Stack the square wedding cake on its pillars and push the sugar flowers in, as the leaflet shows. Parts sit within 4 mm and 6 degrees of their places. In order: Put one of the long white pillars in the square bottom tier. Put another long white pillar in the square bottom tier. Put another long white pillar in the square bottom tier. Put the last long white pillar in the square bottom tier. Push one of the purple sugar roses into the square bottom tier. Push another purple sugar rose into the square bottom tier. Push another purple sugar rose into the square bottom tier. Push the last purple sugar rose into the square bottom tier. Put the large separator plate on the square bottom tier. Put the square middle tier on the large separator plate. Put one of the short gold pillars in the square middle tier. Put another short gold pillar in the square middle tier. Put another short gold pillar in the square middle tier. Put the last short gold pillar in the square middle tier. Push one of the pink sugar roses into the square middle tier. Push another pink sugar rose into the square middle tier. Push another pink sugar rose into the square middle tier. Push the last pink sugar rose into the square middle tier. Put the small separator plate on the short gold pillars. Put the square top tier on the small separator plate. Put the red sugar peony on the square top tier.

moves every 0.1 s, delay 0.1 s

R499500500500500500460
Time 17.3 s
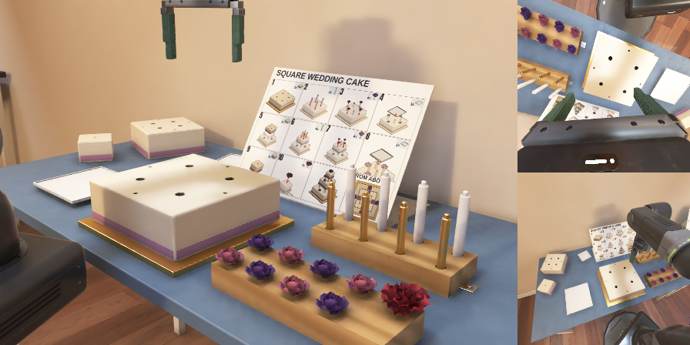C517 R476521482500600500405500532110e402434436

R499500500500500500460
R499499500500500500460
hold
R500500500500500500460
R500500500500500500460
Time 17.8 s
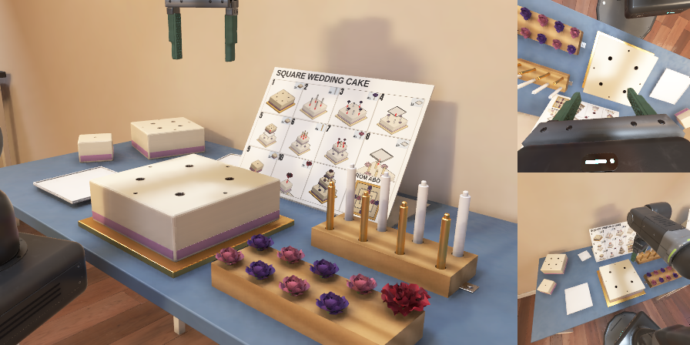C517 R476521482500600500405500532076e402434436

hold
hold
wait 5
R498499500
hold
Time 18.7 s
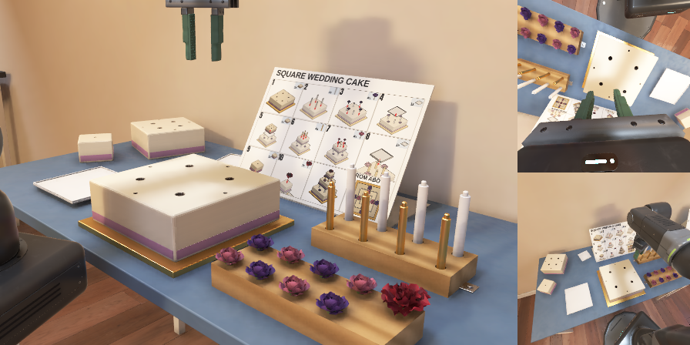C517 R476521482500600500405500532036e402434436

hold
hold
B499499500
B492495500
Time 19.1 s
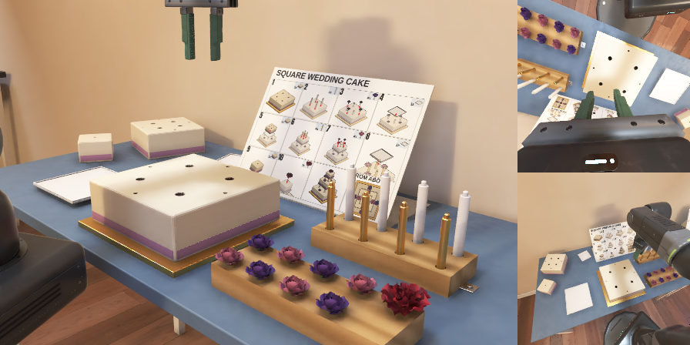C517 R476521482500600500405500532036e402434436

R500500499 B481487499
B469478499
B460471499
B455468499
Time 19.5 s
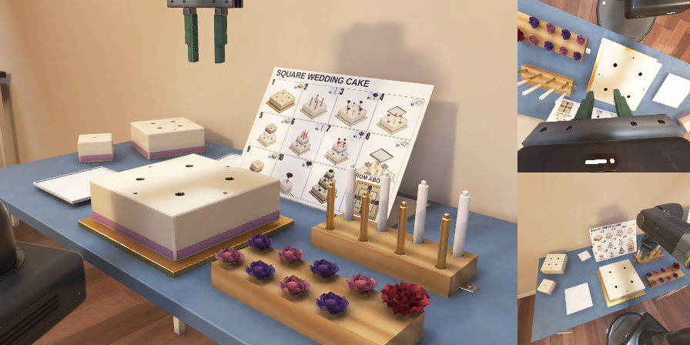C517 R479521471500600500405500533036e404434427

B453467498
B456469498
B462473499
B471480500
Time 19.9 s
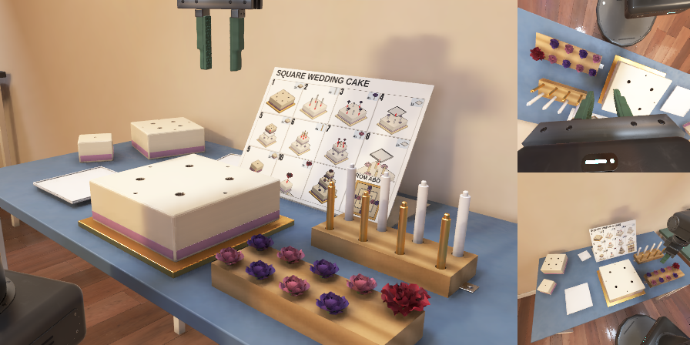C517 R487521447500600500406500533036e411434404

B482488500
hold
hold
hold
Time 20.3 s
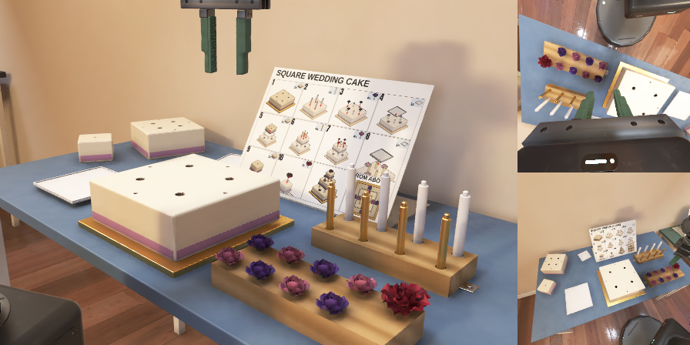C517 R489521440500600500406500533036e414434394

hold
hold
hold
hold
R508507507500502500500
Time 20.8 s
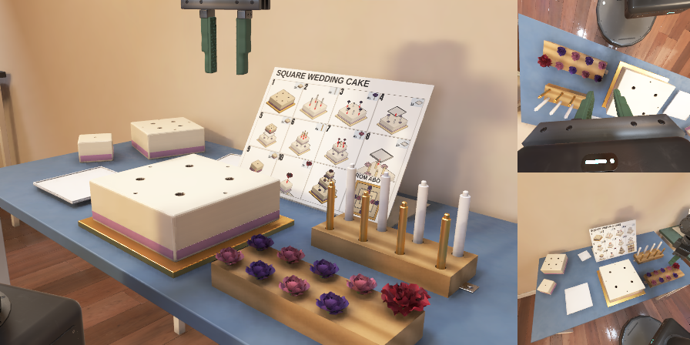C517 R489521440500600500406500533036e414434394

R518514515500504500500
R527521523500506500500
R532525527500507500500
R535527528500508500500
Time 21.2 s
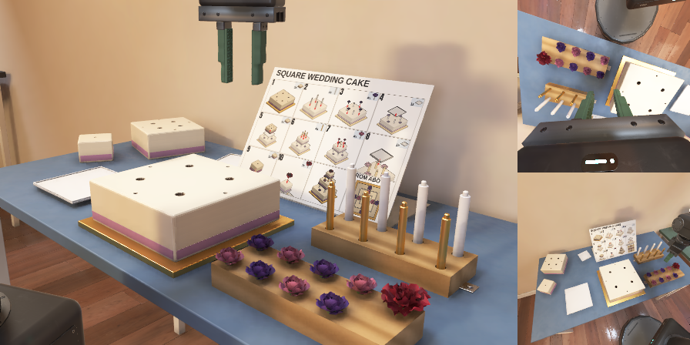C517 R496527446500600500408500538036e422435401

R536528528500508499500
R535527528501508499500
R534527529501508499500
R534527529500508499500
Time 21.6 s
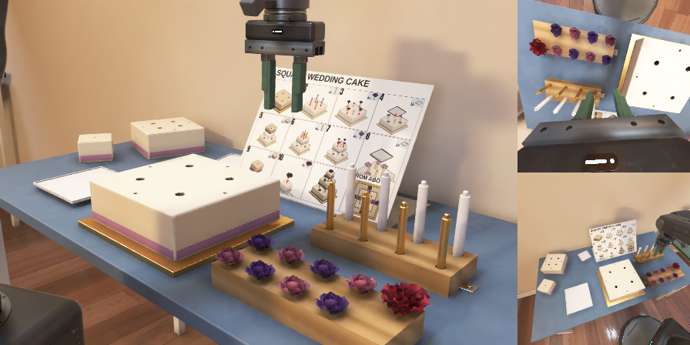C517 R511539459499600500413500549036e438442416

R534527529500508500500
R535526528501508500500
R535526528501508499500
R534526528500508499500
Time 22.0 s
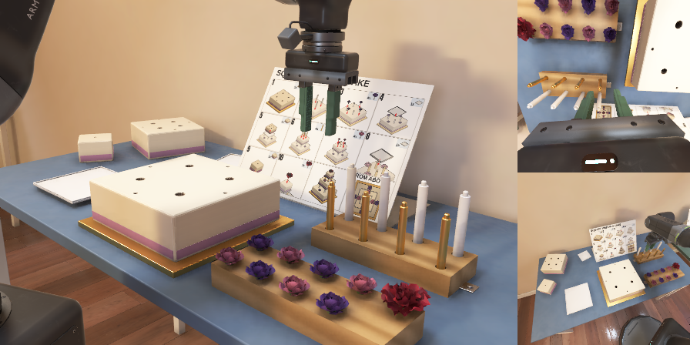C517 R526551471499600500419500559036e454454429

R532526527500507499500
R525522520501506499500
R516517513501504499500
R507508506
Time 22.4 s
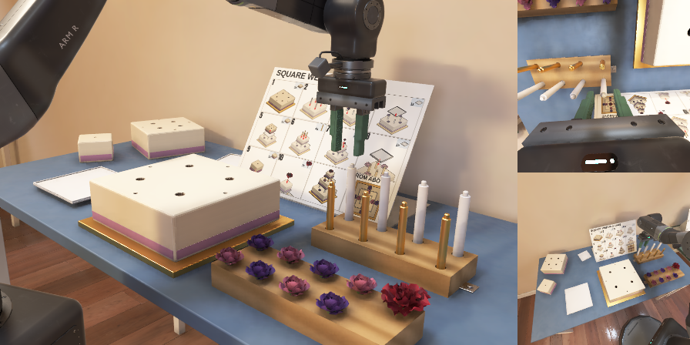C517 R540562483499600499426500567036e466468440

R502502502
hold
R499499499
hold
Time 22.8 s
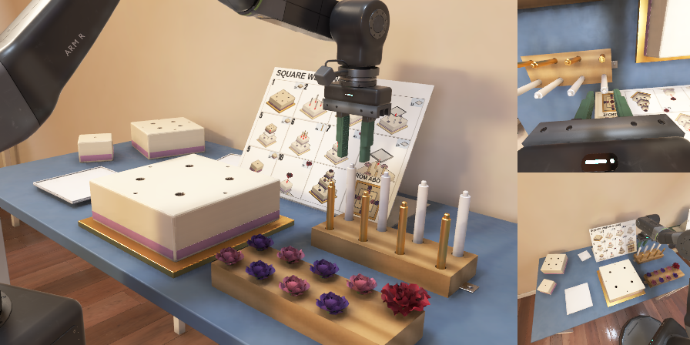C517 R542565485500600500427500568036e468471441

hold
R498498499
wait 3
R499508500
R499518500
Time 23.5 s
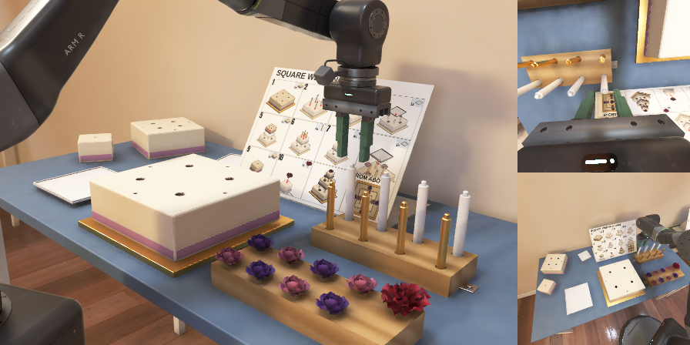C517 R542564484500600500427500568036e468471441

R499523500
R499522500
R499519500
R499515500
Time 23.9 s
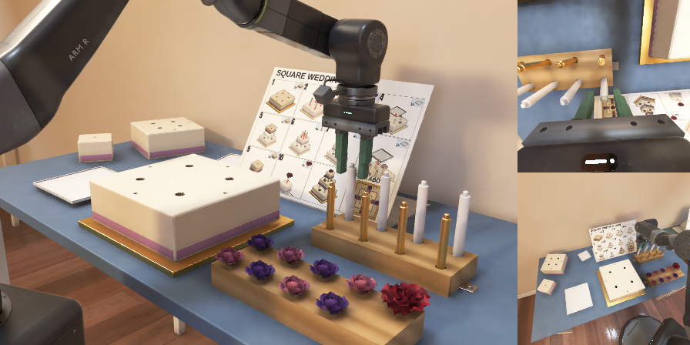C517 R542574485500600500427500568036e470474443

R499508499
R498502499
hold
R499498500500501500477
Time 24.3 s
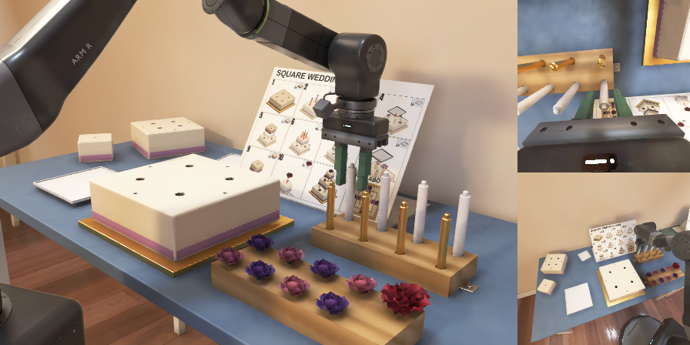C517 R542578485500600500427500568036e471476444

hold
R499499499500500500500
hold
hold
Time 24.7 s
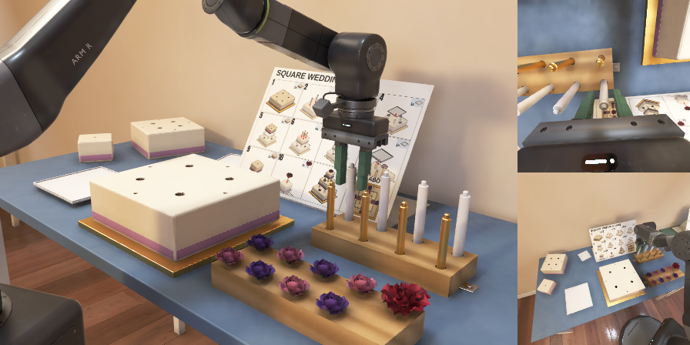C517 R542578485500600500427500569036e471476444

R499499500
R499497500
R499486500500500500497
R498473500
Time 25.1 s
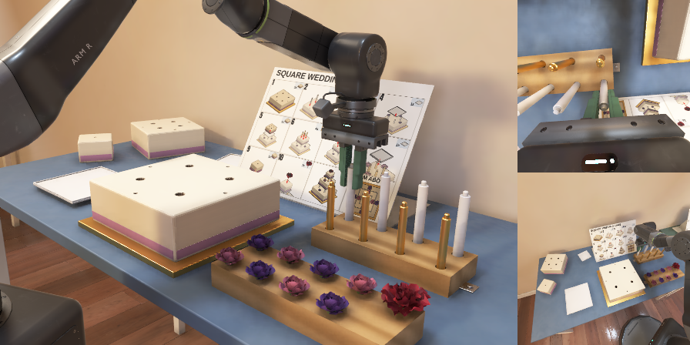C517 R542578485500600500427500569015e471476444

R492461502
R483457506
R470464512
R459475516
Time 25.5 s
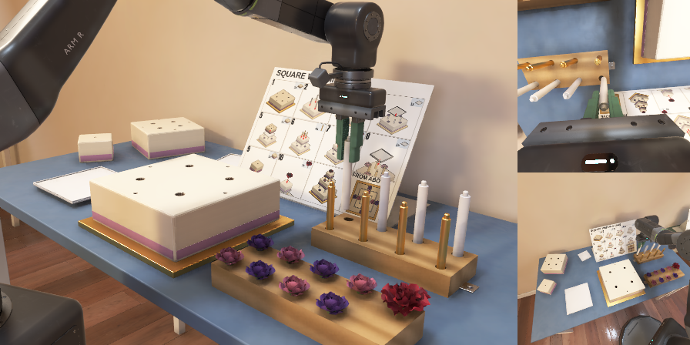C517 R539563486500600500427500569015e465469441

R454480518
R454481519
R453484519
R452488519
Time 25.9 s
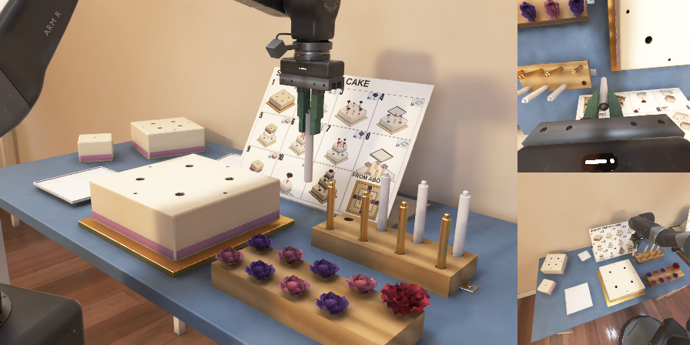C517 R521554494500600500427500569015e453460441

R451492519
R450496520
R450497520
R451497520
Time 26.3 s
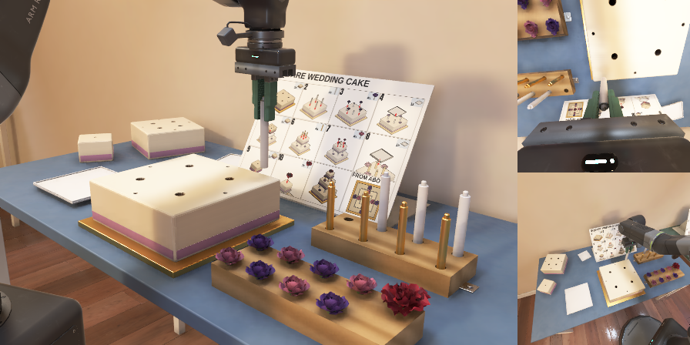C517 R500550502500600500427500569015e441454441

R451497520
R451498520
R452498519
R456499517
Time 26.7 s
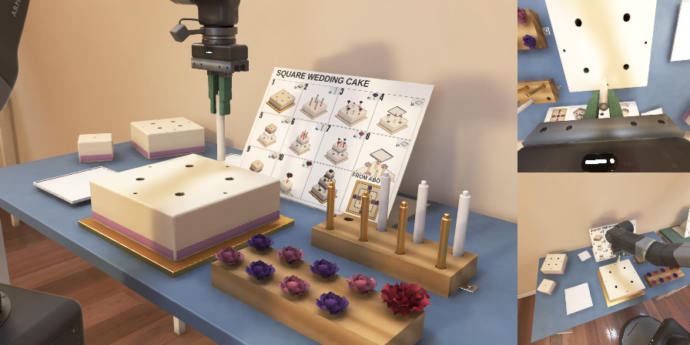C517 R478550511500600500427500569015e430451442

R469505512
R482511507
R493509502
hold
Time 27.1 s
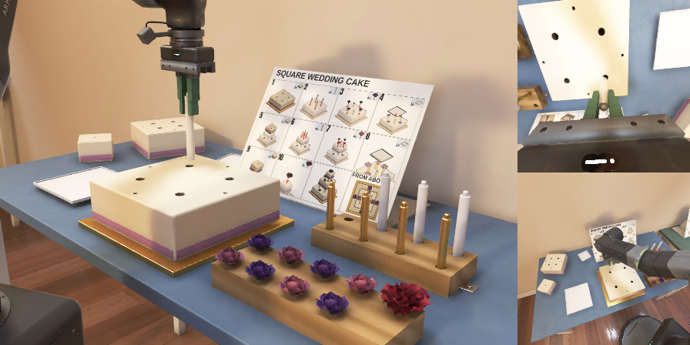C517 R464552516500600500427501569015e424451444

hold
hold
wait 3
R500500499
hold
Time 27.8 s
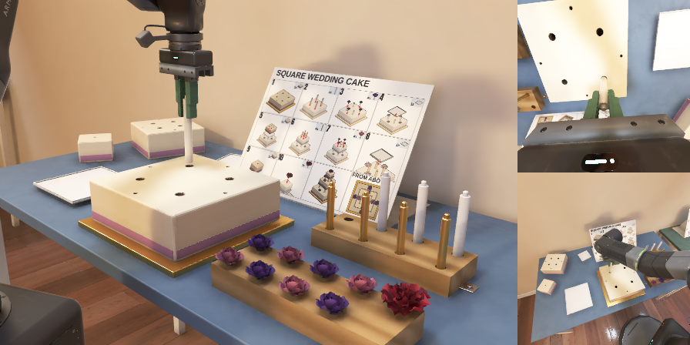C517 R464553517500600500427500569015e424451445

hold
hold
R500502500
R500504500
R500508500
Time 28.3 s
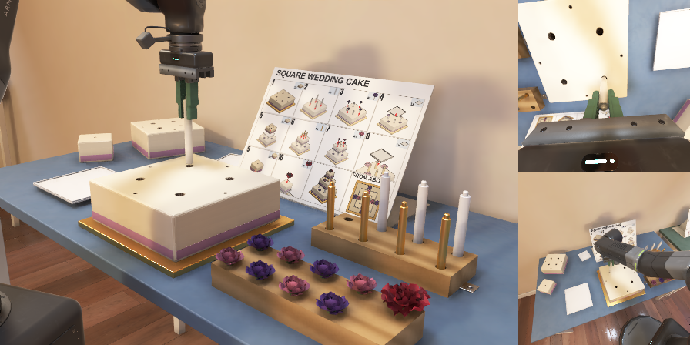C517 R464554517500600500427500569015e424452445

R499511499
R499518499
R500525499
R500529500
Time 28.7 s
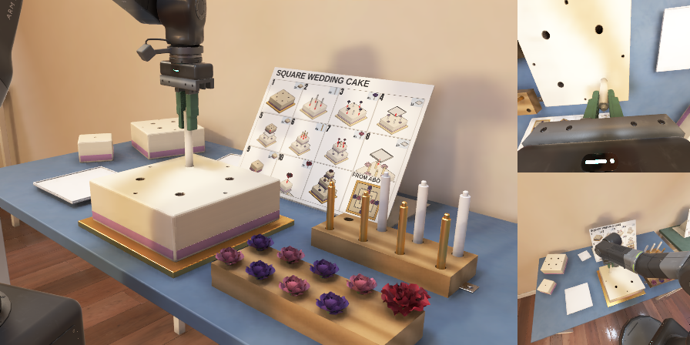C517 R464560517500600500427500569015e425453447

R500529500
R500525499
R500520499
R500513499
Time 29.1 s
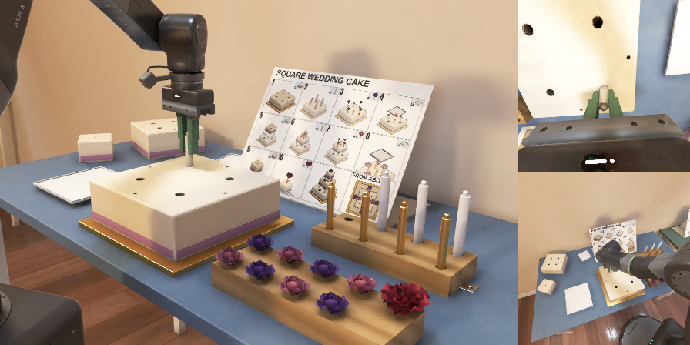C517 R464572517500600500427500569015e427458453

R499507499501500500521
hold
R500500499500500500500
hold
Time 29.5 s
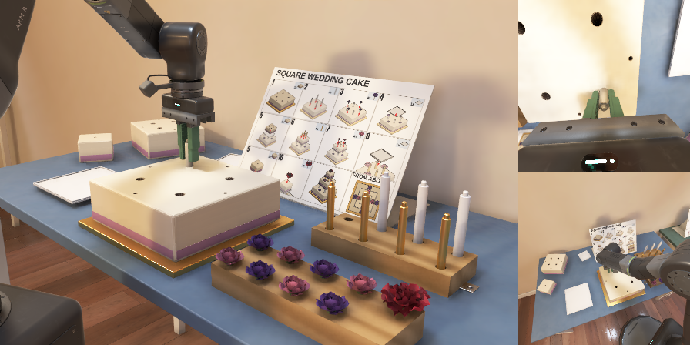C517 R464575517500600500427500569028e427459454

hold
hold
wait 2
R499486499
R500472499
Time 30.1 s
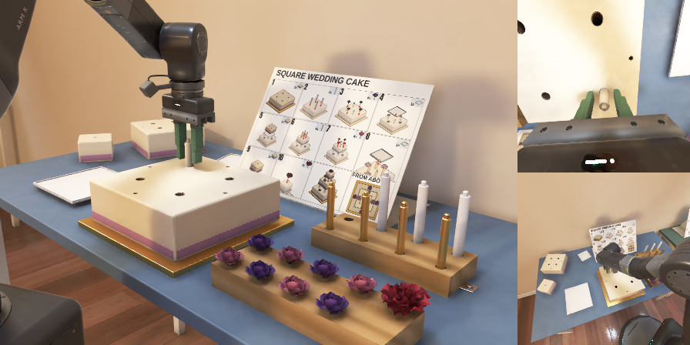C517 R464575517500600500427500569036e427459454

R507462496
R516462492
R529476484
R541494478
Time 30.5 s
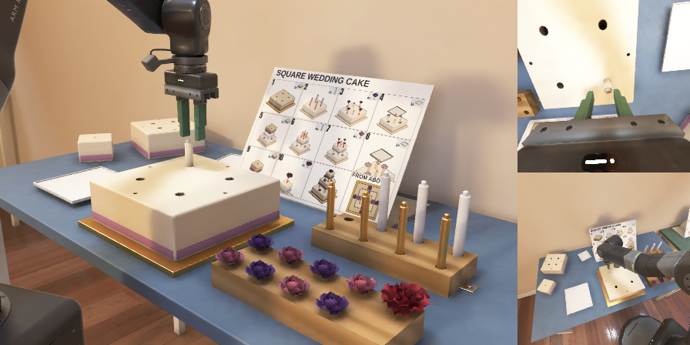C517 R467561515500600500427500569036e427454448

R547503476
R548502476
R547501475
R547501475
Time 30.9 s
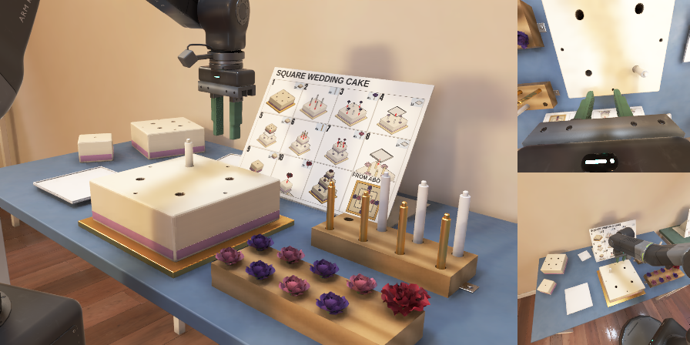C517 R487561506499600500427499569036e436455444

R547501475
R547502475
R546501476
R546501476
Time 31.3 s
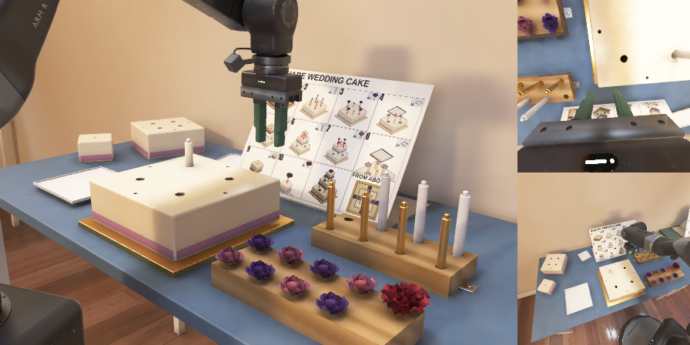C517 R508561496499600500427499569036e447457442

R546501476
R546501475
R547501476
R547501476
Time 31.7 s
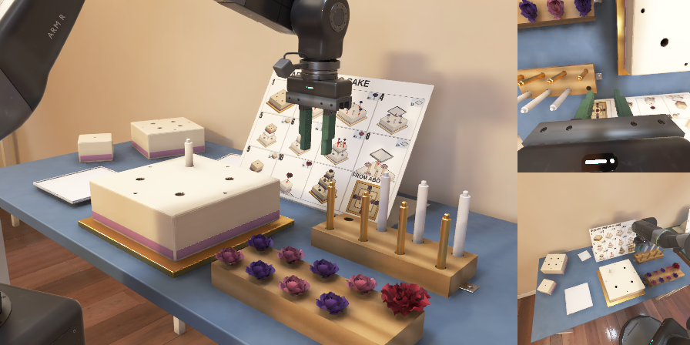C517 R528562486499600500427499569036e459463439

R546501476
R543501477
R534503482
R523505487
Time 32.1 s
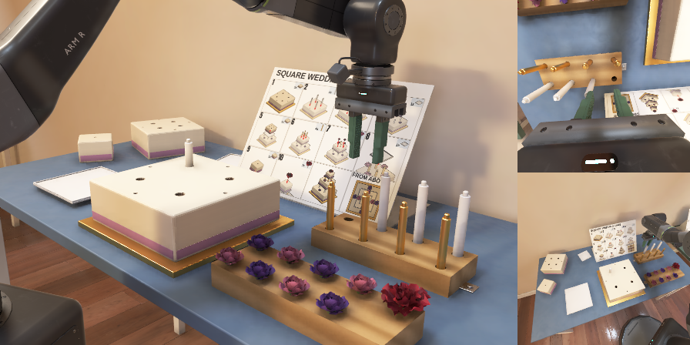C517 R549563476499600500427499569036e471471437

R510503493
R502500498
R499499500
hold
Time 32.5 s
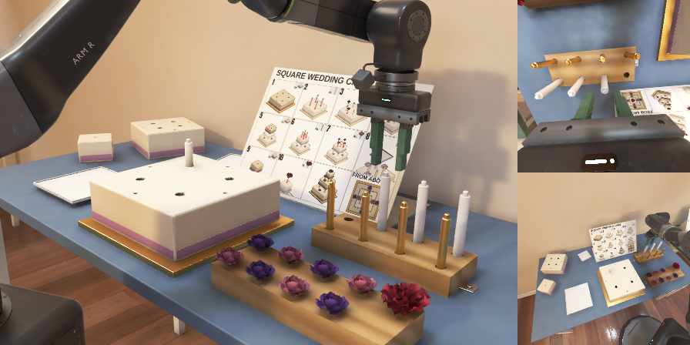C517 R555565472499600500427500569036e476474436

R499501499
R498509500
R498517500
R498522500
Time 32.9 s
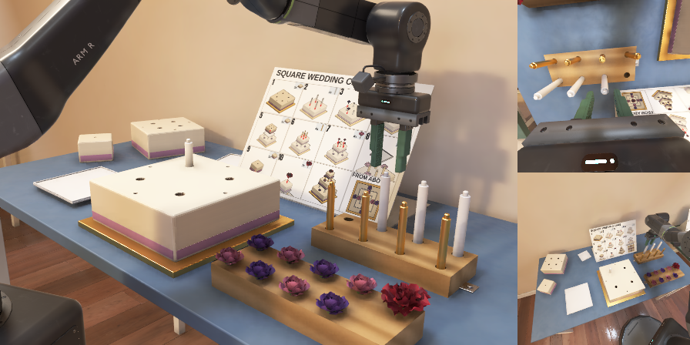C517 R555566473500600500427500569036e476475437

R498521500
R498519500
R499515500
R499508499
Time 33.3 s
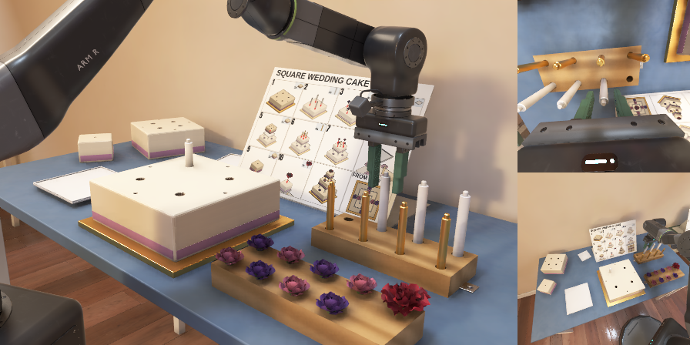C517 R555576473500600500427500569036e478478438

hold
hold
R499499500500500499476
R499499500
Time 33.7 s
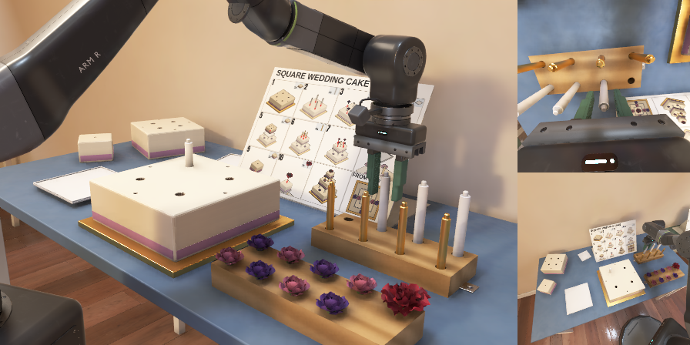C517 R555578473500600500427500569036e478479438

R499498500500500500500
R499498499
hold
hold
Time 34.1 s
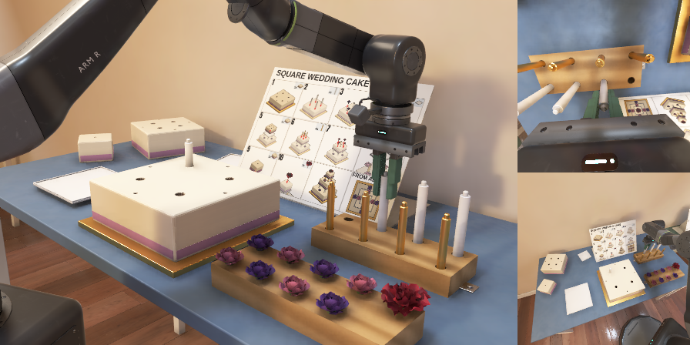C517 R555578473500600500427500569015e478479439

R499497500
R499486500
R498472500
R494459500
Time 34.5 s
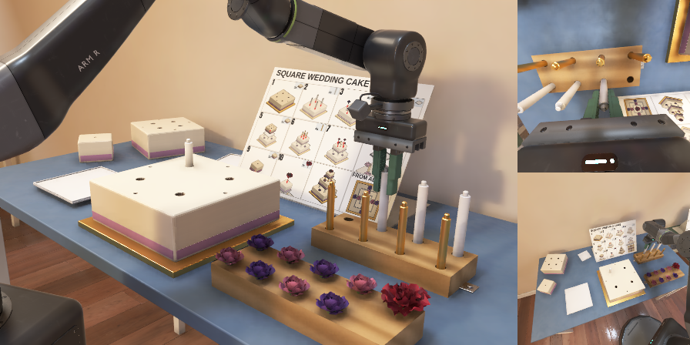C517 R555574473500600500427500569015e478478438

R487453501
R476455504
R467460507
R462463508
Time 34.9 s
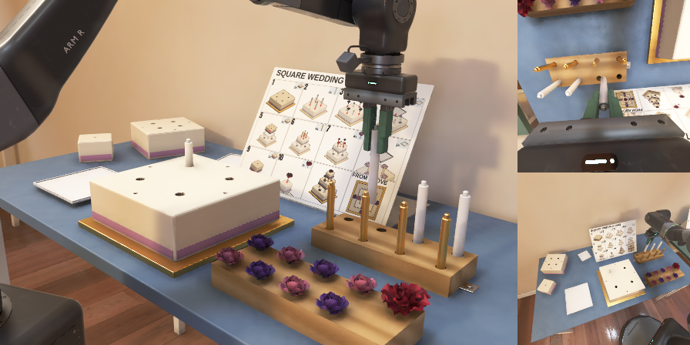C517 R548556474500600500427500569015e470469435

R459467507
R454479509
R450492510
R448499510
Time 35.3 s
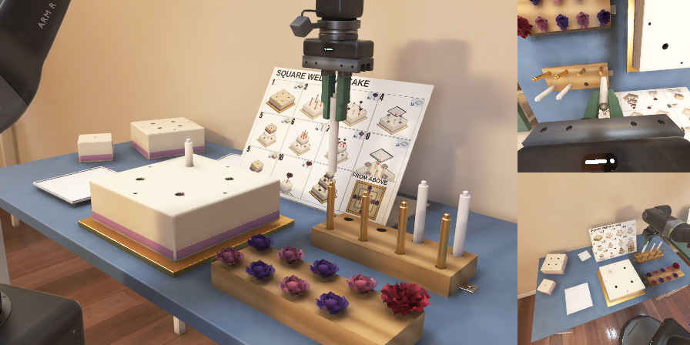C517 R529545478500600500427500569015e456457432

R447501510
R447502511
R447502511
R447502510
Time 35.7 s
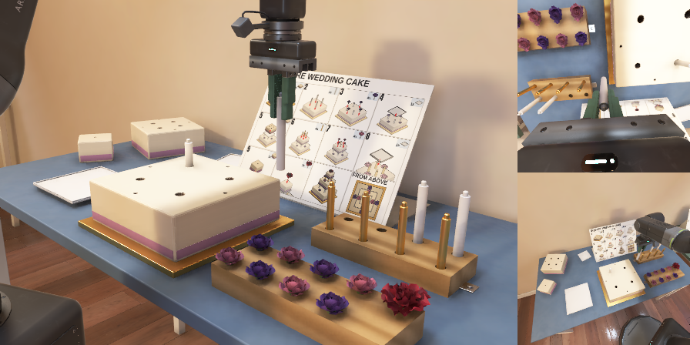C517 R507546482500600500427500569015e443449430

R447502510
R448502510
R448502510
R447502510
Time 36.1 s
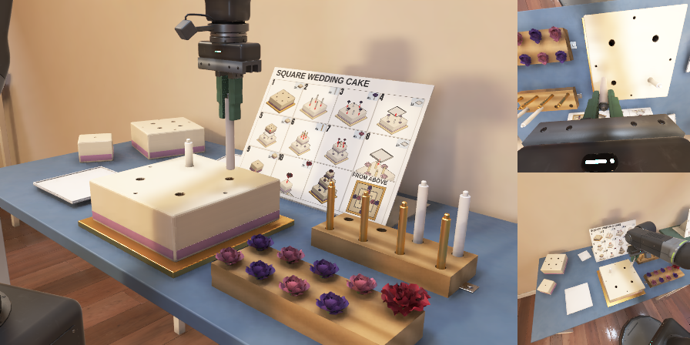C517 R484547487501600500427501569015e431444427

R447502511
R448501511
R448502510
R450502509
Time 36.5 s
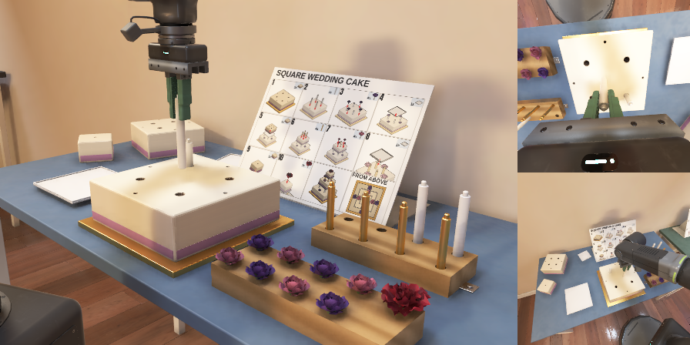C517 R461548491501600500427501569015e421441425

R454503509
R467508506
R481513503
R493510501
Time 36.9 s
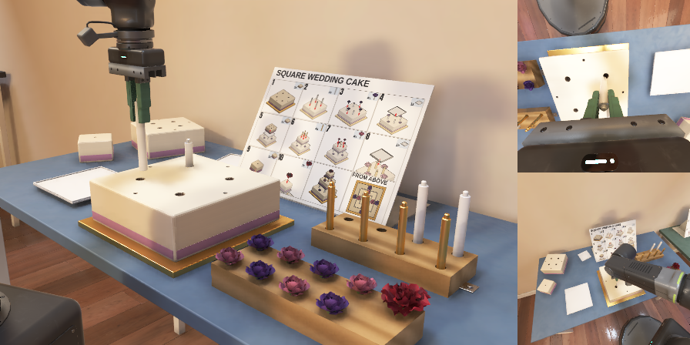C517 R445551495501600500427501569015e414440425

hold
hold
R500499499
hold
R500501499
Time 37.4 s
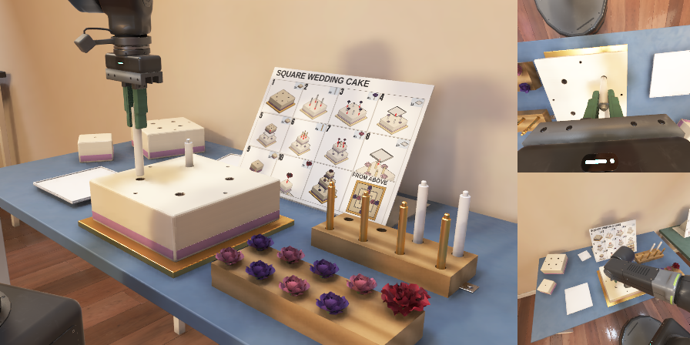C517 R444553495500600500427500569015e414441426

R500504499
R499508499
R499512499
R500519500
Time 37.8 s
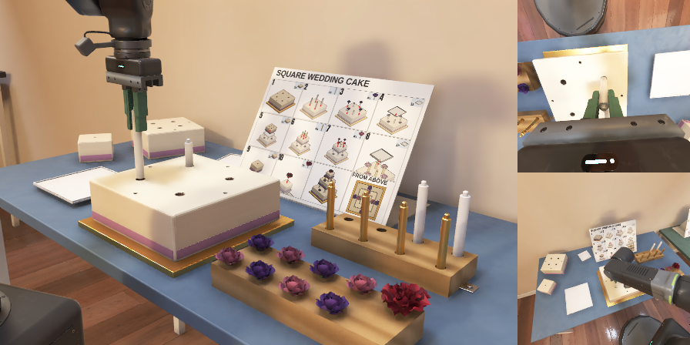C517 R444555495500600500427500569015e414441427

R500525500
R500529499
R500528499
R500525499
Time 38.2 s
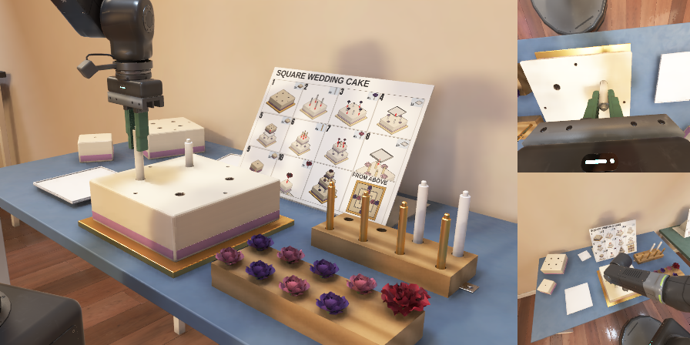C517 R444565495500600500427500569015e415444433

R500521499
R500513499
R500506499500500500521
R500502499
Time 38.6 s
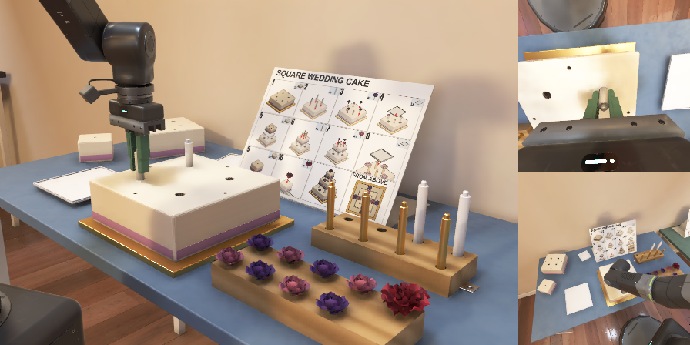C517 R444575495500600500427500569015e416447440

hold
hold
hold
hold
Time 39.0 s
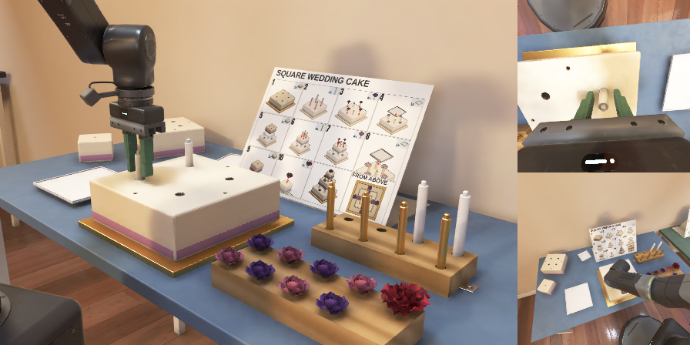C517 R444576495500600500427500569036e416447440

hold
R499485499
R501471499
R508461497
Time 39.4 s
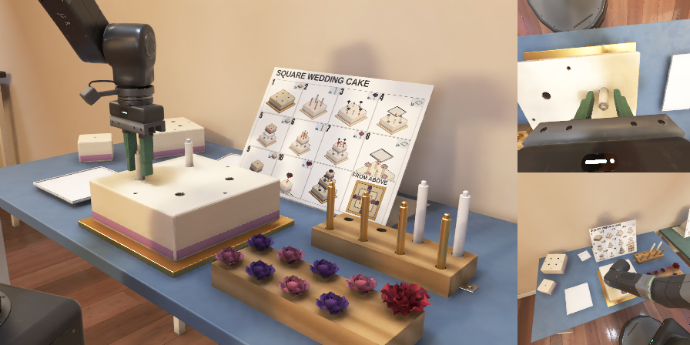C517 R444573495500600499427500569036e416447439

R519463493
R534478489
R546495486
R552502485
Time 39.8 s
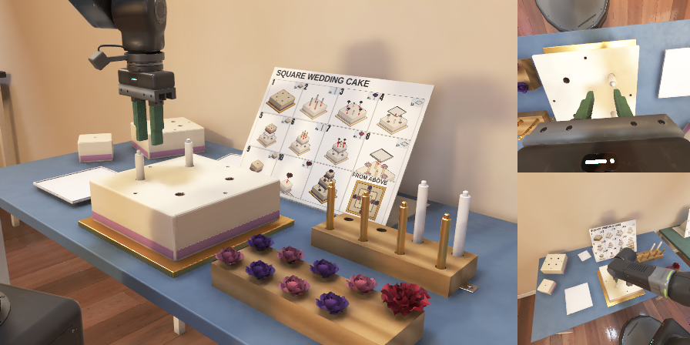C517 R452560493500600500427500569036e418442430

R553502484
R553502484
R552501484
R552501484
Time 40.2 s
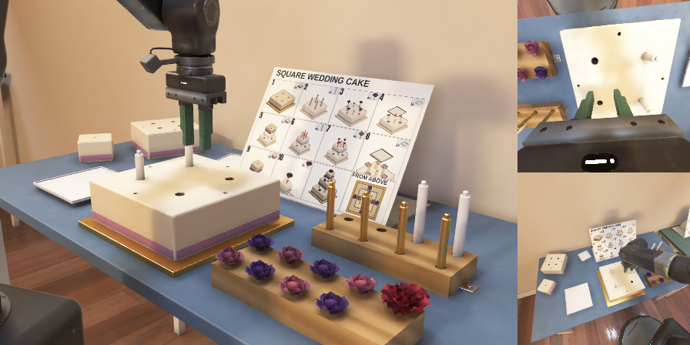C517 R475561487500600500427500569036e428445431

R552501484
R552501483
R552500483
R552501484
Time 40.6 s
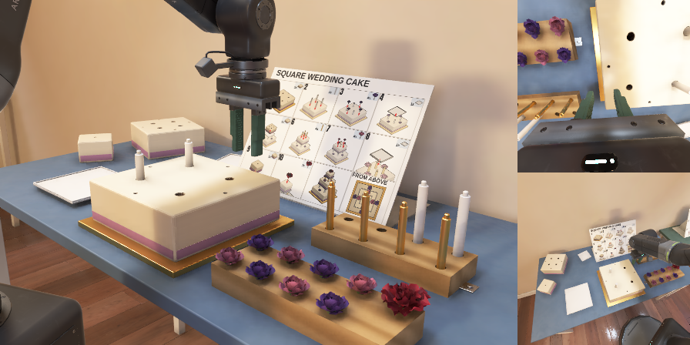C517 R498561480499600500427500569036e440449432

R551501484
R551501484
R551500484
R551500484
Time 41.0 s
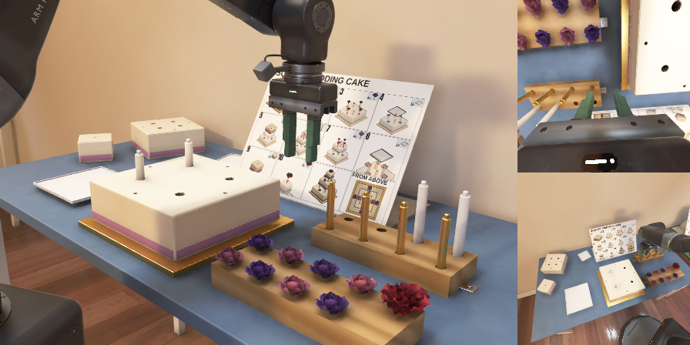C517 R521562474499600500427500569036e453455432

R551500485
R551501485
R551501484
R551500484
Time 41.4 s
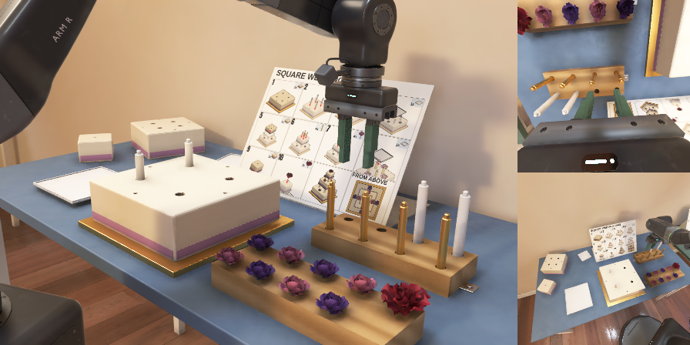C517 R543562467499600500427500569036e467464432

R549501485
R538503488
R526505492
R512503496
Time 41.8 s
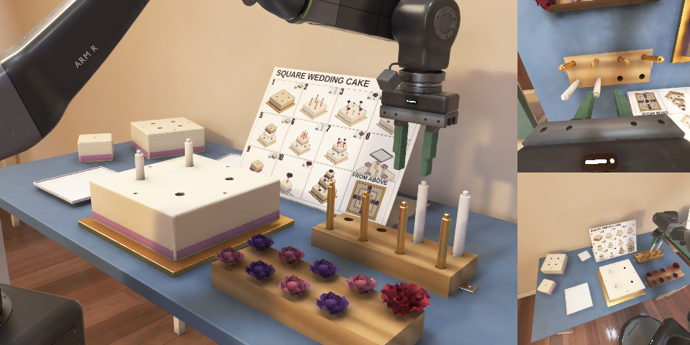C517 R564564461499600500427500569036e481477431

hold
hold
hold
hold
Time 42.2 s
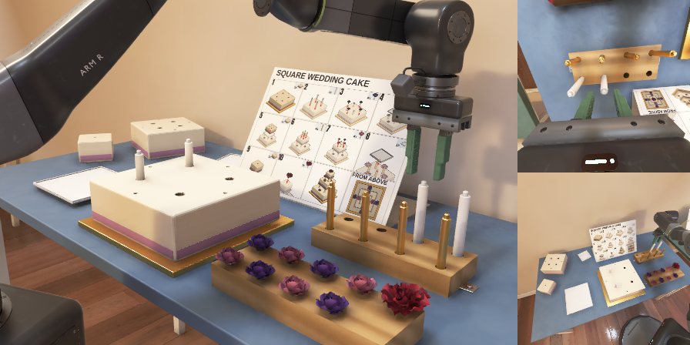C517 R567565460500600500427500569036e483480431

hold
hold
R498498500
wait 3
R500509499
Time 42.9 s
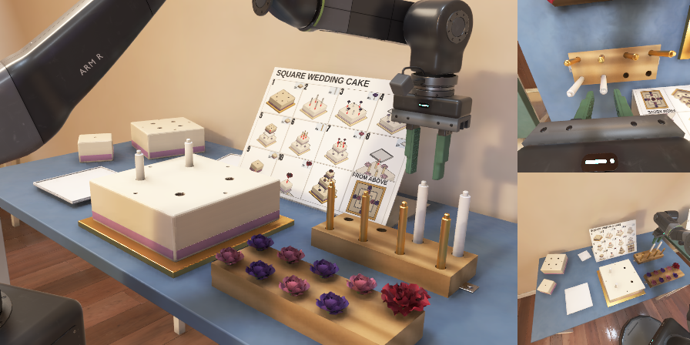C517 R567564461500600500427500569036e483479431

R500519499
R499523499
R499521500
R499518500
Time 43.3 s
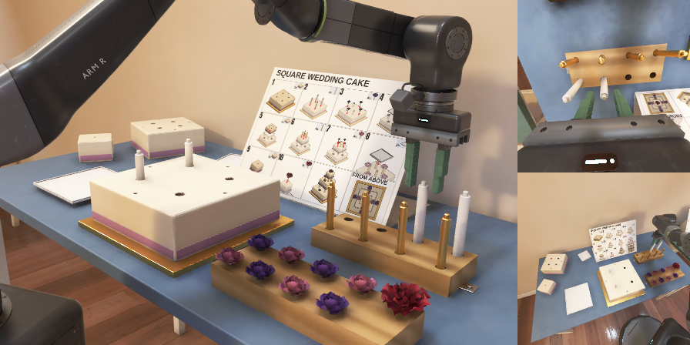C517 R568571461500600500427500569036e485482432

R499515500
R499508499
hold
hold
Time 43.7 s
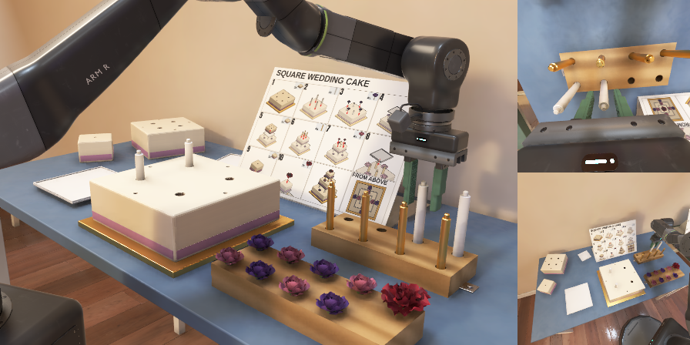C517 R568578461500600500427500569036e486485433

R499499500500500500477
R499499500
hold
hold
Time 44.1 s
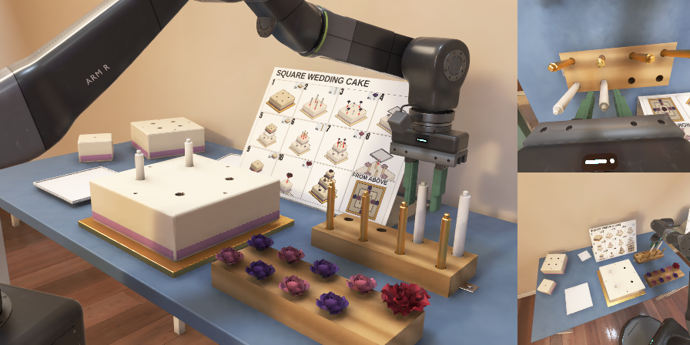C517 R568578461500600500427500569024e486485433

hold
R499499499501500500496
R499496499
R499484499
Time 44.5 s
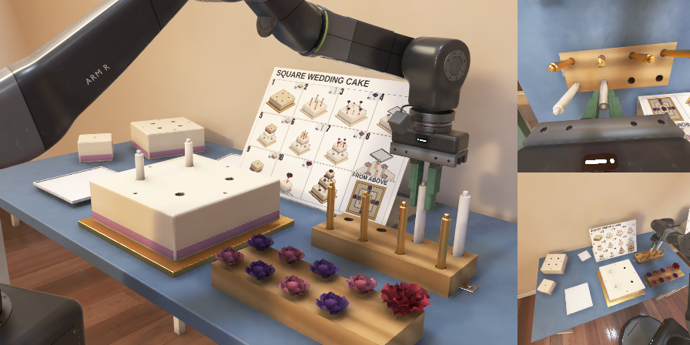C517 R568578461500600500427499569015e486485433

R497470501
R490458504
R481455507
R468459513
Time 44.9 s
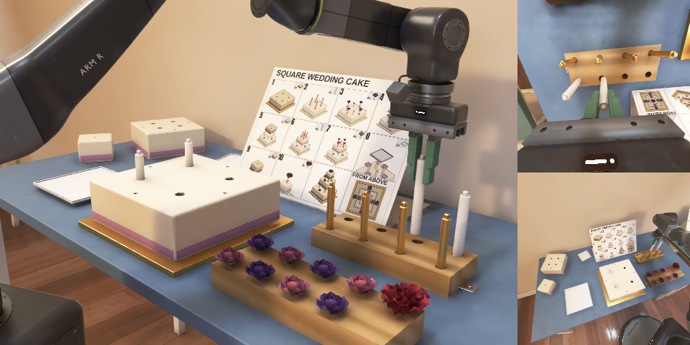C517 R565565462500600501427500569015e483479432

R457468518
R453472520499500500500
R453473520
R453476520
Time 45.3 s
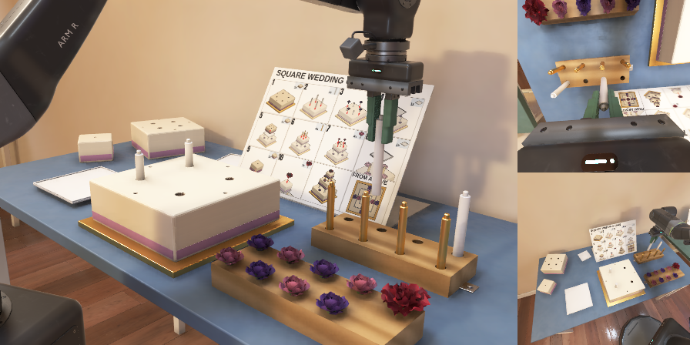C517 R547551469500600500427500569015e469465432

R452481521
R450490522
R448498522
R448503522
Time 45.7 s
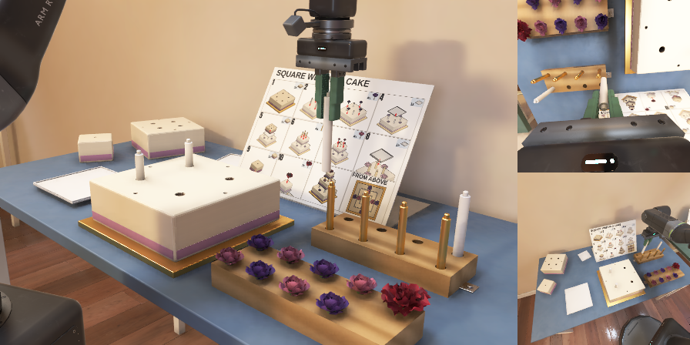C517 R526545479500600500427501569015e455455432

R448504522
R448504523
R448504523
R449505522
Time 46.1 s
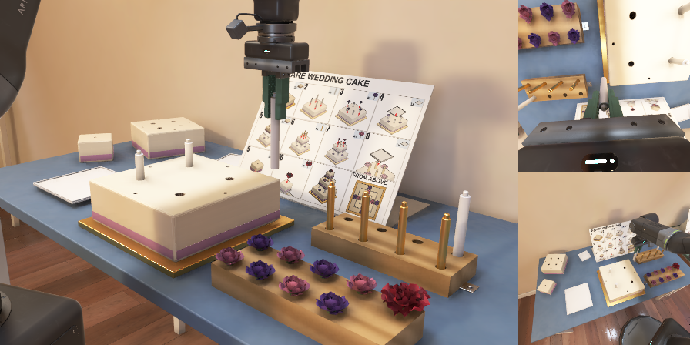C517 R504547488500600499427501569015e442450433

R452506520
R465510514
R480514508
R492510503
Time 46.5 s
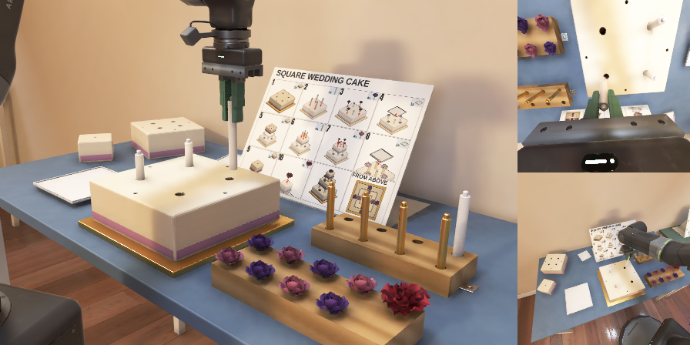C517 R487551496500600499427501569015e433448434

R498503500
hold
hold
hold
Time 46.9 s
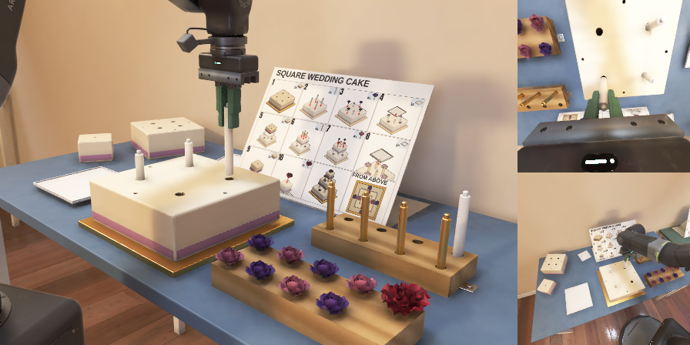C517 R486553496500600500427500569015e433448436

hold
hold
R500499499
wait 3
R499502499
R499505498
R499509499
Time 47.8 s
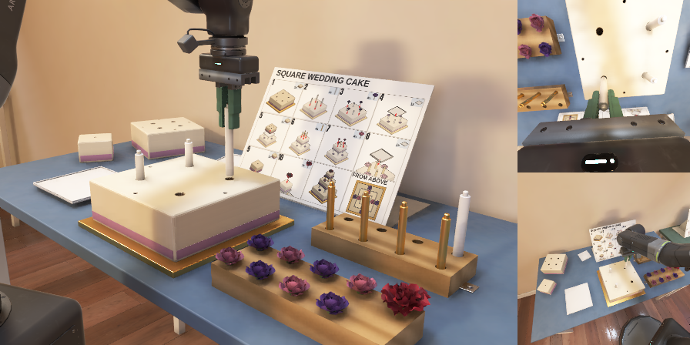C517 R486554496500600500427500569015e433448436

R499512499
R499519499
R499525499
R499529499
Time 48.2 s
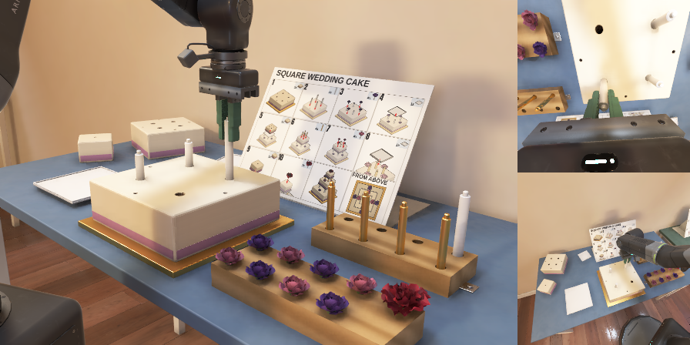C517 R486561496500600500427500569015e434450438

R499528499
R500525499
R499520499
R499513499
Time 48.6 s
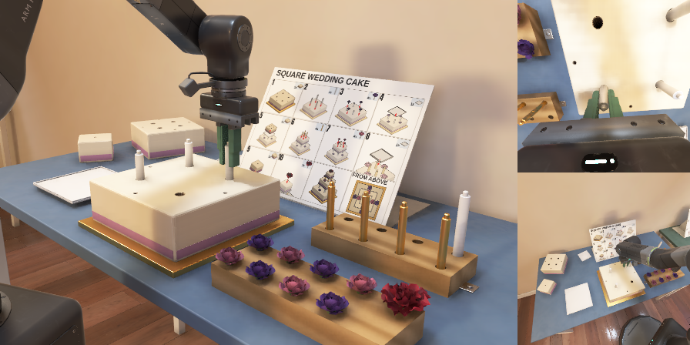C517 R486573496500600500427500569015e437454443

R499507499500500500521
hold
hold
hold
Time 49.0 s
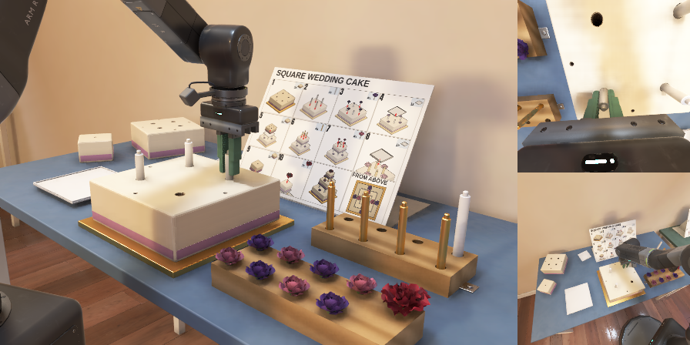C517 R486575496500600500427500569021e438456445

hold
hold
hold
hold
R500485500
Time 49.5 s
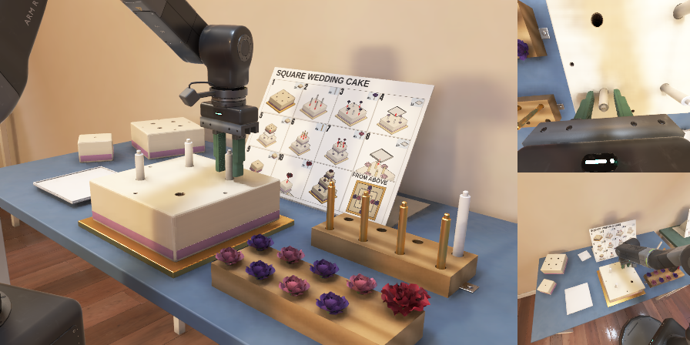C517 R486576496500600500427500569036e438456445

R501471499
R508462494
R517462490
R531477483
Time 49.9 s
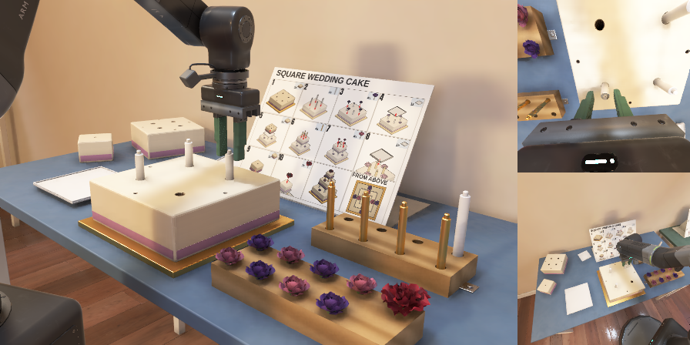C517 R487565495500600500427500569036e437452440

R543495477
R549503474500500500500
R549502474
R548500474
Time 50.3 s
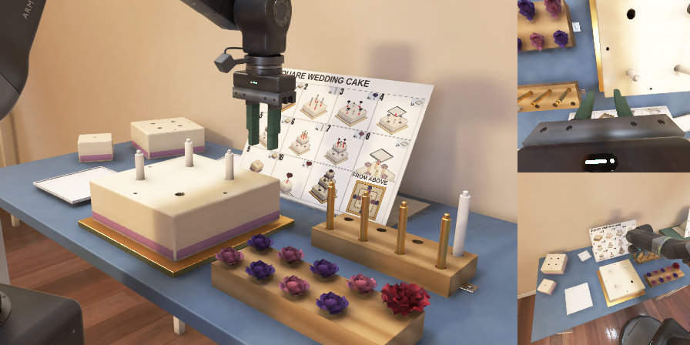C517 R504560487499600500427500569036e444453436

R548501474
R548501474
R547501474
R547501475
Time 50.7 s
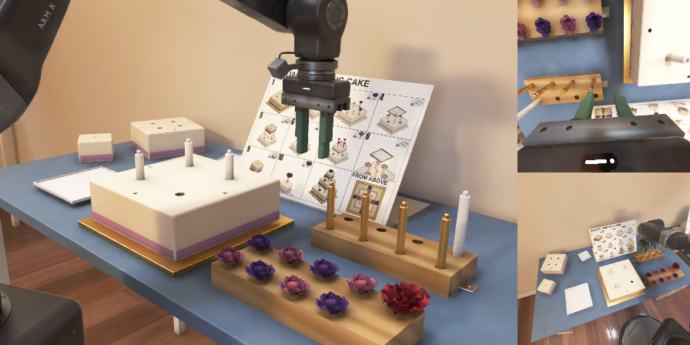C517 R526561476499600500427499569036e457458434

R547501474
R548501474
R548501474
R548501474
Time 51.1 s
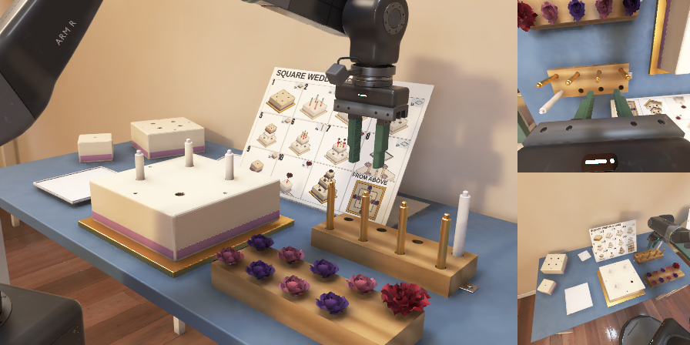C517 R547562465499600500427499569036e470466431

R548501474
R547501474
R545501475
R536503480
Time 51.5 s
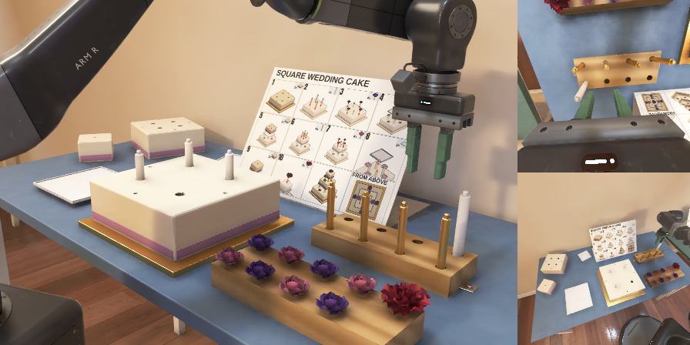C517 R569563455499600500427499569036e484478428

R524505486
R511503493
hold
hold
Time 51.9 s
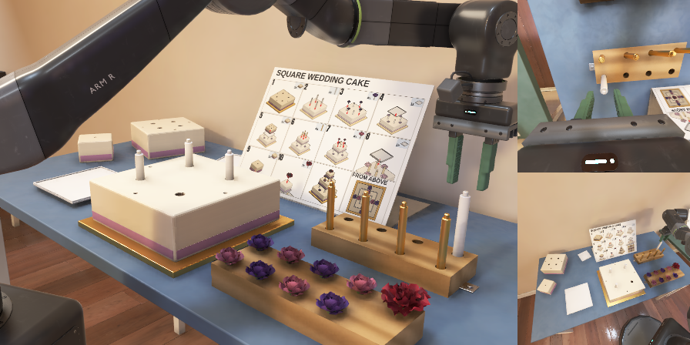C517 R580565448499600500427500569036e492488426

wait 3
R499499500
hold
R498499500
hold
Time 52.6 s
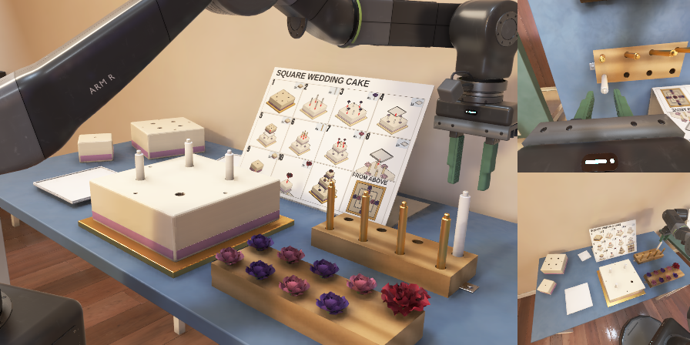C517 R581565448500600500427500569036e492488426

hold
hold
R499509500
R499518500
R499523500
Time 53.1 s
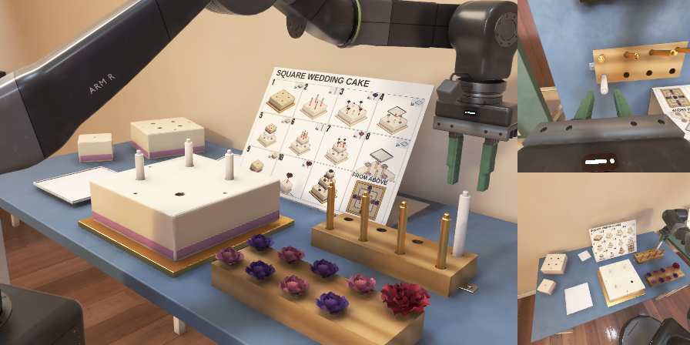C517 R580566449500600500427500569036e492489426

R499521500
R498518499
R498515499
R499508499
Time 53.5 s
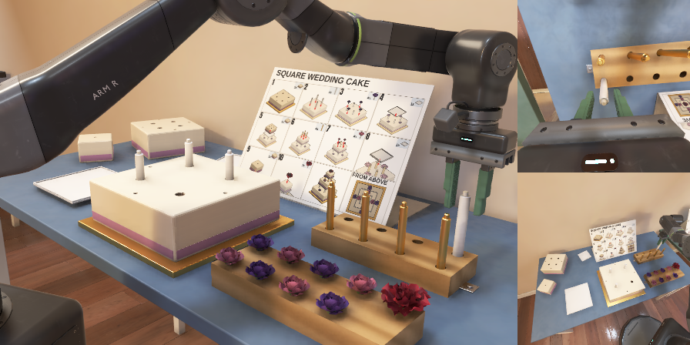C517 R580576449500600500427500569036e494492427

hold
hold
R499499500500500500477
R499499500
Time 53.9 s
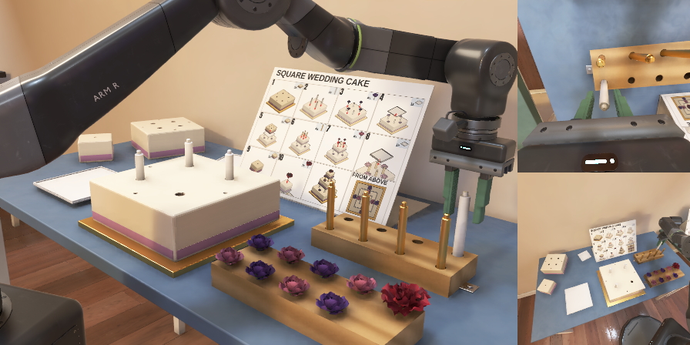C517 R580578449500600500427500569036e494493427

hold
hold
R498496499500500499497
R498485499
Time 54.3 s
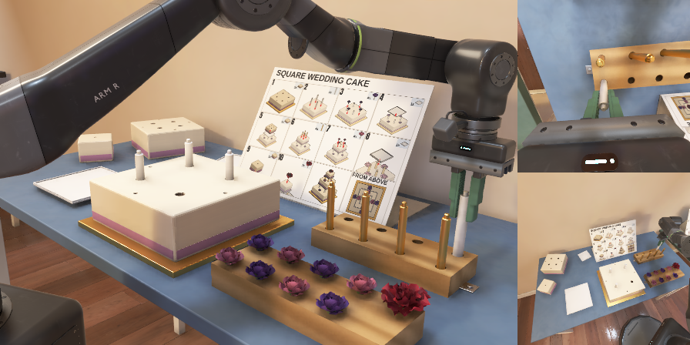C517 R580578449500600500427500569015e494493427

R498471500
R493459501
R486452502
R475453505
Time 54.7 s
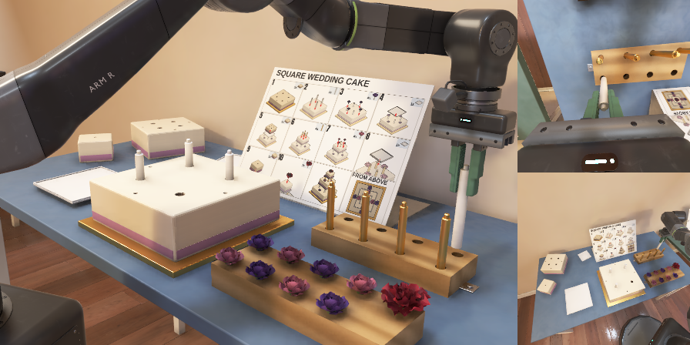C517 R579565449500600500427500569015e491488427

R465459508
R458464509
R456469509
R452480511
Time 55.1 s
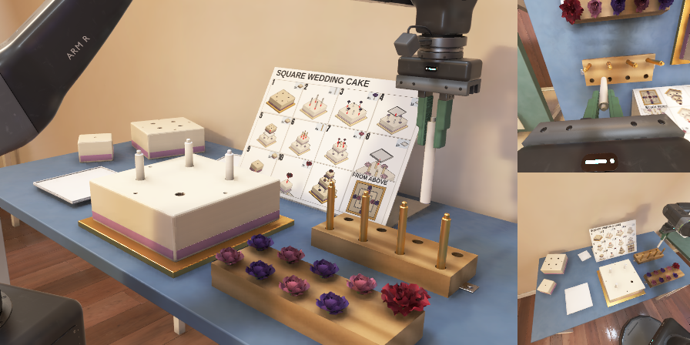C517 R564548452501600500427501569015e479471425

R448491512500500501500
R445498512
R446500512
R446501512
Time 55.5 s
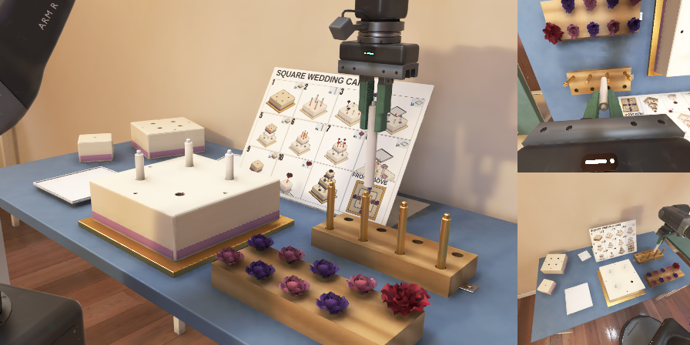C517 R541545457500600500427500569015e462457424

R446501512
R446502511
R447502511
R447502512
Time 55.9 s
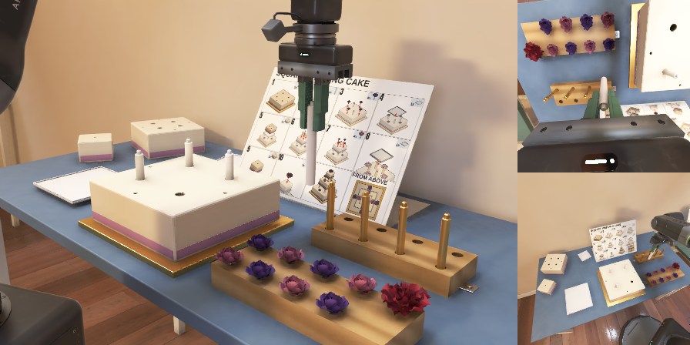C517 R518546462500600500427500569015e447447422

R446502512
R446502512
R446502512
R446503512
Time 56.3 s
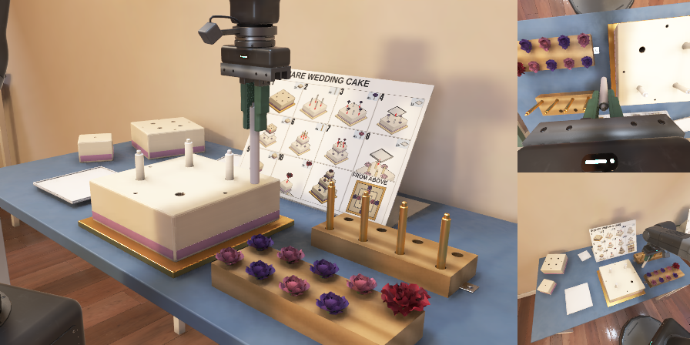C517 R495547468500600500427500569015e434442419

R446503511
R448502511
R452503511
R466508508
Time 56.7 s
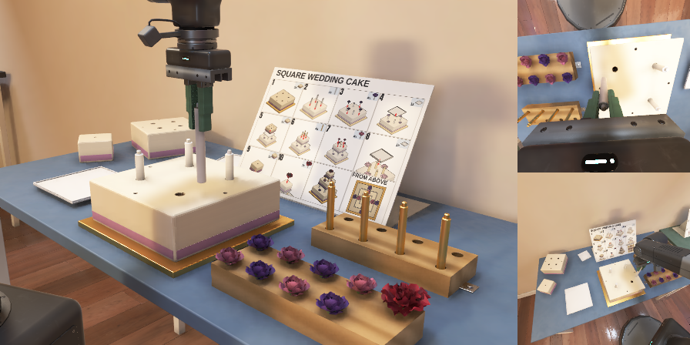C517 R473549473501600500427501569015e423438416

R480513504
R492510501
hold
hold
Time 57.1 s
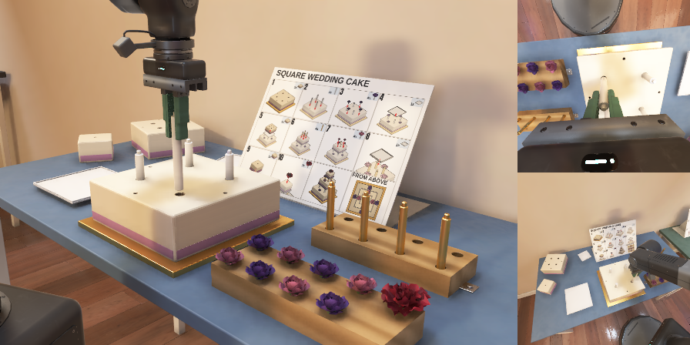C517 R465553474500600500427500569015e420438416

R500499500
hold
hold
R500500499
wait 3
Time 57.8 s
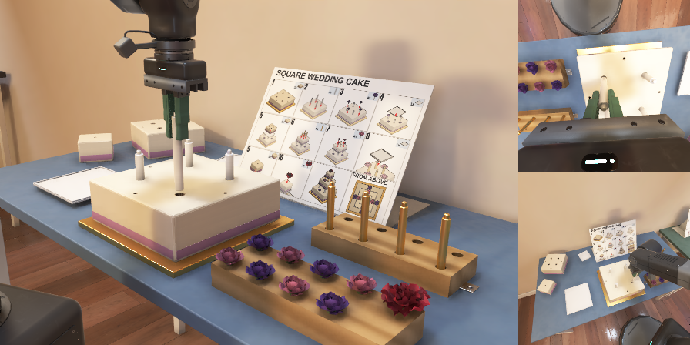C517 R465553474500600500427500569015e420438417

R500502500
R500505500
R500509500
R500512499
R500518499
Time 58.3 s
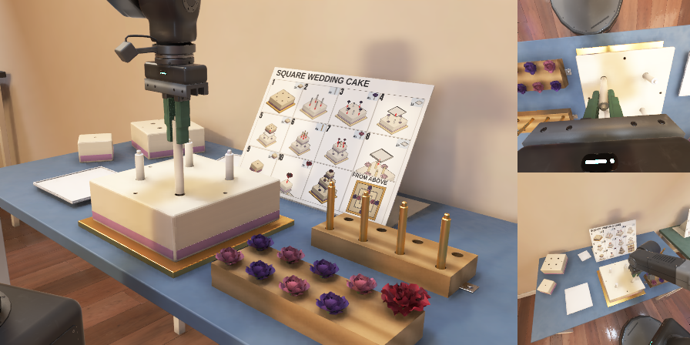C517 R465555474500600500427500569015e421439418

R500524499
R500529500
R500529500
R499526499
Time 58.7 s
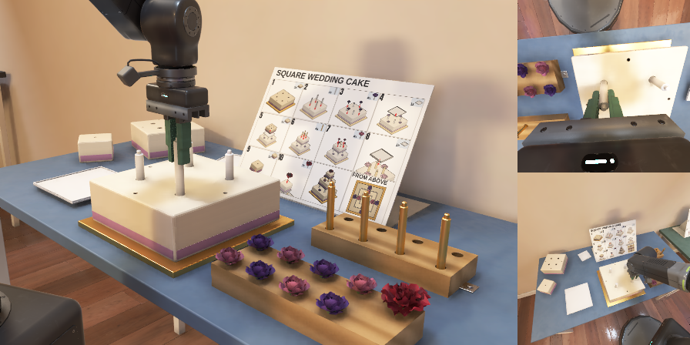C517 R466566474500600500427500569015e424441424

R499521499
R500513499
R500506499500500500521
hold
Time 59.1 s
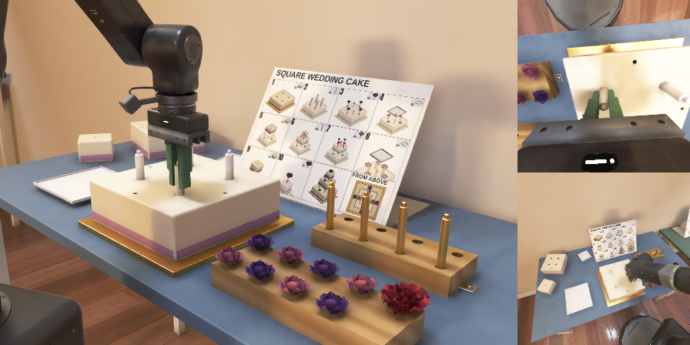C517 R466575474500600500427500569015e427444431

hold
hold
hold
R499500500
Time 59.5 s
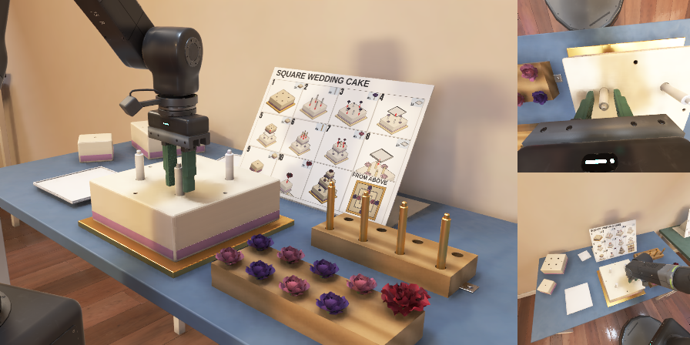C517 R466575474500600500427500569036e427445431

hold
hold
R500499499
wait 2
R499487499
R500474499
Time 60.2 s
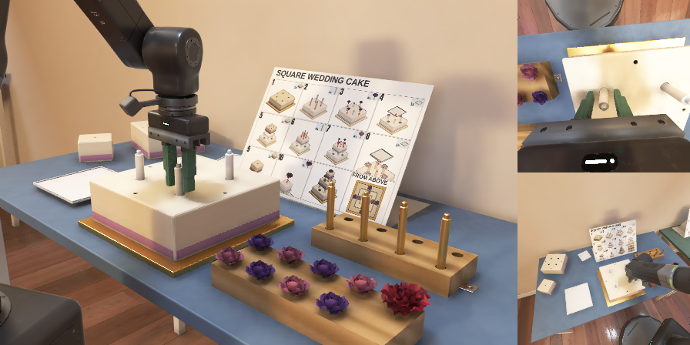C517 R466575474500600500427500569036e427445431

R504463496
R510462492500500500514
R522477483
R533498475
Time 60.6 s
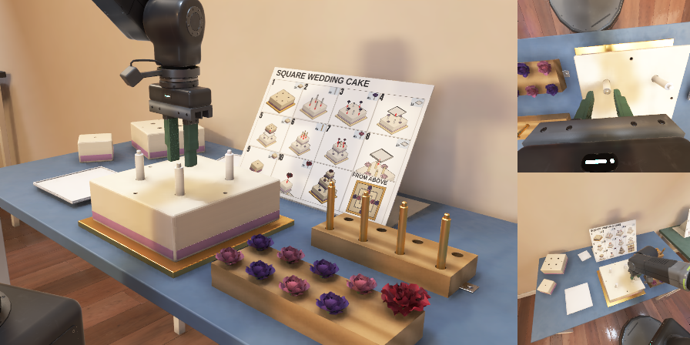C517 R468562473500600500427500569036e423440422

R536515473
R534524474
R532529475
R532531476500500499500
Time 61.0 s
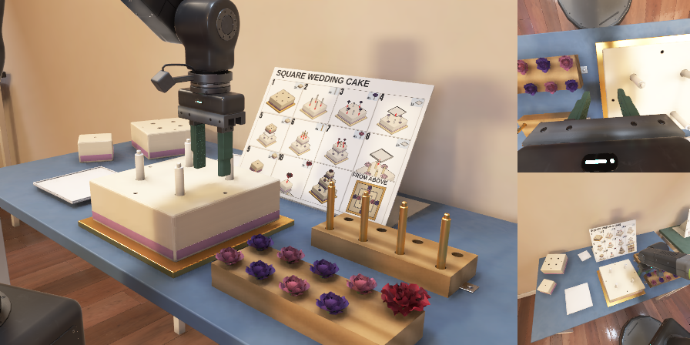C517 R482566462499600500427500569050e432442421

R531531477
R529529478
R524523482
R517517487
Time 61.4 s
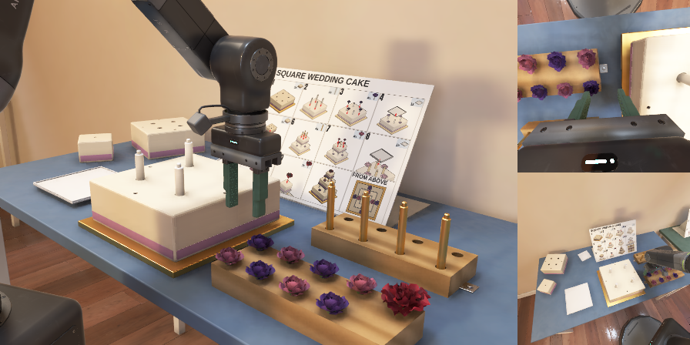C517 R496579453499600500427500568050e445448426

R508508493
R502502497
hold
hold
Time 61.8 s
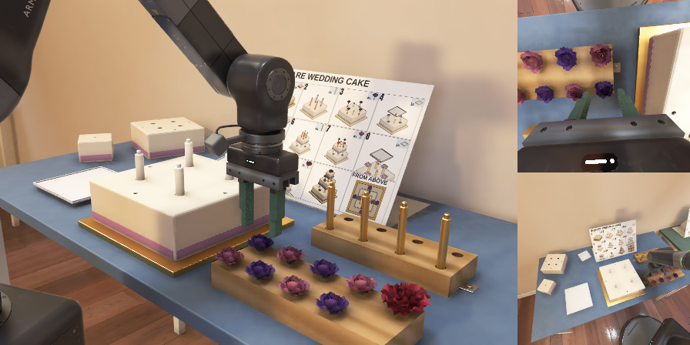C517 R501584449500600500427500568050e451451427

hold
hold
hold
R498498500
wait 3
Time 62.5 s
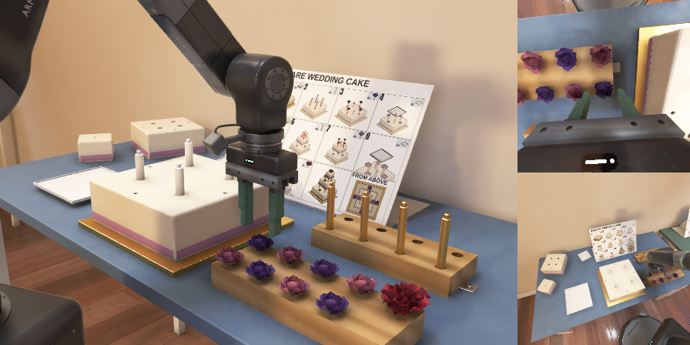C517 R501584449500600500427500569050e450451426

R499508500
R499516499
R499519499
R500516499
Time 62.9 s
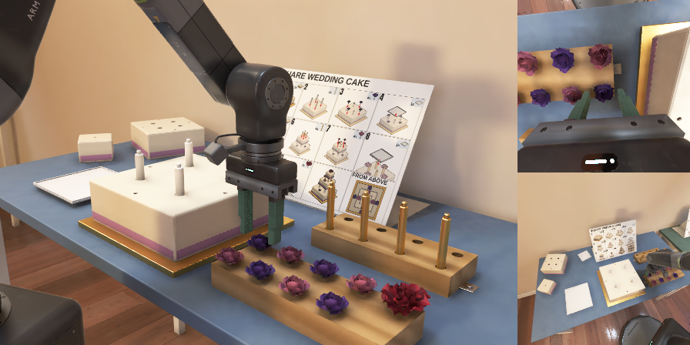C517 R501588449500600500427500569050e452452428

R499510500
hold
hold
R499499499500500500483
hold
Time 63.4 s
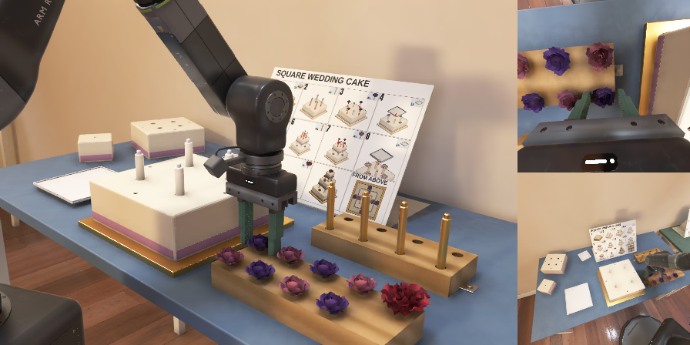C517 R501592449500600500427500569050e455455431

hold
hold
hold
hold
R499497500
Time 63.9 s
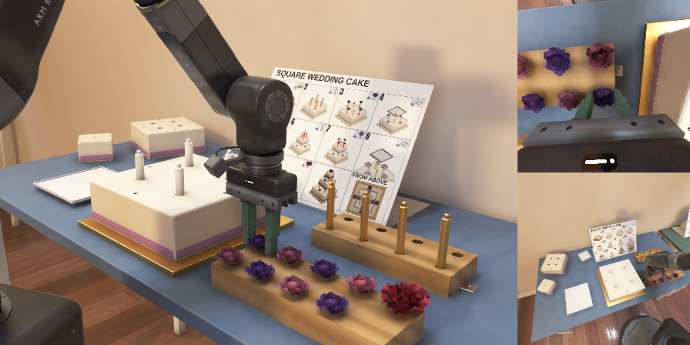C517 R501592449500600500427500569036e455455430

R499485500500500500495
R498471500
R494460506
R487457514
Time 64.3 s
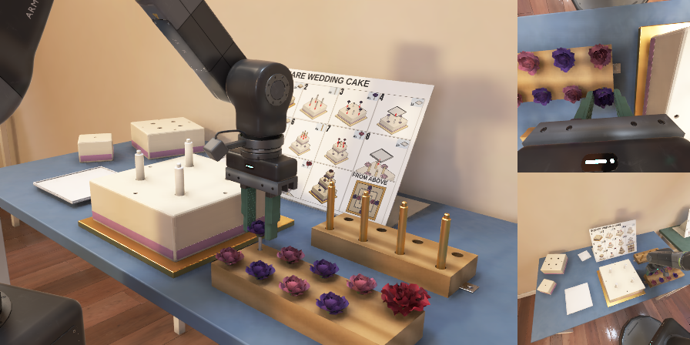C517 R500584450500600500427500569036e451452428

R478463525
R470472533
R467477538
R467477538
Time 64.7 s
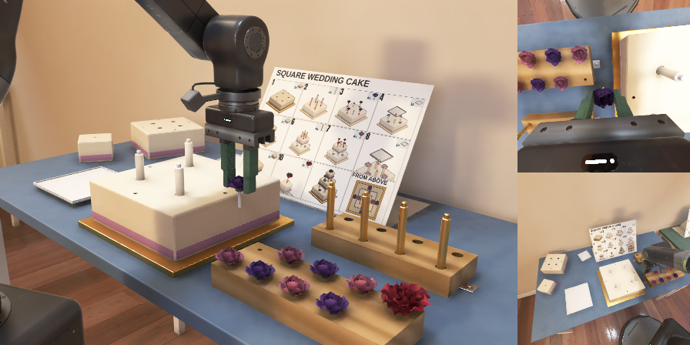C517 R490569461500600499427501569036e439445424

R467478538
R466481539
R465489540
R465495541
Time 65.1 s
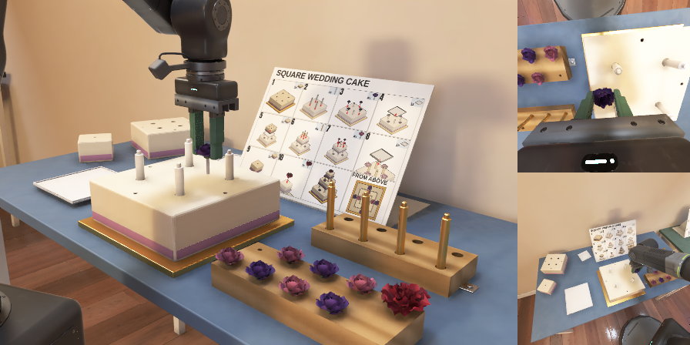C517 R476561478500600500427501569036e429443426

R465501541
R465505541
R464507541
R464507540
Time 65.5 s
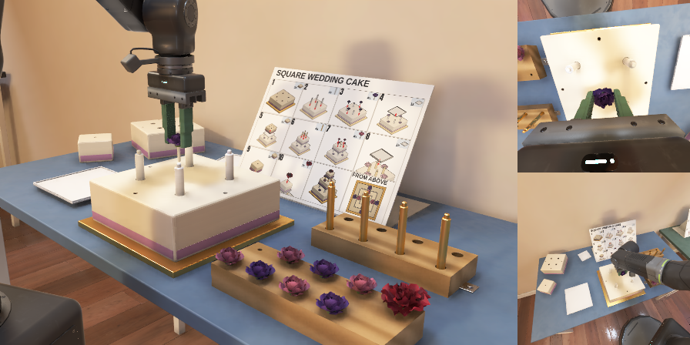C517 R461562496500600499427501569036e423445433

R466507539
R469507537
R477512526
R487515514
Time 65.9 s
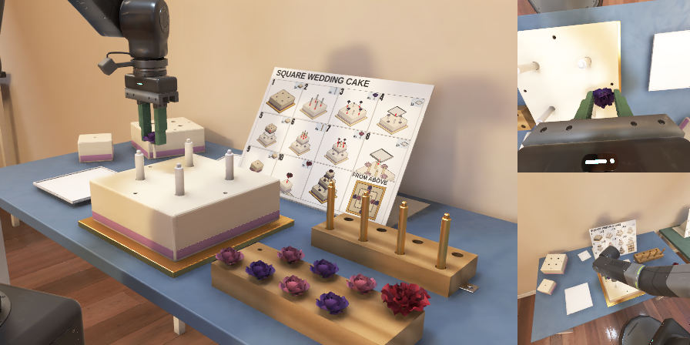C517 R446565513500600499427501569036e417450444

R495510505
hold
hold
hold
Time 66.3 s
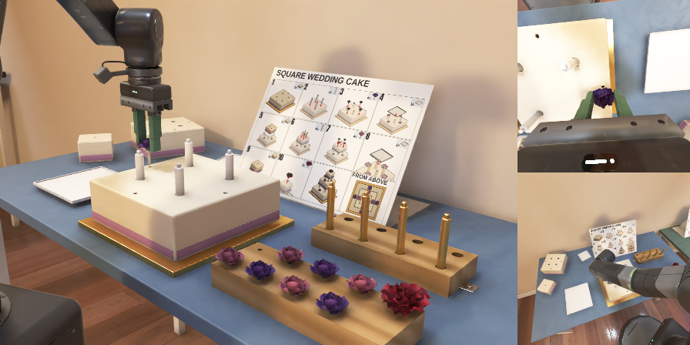C517 R444569515500600500427500569036e416452448

hold
hold
R501499499
hold
R501499499
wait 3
R499502498
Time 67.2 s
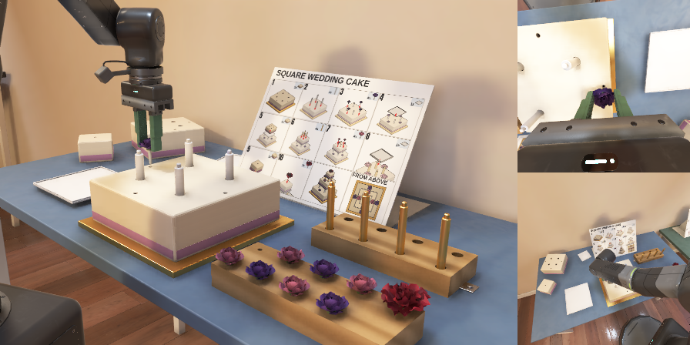C517 R445569515500600500427500569036e417452448

R499504498
R499507499
R500509500
R500514499
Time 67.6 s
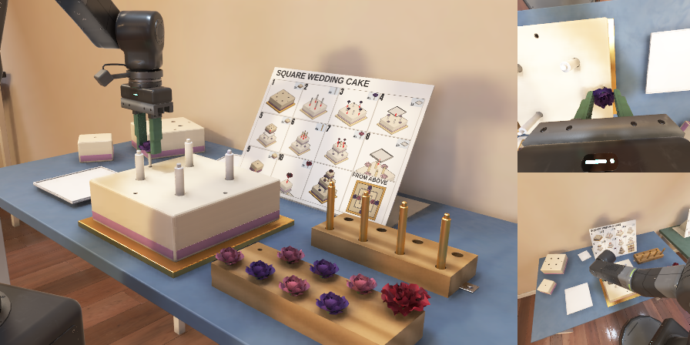C517 R444571515500600500427500569036e417453449

R500517499
R500514499
R500508499500500500514
hold
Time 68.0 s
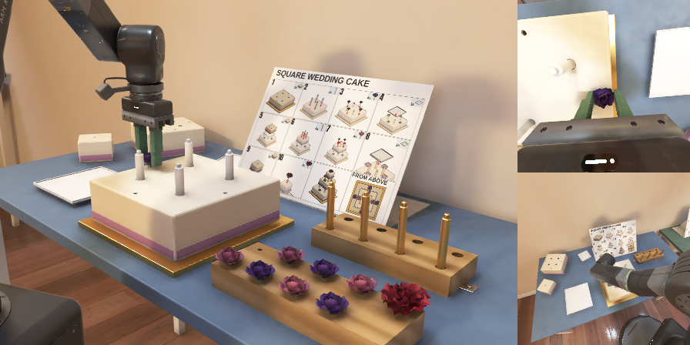C517 R444577515500600500427500569036e417456452

hold
hold
hold
hold
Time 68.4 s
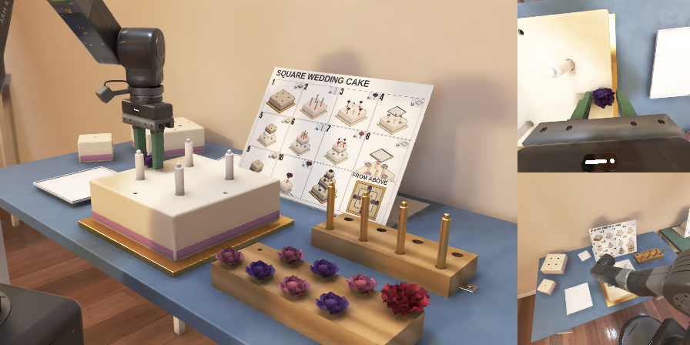C517 R444578515500600500427500569050e417456453

hold
hold
R500485499
R501470496
R507461486
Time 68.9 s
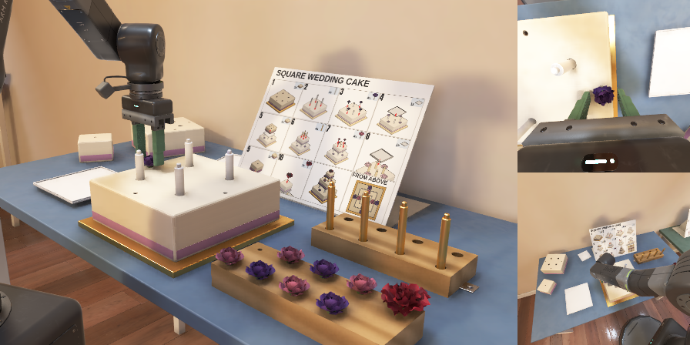C517 R444574515500600500427500569050e417455452

R515461475
R523473464
R528487456
R530495453
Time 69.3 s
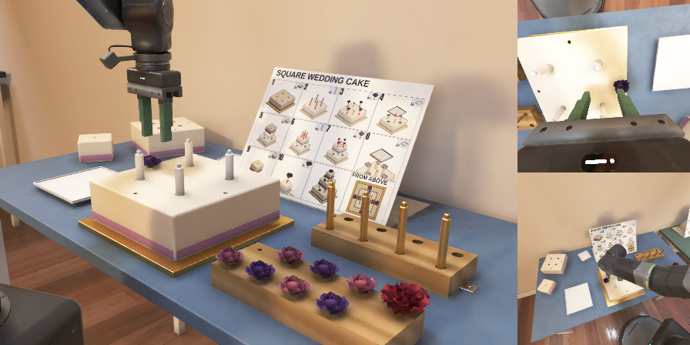C517 R452561503500600500427500569050e418447438

R530498452
R529500451
R529500452500500499500
R529500452
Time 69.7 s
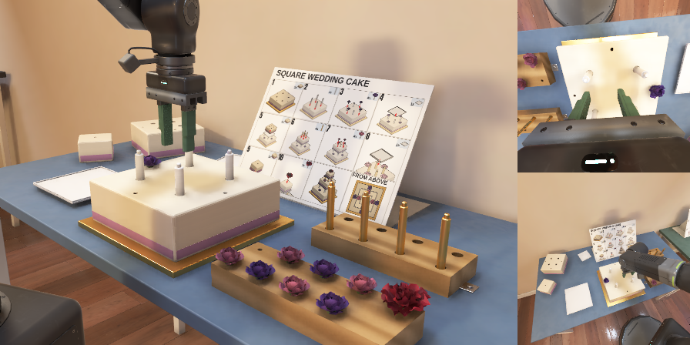C517 R465560482499600500427499569050e422442427

R529502452
R528508453
R527515454
R527521456
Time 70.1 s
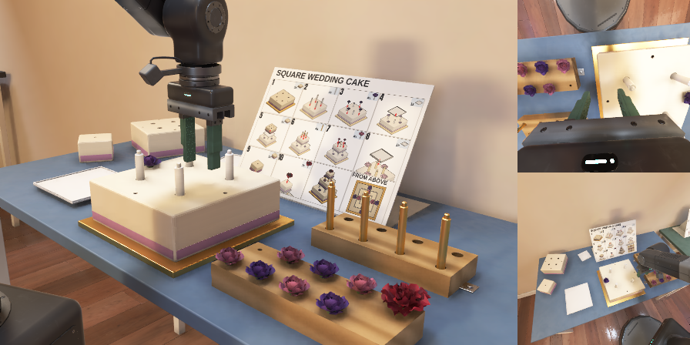C517 R478563462500600501427499568050e427440418

R527524457
R526525457
R526525458
R526525458
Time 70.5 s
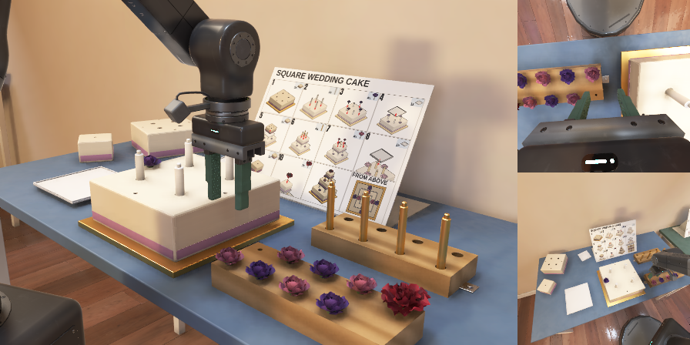C517 R490573443500600501427499569050e436442417

R526524459
R521521466
R515515475
R508508487
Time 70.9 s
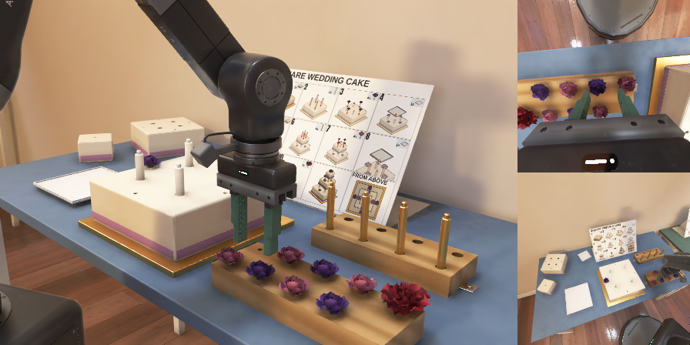C517 R500583428499600501427499569050e449446415

hold
hold
R499499500
hold
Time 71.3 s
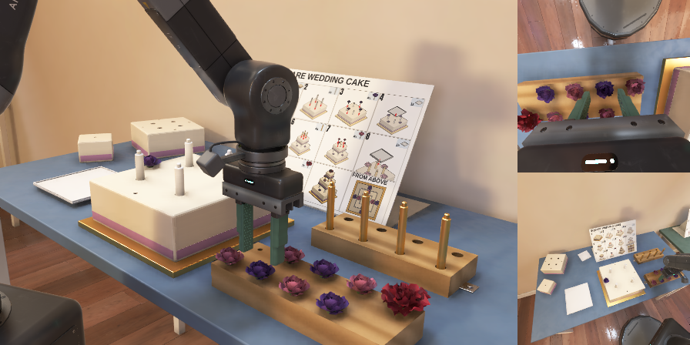C517 R501584426500600500427500569050e452447415

hold
hold
R498500501
hold
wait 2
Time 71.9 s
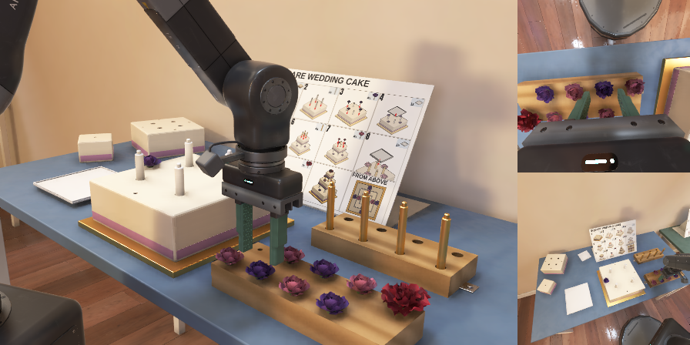C517 R501584426500600500427500569050e452447415

R499507499
R498515499
R498518500
R499516500
R499509500
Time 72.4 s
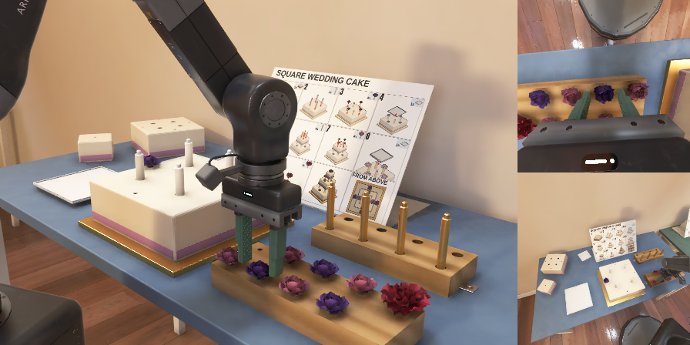C517 R501589426500600500427500569050e456450417

hold
hold
R499500499500500500483
hold
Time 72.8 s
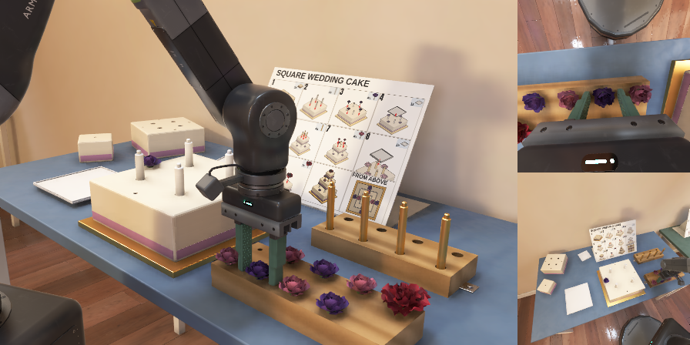C517 R501592426500600500427500569050e457451419

hold
R499499500
hold
hold
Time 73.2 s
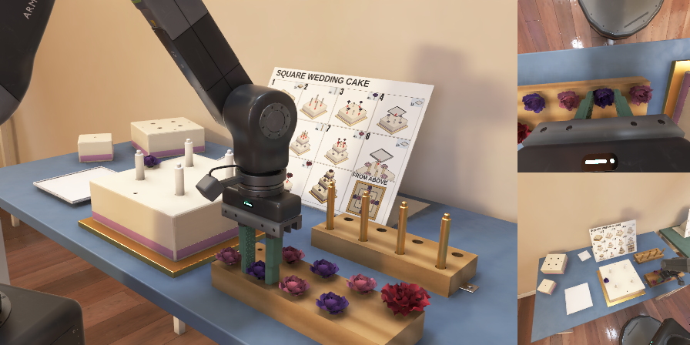C517 R501592426500600500427500569036e458451419

R499497500500500500495
R499485500
R499472501
R497461508
R496458519
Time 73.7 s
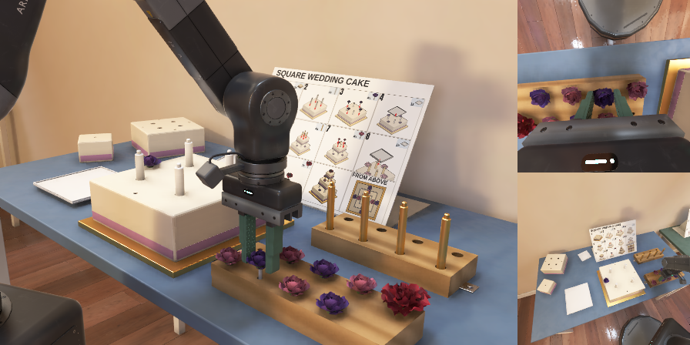C517 R501586426500600500427500569036e453448416

R494466534
R492476545
R491481550
R490482551
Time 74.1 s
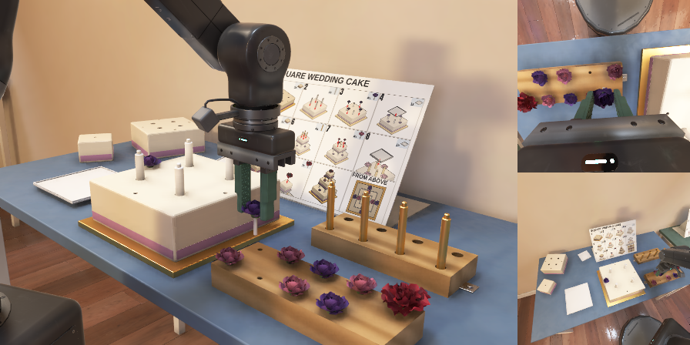C517 R498571439500600500427500569036e442443416

R490482551
R490481550
R490481550
R490481550
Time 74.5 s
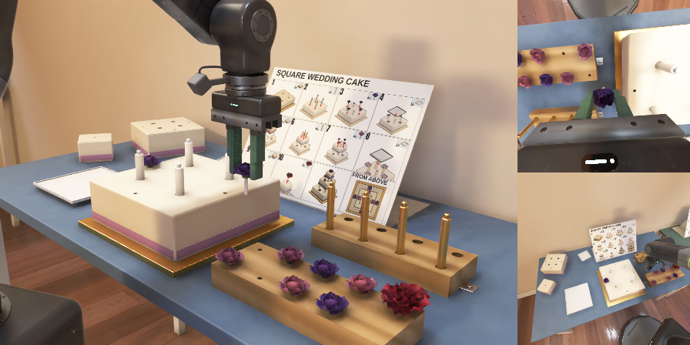C517 R494563461500600499427500569036e437444422

R490482550
R490482549
R490484550
R491488550
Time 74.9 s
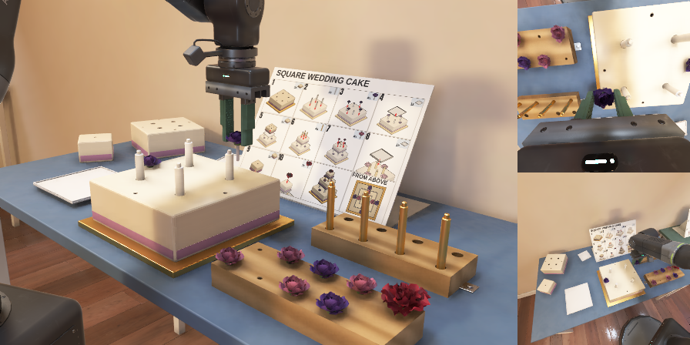C517 R490556483500600499427500569036e434446430

R491502549
R491517546
R492527542
R493529536
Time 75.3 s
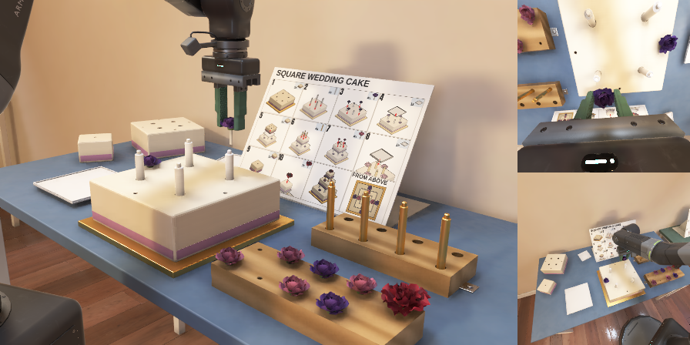C517 R486556505500600499427500569036e435453442

R495527523
R498522511
R499512504
hold
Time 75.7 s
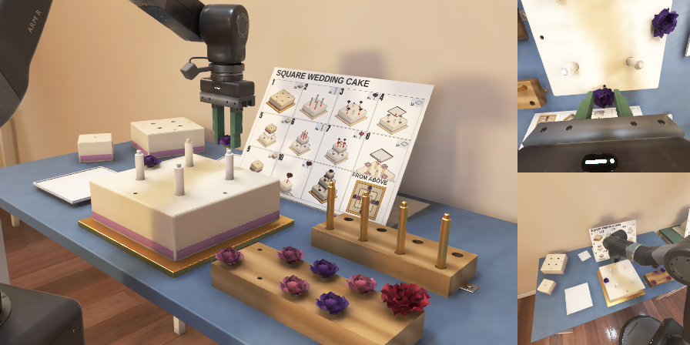C517 R484568516500600500427500569036e437461453

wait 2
R500499499
hold
R500499499
R500499498
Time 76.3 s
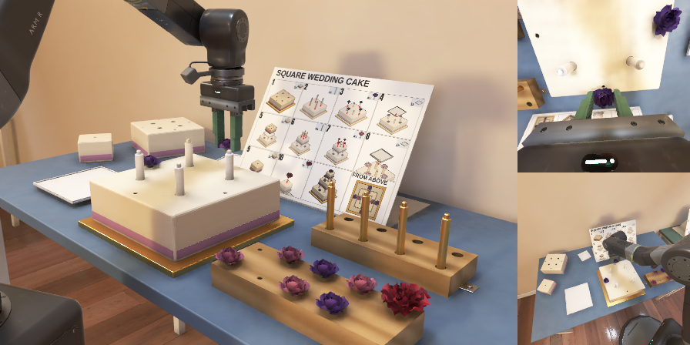C517 R484569516500600500427500569036e437461453

hold
R500499499
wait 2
R499500499
R499502499
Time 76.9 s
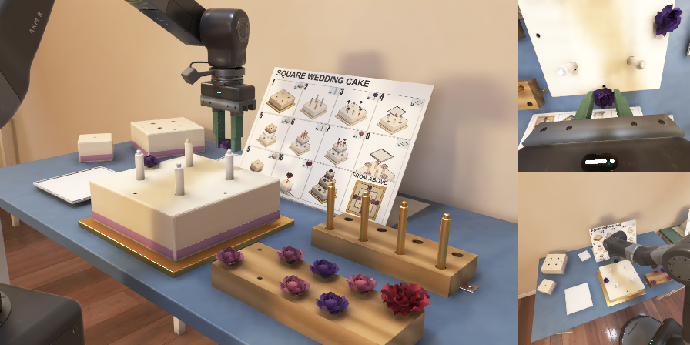C517 R484569516500600500427500569036e437461453

R499506499
R499510499
R499514499
R500517499
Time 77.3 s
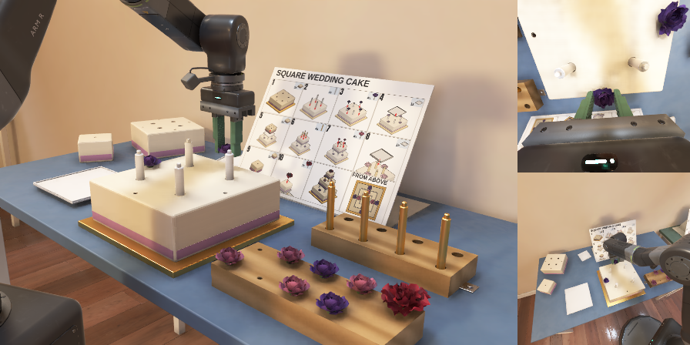C517 R484572516500600500427500569036e437462454

R500513500
R499507499500500500515
R499503499500500500514
hold
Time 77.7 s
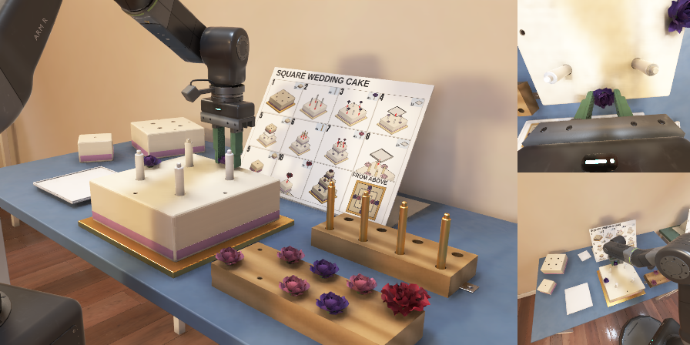C517 R484578516500600500427500569036e438464456

hold
hold
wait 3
R500486499
R501472498
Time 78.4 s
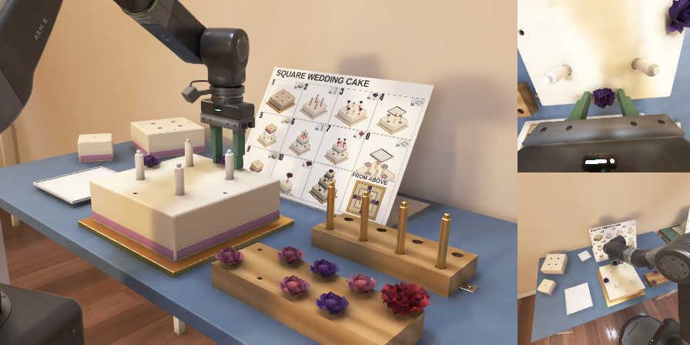C517 R484578516500600500427500569050e438465456

R504462490
R508461480
R514471466
R518486456
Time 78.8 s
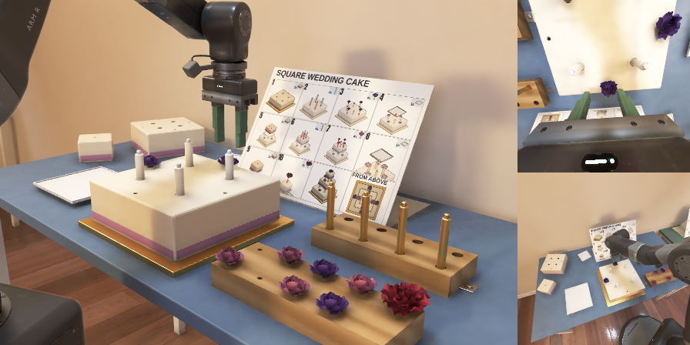C517 R486564512500600500427500569050e437458449

R520495453
R520499452
R520505452
R520509453
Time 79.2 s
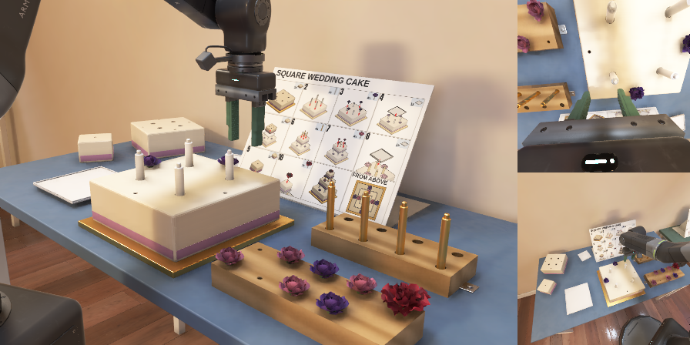C517 R495560492500600500427500569050e439451438

R520513454
R520516454
R519517454
R519517455
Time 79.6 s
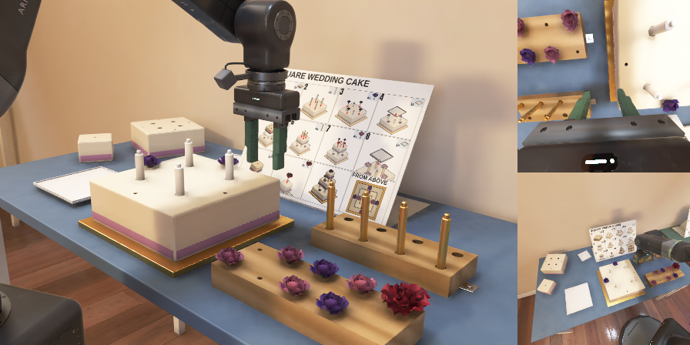C517 R504566473499600500427499569050e445450430

R519517455500500499500
R519517454
R519516454
R519516455
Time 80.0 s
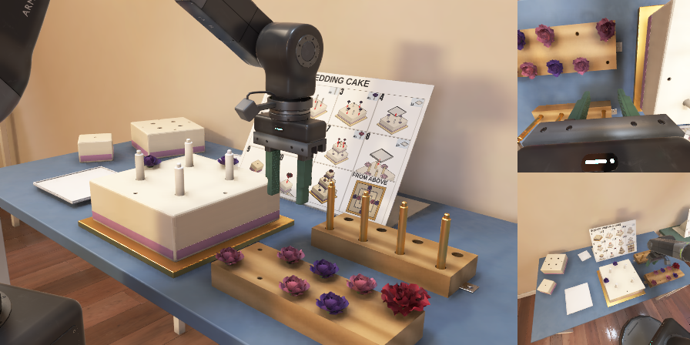C517 R513574453500600500427500568050e452451425

R518517455
R517516457
R514512464
R510509474
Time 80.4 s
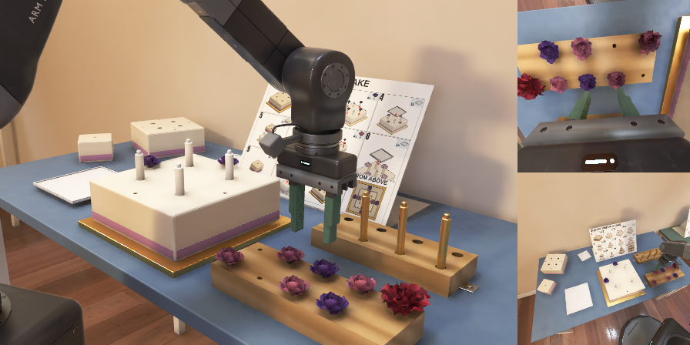C517 R521581434500600501427499568050e461454418

R504504486
hold
R499499500
hold
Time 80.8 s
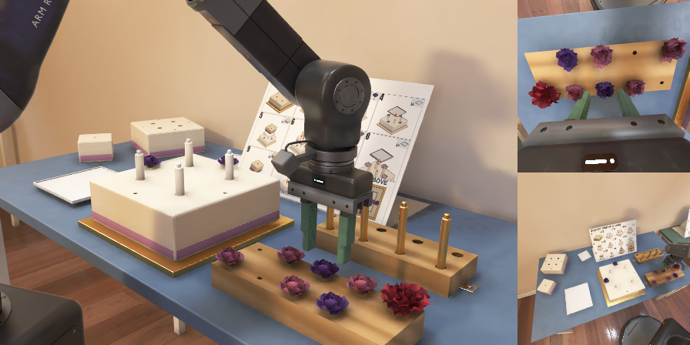C517 R524584427500600500427500568050e465455416

hold
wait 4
R498508501
R498516501
R498519501
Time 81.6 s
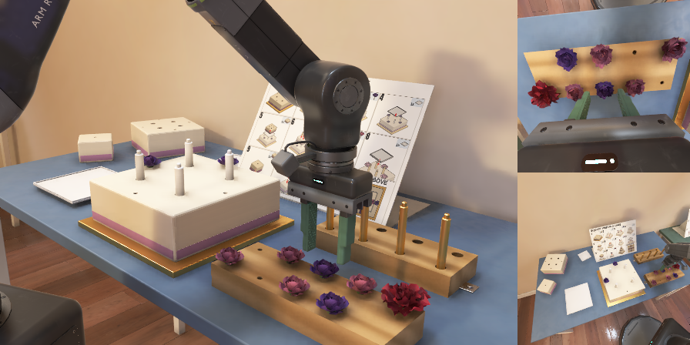C517 R524585427500600500427500568050e465456416

R499515500
R499509500
hold
hold
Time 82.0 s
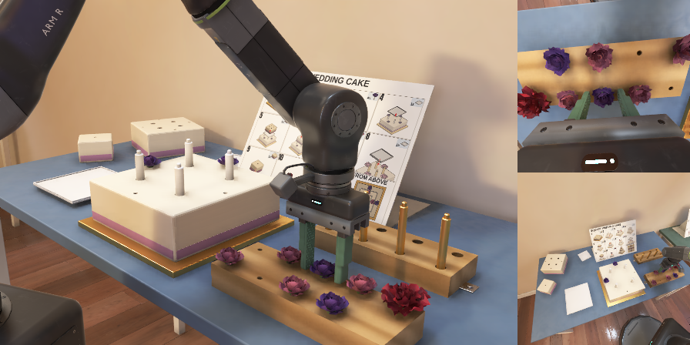C517 R524592428500600500427500568050e469459418

R499499499500500500483
hold
hold
hold
hold
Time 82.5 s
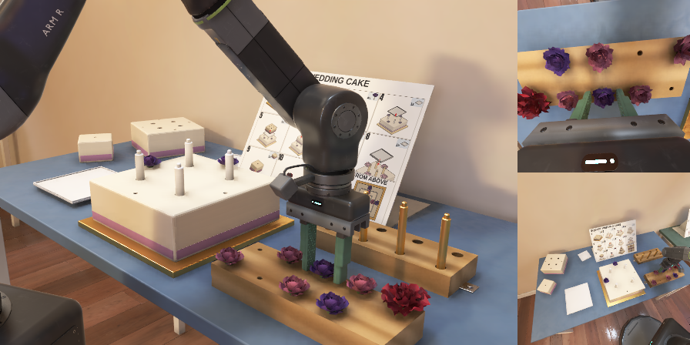C517 R524592427500600500427500568037e469459418

R499499500
R499497500500500500495
R499486500
R498474500
R493464503
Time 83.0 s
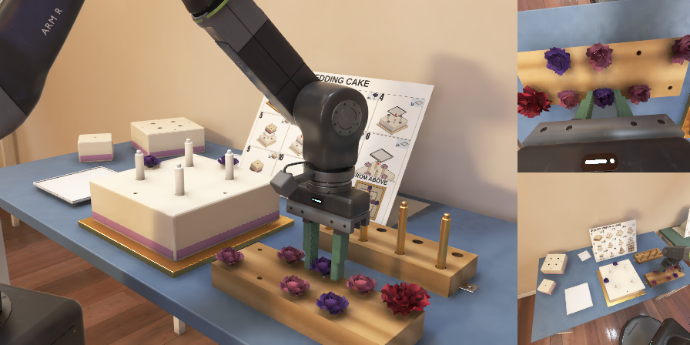C517 R524590428500600500427500568036e468458418

R485461508
R472469517
R462482523
R457488526
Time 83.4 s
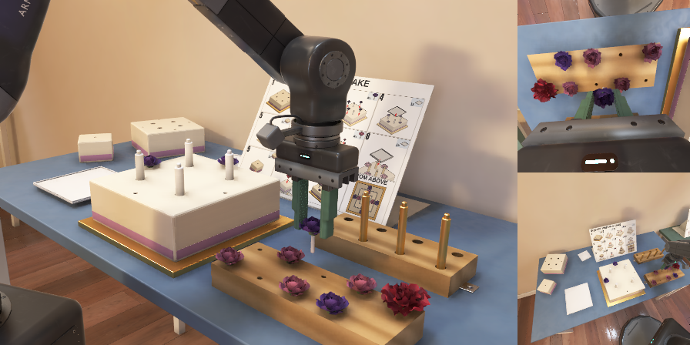C517 R518575431500600500427500569036e456449415

R457488527
R457487526
R456487526
R456486527
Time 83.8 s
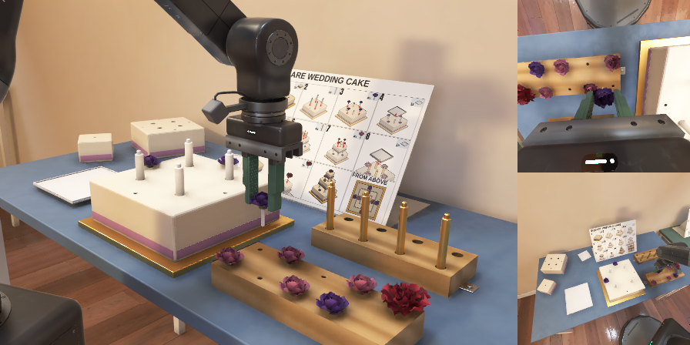C517 R499570443500600500427500568036e442444417

R456486527
R456486526
R456487526
R457488527
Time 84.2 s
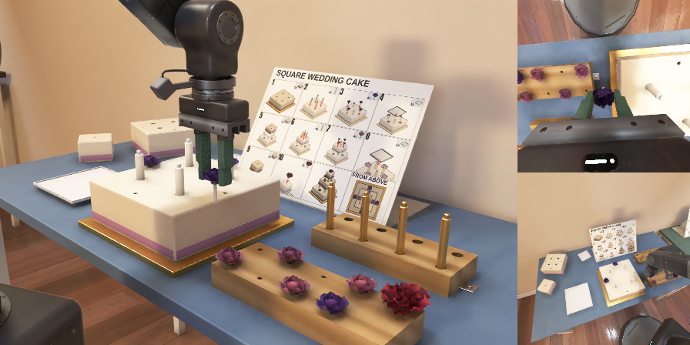C517 R480564454500600500427501569036e428439415

R457490527
R456495527
R456500527
R459508526
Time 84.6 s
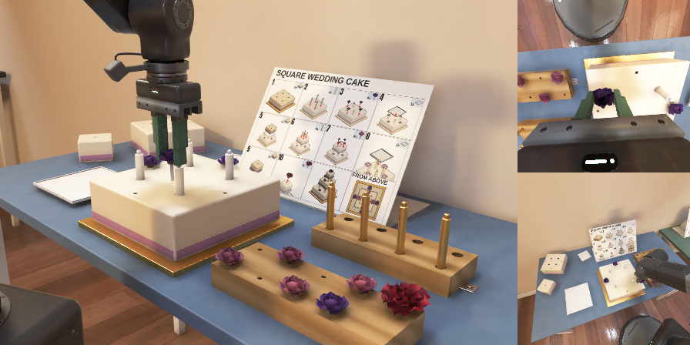C517 R462560465500600500427501568036e419437414

R464515523
R475519515
R487519508
R496512503
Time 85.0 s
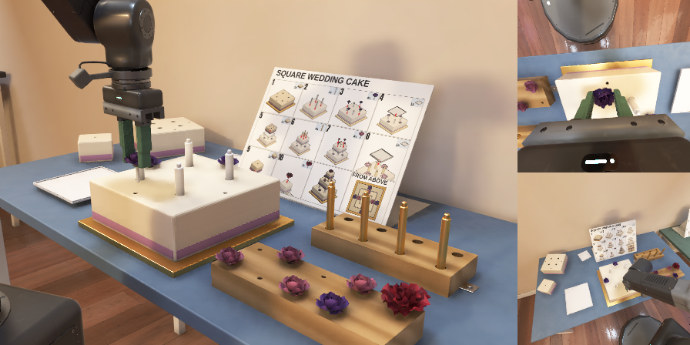C517 R447566474500600499427501568036e415439421

hold
hold
hold
hold
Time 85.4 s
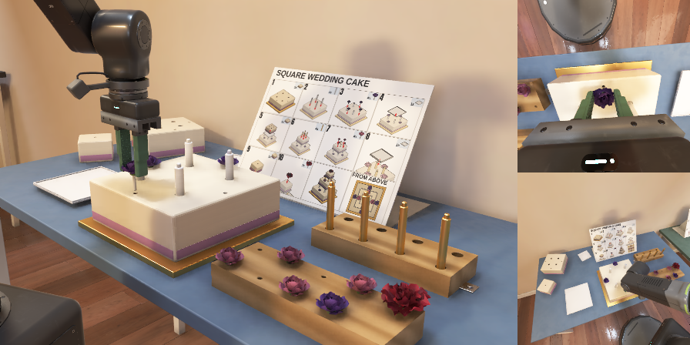C517 R446569475500600500427500568036e415440424

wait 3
R501501499
R501503499
R500507499
R499510499
R499514499
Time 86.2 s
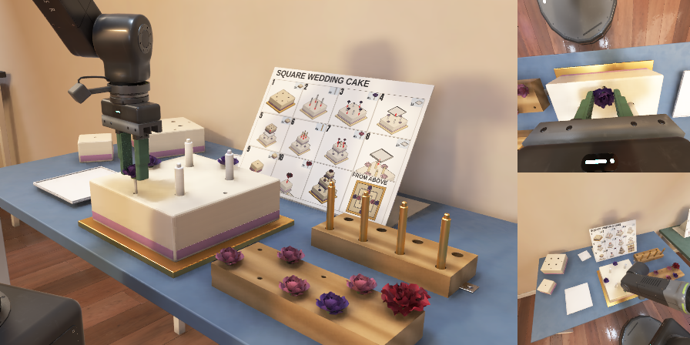C517 R446571475500600500427500568036e416440425

R500517499
R500514499
R500508499500500500514
hold
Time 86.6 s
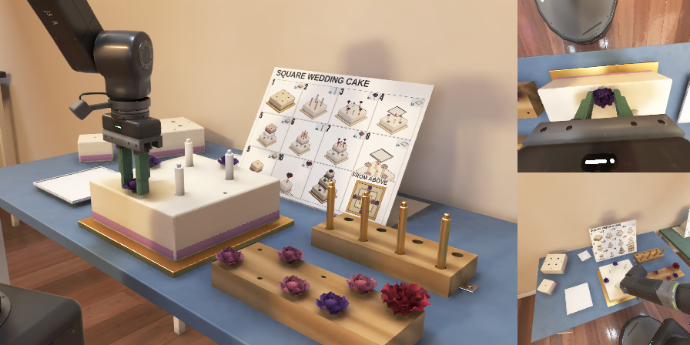C517 R446577475500600500427500568036e417443430

R500500499
hold
hold
hold
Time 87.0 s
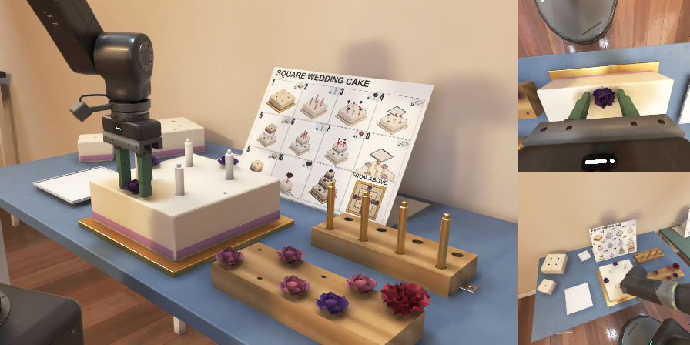C517 R446578475500600500427500568050e417443431

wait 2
R500486499
R502471498
R510462489
R521463479
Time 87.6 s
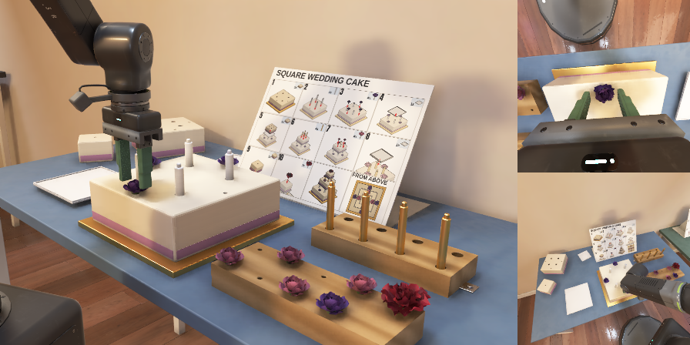C517 R446572475500600500427500568050e416441426

R531474471
R537488466
R539500464
R539508463
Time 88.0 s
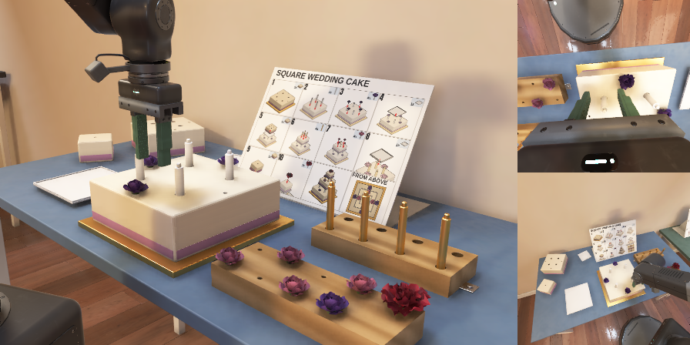C517 R458561464500600500427499568050e418437413

R539513463
R539515463
R539516463
R540516463
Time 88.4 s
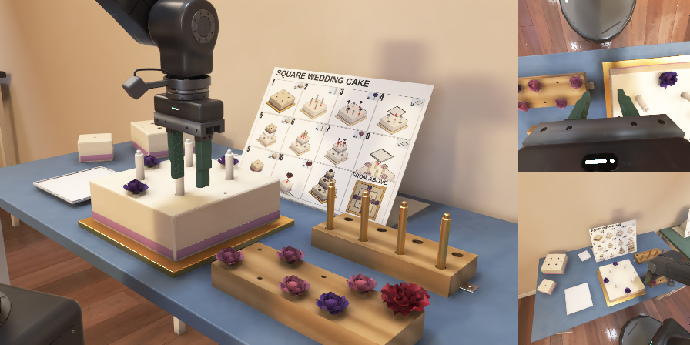C517 R475565448499600500427499568050e426438412

R539515463
R539515462
R539515462
R539515463
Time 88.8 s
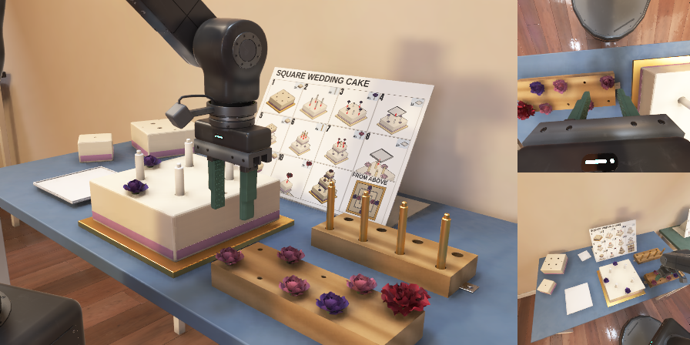C517 R493572433499600500427499568050e439441412

R539516464
R539516464
R538515464
R537515465
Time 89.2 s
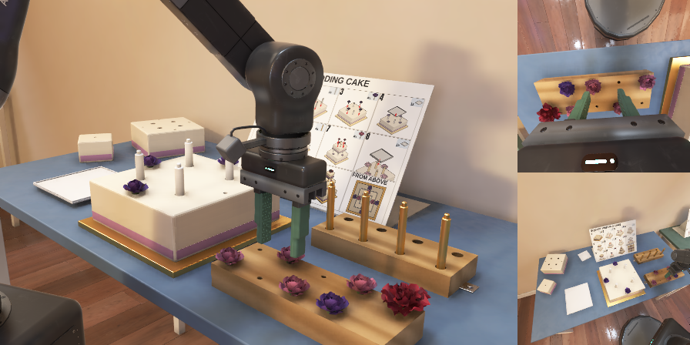C517 R510578417499600500427499568050e454447409

R531513471
R522509479
R511504489
R503501496500500499500
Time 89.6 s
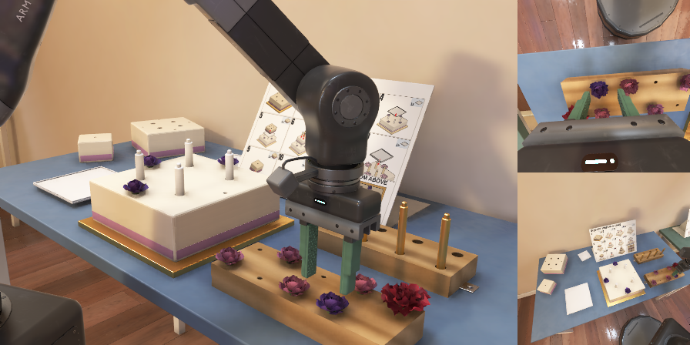C517 R523584405499600500427499568050e465453405

hold
hold
hold
hold
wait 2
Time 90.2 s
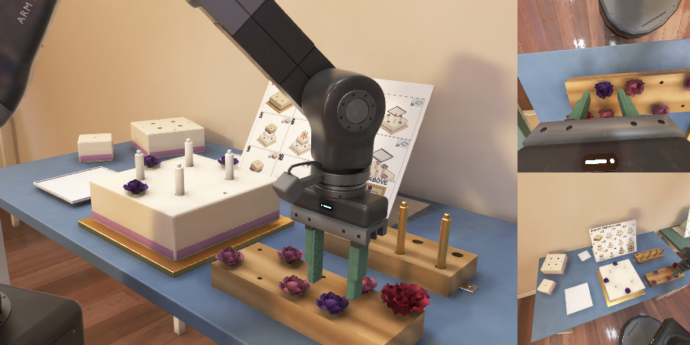C517 R524584404500600500427500568050e466453404

hold
R499508501
R498515501
R498518500
R499515500
R499509500
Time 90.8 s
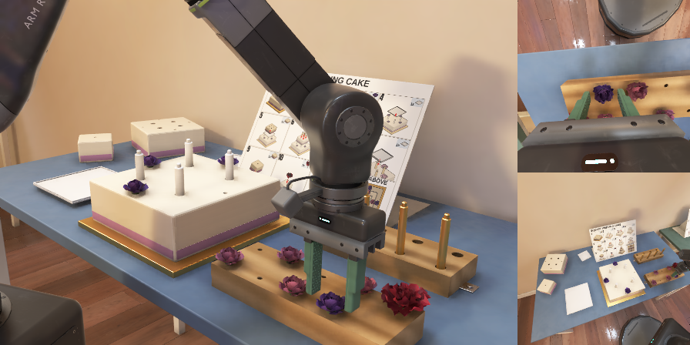C517 R524589404500600500427500568050e469456405

hold
hold
R499499500500500500483
hold
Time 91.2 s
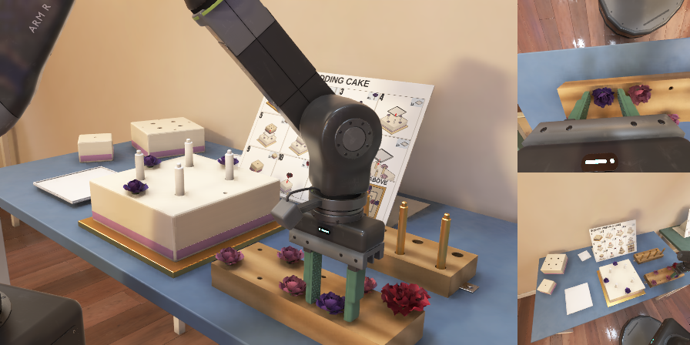C517 R524592404500600500427500568050e471457406

hold
hold
R499498500
R499487500
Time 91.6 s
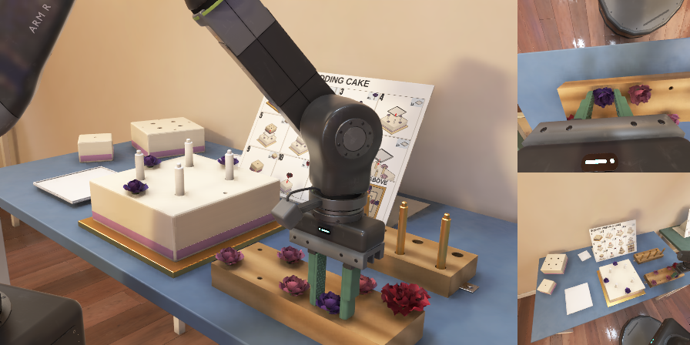C517 R524592404500600500427500568036e471457406

R499475501500500500495
R496464506
R492461514
R485471527
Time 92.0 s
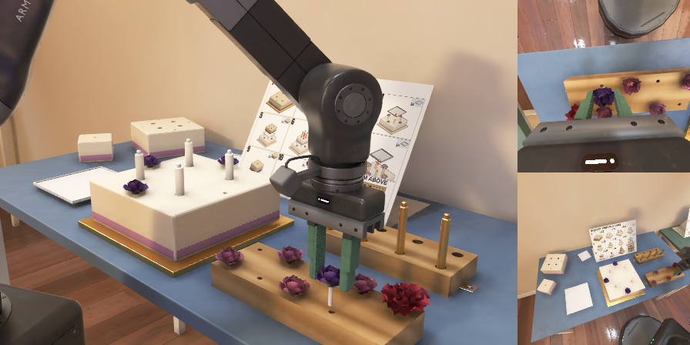C517 R523580406500600500427500569036e465452405

R479486539
R476493545
R476493545
R476492544
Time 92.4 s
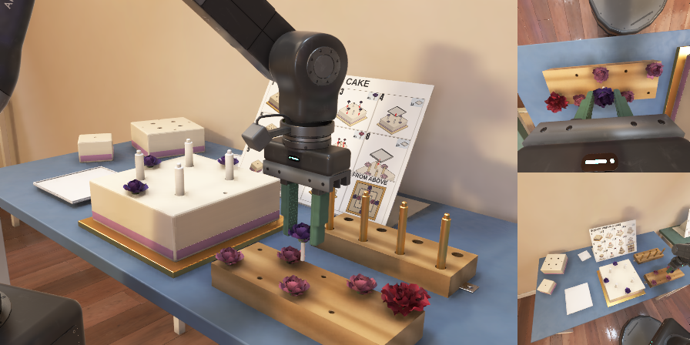C517 R514574423500600499427500569036e454447410

R476493544
R476493544
R476493545
R476493545
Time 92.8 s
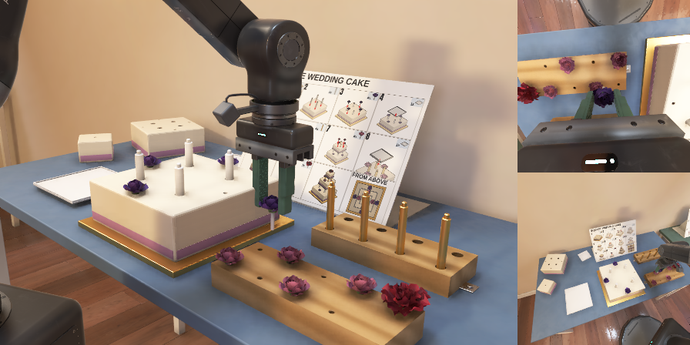C517 R504571442500600500427500569036e446445416

R476493544
R476492544
R476492544
R476493543
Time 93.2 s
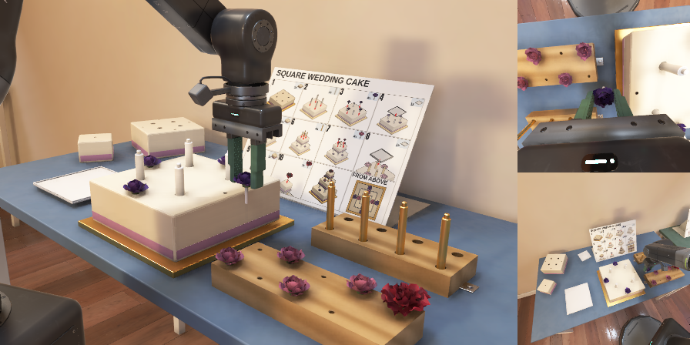C517 R494568461500600500427500569036e439445423

R478495540
R484503528
R491509515
R496508506
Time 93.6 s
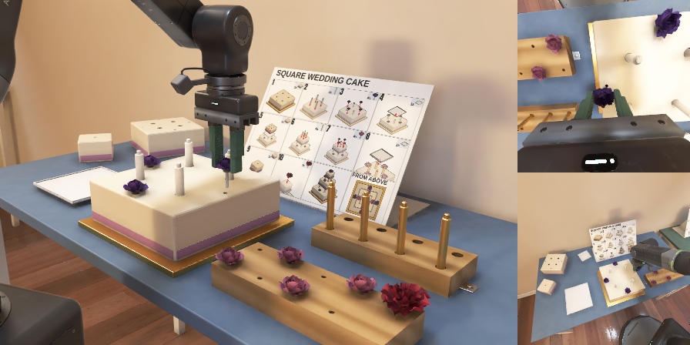C517 R486568476500600500427500569036e435446430

hold
hold
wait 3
R500499498
hold
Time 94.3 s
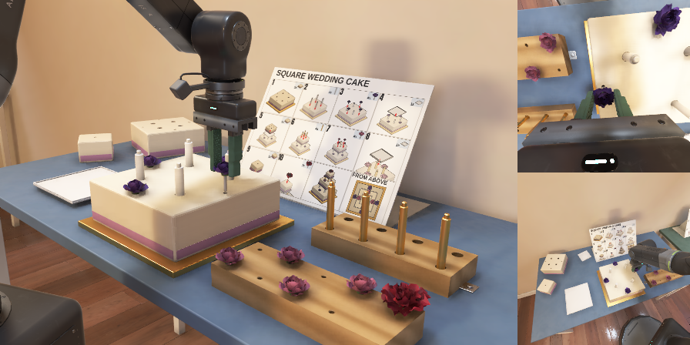C517 R485569477500600500427500569036e435447431

hold
R499499499
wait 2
R499501499
R499502500
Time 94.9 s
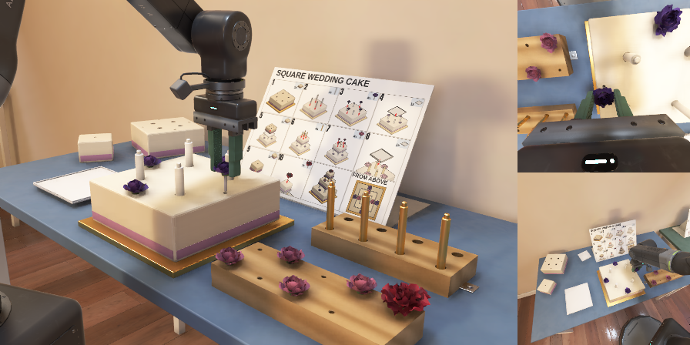C517 R485569476500600500427500569036e435447431

R499505500
R499509500
R499514499
R499517499
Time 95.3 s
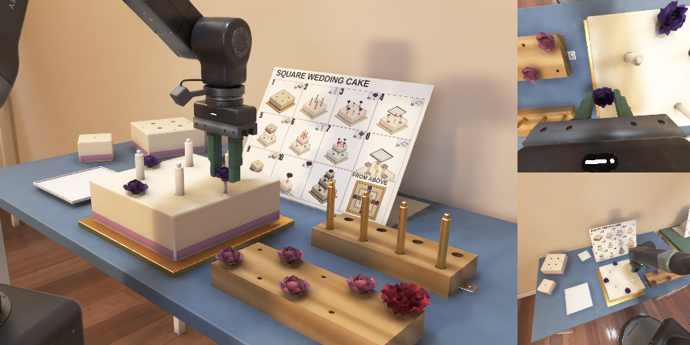C517 R485572477500600500427500569036e436448433

R499514499
R499508499500500500514
hold
hold
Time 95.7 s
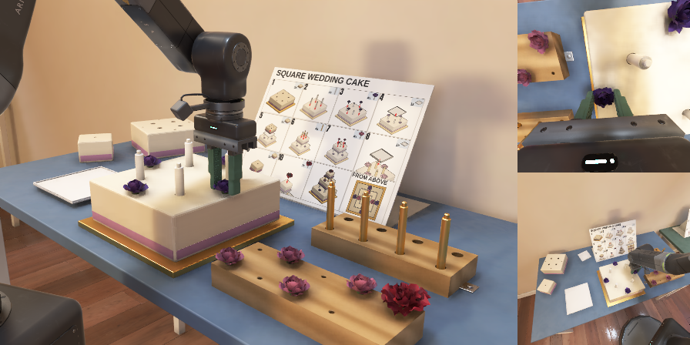C517 R485577476500600500427500568036e438450436

hold
R500500500
hold
hold
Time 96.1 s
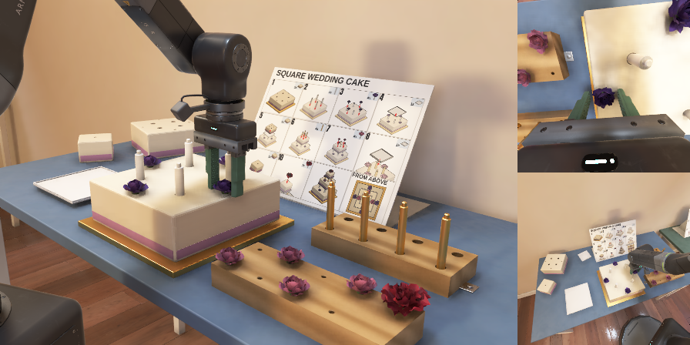C517 R485578477500600500427500569050e439450436

hold
R499486499
R498472500
R493460502501501499500
R486457506501502500500
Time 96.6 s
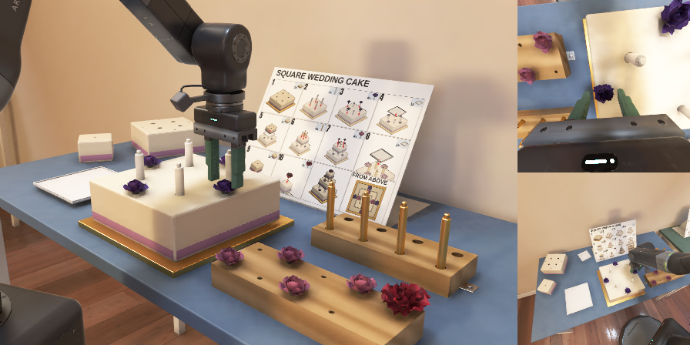C517 R485572477500600500427500569050e436448433

R472469513502507501500
R460486521503512502500
R453496524503513502500
R452499524503513502473
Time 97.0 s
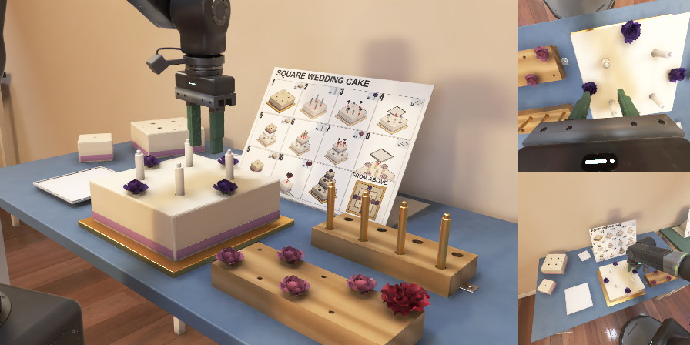C517 R474559482499600503434497575050e427443426

R452499525504513502500
R452500524504512502500
R452500524504512502500
R452500524504513502500
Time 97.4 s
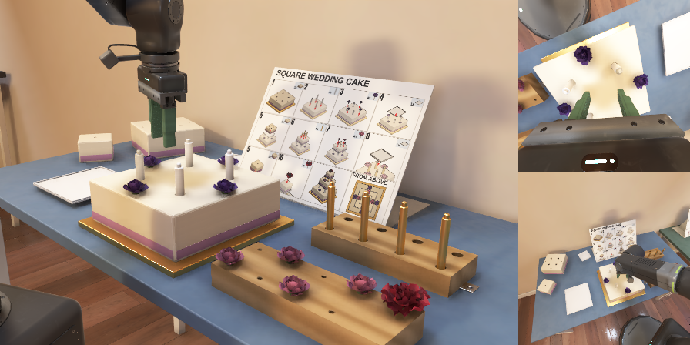C517 R453559493498600508450492586050e418441427

R452499524504513502500
R452500524504512502500
R453500525504512502500
R453500524504512502500
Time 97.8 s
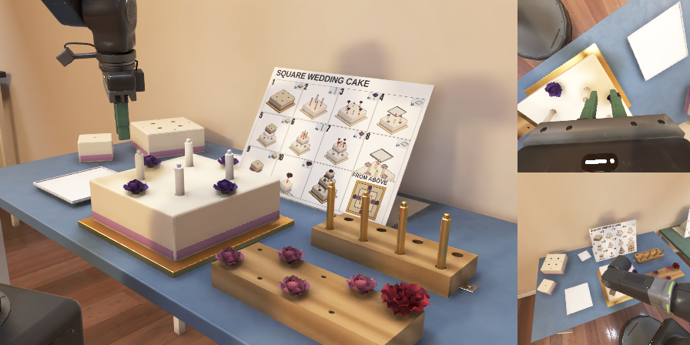C517 R432559503498599514468486594023e410441428

R453500524504512502500
R453502524504513502500
R458512522504512502500
R464524518503510502500
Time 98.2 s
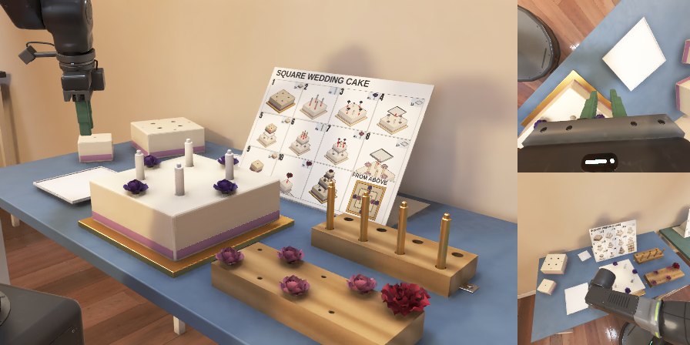C517 R412560514499598519486481597023e402443432

R478538511502506501500
R490548505
R498552501
R501550499
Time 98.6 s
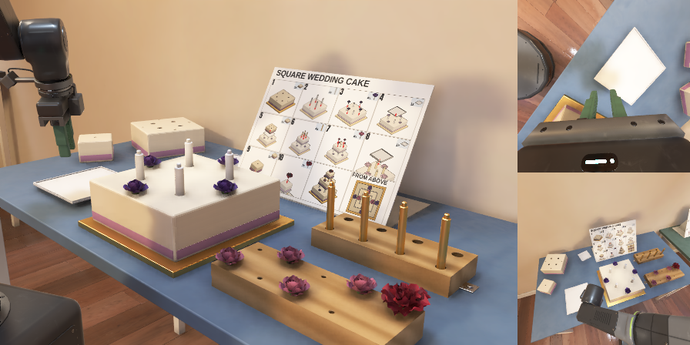C517 R401575520500598522496478597023e396450444

R501540498
R501529498
R501515498
hold
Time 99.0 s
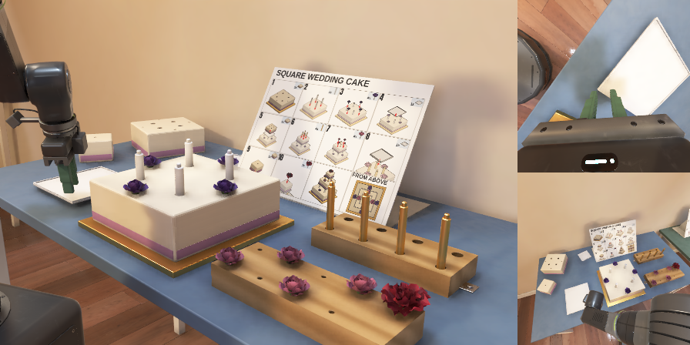C517 R401593520499598522496478597023e394459456

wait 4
R501499499
hold
hold
hold
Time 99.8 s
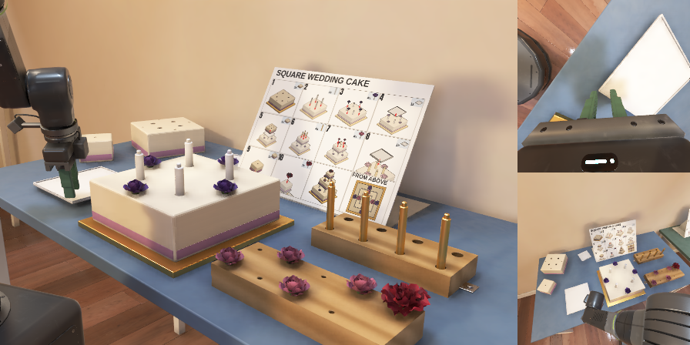C517 R401594519499598522496478597023e394459457

R500505499
R500511499
R500511499
R500508499
R500506499
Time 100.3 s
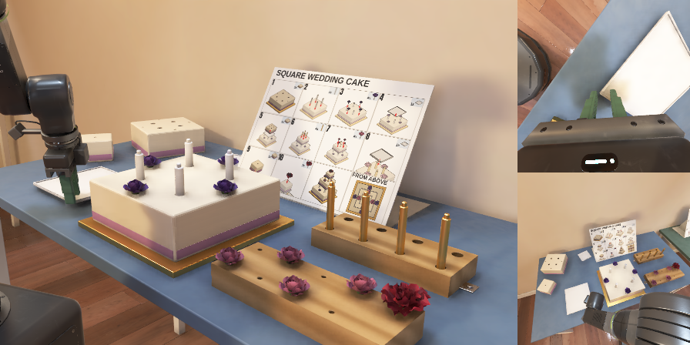C517 R401598519499598522496478597023e393462459

R500504499
R501502499
hold
hold
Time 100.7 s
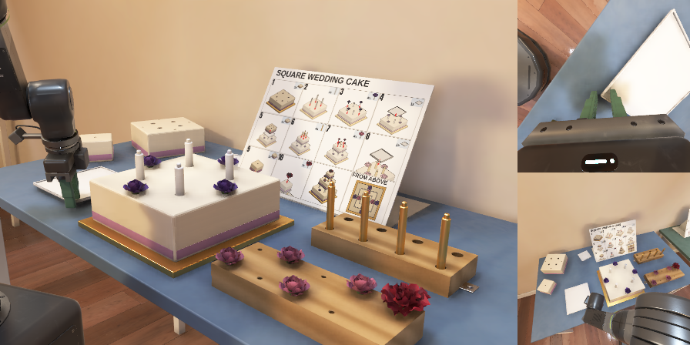C517 R401600519499597522496478597023e393463461

R501500499500500500477
hold
hold
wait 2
R500501499
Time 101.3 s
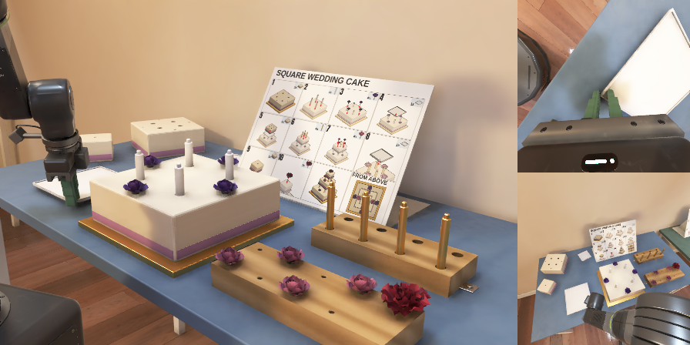C517 R401600519499597522496478597014e393463461

hold
R500497499
R500493499
R500486500
R500482499
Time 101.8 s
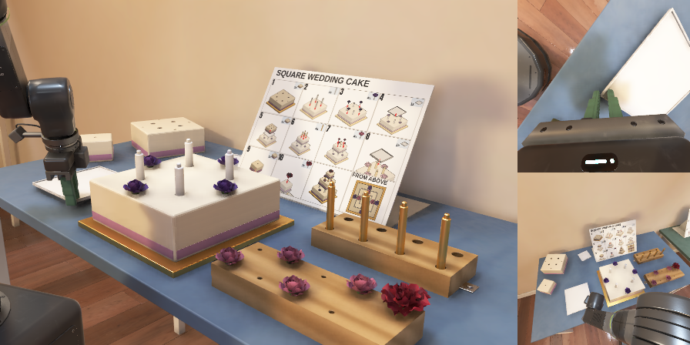C517 R401599519499598522496478598014e393462460

R500483499
R501487499
hold
hold
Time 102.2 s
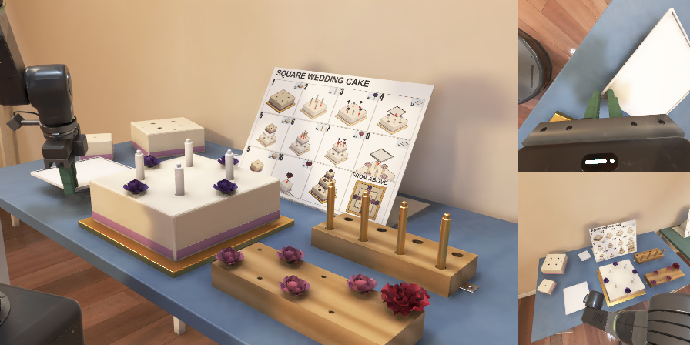C517 R401593519499598522495478597014e394458456

R500499500
hold
R500496499
R500484499
R500470499
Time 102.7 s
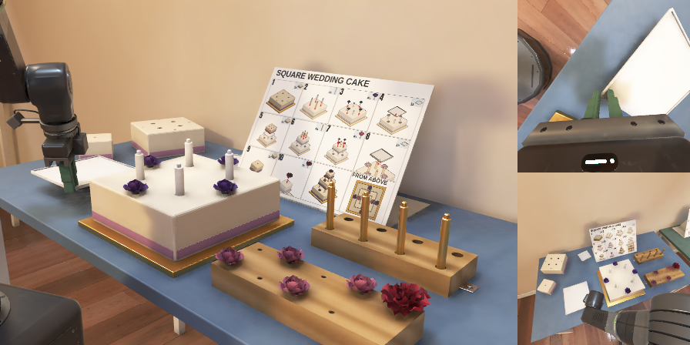C517 R401592519499598522496478598014e394458455

R501456499
R503448497
R511448491
R520455483501500500500
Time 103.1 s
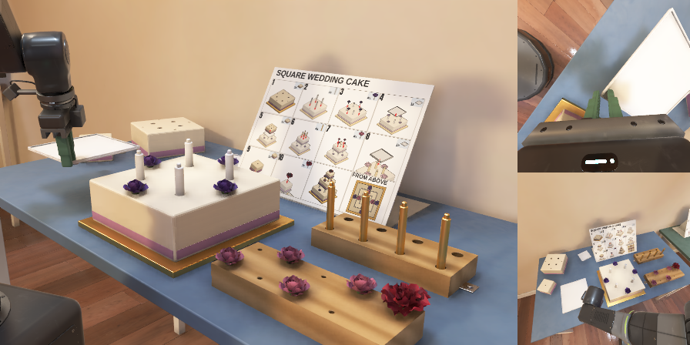C517 R402575519499598522496478597014e396450444

R531469474501501500500
R538482467
R542490464
R543492464
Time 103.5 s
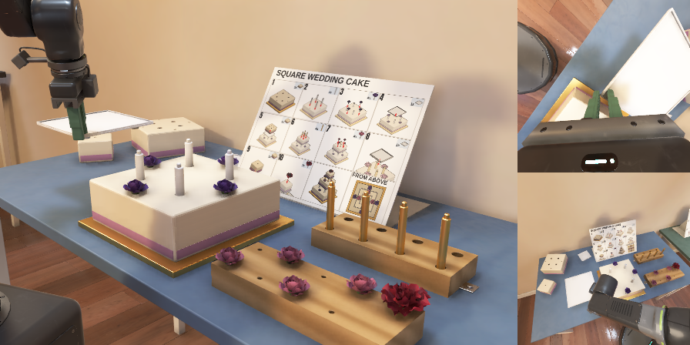C517 R414561509499597523496477597014e403441429

R543492464500501500500
R543492463
R542492463
R542492463
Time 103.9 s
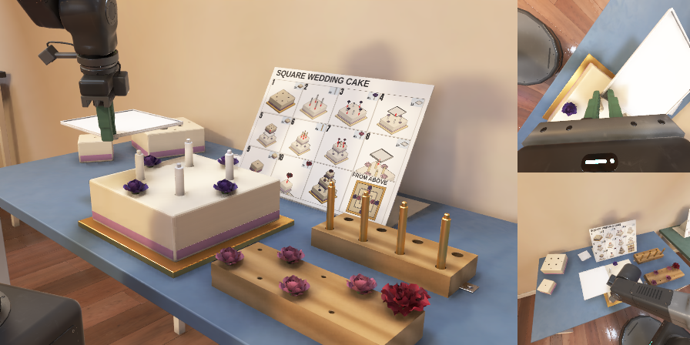C517 R432558494499597522497478597014e409437417

R542492464500501499500
R542492464
R542492464
R541493466
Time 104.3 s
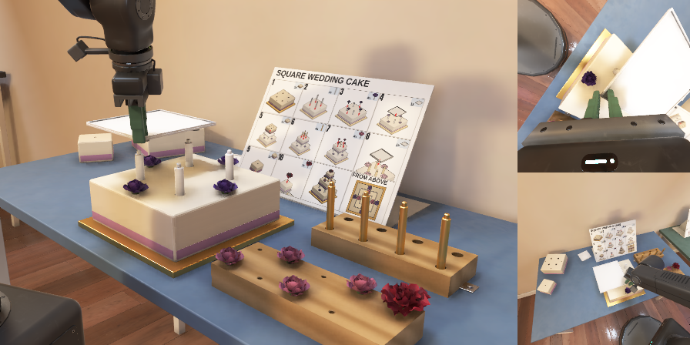C517 R451555478499597522498478597014e413435408

R533499473501501500500
R523507481
R512514490
R504517497500500499500
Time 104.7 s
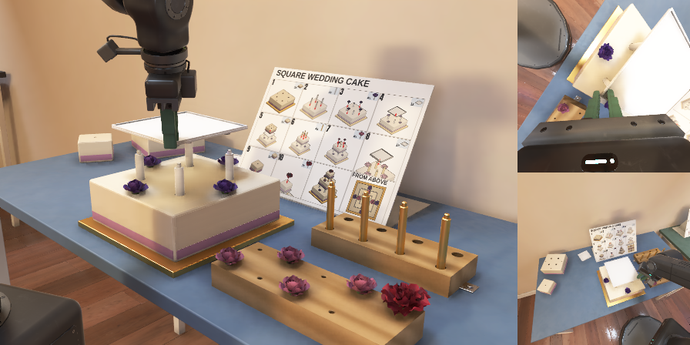C517 R465555466499597523499477597014e417435405

R500511500
hold
hold
hold
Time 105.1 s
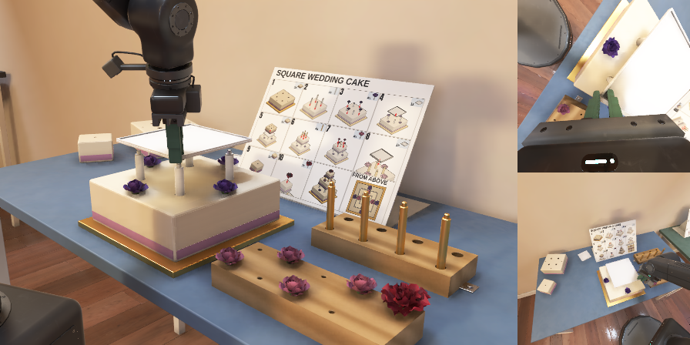C517 R466560466500597522498478597014e419436408

hold
R499499501
hold
hold
hold
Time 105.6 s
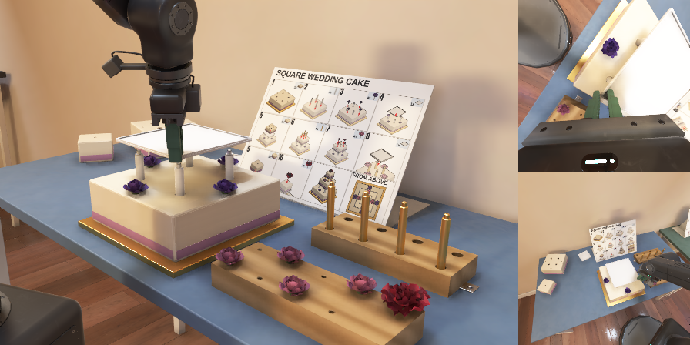C517 R466559466500597522498478597014e419436408

R499501499
R498504499500500500500
R498505499
R499505500
R500505500
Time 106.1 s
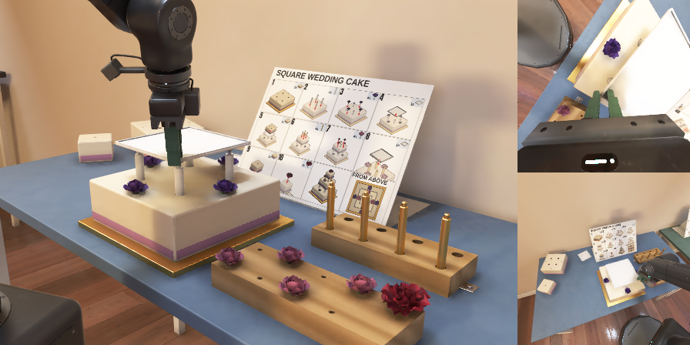C517 R465561466500598522499478598014e419436409

R500505500500500500514
R499502499500500500509
R499500499
hold
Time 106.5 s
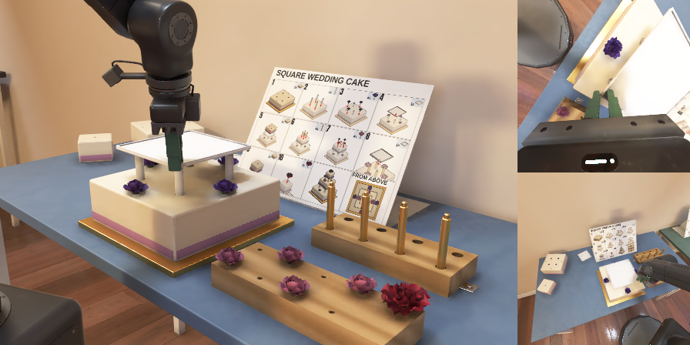C517 R465563466500598521498479598020e420437411

hold
hold
hold
hold
R502487503
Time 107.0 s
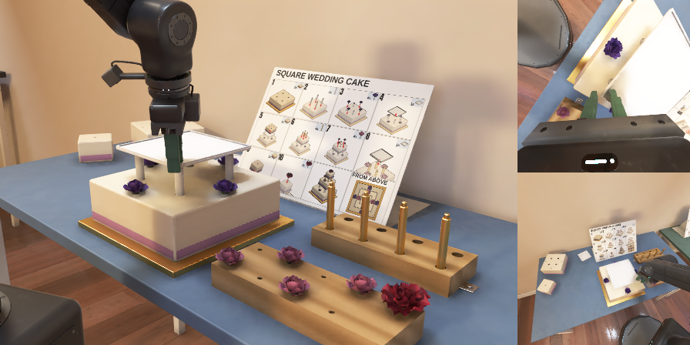C517 R465563466500598522498478598023e420437410

R506476509499501500540
R515479522498502500540
R525489537497502500540
R530494544496502501540
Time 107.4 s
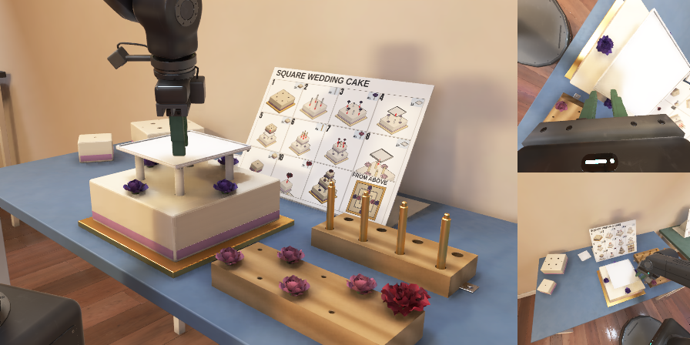C517 R469556470500598521500479598035e420436410

R531495545496502501540
R531494544496503500535
R529494542496503499500
R523495534
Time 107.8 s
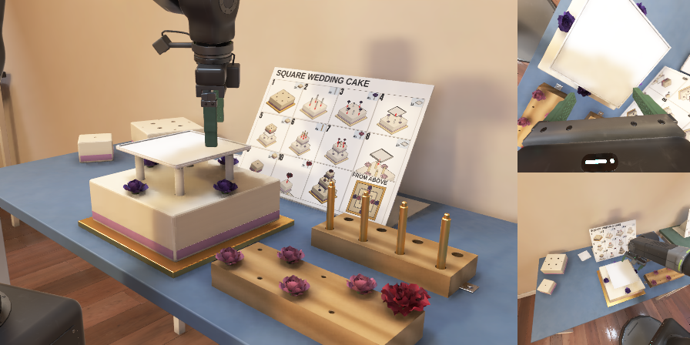C517 R482554490500599514504486599110e429443426

R517496524499501500500
R509497512
hold
hold
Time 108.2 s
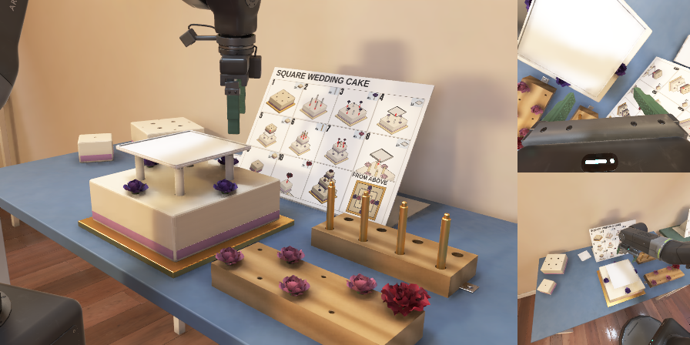C517 R490552501500599511506489599110e435449435

hold
hold
hold
B500501500
B501504499
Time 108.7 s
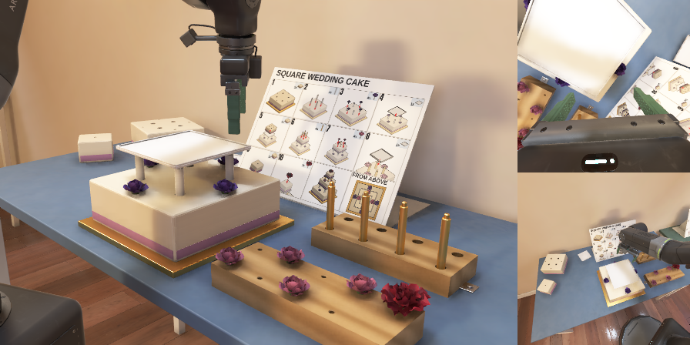C517 R490552501500599511506489599110e435449435

B502509497
B504514496
B505519495
B506524493
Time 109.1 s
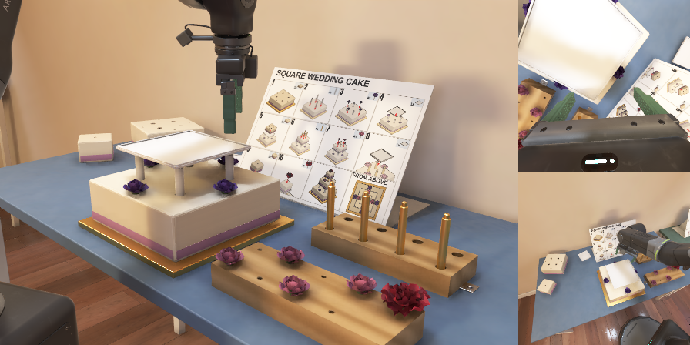C517 R487552503500599511506489599110e432449437

B507528492
B508532491
B509536490
B510541488
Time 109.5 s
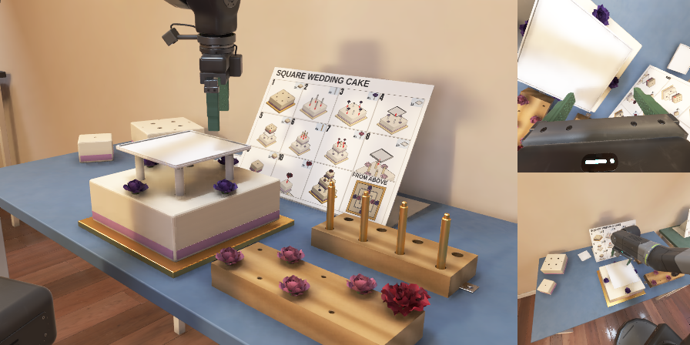C517 R479552508500599511509489599110e424449443

B511545487
B513548486
B514551485
B514555484
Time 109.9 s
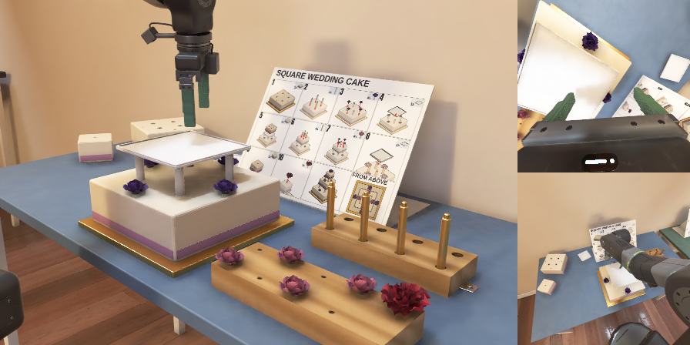C517 R468552516501599511513489599110e410449453

B514558484
B516561483
B517564482
B517566481
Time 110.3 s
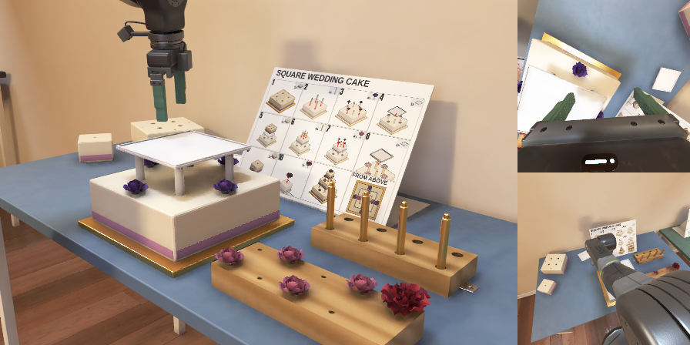C517 R453552528502599511518489598110e393449467

B517567480
B518569480
B519571480
B519572480
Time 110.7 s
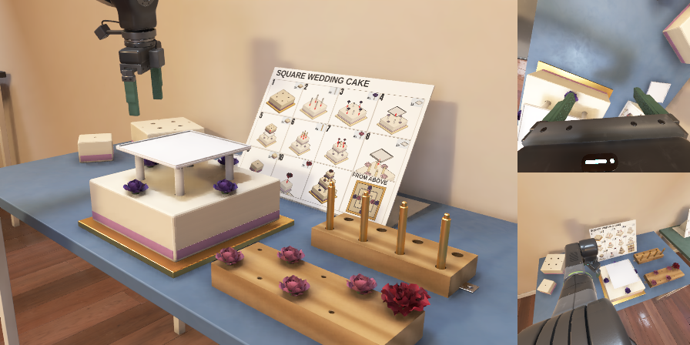C517 R437552541502599511524489596110e373449484

B519572479
B519573479
B519573479
B519573479
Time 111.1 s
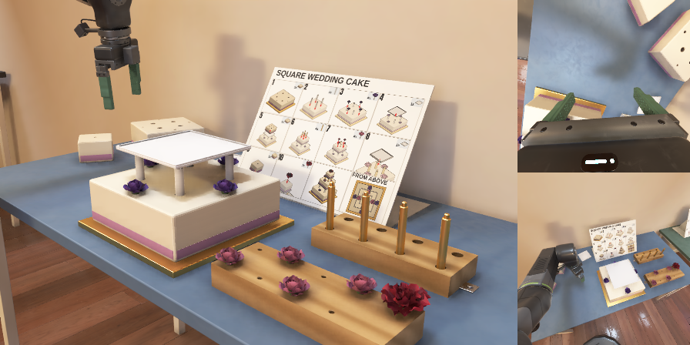C517 R421552558503599511530489595110e353449504

B519572479
B519572479
B519570480
B518569480
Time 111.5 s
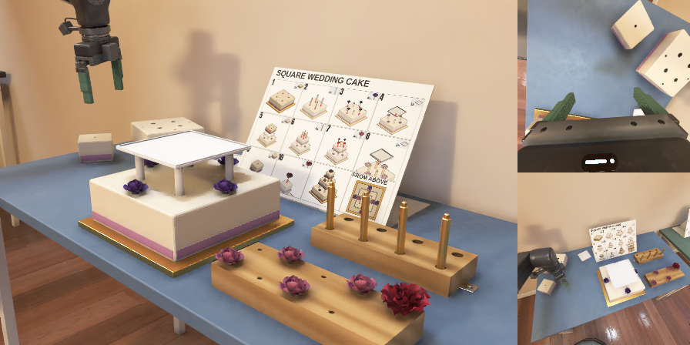C517 R405552574504599511536489593110e335449525

B517567481
B517565481
B516563482
B515561483
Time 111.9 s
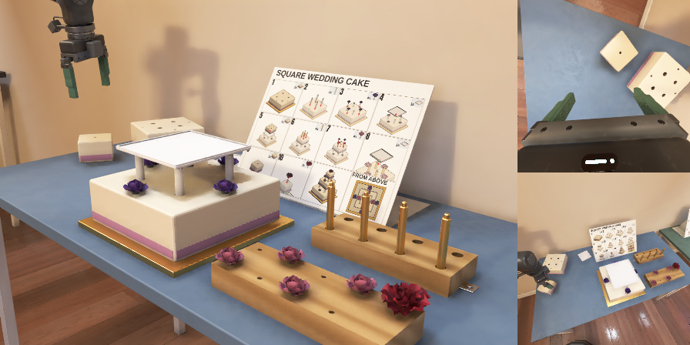C517 R393552590504599511541489591110e319449546

B515558484
B514554484
B513551485
B512547487
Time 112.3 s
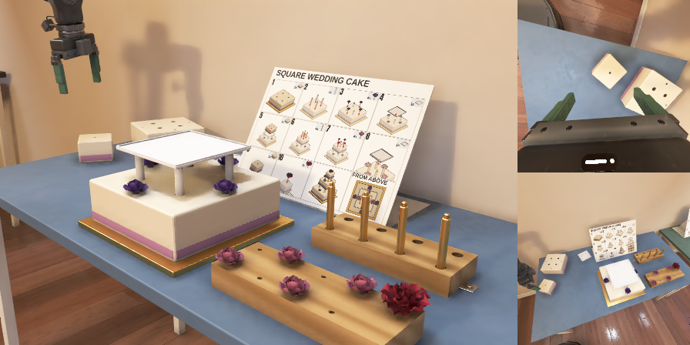C517 R382552605505599510545489588110e306449564

B511544488
B510540488
B509536489
B508531491
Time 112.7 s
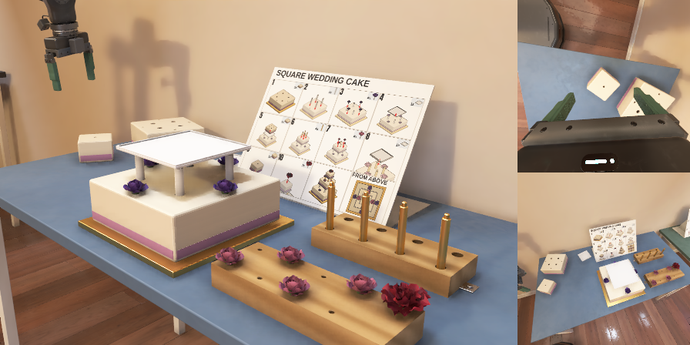C517 R375552616505599510549489587110e297449579

B507527493
B506522494
B505518495
B503513496
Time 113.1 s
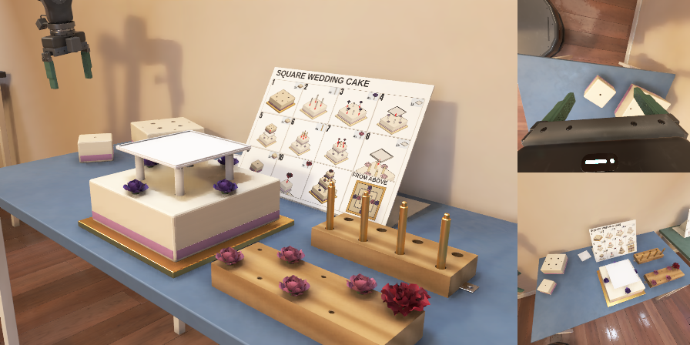C517 R371552623505599510550489586110e292449588

B502508497
B501504498
B504505493
B512511481
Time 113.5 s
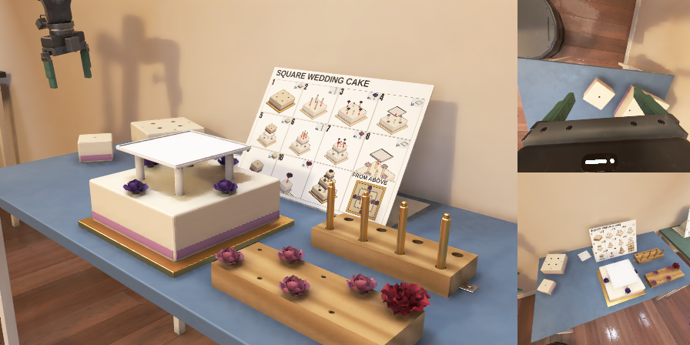C517 R370552625505599510551489585110e290448591

B523520466
B533529453
B540535442
B544538434
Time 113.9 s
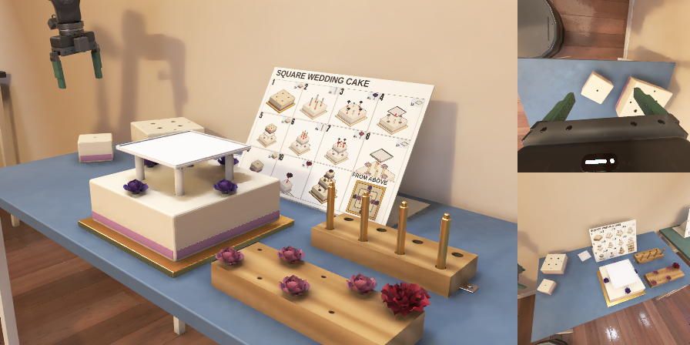C517 R379552623507599509560488579110e295449598

R500500500 B547539430
B548540430
B546538433
B541535440
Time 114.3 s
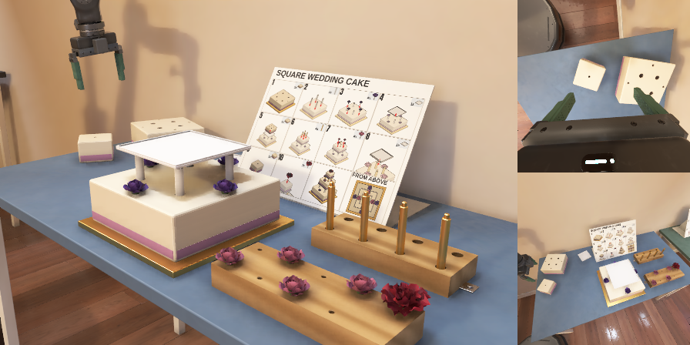C517 R395552617508599508575489565110e307449610

B534529450
B525522462
B515514476
B506506490
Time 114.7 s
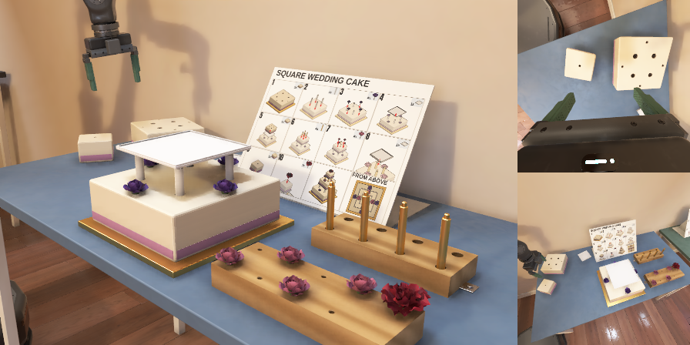C517 R404552612509599506584489554110e317449617

hold
hold
hold
hold
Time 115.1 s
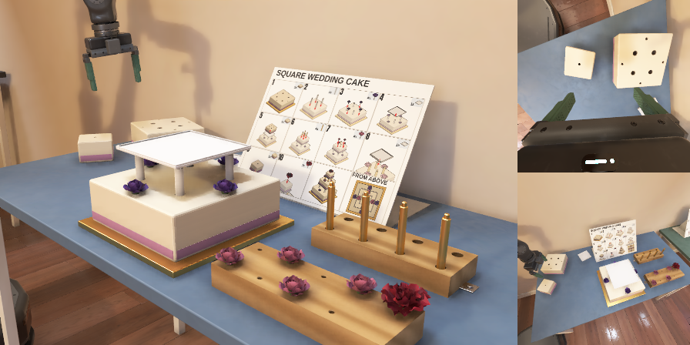C517 R405552611509599507584489553110e319448617

hold
hold
R510506501500500501500
R522513502499501502500
R534520502498502502500
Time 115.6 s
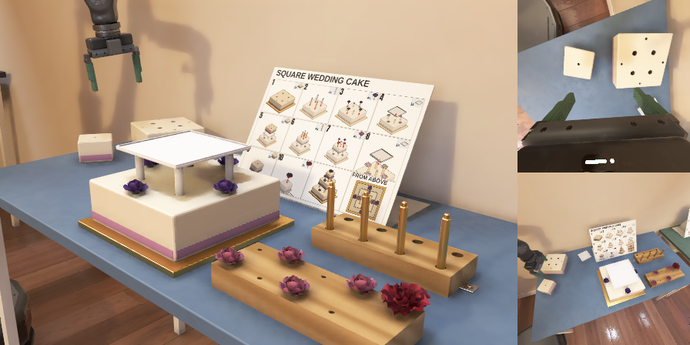C517 R406553611509599506584489553110e321450618

R540523503498502502500
R543525503498502503500
R543525503498502503500
R543525503498502502500
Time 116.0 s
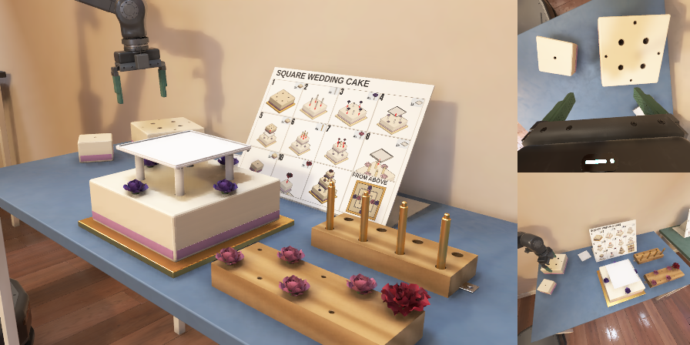C517 R423563613504600503586494551110e338463620

R541524503498501502500
R534519502498501502500
R524513502499501501500
R512506501
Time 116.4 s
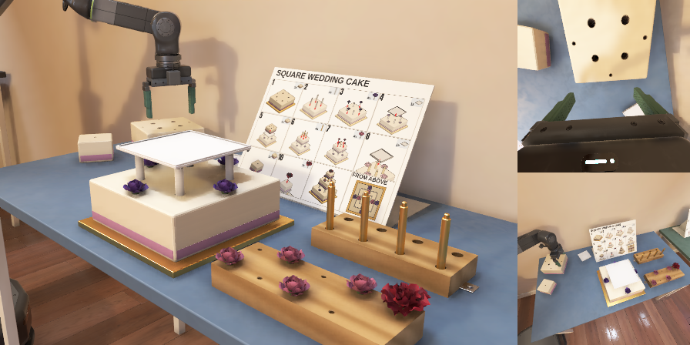C517 R441573614500600500587500549110e354483622

hold
R499499500
hold
hold
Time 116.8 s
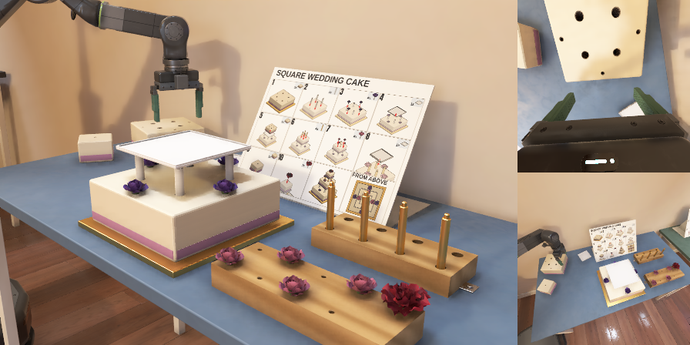C517 R444575614500600500588500548110e356487622

hold
hold
hold
R499498500
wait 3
R498511501
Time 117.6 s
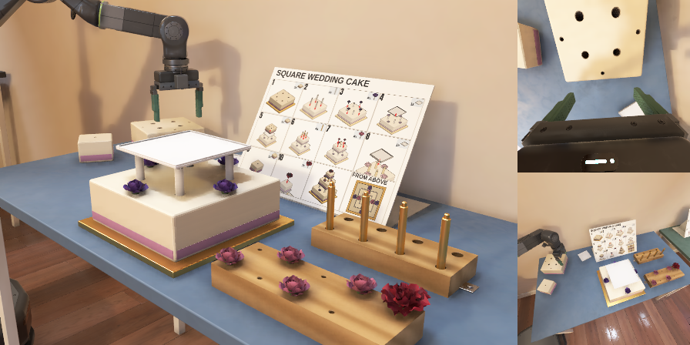C517 R444575614500600500588500548110e356487622

R498523501
R499530501
R499529501
R498522503
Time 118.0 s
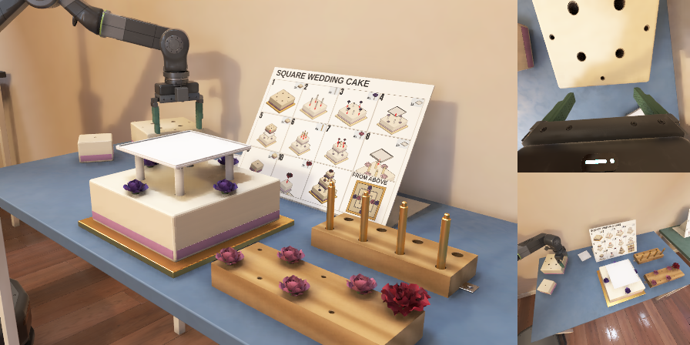C517 R444585614500600500588500548110e358490622

R496513506
R495505511500499500500
R495500517500496500500
R494500526500492500500
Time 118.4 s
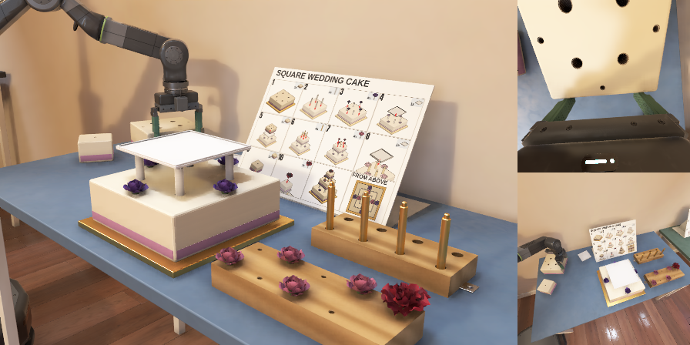C517 R443590617500600500587500549110e359492624

R492499533500490500500
R489499536500489500500
R487499535500489500500
R484499534500489500500
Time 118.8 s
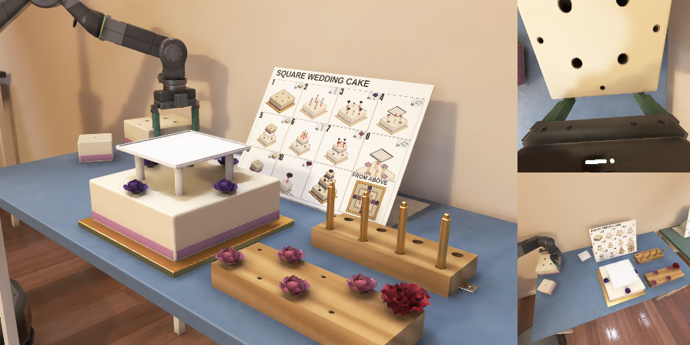C517 R440590630500600500579500562110e357490630

R483499532500490500500
R482499528500492500500
R485498522500494500500
R492492511
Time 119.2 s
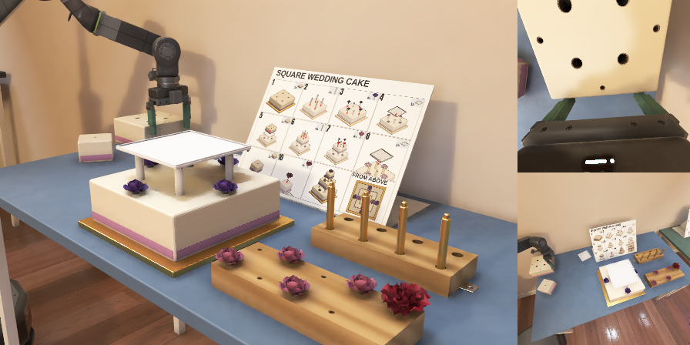C517 R433590643501600500570500571110e353485637

R500484501
R503473497
R501469498
R499472499
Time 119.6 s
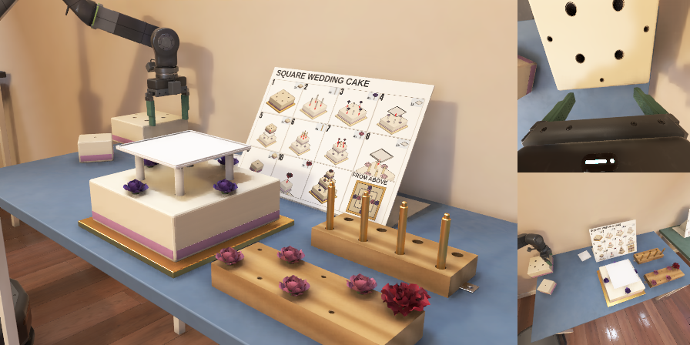C517 R433582644501600500569500573110e350482638

R500479499
R500489499
hold
hold
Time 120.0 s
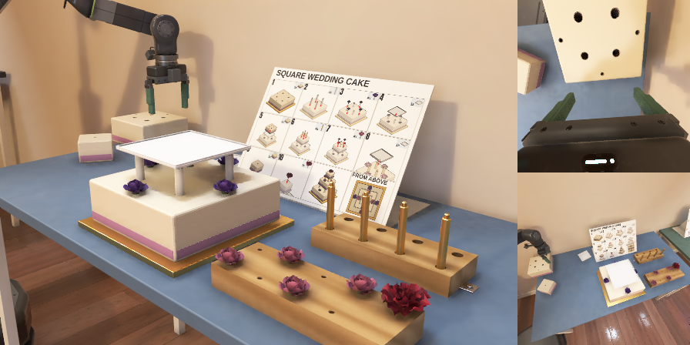C517 R433575644501600500569500573110e348478637

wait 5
R495498503496497500500
R490496506492494500500
R485494510488491500500
R483493511486490500500
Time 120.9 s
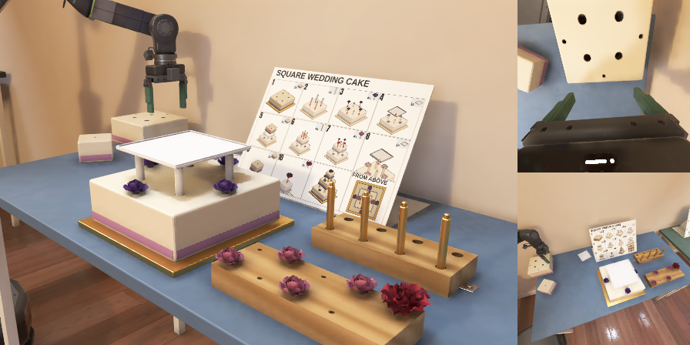C517 R431575645500600494565504575110e346477639

R483493513485490500500
R483493513485489499500
R483493513485489499500
R483492513484490500500
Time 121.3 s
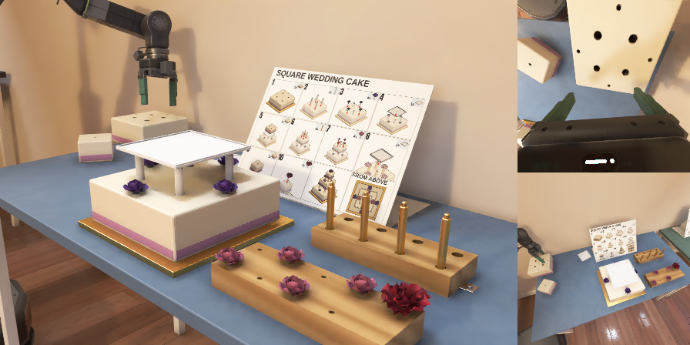C517 R424572650504596473553521582110e341474648

R483492513484490500500
R483492513485489500500
R483491512485489500500
R484491512485489500500
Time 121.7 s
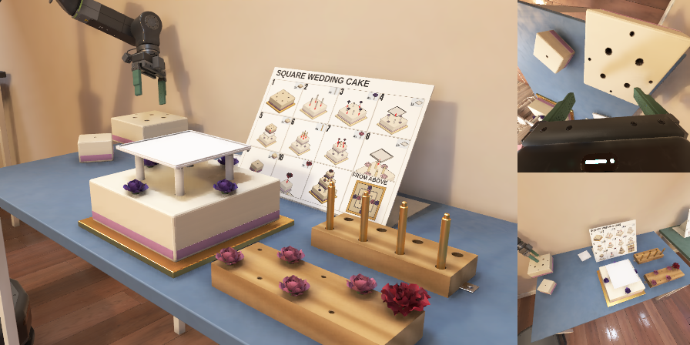C517 R417569656510588453540540583110e335473656

R484491513485489499500
R484491513484490499500
R483491514484490500500
R484492514485489500500
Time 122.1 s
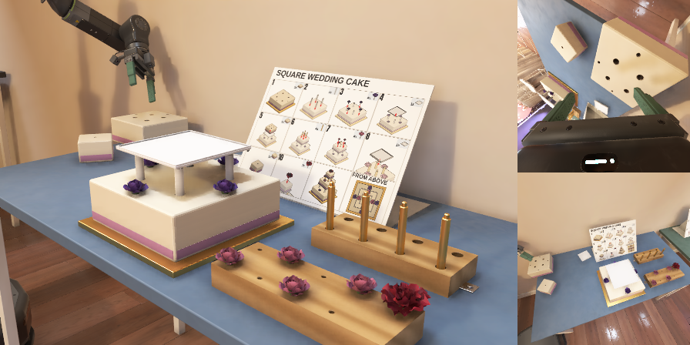C517 R410565662520574436528558577110e330472663

R485493513485489500500
R486495512485490500500
R488498511485490499500
R488501510485489499500
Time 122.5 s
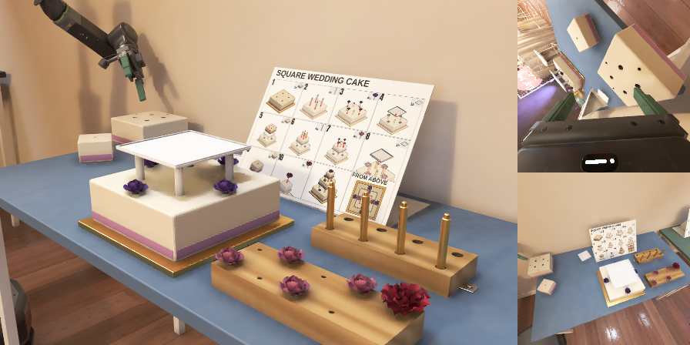C517 R403562668531558425516574565110e325473670

R488507510485489500500
R489512511485489500500
R491518510485489500500
R492524508485489500490
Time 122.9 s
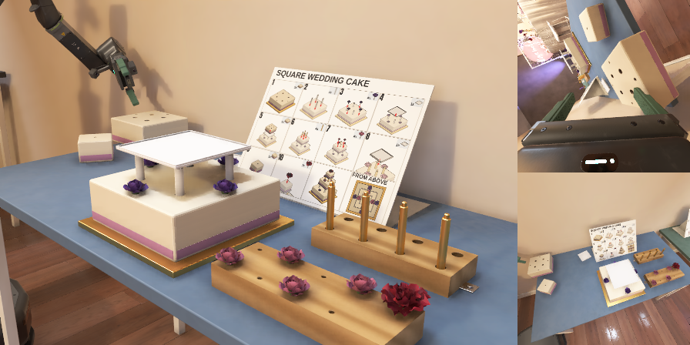C517 R399565673545540420507587548110e323478678

R493527507485490499500
R493528507485490499500
R493529507485489500500
R494529507485489500500
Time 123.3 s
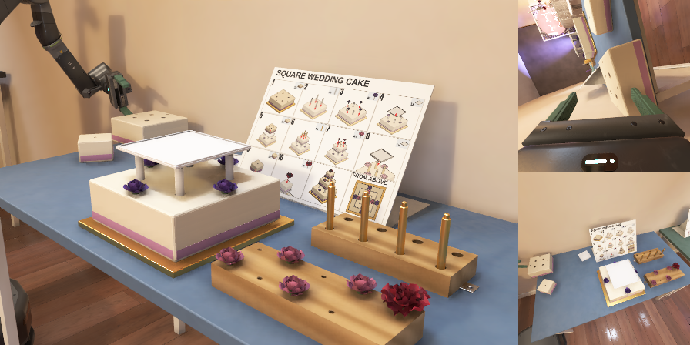C517 R396576677558521421502596528100e324490686

R494529507485489499500
R495528506486490500500
R500522501490493500500
R505515496494495500500
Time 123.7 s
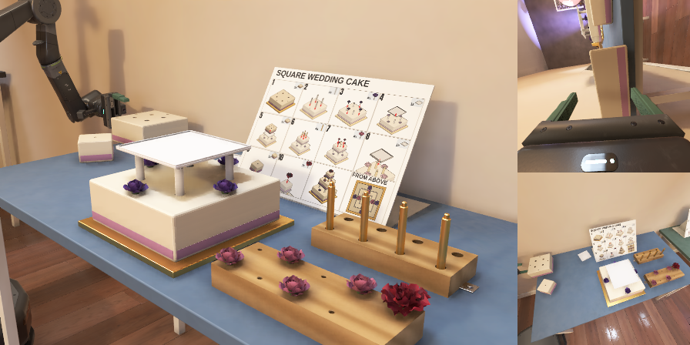C517 R393589680570504429500600506100e326505693

R504507495
hold
R499499499500500500500
hold
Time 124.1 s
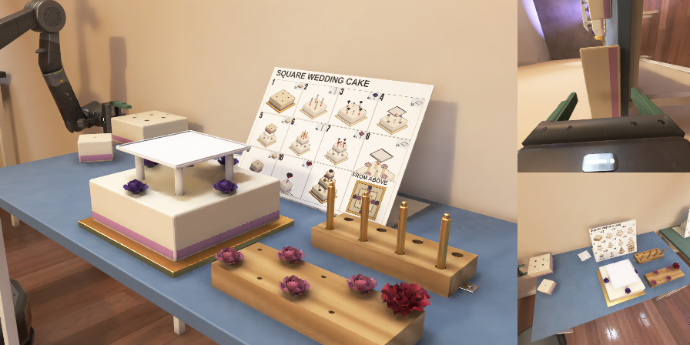C517 R395593679573500432500600500100e329510693

hold
R500499499
hold
R501499498
hold
R500499499
hold
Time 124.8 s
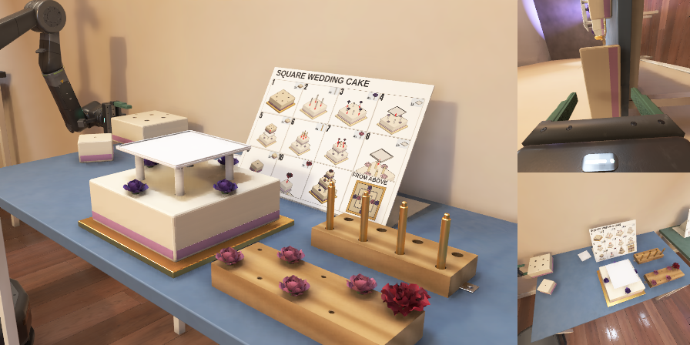C517 R395593679573500432500600500100e329510693

hold
R505499493
R511499487
R514499484
R514499485
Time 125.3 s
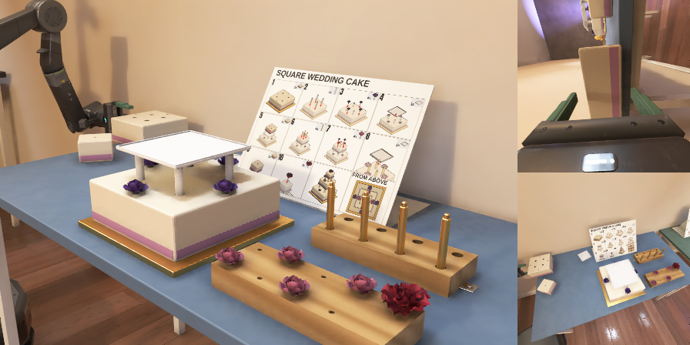C517 R397593677573500432500600500100e331510691

R513499486
R512499487
R507499492
hold
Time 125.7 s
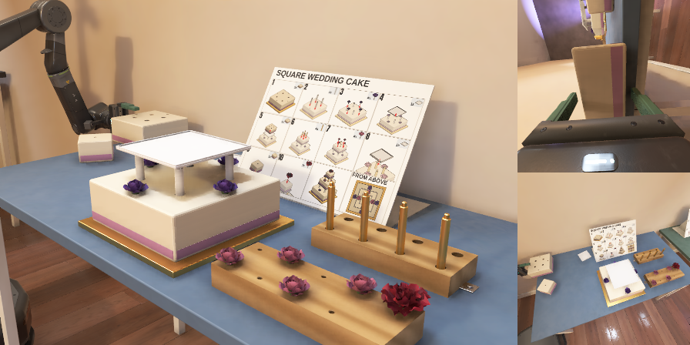C517 R403593671573500431500600500100e336510686

hold
R499499499500500500460
R499499499500500500460
R499499499500500499460
hold
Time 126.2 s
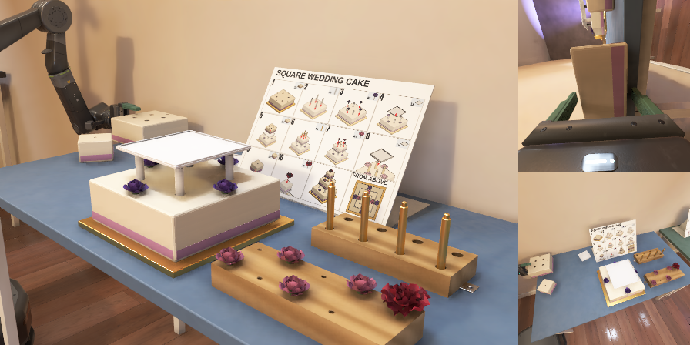C517 R404593671573500432500600500100e337510686

R500499499500500500460
R500499499500500500490
R500498499500500500490
R500493499500500500490
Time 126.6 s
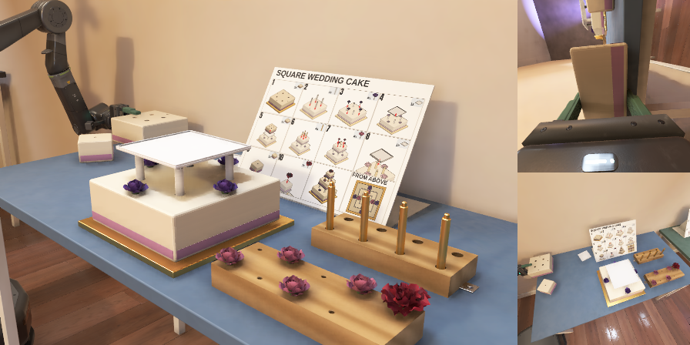C517 R404593671573500432500600500075e337510686

R500487499
R500476499
R499466498
R502458488496500494500
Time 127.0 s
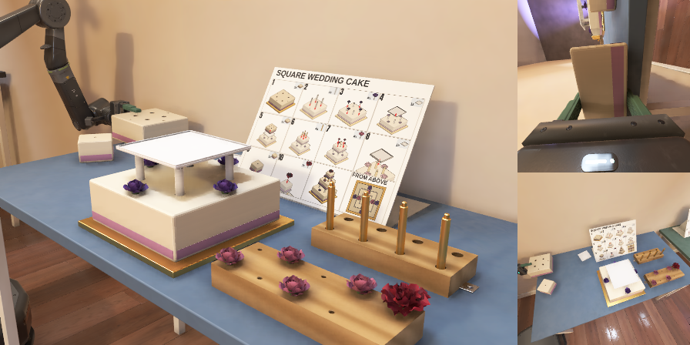C517 R404590670573505432496600503075e335504685

R506460475496500495500
R510469463
R511479456
R511483453
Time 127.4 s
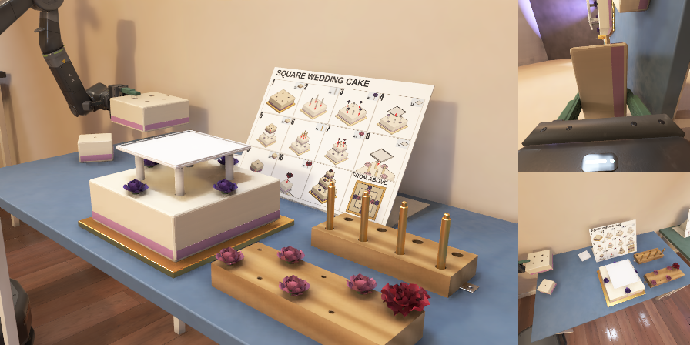C517 R407576662574503432498600502075e336492676

R511482453
R511482454
R510482454
R510483454
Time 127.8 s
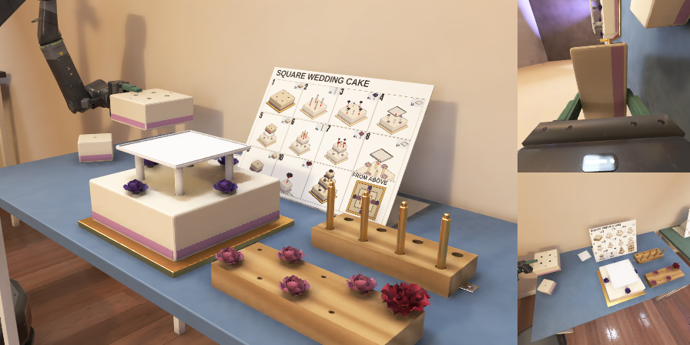C517 R412570642574503432498600502075e342485661

R510482455
R511482455
R511482455
R510482454
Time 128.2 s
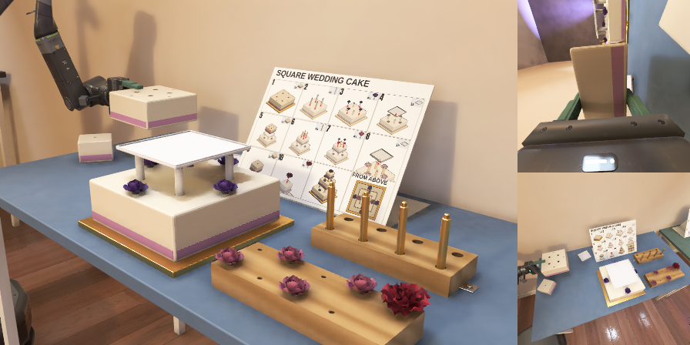C517 R418565622574503432498600502075e346479644

R510482454
R511482455
R511481455
R511481455
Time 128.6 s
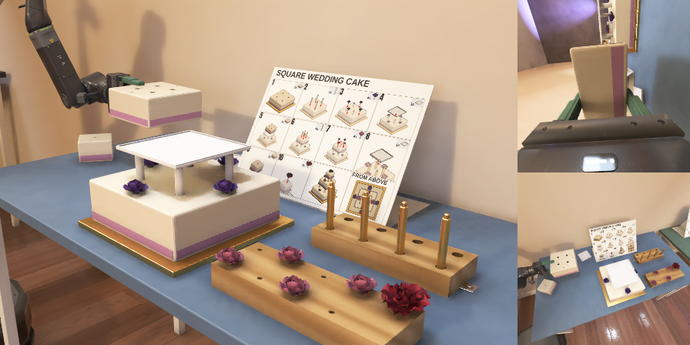C517 R423560603574503432497600502075e347474627

R511481455
R511482456
R511481456
R511481455
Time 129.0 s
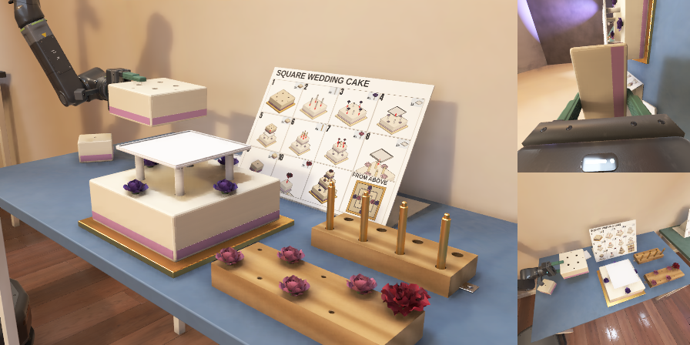C517 R428554583574504432497600502075e345471612

R511480455
R511480455
R511480456
R511480456
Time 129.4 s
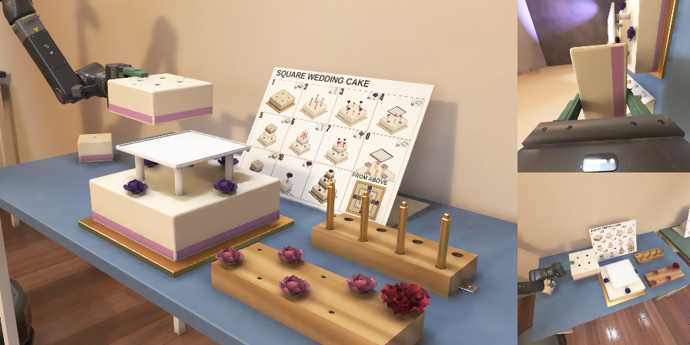C517 R434549563574504432497600502075e342469599

R511480456
R511480456
R511480456
R511480455
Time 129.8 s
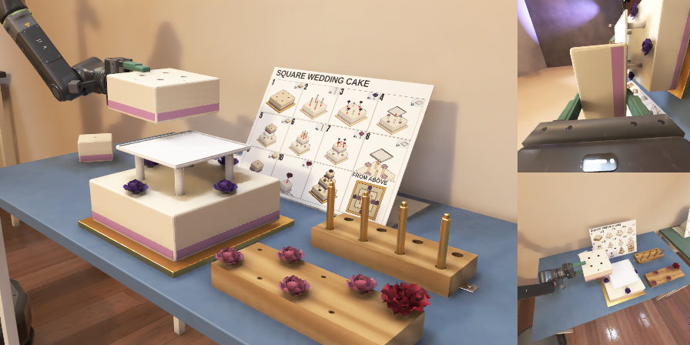C517 R439543544573504432497600502075e339469588

R511479455496501495500
R511479456
R511481457
R510492461
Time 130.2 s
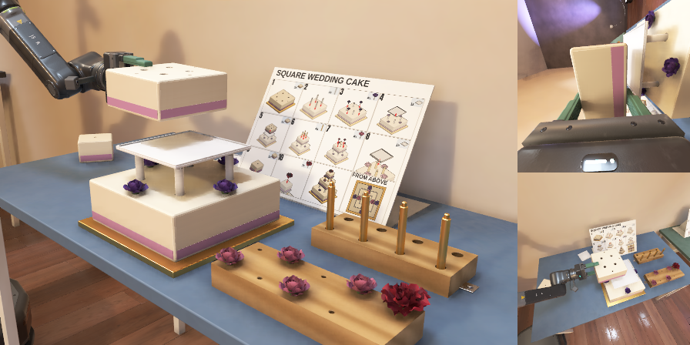C517 R444538525573503432497600502075e337471578

R508506468
R505517482
R501517495
R500508502
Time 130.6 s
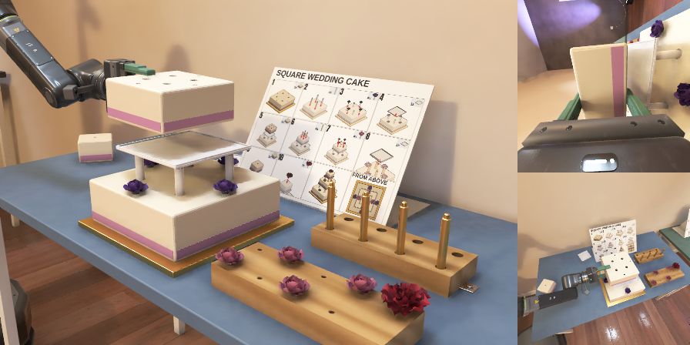C517 R448542510573503432498600502075e340478570

R500498502
hold
hold
R500494501496500496500
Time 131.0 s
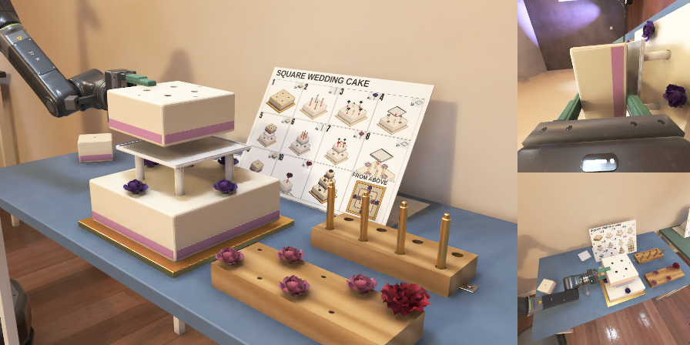C517 R448546511573503432498600502075e341481570

hold
R499495501496500495500
R498497502496500495500
R497501502
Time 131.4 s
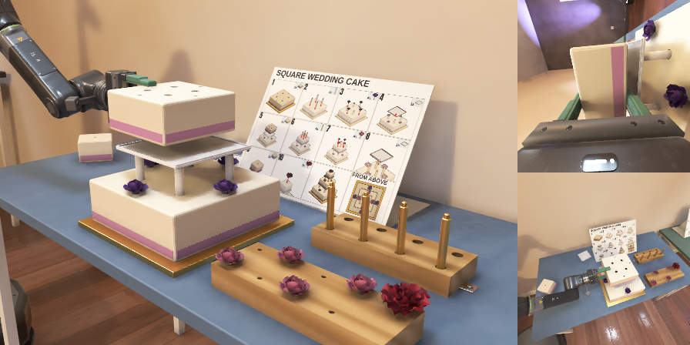C517 R449546511573501432499600501075e342481569

R498503502496500496500
R499501501
hold
hold
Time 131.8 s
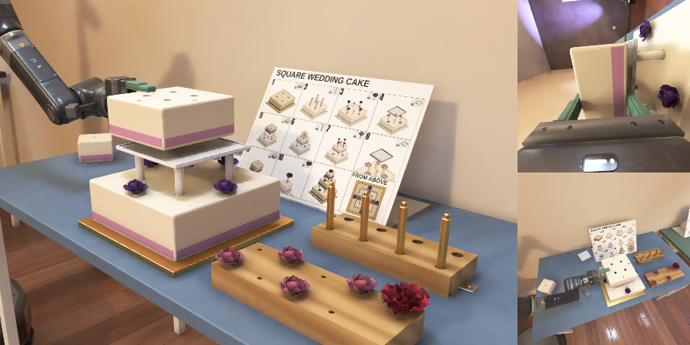C517 R448549511573500432500600500075e343483569

hold
hold
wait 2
R498493501
R498492502
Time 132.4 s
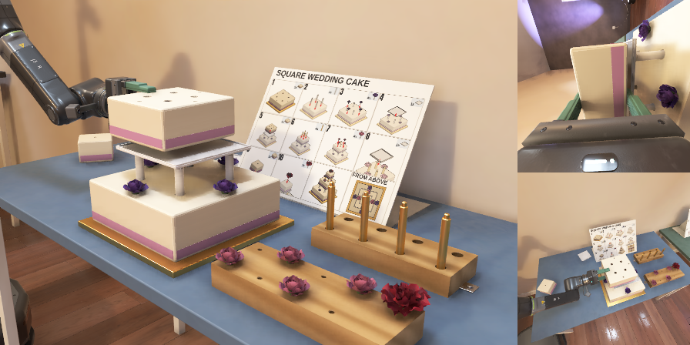C517 R448549511573500432500600500075e343483569

R498492502
hold
hold
hold
R499499499497501497500
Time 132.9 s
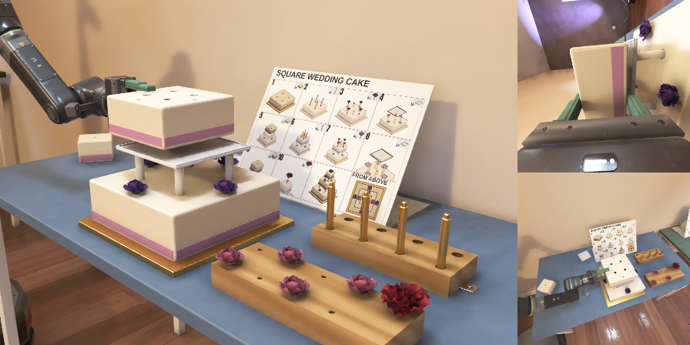C517 R448549512573500432500600500075e343483569

R499504498498501498500
R499504499
hold
R498495500
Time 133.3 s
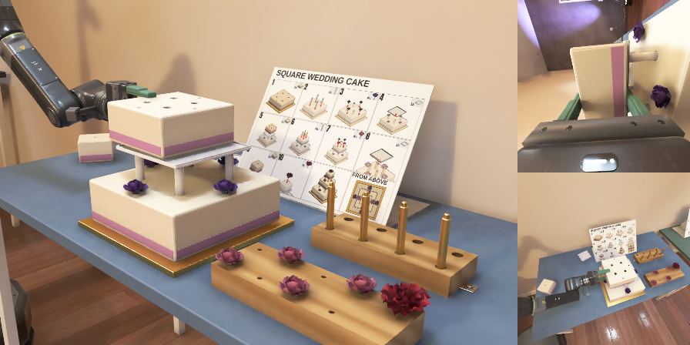C517 R448552511573502431498600501075e343484569

hold
R499495500
R499495501501499500515
R499495501
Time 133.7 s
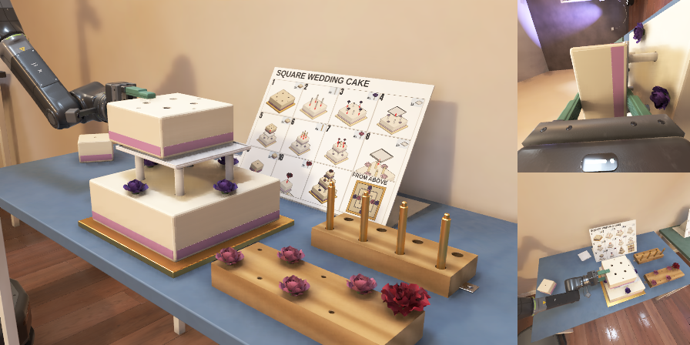C517 R448552511573501431499600500075e344485568

hold
R499500501499500498500
R499501501
hold
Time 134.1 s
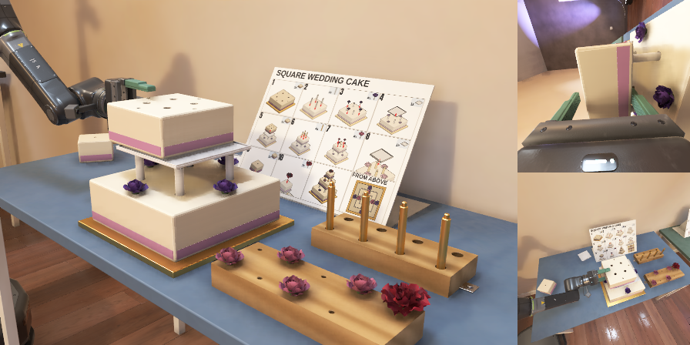C517 R448551511573502432498600501090e343484568

hold
hold
R499500501
R499501501
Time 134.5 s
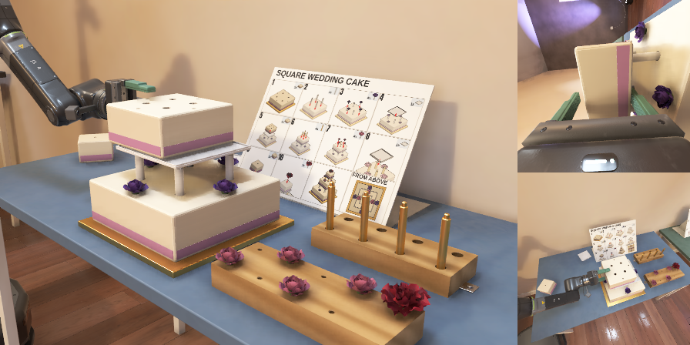C517 R448551511573502432499600501090e343484568

R499502501
hold
hold
hold
R492500507
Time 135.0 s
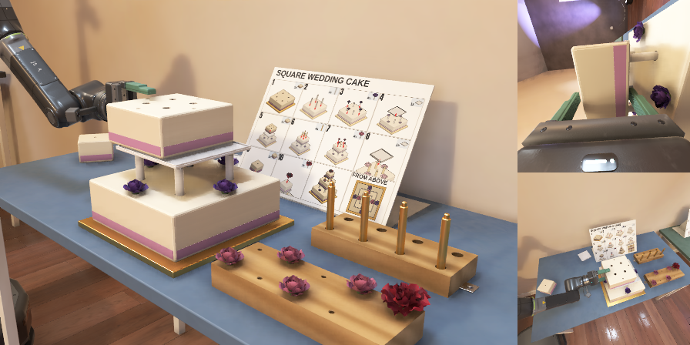C517 R448552511573502432499600501090e343485568

R485500513499500499500
R483497515
R486493513499500499500
R492486508
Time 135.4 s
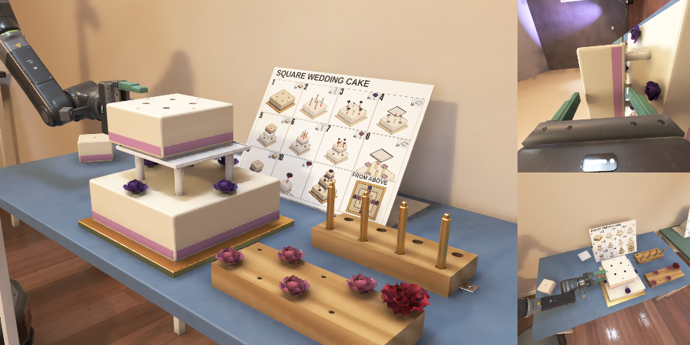C517 R443552516573501432500600500090e342482570

R497481502
R502486496
R506494493
R508499492
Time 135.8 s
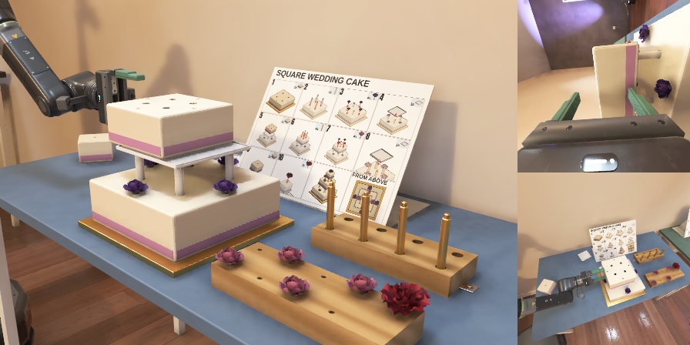C517 R442546516573500432500600500090e340478571

R509499491
R509500491
R509499492
R508499492
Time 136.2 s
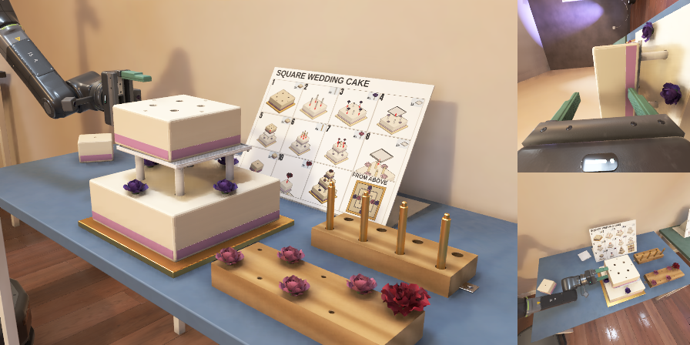C517 R447546512573500432500600500090e341480570

R507499493
R504499496
hold
R495498504
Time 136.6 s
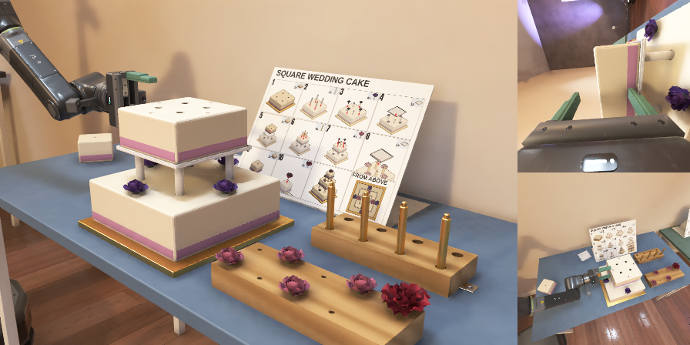C517 R449546510573500432500600500090e342483569

R491498508
R493498507
R497498503
hold
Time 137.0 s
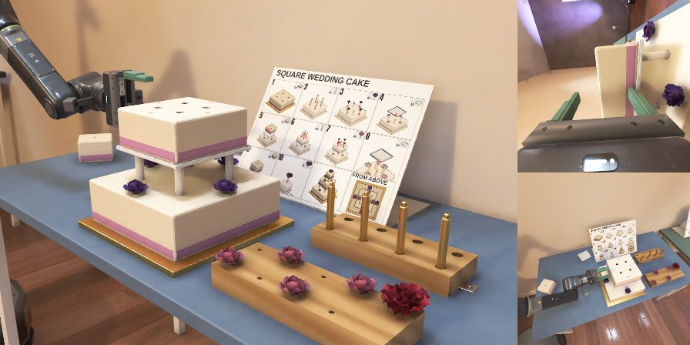C517 R447546512573500432500600500090e342481569

hold
hold
hold
R499498501
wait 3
R492490507501500501500
R484483515503501502500
R478481521508503504500
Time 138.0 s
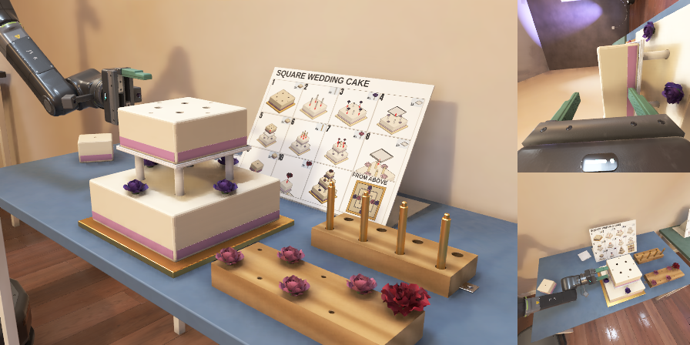C517 R445544514573502432499600501090e340479570

R475486524513505508500
R474488525515505510500
R474489526516505510460
R473489526516505509460
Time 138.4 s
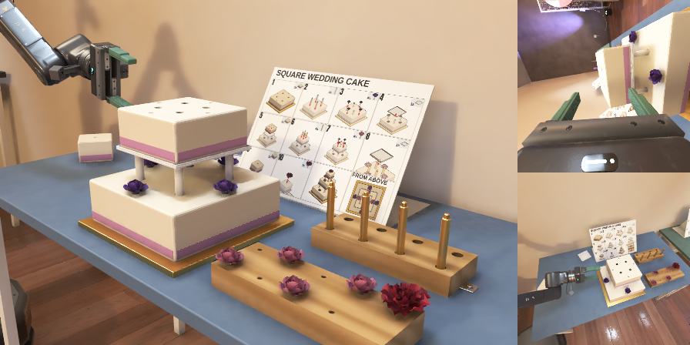C517 R435538524567523429488597520090e332464580

R474488526516505509460
R479490522513504508500
R483493517510503506500
R486495514508503505500
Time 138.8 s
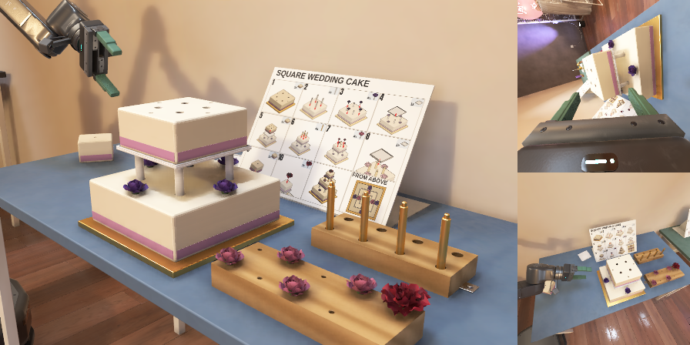C517 R425534534559545433478589541090e322453592

R486493514507503505460
R486493514507503505476
R485493514508503505500
R485494515508503505500
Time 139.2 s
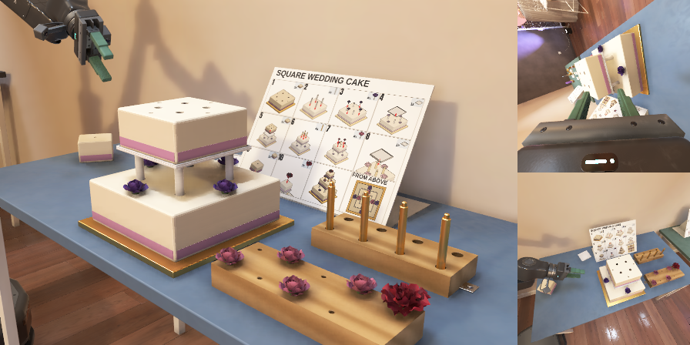C517 R419532539553557437474582551044e317449598

R485494515508503505500
R486493514508503505500
R487493514508503504500
R491496510505502503500
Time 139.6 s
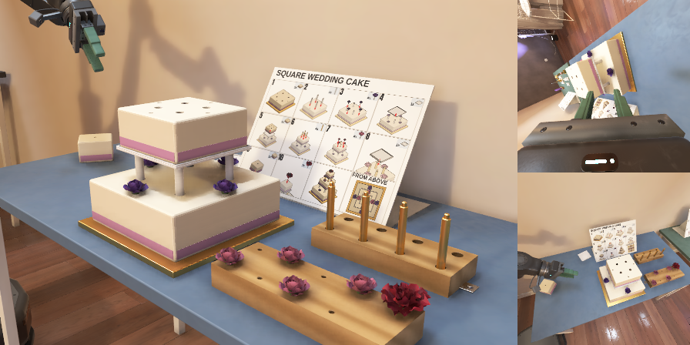C517 R414529545546568442470573562036e312445603

R496498504
hold
R499499500
hold
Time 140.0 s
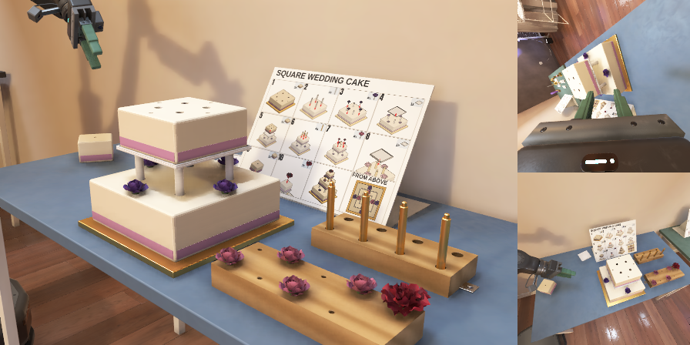C517 R412529547544570444470570564036e310444604

hold
B498498503
B491494511
B482487523
B472480534
B464473545
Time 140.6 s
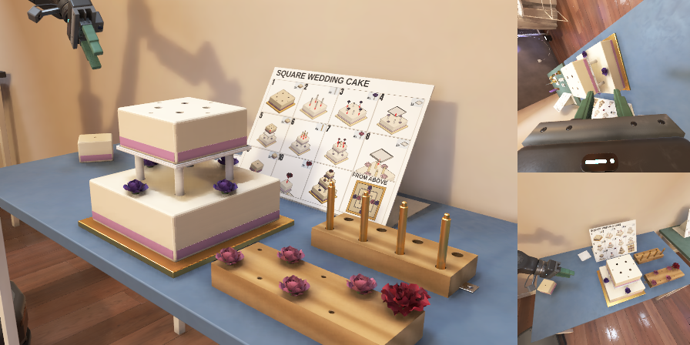C517 R412529549545570445467570563036e307444603

B458468554
B454463560
B450461564
B449459567
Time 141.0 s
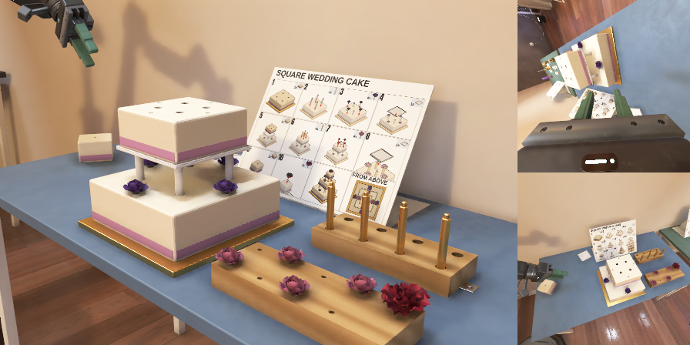C517 R406529557553570453458571557036e295444594

B449460567
B451462564
B455465559
B460469552
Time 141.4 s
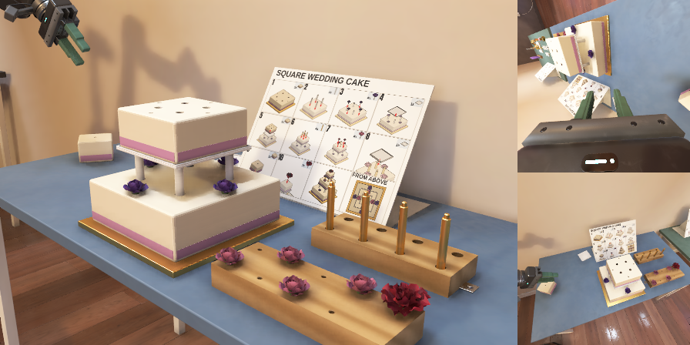C517 R398529565562570464448570548036e282444580

B467475542
B475481532
B484488520
B494495509
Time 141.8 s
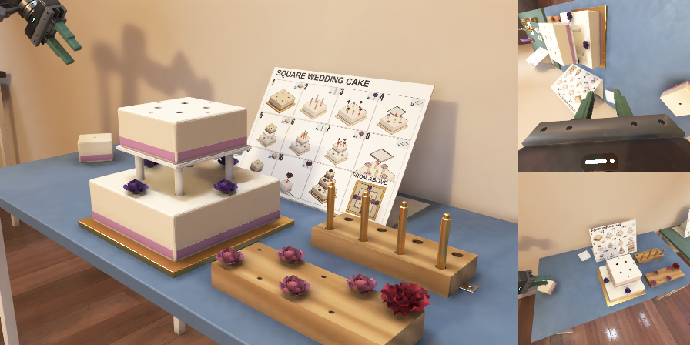C517 R392529570566570473442570541036e275444570

B500497501
B502493499
B502486500
B502479500
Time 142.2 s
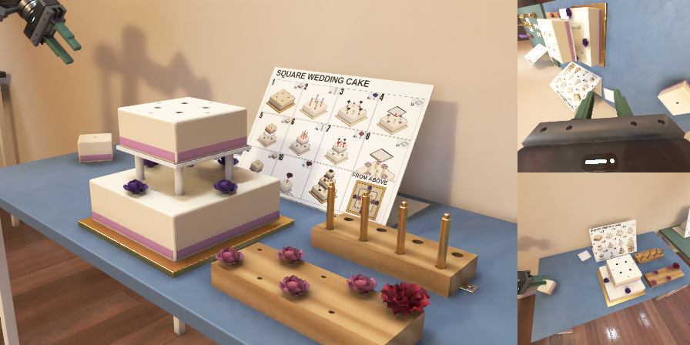C517 R392529571566570474441571539036e276444568

B503474500
B504469500
B505464500
B505458500
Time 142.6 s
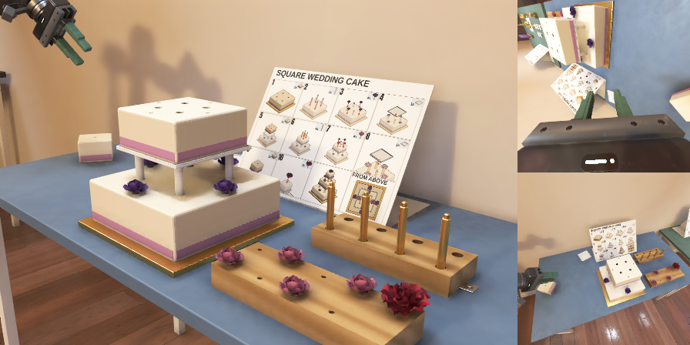C517 R401529564566570474441571540036e284444562

B506453500
B506449500
B507445500
B507441500
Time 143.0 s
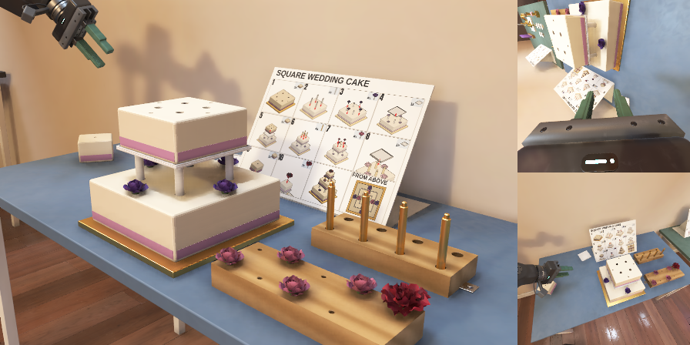C517 R417529552566570474441570540036e300444550

B508438500
B509435500
B509432500
B509430501
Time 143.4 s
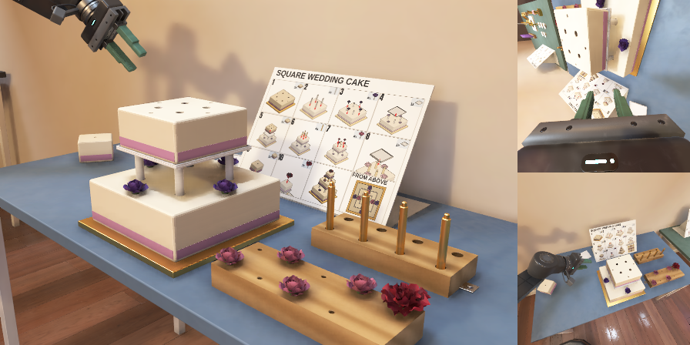C517 R439529537566570474441570540036e322444534

B509429501
B509427500
B509426500
B509426500
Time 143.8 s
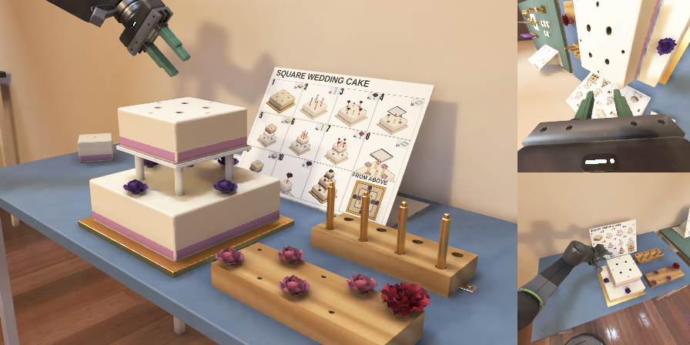C517 R464529519566570474441570539036e347444516

B509427500
B509428500
B509429500
B509430500
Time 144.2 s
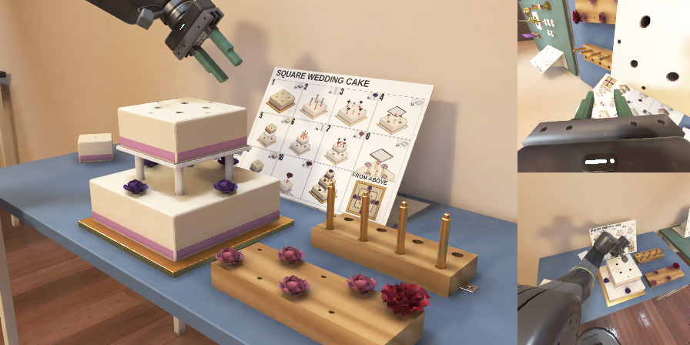C517 R490529500566570474441570540036e373444497

B509432500
B509435501
B508438501
B507441500
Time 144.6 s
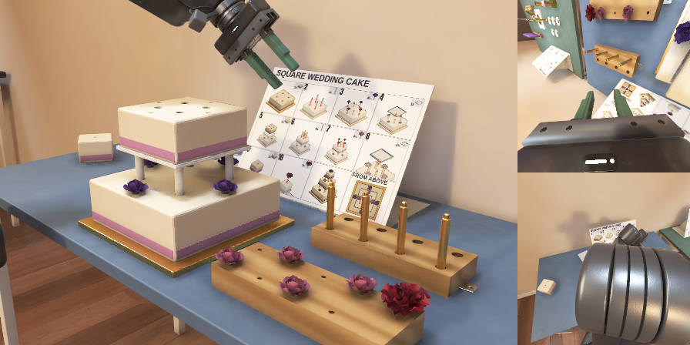C517 R515529482566570474441570540036e398444480

B507445500
B507450500
B506454500
B505459500
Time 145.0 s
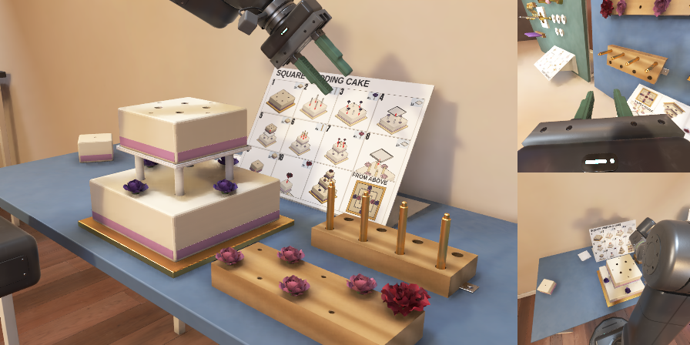C517 R534529468566570474441570539036e417444466

B504464500
B504469500
B503475500
B503481500
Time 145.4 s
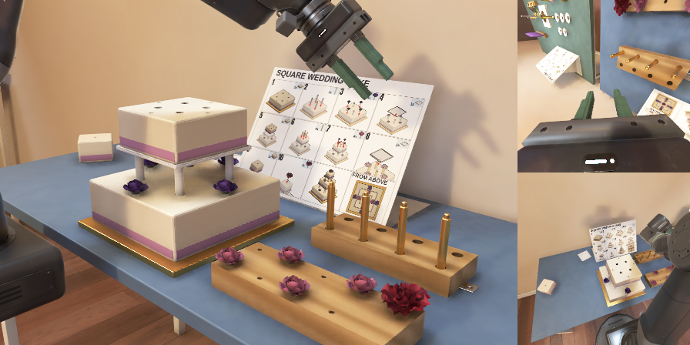C517 R547529459566570474441570539036e430444456

B502486500
B501492500
hold
hold
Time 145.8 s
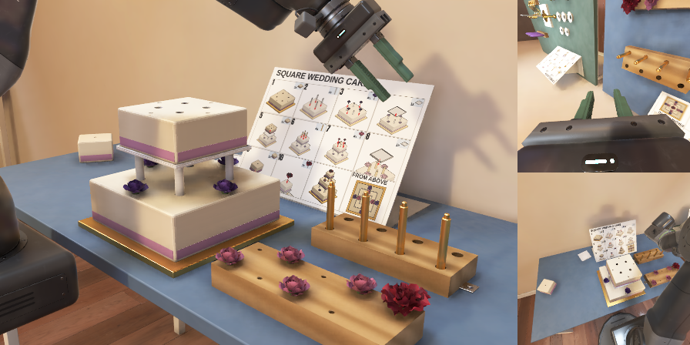C517 R553529455566570474441570539036e436444452

hold
hold
R495507503502501504500
R490515507505503508500
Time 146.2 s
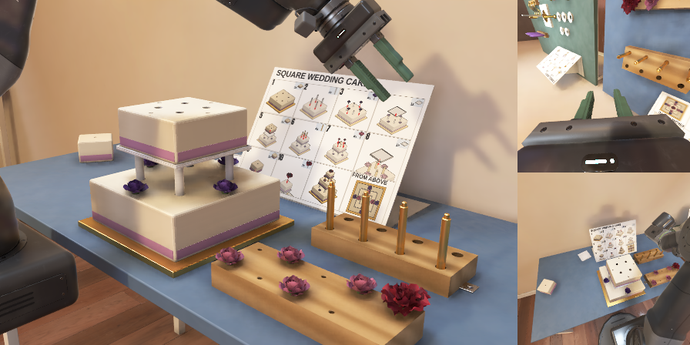C517 R553529455566570474441570539036e436444452

R487523511507504512500
R484528513508505515500
R482529515508505516500
R482529515509504516500
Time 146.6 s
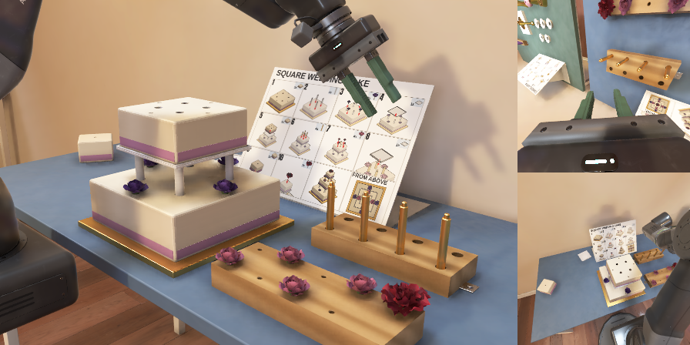C517 R548538459552582478433556549036e439446455

R482528515509504516500
R482529514509505516500
R482528515509505516500
R483528514509505517500
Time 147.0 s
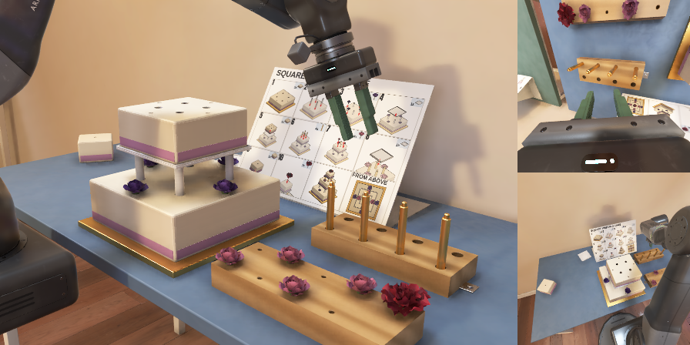C517 R540551466530594486426532559036e444450458

R483527514509505516500
R484527514508505515500
R488524510506503511500
R493521505503502506500
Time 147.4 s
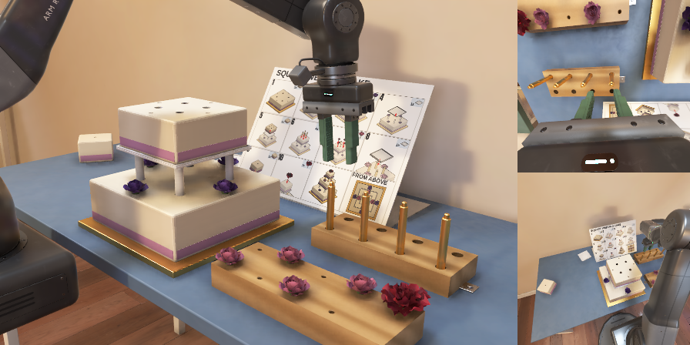C517 R534563472506600497426506567036e453456461

R496512502
hold
hold
hold
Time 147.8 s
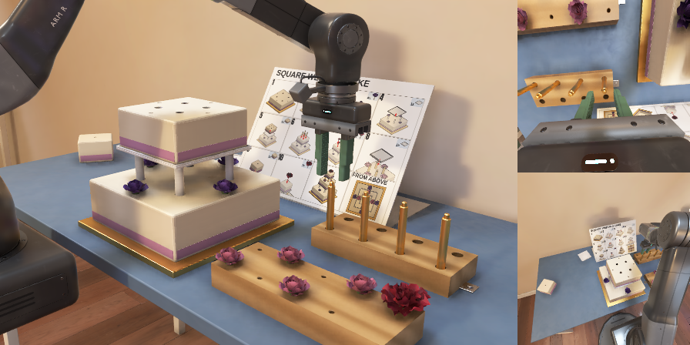C517 R532570474500600499427501569036e456459462

R499508500
R499517500
R498521500
R498519500
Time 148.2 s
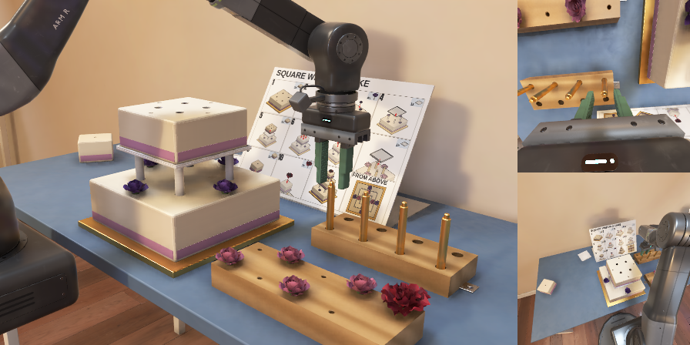C517 R532575474500600499427501569036e457460462

R498516500501500500500
R499514500
R499508500
hold
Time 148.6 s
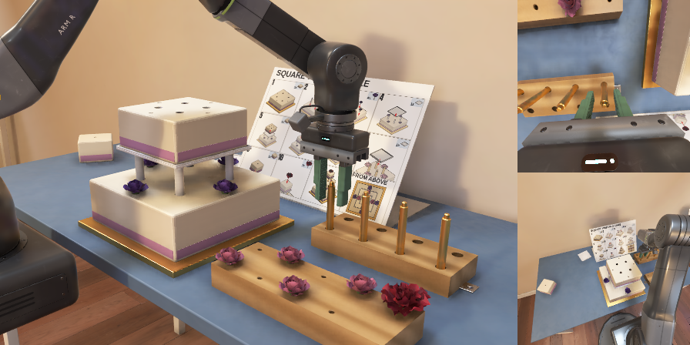C517 R532582474500600500427500569036e461464463

hold
R499499500500500500474
hold
hold
hold
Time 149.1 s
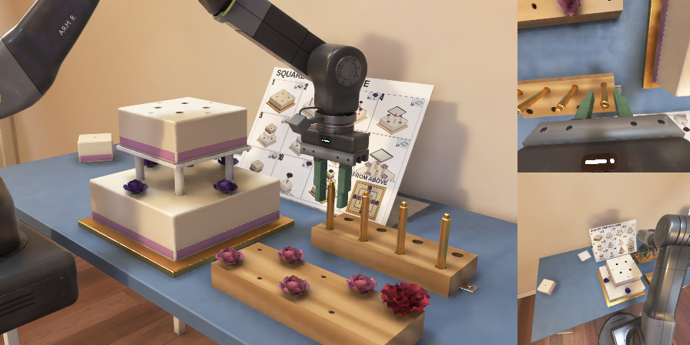C517 R532582474500600500427500569034e461464463

hold
hold
R499497500500500500497
R499486500
R498473500
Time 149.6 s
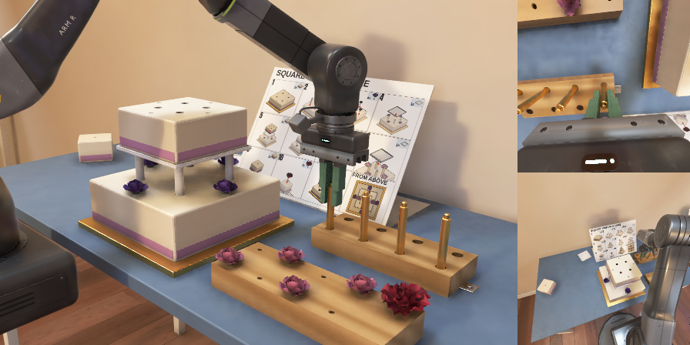C517 R532582474500600500427500569012e461464463

R495460502
R490454504
R481454509
R473458513
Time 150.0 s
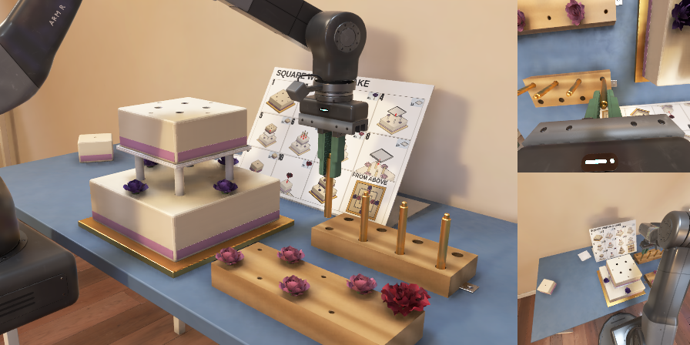C517 R530566474500600500427500569012e453457461

R469460515
R468460515
R468461515
R468461515
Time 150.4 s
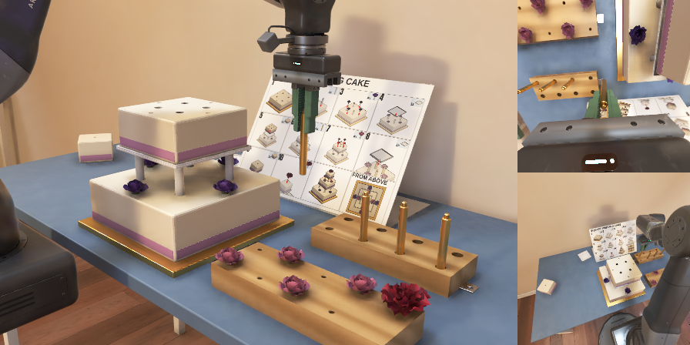C517 R518549480500600500427500569012e438447459

R469461516
R468461515
R467462515
R466464516
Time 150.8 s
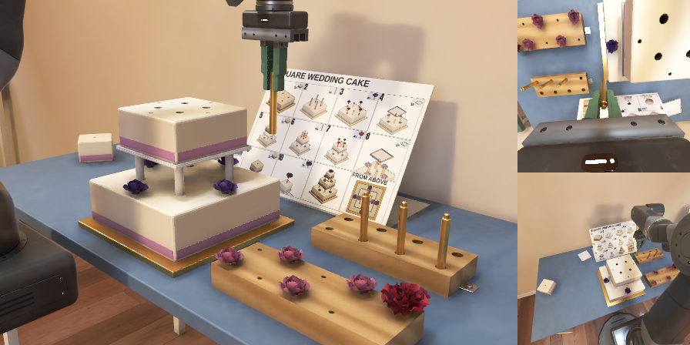C517 R504532487500600500427500569012e423440456

R462473519
R457483521
R454491522
R454495522
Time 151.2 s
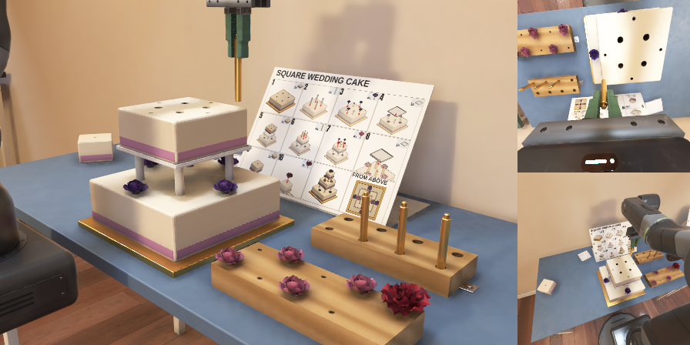C517 R488520495500600500427500569012e410436452

R455497522
R458499521
R470506515
R483512508
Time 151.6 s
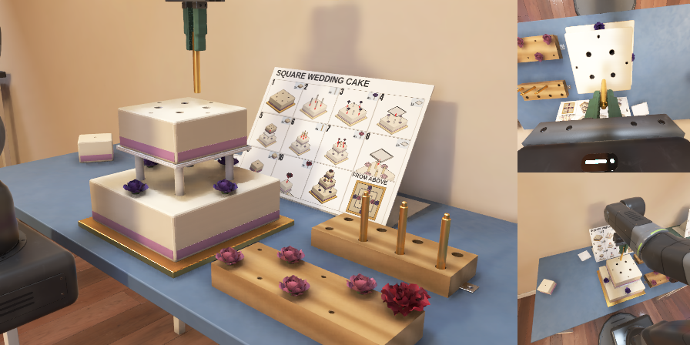C517 R469519504500600500427500569012e400434448

R493509503
R498503501
hold
hold
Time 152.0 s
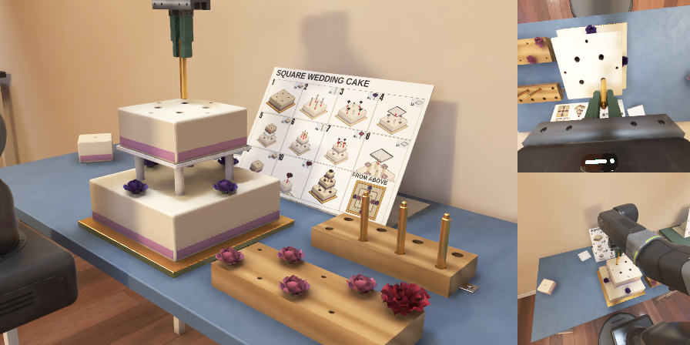C517 R464523507500600500427500569012e399434448

hold
hold
R501500499
hold
hold
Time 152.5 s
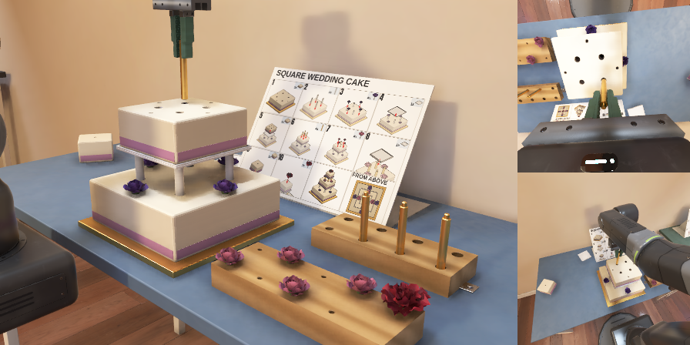C517 R465523506500600500427500569012e399434448

hold
R499502499
R499504499
R500508500
R500512500
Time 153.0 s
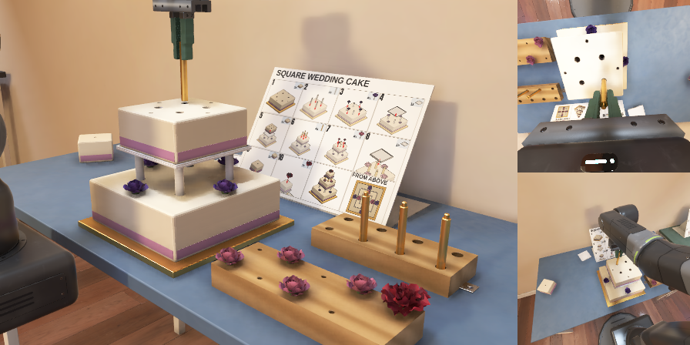C517 R464524506500600500427500569012e400434448

R500519500
R499524499
R499524499
R500520500
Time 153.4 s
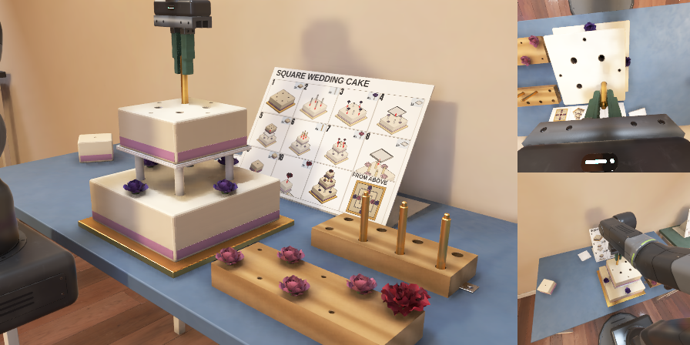C517 R465532506500600500427500569012e402435450

R500519500
R499519499
R499513499
R500507500500500500524
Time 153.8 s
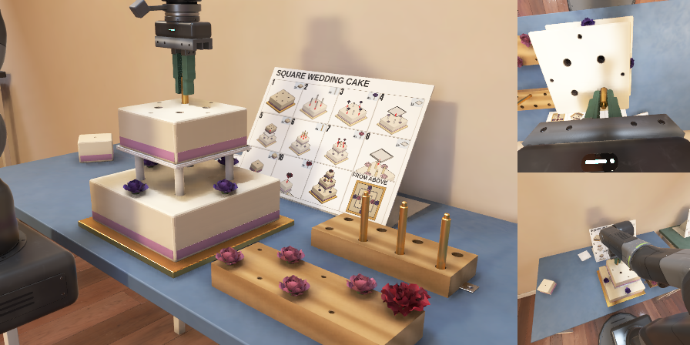C517 R465540506500600500427500569012e404435454

R500502500
hold
hold
hold
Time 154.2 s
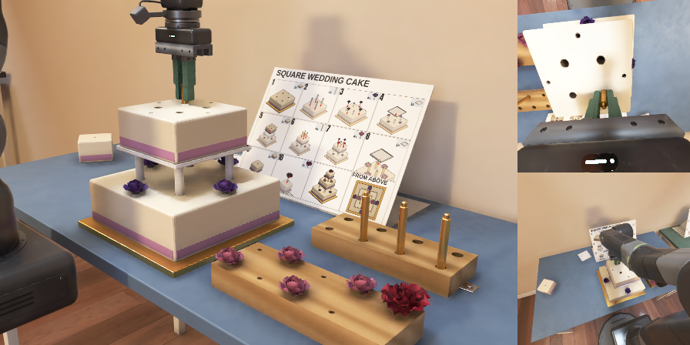C517 R465542506500600500427500569012e405436455

hold
hold
hold
hold
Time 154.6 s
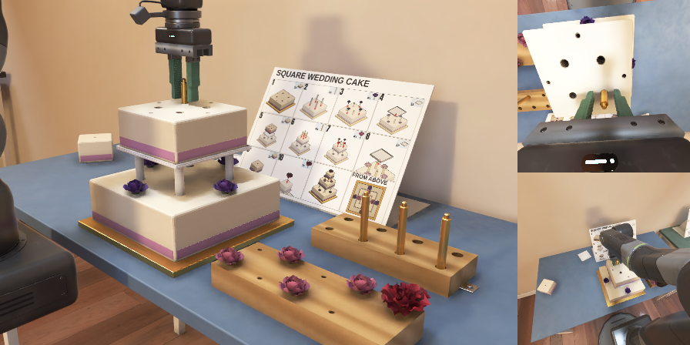C517 R465542506500600500427500569036e405436455

R499487499
R501473499
R508465495
R517467489
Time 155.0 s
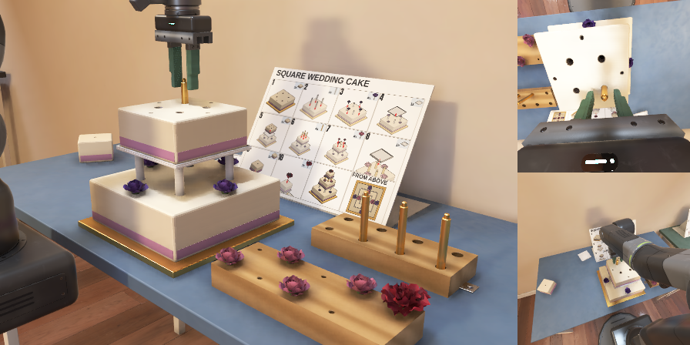C517 R465535506500600500427500569036e403435452

R529484482
R539503477
R544515475
R543519475
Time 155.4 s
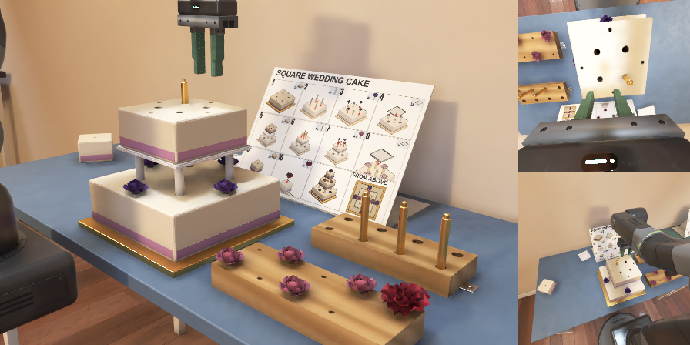C517 R479530498499600500427499569036e406435451

R543520475
R542521475
R542522476
R541524476
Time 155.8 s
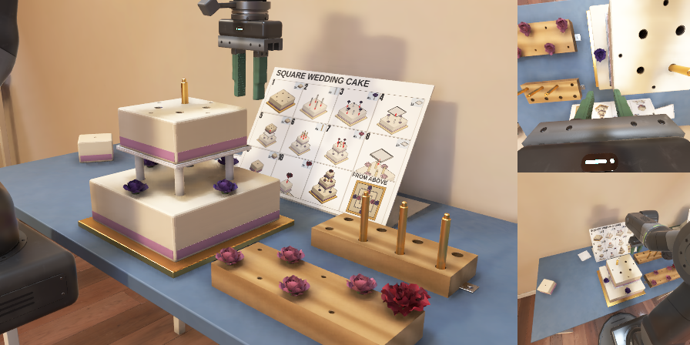C517 R498539488499600500427499569036e419439456

R540524476
R540524476
R539525477
R539525477
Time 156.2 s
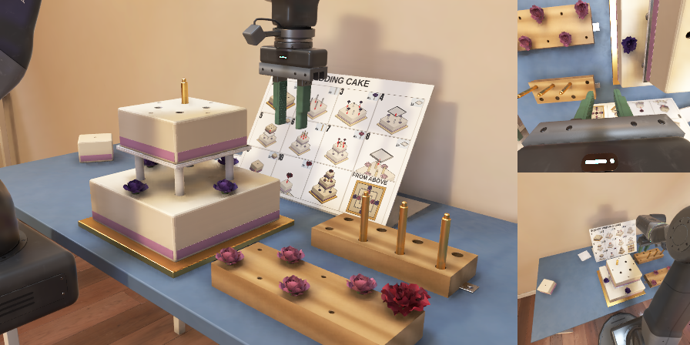C517 R516550478499600500427499569036e435445458

R539525477
R539524477
R539524477
R537523478
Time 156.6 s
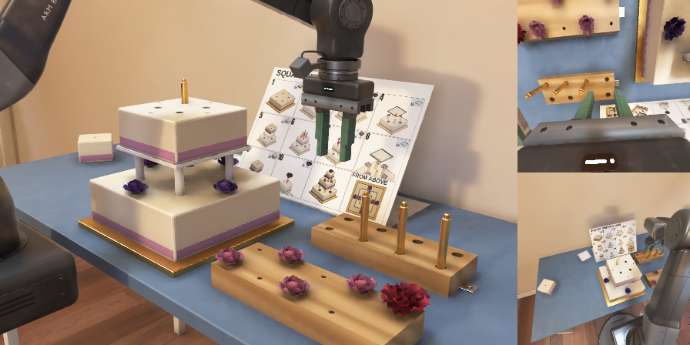C517 R533561468499600500427499569036e452455458

R528521483
R518517489
R508508495
R502502498
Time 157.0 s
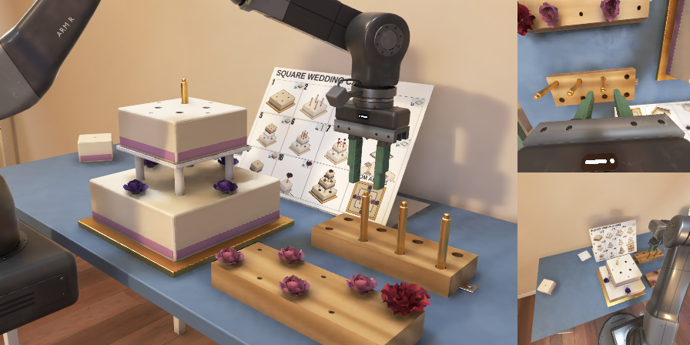C517 R545570462499600500427499569036e464465456

hold
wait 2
R498498500
R497498501
R498498501
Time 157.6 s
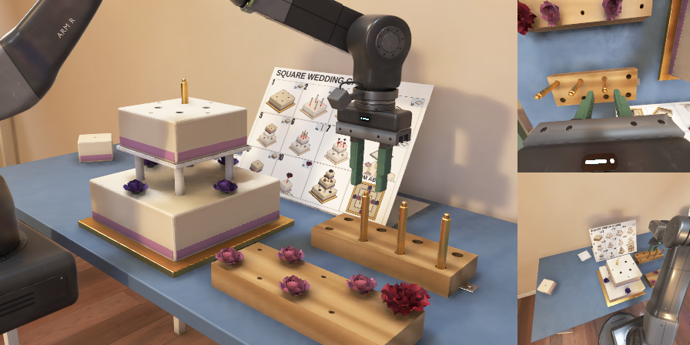C517 R545570461500600500427500569036e465465456

hold
hold
hold
R498508500
R498517500
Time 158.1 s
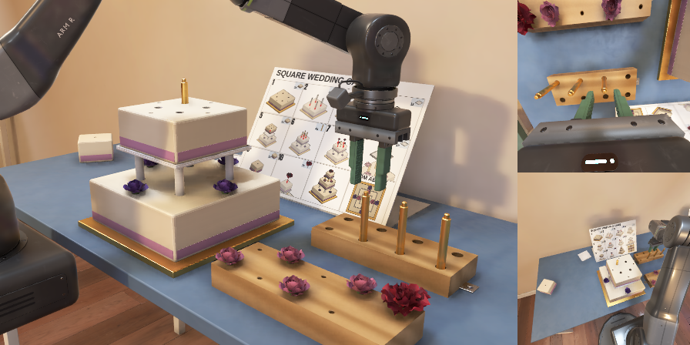C517 R545570462500600500427500569036e464465456

R498520500
R498519500
R498517500
R498514500
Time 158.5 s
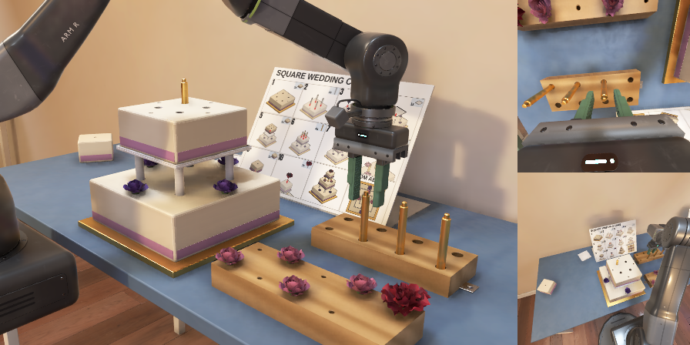C517 R544578462499600500427500569036e467468457

R499507500500500499500
hold
hold
R499499500500500500474
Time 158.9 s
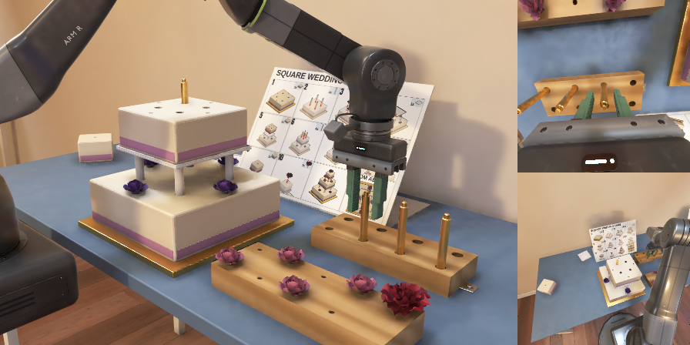C517 R544582462500600500427500569036e469469458

hold
hold
hold
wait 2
R499497500500500500497
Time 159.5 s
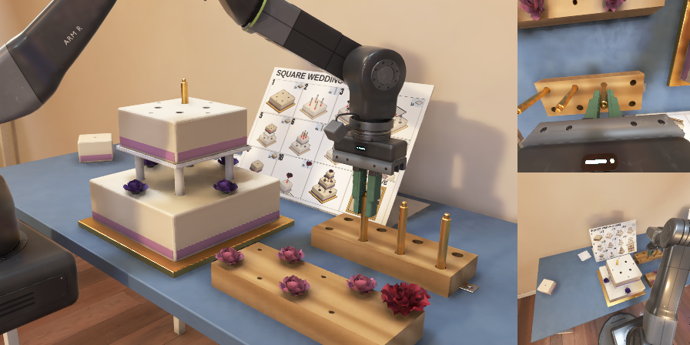C517 R544582462500600500427500569012e469470458

R498486500
R497472500
R493459502
R486453505
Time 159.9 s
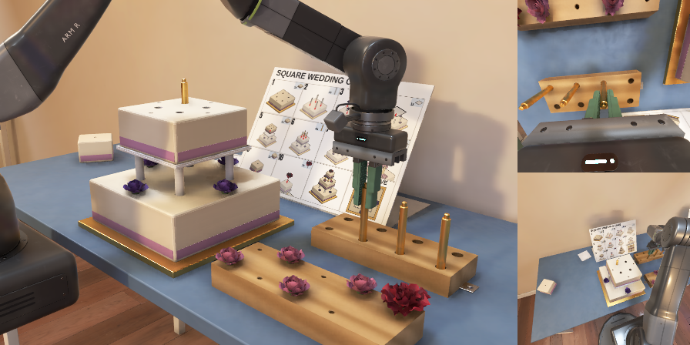C517 R544576462500600500427500569012e466467457

R474456510
R465463514
R460466516
R459467515
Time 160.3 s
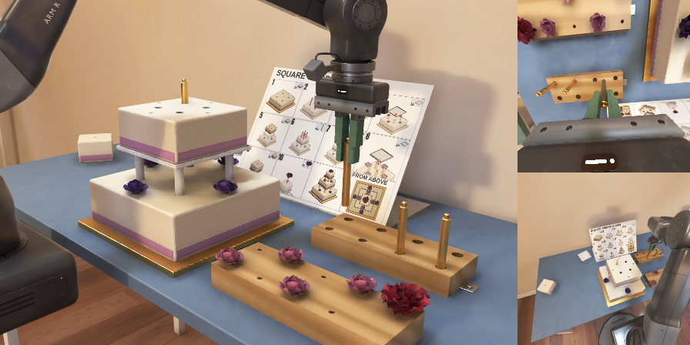C517 R534558466500600500427500569012e453455456

R458467515
R458467515
R459467515
R459467515
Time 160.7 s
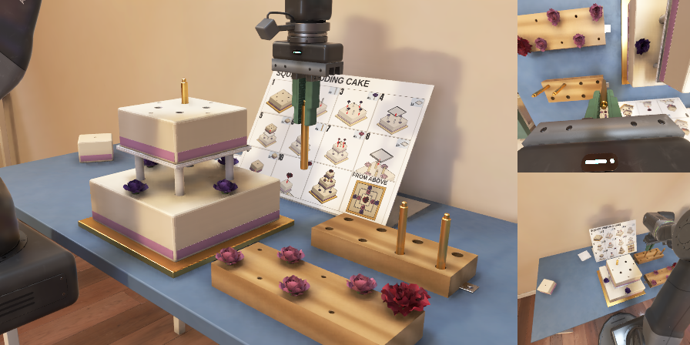C517 R517544472500600500427500569012e435444455

R458467516
R458467516
R458468515
R457470516
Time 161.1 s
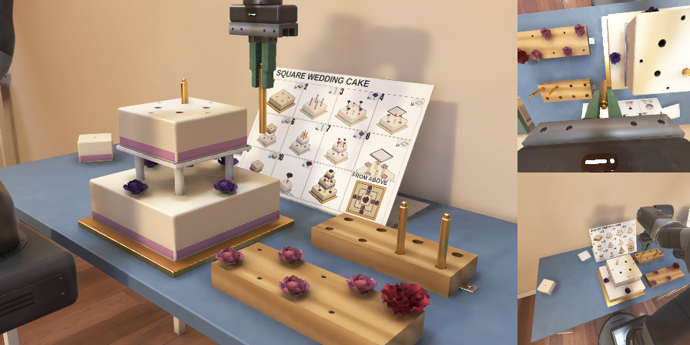C517 R499530479500600500427500569012e417437451

R454477517
R452485518
R450492519
R450496520
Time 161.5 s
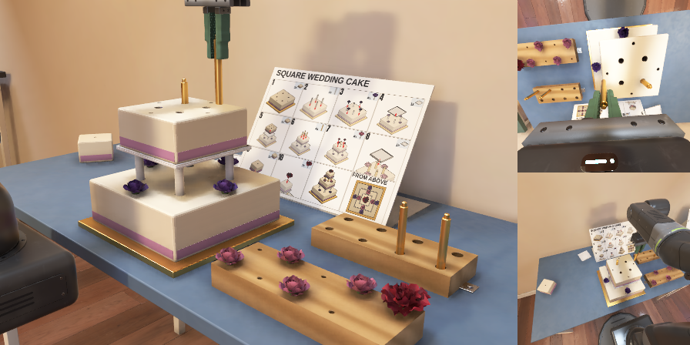C517 R480520485500600500427500569012e401434444

R451498519
R454500517
R466506513
R481511508
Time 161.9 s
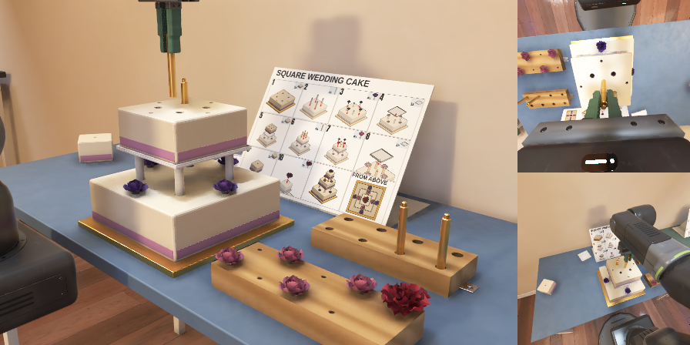C517 R459519493501600500427501569012e391433436

R493509504
R498504501
hold
hold
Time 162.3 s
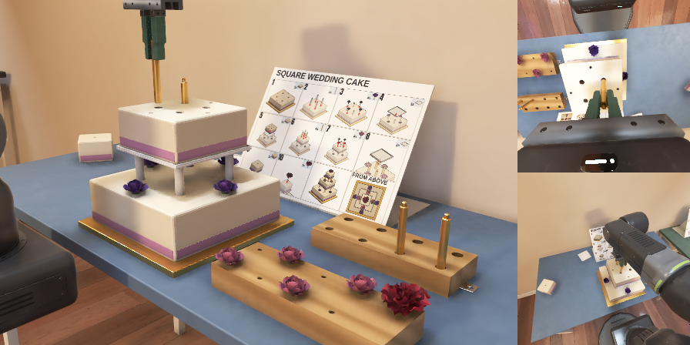C517 R454522495500600500427500569012e390433435

hold
hold
R500500500
R501501500
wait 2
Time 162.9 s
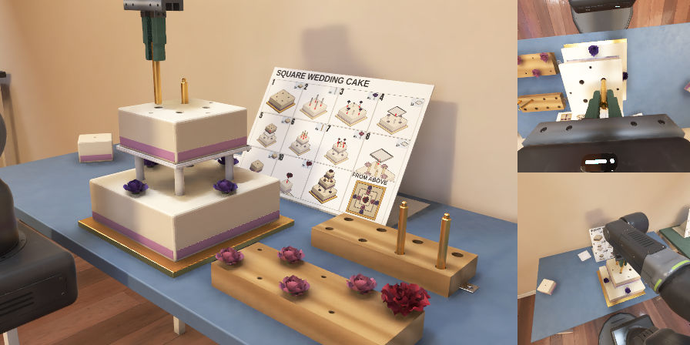C517 R454523495500600500427500569012e390433436

hold
R499501499
R499503499
R499507499
R500512500
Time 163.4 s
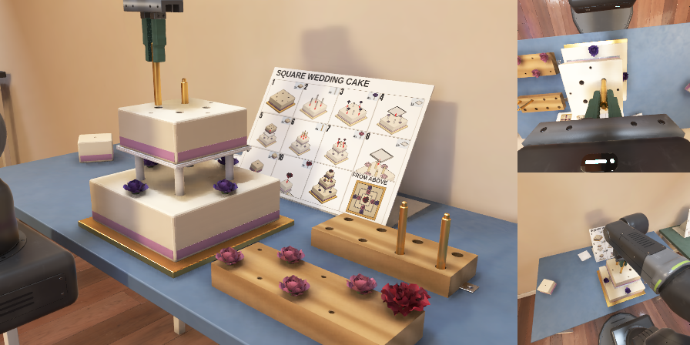C517 R454523495500600500427500569012e390433436

R500519500
R500524500
R500524500
R500521500
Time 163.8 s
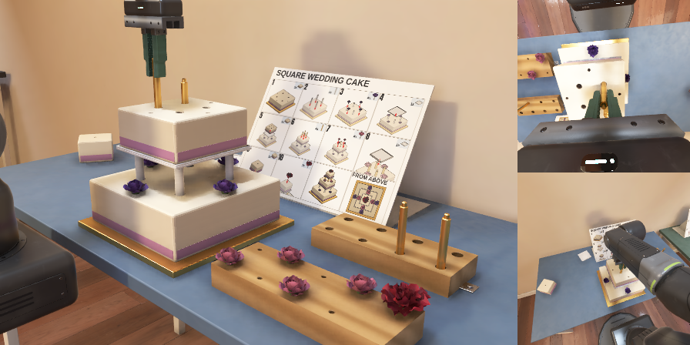C517 R454531495500600500427500569012e392433438

R500519500
R500518499
R500513500
R499507500500500500524
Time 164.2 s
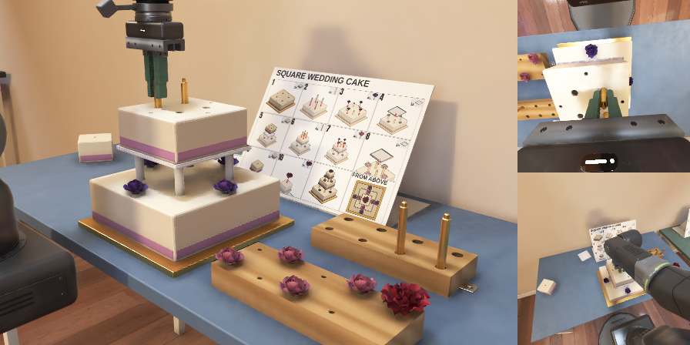C517 R454540495500600500427500569012e395433442

hold
R500501499
hold
hold
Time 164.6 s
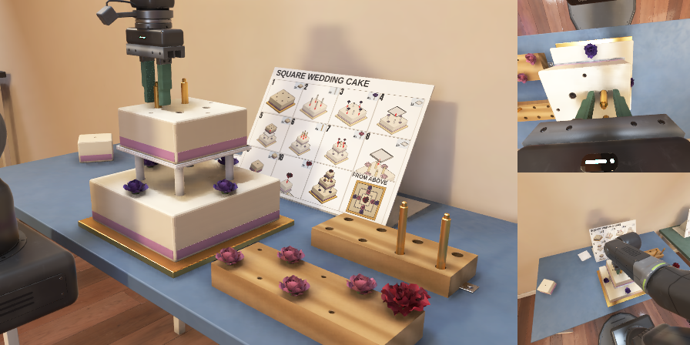C517 R454542495500600500427500569036e396433443

hold
hold
R500485500
R501471499
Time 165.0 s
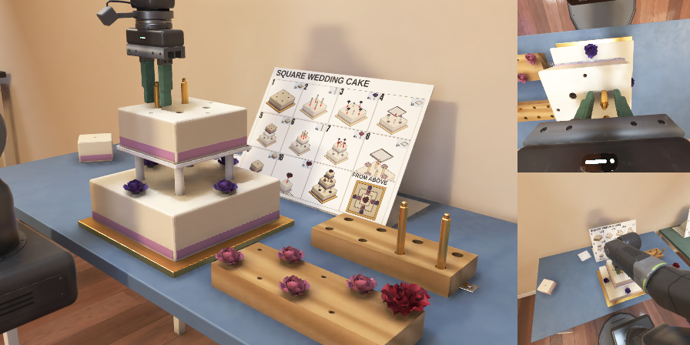C517 R454542495500600500427500569036e396433443

R511465495
R523469489
R536486484
R545505480
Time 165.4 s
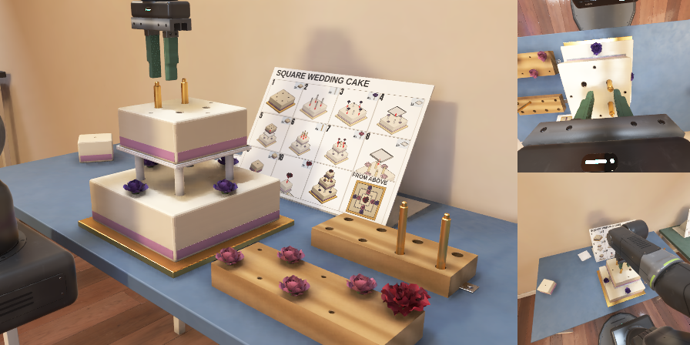C517 R459529493500600500427500569036e393433439

R549517479
R548520478
R547521478
R547521478
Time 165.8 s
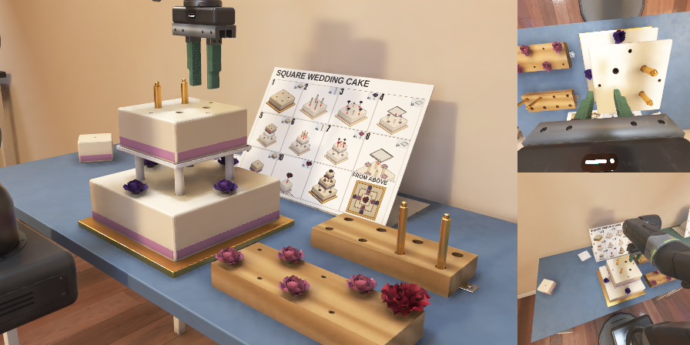C517 R479534484499600500427499569036e405435447

R548522478
R548522478
R548522478
R547521478
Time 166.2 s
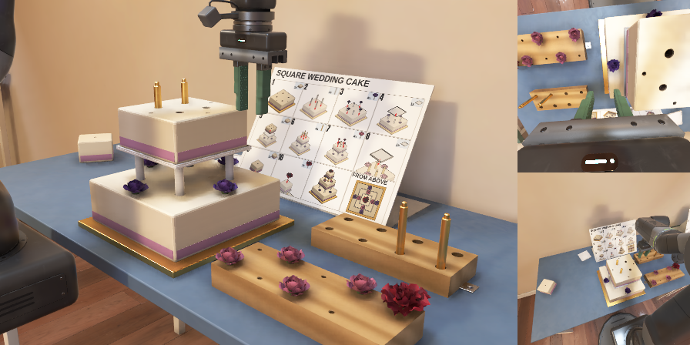C517 R499543475499600500427499569036e422439453

R547521479
R547521479
R546521478
R546520478
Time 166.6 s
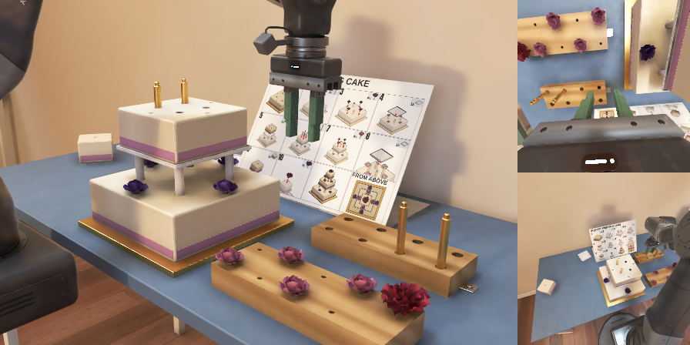C517 R520552466499600500427499569036e441447454

R546520479
R546520479
R546520479
R544520479
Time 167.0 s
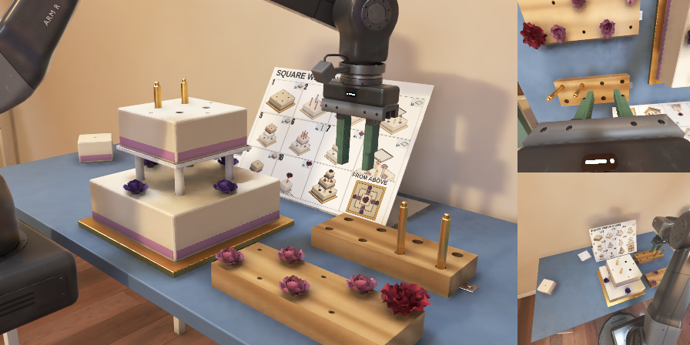C517 R541561457499600500427499569036e459459453

R534518484
R523515489
R511508495
hold
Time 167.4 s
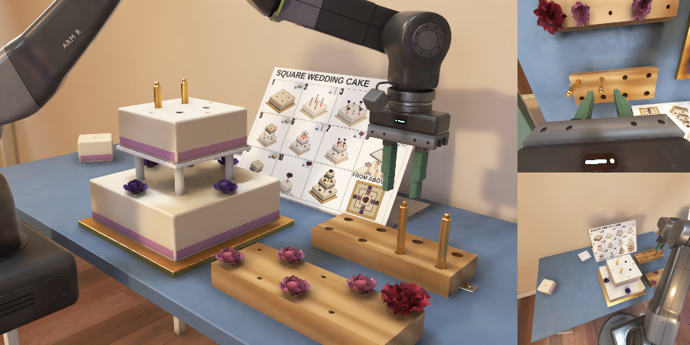C517 R557569450499600500427499569036e472472451

hold
hold
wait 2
R498498500
hold
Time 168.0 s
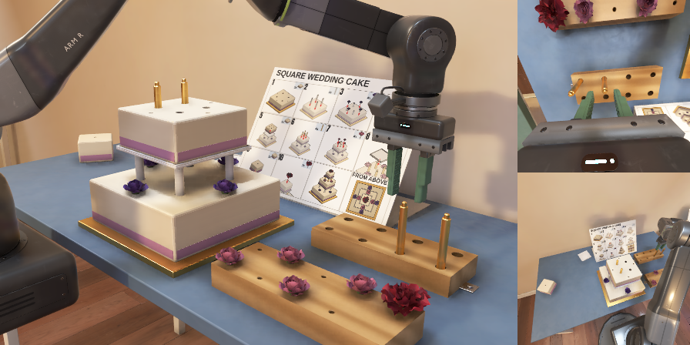C517 R558570450500600500427500569036e473473451

R498498500
hold
hold
R499508501
R498517501
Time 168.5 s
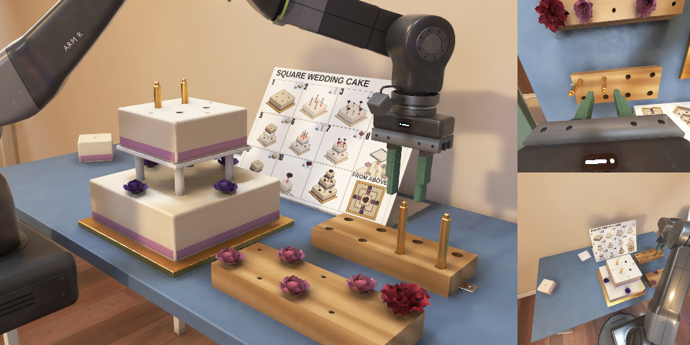C517 R557570450500600500427500569036e473473451

R498520501
R498518500
R499517500
R499514500
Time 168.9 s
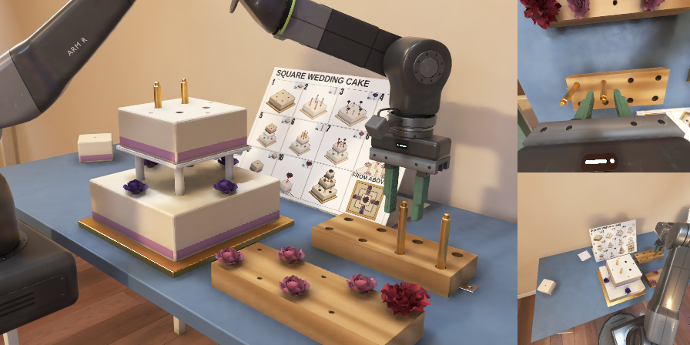C517 R557579450500600500427500569036e475476451

R499507500
hold
hold
R499499500500500499474
hold
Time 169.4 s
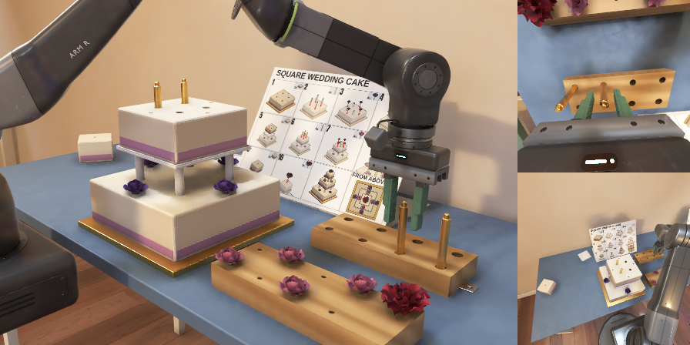C517 R557582450500600500427500569036e476477452

R499499500500500500500
hold
hold
hold
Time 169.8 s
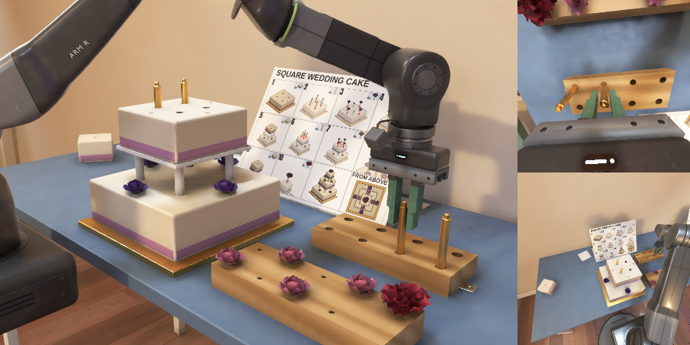C517 R557582450500600500427500569013e476477452

R498497500500500500497
R498485500
R497470501
R491457504
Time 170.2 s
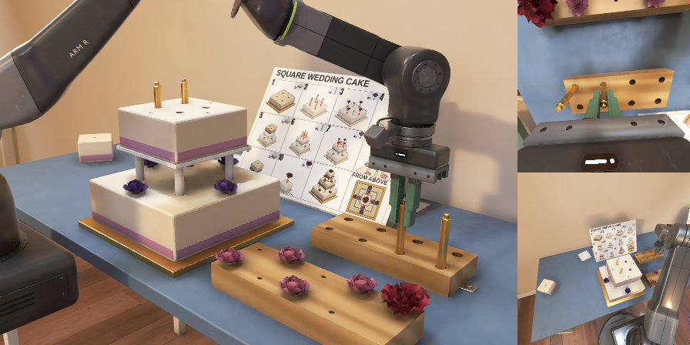C517 R557580450500600500427500569012e476476451

R483453509
R471458516
R462467522
R458470524
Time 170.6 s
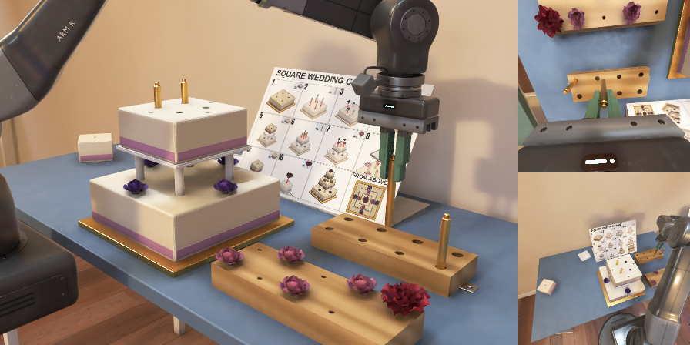C517 R550562454500600500427500569012e465465452

R457470524
R457470524
R457470524
R457470524
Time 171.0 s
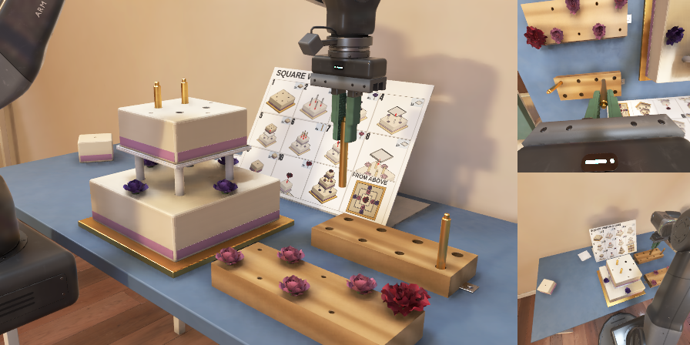C517 R532549464500600500427500569012e448451454

R457470524
R457470525
R457470525
R457470524
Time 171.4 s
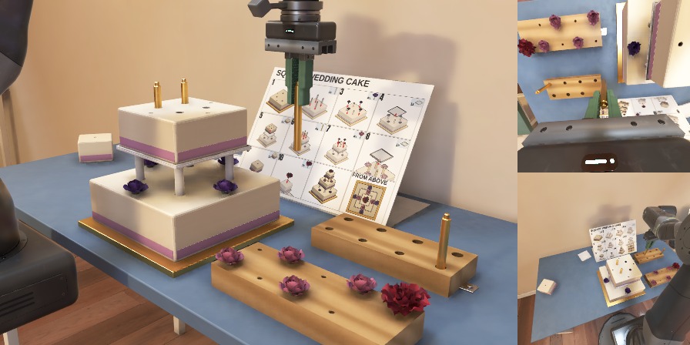C517 R514536474500600500427500569012e430442454

R457470524
R456472525
R455476525
R454483526
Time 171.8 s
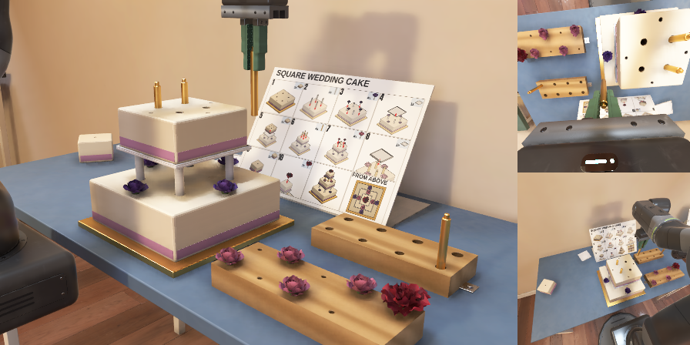C517 R495524485501600500427501569012e414437451

R456491525
R467502519
R480510512
R492509505
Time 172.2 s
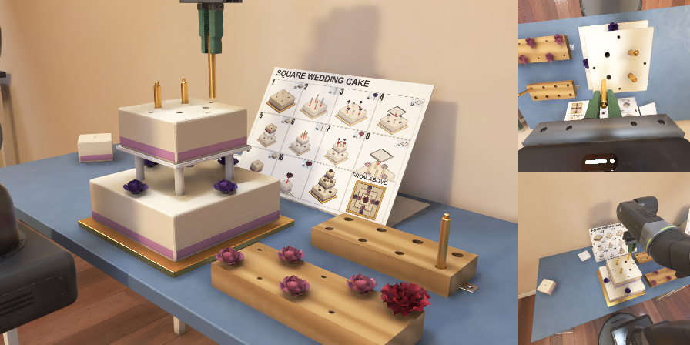C517 R478520494501600500427501569012e403434447

hold
R500500500
R499500500
hold
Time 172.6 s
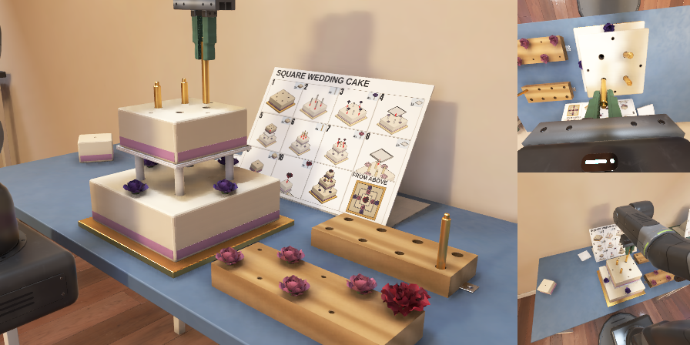C517 R476522496500600500427500569012e402434447

R500502500
R500505500
R500508500
R500512500
R500519499
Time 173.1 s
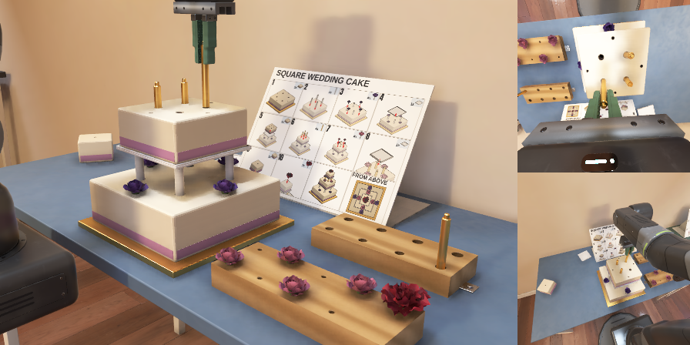C517 R476525496500600500427500569012e403434448

R499524499
R499523500
R499521500
R500520500
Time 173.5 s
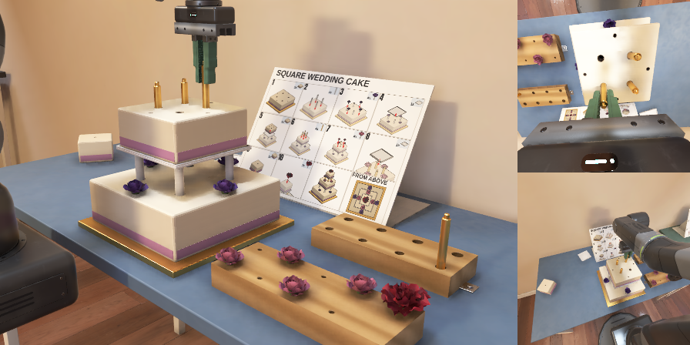C517 R476534496500600500427500569012e406435451

R500519500
R499513499
R499506499500500500524
hold
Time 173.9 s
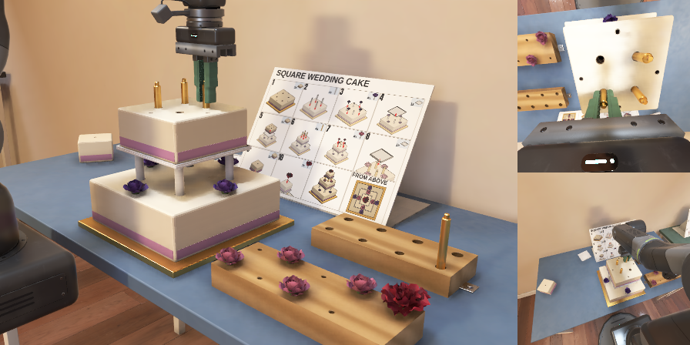C517 R476542496500600500427500569012e408436453

hold
R499501500
hold
hold
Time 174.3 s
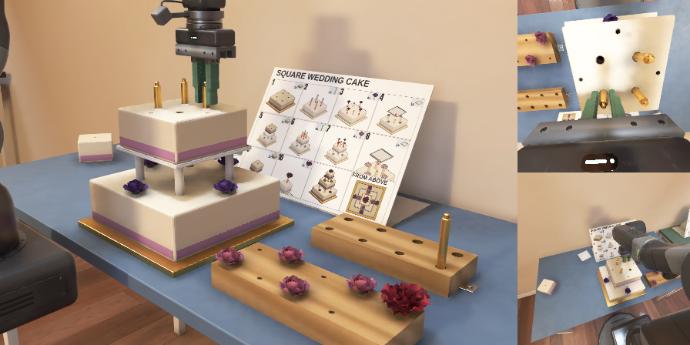C517 R476542496500600500427500569031e409436454

hold
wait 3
R500500499
hold
hold
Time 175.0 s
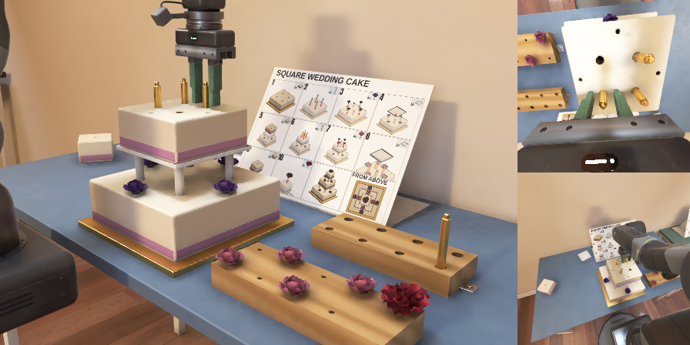C517 R476542496500600500427500569036e409436454

hold
R500485499
R501471498
R509465493
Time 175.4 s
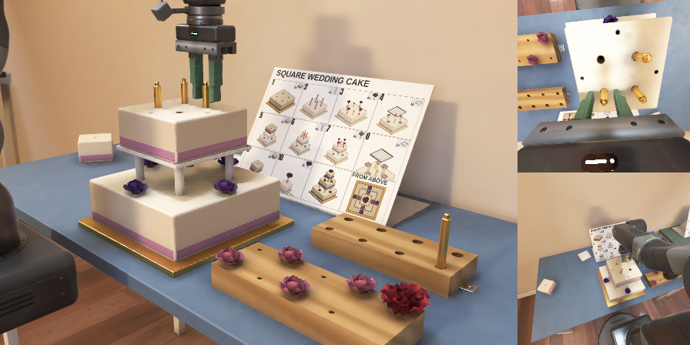C517 R476538496500600500427500569036e408436453

R520469487
R532485480
R541504474
R544516472
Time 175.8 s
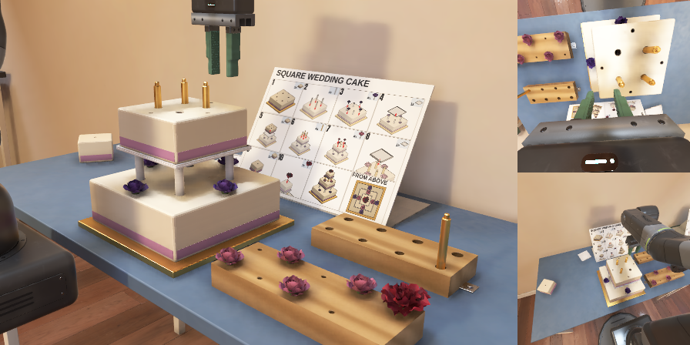C517 R486529489500600500427500569036e408436450

R543519472
R542520472
R543521472
R543521473
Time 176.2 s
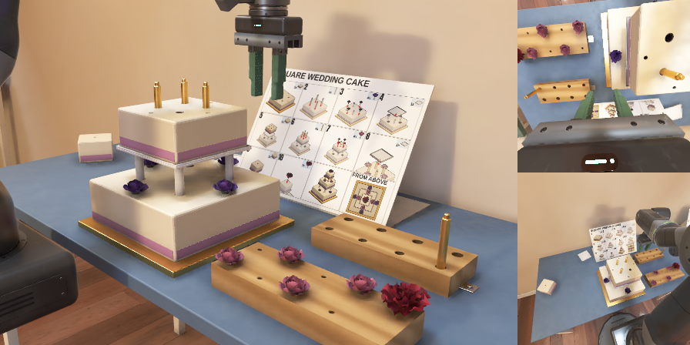C517 R506537477499600500427499569036e423440453

R542520473
R542520472
R542520472
R542520473
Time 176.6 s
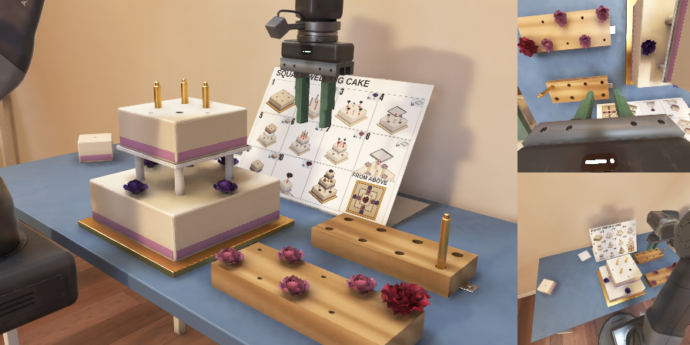C517 R524546466499600500427499569036e440447454

R542520473
R542520473
R541520473
R541519473
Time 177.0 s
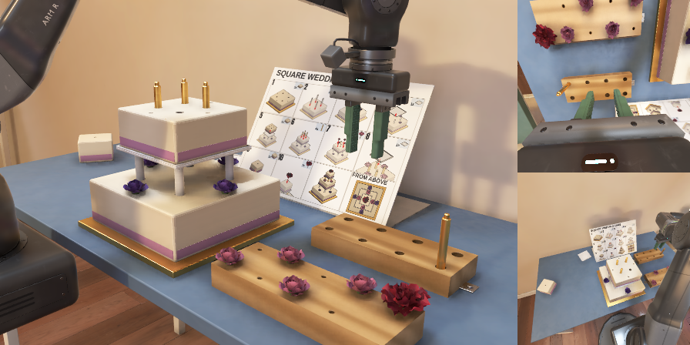C517 R543555454499600500427499569036e457457452

R541519473
R541520473
R540520474
R531517480
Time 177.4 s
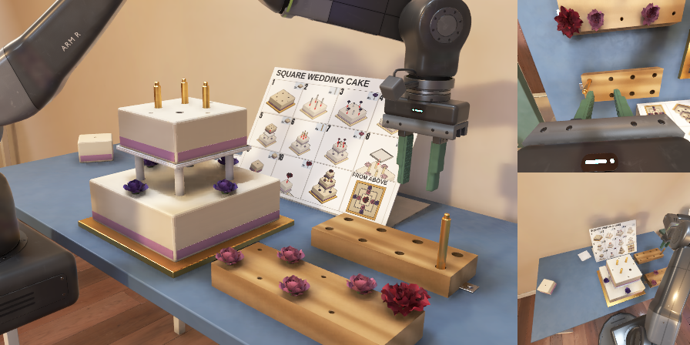C517 R562564443499600500427499569036e473472448

R520514486
R509507493
R502502498
hold
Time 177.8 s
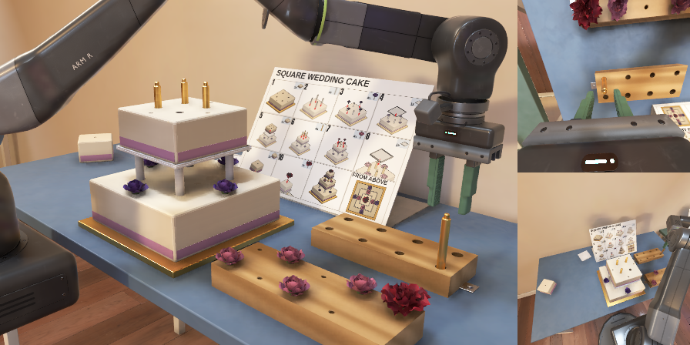C517 R570570437499600500427499569036e482484445

hold
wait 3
R498498501
hold
hold
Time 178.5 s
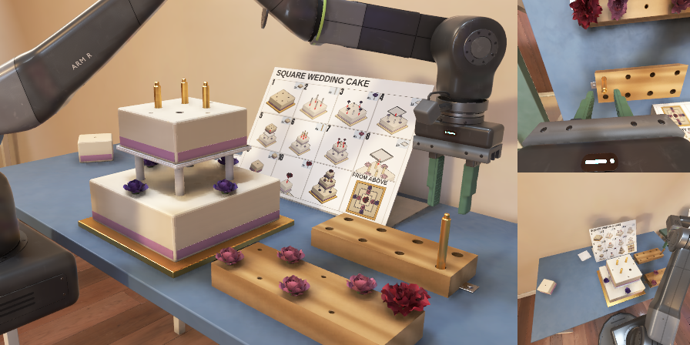C517 R570570438500600500427500569036e482483445

hold
R499508499
R499517499
R499521500
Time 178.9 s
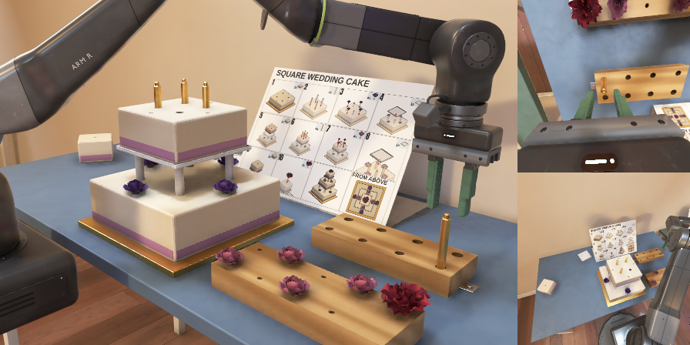C517 R570572438499600500427500569036e482484445

R499518500
R498517500
R498514500
R499507500
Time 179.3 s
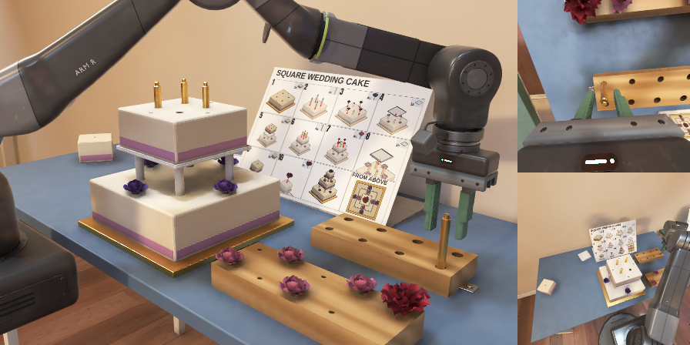C517 R570581438499600500427500569036e484487445

hold
R499499500
R499499500500500499474
hold
hold
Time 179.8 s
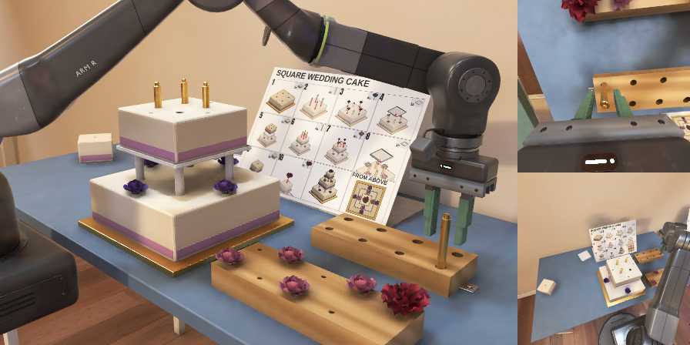C517 R570582438500600500427500569036e484488445

hold
hold
hold
R498497500500500500497
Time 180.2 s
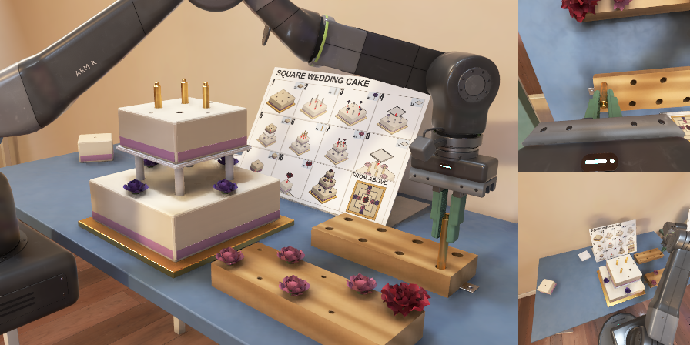C517 R570582438500600500427500569012e484488445

R498485500
R497471500
R492460503
R483456507
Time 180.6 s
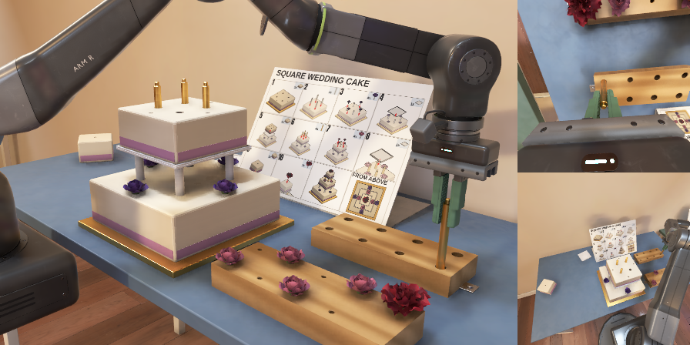C517 R569574438500600500427500569012e482485445

R470461514
R459470519
R455475521
R454476521
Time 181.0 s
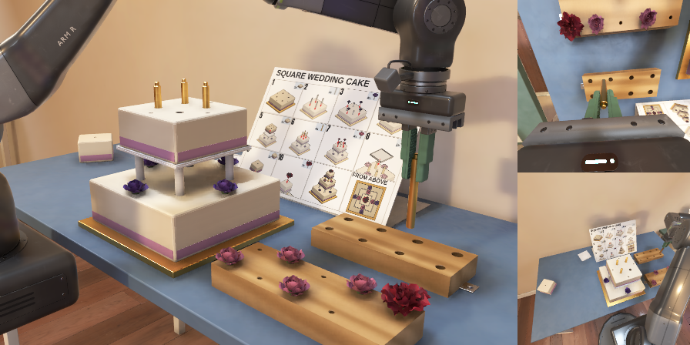C517 R556559444501600500427501569012e471469447

R454476520
R454475520
R455475520
R455476520
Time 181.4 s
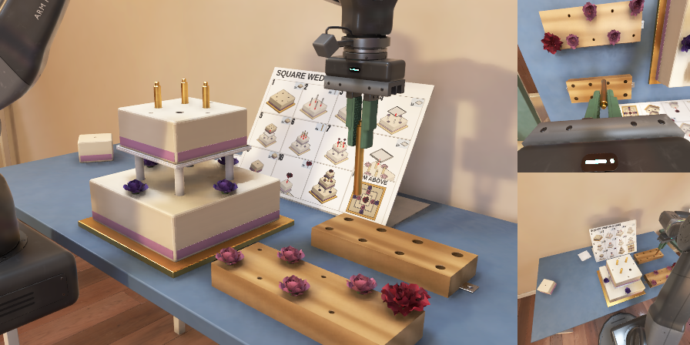C517 R536549453501600500427501569012e453454450

R455476521
R454476521
R454476521
R454475520
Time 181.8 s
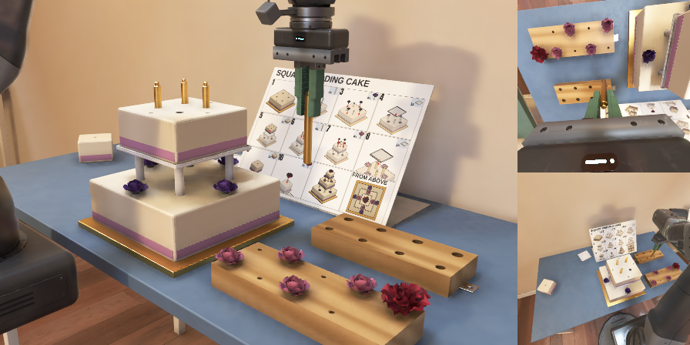C517 R517539461501600500427501569012e435444450

R454475520
R455476520
R455476521
R455476521
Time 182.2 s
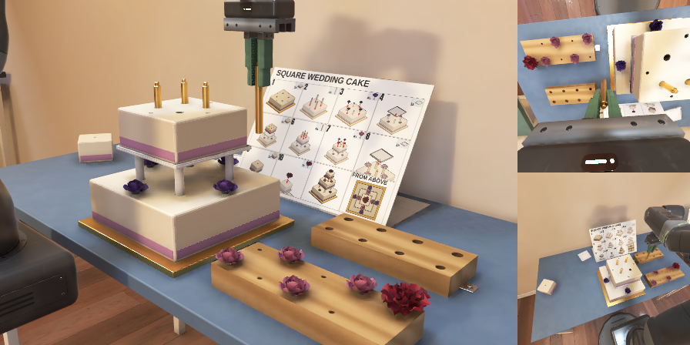C517 R497529470501600500427501569012e416437448

R454479521
R453483521
R453488522
R455493521
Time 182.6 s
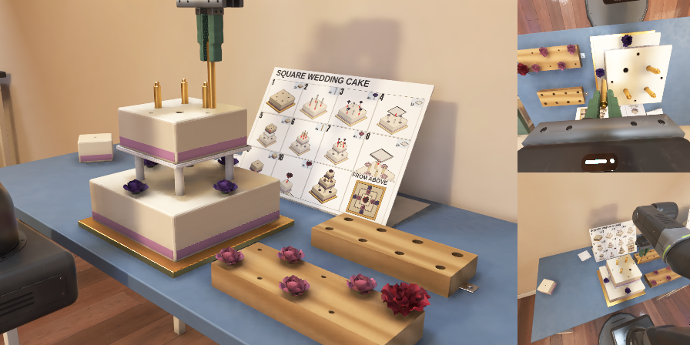C517 R477520479501600500427501569012e399434442

R467502515
R481510509
R492509505
hold
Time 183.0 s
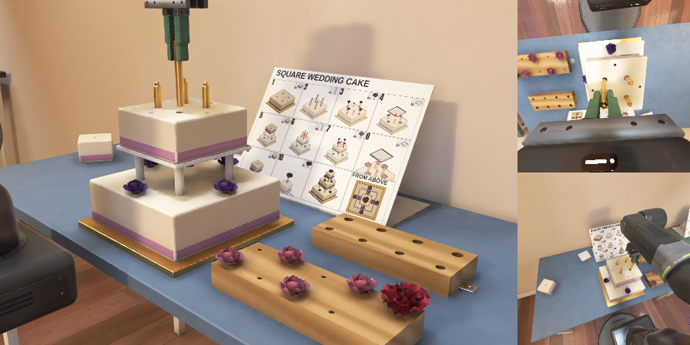C517 R465522484501600500427501569012e392433437

hold
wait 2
R500500500
R501501500
hold
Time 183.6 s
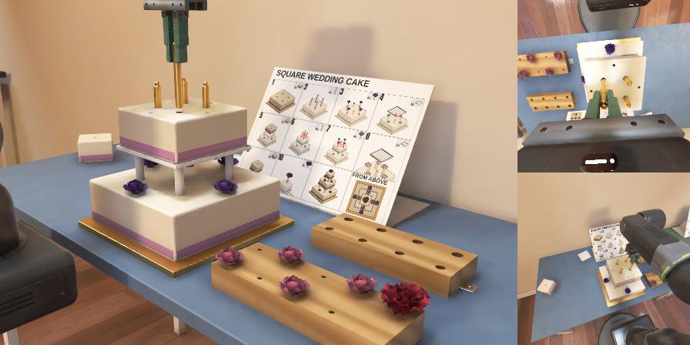C517 R465522485500600500427500569012e392433437

hold
hold
R500501499
R500504499
R499508499
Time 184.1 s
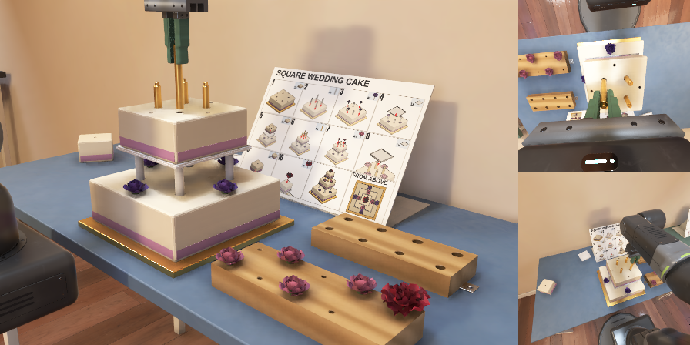C517 R465523484500600500427500569012e392433437

R499512500
R500519500
R500525500
R500524500
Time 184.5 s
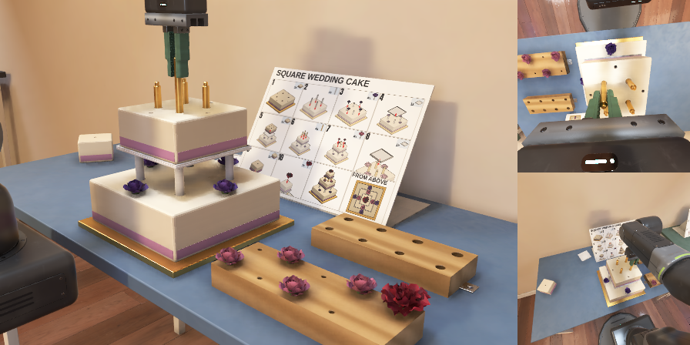C517 R465530484500600500427500569012e394433439

R500520500
R500519500
R500519500
R499514499
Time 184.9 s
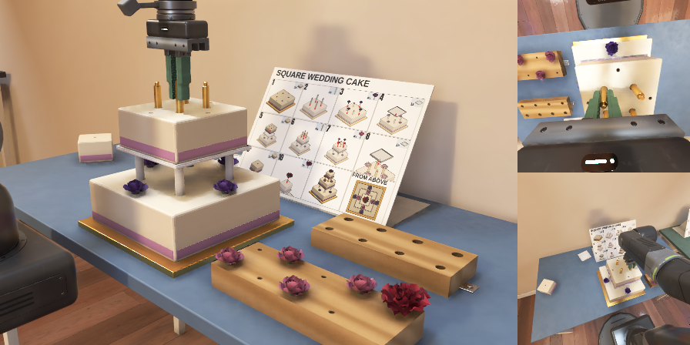C517 R465539484500600500427500569012e397433442

R499507499500500500524
hold
R500500500
hold
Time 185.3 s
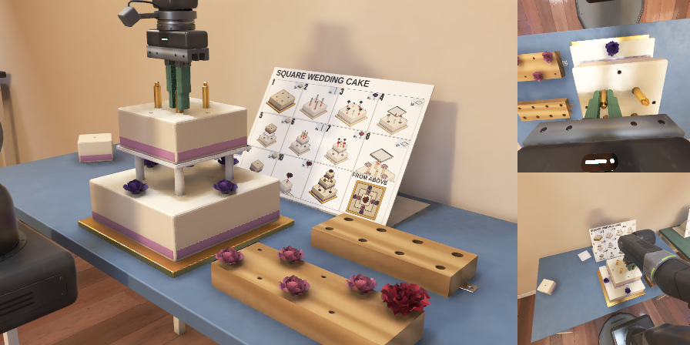C517 R465542484500600500427500569014e399434444

hold
hold
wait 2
R499486500
R500471499
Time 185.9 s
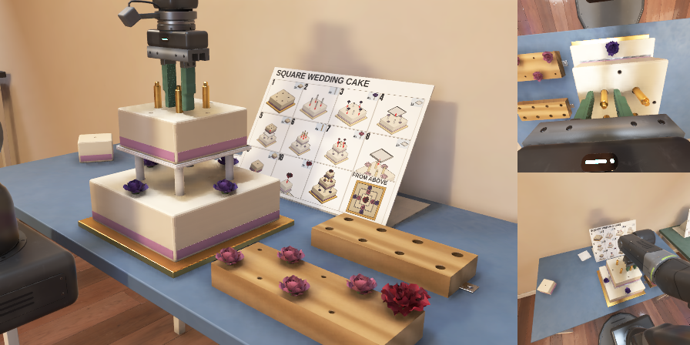C517 R465542484500600500427500569036e399434444

R502465493500503500500
R506468487500507500514
R510481480500513500500
R513496474500517500500
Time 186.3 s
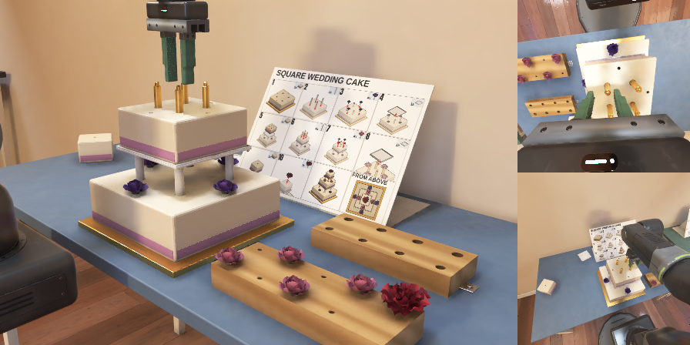C517 R466529482500600500431500572036e393433439

R514508472500519500500
R513514473500519500500
R512519475499519500500
R511522476499519500500
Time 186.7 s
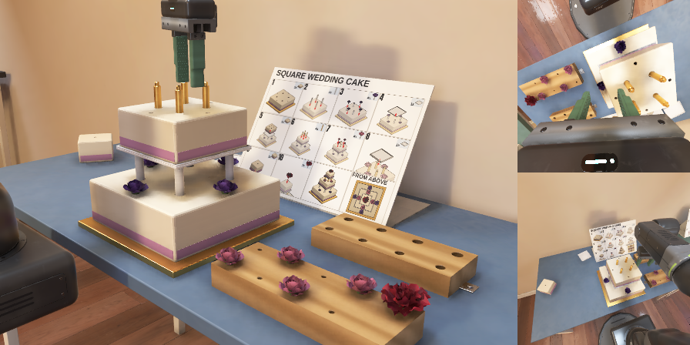C517 R472531470500600501453500588050e395433439

R510524478500519500500
R510525479500519500500
R509526481500519500500
R508528482499519499500
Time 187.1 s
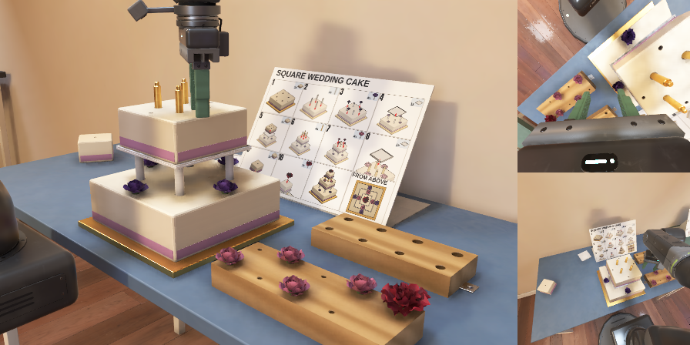C517 R477541461500600500480499598050e401434441

R508528483499519499500
R508529484500519500500
R508529484500519500500
R507529484500518500500
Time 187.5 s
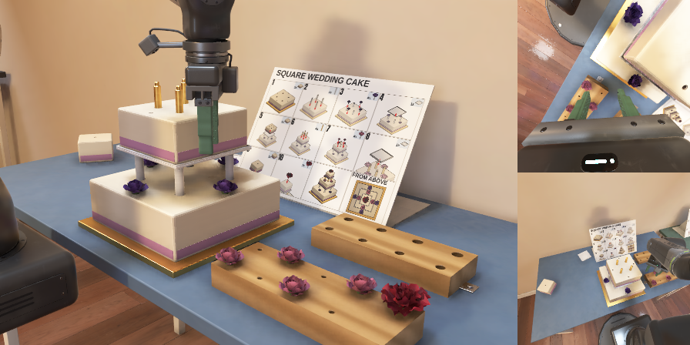C517 R481554453500600500509500600050e411435444

R507529484500518499500
R507529484500519499500
R507529484499519500500
R507529484499519500500
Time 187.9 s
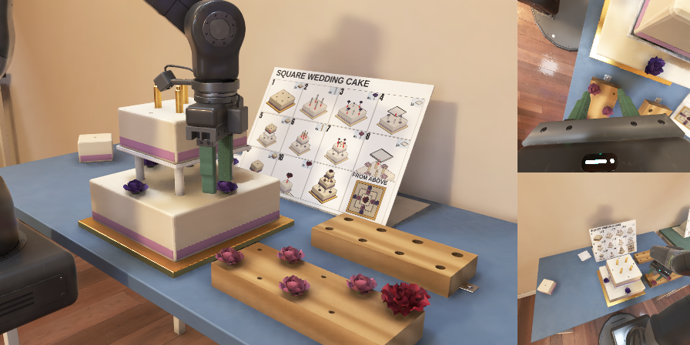C517 R485567446500600501536500593050e423439445

R507529484500519499500
R507528485500518499500
R505523487500515500500
R504516491500511500500
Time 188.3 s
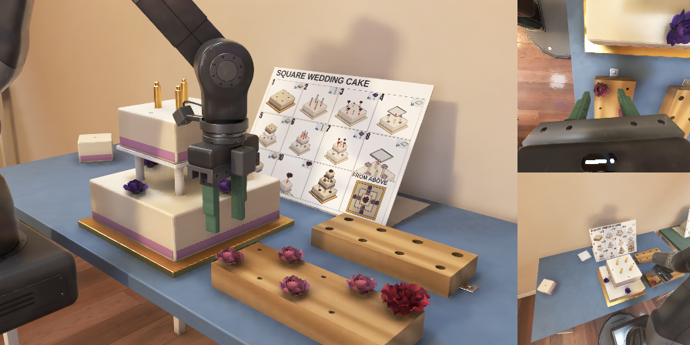C517 R488579439500600500561500580050e437444445

R501508495500506500500
hold
hold
hold
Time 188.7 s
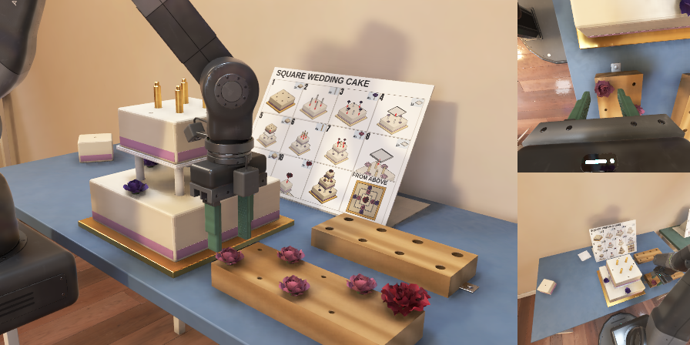C517 R489584437500600500569500573050e442446445

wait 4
R498507501
R498515502
R499518501
R499516500
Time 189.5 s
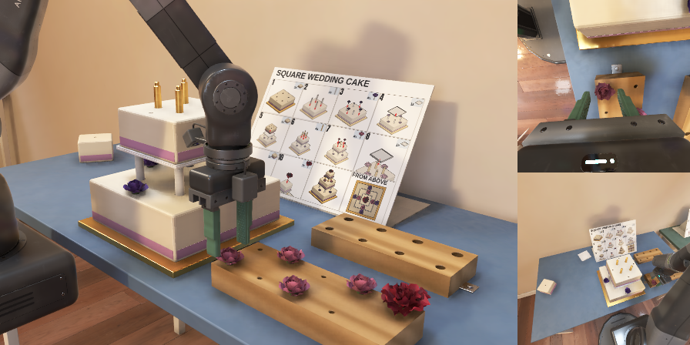C517 R489587437500600500569500573050e444448446

R499509500
hold
hold
R499499500500500499483
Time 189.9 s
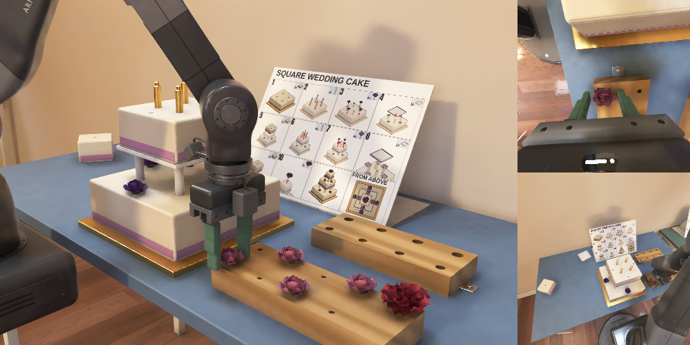C517 R489592437499600500569500573050e448450446

hold
hold
hold
R499497500
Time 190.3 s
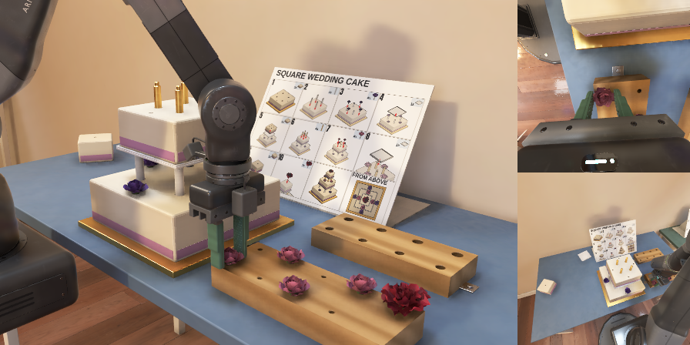C517 R489592437500600500569500573036e448450446

R499486500
R499472501500500500495
R497459505
R494452510
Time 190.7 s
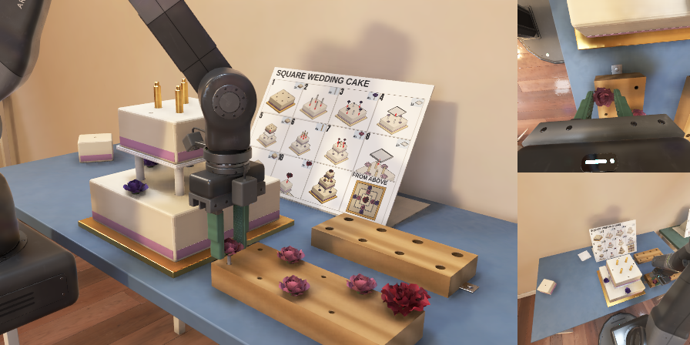C517 R489586437500600500569500573036e443447445

R490452518
R486455525
R485456528
R484457529
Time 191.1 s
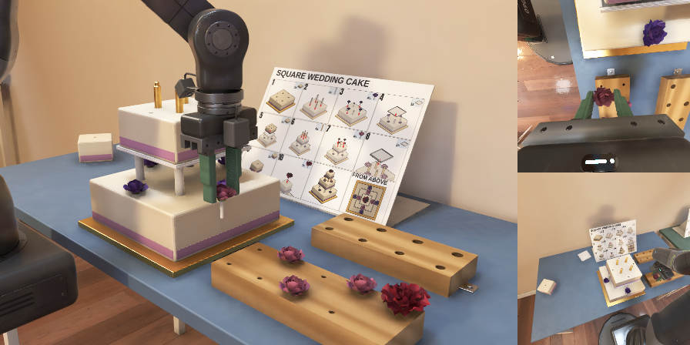C517 R485566444501600500569500573036e423438445

R484457529
R485457529
R485458530
R484459531
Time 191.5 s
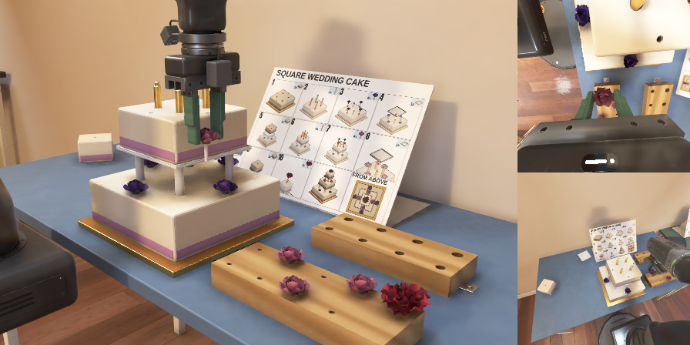C517 R479547456501600500569500573036e404434442

R483461533
R482462534
R482465537
R481469539
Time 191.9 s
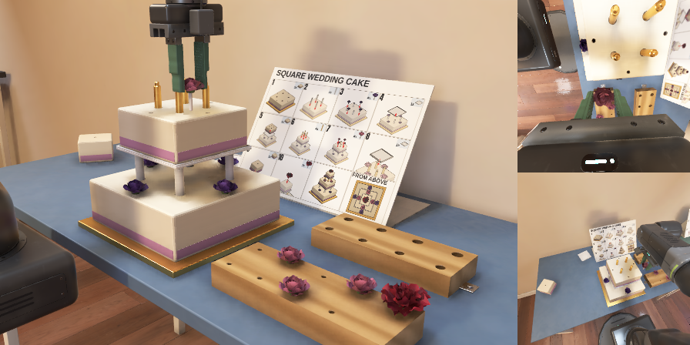C517 R471530470501600500569500573036e393433438

R479479543
R476489546
R476501548
R477511547
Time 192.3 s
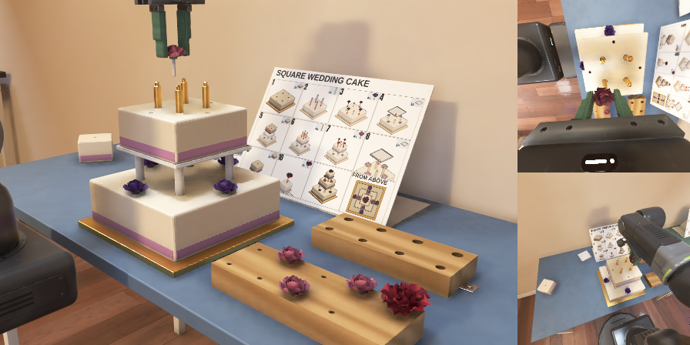C517 R462520488501600500569500573036e391433436

R480521542
R483529534
R490530521
R496525508
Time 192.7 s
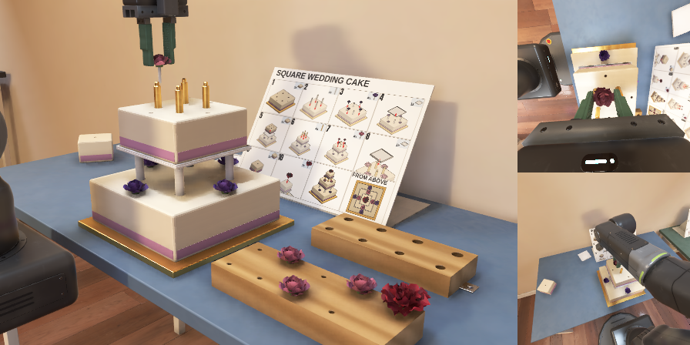C517 R453527505501600500569500573036e395433443

R499514501
hold
R500500500
hold
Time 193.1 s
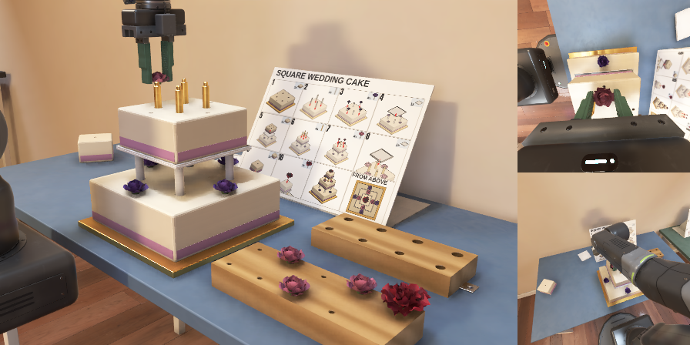C517 R452534507500600500569500573036e396434446

hold
hold
hold
R501501499
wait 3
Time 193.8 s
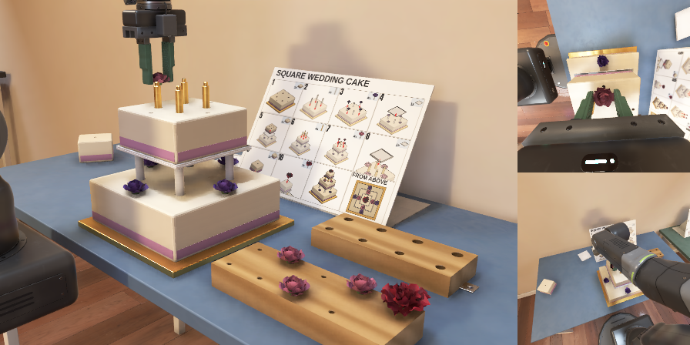C517 R452535507500600500569500573036e397434446

R500501500
R500503500
R500506500
R499509500
R499514500
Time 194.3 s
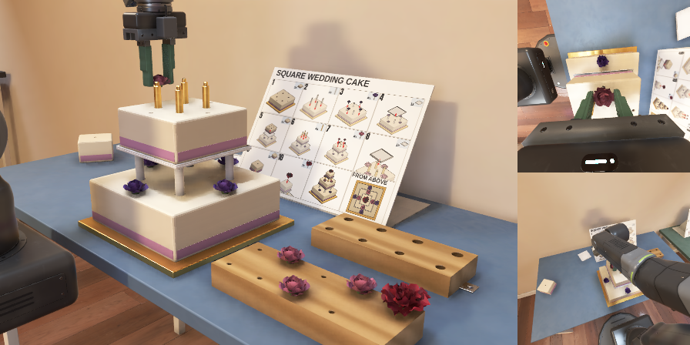C517 R452536508500600500569500573036e397434447

R500517499
R500514499
R500508499500500500514
hold
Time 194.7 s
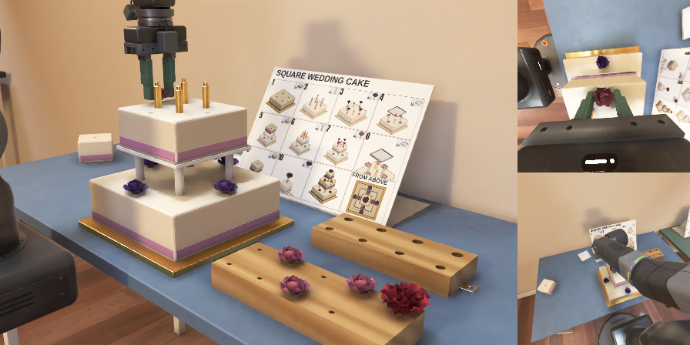C517 R452542507500600500569500573036e399434450

R500501500
hold
hold
hold
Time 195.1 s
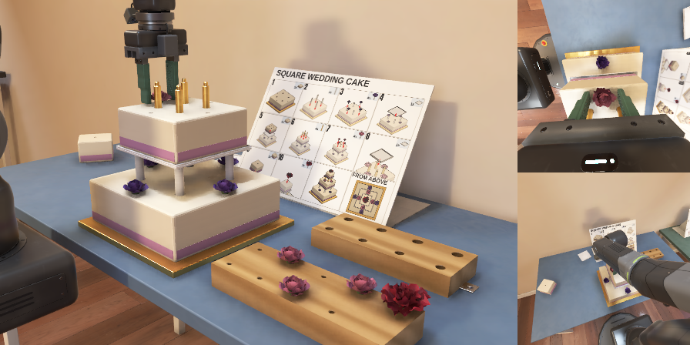C517 R452543508500600500569500573050e399434451

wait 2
R499486499
R500472498
R505462493
R512461486
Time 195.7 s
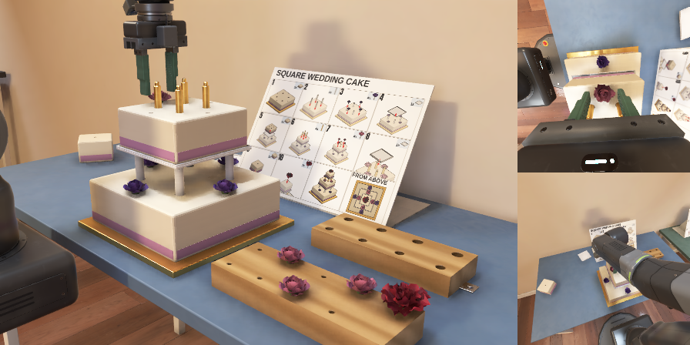C517 R452538507500600500569500573050e397434448

R522475474
R530493464
R535502459
R535503458
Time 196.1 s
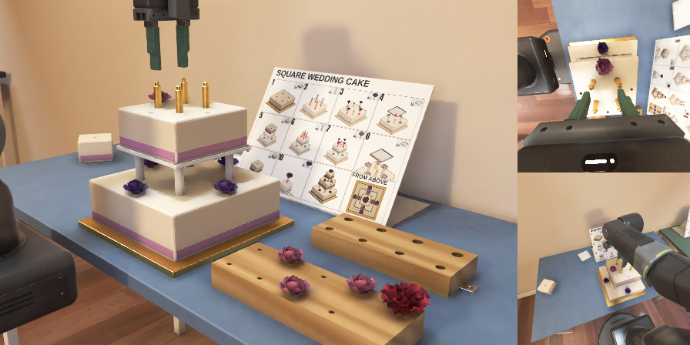C517 R461527497500600500569500573050e395433442

R535506458
R534511460
R532521463
R529530466
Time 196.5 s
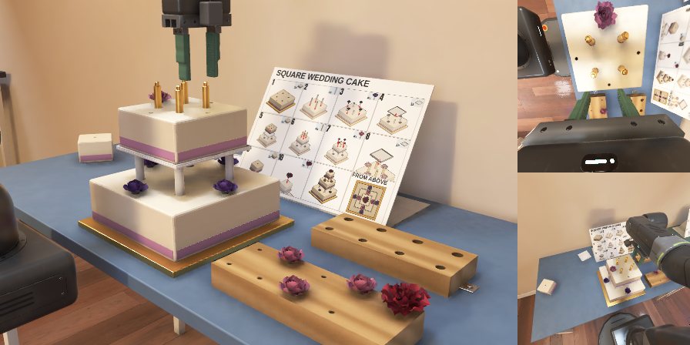C517 R476530480500600501569500573050e400434443

R526536469
R525538470
R524539471
R523540472
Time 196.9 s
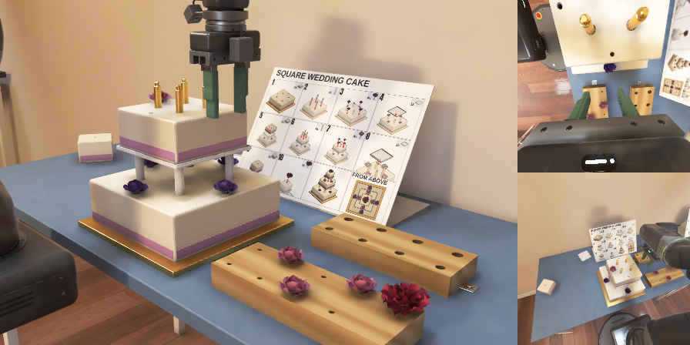C517 R488544466500600500569500573050e412436447

R523540472
R523540472
R523540472
R523540472
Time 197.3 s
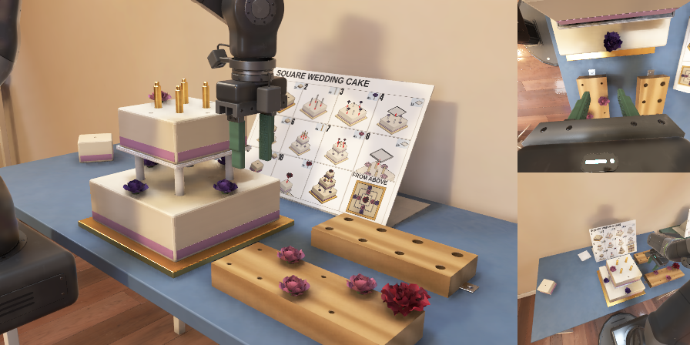C517 R499561454500600500569500573050e429441449

R523540472
R522538473
R518531478
R512523484
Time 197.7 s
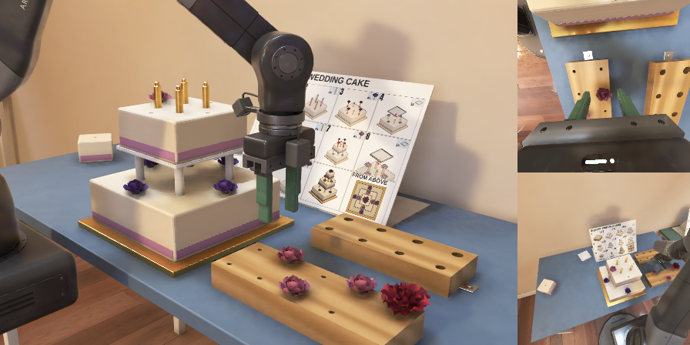C517 R509578442499600500569500573050e447450447

R506512491
hold
hold
hold
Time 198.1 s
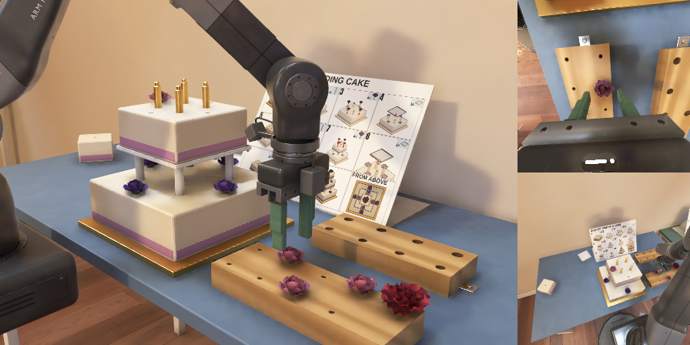C517 R513584438500600500569500573050e454454445

hold
hold
R498499501
hold
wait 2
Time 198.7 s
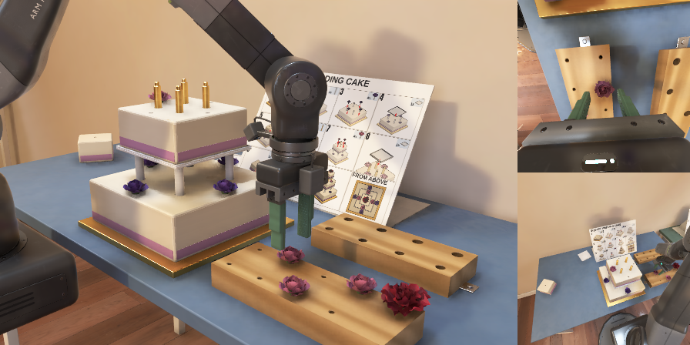C517 R512584438500600500569500573050e454454446

R498507500
R498515500
R499518501
R499515501
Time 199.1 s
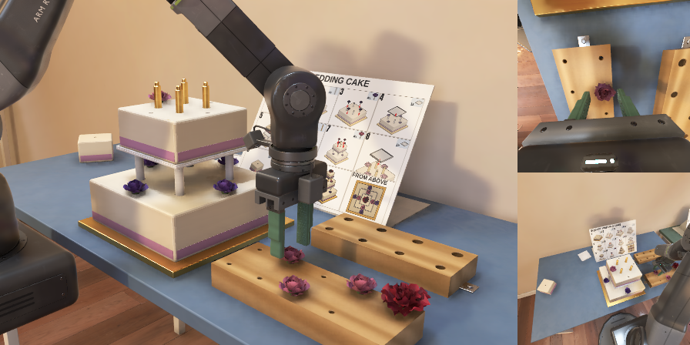C517 R512588438500600500569500573050e456455446

R499509500
hold
hold
R499499500500500500483
hold
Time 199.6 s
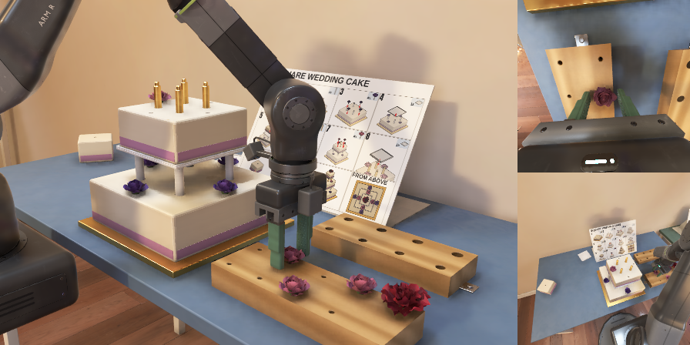C517 R512592438500600500569500573050e459458446

hold
hold
R499497500
R499485500
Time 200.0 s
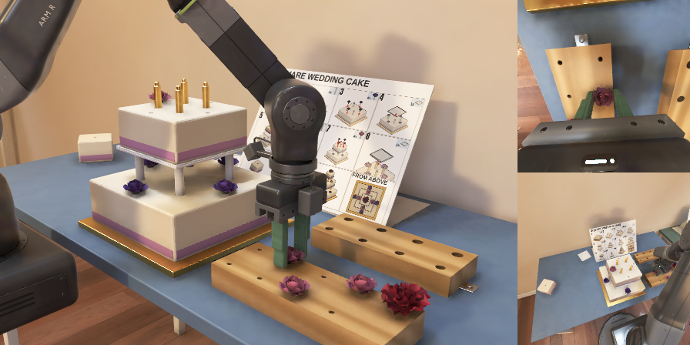C517 R512592438500600500569500573036e459458446

R499471501500500500495
R496459506
R493454512
R487456523
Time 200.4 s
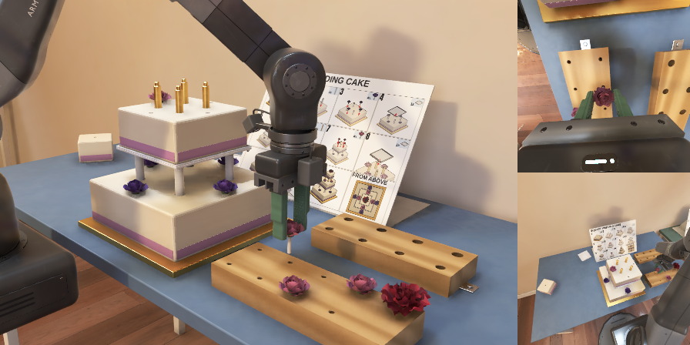C517 R512578440500600500569500573036e451452446

R483461532
R481464536
R481465537
R480465537
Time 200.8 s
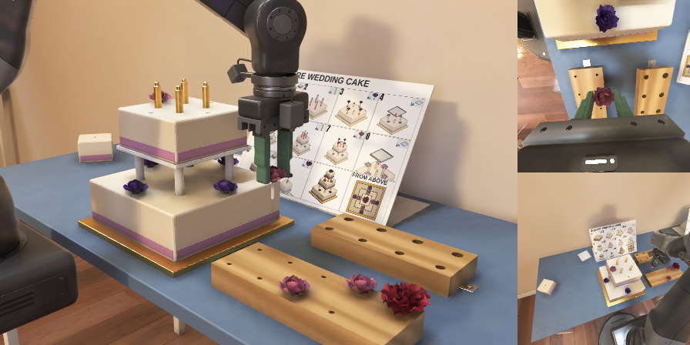C517 R505562453500600500569500573036e436444449

R481465537
R481465537
R481466537
R481466536
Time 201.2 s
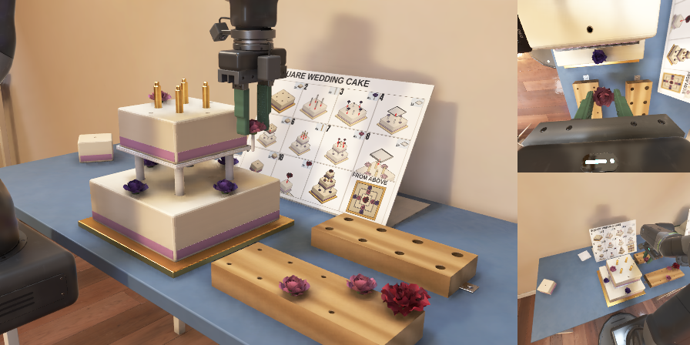C517 R497547470500600500569500573036e422439451

R481465536
R481466537
R480469539
R479477542
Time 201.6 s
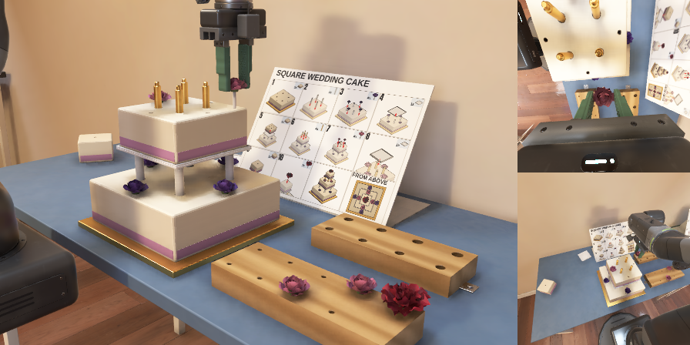C517 R488532485500600500569500573036e412436450

R478486545
R478499544
R480509538
R487517523
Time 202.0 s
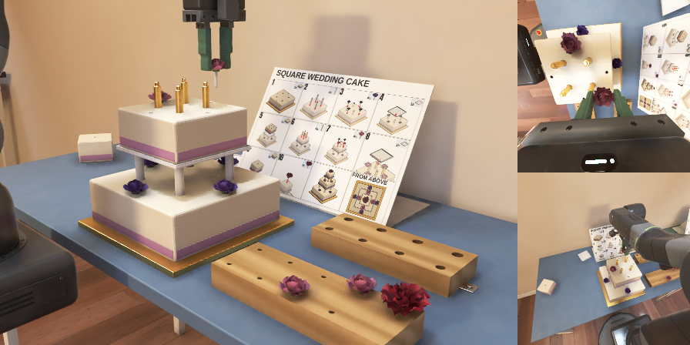C517 R479528504500600499569500573036e408436454

R495520509
R499513501
R500504499
hold
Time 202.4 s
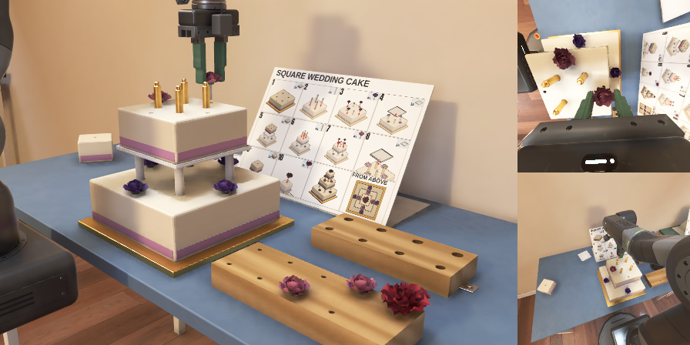C517 R477534508500600500569500573036e410437458

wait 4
R500500499
hold
hold
hold
R500501500
R500503500
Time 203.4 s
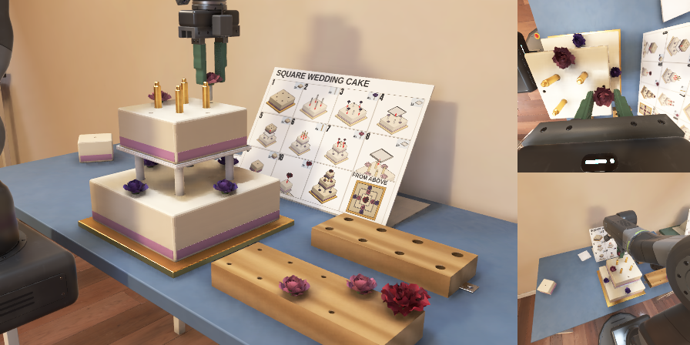C517 R477535508500600500569500573036e410437458

R499506500
R499509499
R499514499
R500517499
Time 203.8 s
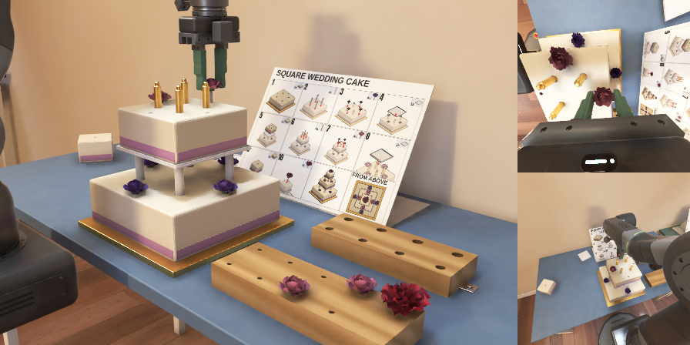C517 R477538508500600500569500573036e411437458

R500514500
R500508500500500500515
R499503499500500499514
hold
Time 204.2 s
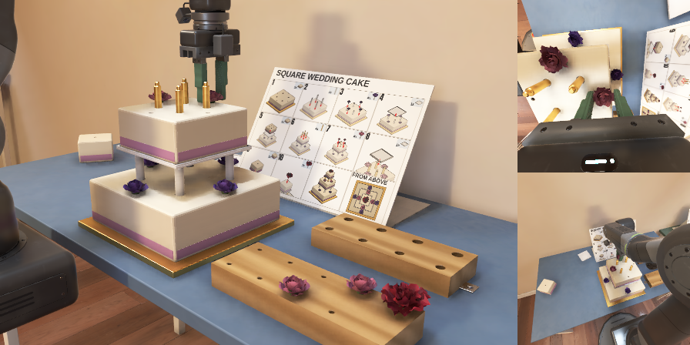C517 R477543508500600500569500573036e413438461

R499500499500500500500
hold
hold
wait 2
R499486500
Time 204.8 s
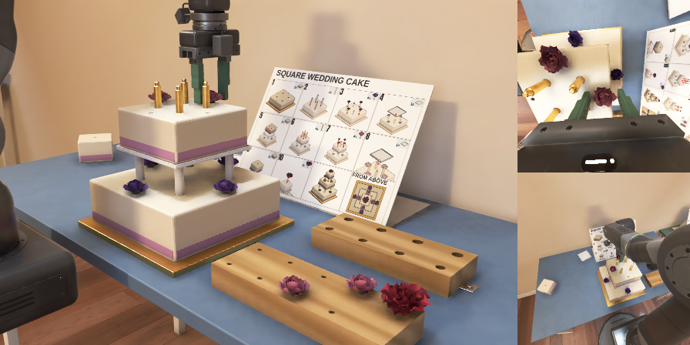C517 R477543508500600500569500573050e412438460

R500471498
R502462491
R506462481
R512477466
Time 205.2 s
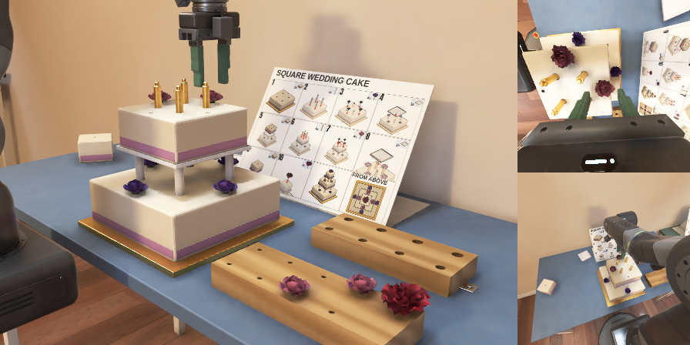C517 R477533507500600500569500573050e409437456

R517495454
R518508449
R517515450
R516523454
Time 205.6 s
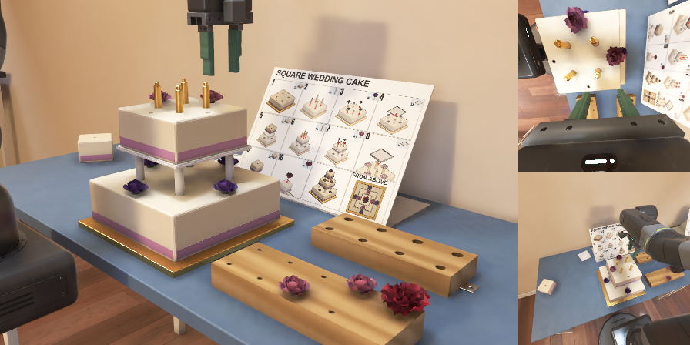C517 R484529489500600500569500573050e408435450

R516529457
R515532458
R514532458
R514532458
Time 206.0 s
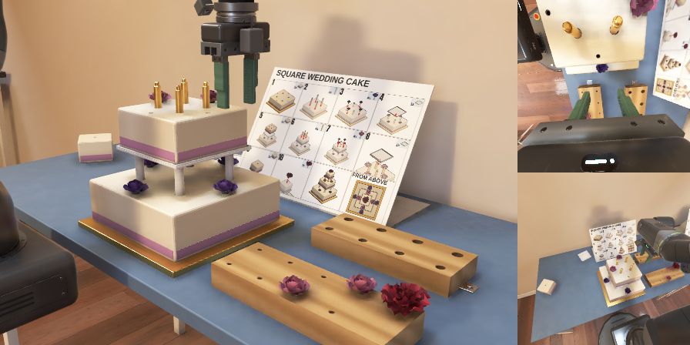C517 R491540470500600501569500573050e414436448

R514532458
R515533459
R515532459
R514532458
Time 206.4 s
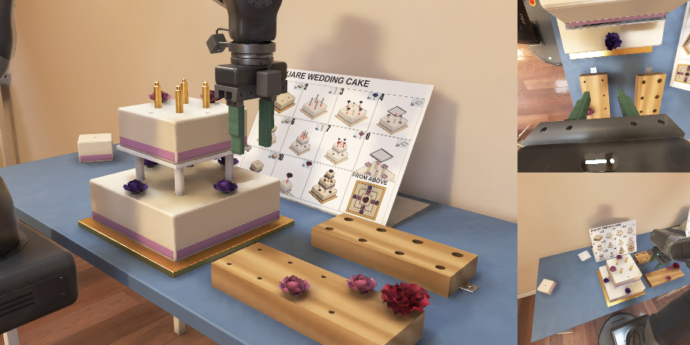C517 R498554452500600501569500573050e425439447

R514532458
R514532458
R515532458
R515532459
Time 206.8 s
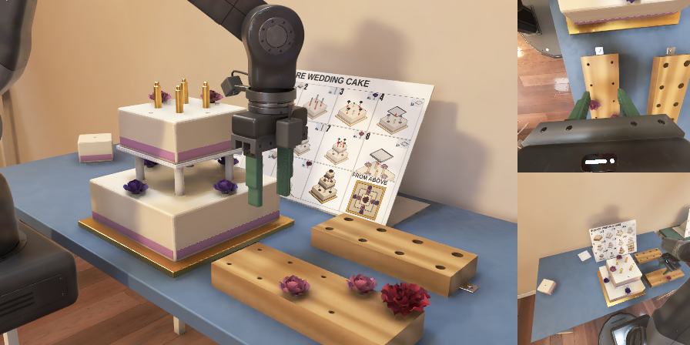C517 R505568434500600501569500573050e439445442

R514531461
R511525467
R508518476
R503509488
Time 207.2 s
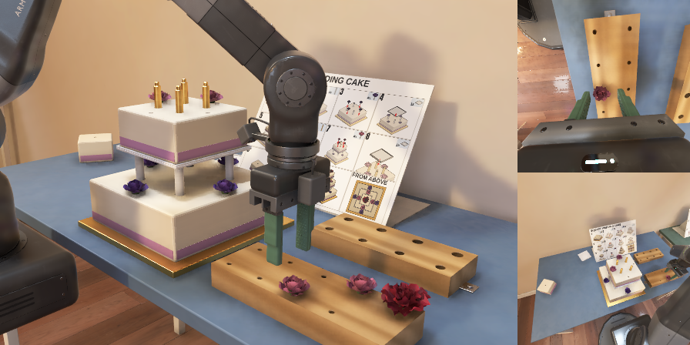C517 R511581418500600501569500573050e453453435

hold
hold
R499499500
R499501500
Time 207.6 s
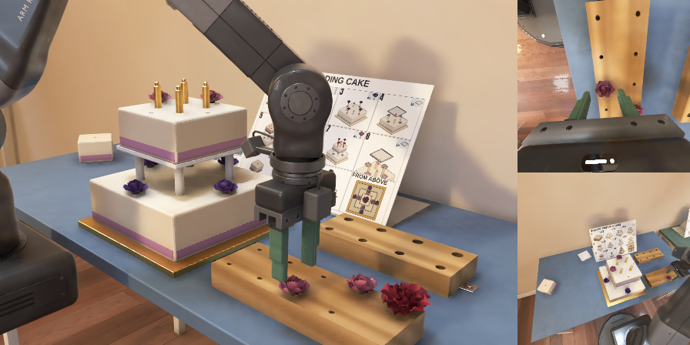C517 R512584415500600500569500573050e455454433

R500508501
R500515501
R499518501
R499516501
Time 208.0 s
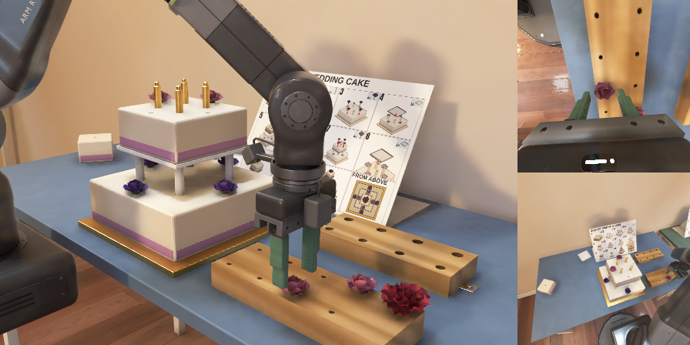C517 R513587415500600500569500573050e457456433

R499509501
R499502500
hold
R499499500500500500483
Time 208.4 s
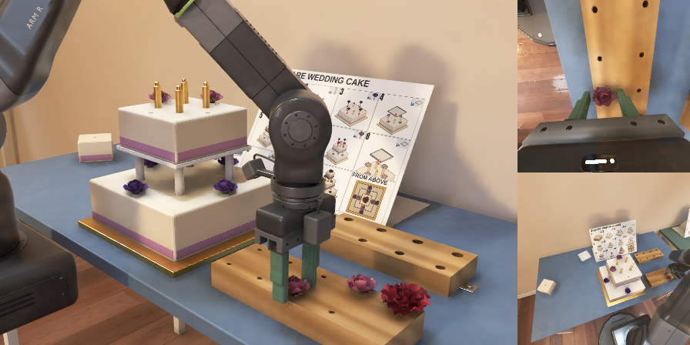C517 R513592415500600500569500573050e460459433

hold
hold
hold
R499497500
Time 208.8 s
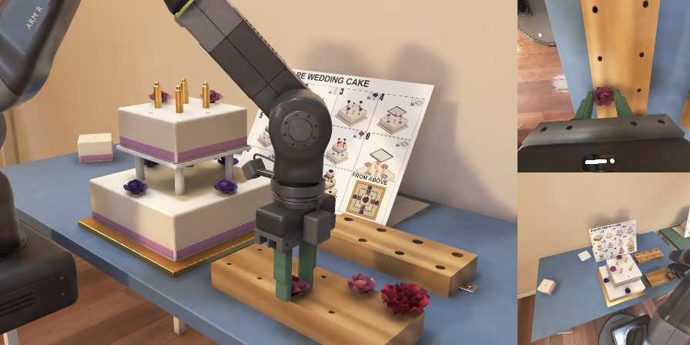C517 R513592415500600500569500573036e460459433

R499486500500500500495
R498473501
R495461505
R491456510
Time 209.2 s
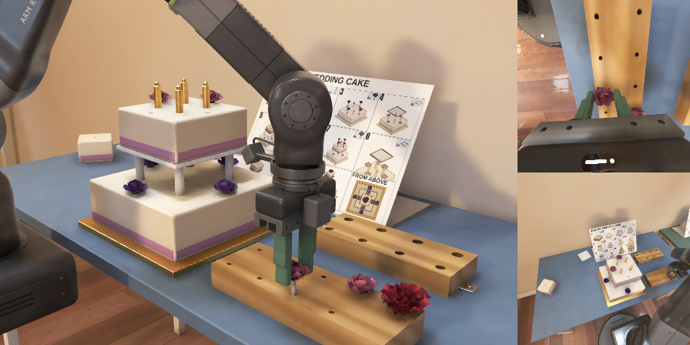C517 R512584415500600500569500573036e457456433

R482459520
R474466528
R471469532
R470470533
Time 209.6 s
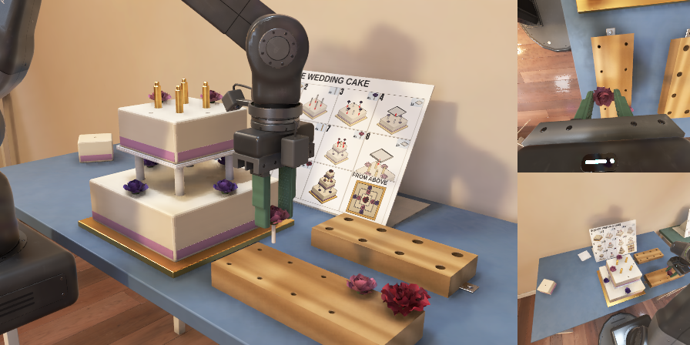C517 R504568425500600500569500573036e441445437

R470471533
R470471533
R471471534
R471471534
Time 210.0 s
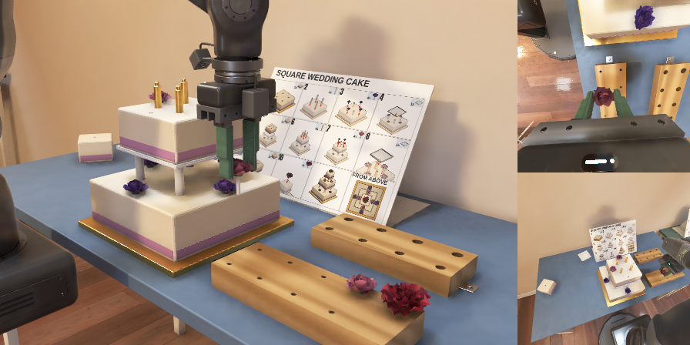C517 R491555439500600500569500573036e422438441

R471470533
R471470533
R471471533
R472471533
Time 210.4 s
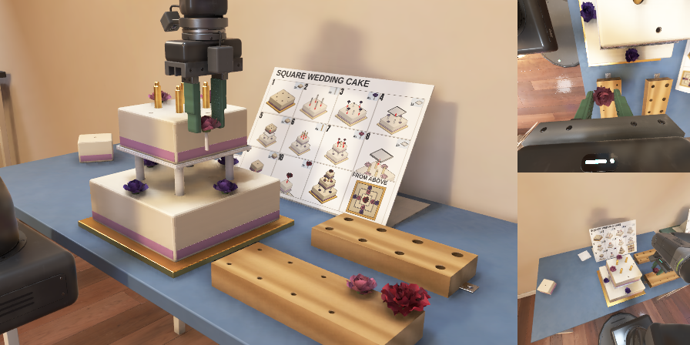C517 R479542453500600500569500573036e404434441

R471472534
R470474535
R469480537
R468486538
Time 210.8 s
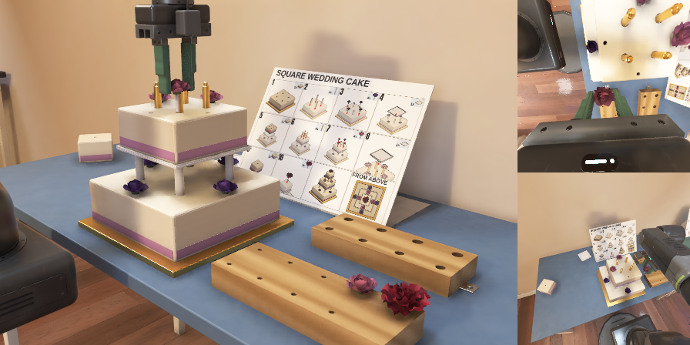C517 R466531467500600499569500573036e390433435

R469495537
R473504533
R484513521
R494518508
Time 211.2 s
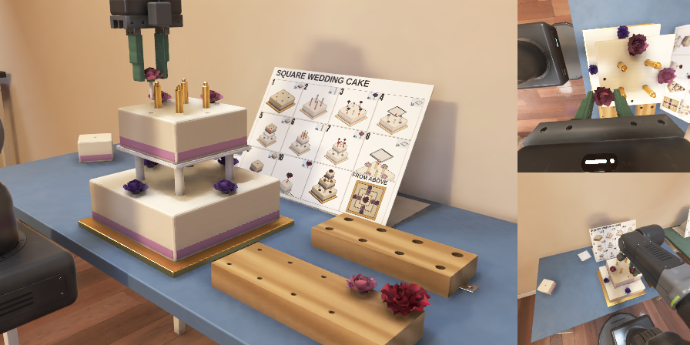C517 R453530481500600499569500573036e386433431

R499513502
hold
hold
hold
hold
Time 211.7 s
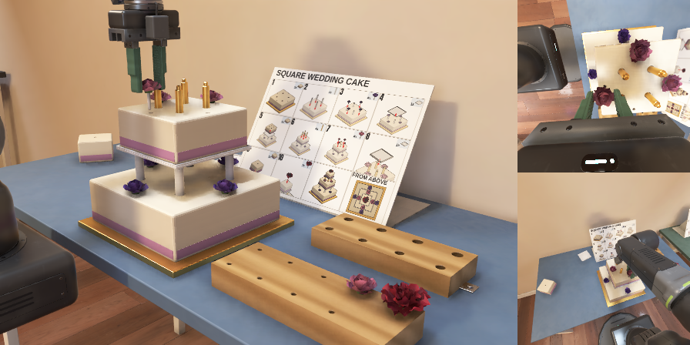C517 R453534482500600500569500573036e387433432

hold
R501500501
hold
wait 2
R500502500
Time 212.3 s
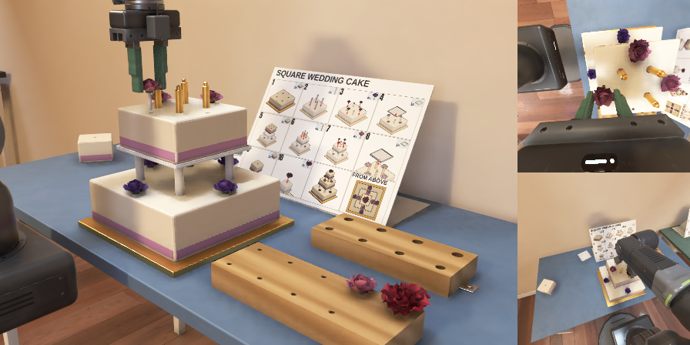C517 R453534483500600500569500573036e388433433

R500505500
R500508499
R500510499
R500514500
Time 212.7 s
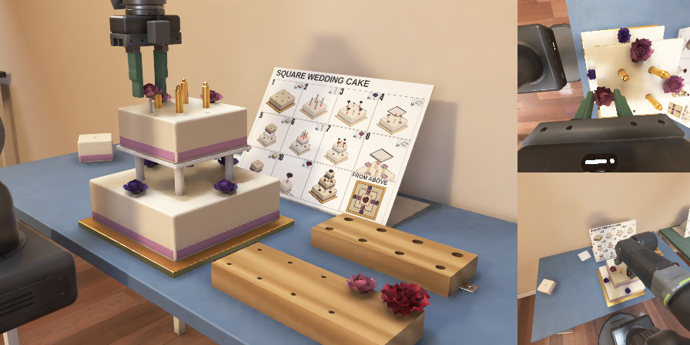C517 R453537482500600500569500573036e388433434

R500517500
R500514500
R500508500500500500514
R499503500
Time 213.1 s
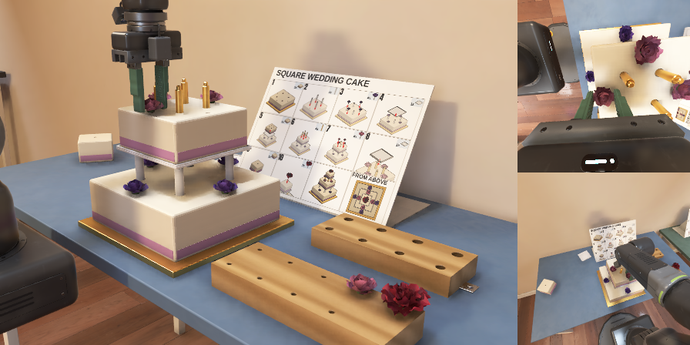C517 R453543482500600500569500573036e391433437

hold
hold
hold
hold
R500487500
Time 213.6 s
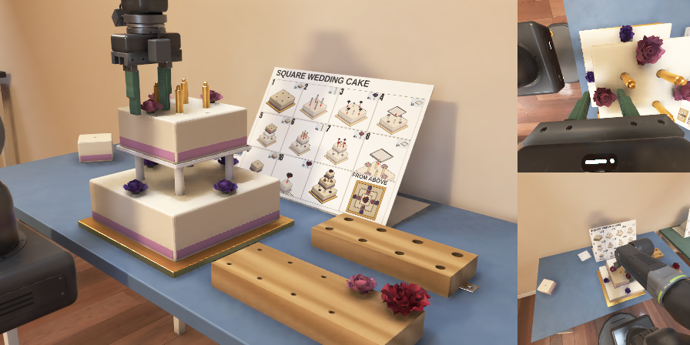C517 R453543482500600500569500573050e391433437

R501473499
R505463495
R513462489
R525477480
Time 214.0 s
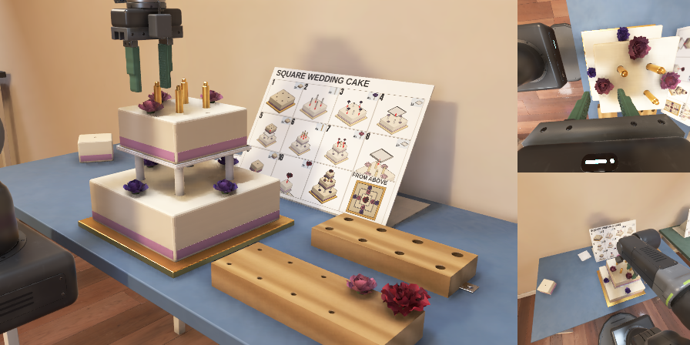C517 R455531481500600500569500573050e388433433

R535496472
R539510468
R539518468
R537524470
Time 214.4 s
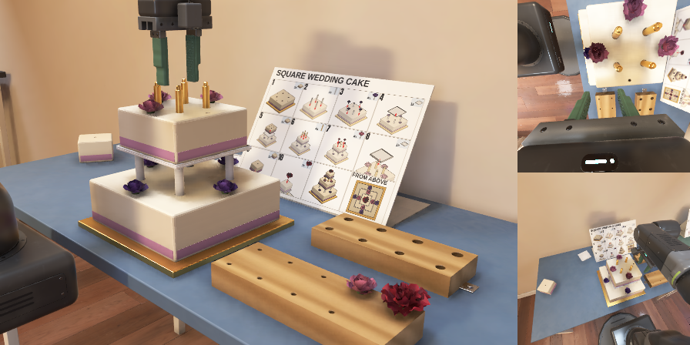C517 R469530469499600501569500573050e391433436

R536527471
R535527471
R535527471
R534528471
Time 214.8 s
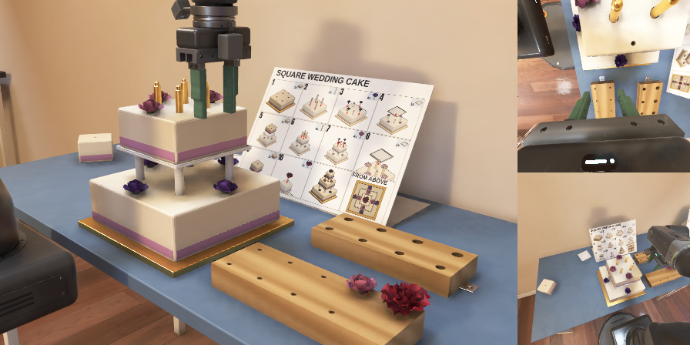C517 R485541457499600500569500573050e405434442

R534528471
R535528471
R535528471
R534528471
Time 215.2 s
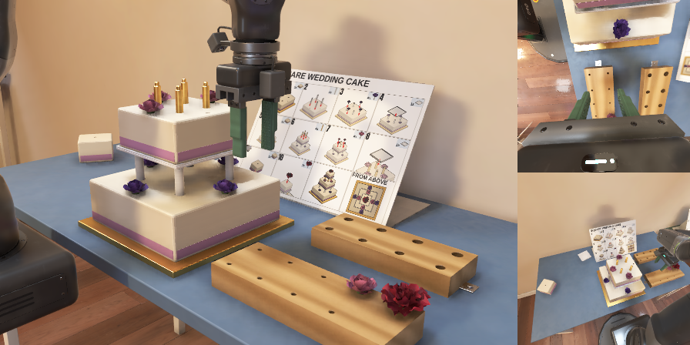C517 R500553445499600500569500573050e424439444

R534527471
R534527471
R534528472
R534528472
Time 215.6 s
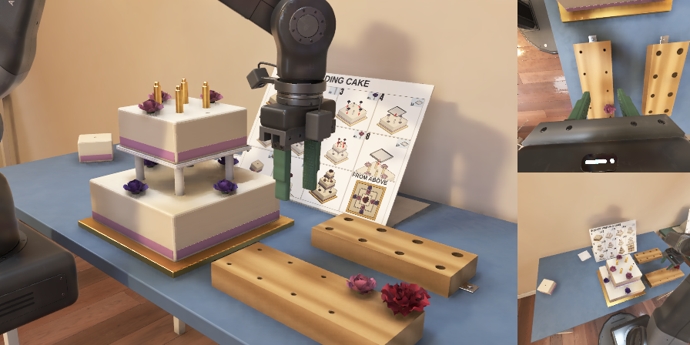C517 R515565433499600500569500573050e442446442

R534527472
R534526472
R531526473
R522524481
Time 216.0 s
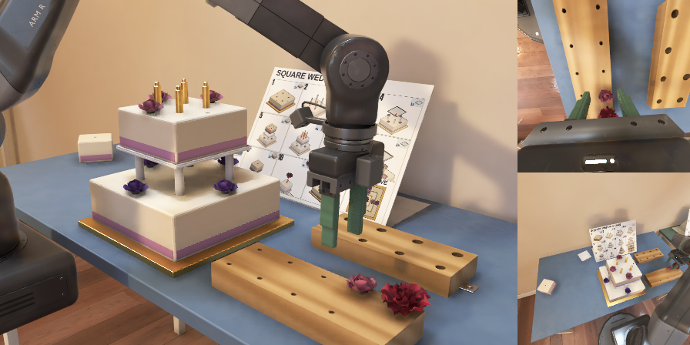C517 R531577421499600500569501573050e459458437

R512520489
R505512496
hold
R499499500500500499500
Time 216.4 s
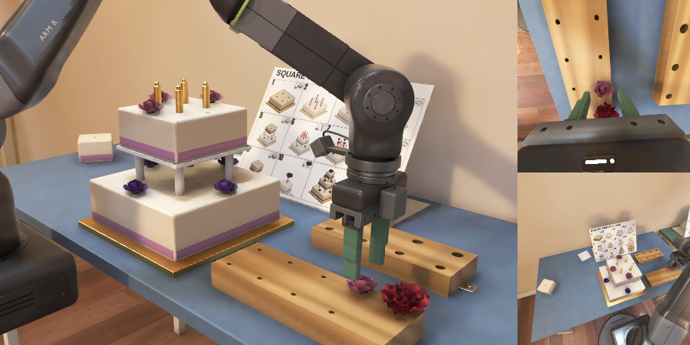C517 R536584416499600500569500573050e468465434

hold
R498500500
R498507500
R497514500
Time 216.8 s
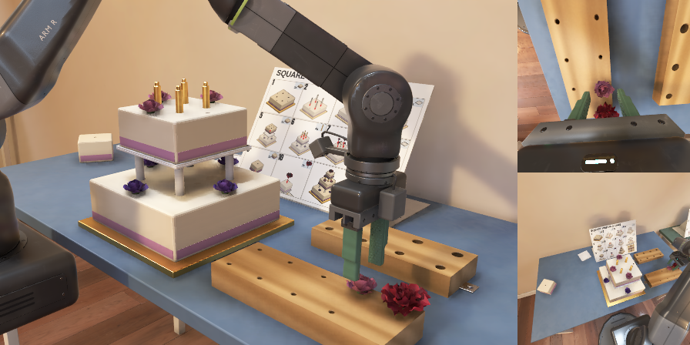C517 R536584416500600500569500573050e468465434

R498517500
R498515500
R499509500
hold
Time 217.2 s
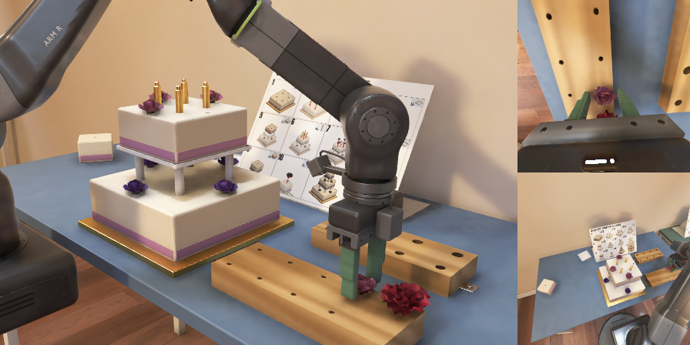C517 R536591416500600500569500573050e470468434

hold
R499499500500500500483
hold
hold
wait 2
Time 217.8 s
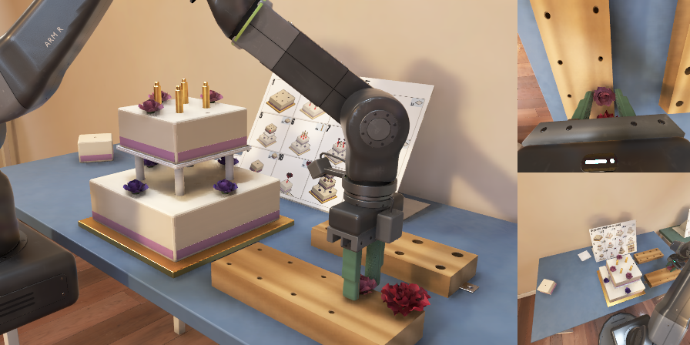C517 R536592416500600500569500573037e471469434

hold
R498497500500500500495
R498486500
R498472501
R494459506
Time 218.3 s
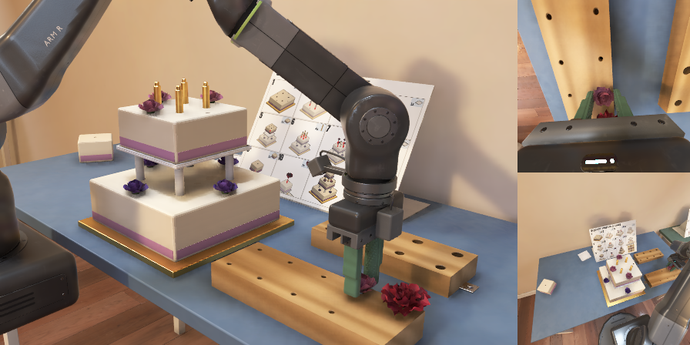C517 R536590416500600500569500573036e470468434

R488455513
R480461523
R473469532
R470473536
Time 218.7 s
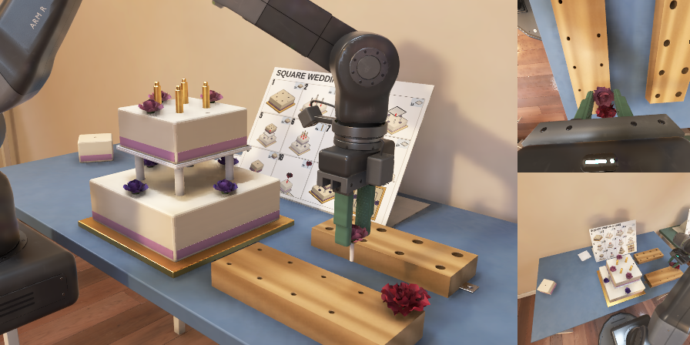C517 R531573422500600500569500573036e459457437

R469474537
R469474536
R468474536
R468474536
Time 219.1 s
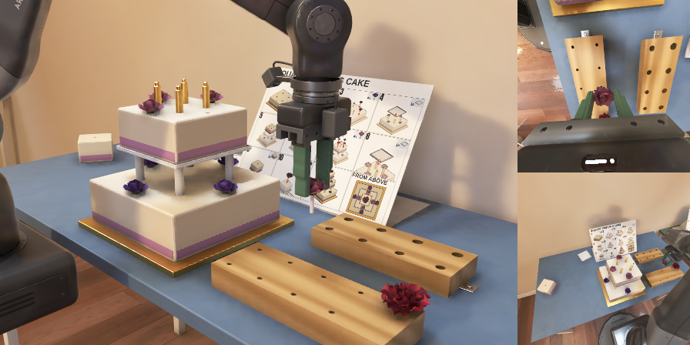C517 R518561437500600500569500573036e444447443

R468474536
R469474536
R469474537
R468474537
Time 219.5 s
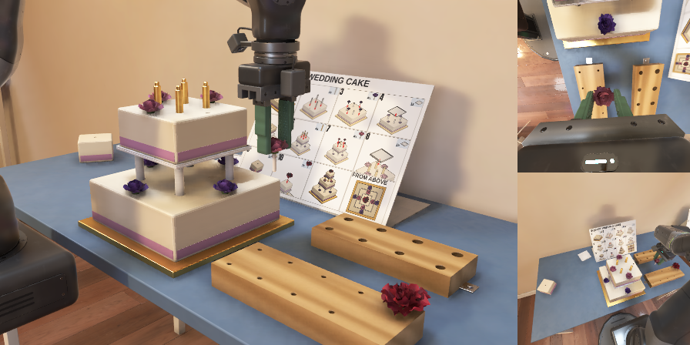C517 R504550453500600500569500573036e427440447

R468474536
R469474536
R469474536
R469476536
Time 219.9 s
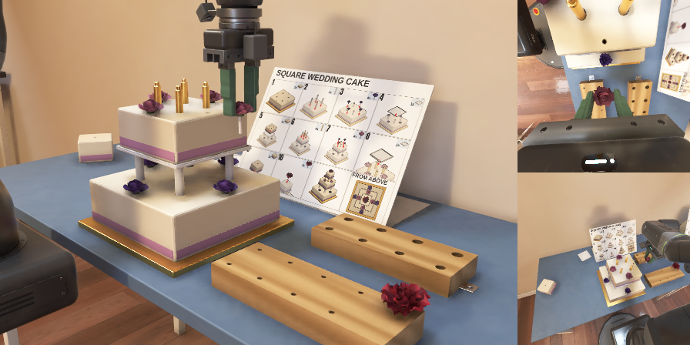C517 R491539468500600500569500573036e412436447

R471482534
R479495525
R488507514
R495509506
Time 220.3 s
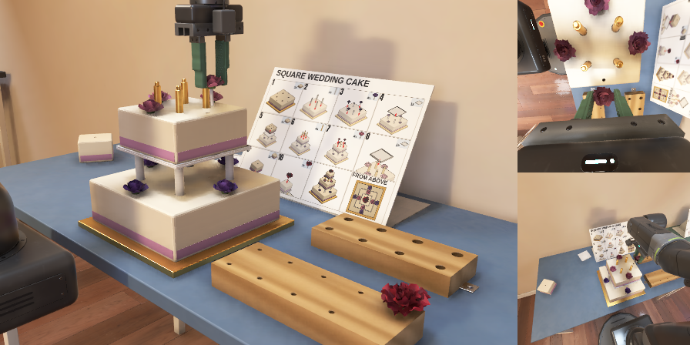C517 R479532482500600500569500573036e403434446

hold
hold
hold
R500501500
R500503500
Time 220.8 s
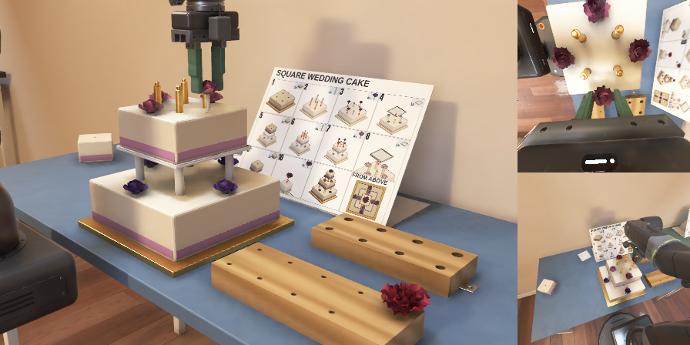C517 R478535483500600500569500573036e404434446

R500506500
R500509499
R500514499
R500517500
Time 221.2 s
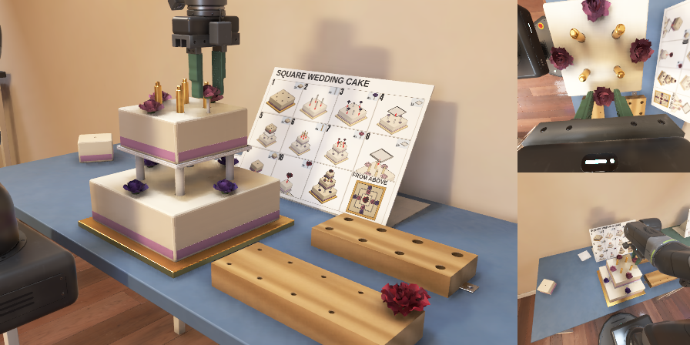C517 R478537483500600500569500573036e405435447

R499514500
R499508500500500499514
R499503500
hold
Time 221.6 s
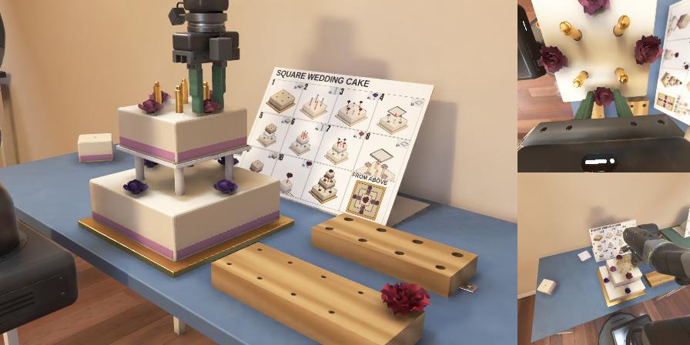C517 R478543483500600500569500573036e407435449

hold
hold
hold
hold
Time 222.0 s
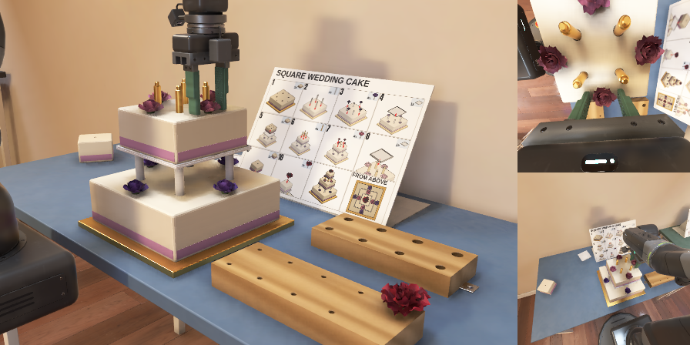C517 R478543484500600500569500573050e407435449

hold
hold
hold
R499499499
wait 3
R500485500
R500470500
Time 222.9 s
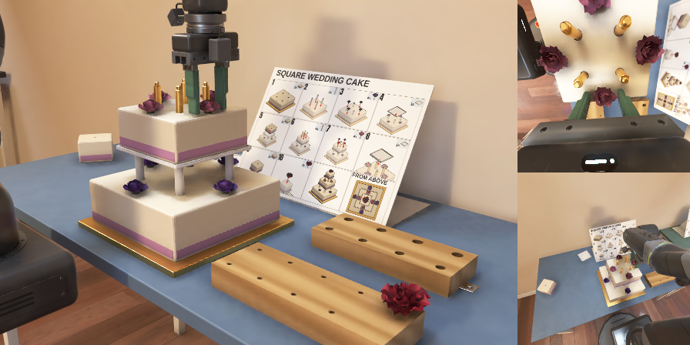C517 R478543483500600500569500573050e407435449

R499456500
R499451503
R500458517500499500500
R502472532500497501540
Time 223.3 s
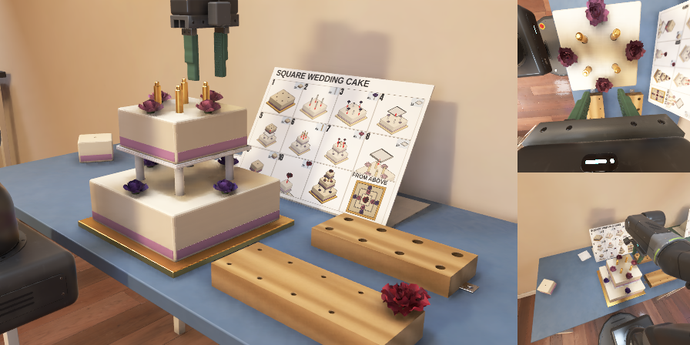C517 R478526484501600500569499573050e401434444

R504494544500496501540
R504511550500496500540
R503520552500497500540
R503521552500497500540
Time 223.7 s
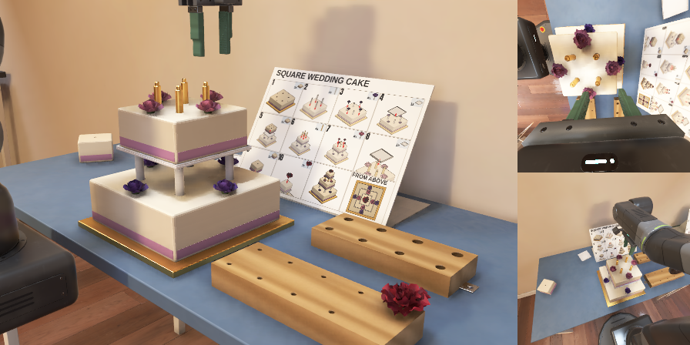C517 R479522501500600500565500576065e406435451

R503521552500496500523
R503521551501496500500
R504521551501496500500
R504521551501496500500
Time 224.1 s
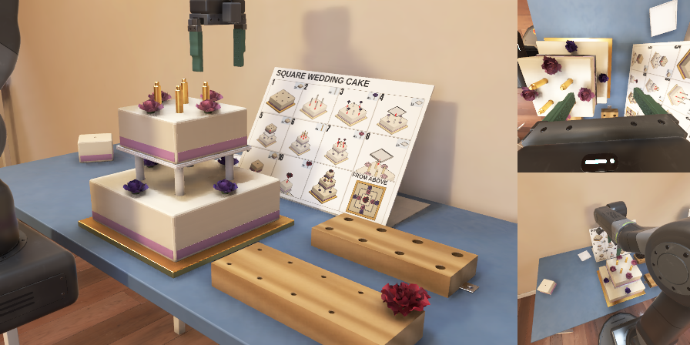C517 R480531524500600499561501579110e415440467

R503521551501496500500
R503520550501497499500
R503520550501497499500
R503520550501496500500
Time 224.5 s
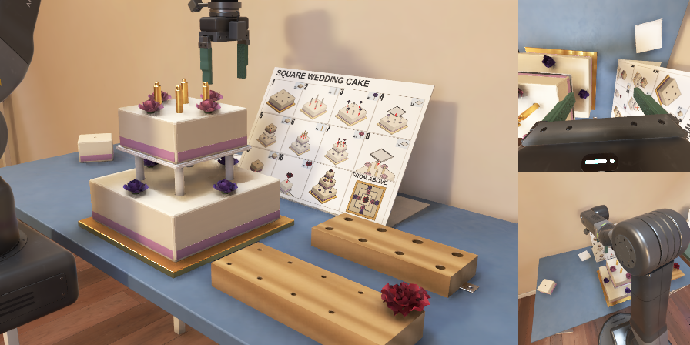C517 R482540546500600499556501583110e421449483

R504521551501496500500
R504521550501496500500
R504520550501496500500
R504520550500496500500
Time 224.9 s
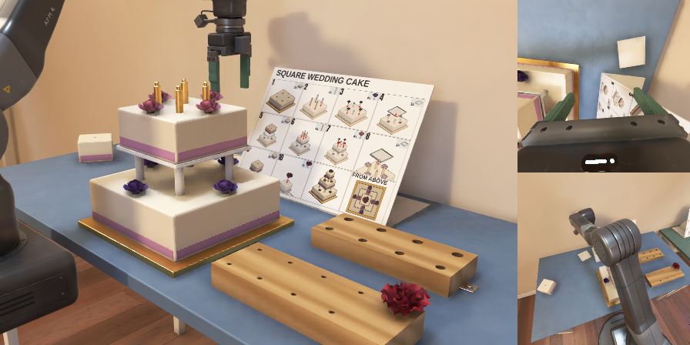C517 R483549568500600500551500586110e426462500

R503523549500496500500
R503527545501497500500
R503535535501498499500
R502545523501498499500
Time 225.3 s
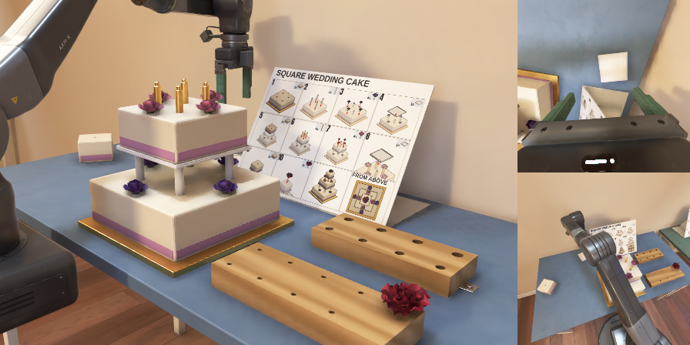C517 R484559590500600499547501588110e430481517

R501551512
R500551503
R500542499
R500531498
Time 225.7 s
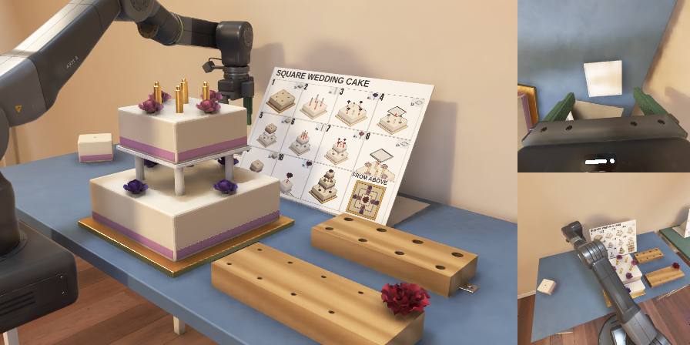C517 R485580596500600499545500589110e432495524

R500516499
hold
hold
hold
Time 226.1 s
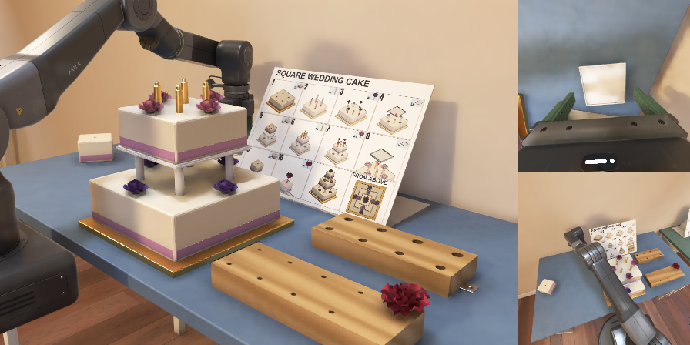C517 R485589596500600500545500589110e433499526

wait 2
R500499498
hold
R500498498
hold
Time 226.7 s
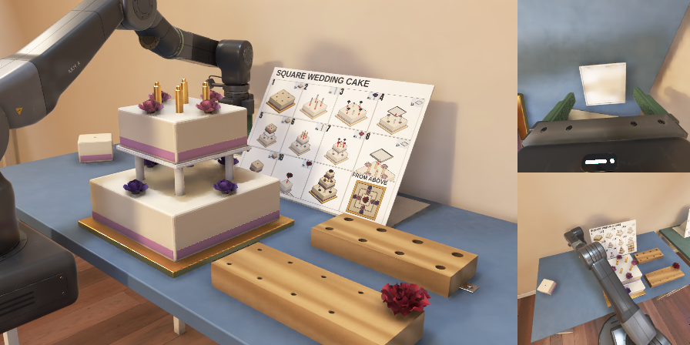C517 R485589596500600500545500589110e433498526

hold
hold
R500509499
R500518500
R500522500
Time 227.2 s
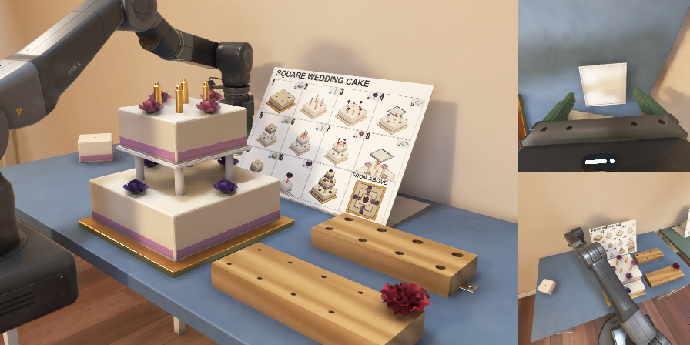C517 R485591596500600500545500589110e433499526

R500520500
R500519499
R500515499
R500508499
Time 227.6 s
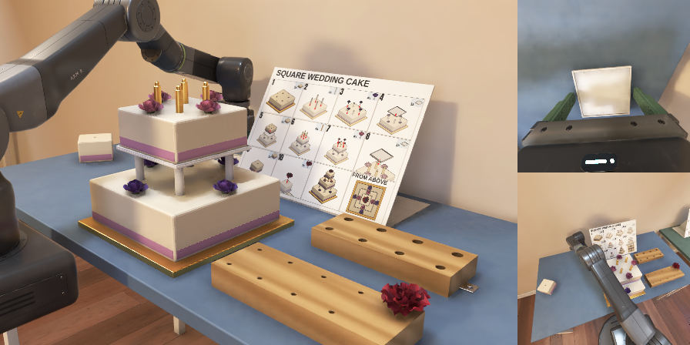C517 R485600596500600500545500589110e434504528

hold
hold
R500499499500500500484
hold
hold
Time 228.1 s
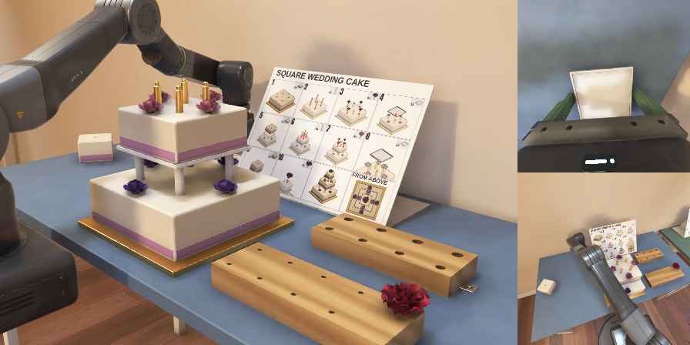C517 R485602596500600500545500589110e434505528

hold
hold
hold
R500491499500500500494
R500477499
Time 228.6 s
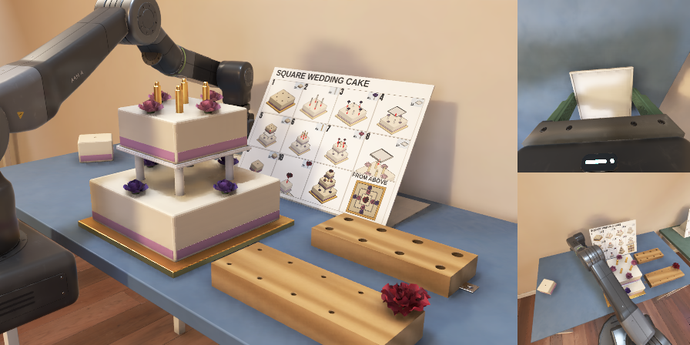C517 R485602596500600500545500589098e434506528

R499461499
R499450499
R500444499
R500442499
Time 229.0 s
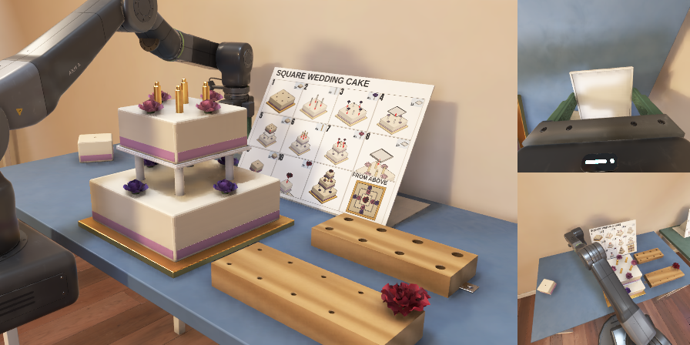C517 R485587597500600500545500589098e433498526

R500443498
R500443498
R498445492
R496448482500501500500
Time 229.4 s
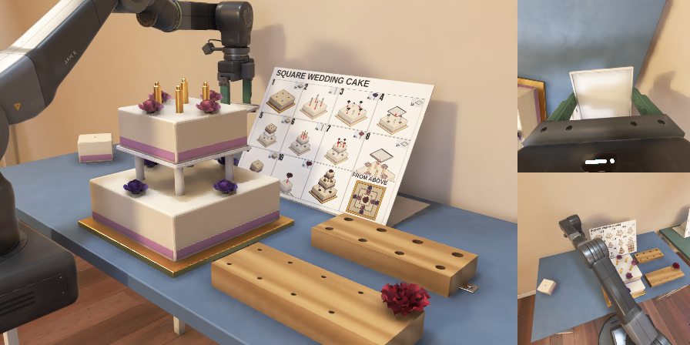C517 R485563596500600500545500589098e431490522

R493457468500503500500
R491469456500504501500
R490478449500504501500
R489482446500504500500
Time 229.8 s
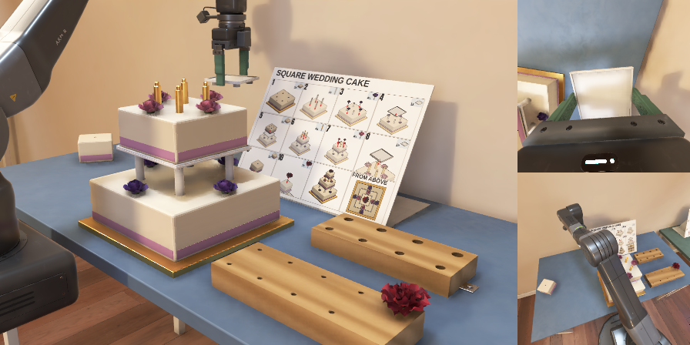C517 R482545584500600500548500588098e428472510

R488483446500504500500
R488483446499505500500
R489484446499505500500
R488484446500504500500
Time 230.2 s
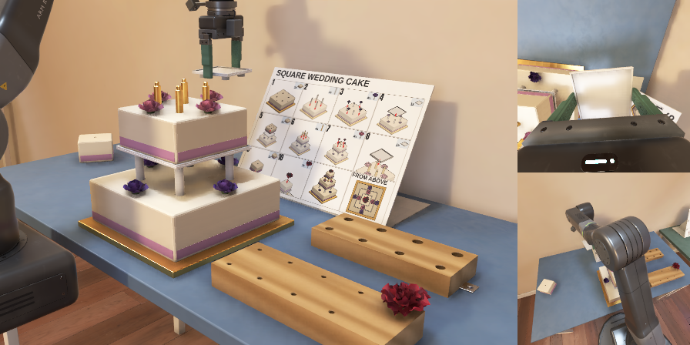C517 R478537561500600500554500584098e421454492

R488483446500504500500
R489483446499504500500
R489484446499504500500
R489484446499505501500
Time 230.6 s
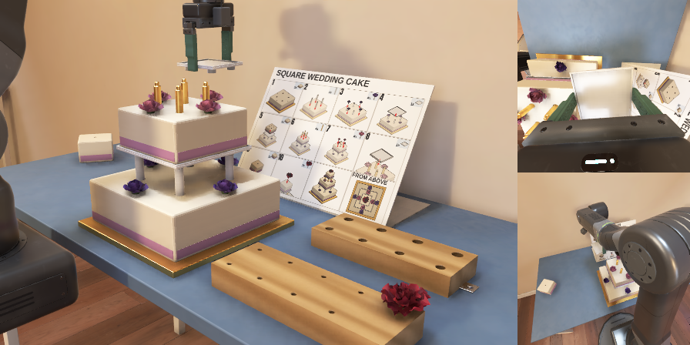C517 R473531538501600500559499581098e414442473

R488484447500505501500
R488484447500504500500
R489484447499504500500
R489485448499504500500
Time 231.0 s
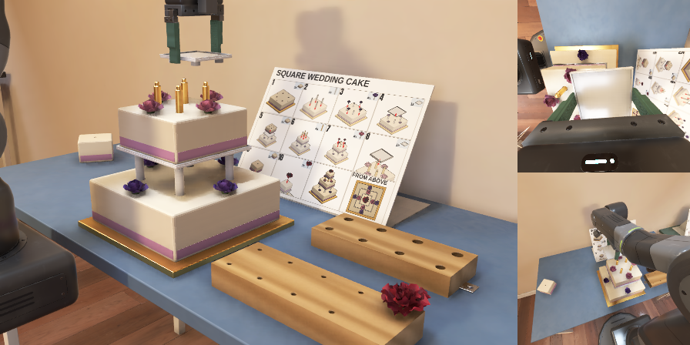C517 R469524515500600501564499576098e404436455

R491494457499504500500
R494507471
R497517485
R499522494
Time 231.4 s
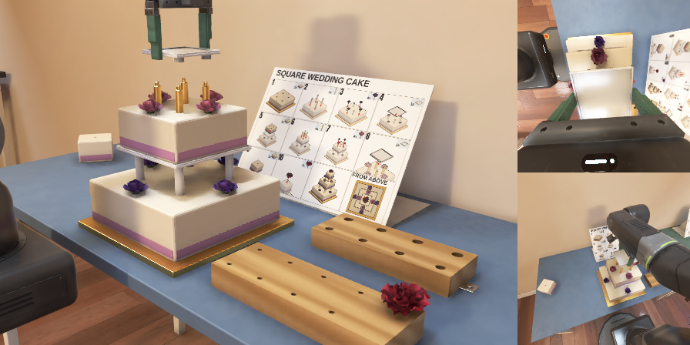C517 R465522497500600500568500573098e396433443

R500518499
hold
hold
hold
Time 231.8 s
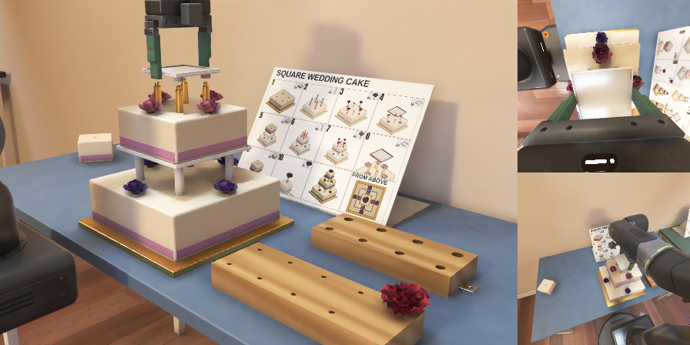C517 R465530495500600500568500573098e398434444

hold
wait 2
R499501500
hold
hold
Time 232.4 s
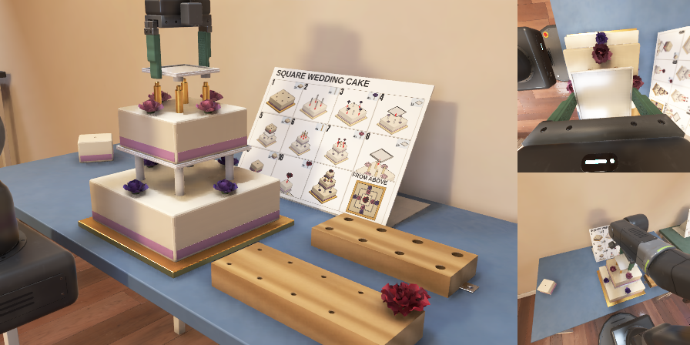C517 R465530495500600500568500573098e398434444

R500499500
hold
R500500500
R500502500500501500500
R500504500
R500505500
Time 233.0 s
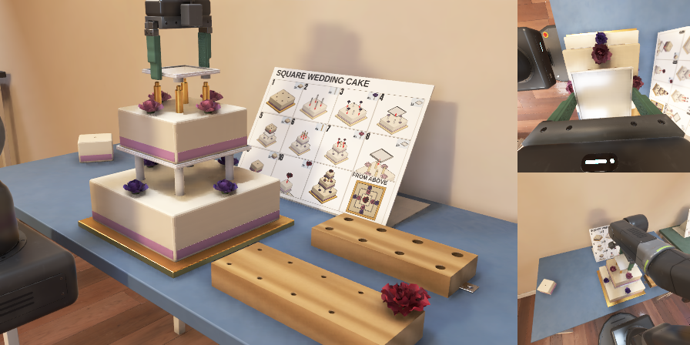C517 R465530495500600500569500573098e398434444

R500506500
R500505500
R500504499500500500514
hold
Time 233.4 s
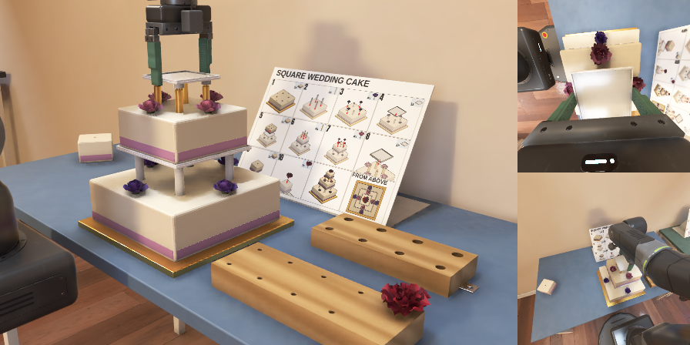C517 R465533496500600500569500573098e399434445

hold
hold
hold
hold
R499486500
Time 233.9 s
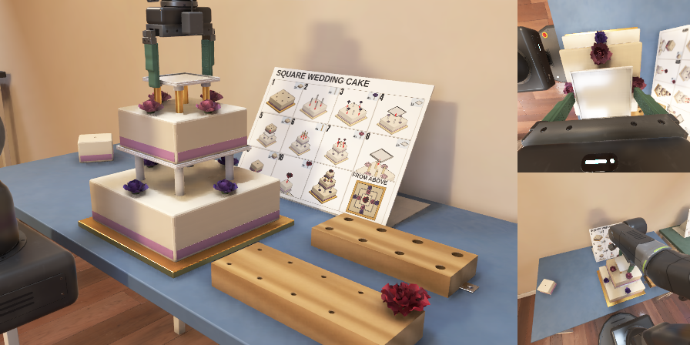C517 R465533495500600500569500573110e399434445

R498474503500499500500
R489476515500496499500
R480487529500493500500
R474501539500490500500
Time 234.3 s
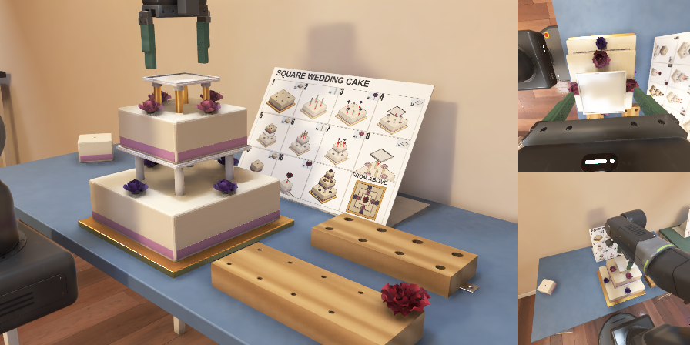C517 R462525500501600500566500575110e397433443

R472513542500489500500
R471518543500489500500
R471519544501490501500
R471518544501489501500
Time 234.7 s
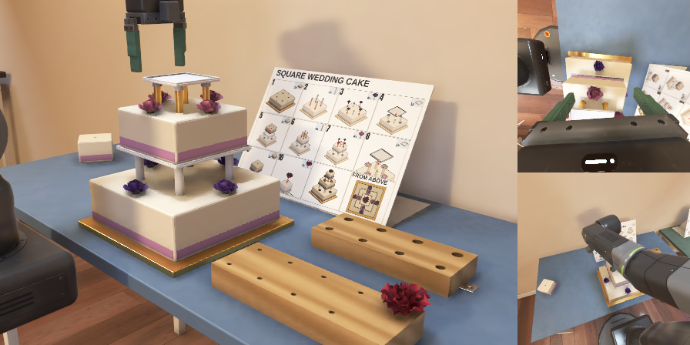C517 R450530518501600499553500585110e398434450

R471518543501489500500
R471519543501489500500
R472519543500489500500
R472519544500489501500
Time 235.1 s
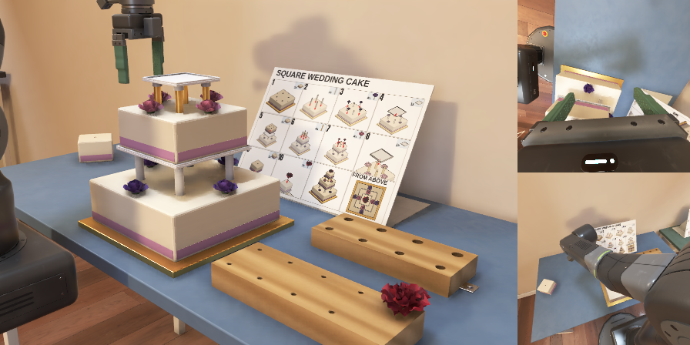C517 R437538537501600499538500592110e399437462

R472518544501489501500
R472518543501489500500
R471518542501489500500
R471519543501490501500
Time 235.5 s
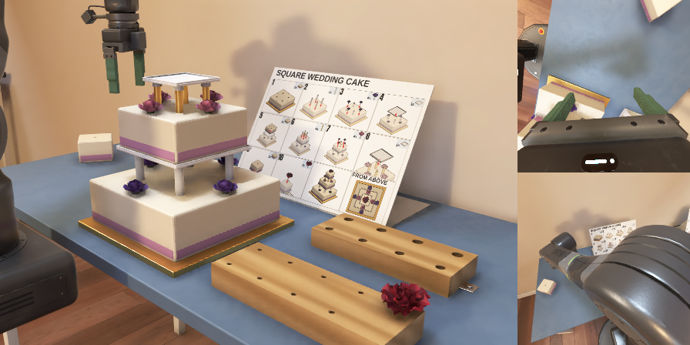C517 R425546556501600499523501597110e397442478

R472518543501490501500
R473518543501489500500
R472518542501489500500
R472518542501489500500
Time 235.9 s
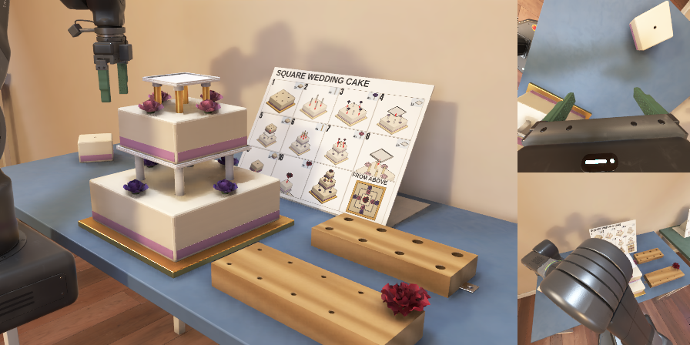C517 R412554575501600499507501600110e393450494

R472518542501489501500
R472517543500489501500
R472517543500489500500
R472518542501489500500
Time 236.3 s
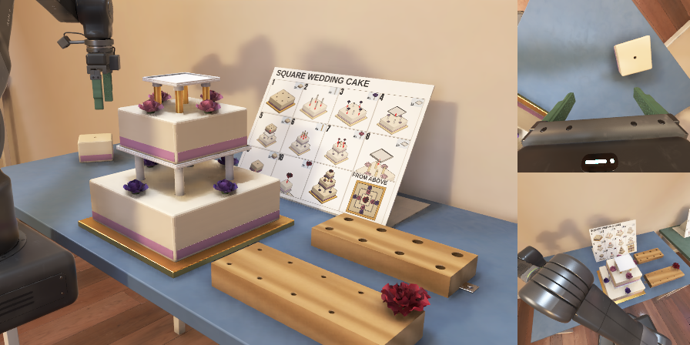C517 R399562593500600499490501600110e388462509

R473519540501490500500
R477526535501491500500
R482534527501493501500
R490534515501496501500
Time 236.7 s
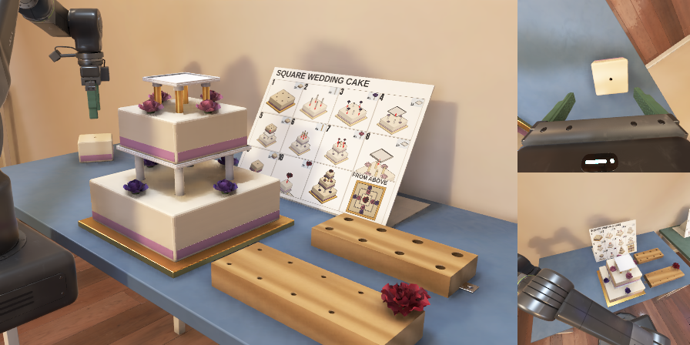C517 R388573610501600499476501597110e382478523

R497528504
R500515499
hold
hold
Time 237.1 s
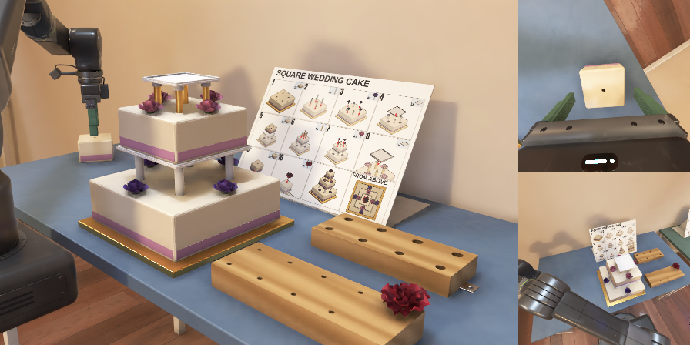C517 R387583613500600500474500596110e380486528

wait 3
R501499498
hold
R500498498
hold
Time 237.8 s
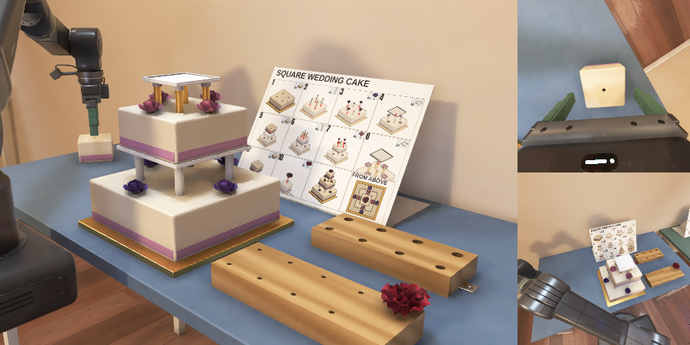C517 R387583613500600500474500597110e380486528

hold
R500510499
R500521499
R500526499
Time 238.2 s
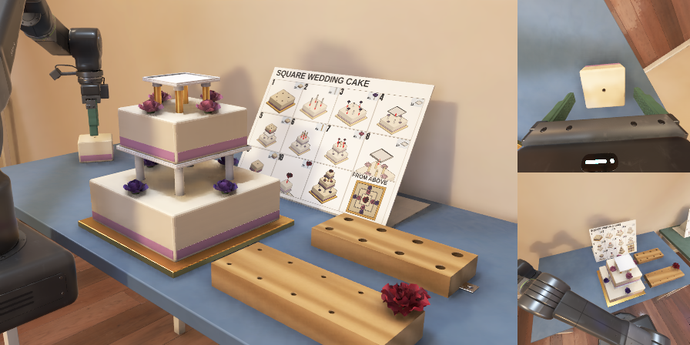C517 R387584612500600500474500597110e380486529

R500523499
R500521498
R500517498
R500509499
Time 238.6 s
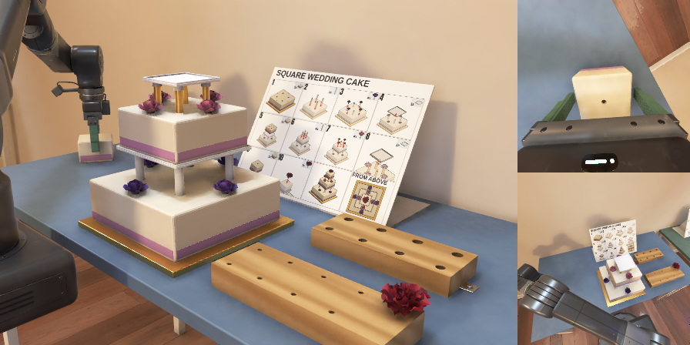C517 R387595612500600500474500597110e380491531

hold
hold
R500499499500500500475
R500499499
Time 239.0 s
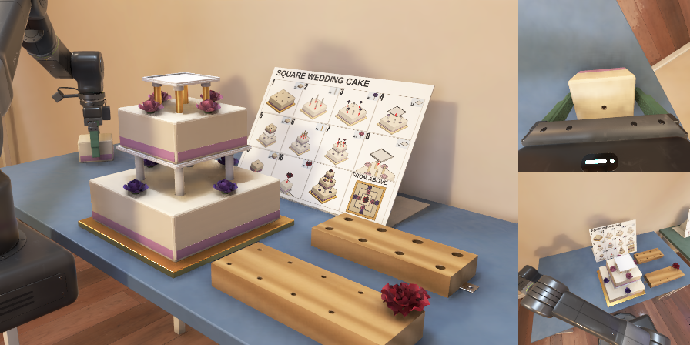C517 R387598612500600500474500597110e380493532

hold
hold
hold
hold
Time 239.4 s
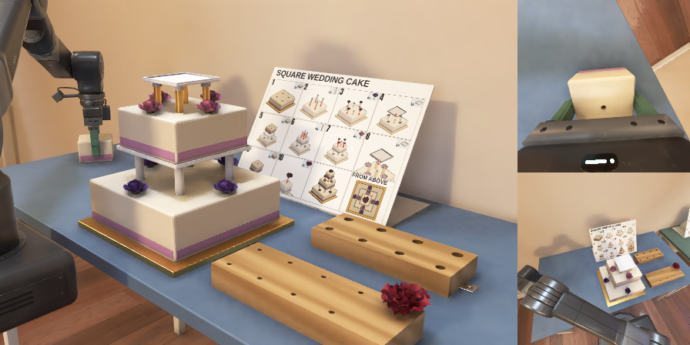C517 R387598612500600500474500597090e380493532

R500496499500500500493
R500485498500500500504
R502471496
R509462485501498500500
R518461472500496500500
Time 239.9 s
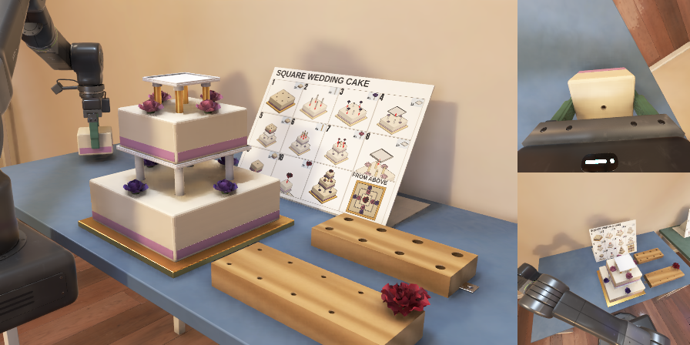C517 R387590611500600500473500596090e380489530

R523464463500496500500
R525468460500495500500
R526470459500495500500
R526470459500495500500
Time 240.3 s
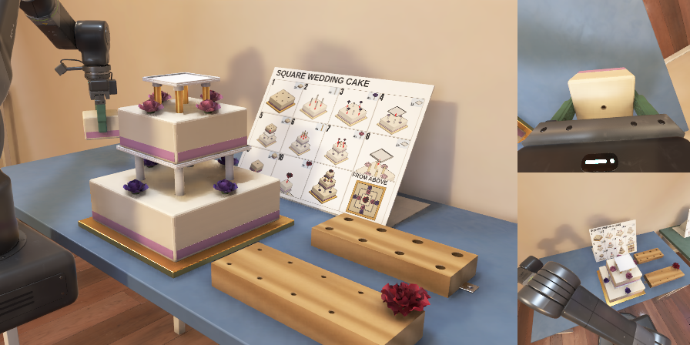C517 R398576596500600500467500594090e385472519

R526471459499495499500
R526471459499494499500
R526471459500494500500
R527470458500495500500
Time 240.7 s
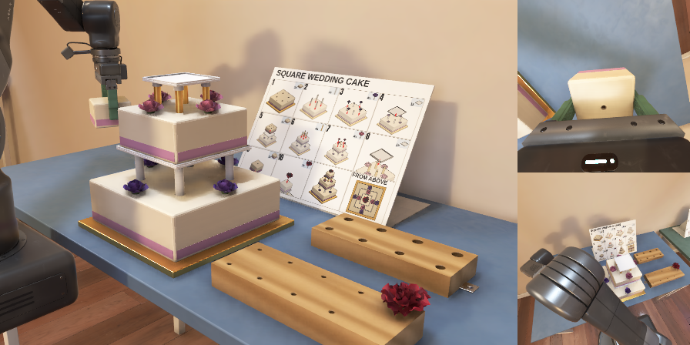C517 R409564579500600500459500591090e391457504

R527470458499495500500
R526470459499495500500
R526471460500495500500
R526471459500494500500
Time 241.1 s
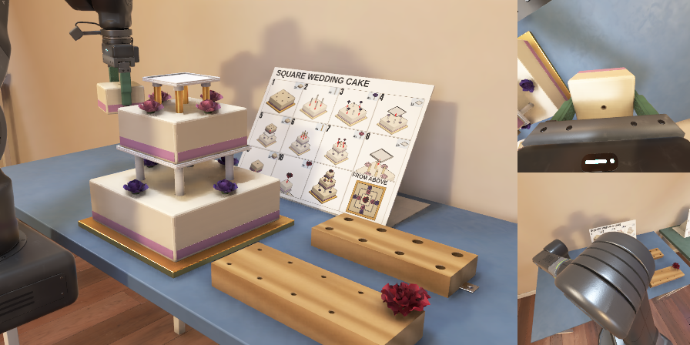C517 R421552561500600500452500588090e396447488

R526470458499494500500
R526470458499495499500
R527470459500495499500
R527470459500495500500
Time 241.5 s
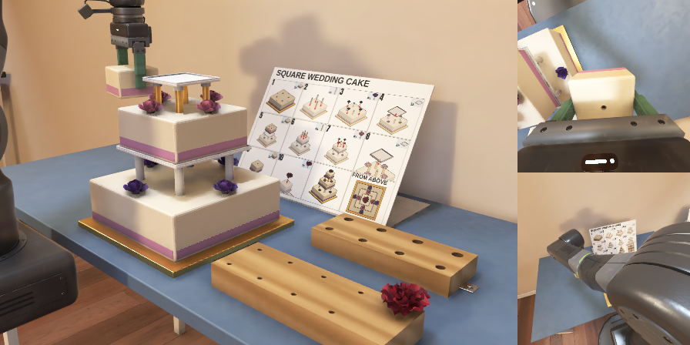C517 R432540544500600500445500584090e398439471

R526471459500495500500
R526471459500494500500
R526470459499494500500
R527470460499495500500
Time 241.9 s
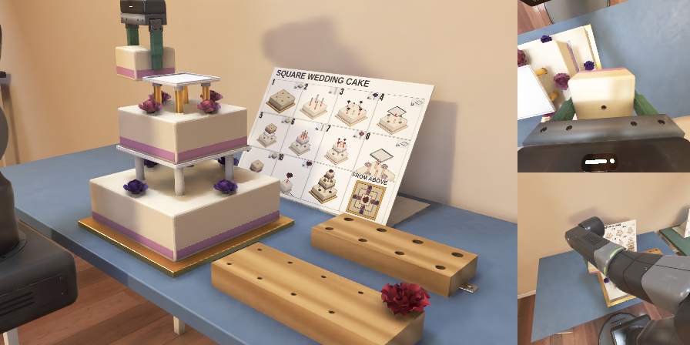C517 R443528527500600501438499579090e398435456

R527471460500495499500
R527471459500495499500
R526471459499495500500
R526473461499495500500
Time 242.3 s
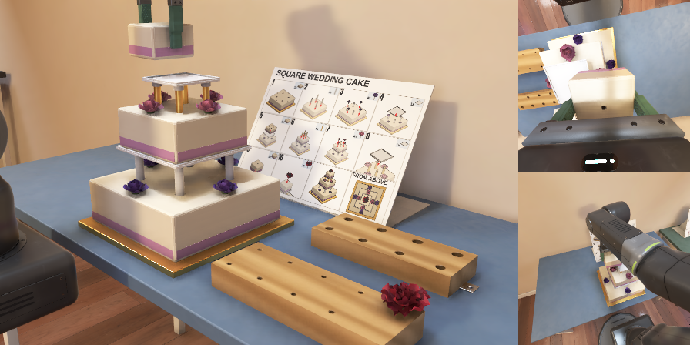C517 R455516509500600501432500574090e395433444

R523485467499495499500
R519499473500496499500
R511512484
R505520493499499500500
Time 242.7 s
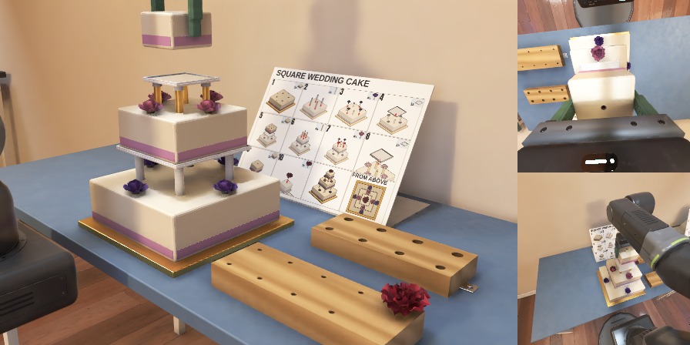C517 R464513496500600501428500569090e394433440

R501523499
R500521500500500500500
R500512500
hold
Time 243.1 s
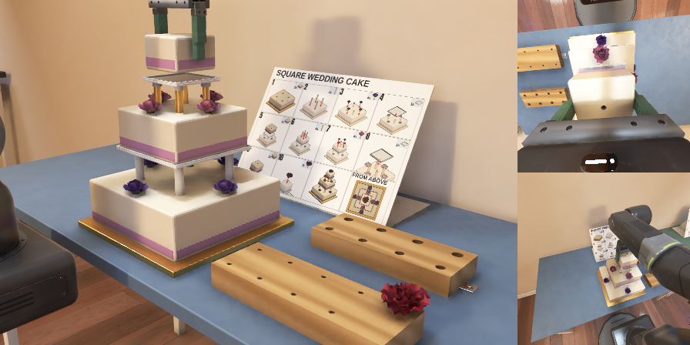C517 R465522495500600500427500569090e396433442

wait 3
R499499500
hold
R499499500
hold
hold
R499502500
R499505500
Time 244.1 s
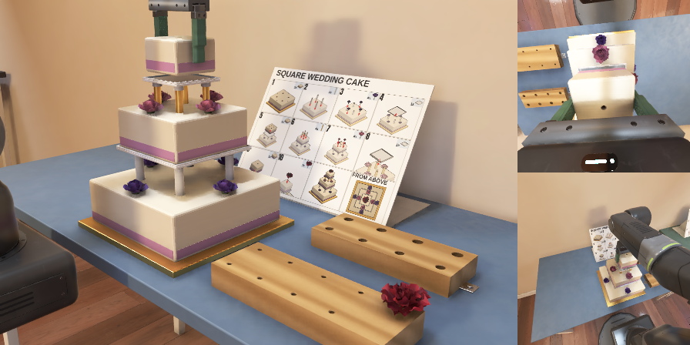C517 R465523496500600500428500569090e396433442

R500505500
R500503500
R499502499
R499502499500500500520
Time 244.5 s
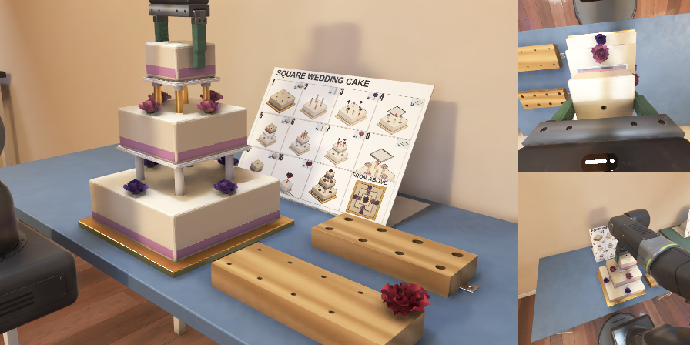C517 R465525496500600500428500569090e397433443

hold
R500500500
hold
hold
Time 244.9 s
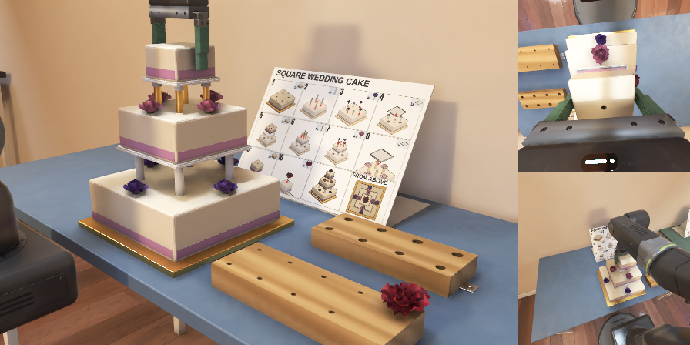C517 R465526496500600500428500569110e397433443

hold
R499486500
R500471498
R507463490
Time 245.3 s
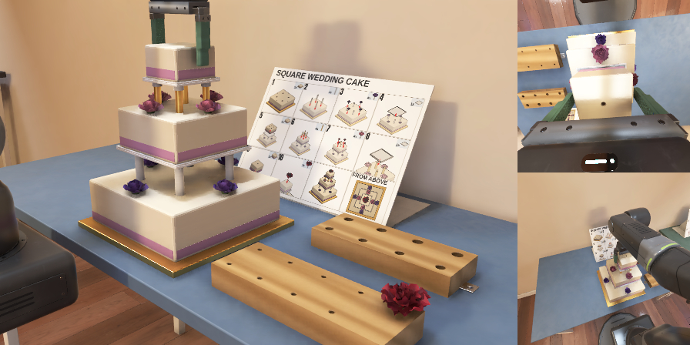C517 R465522496500600500427500569110e396433442

R516466481
R526479470
R533494462
R537503458
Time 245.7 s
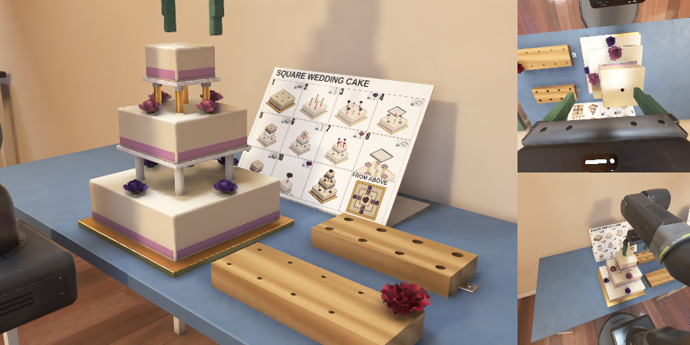C517 R473511486500600500427500569110e395433440

R537508459500500500465
R534517461
R532526464499500499500
R530531466
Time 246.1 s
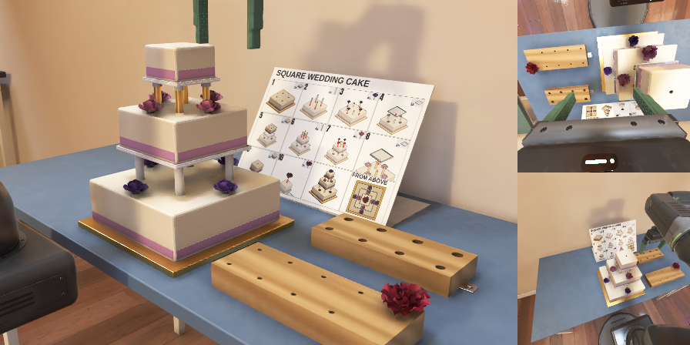C517 R489516469499600501427499569097e402434442

R529533467
R529534466
R529534466
R529534467
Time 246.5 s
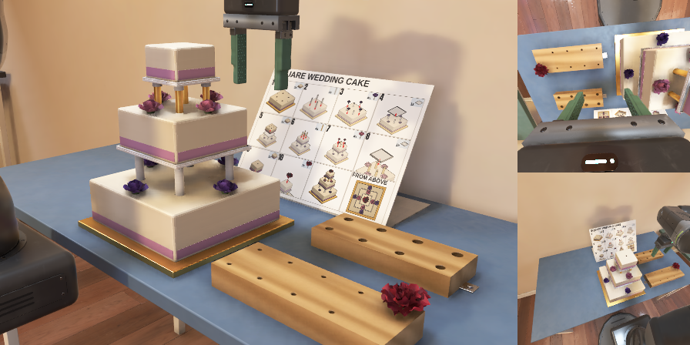C517 R502530455500600500427499569075e415436444

R529534467
R529534467
R529534467
R529533467
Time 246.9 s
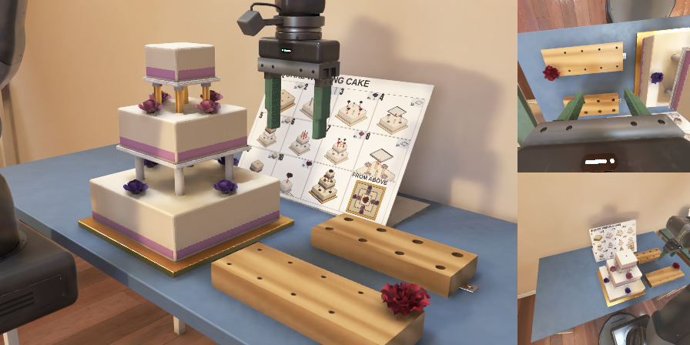C517 R515544440500600500427499569075e431441443

R529533467
R528533467
R528533467
R528533467
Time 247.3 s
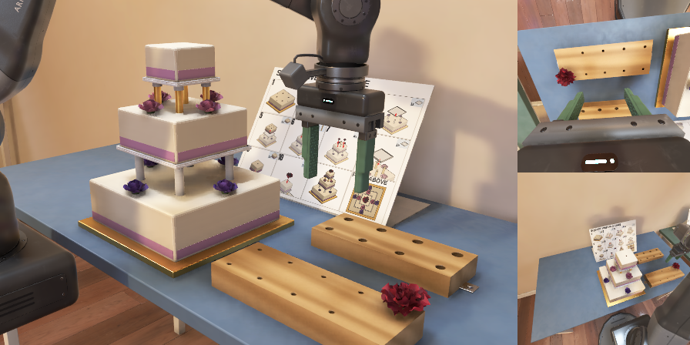C517 R528559426499600500427499569075e448450439

R528533467
R528532467
R527531468
R523526474
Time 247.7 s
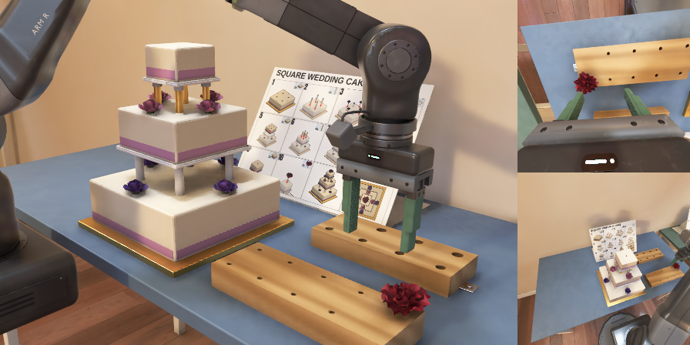C517 R541573412500600500427499569075e464462433

R516519481
R508509490
hold
hold
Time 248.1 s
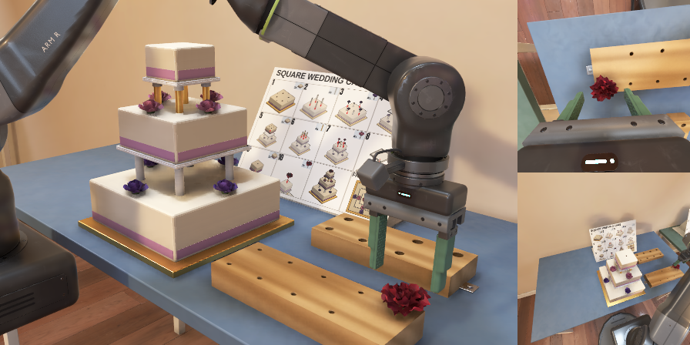C517 R547580405500600500427500569075e473471428

hold
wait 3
R498499501
hold
hold
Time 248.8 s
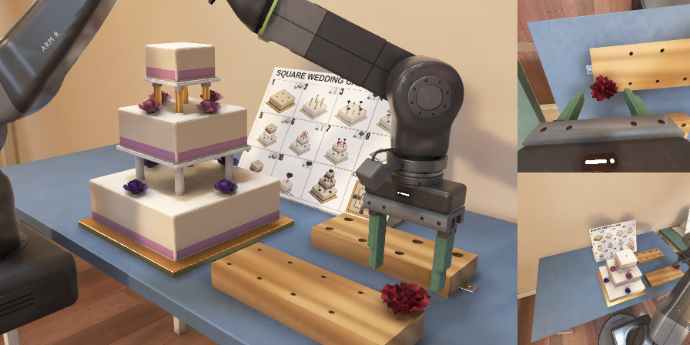C517 R547580405500600500427500569075e472471428

hold
R500507500
R501514501
R501518501
R500517500
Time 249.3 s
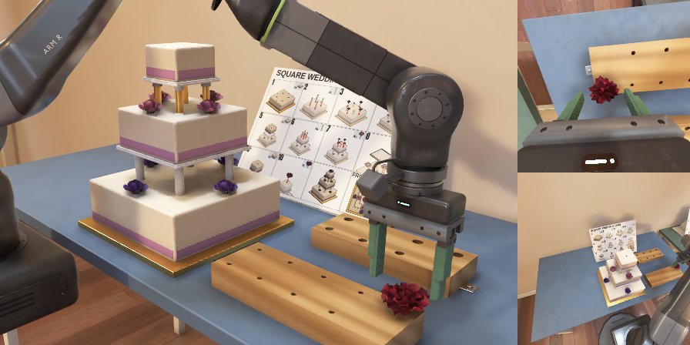C517 R547584405500600500427500569075e474473428

R499515500
R499512500
R499506500
R499501500
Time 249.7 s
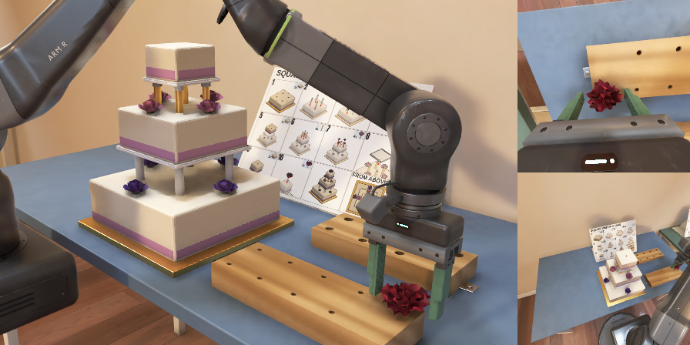C517 R548591405500600500427500569075e477476428

hold
R499499500500500500476
hold
hold
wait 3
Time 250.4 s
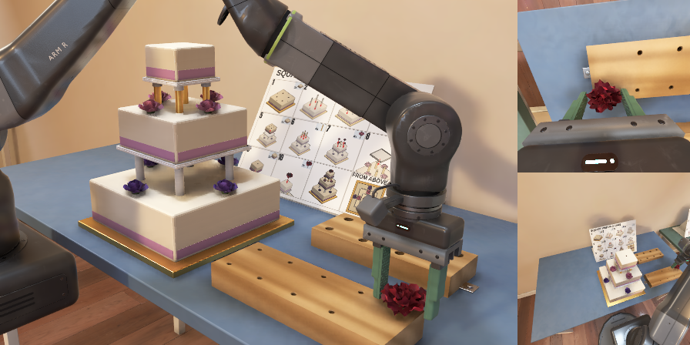C517 R548591405500600500427500569055e477476428

hold
R499499500500500500495
R499492500
R499480500
R496466503
R492456507
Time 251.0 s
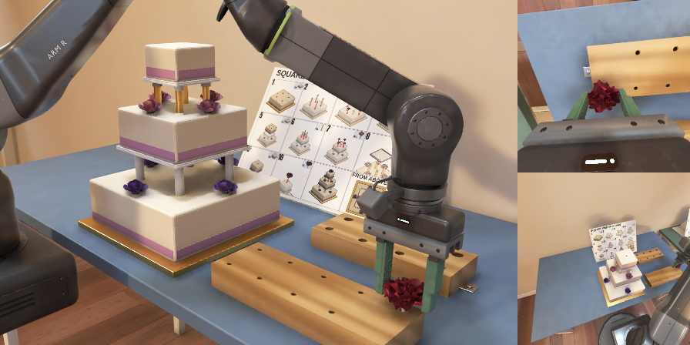C517 R548587405500600500427500569054e475475428

R484454515
R475460524
R470466530
R469469533
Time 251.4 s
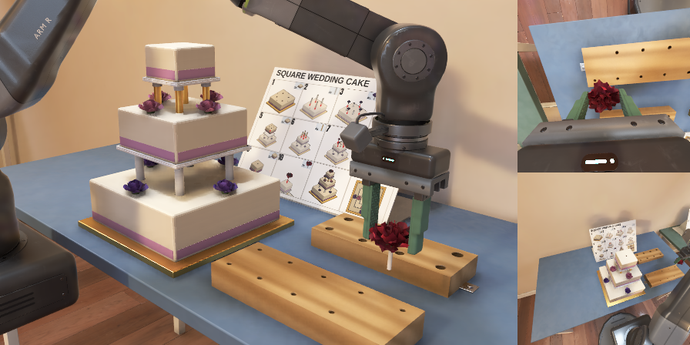C517 R541569412500600500428500569054e464462432

R469470533
R470470533500500500500
R470470533
R470470533
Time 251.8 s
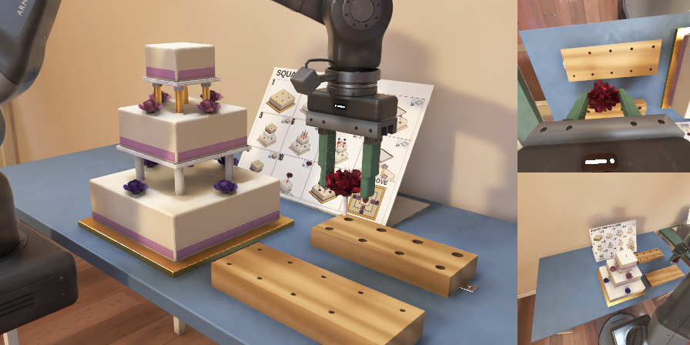C517 R528556426501600500427501569054e449450439

R470470533
R470470533
R469470533
R469470533
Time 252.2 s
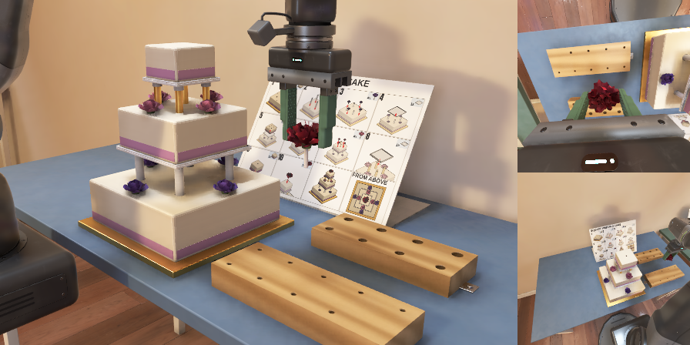C517 R515544440501600499428501569054e433442443

R470471533
R470471533
R470470533
R470470533
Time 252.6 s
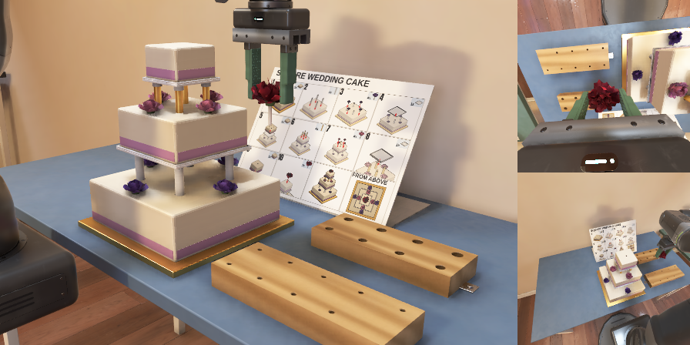C517 R502531454501600499427501569054e417437444

R470470533
R470470533
R470470533
R470470533
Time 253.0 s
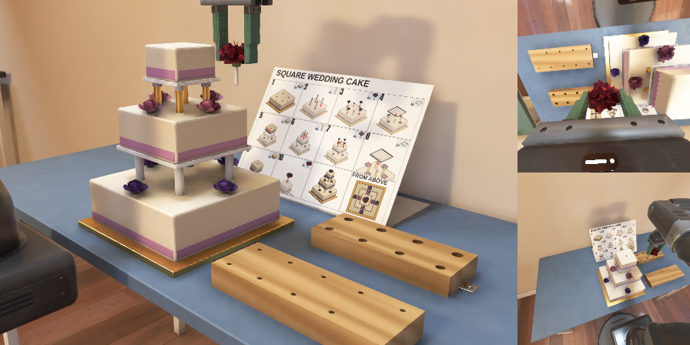C517 R489518468501600499428501569054e404434443

R470470533
R470472534
R470477536
R469485537
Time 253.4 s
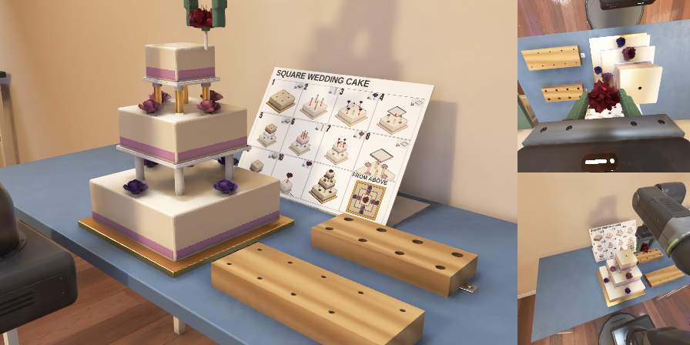C517 R476506482501600499428501569054e395433439

R473496531
R482507521
R491511511
hold
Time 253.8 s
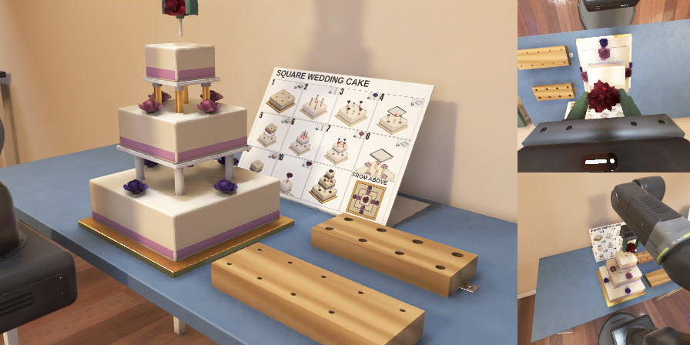C517 R465504495501600499427501569054e393433438

hold
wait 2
R500500500
R501500500
hold
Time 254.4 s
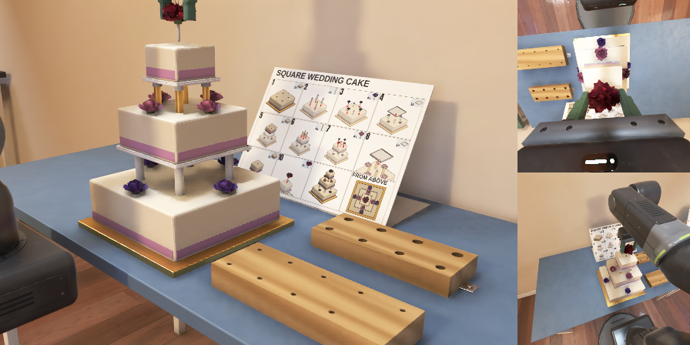C517 R464505496500600500427500569054e393433438

hold
hold
R500502499
R500505499
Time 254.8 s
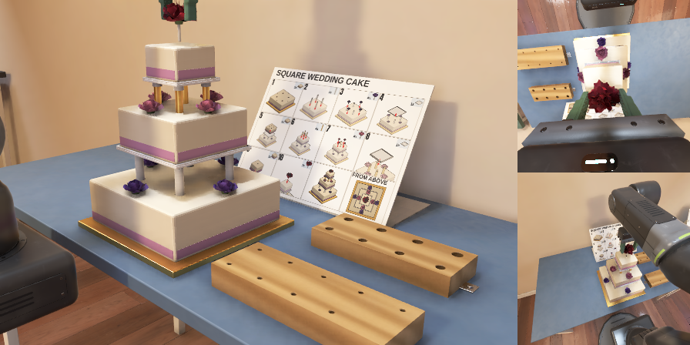C517 R465506496500600500427500569054e393433439

R500507499
R499509499
R499514499
R500517500
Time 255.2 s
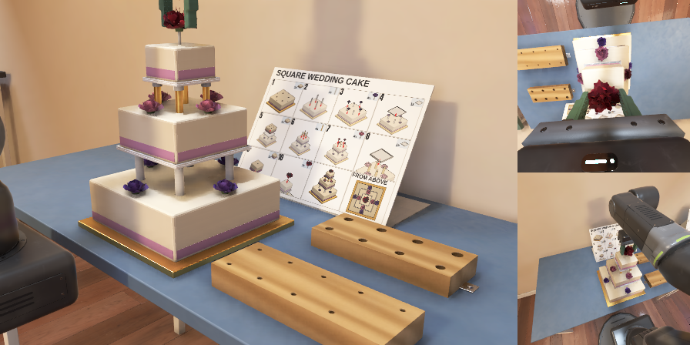C517 R465509495500600500427500569054e393433439

R500514500
R500508500500500500521
R499503499
hold
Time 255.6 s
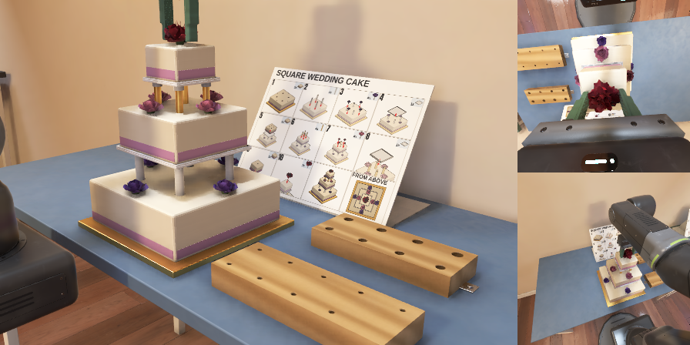C517 R465514495500600500427500569054e394433440

hold
hold
hold
R500500500
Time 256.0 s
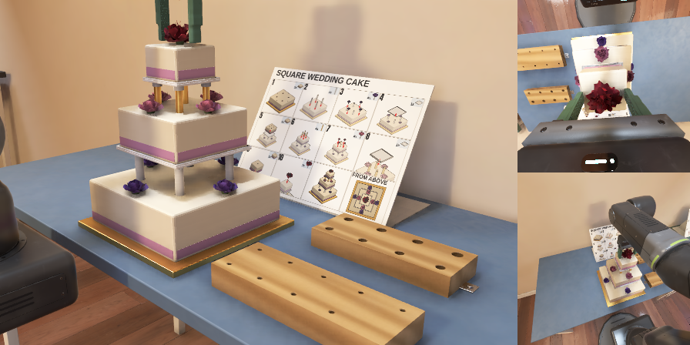C517 R465515495500600500427500569075e394433440

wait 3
R499488500
R498476500
R492466502
R484464506500500500535
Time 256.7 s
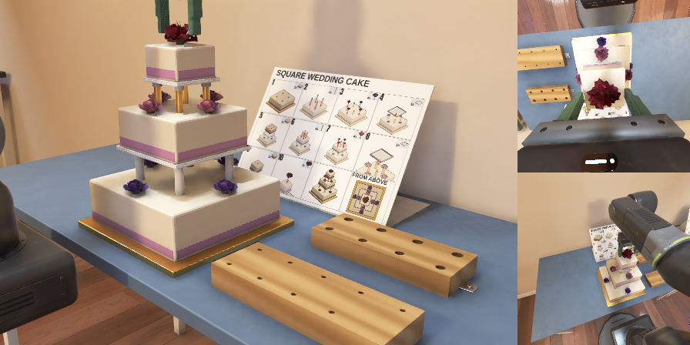C517 R464510495500600500427500569075e393433439

R471473511
R460485515
R454492517
R454495517
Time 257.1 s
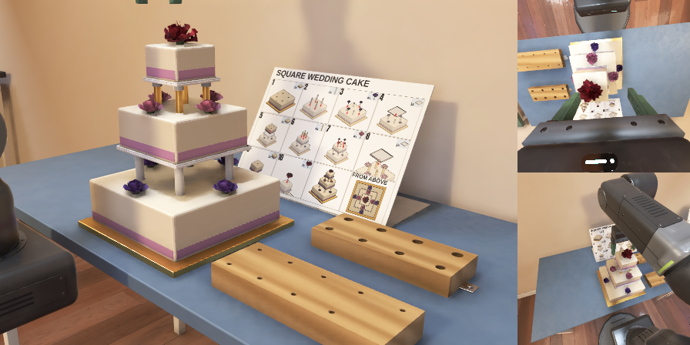C517 R453498500501600500427501569099e389433433

R455496517
R457496516
R465497513
R475498509
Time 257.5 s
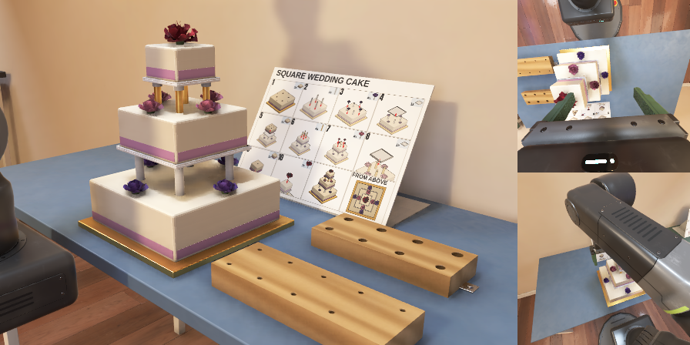C517 R434496507501600500427501569110e387433427

R487500505
hold
hold
hold
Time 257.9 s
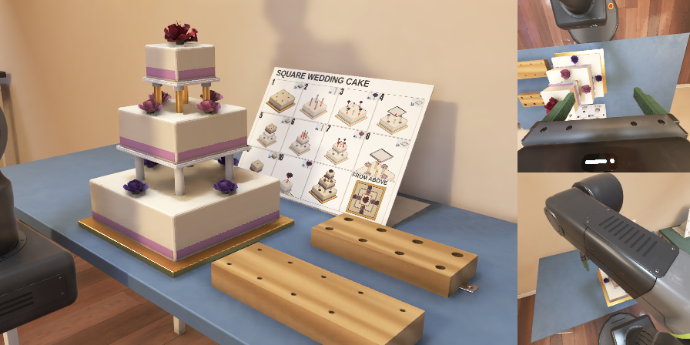C517 R427496509501600500428501569110e388434425

hold
hold
hold
hold
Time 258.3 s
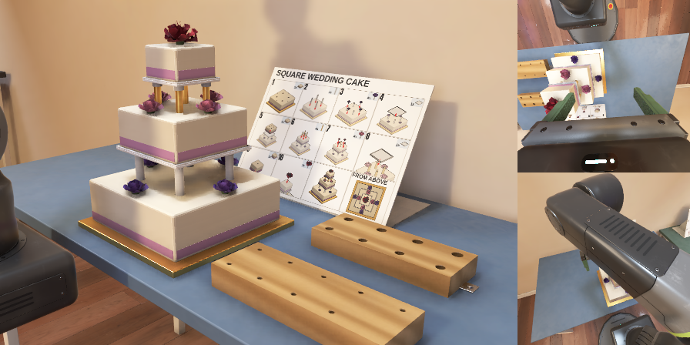C517 R427496509500600500427500569110e388434426

hold
hold
hold
hold
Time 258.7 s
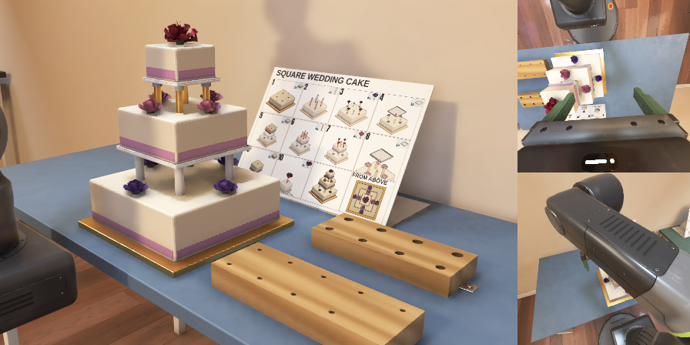C517 R427496509500600500427500569110e388434426

done
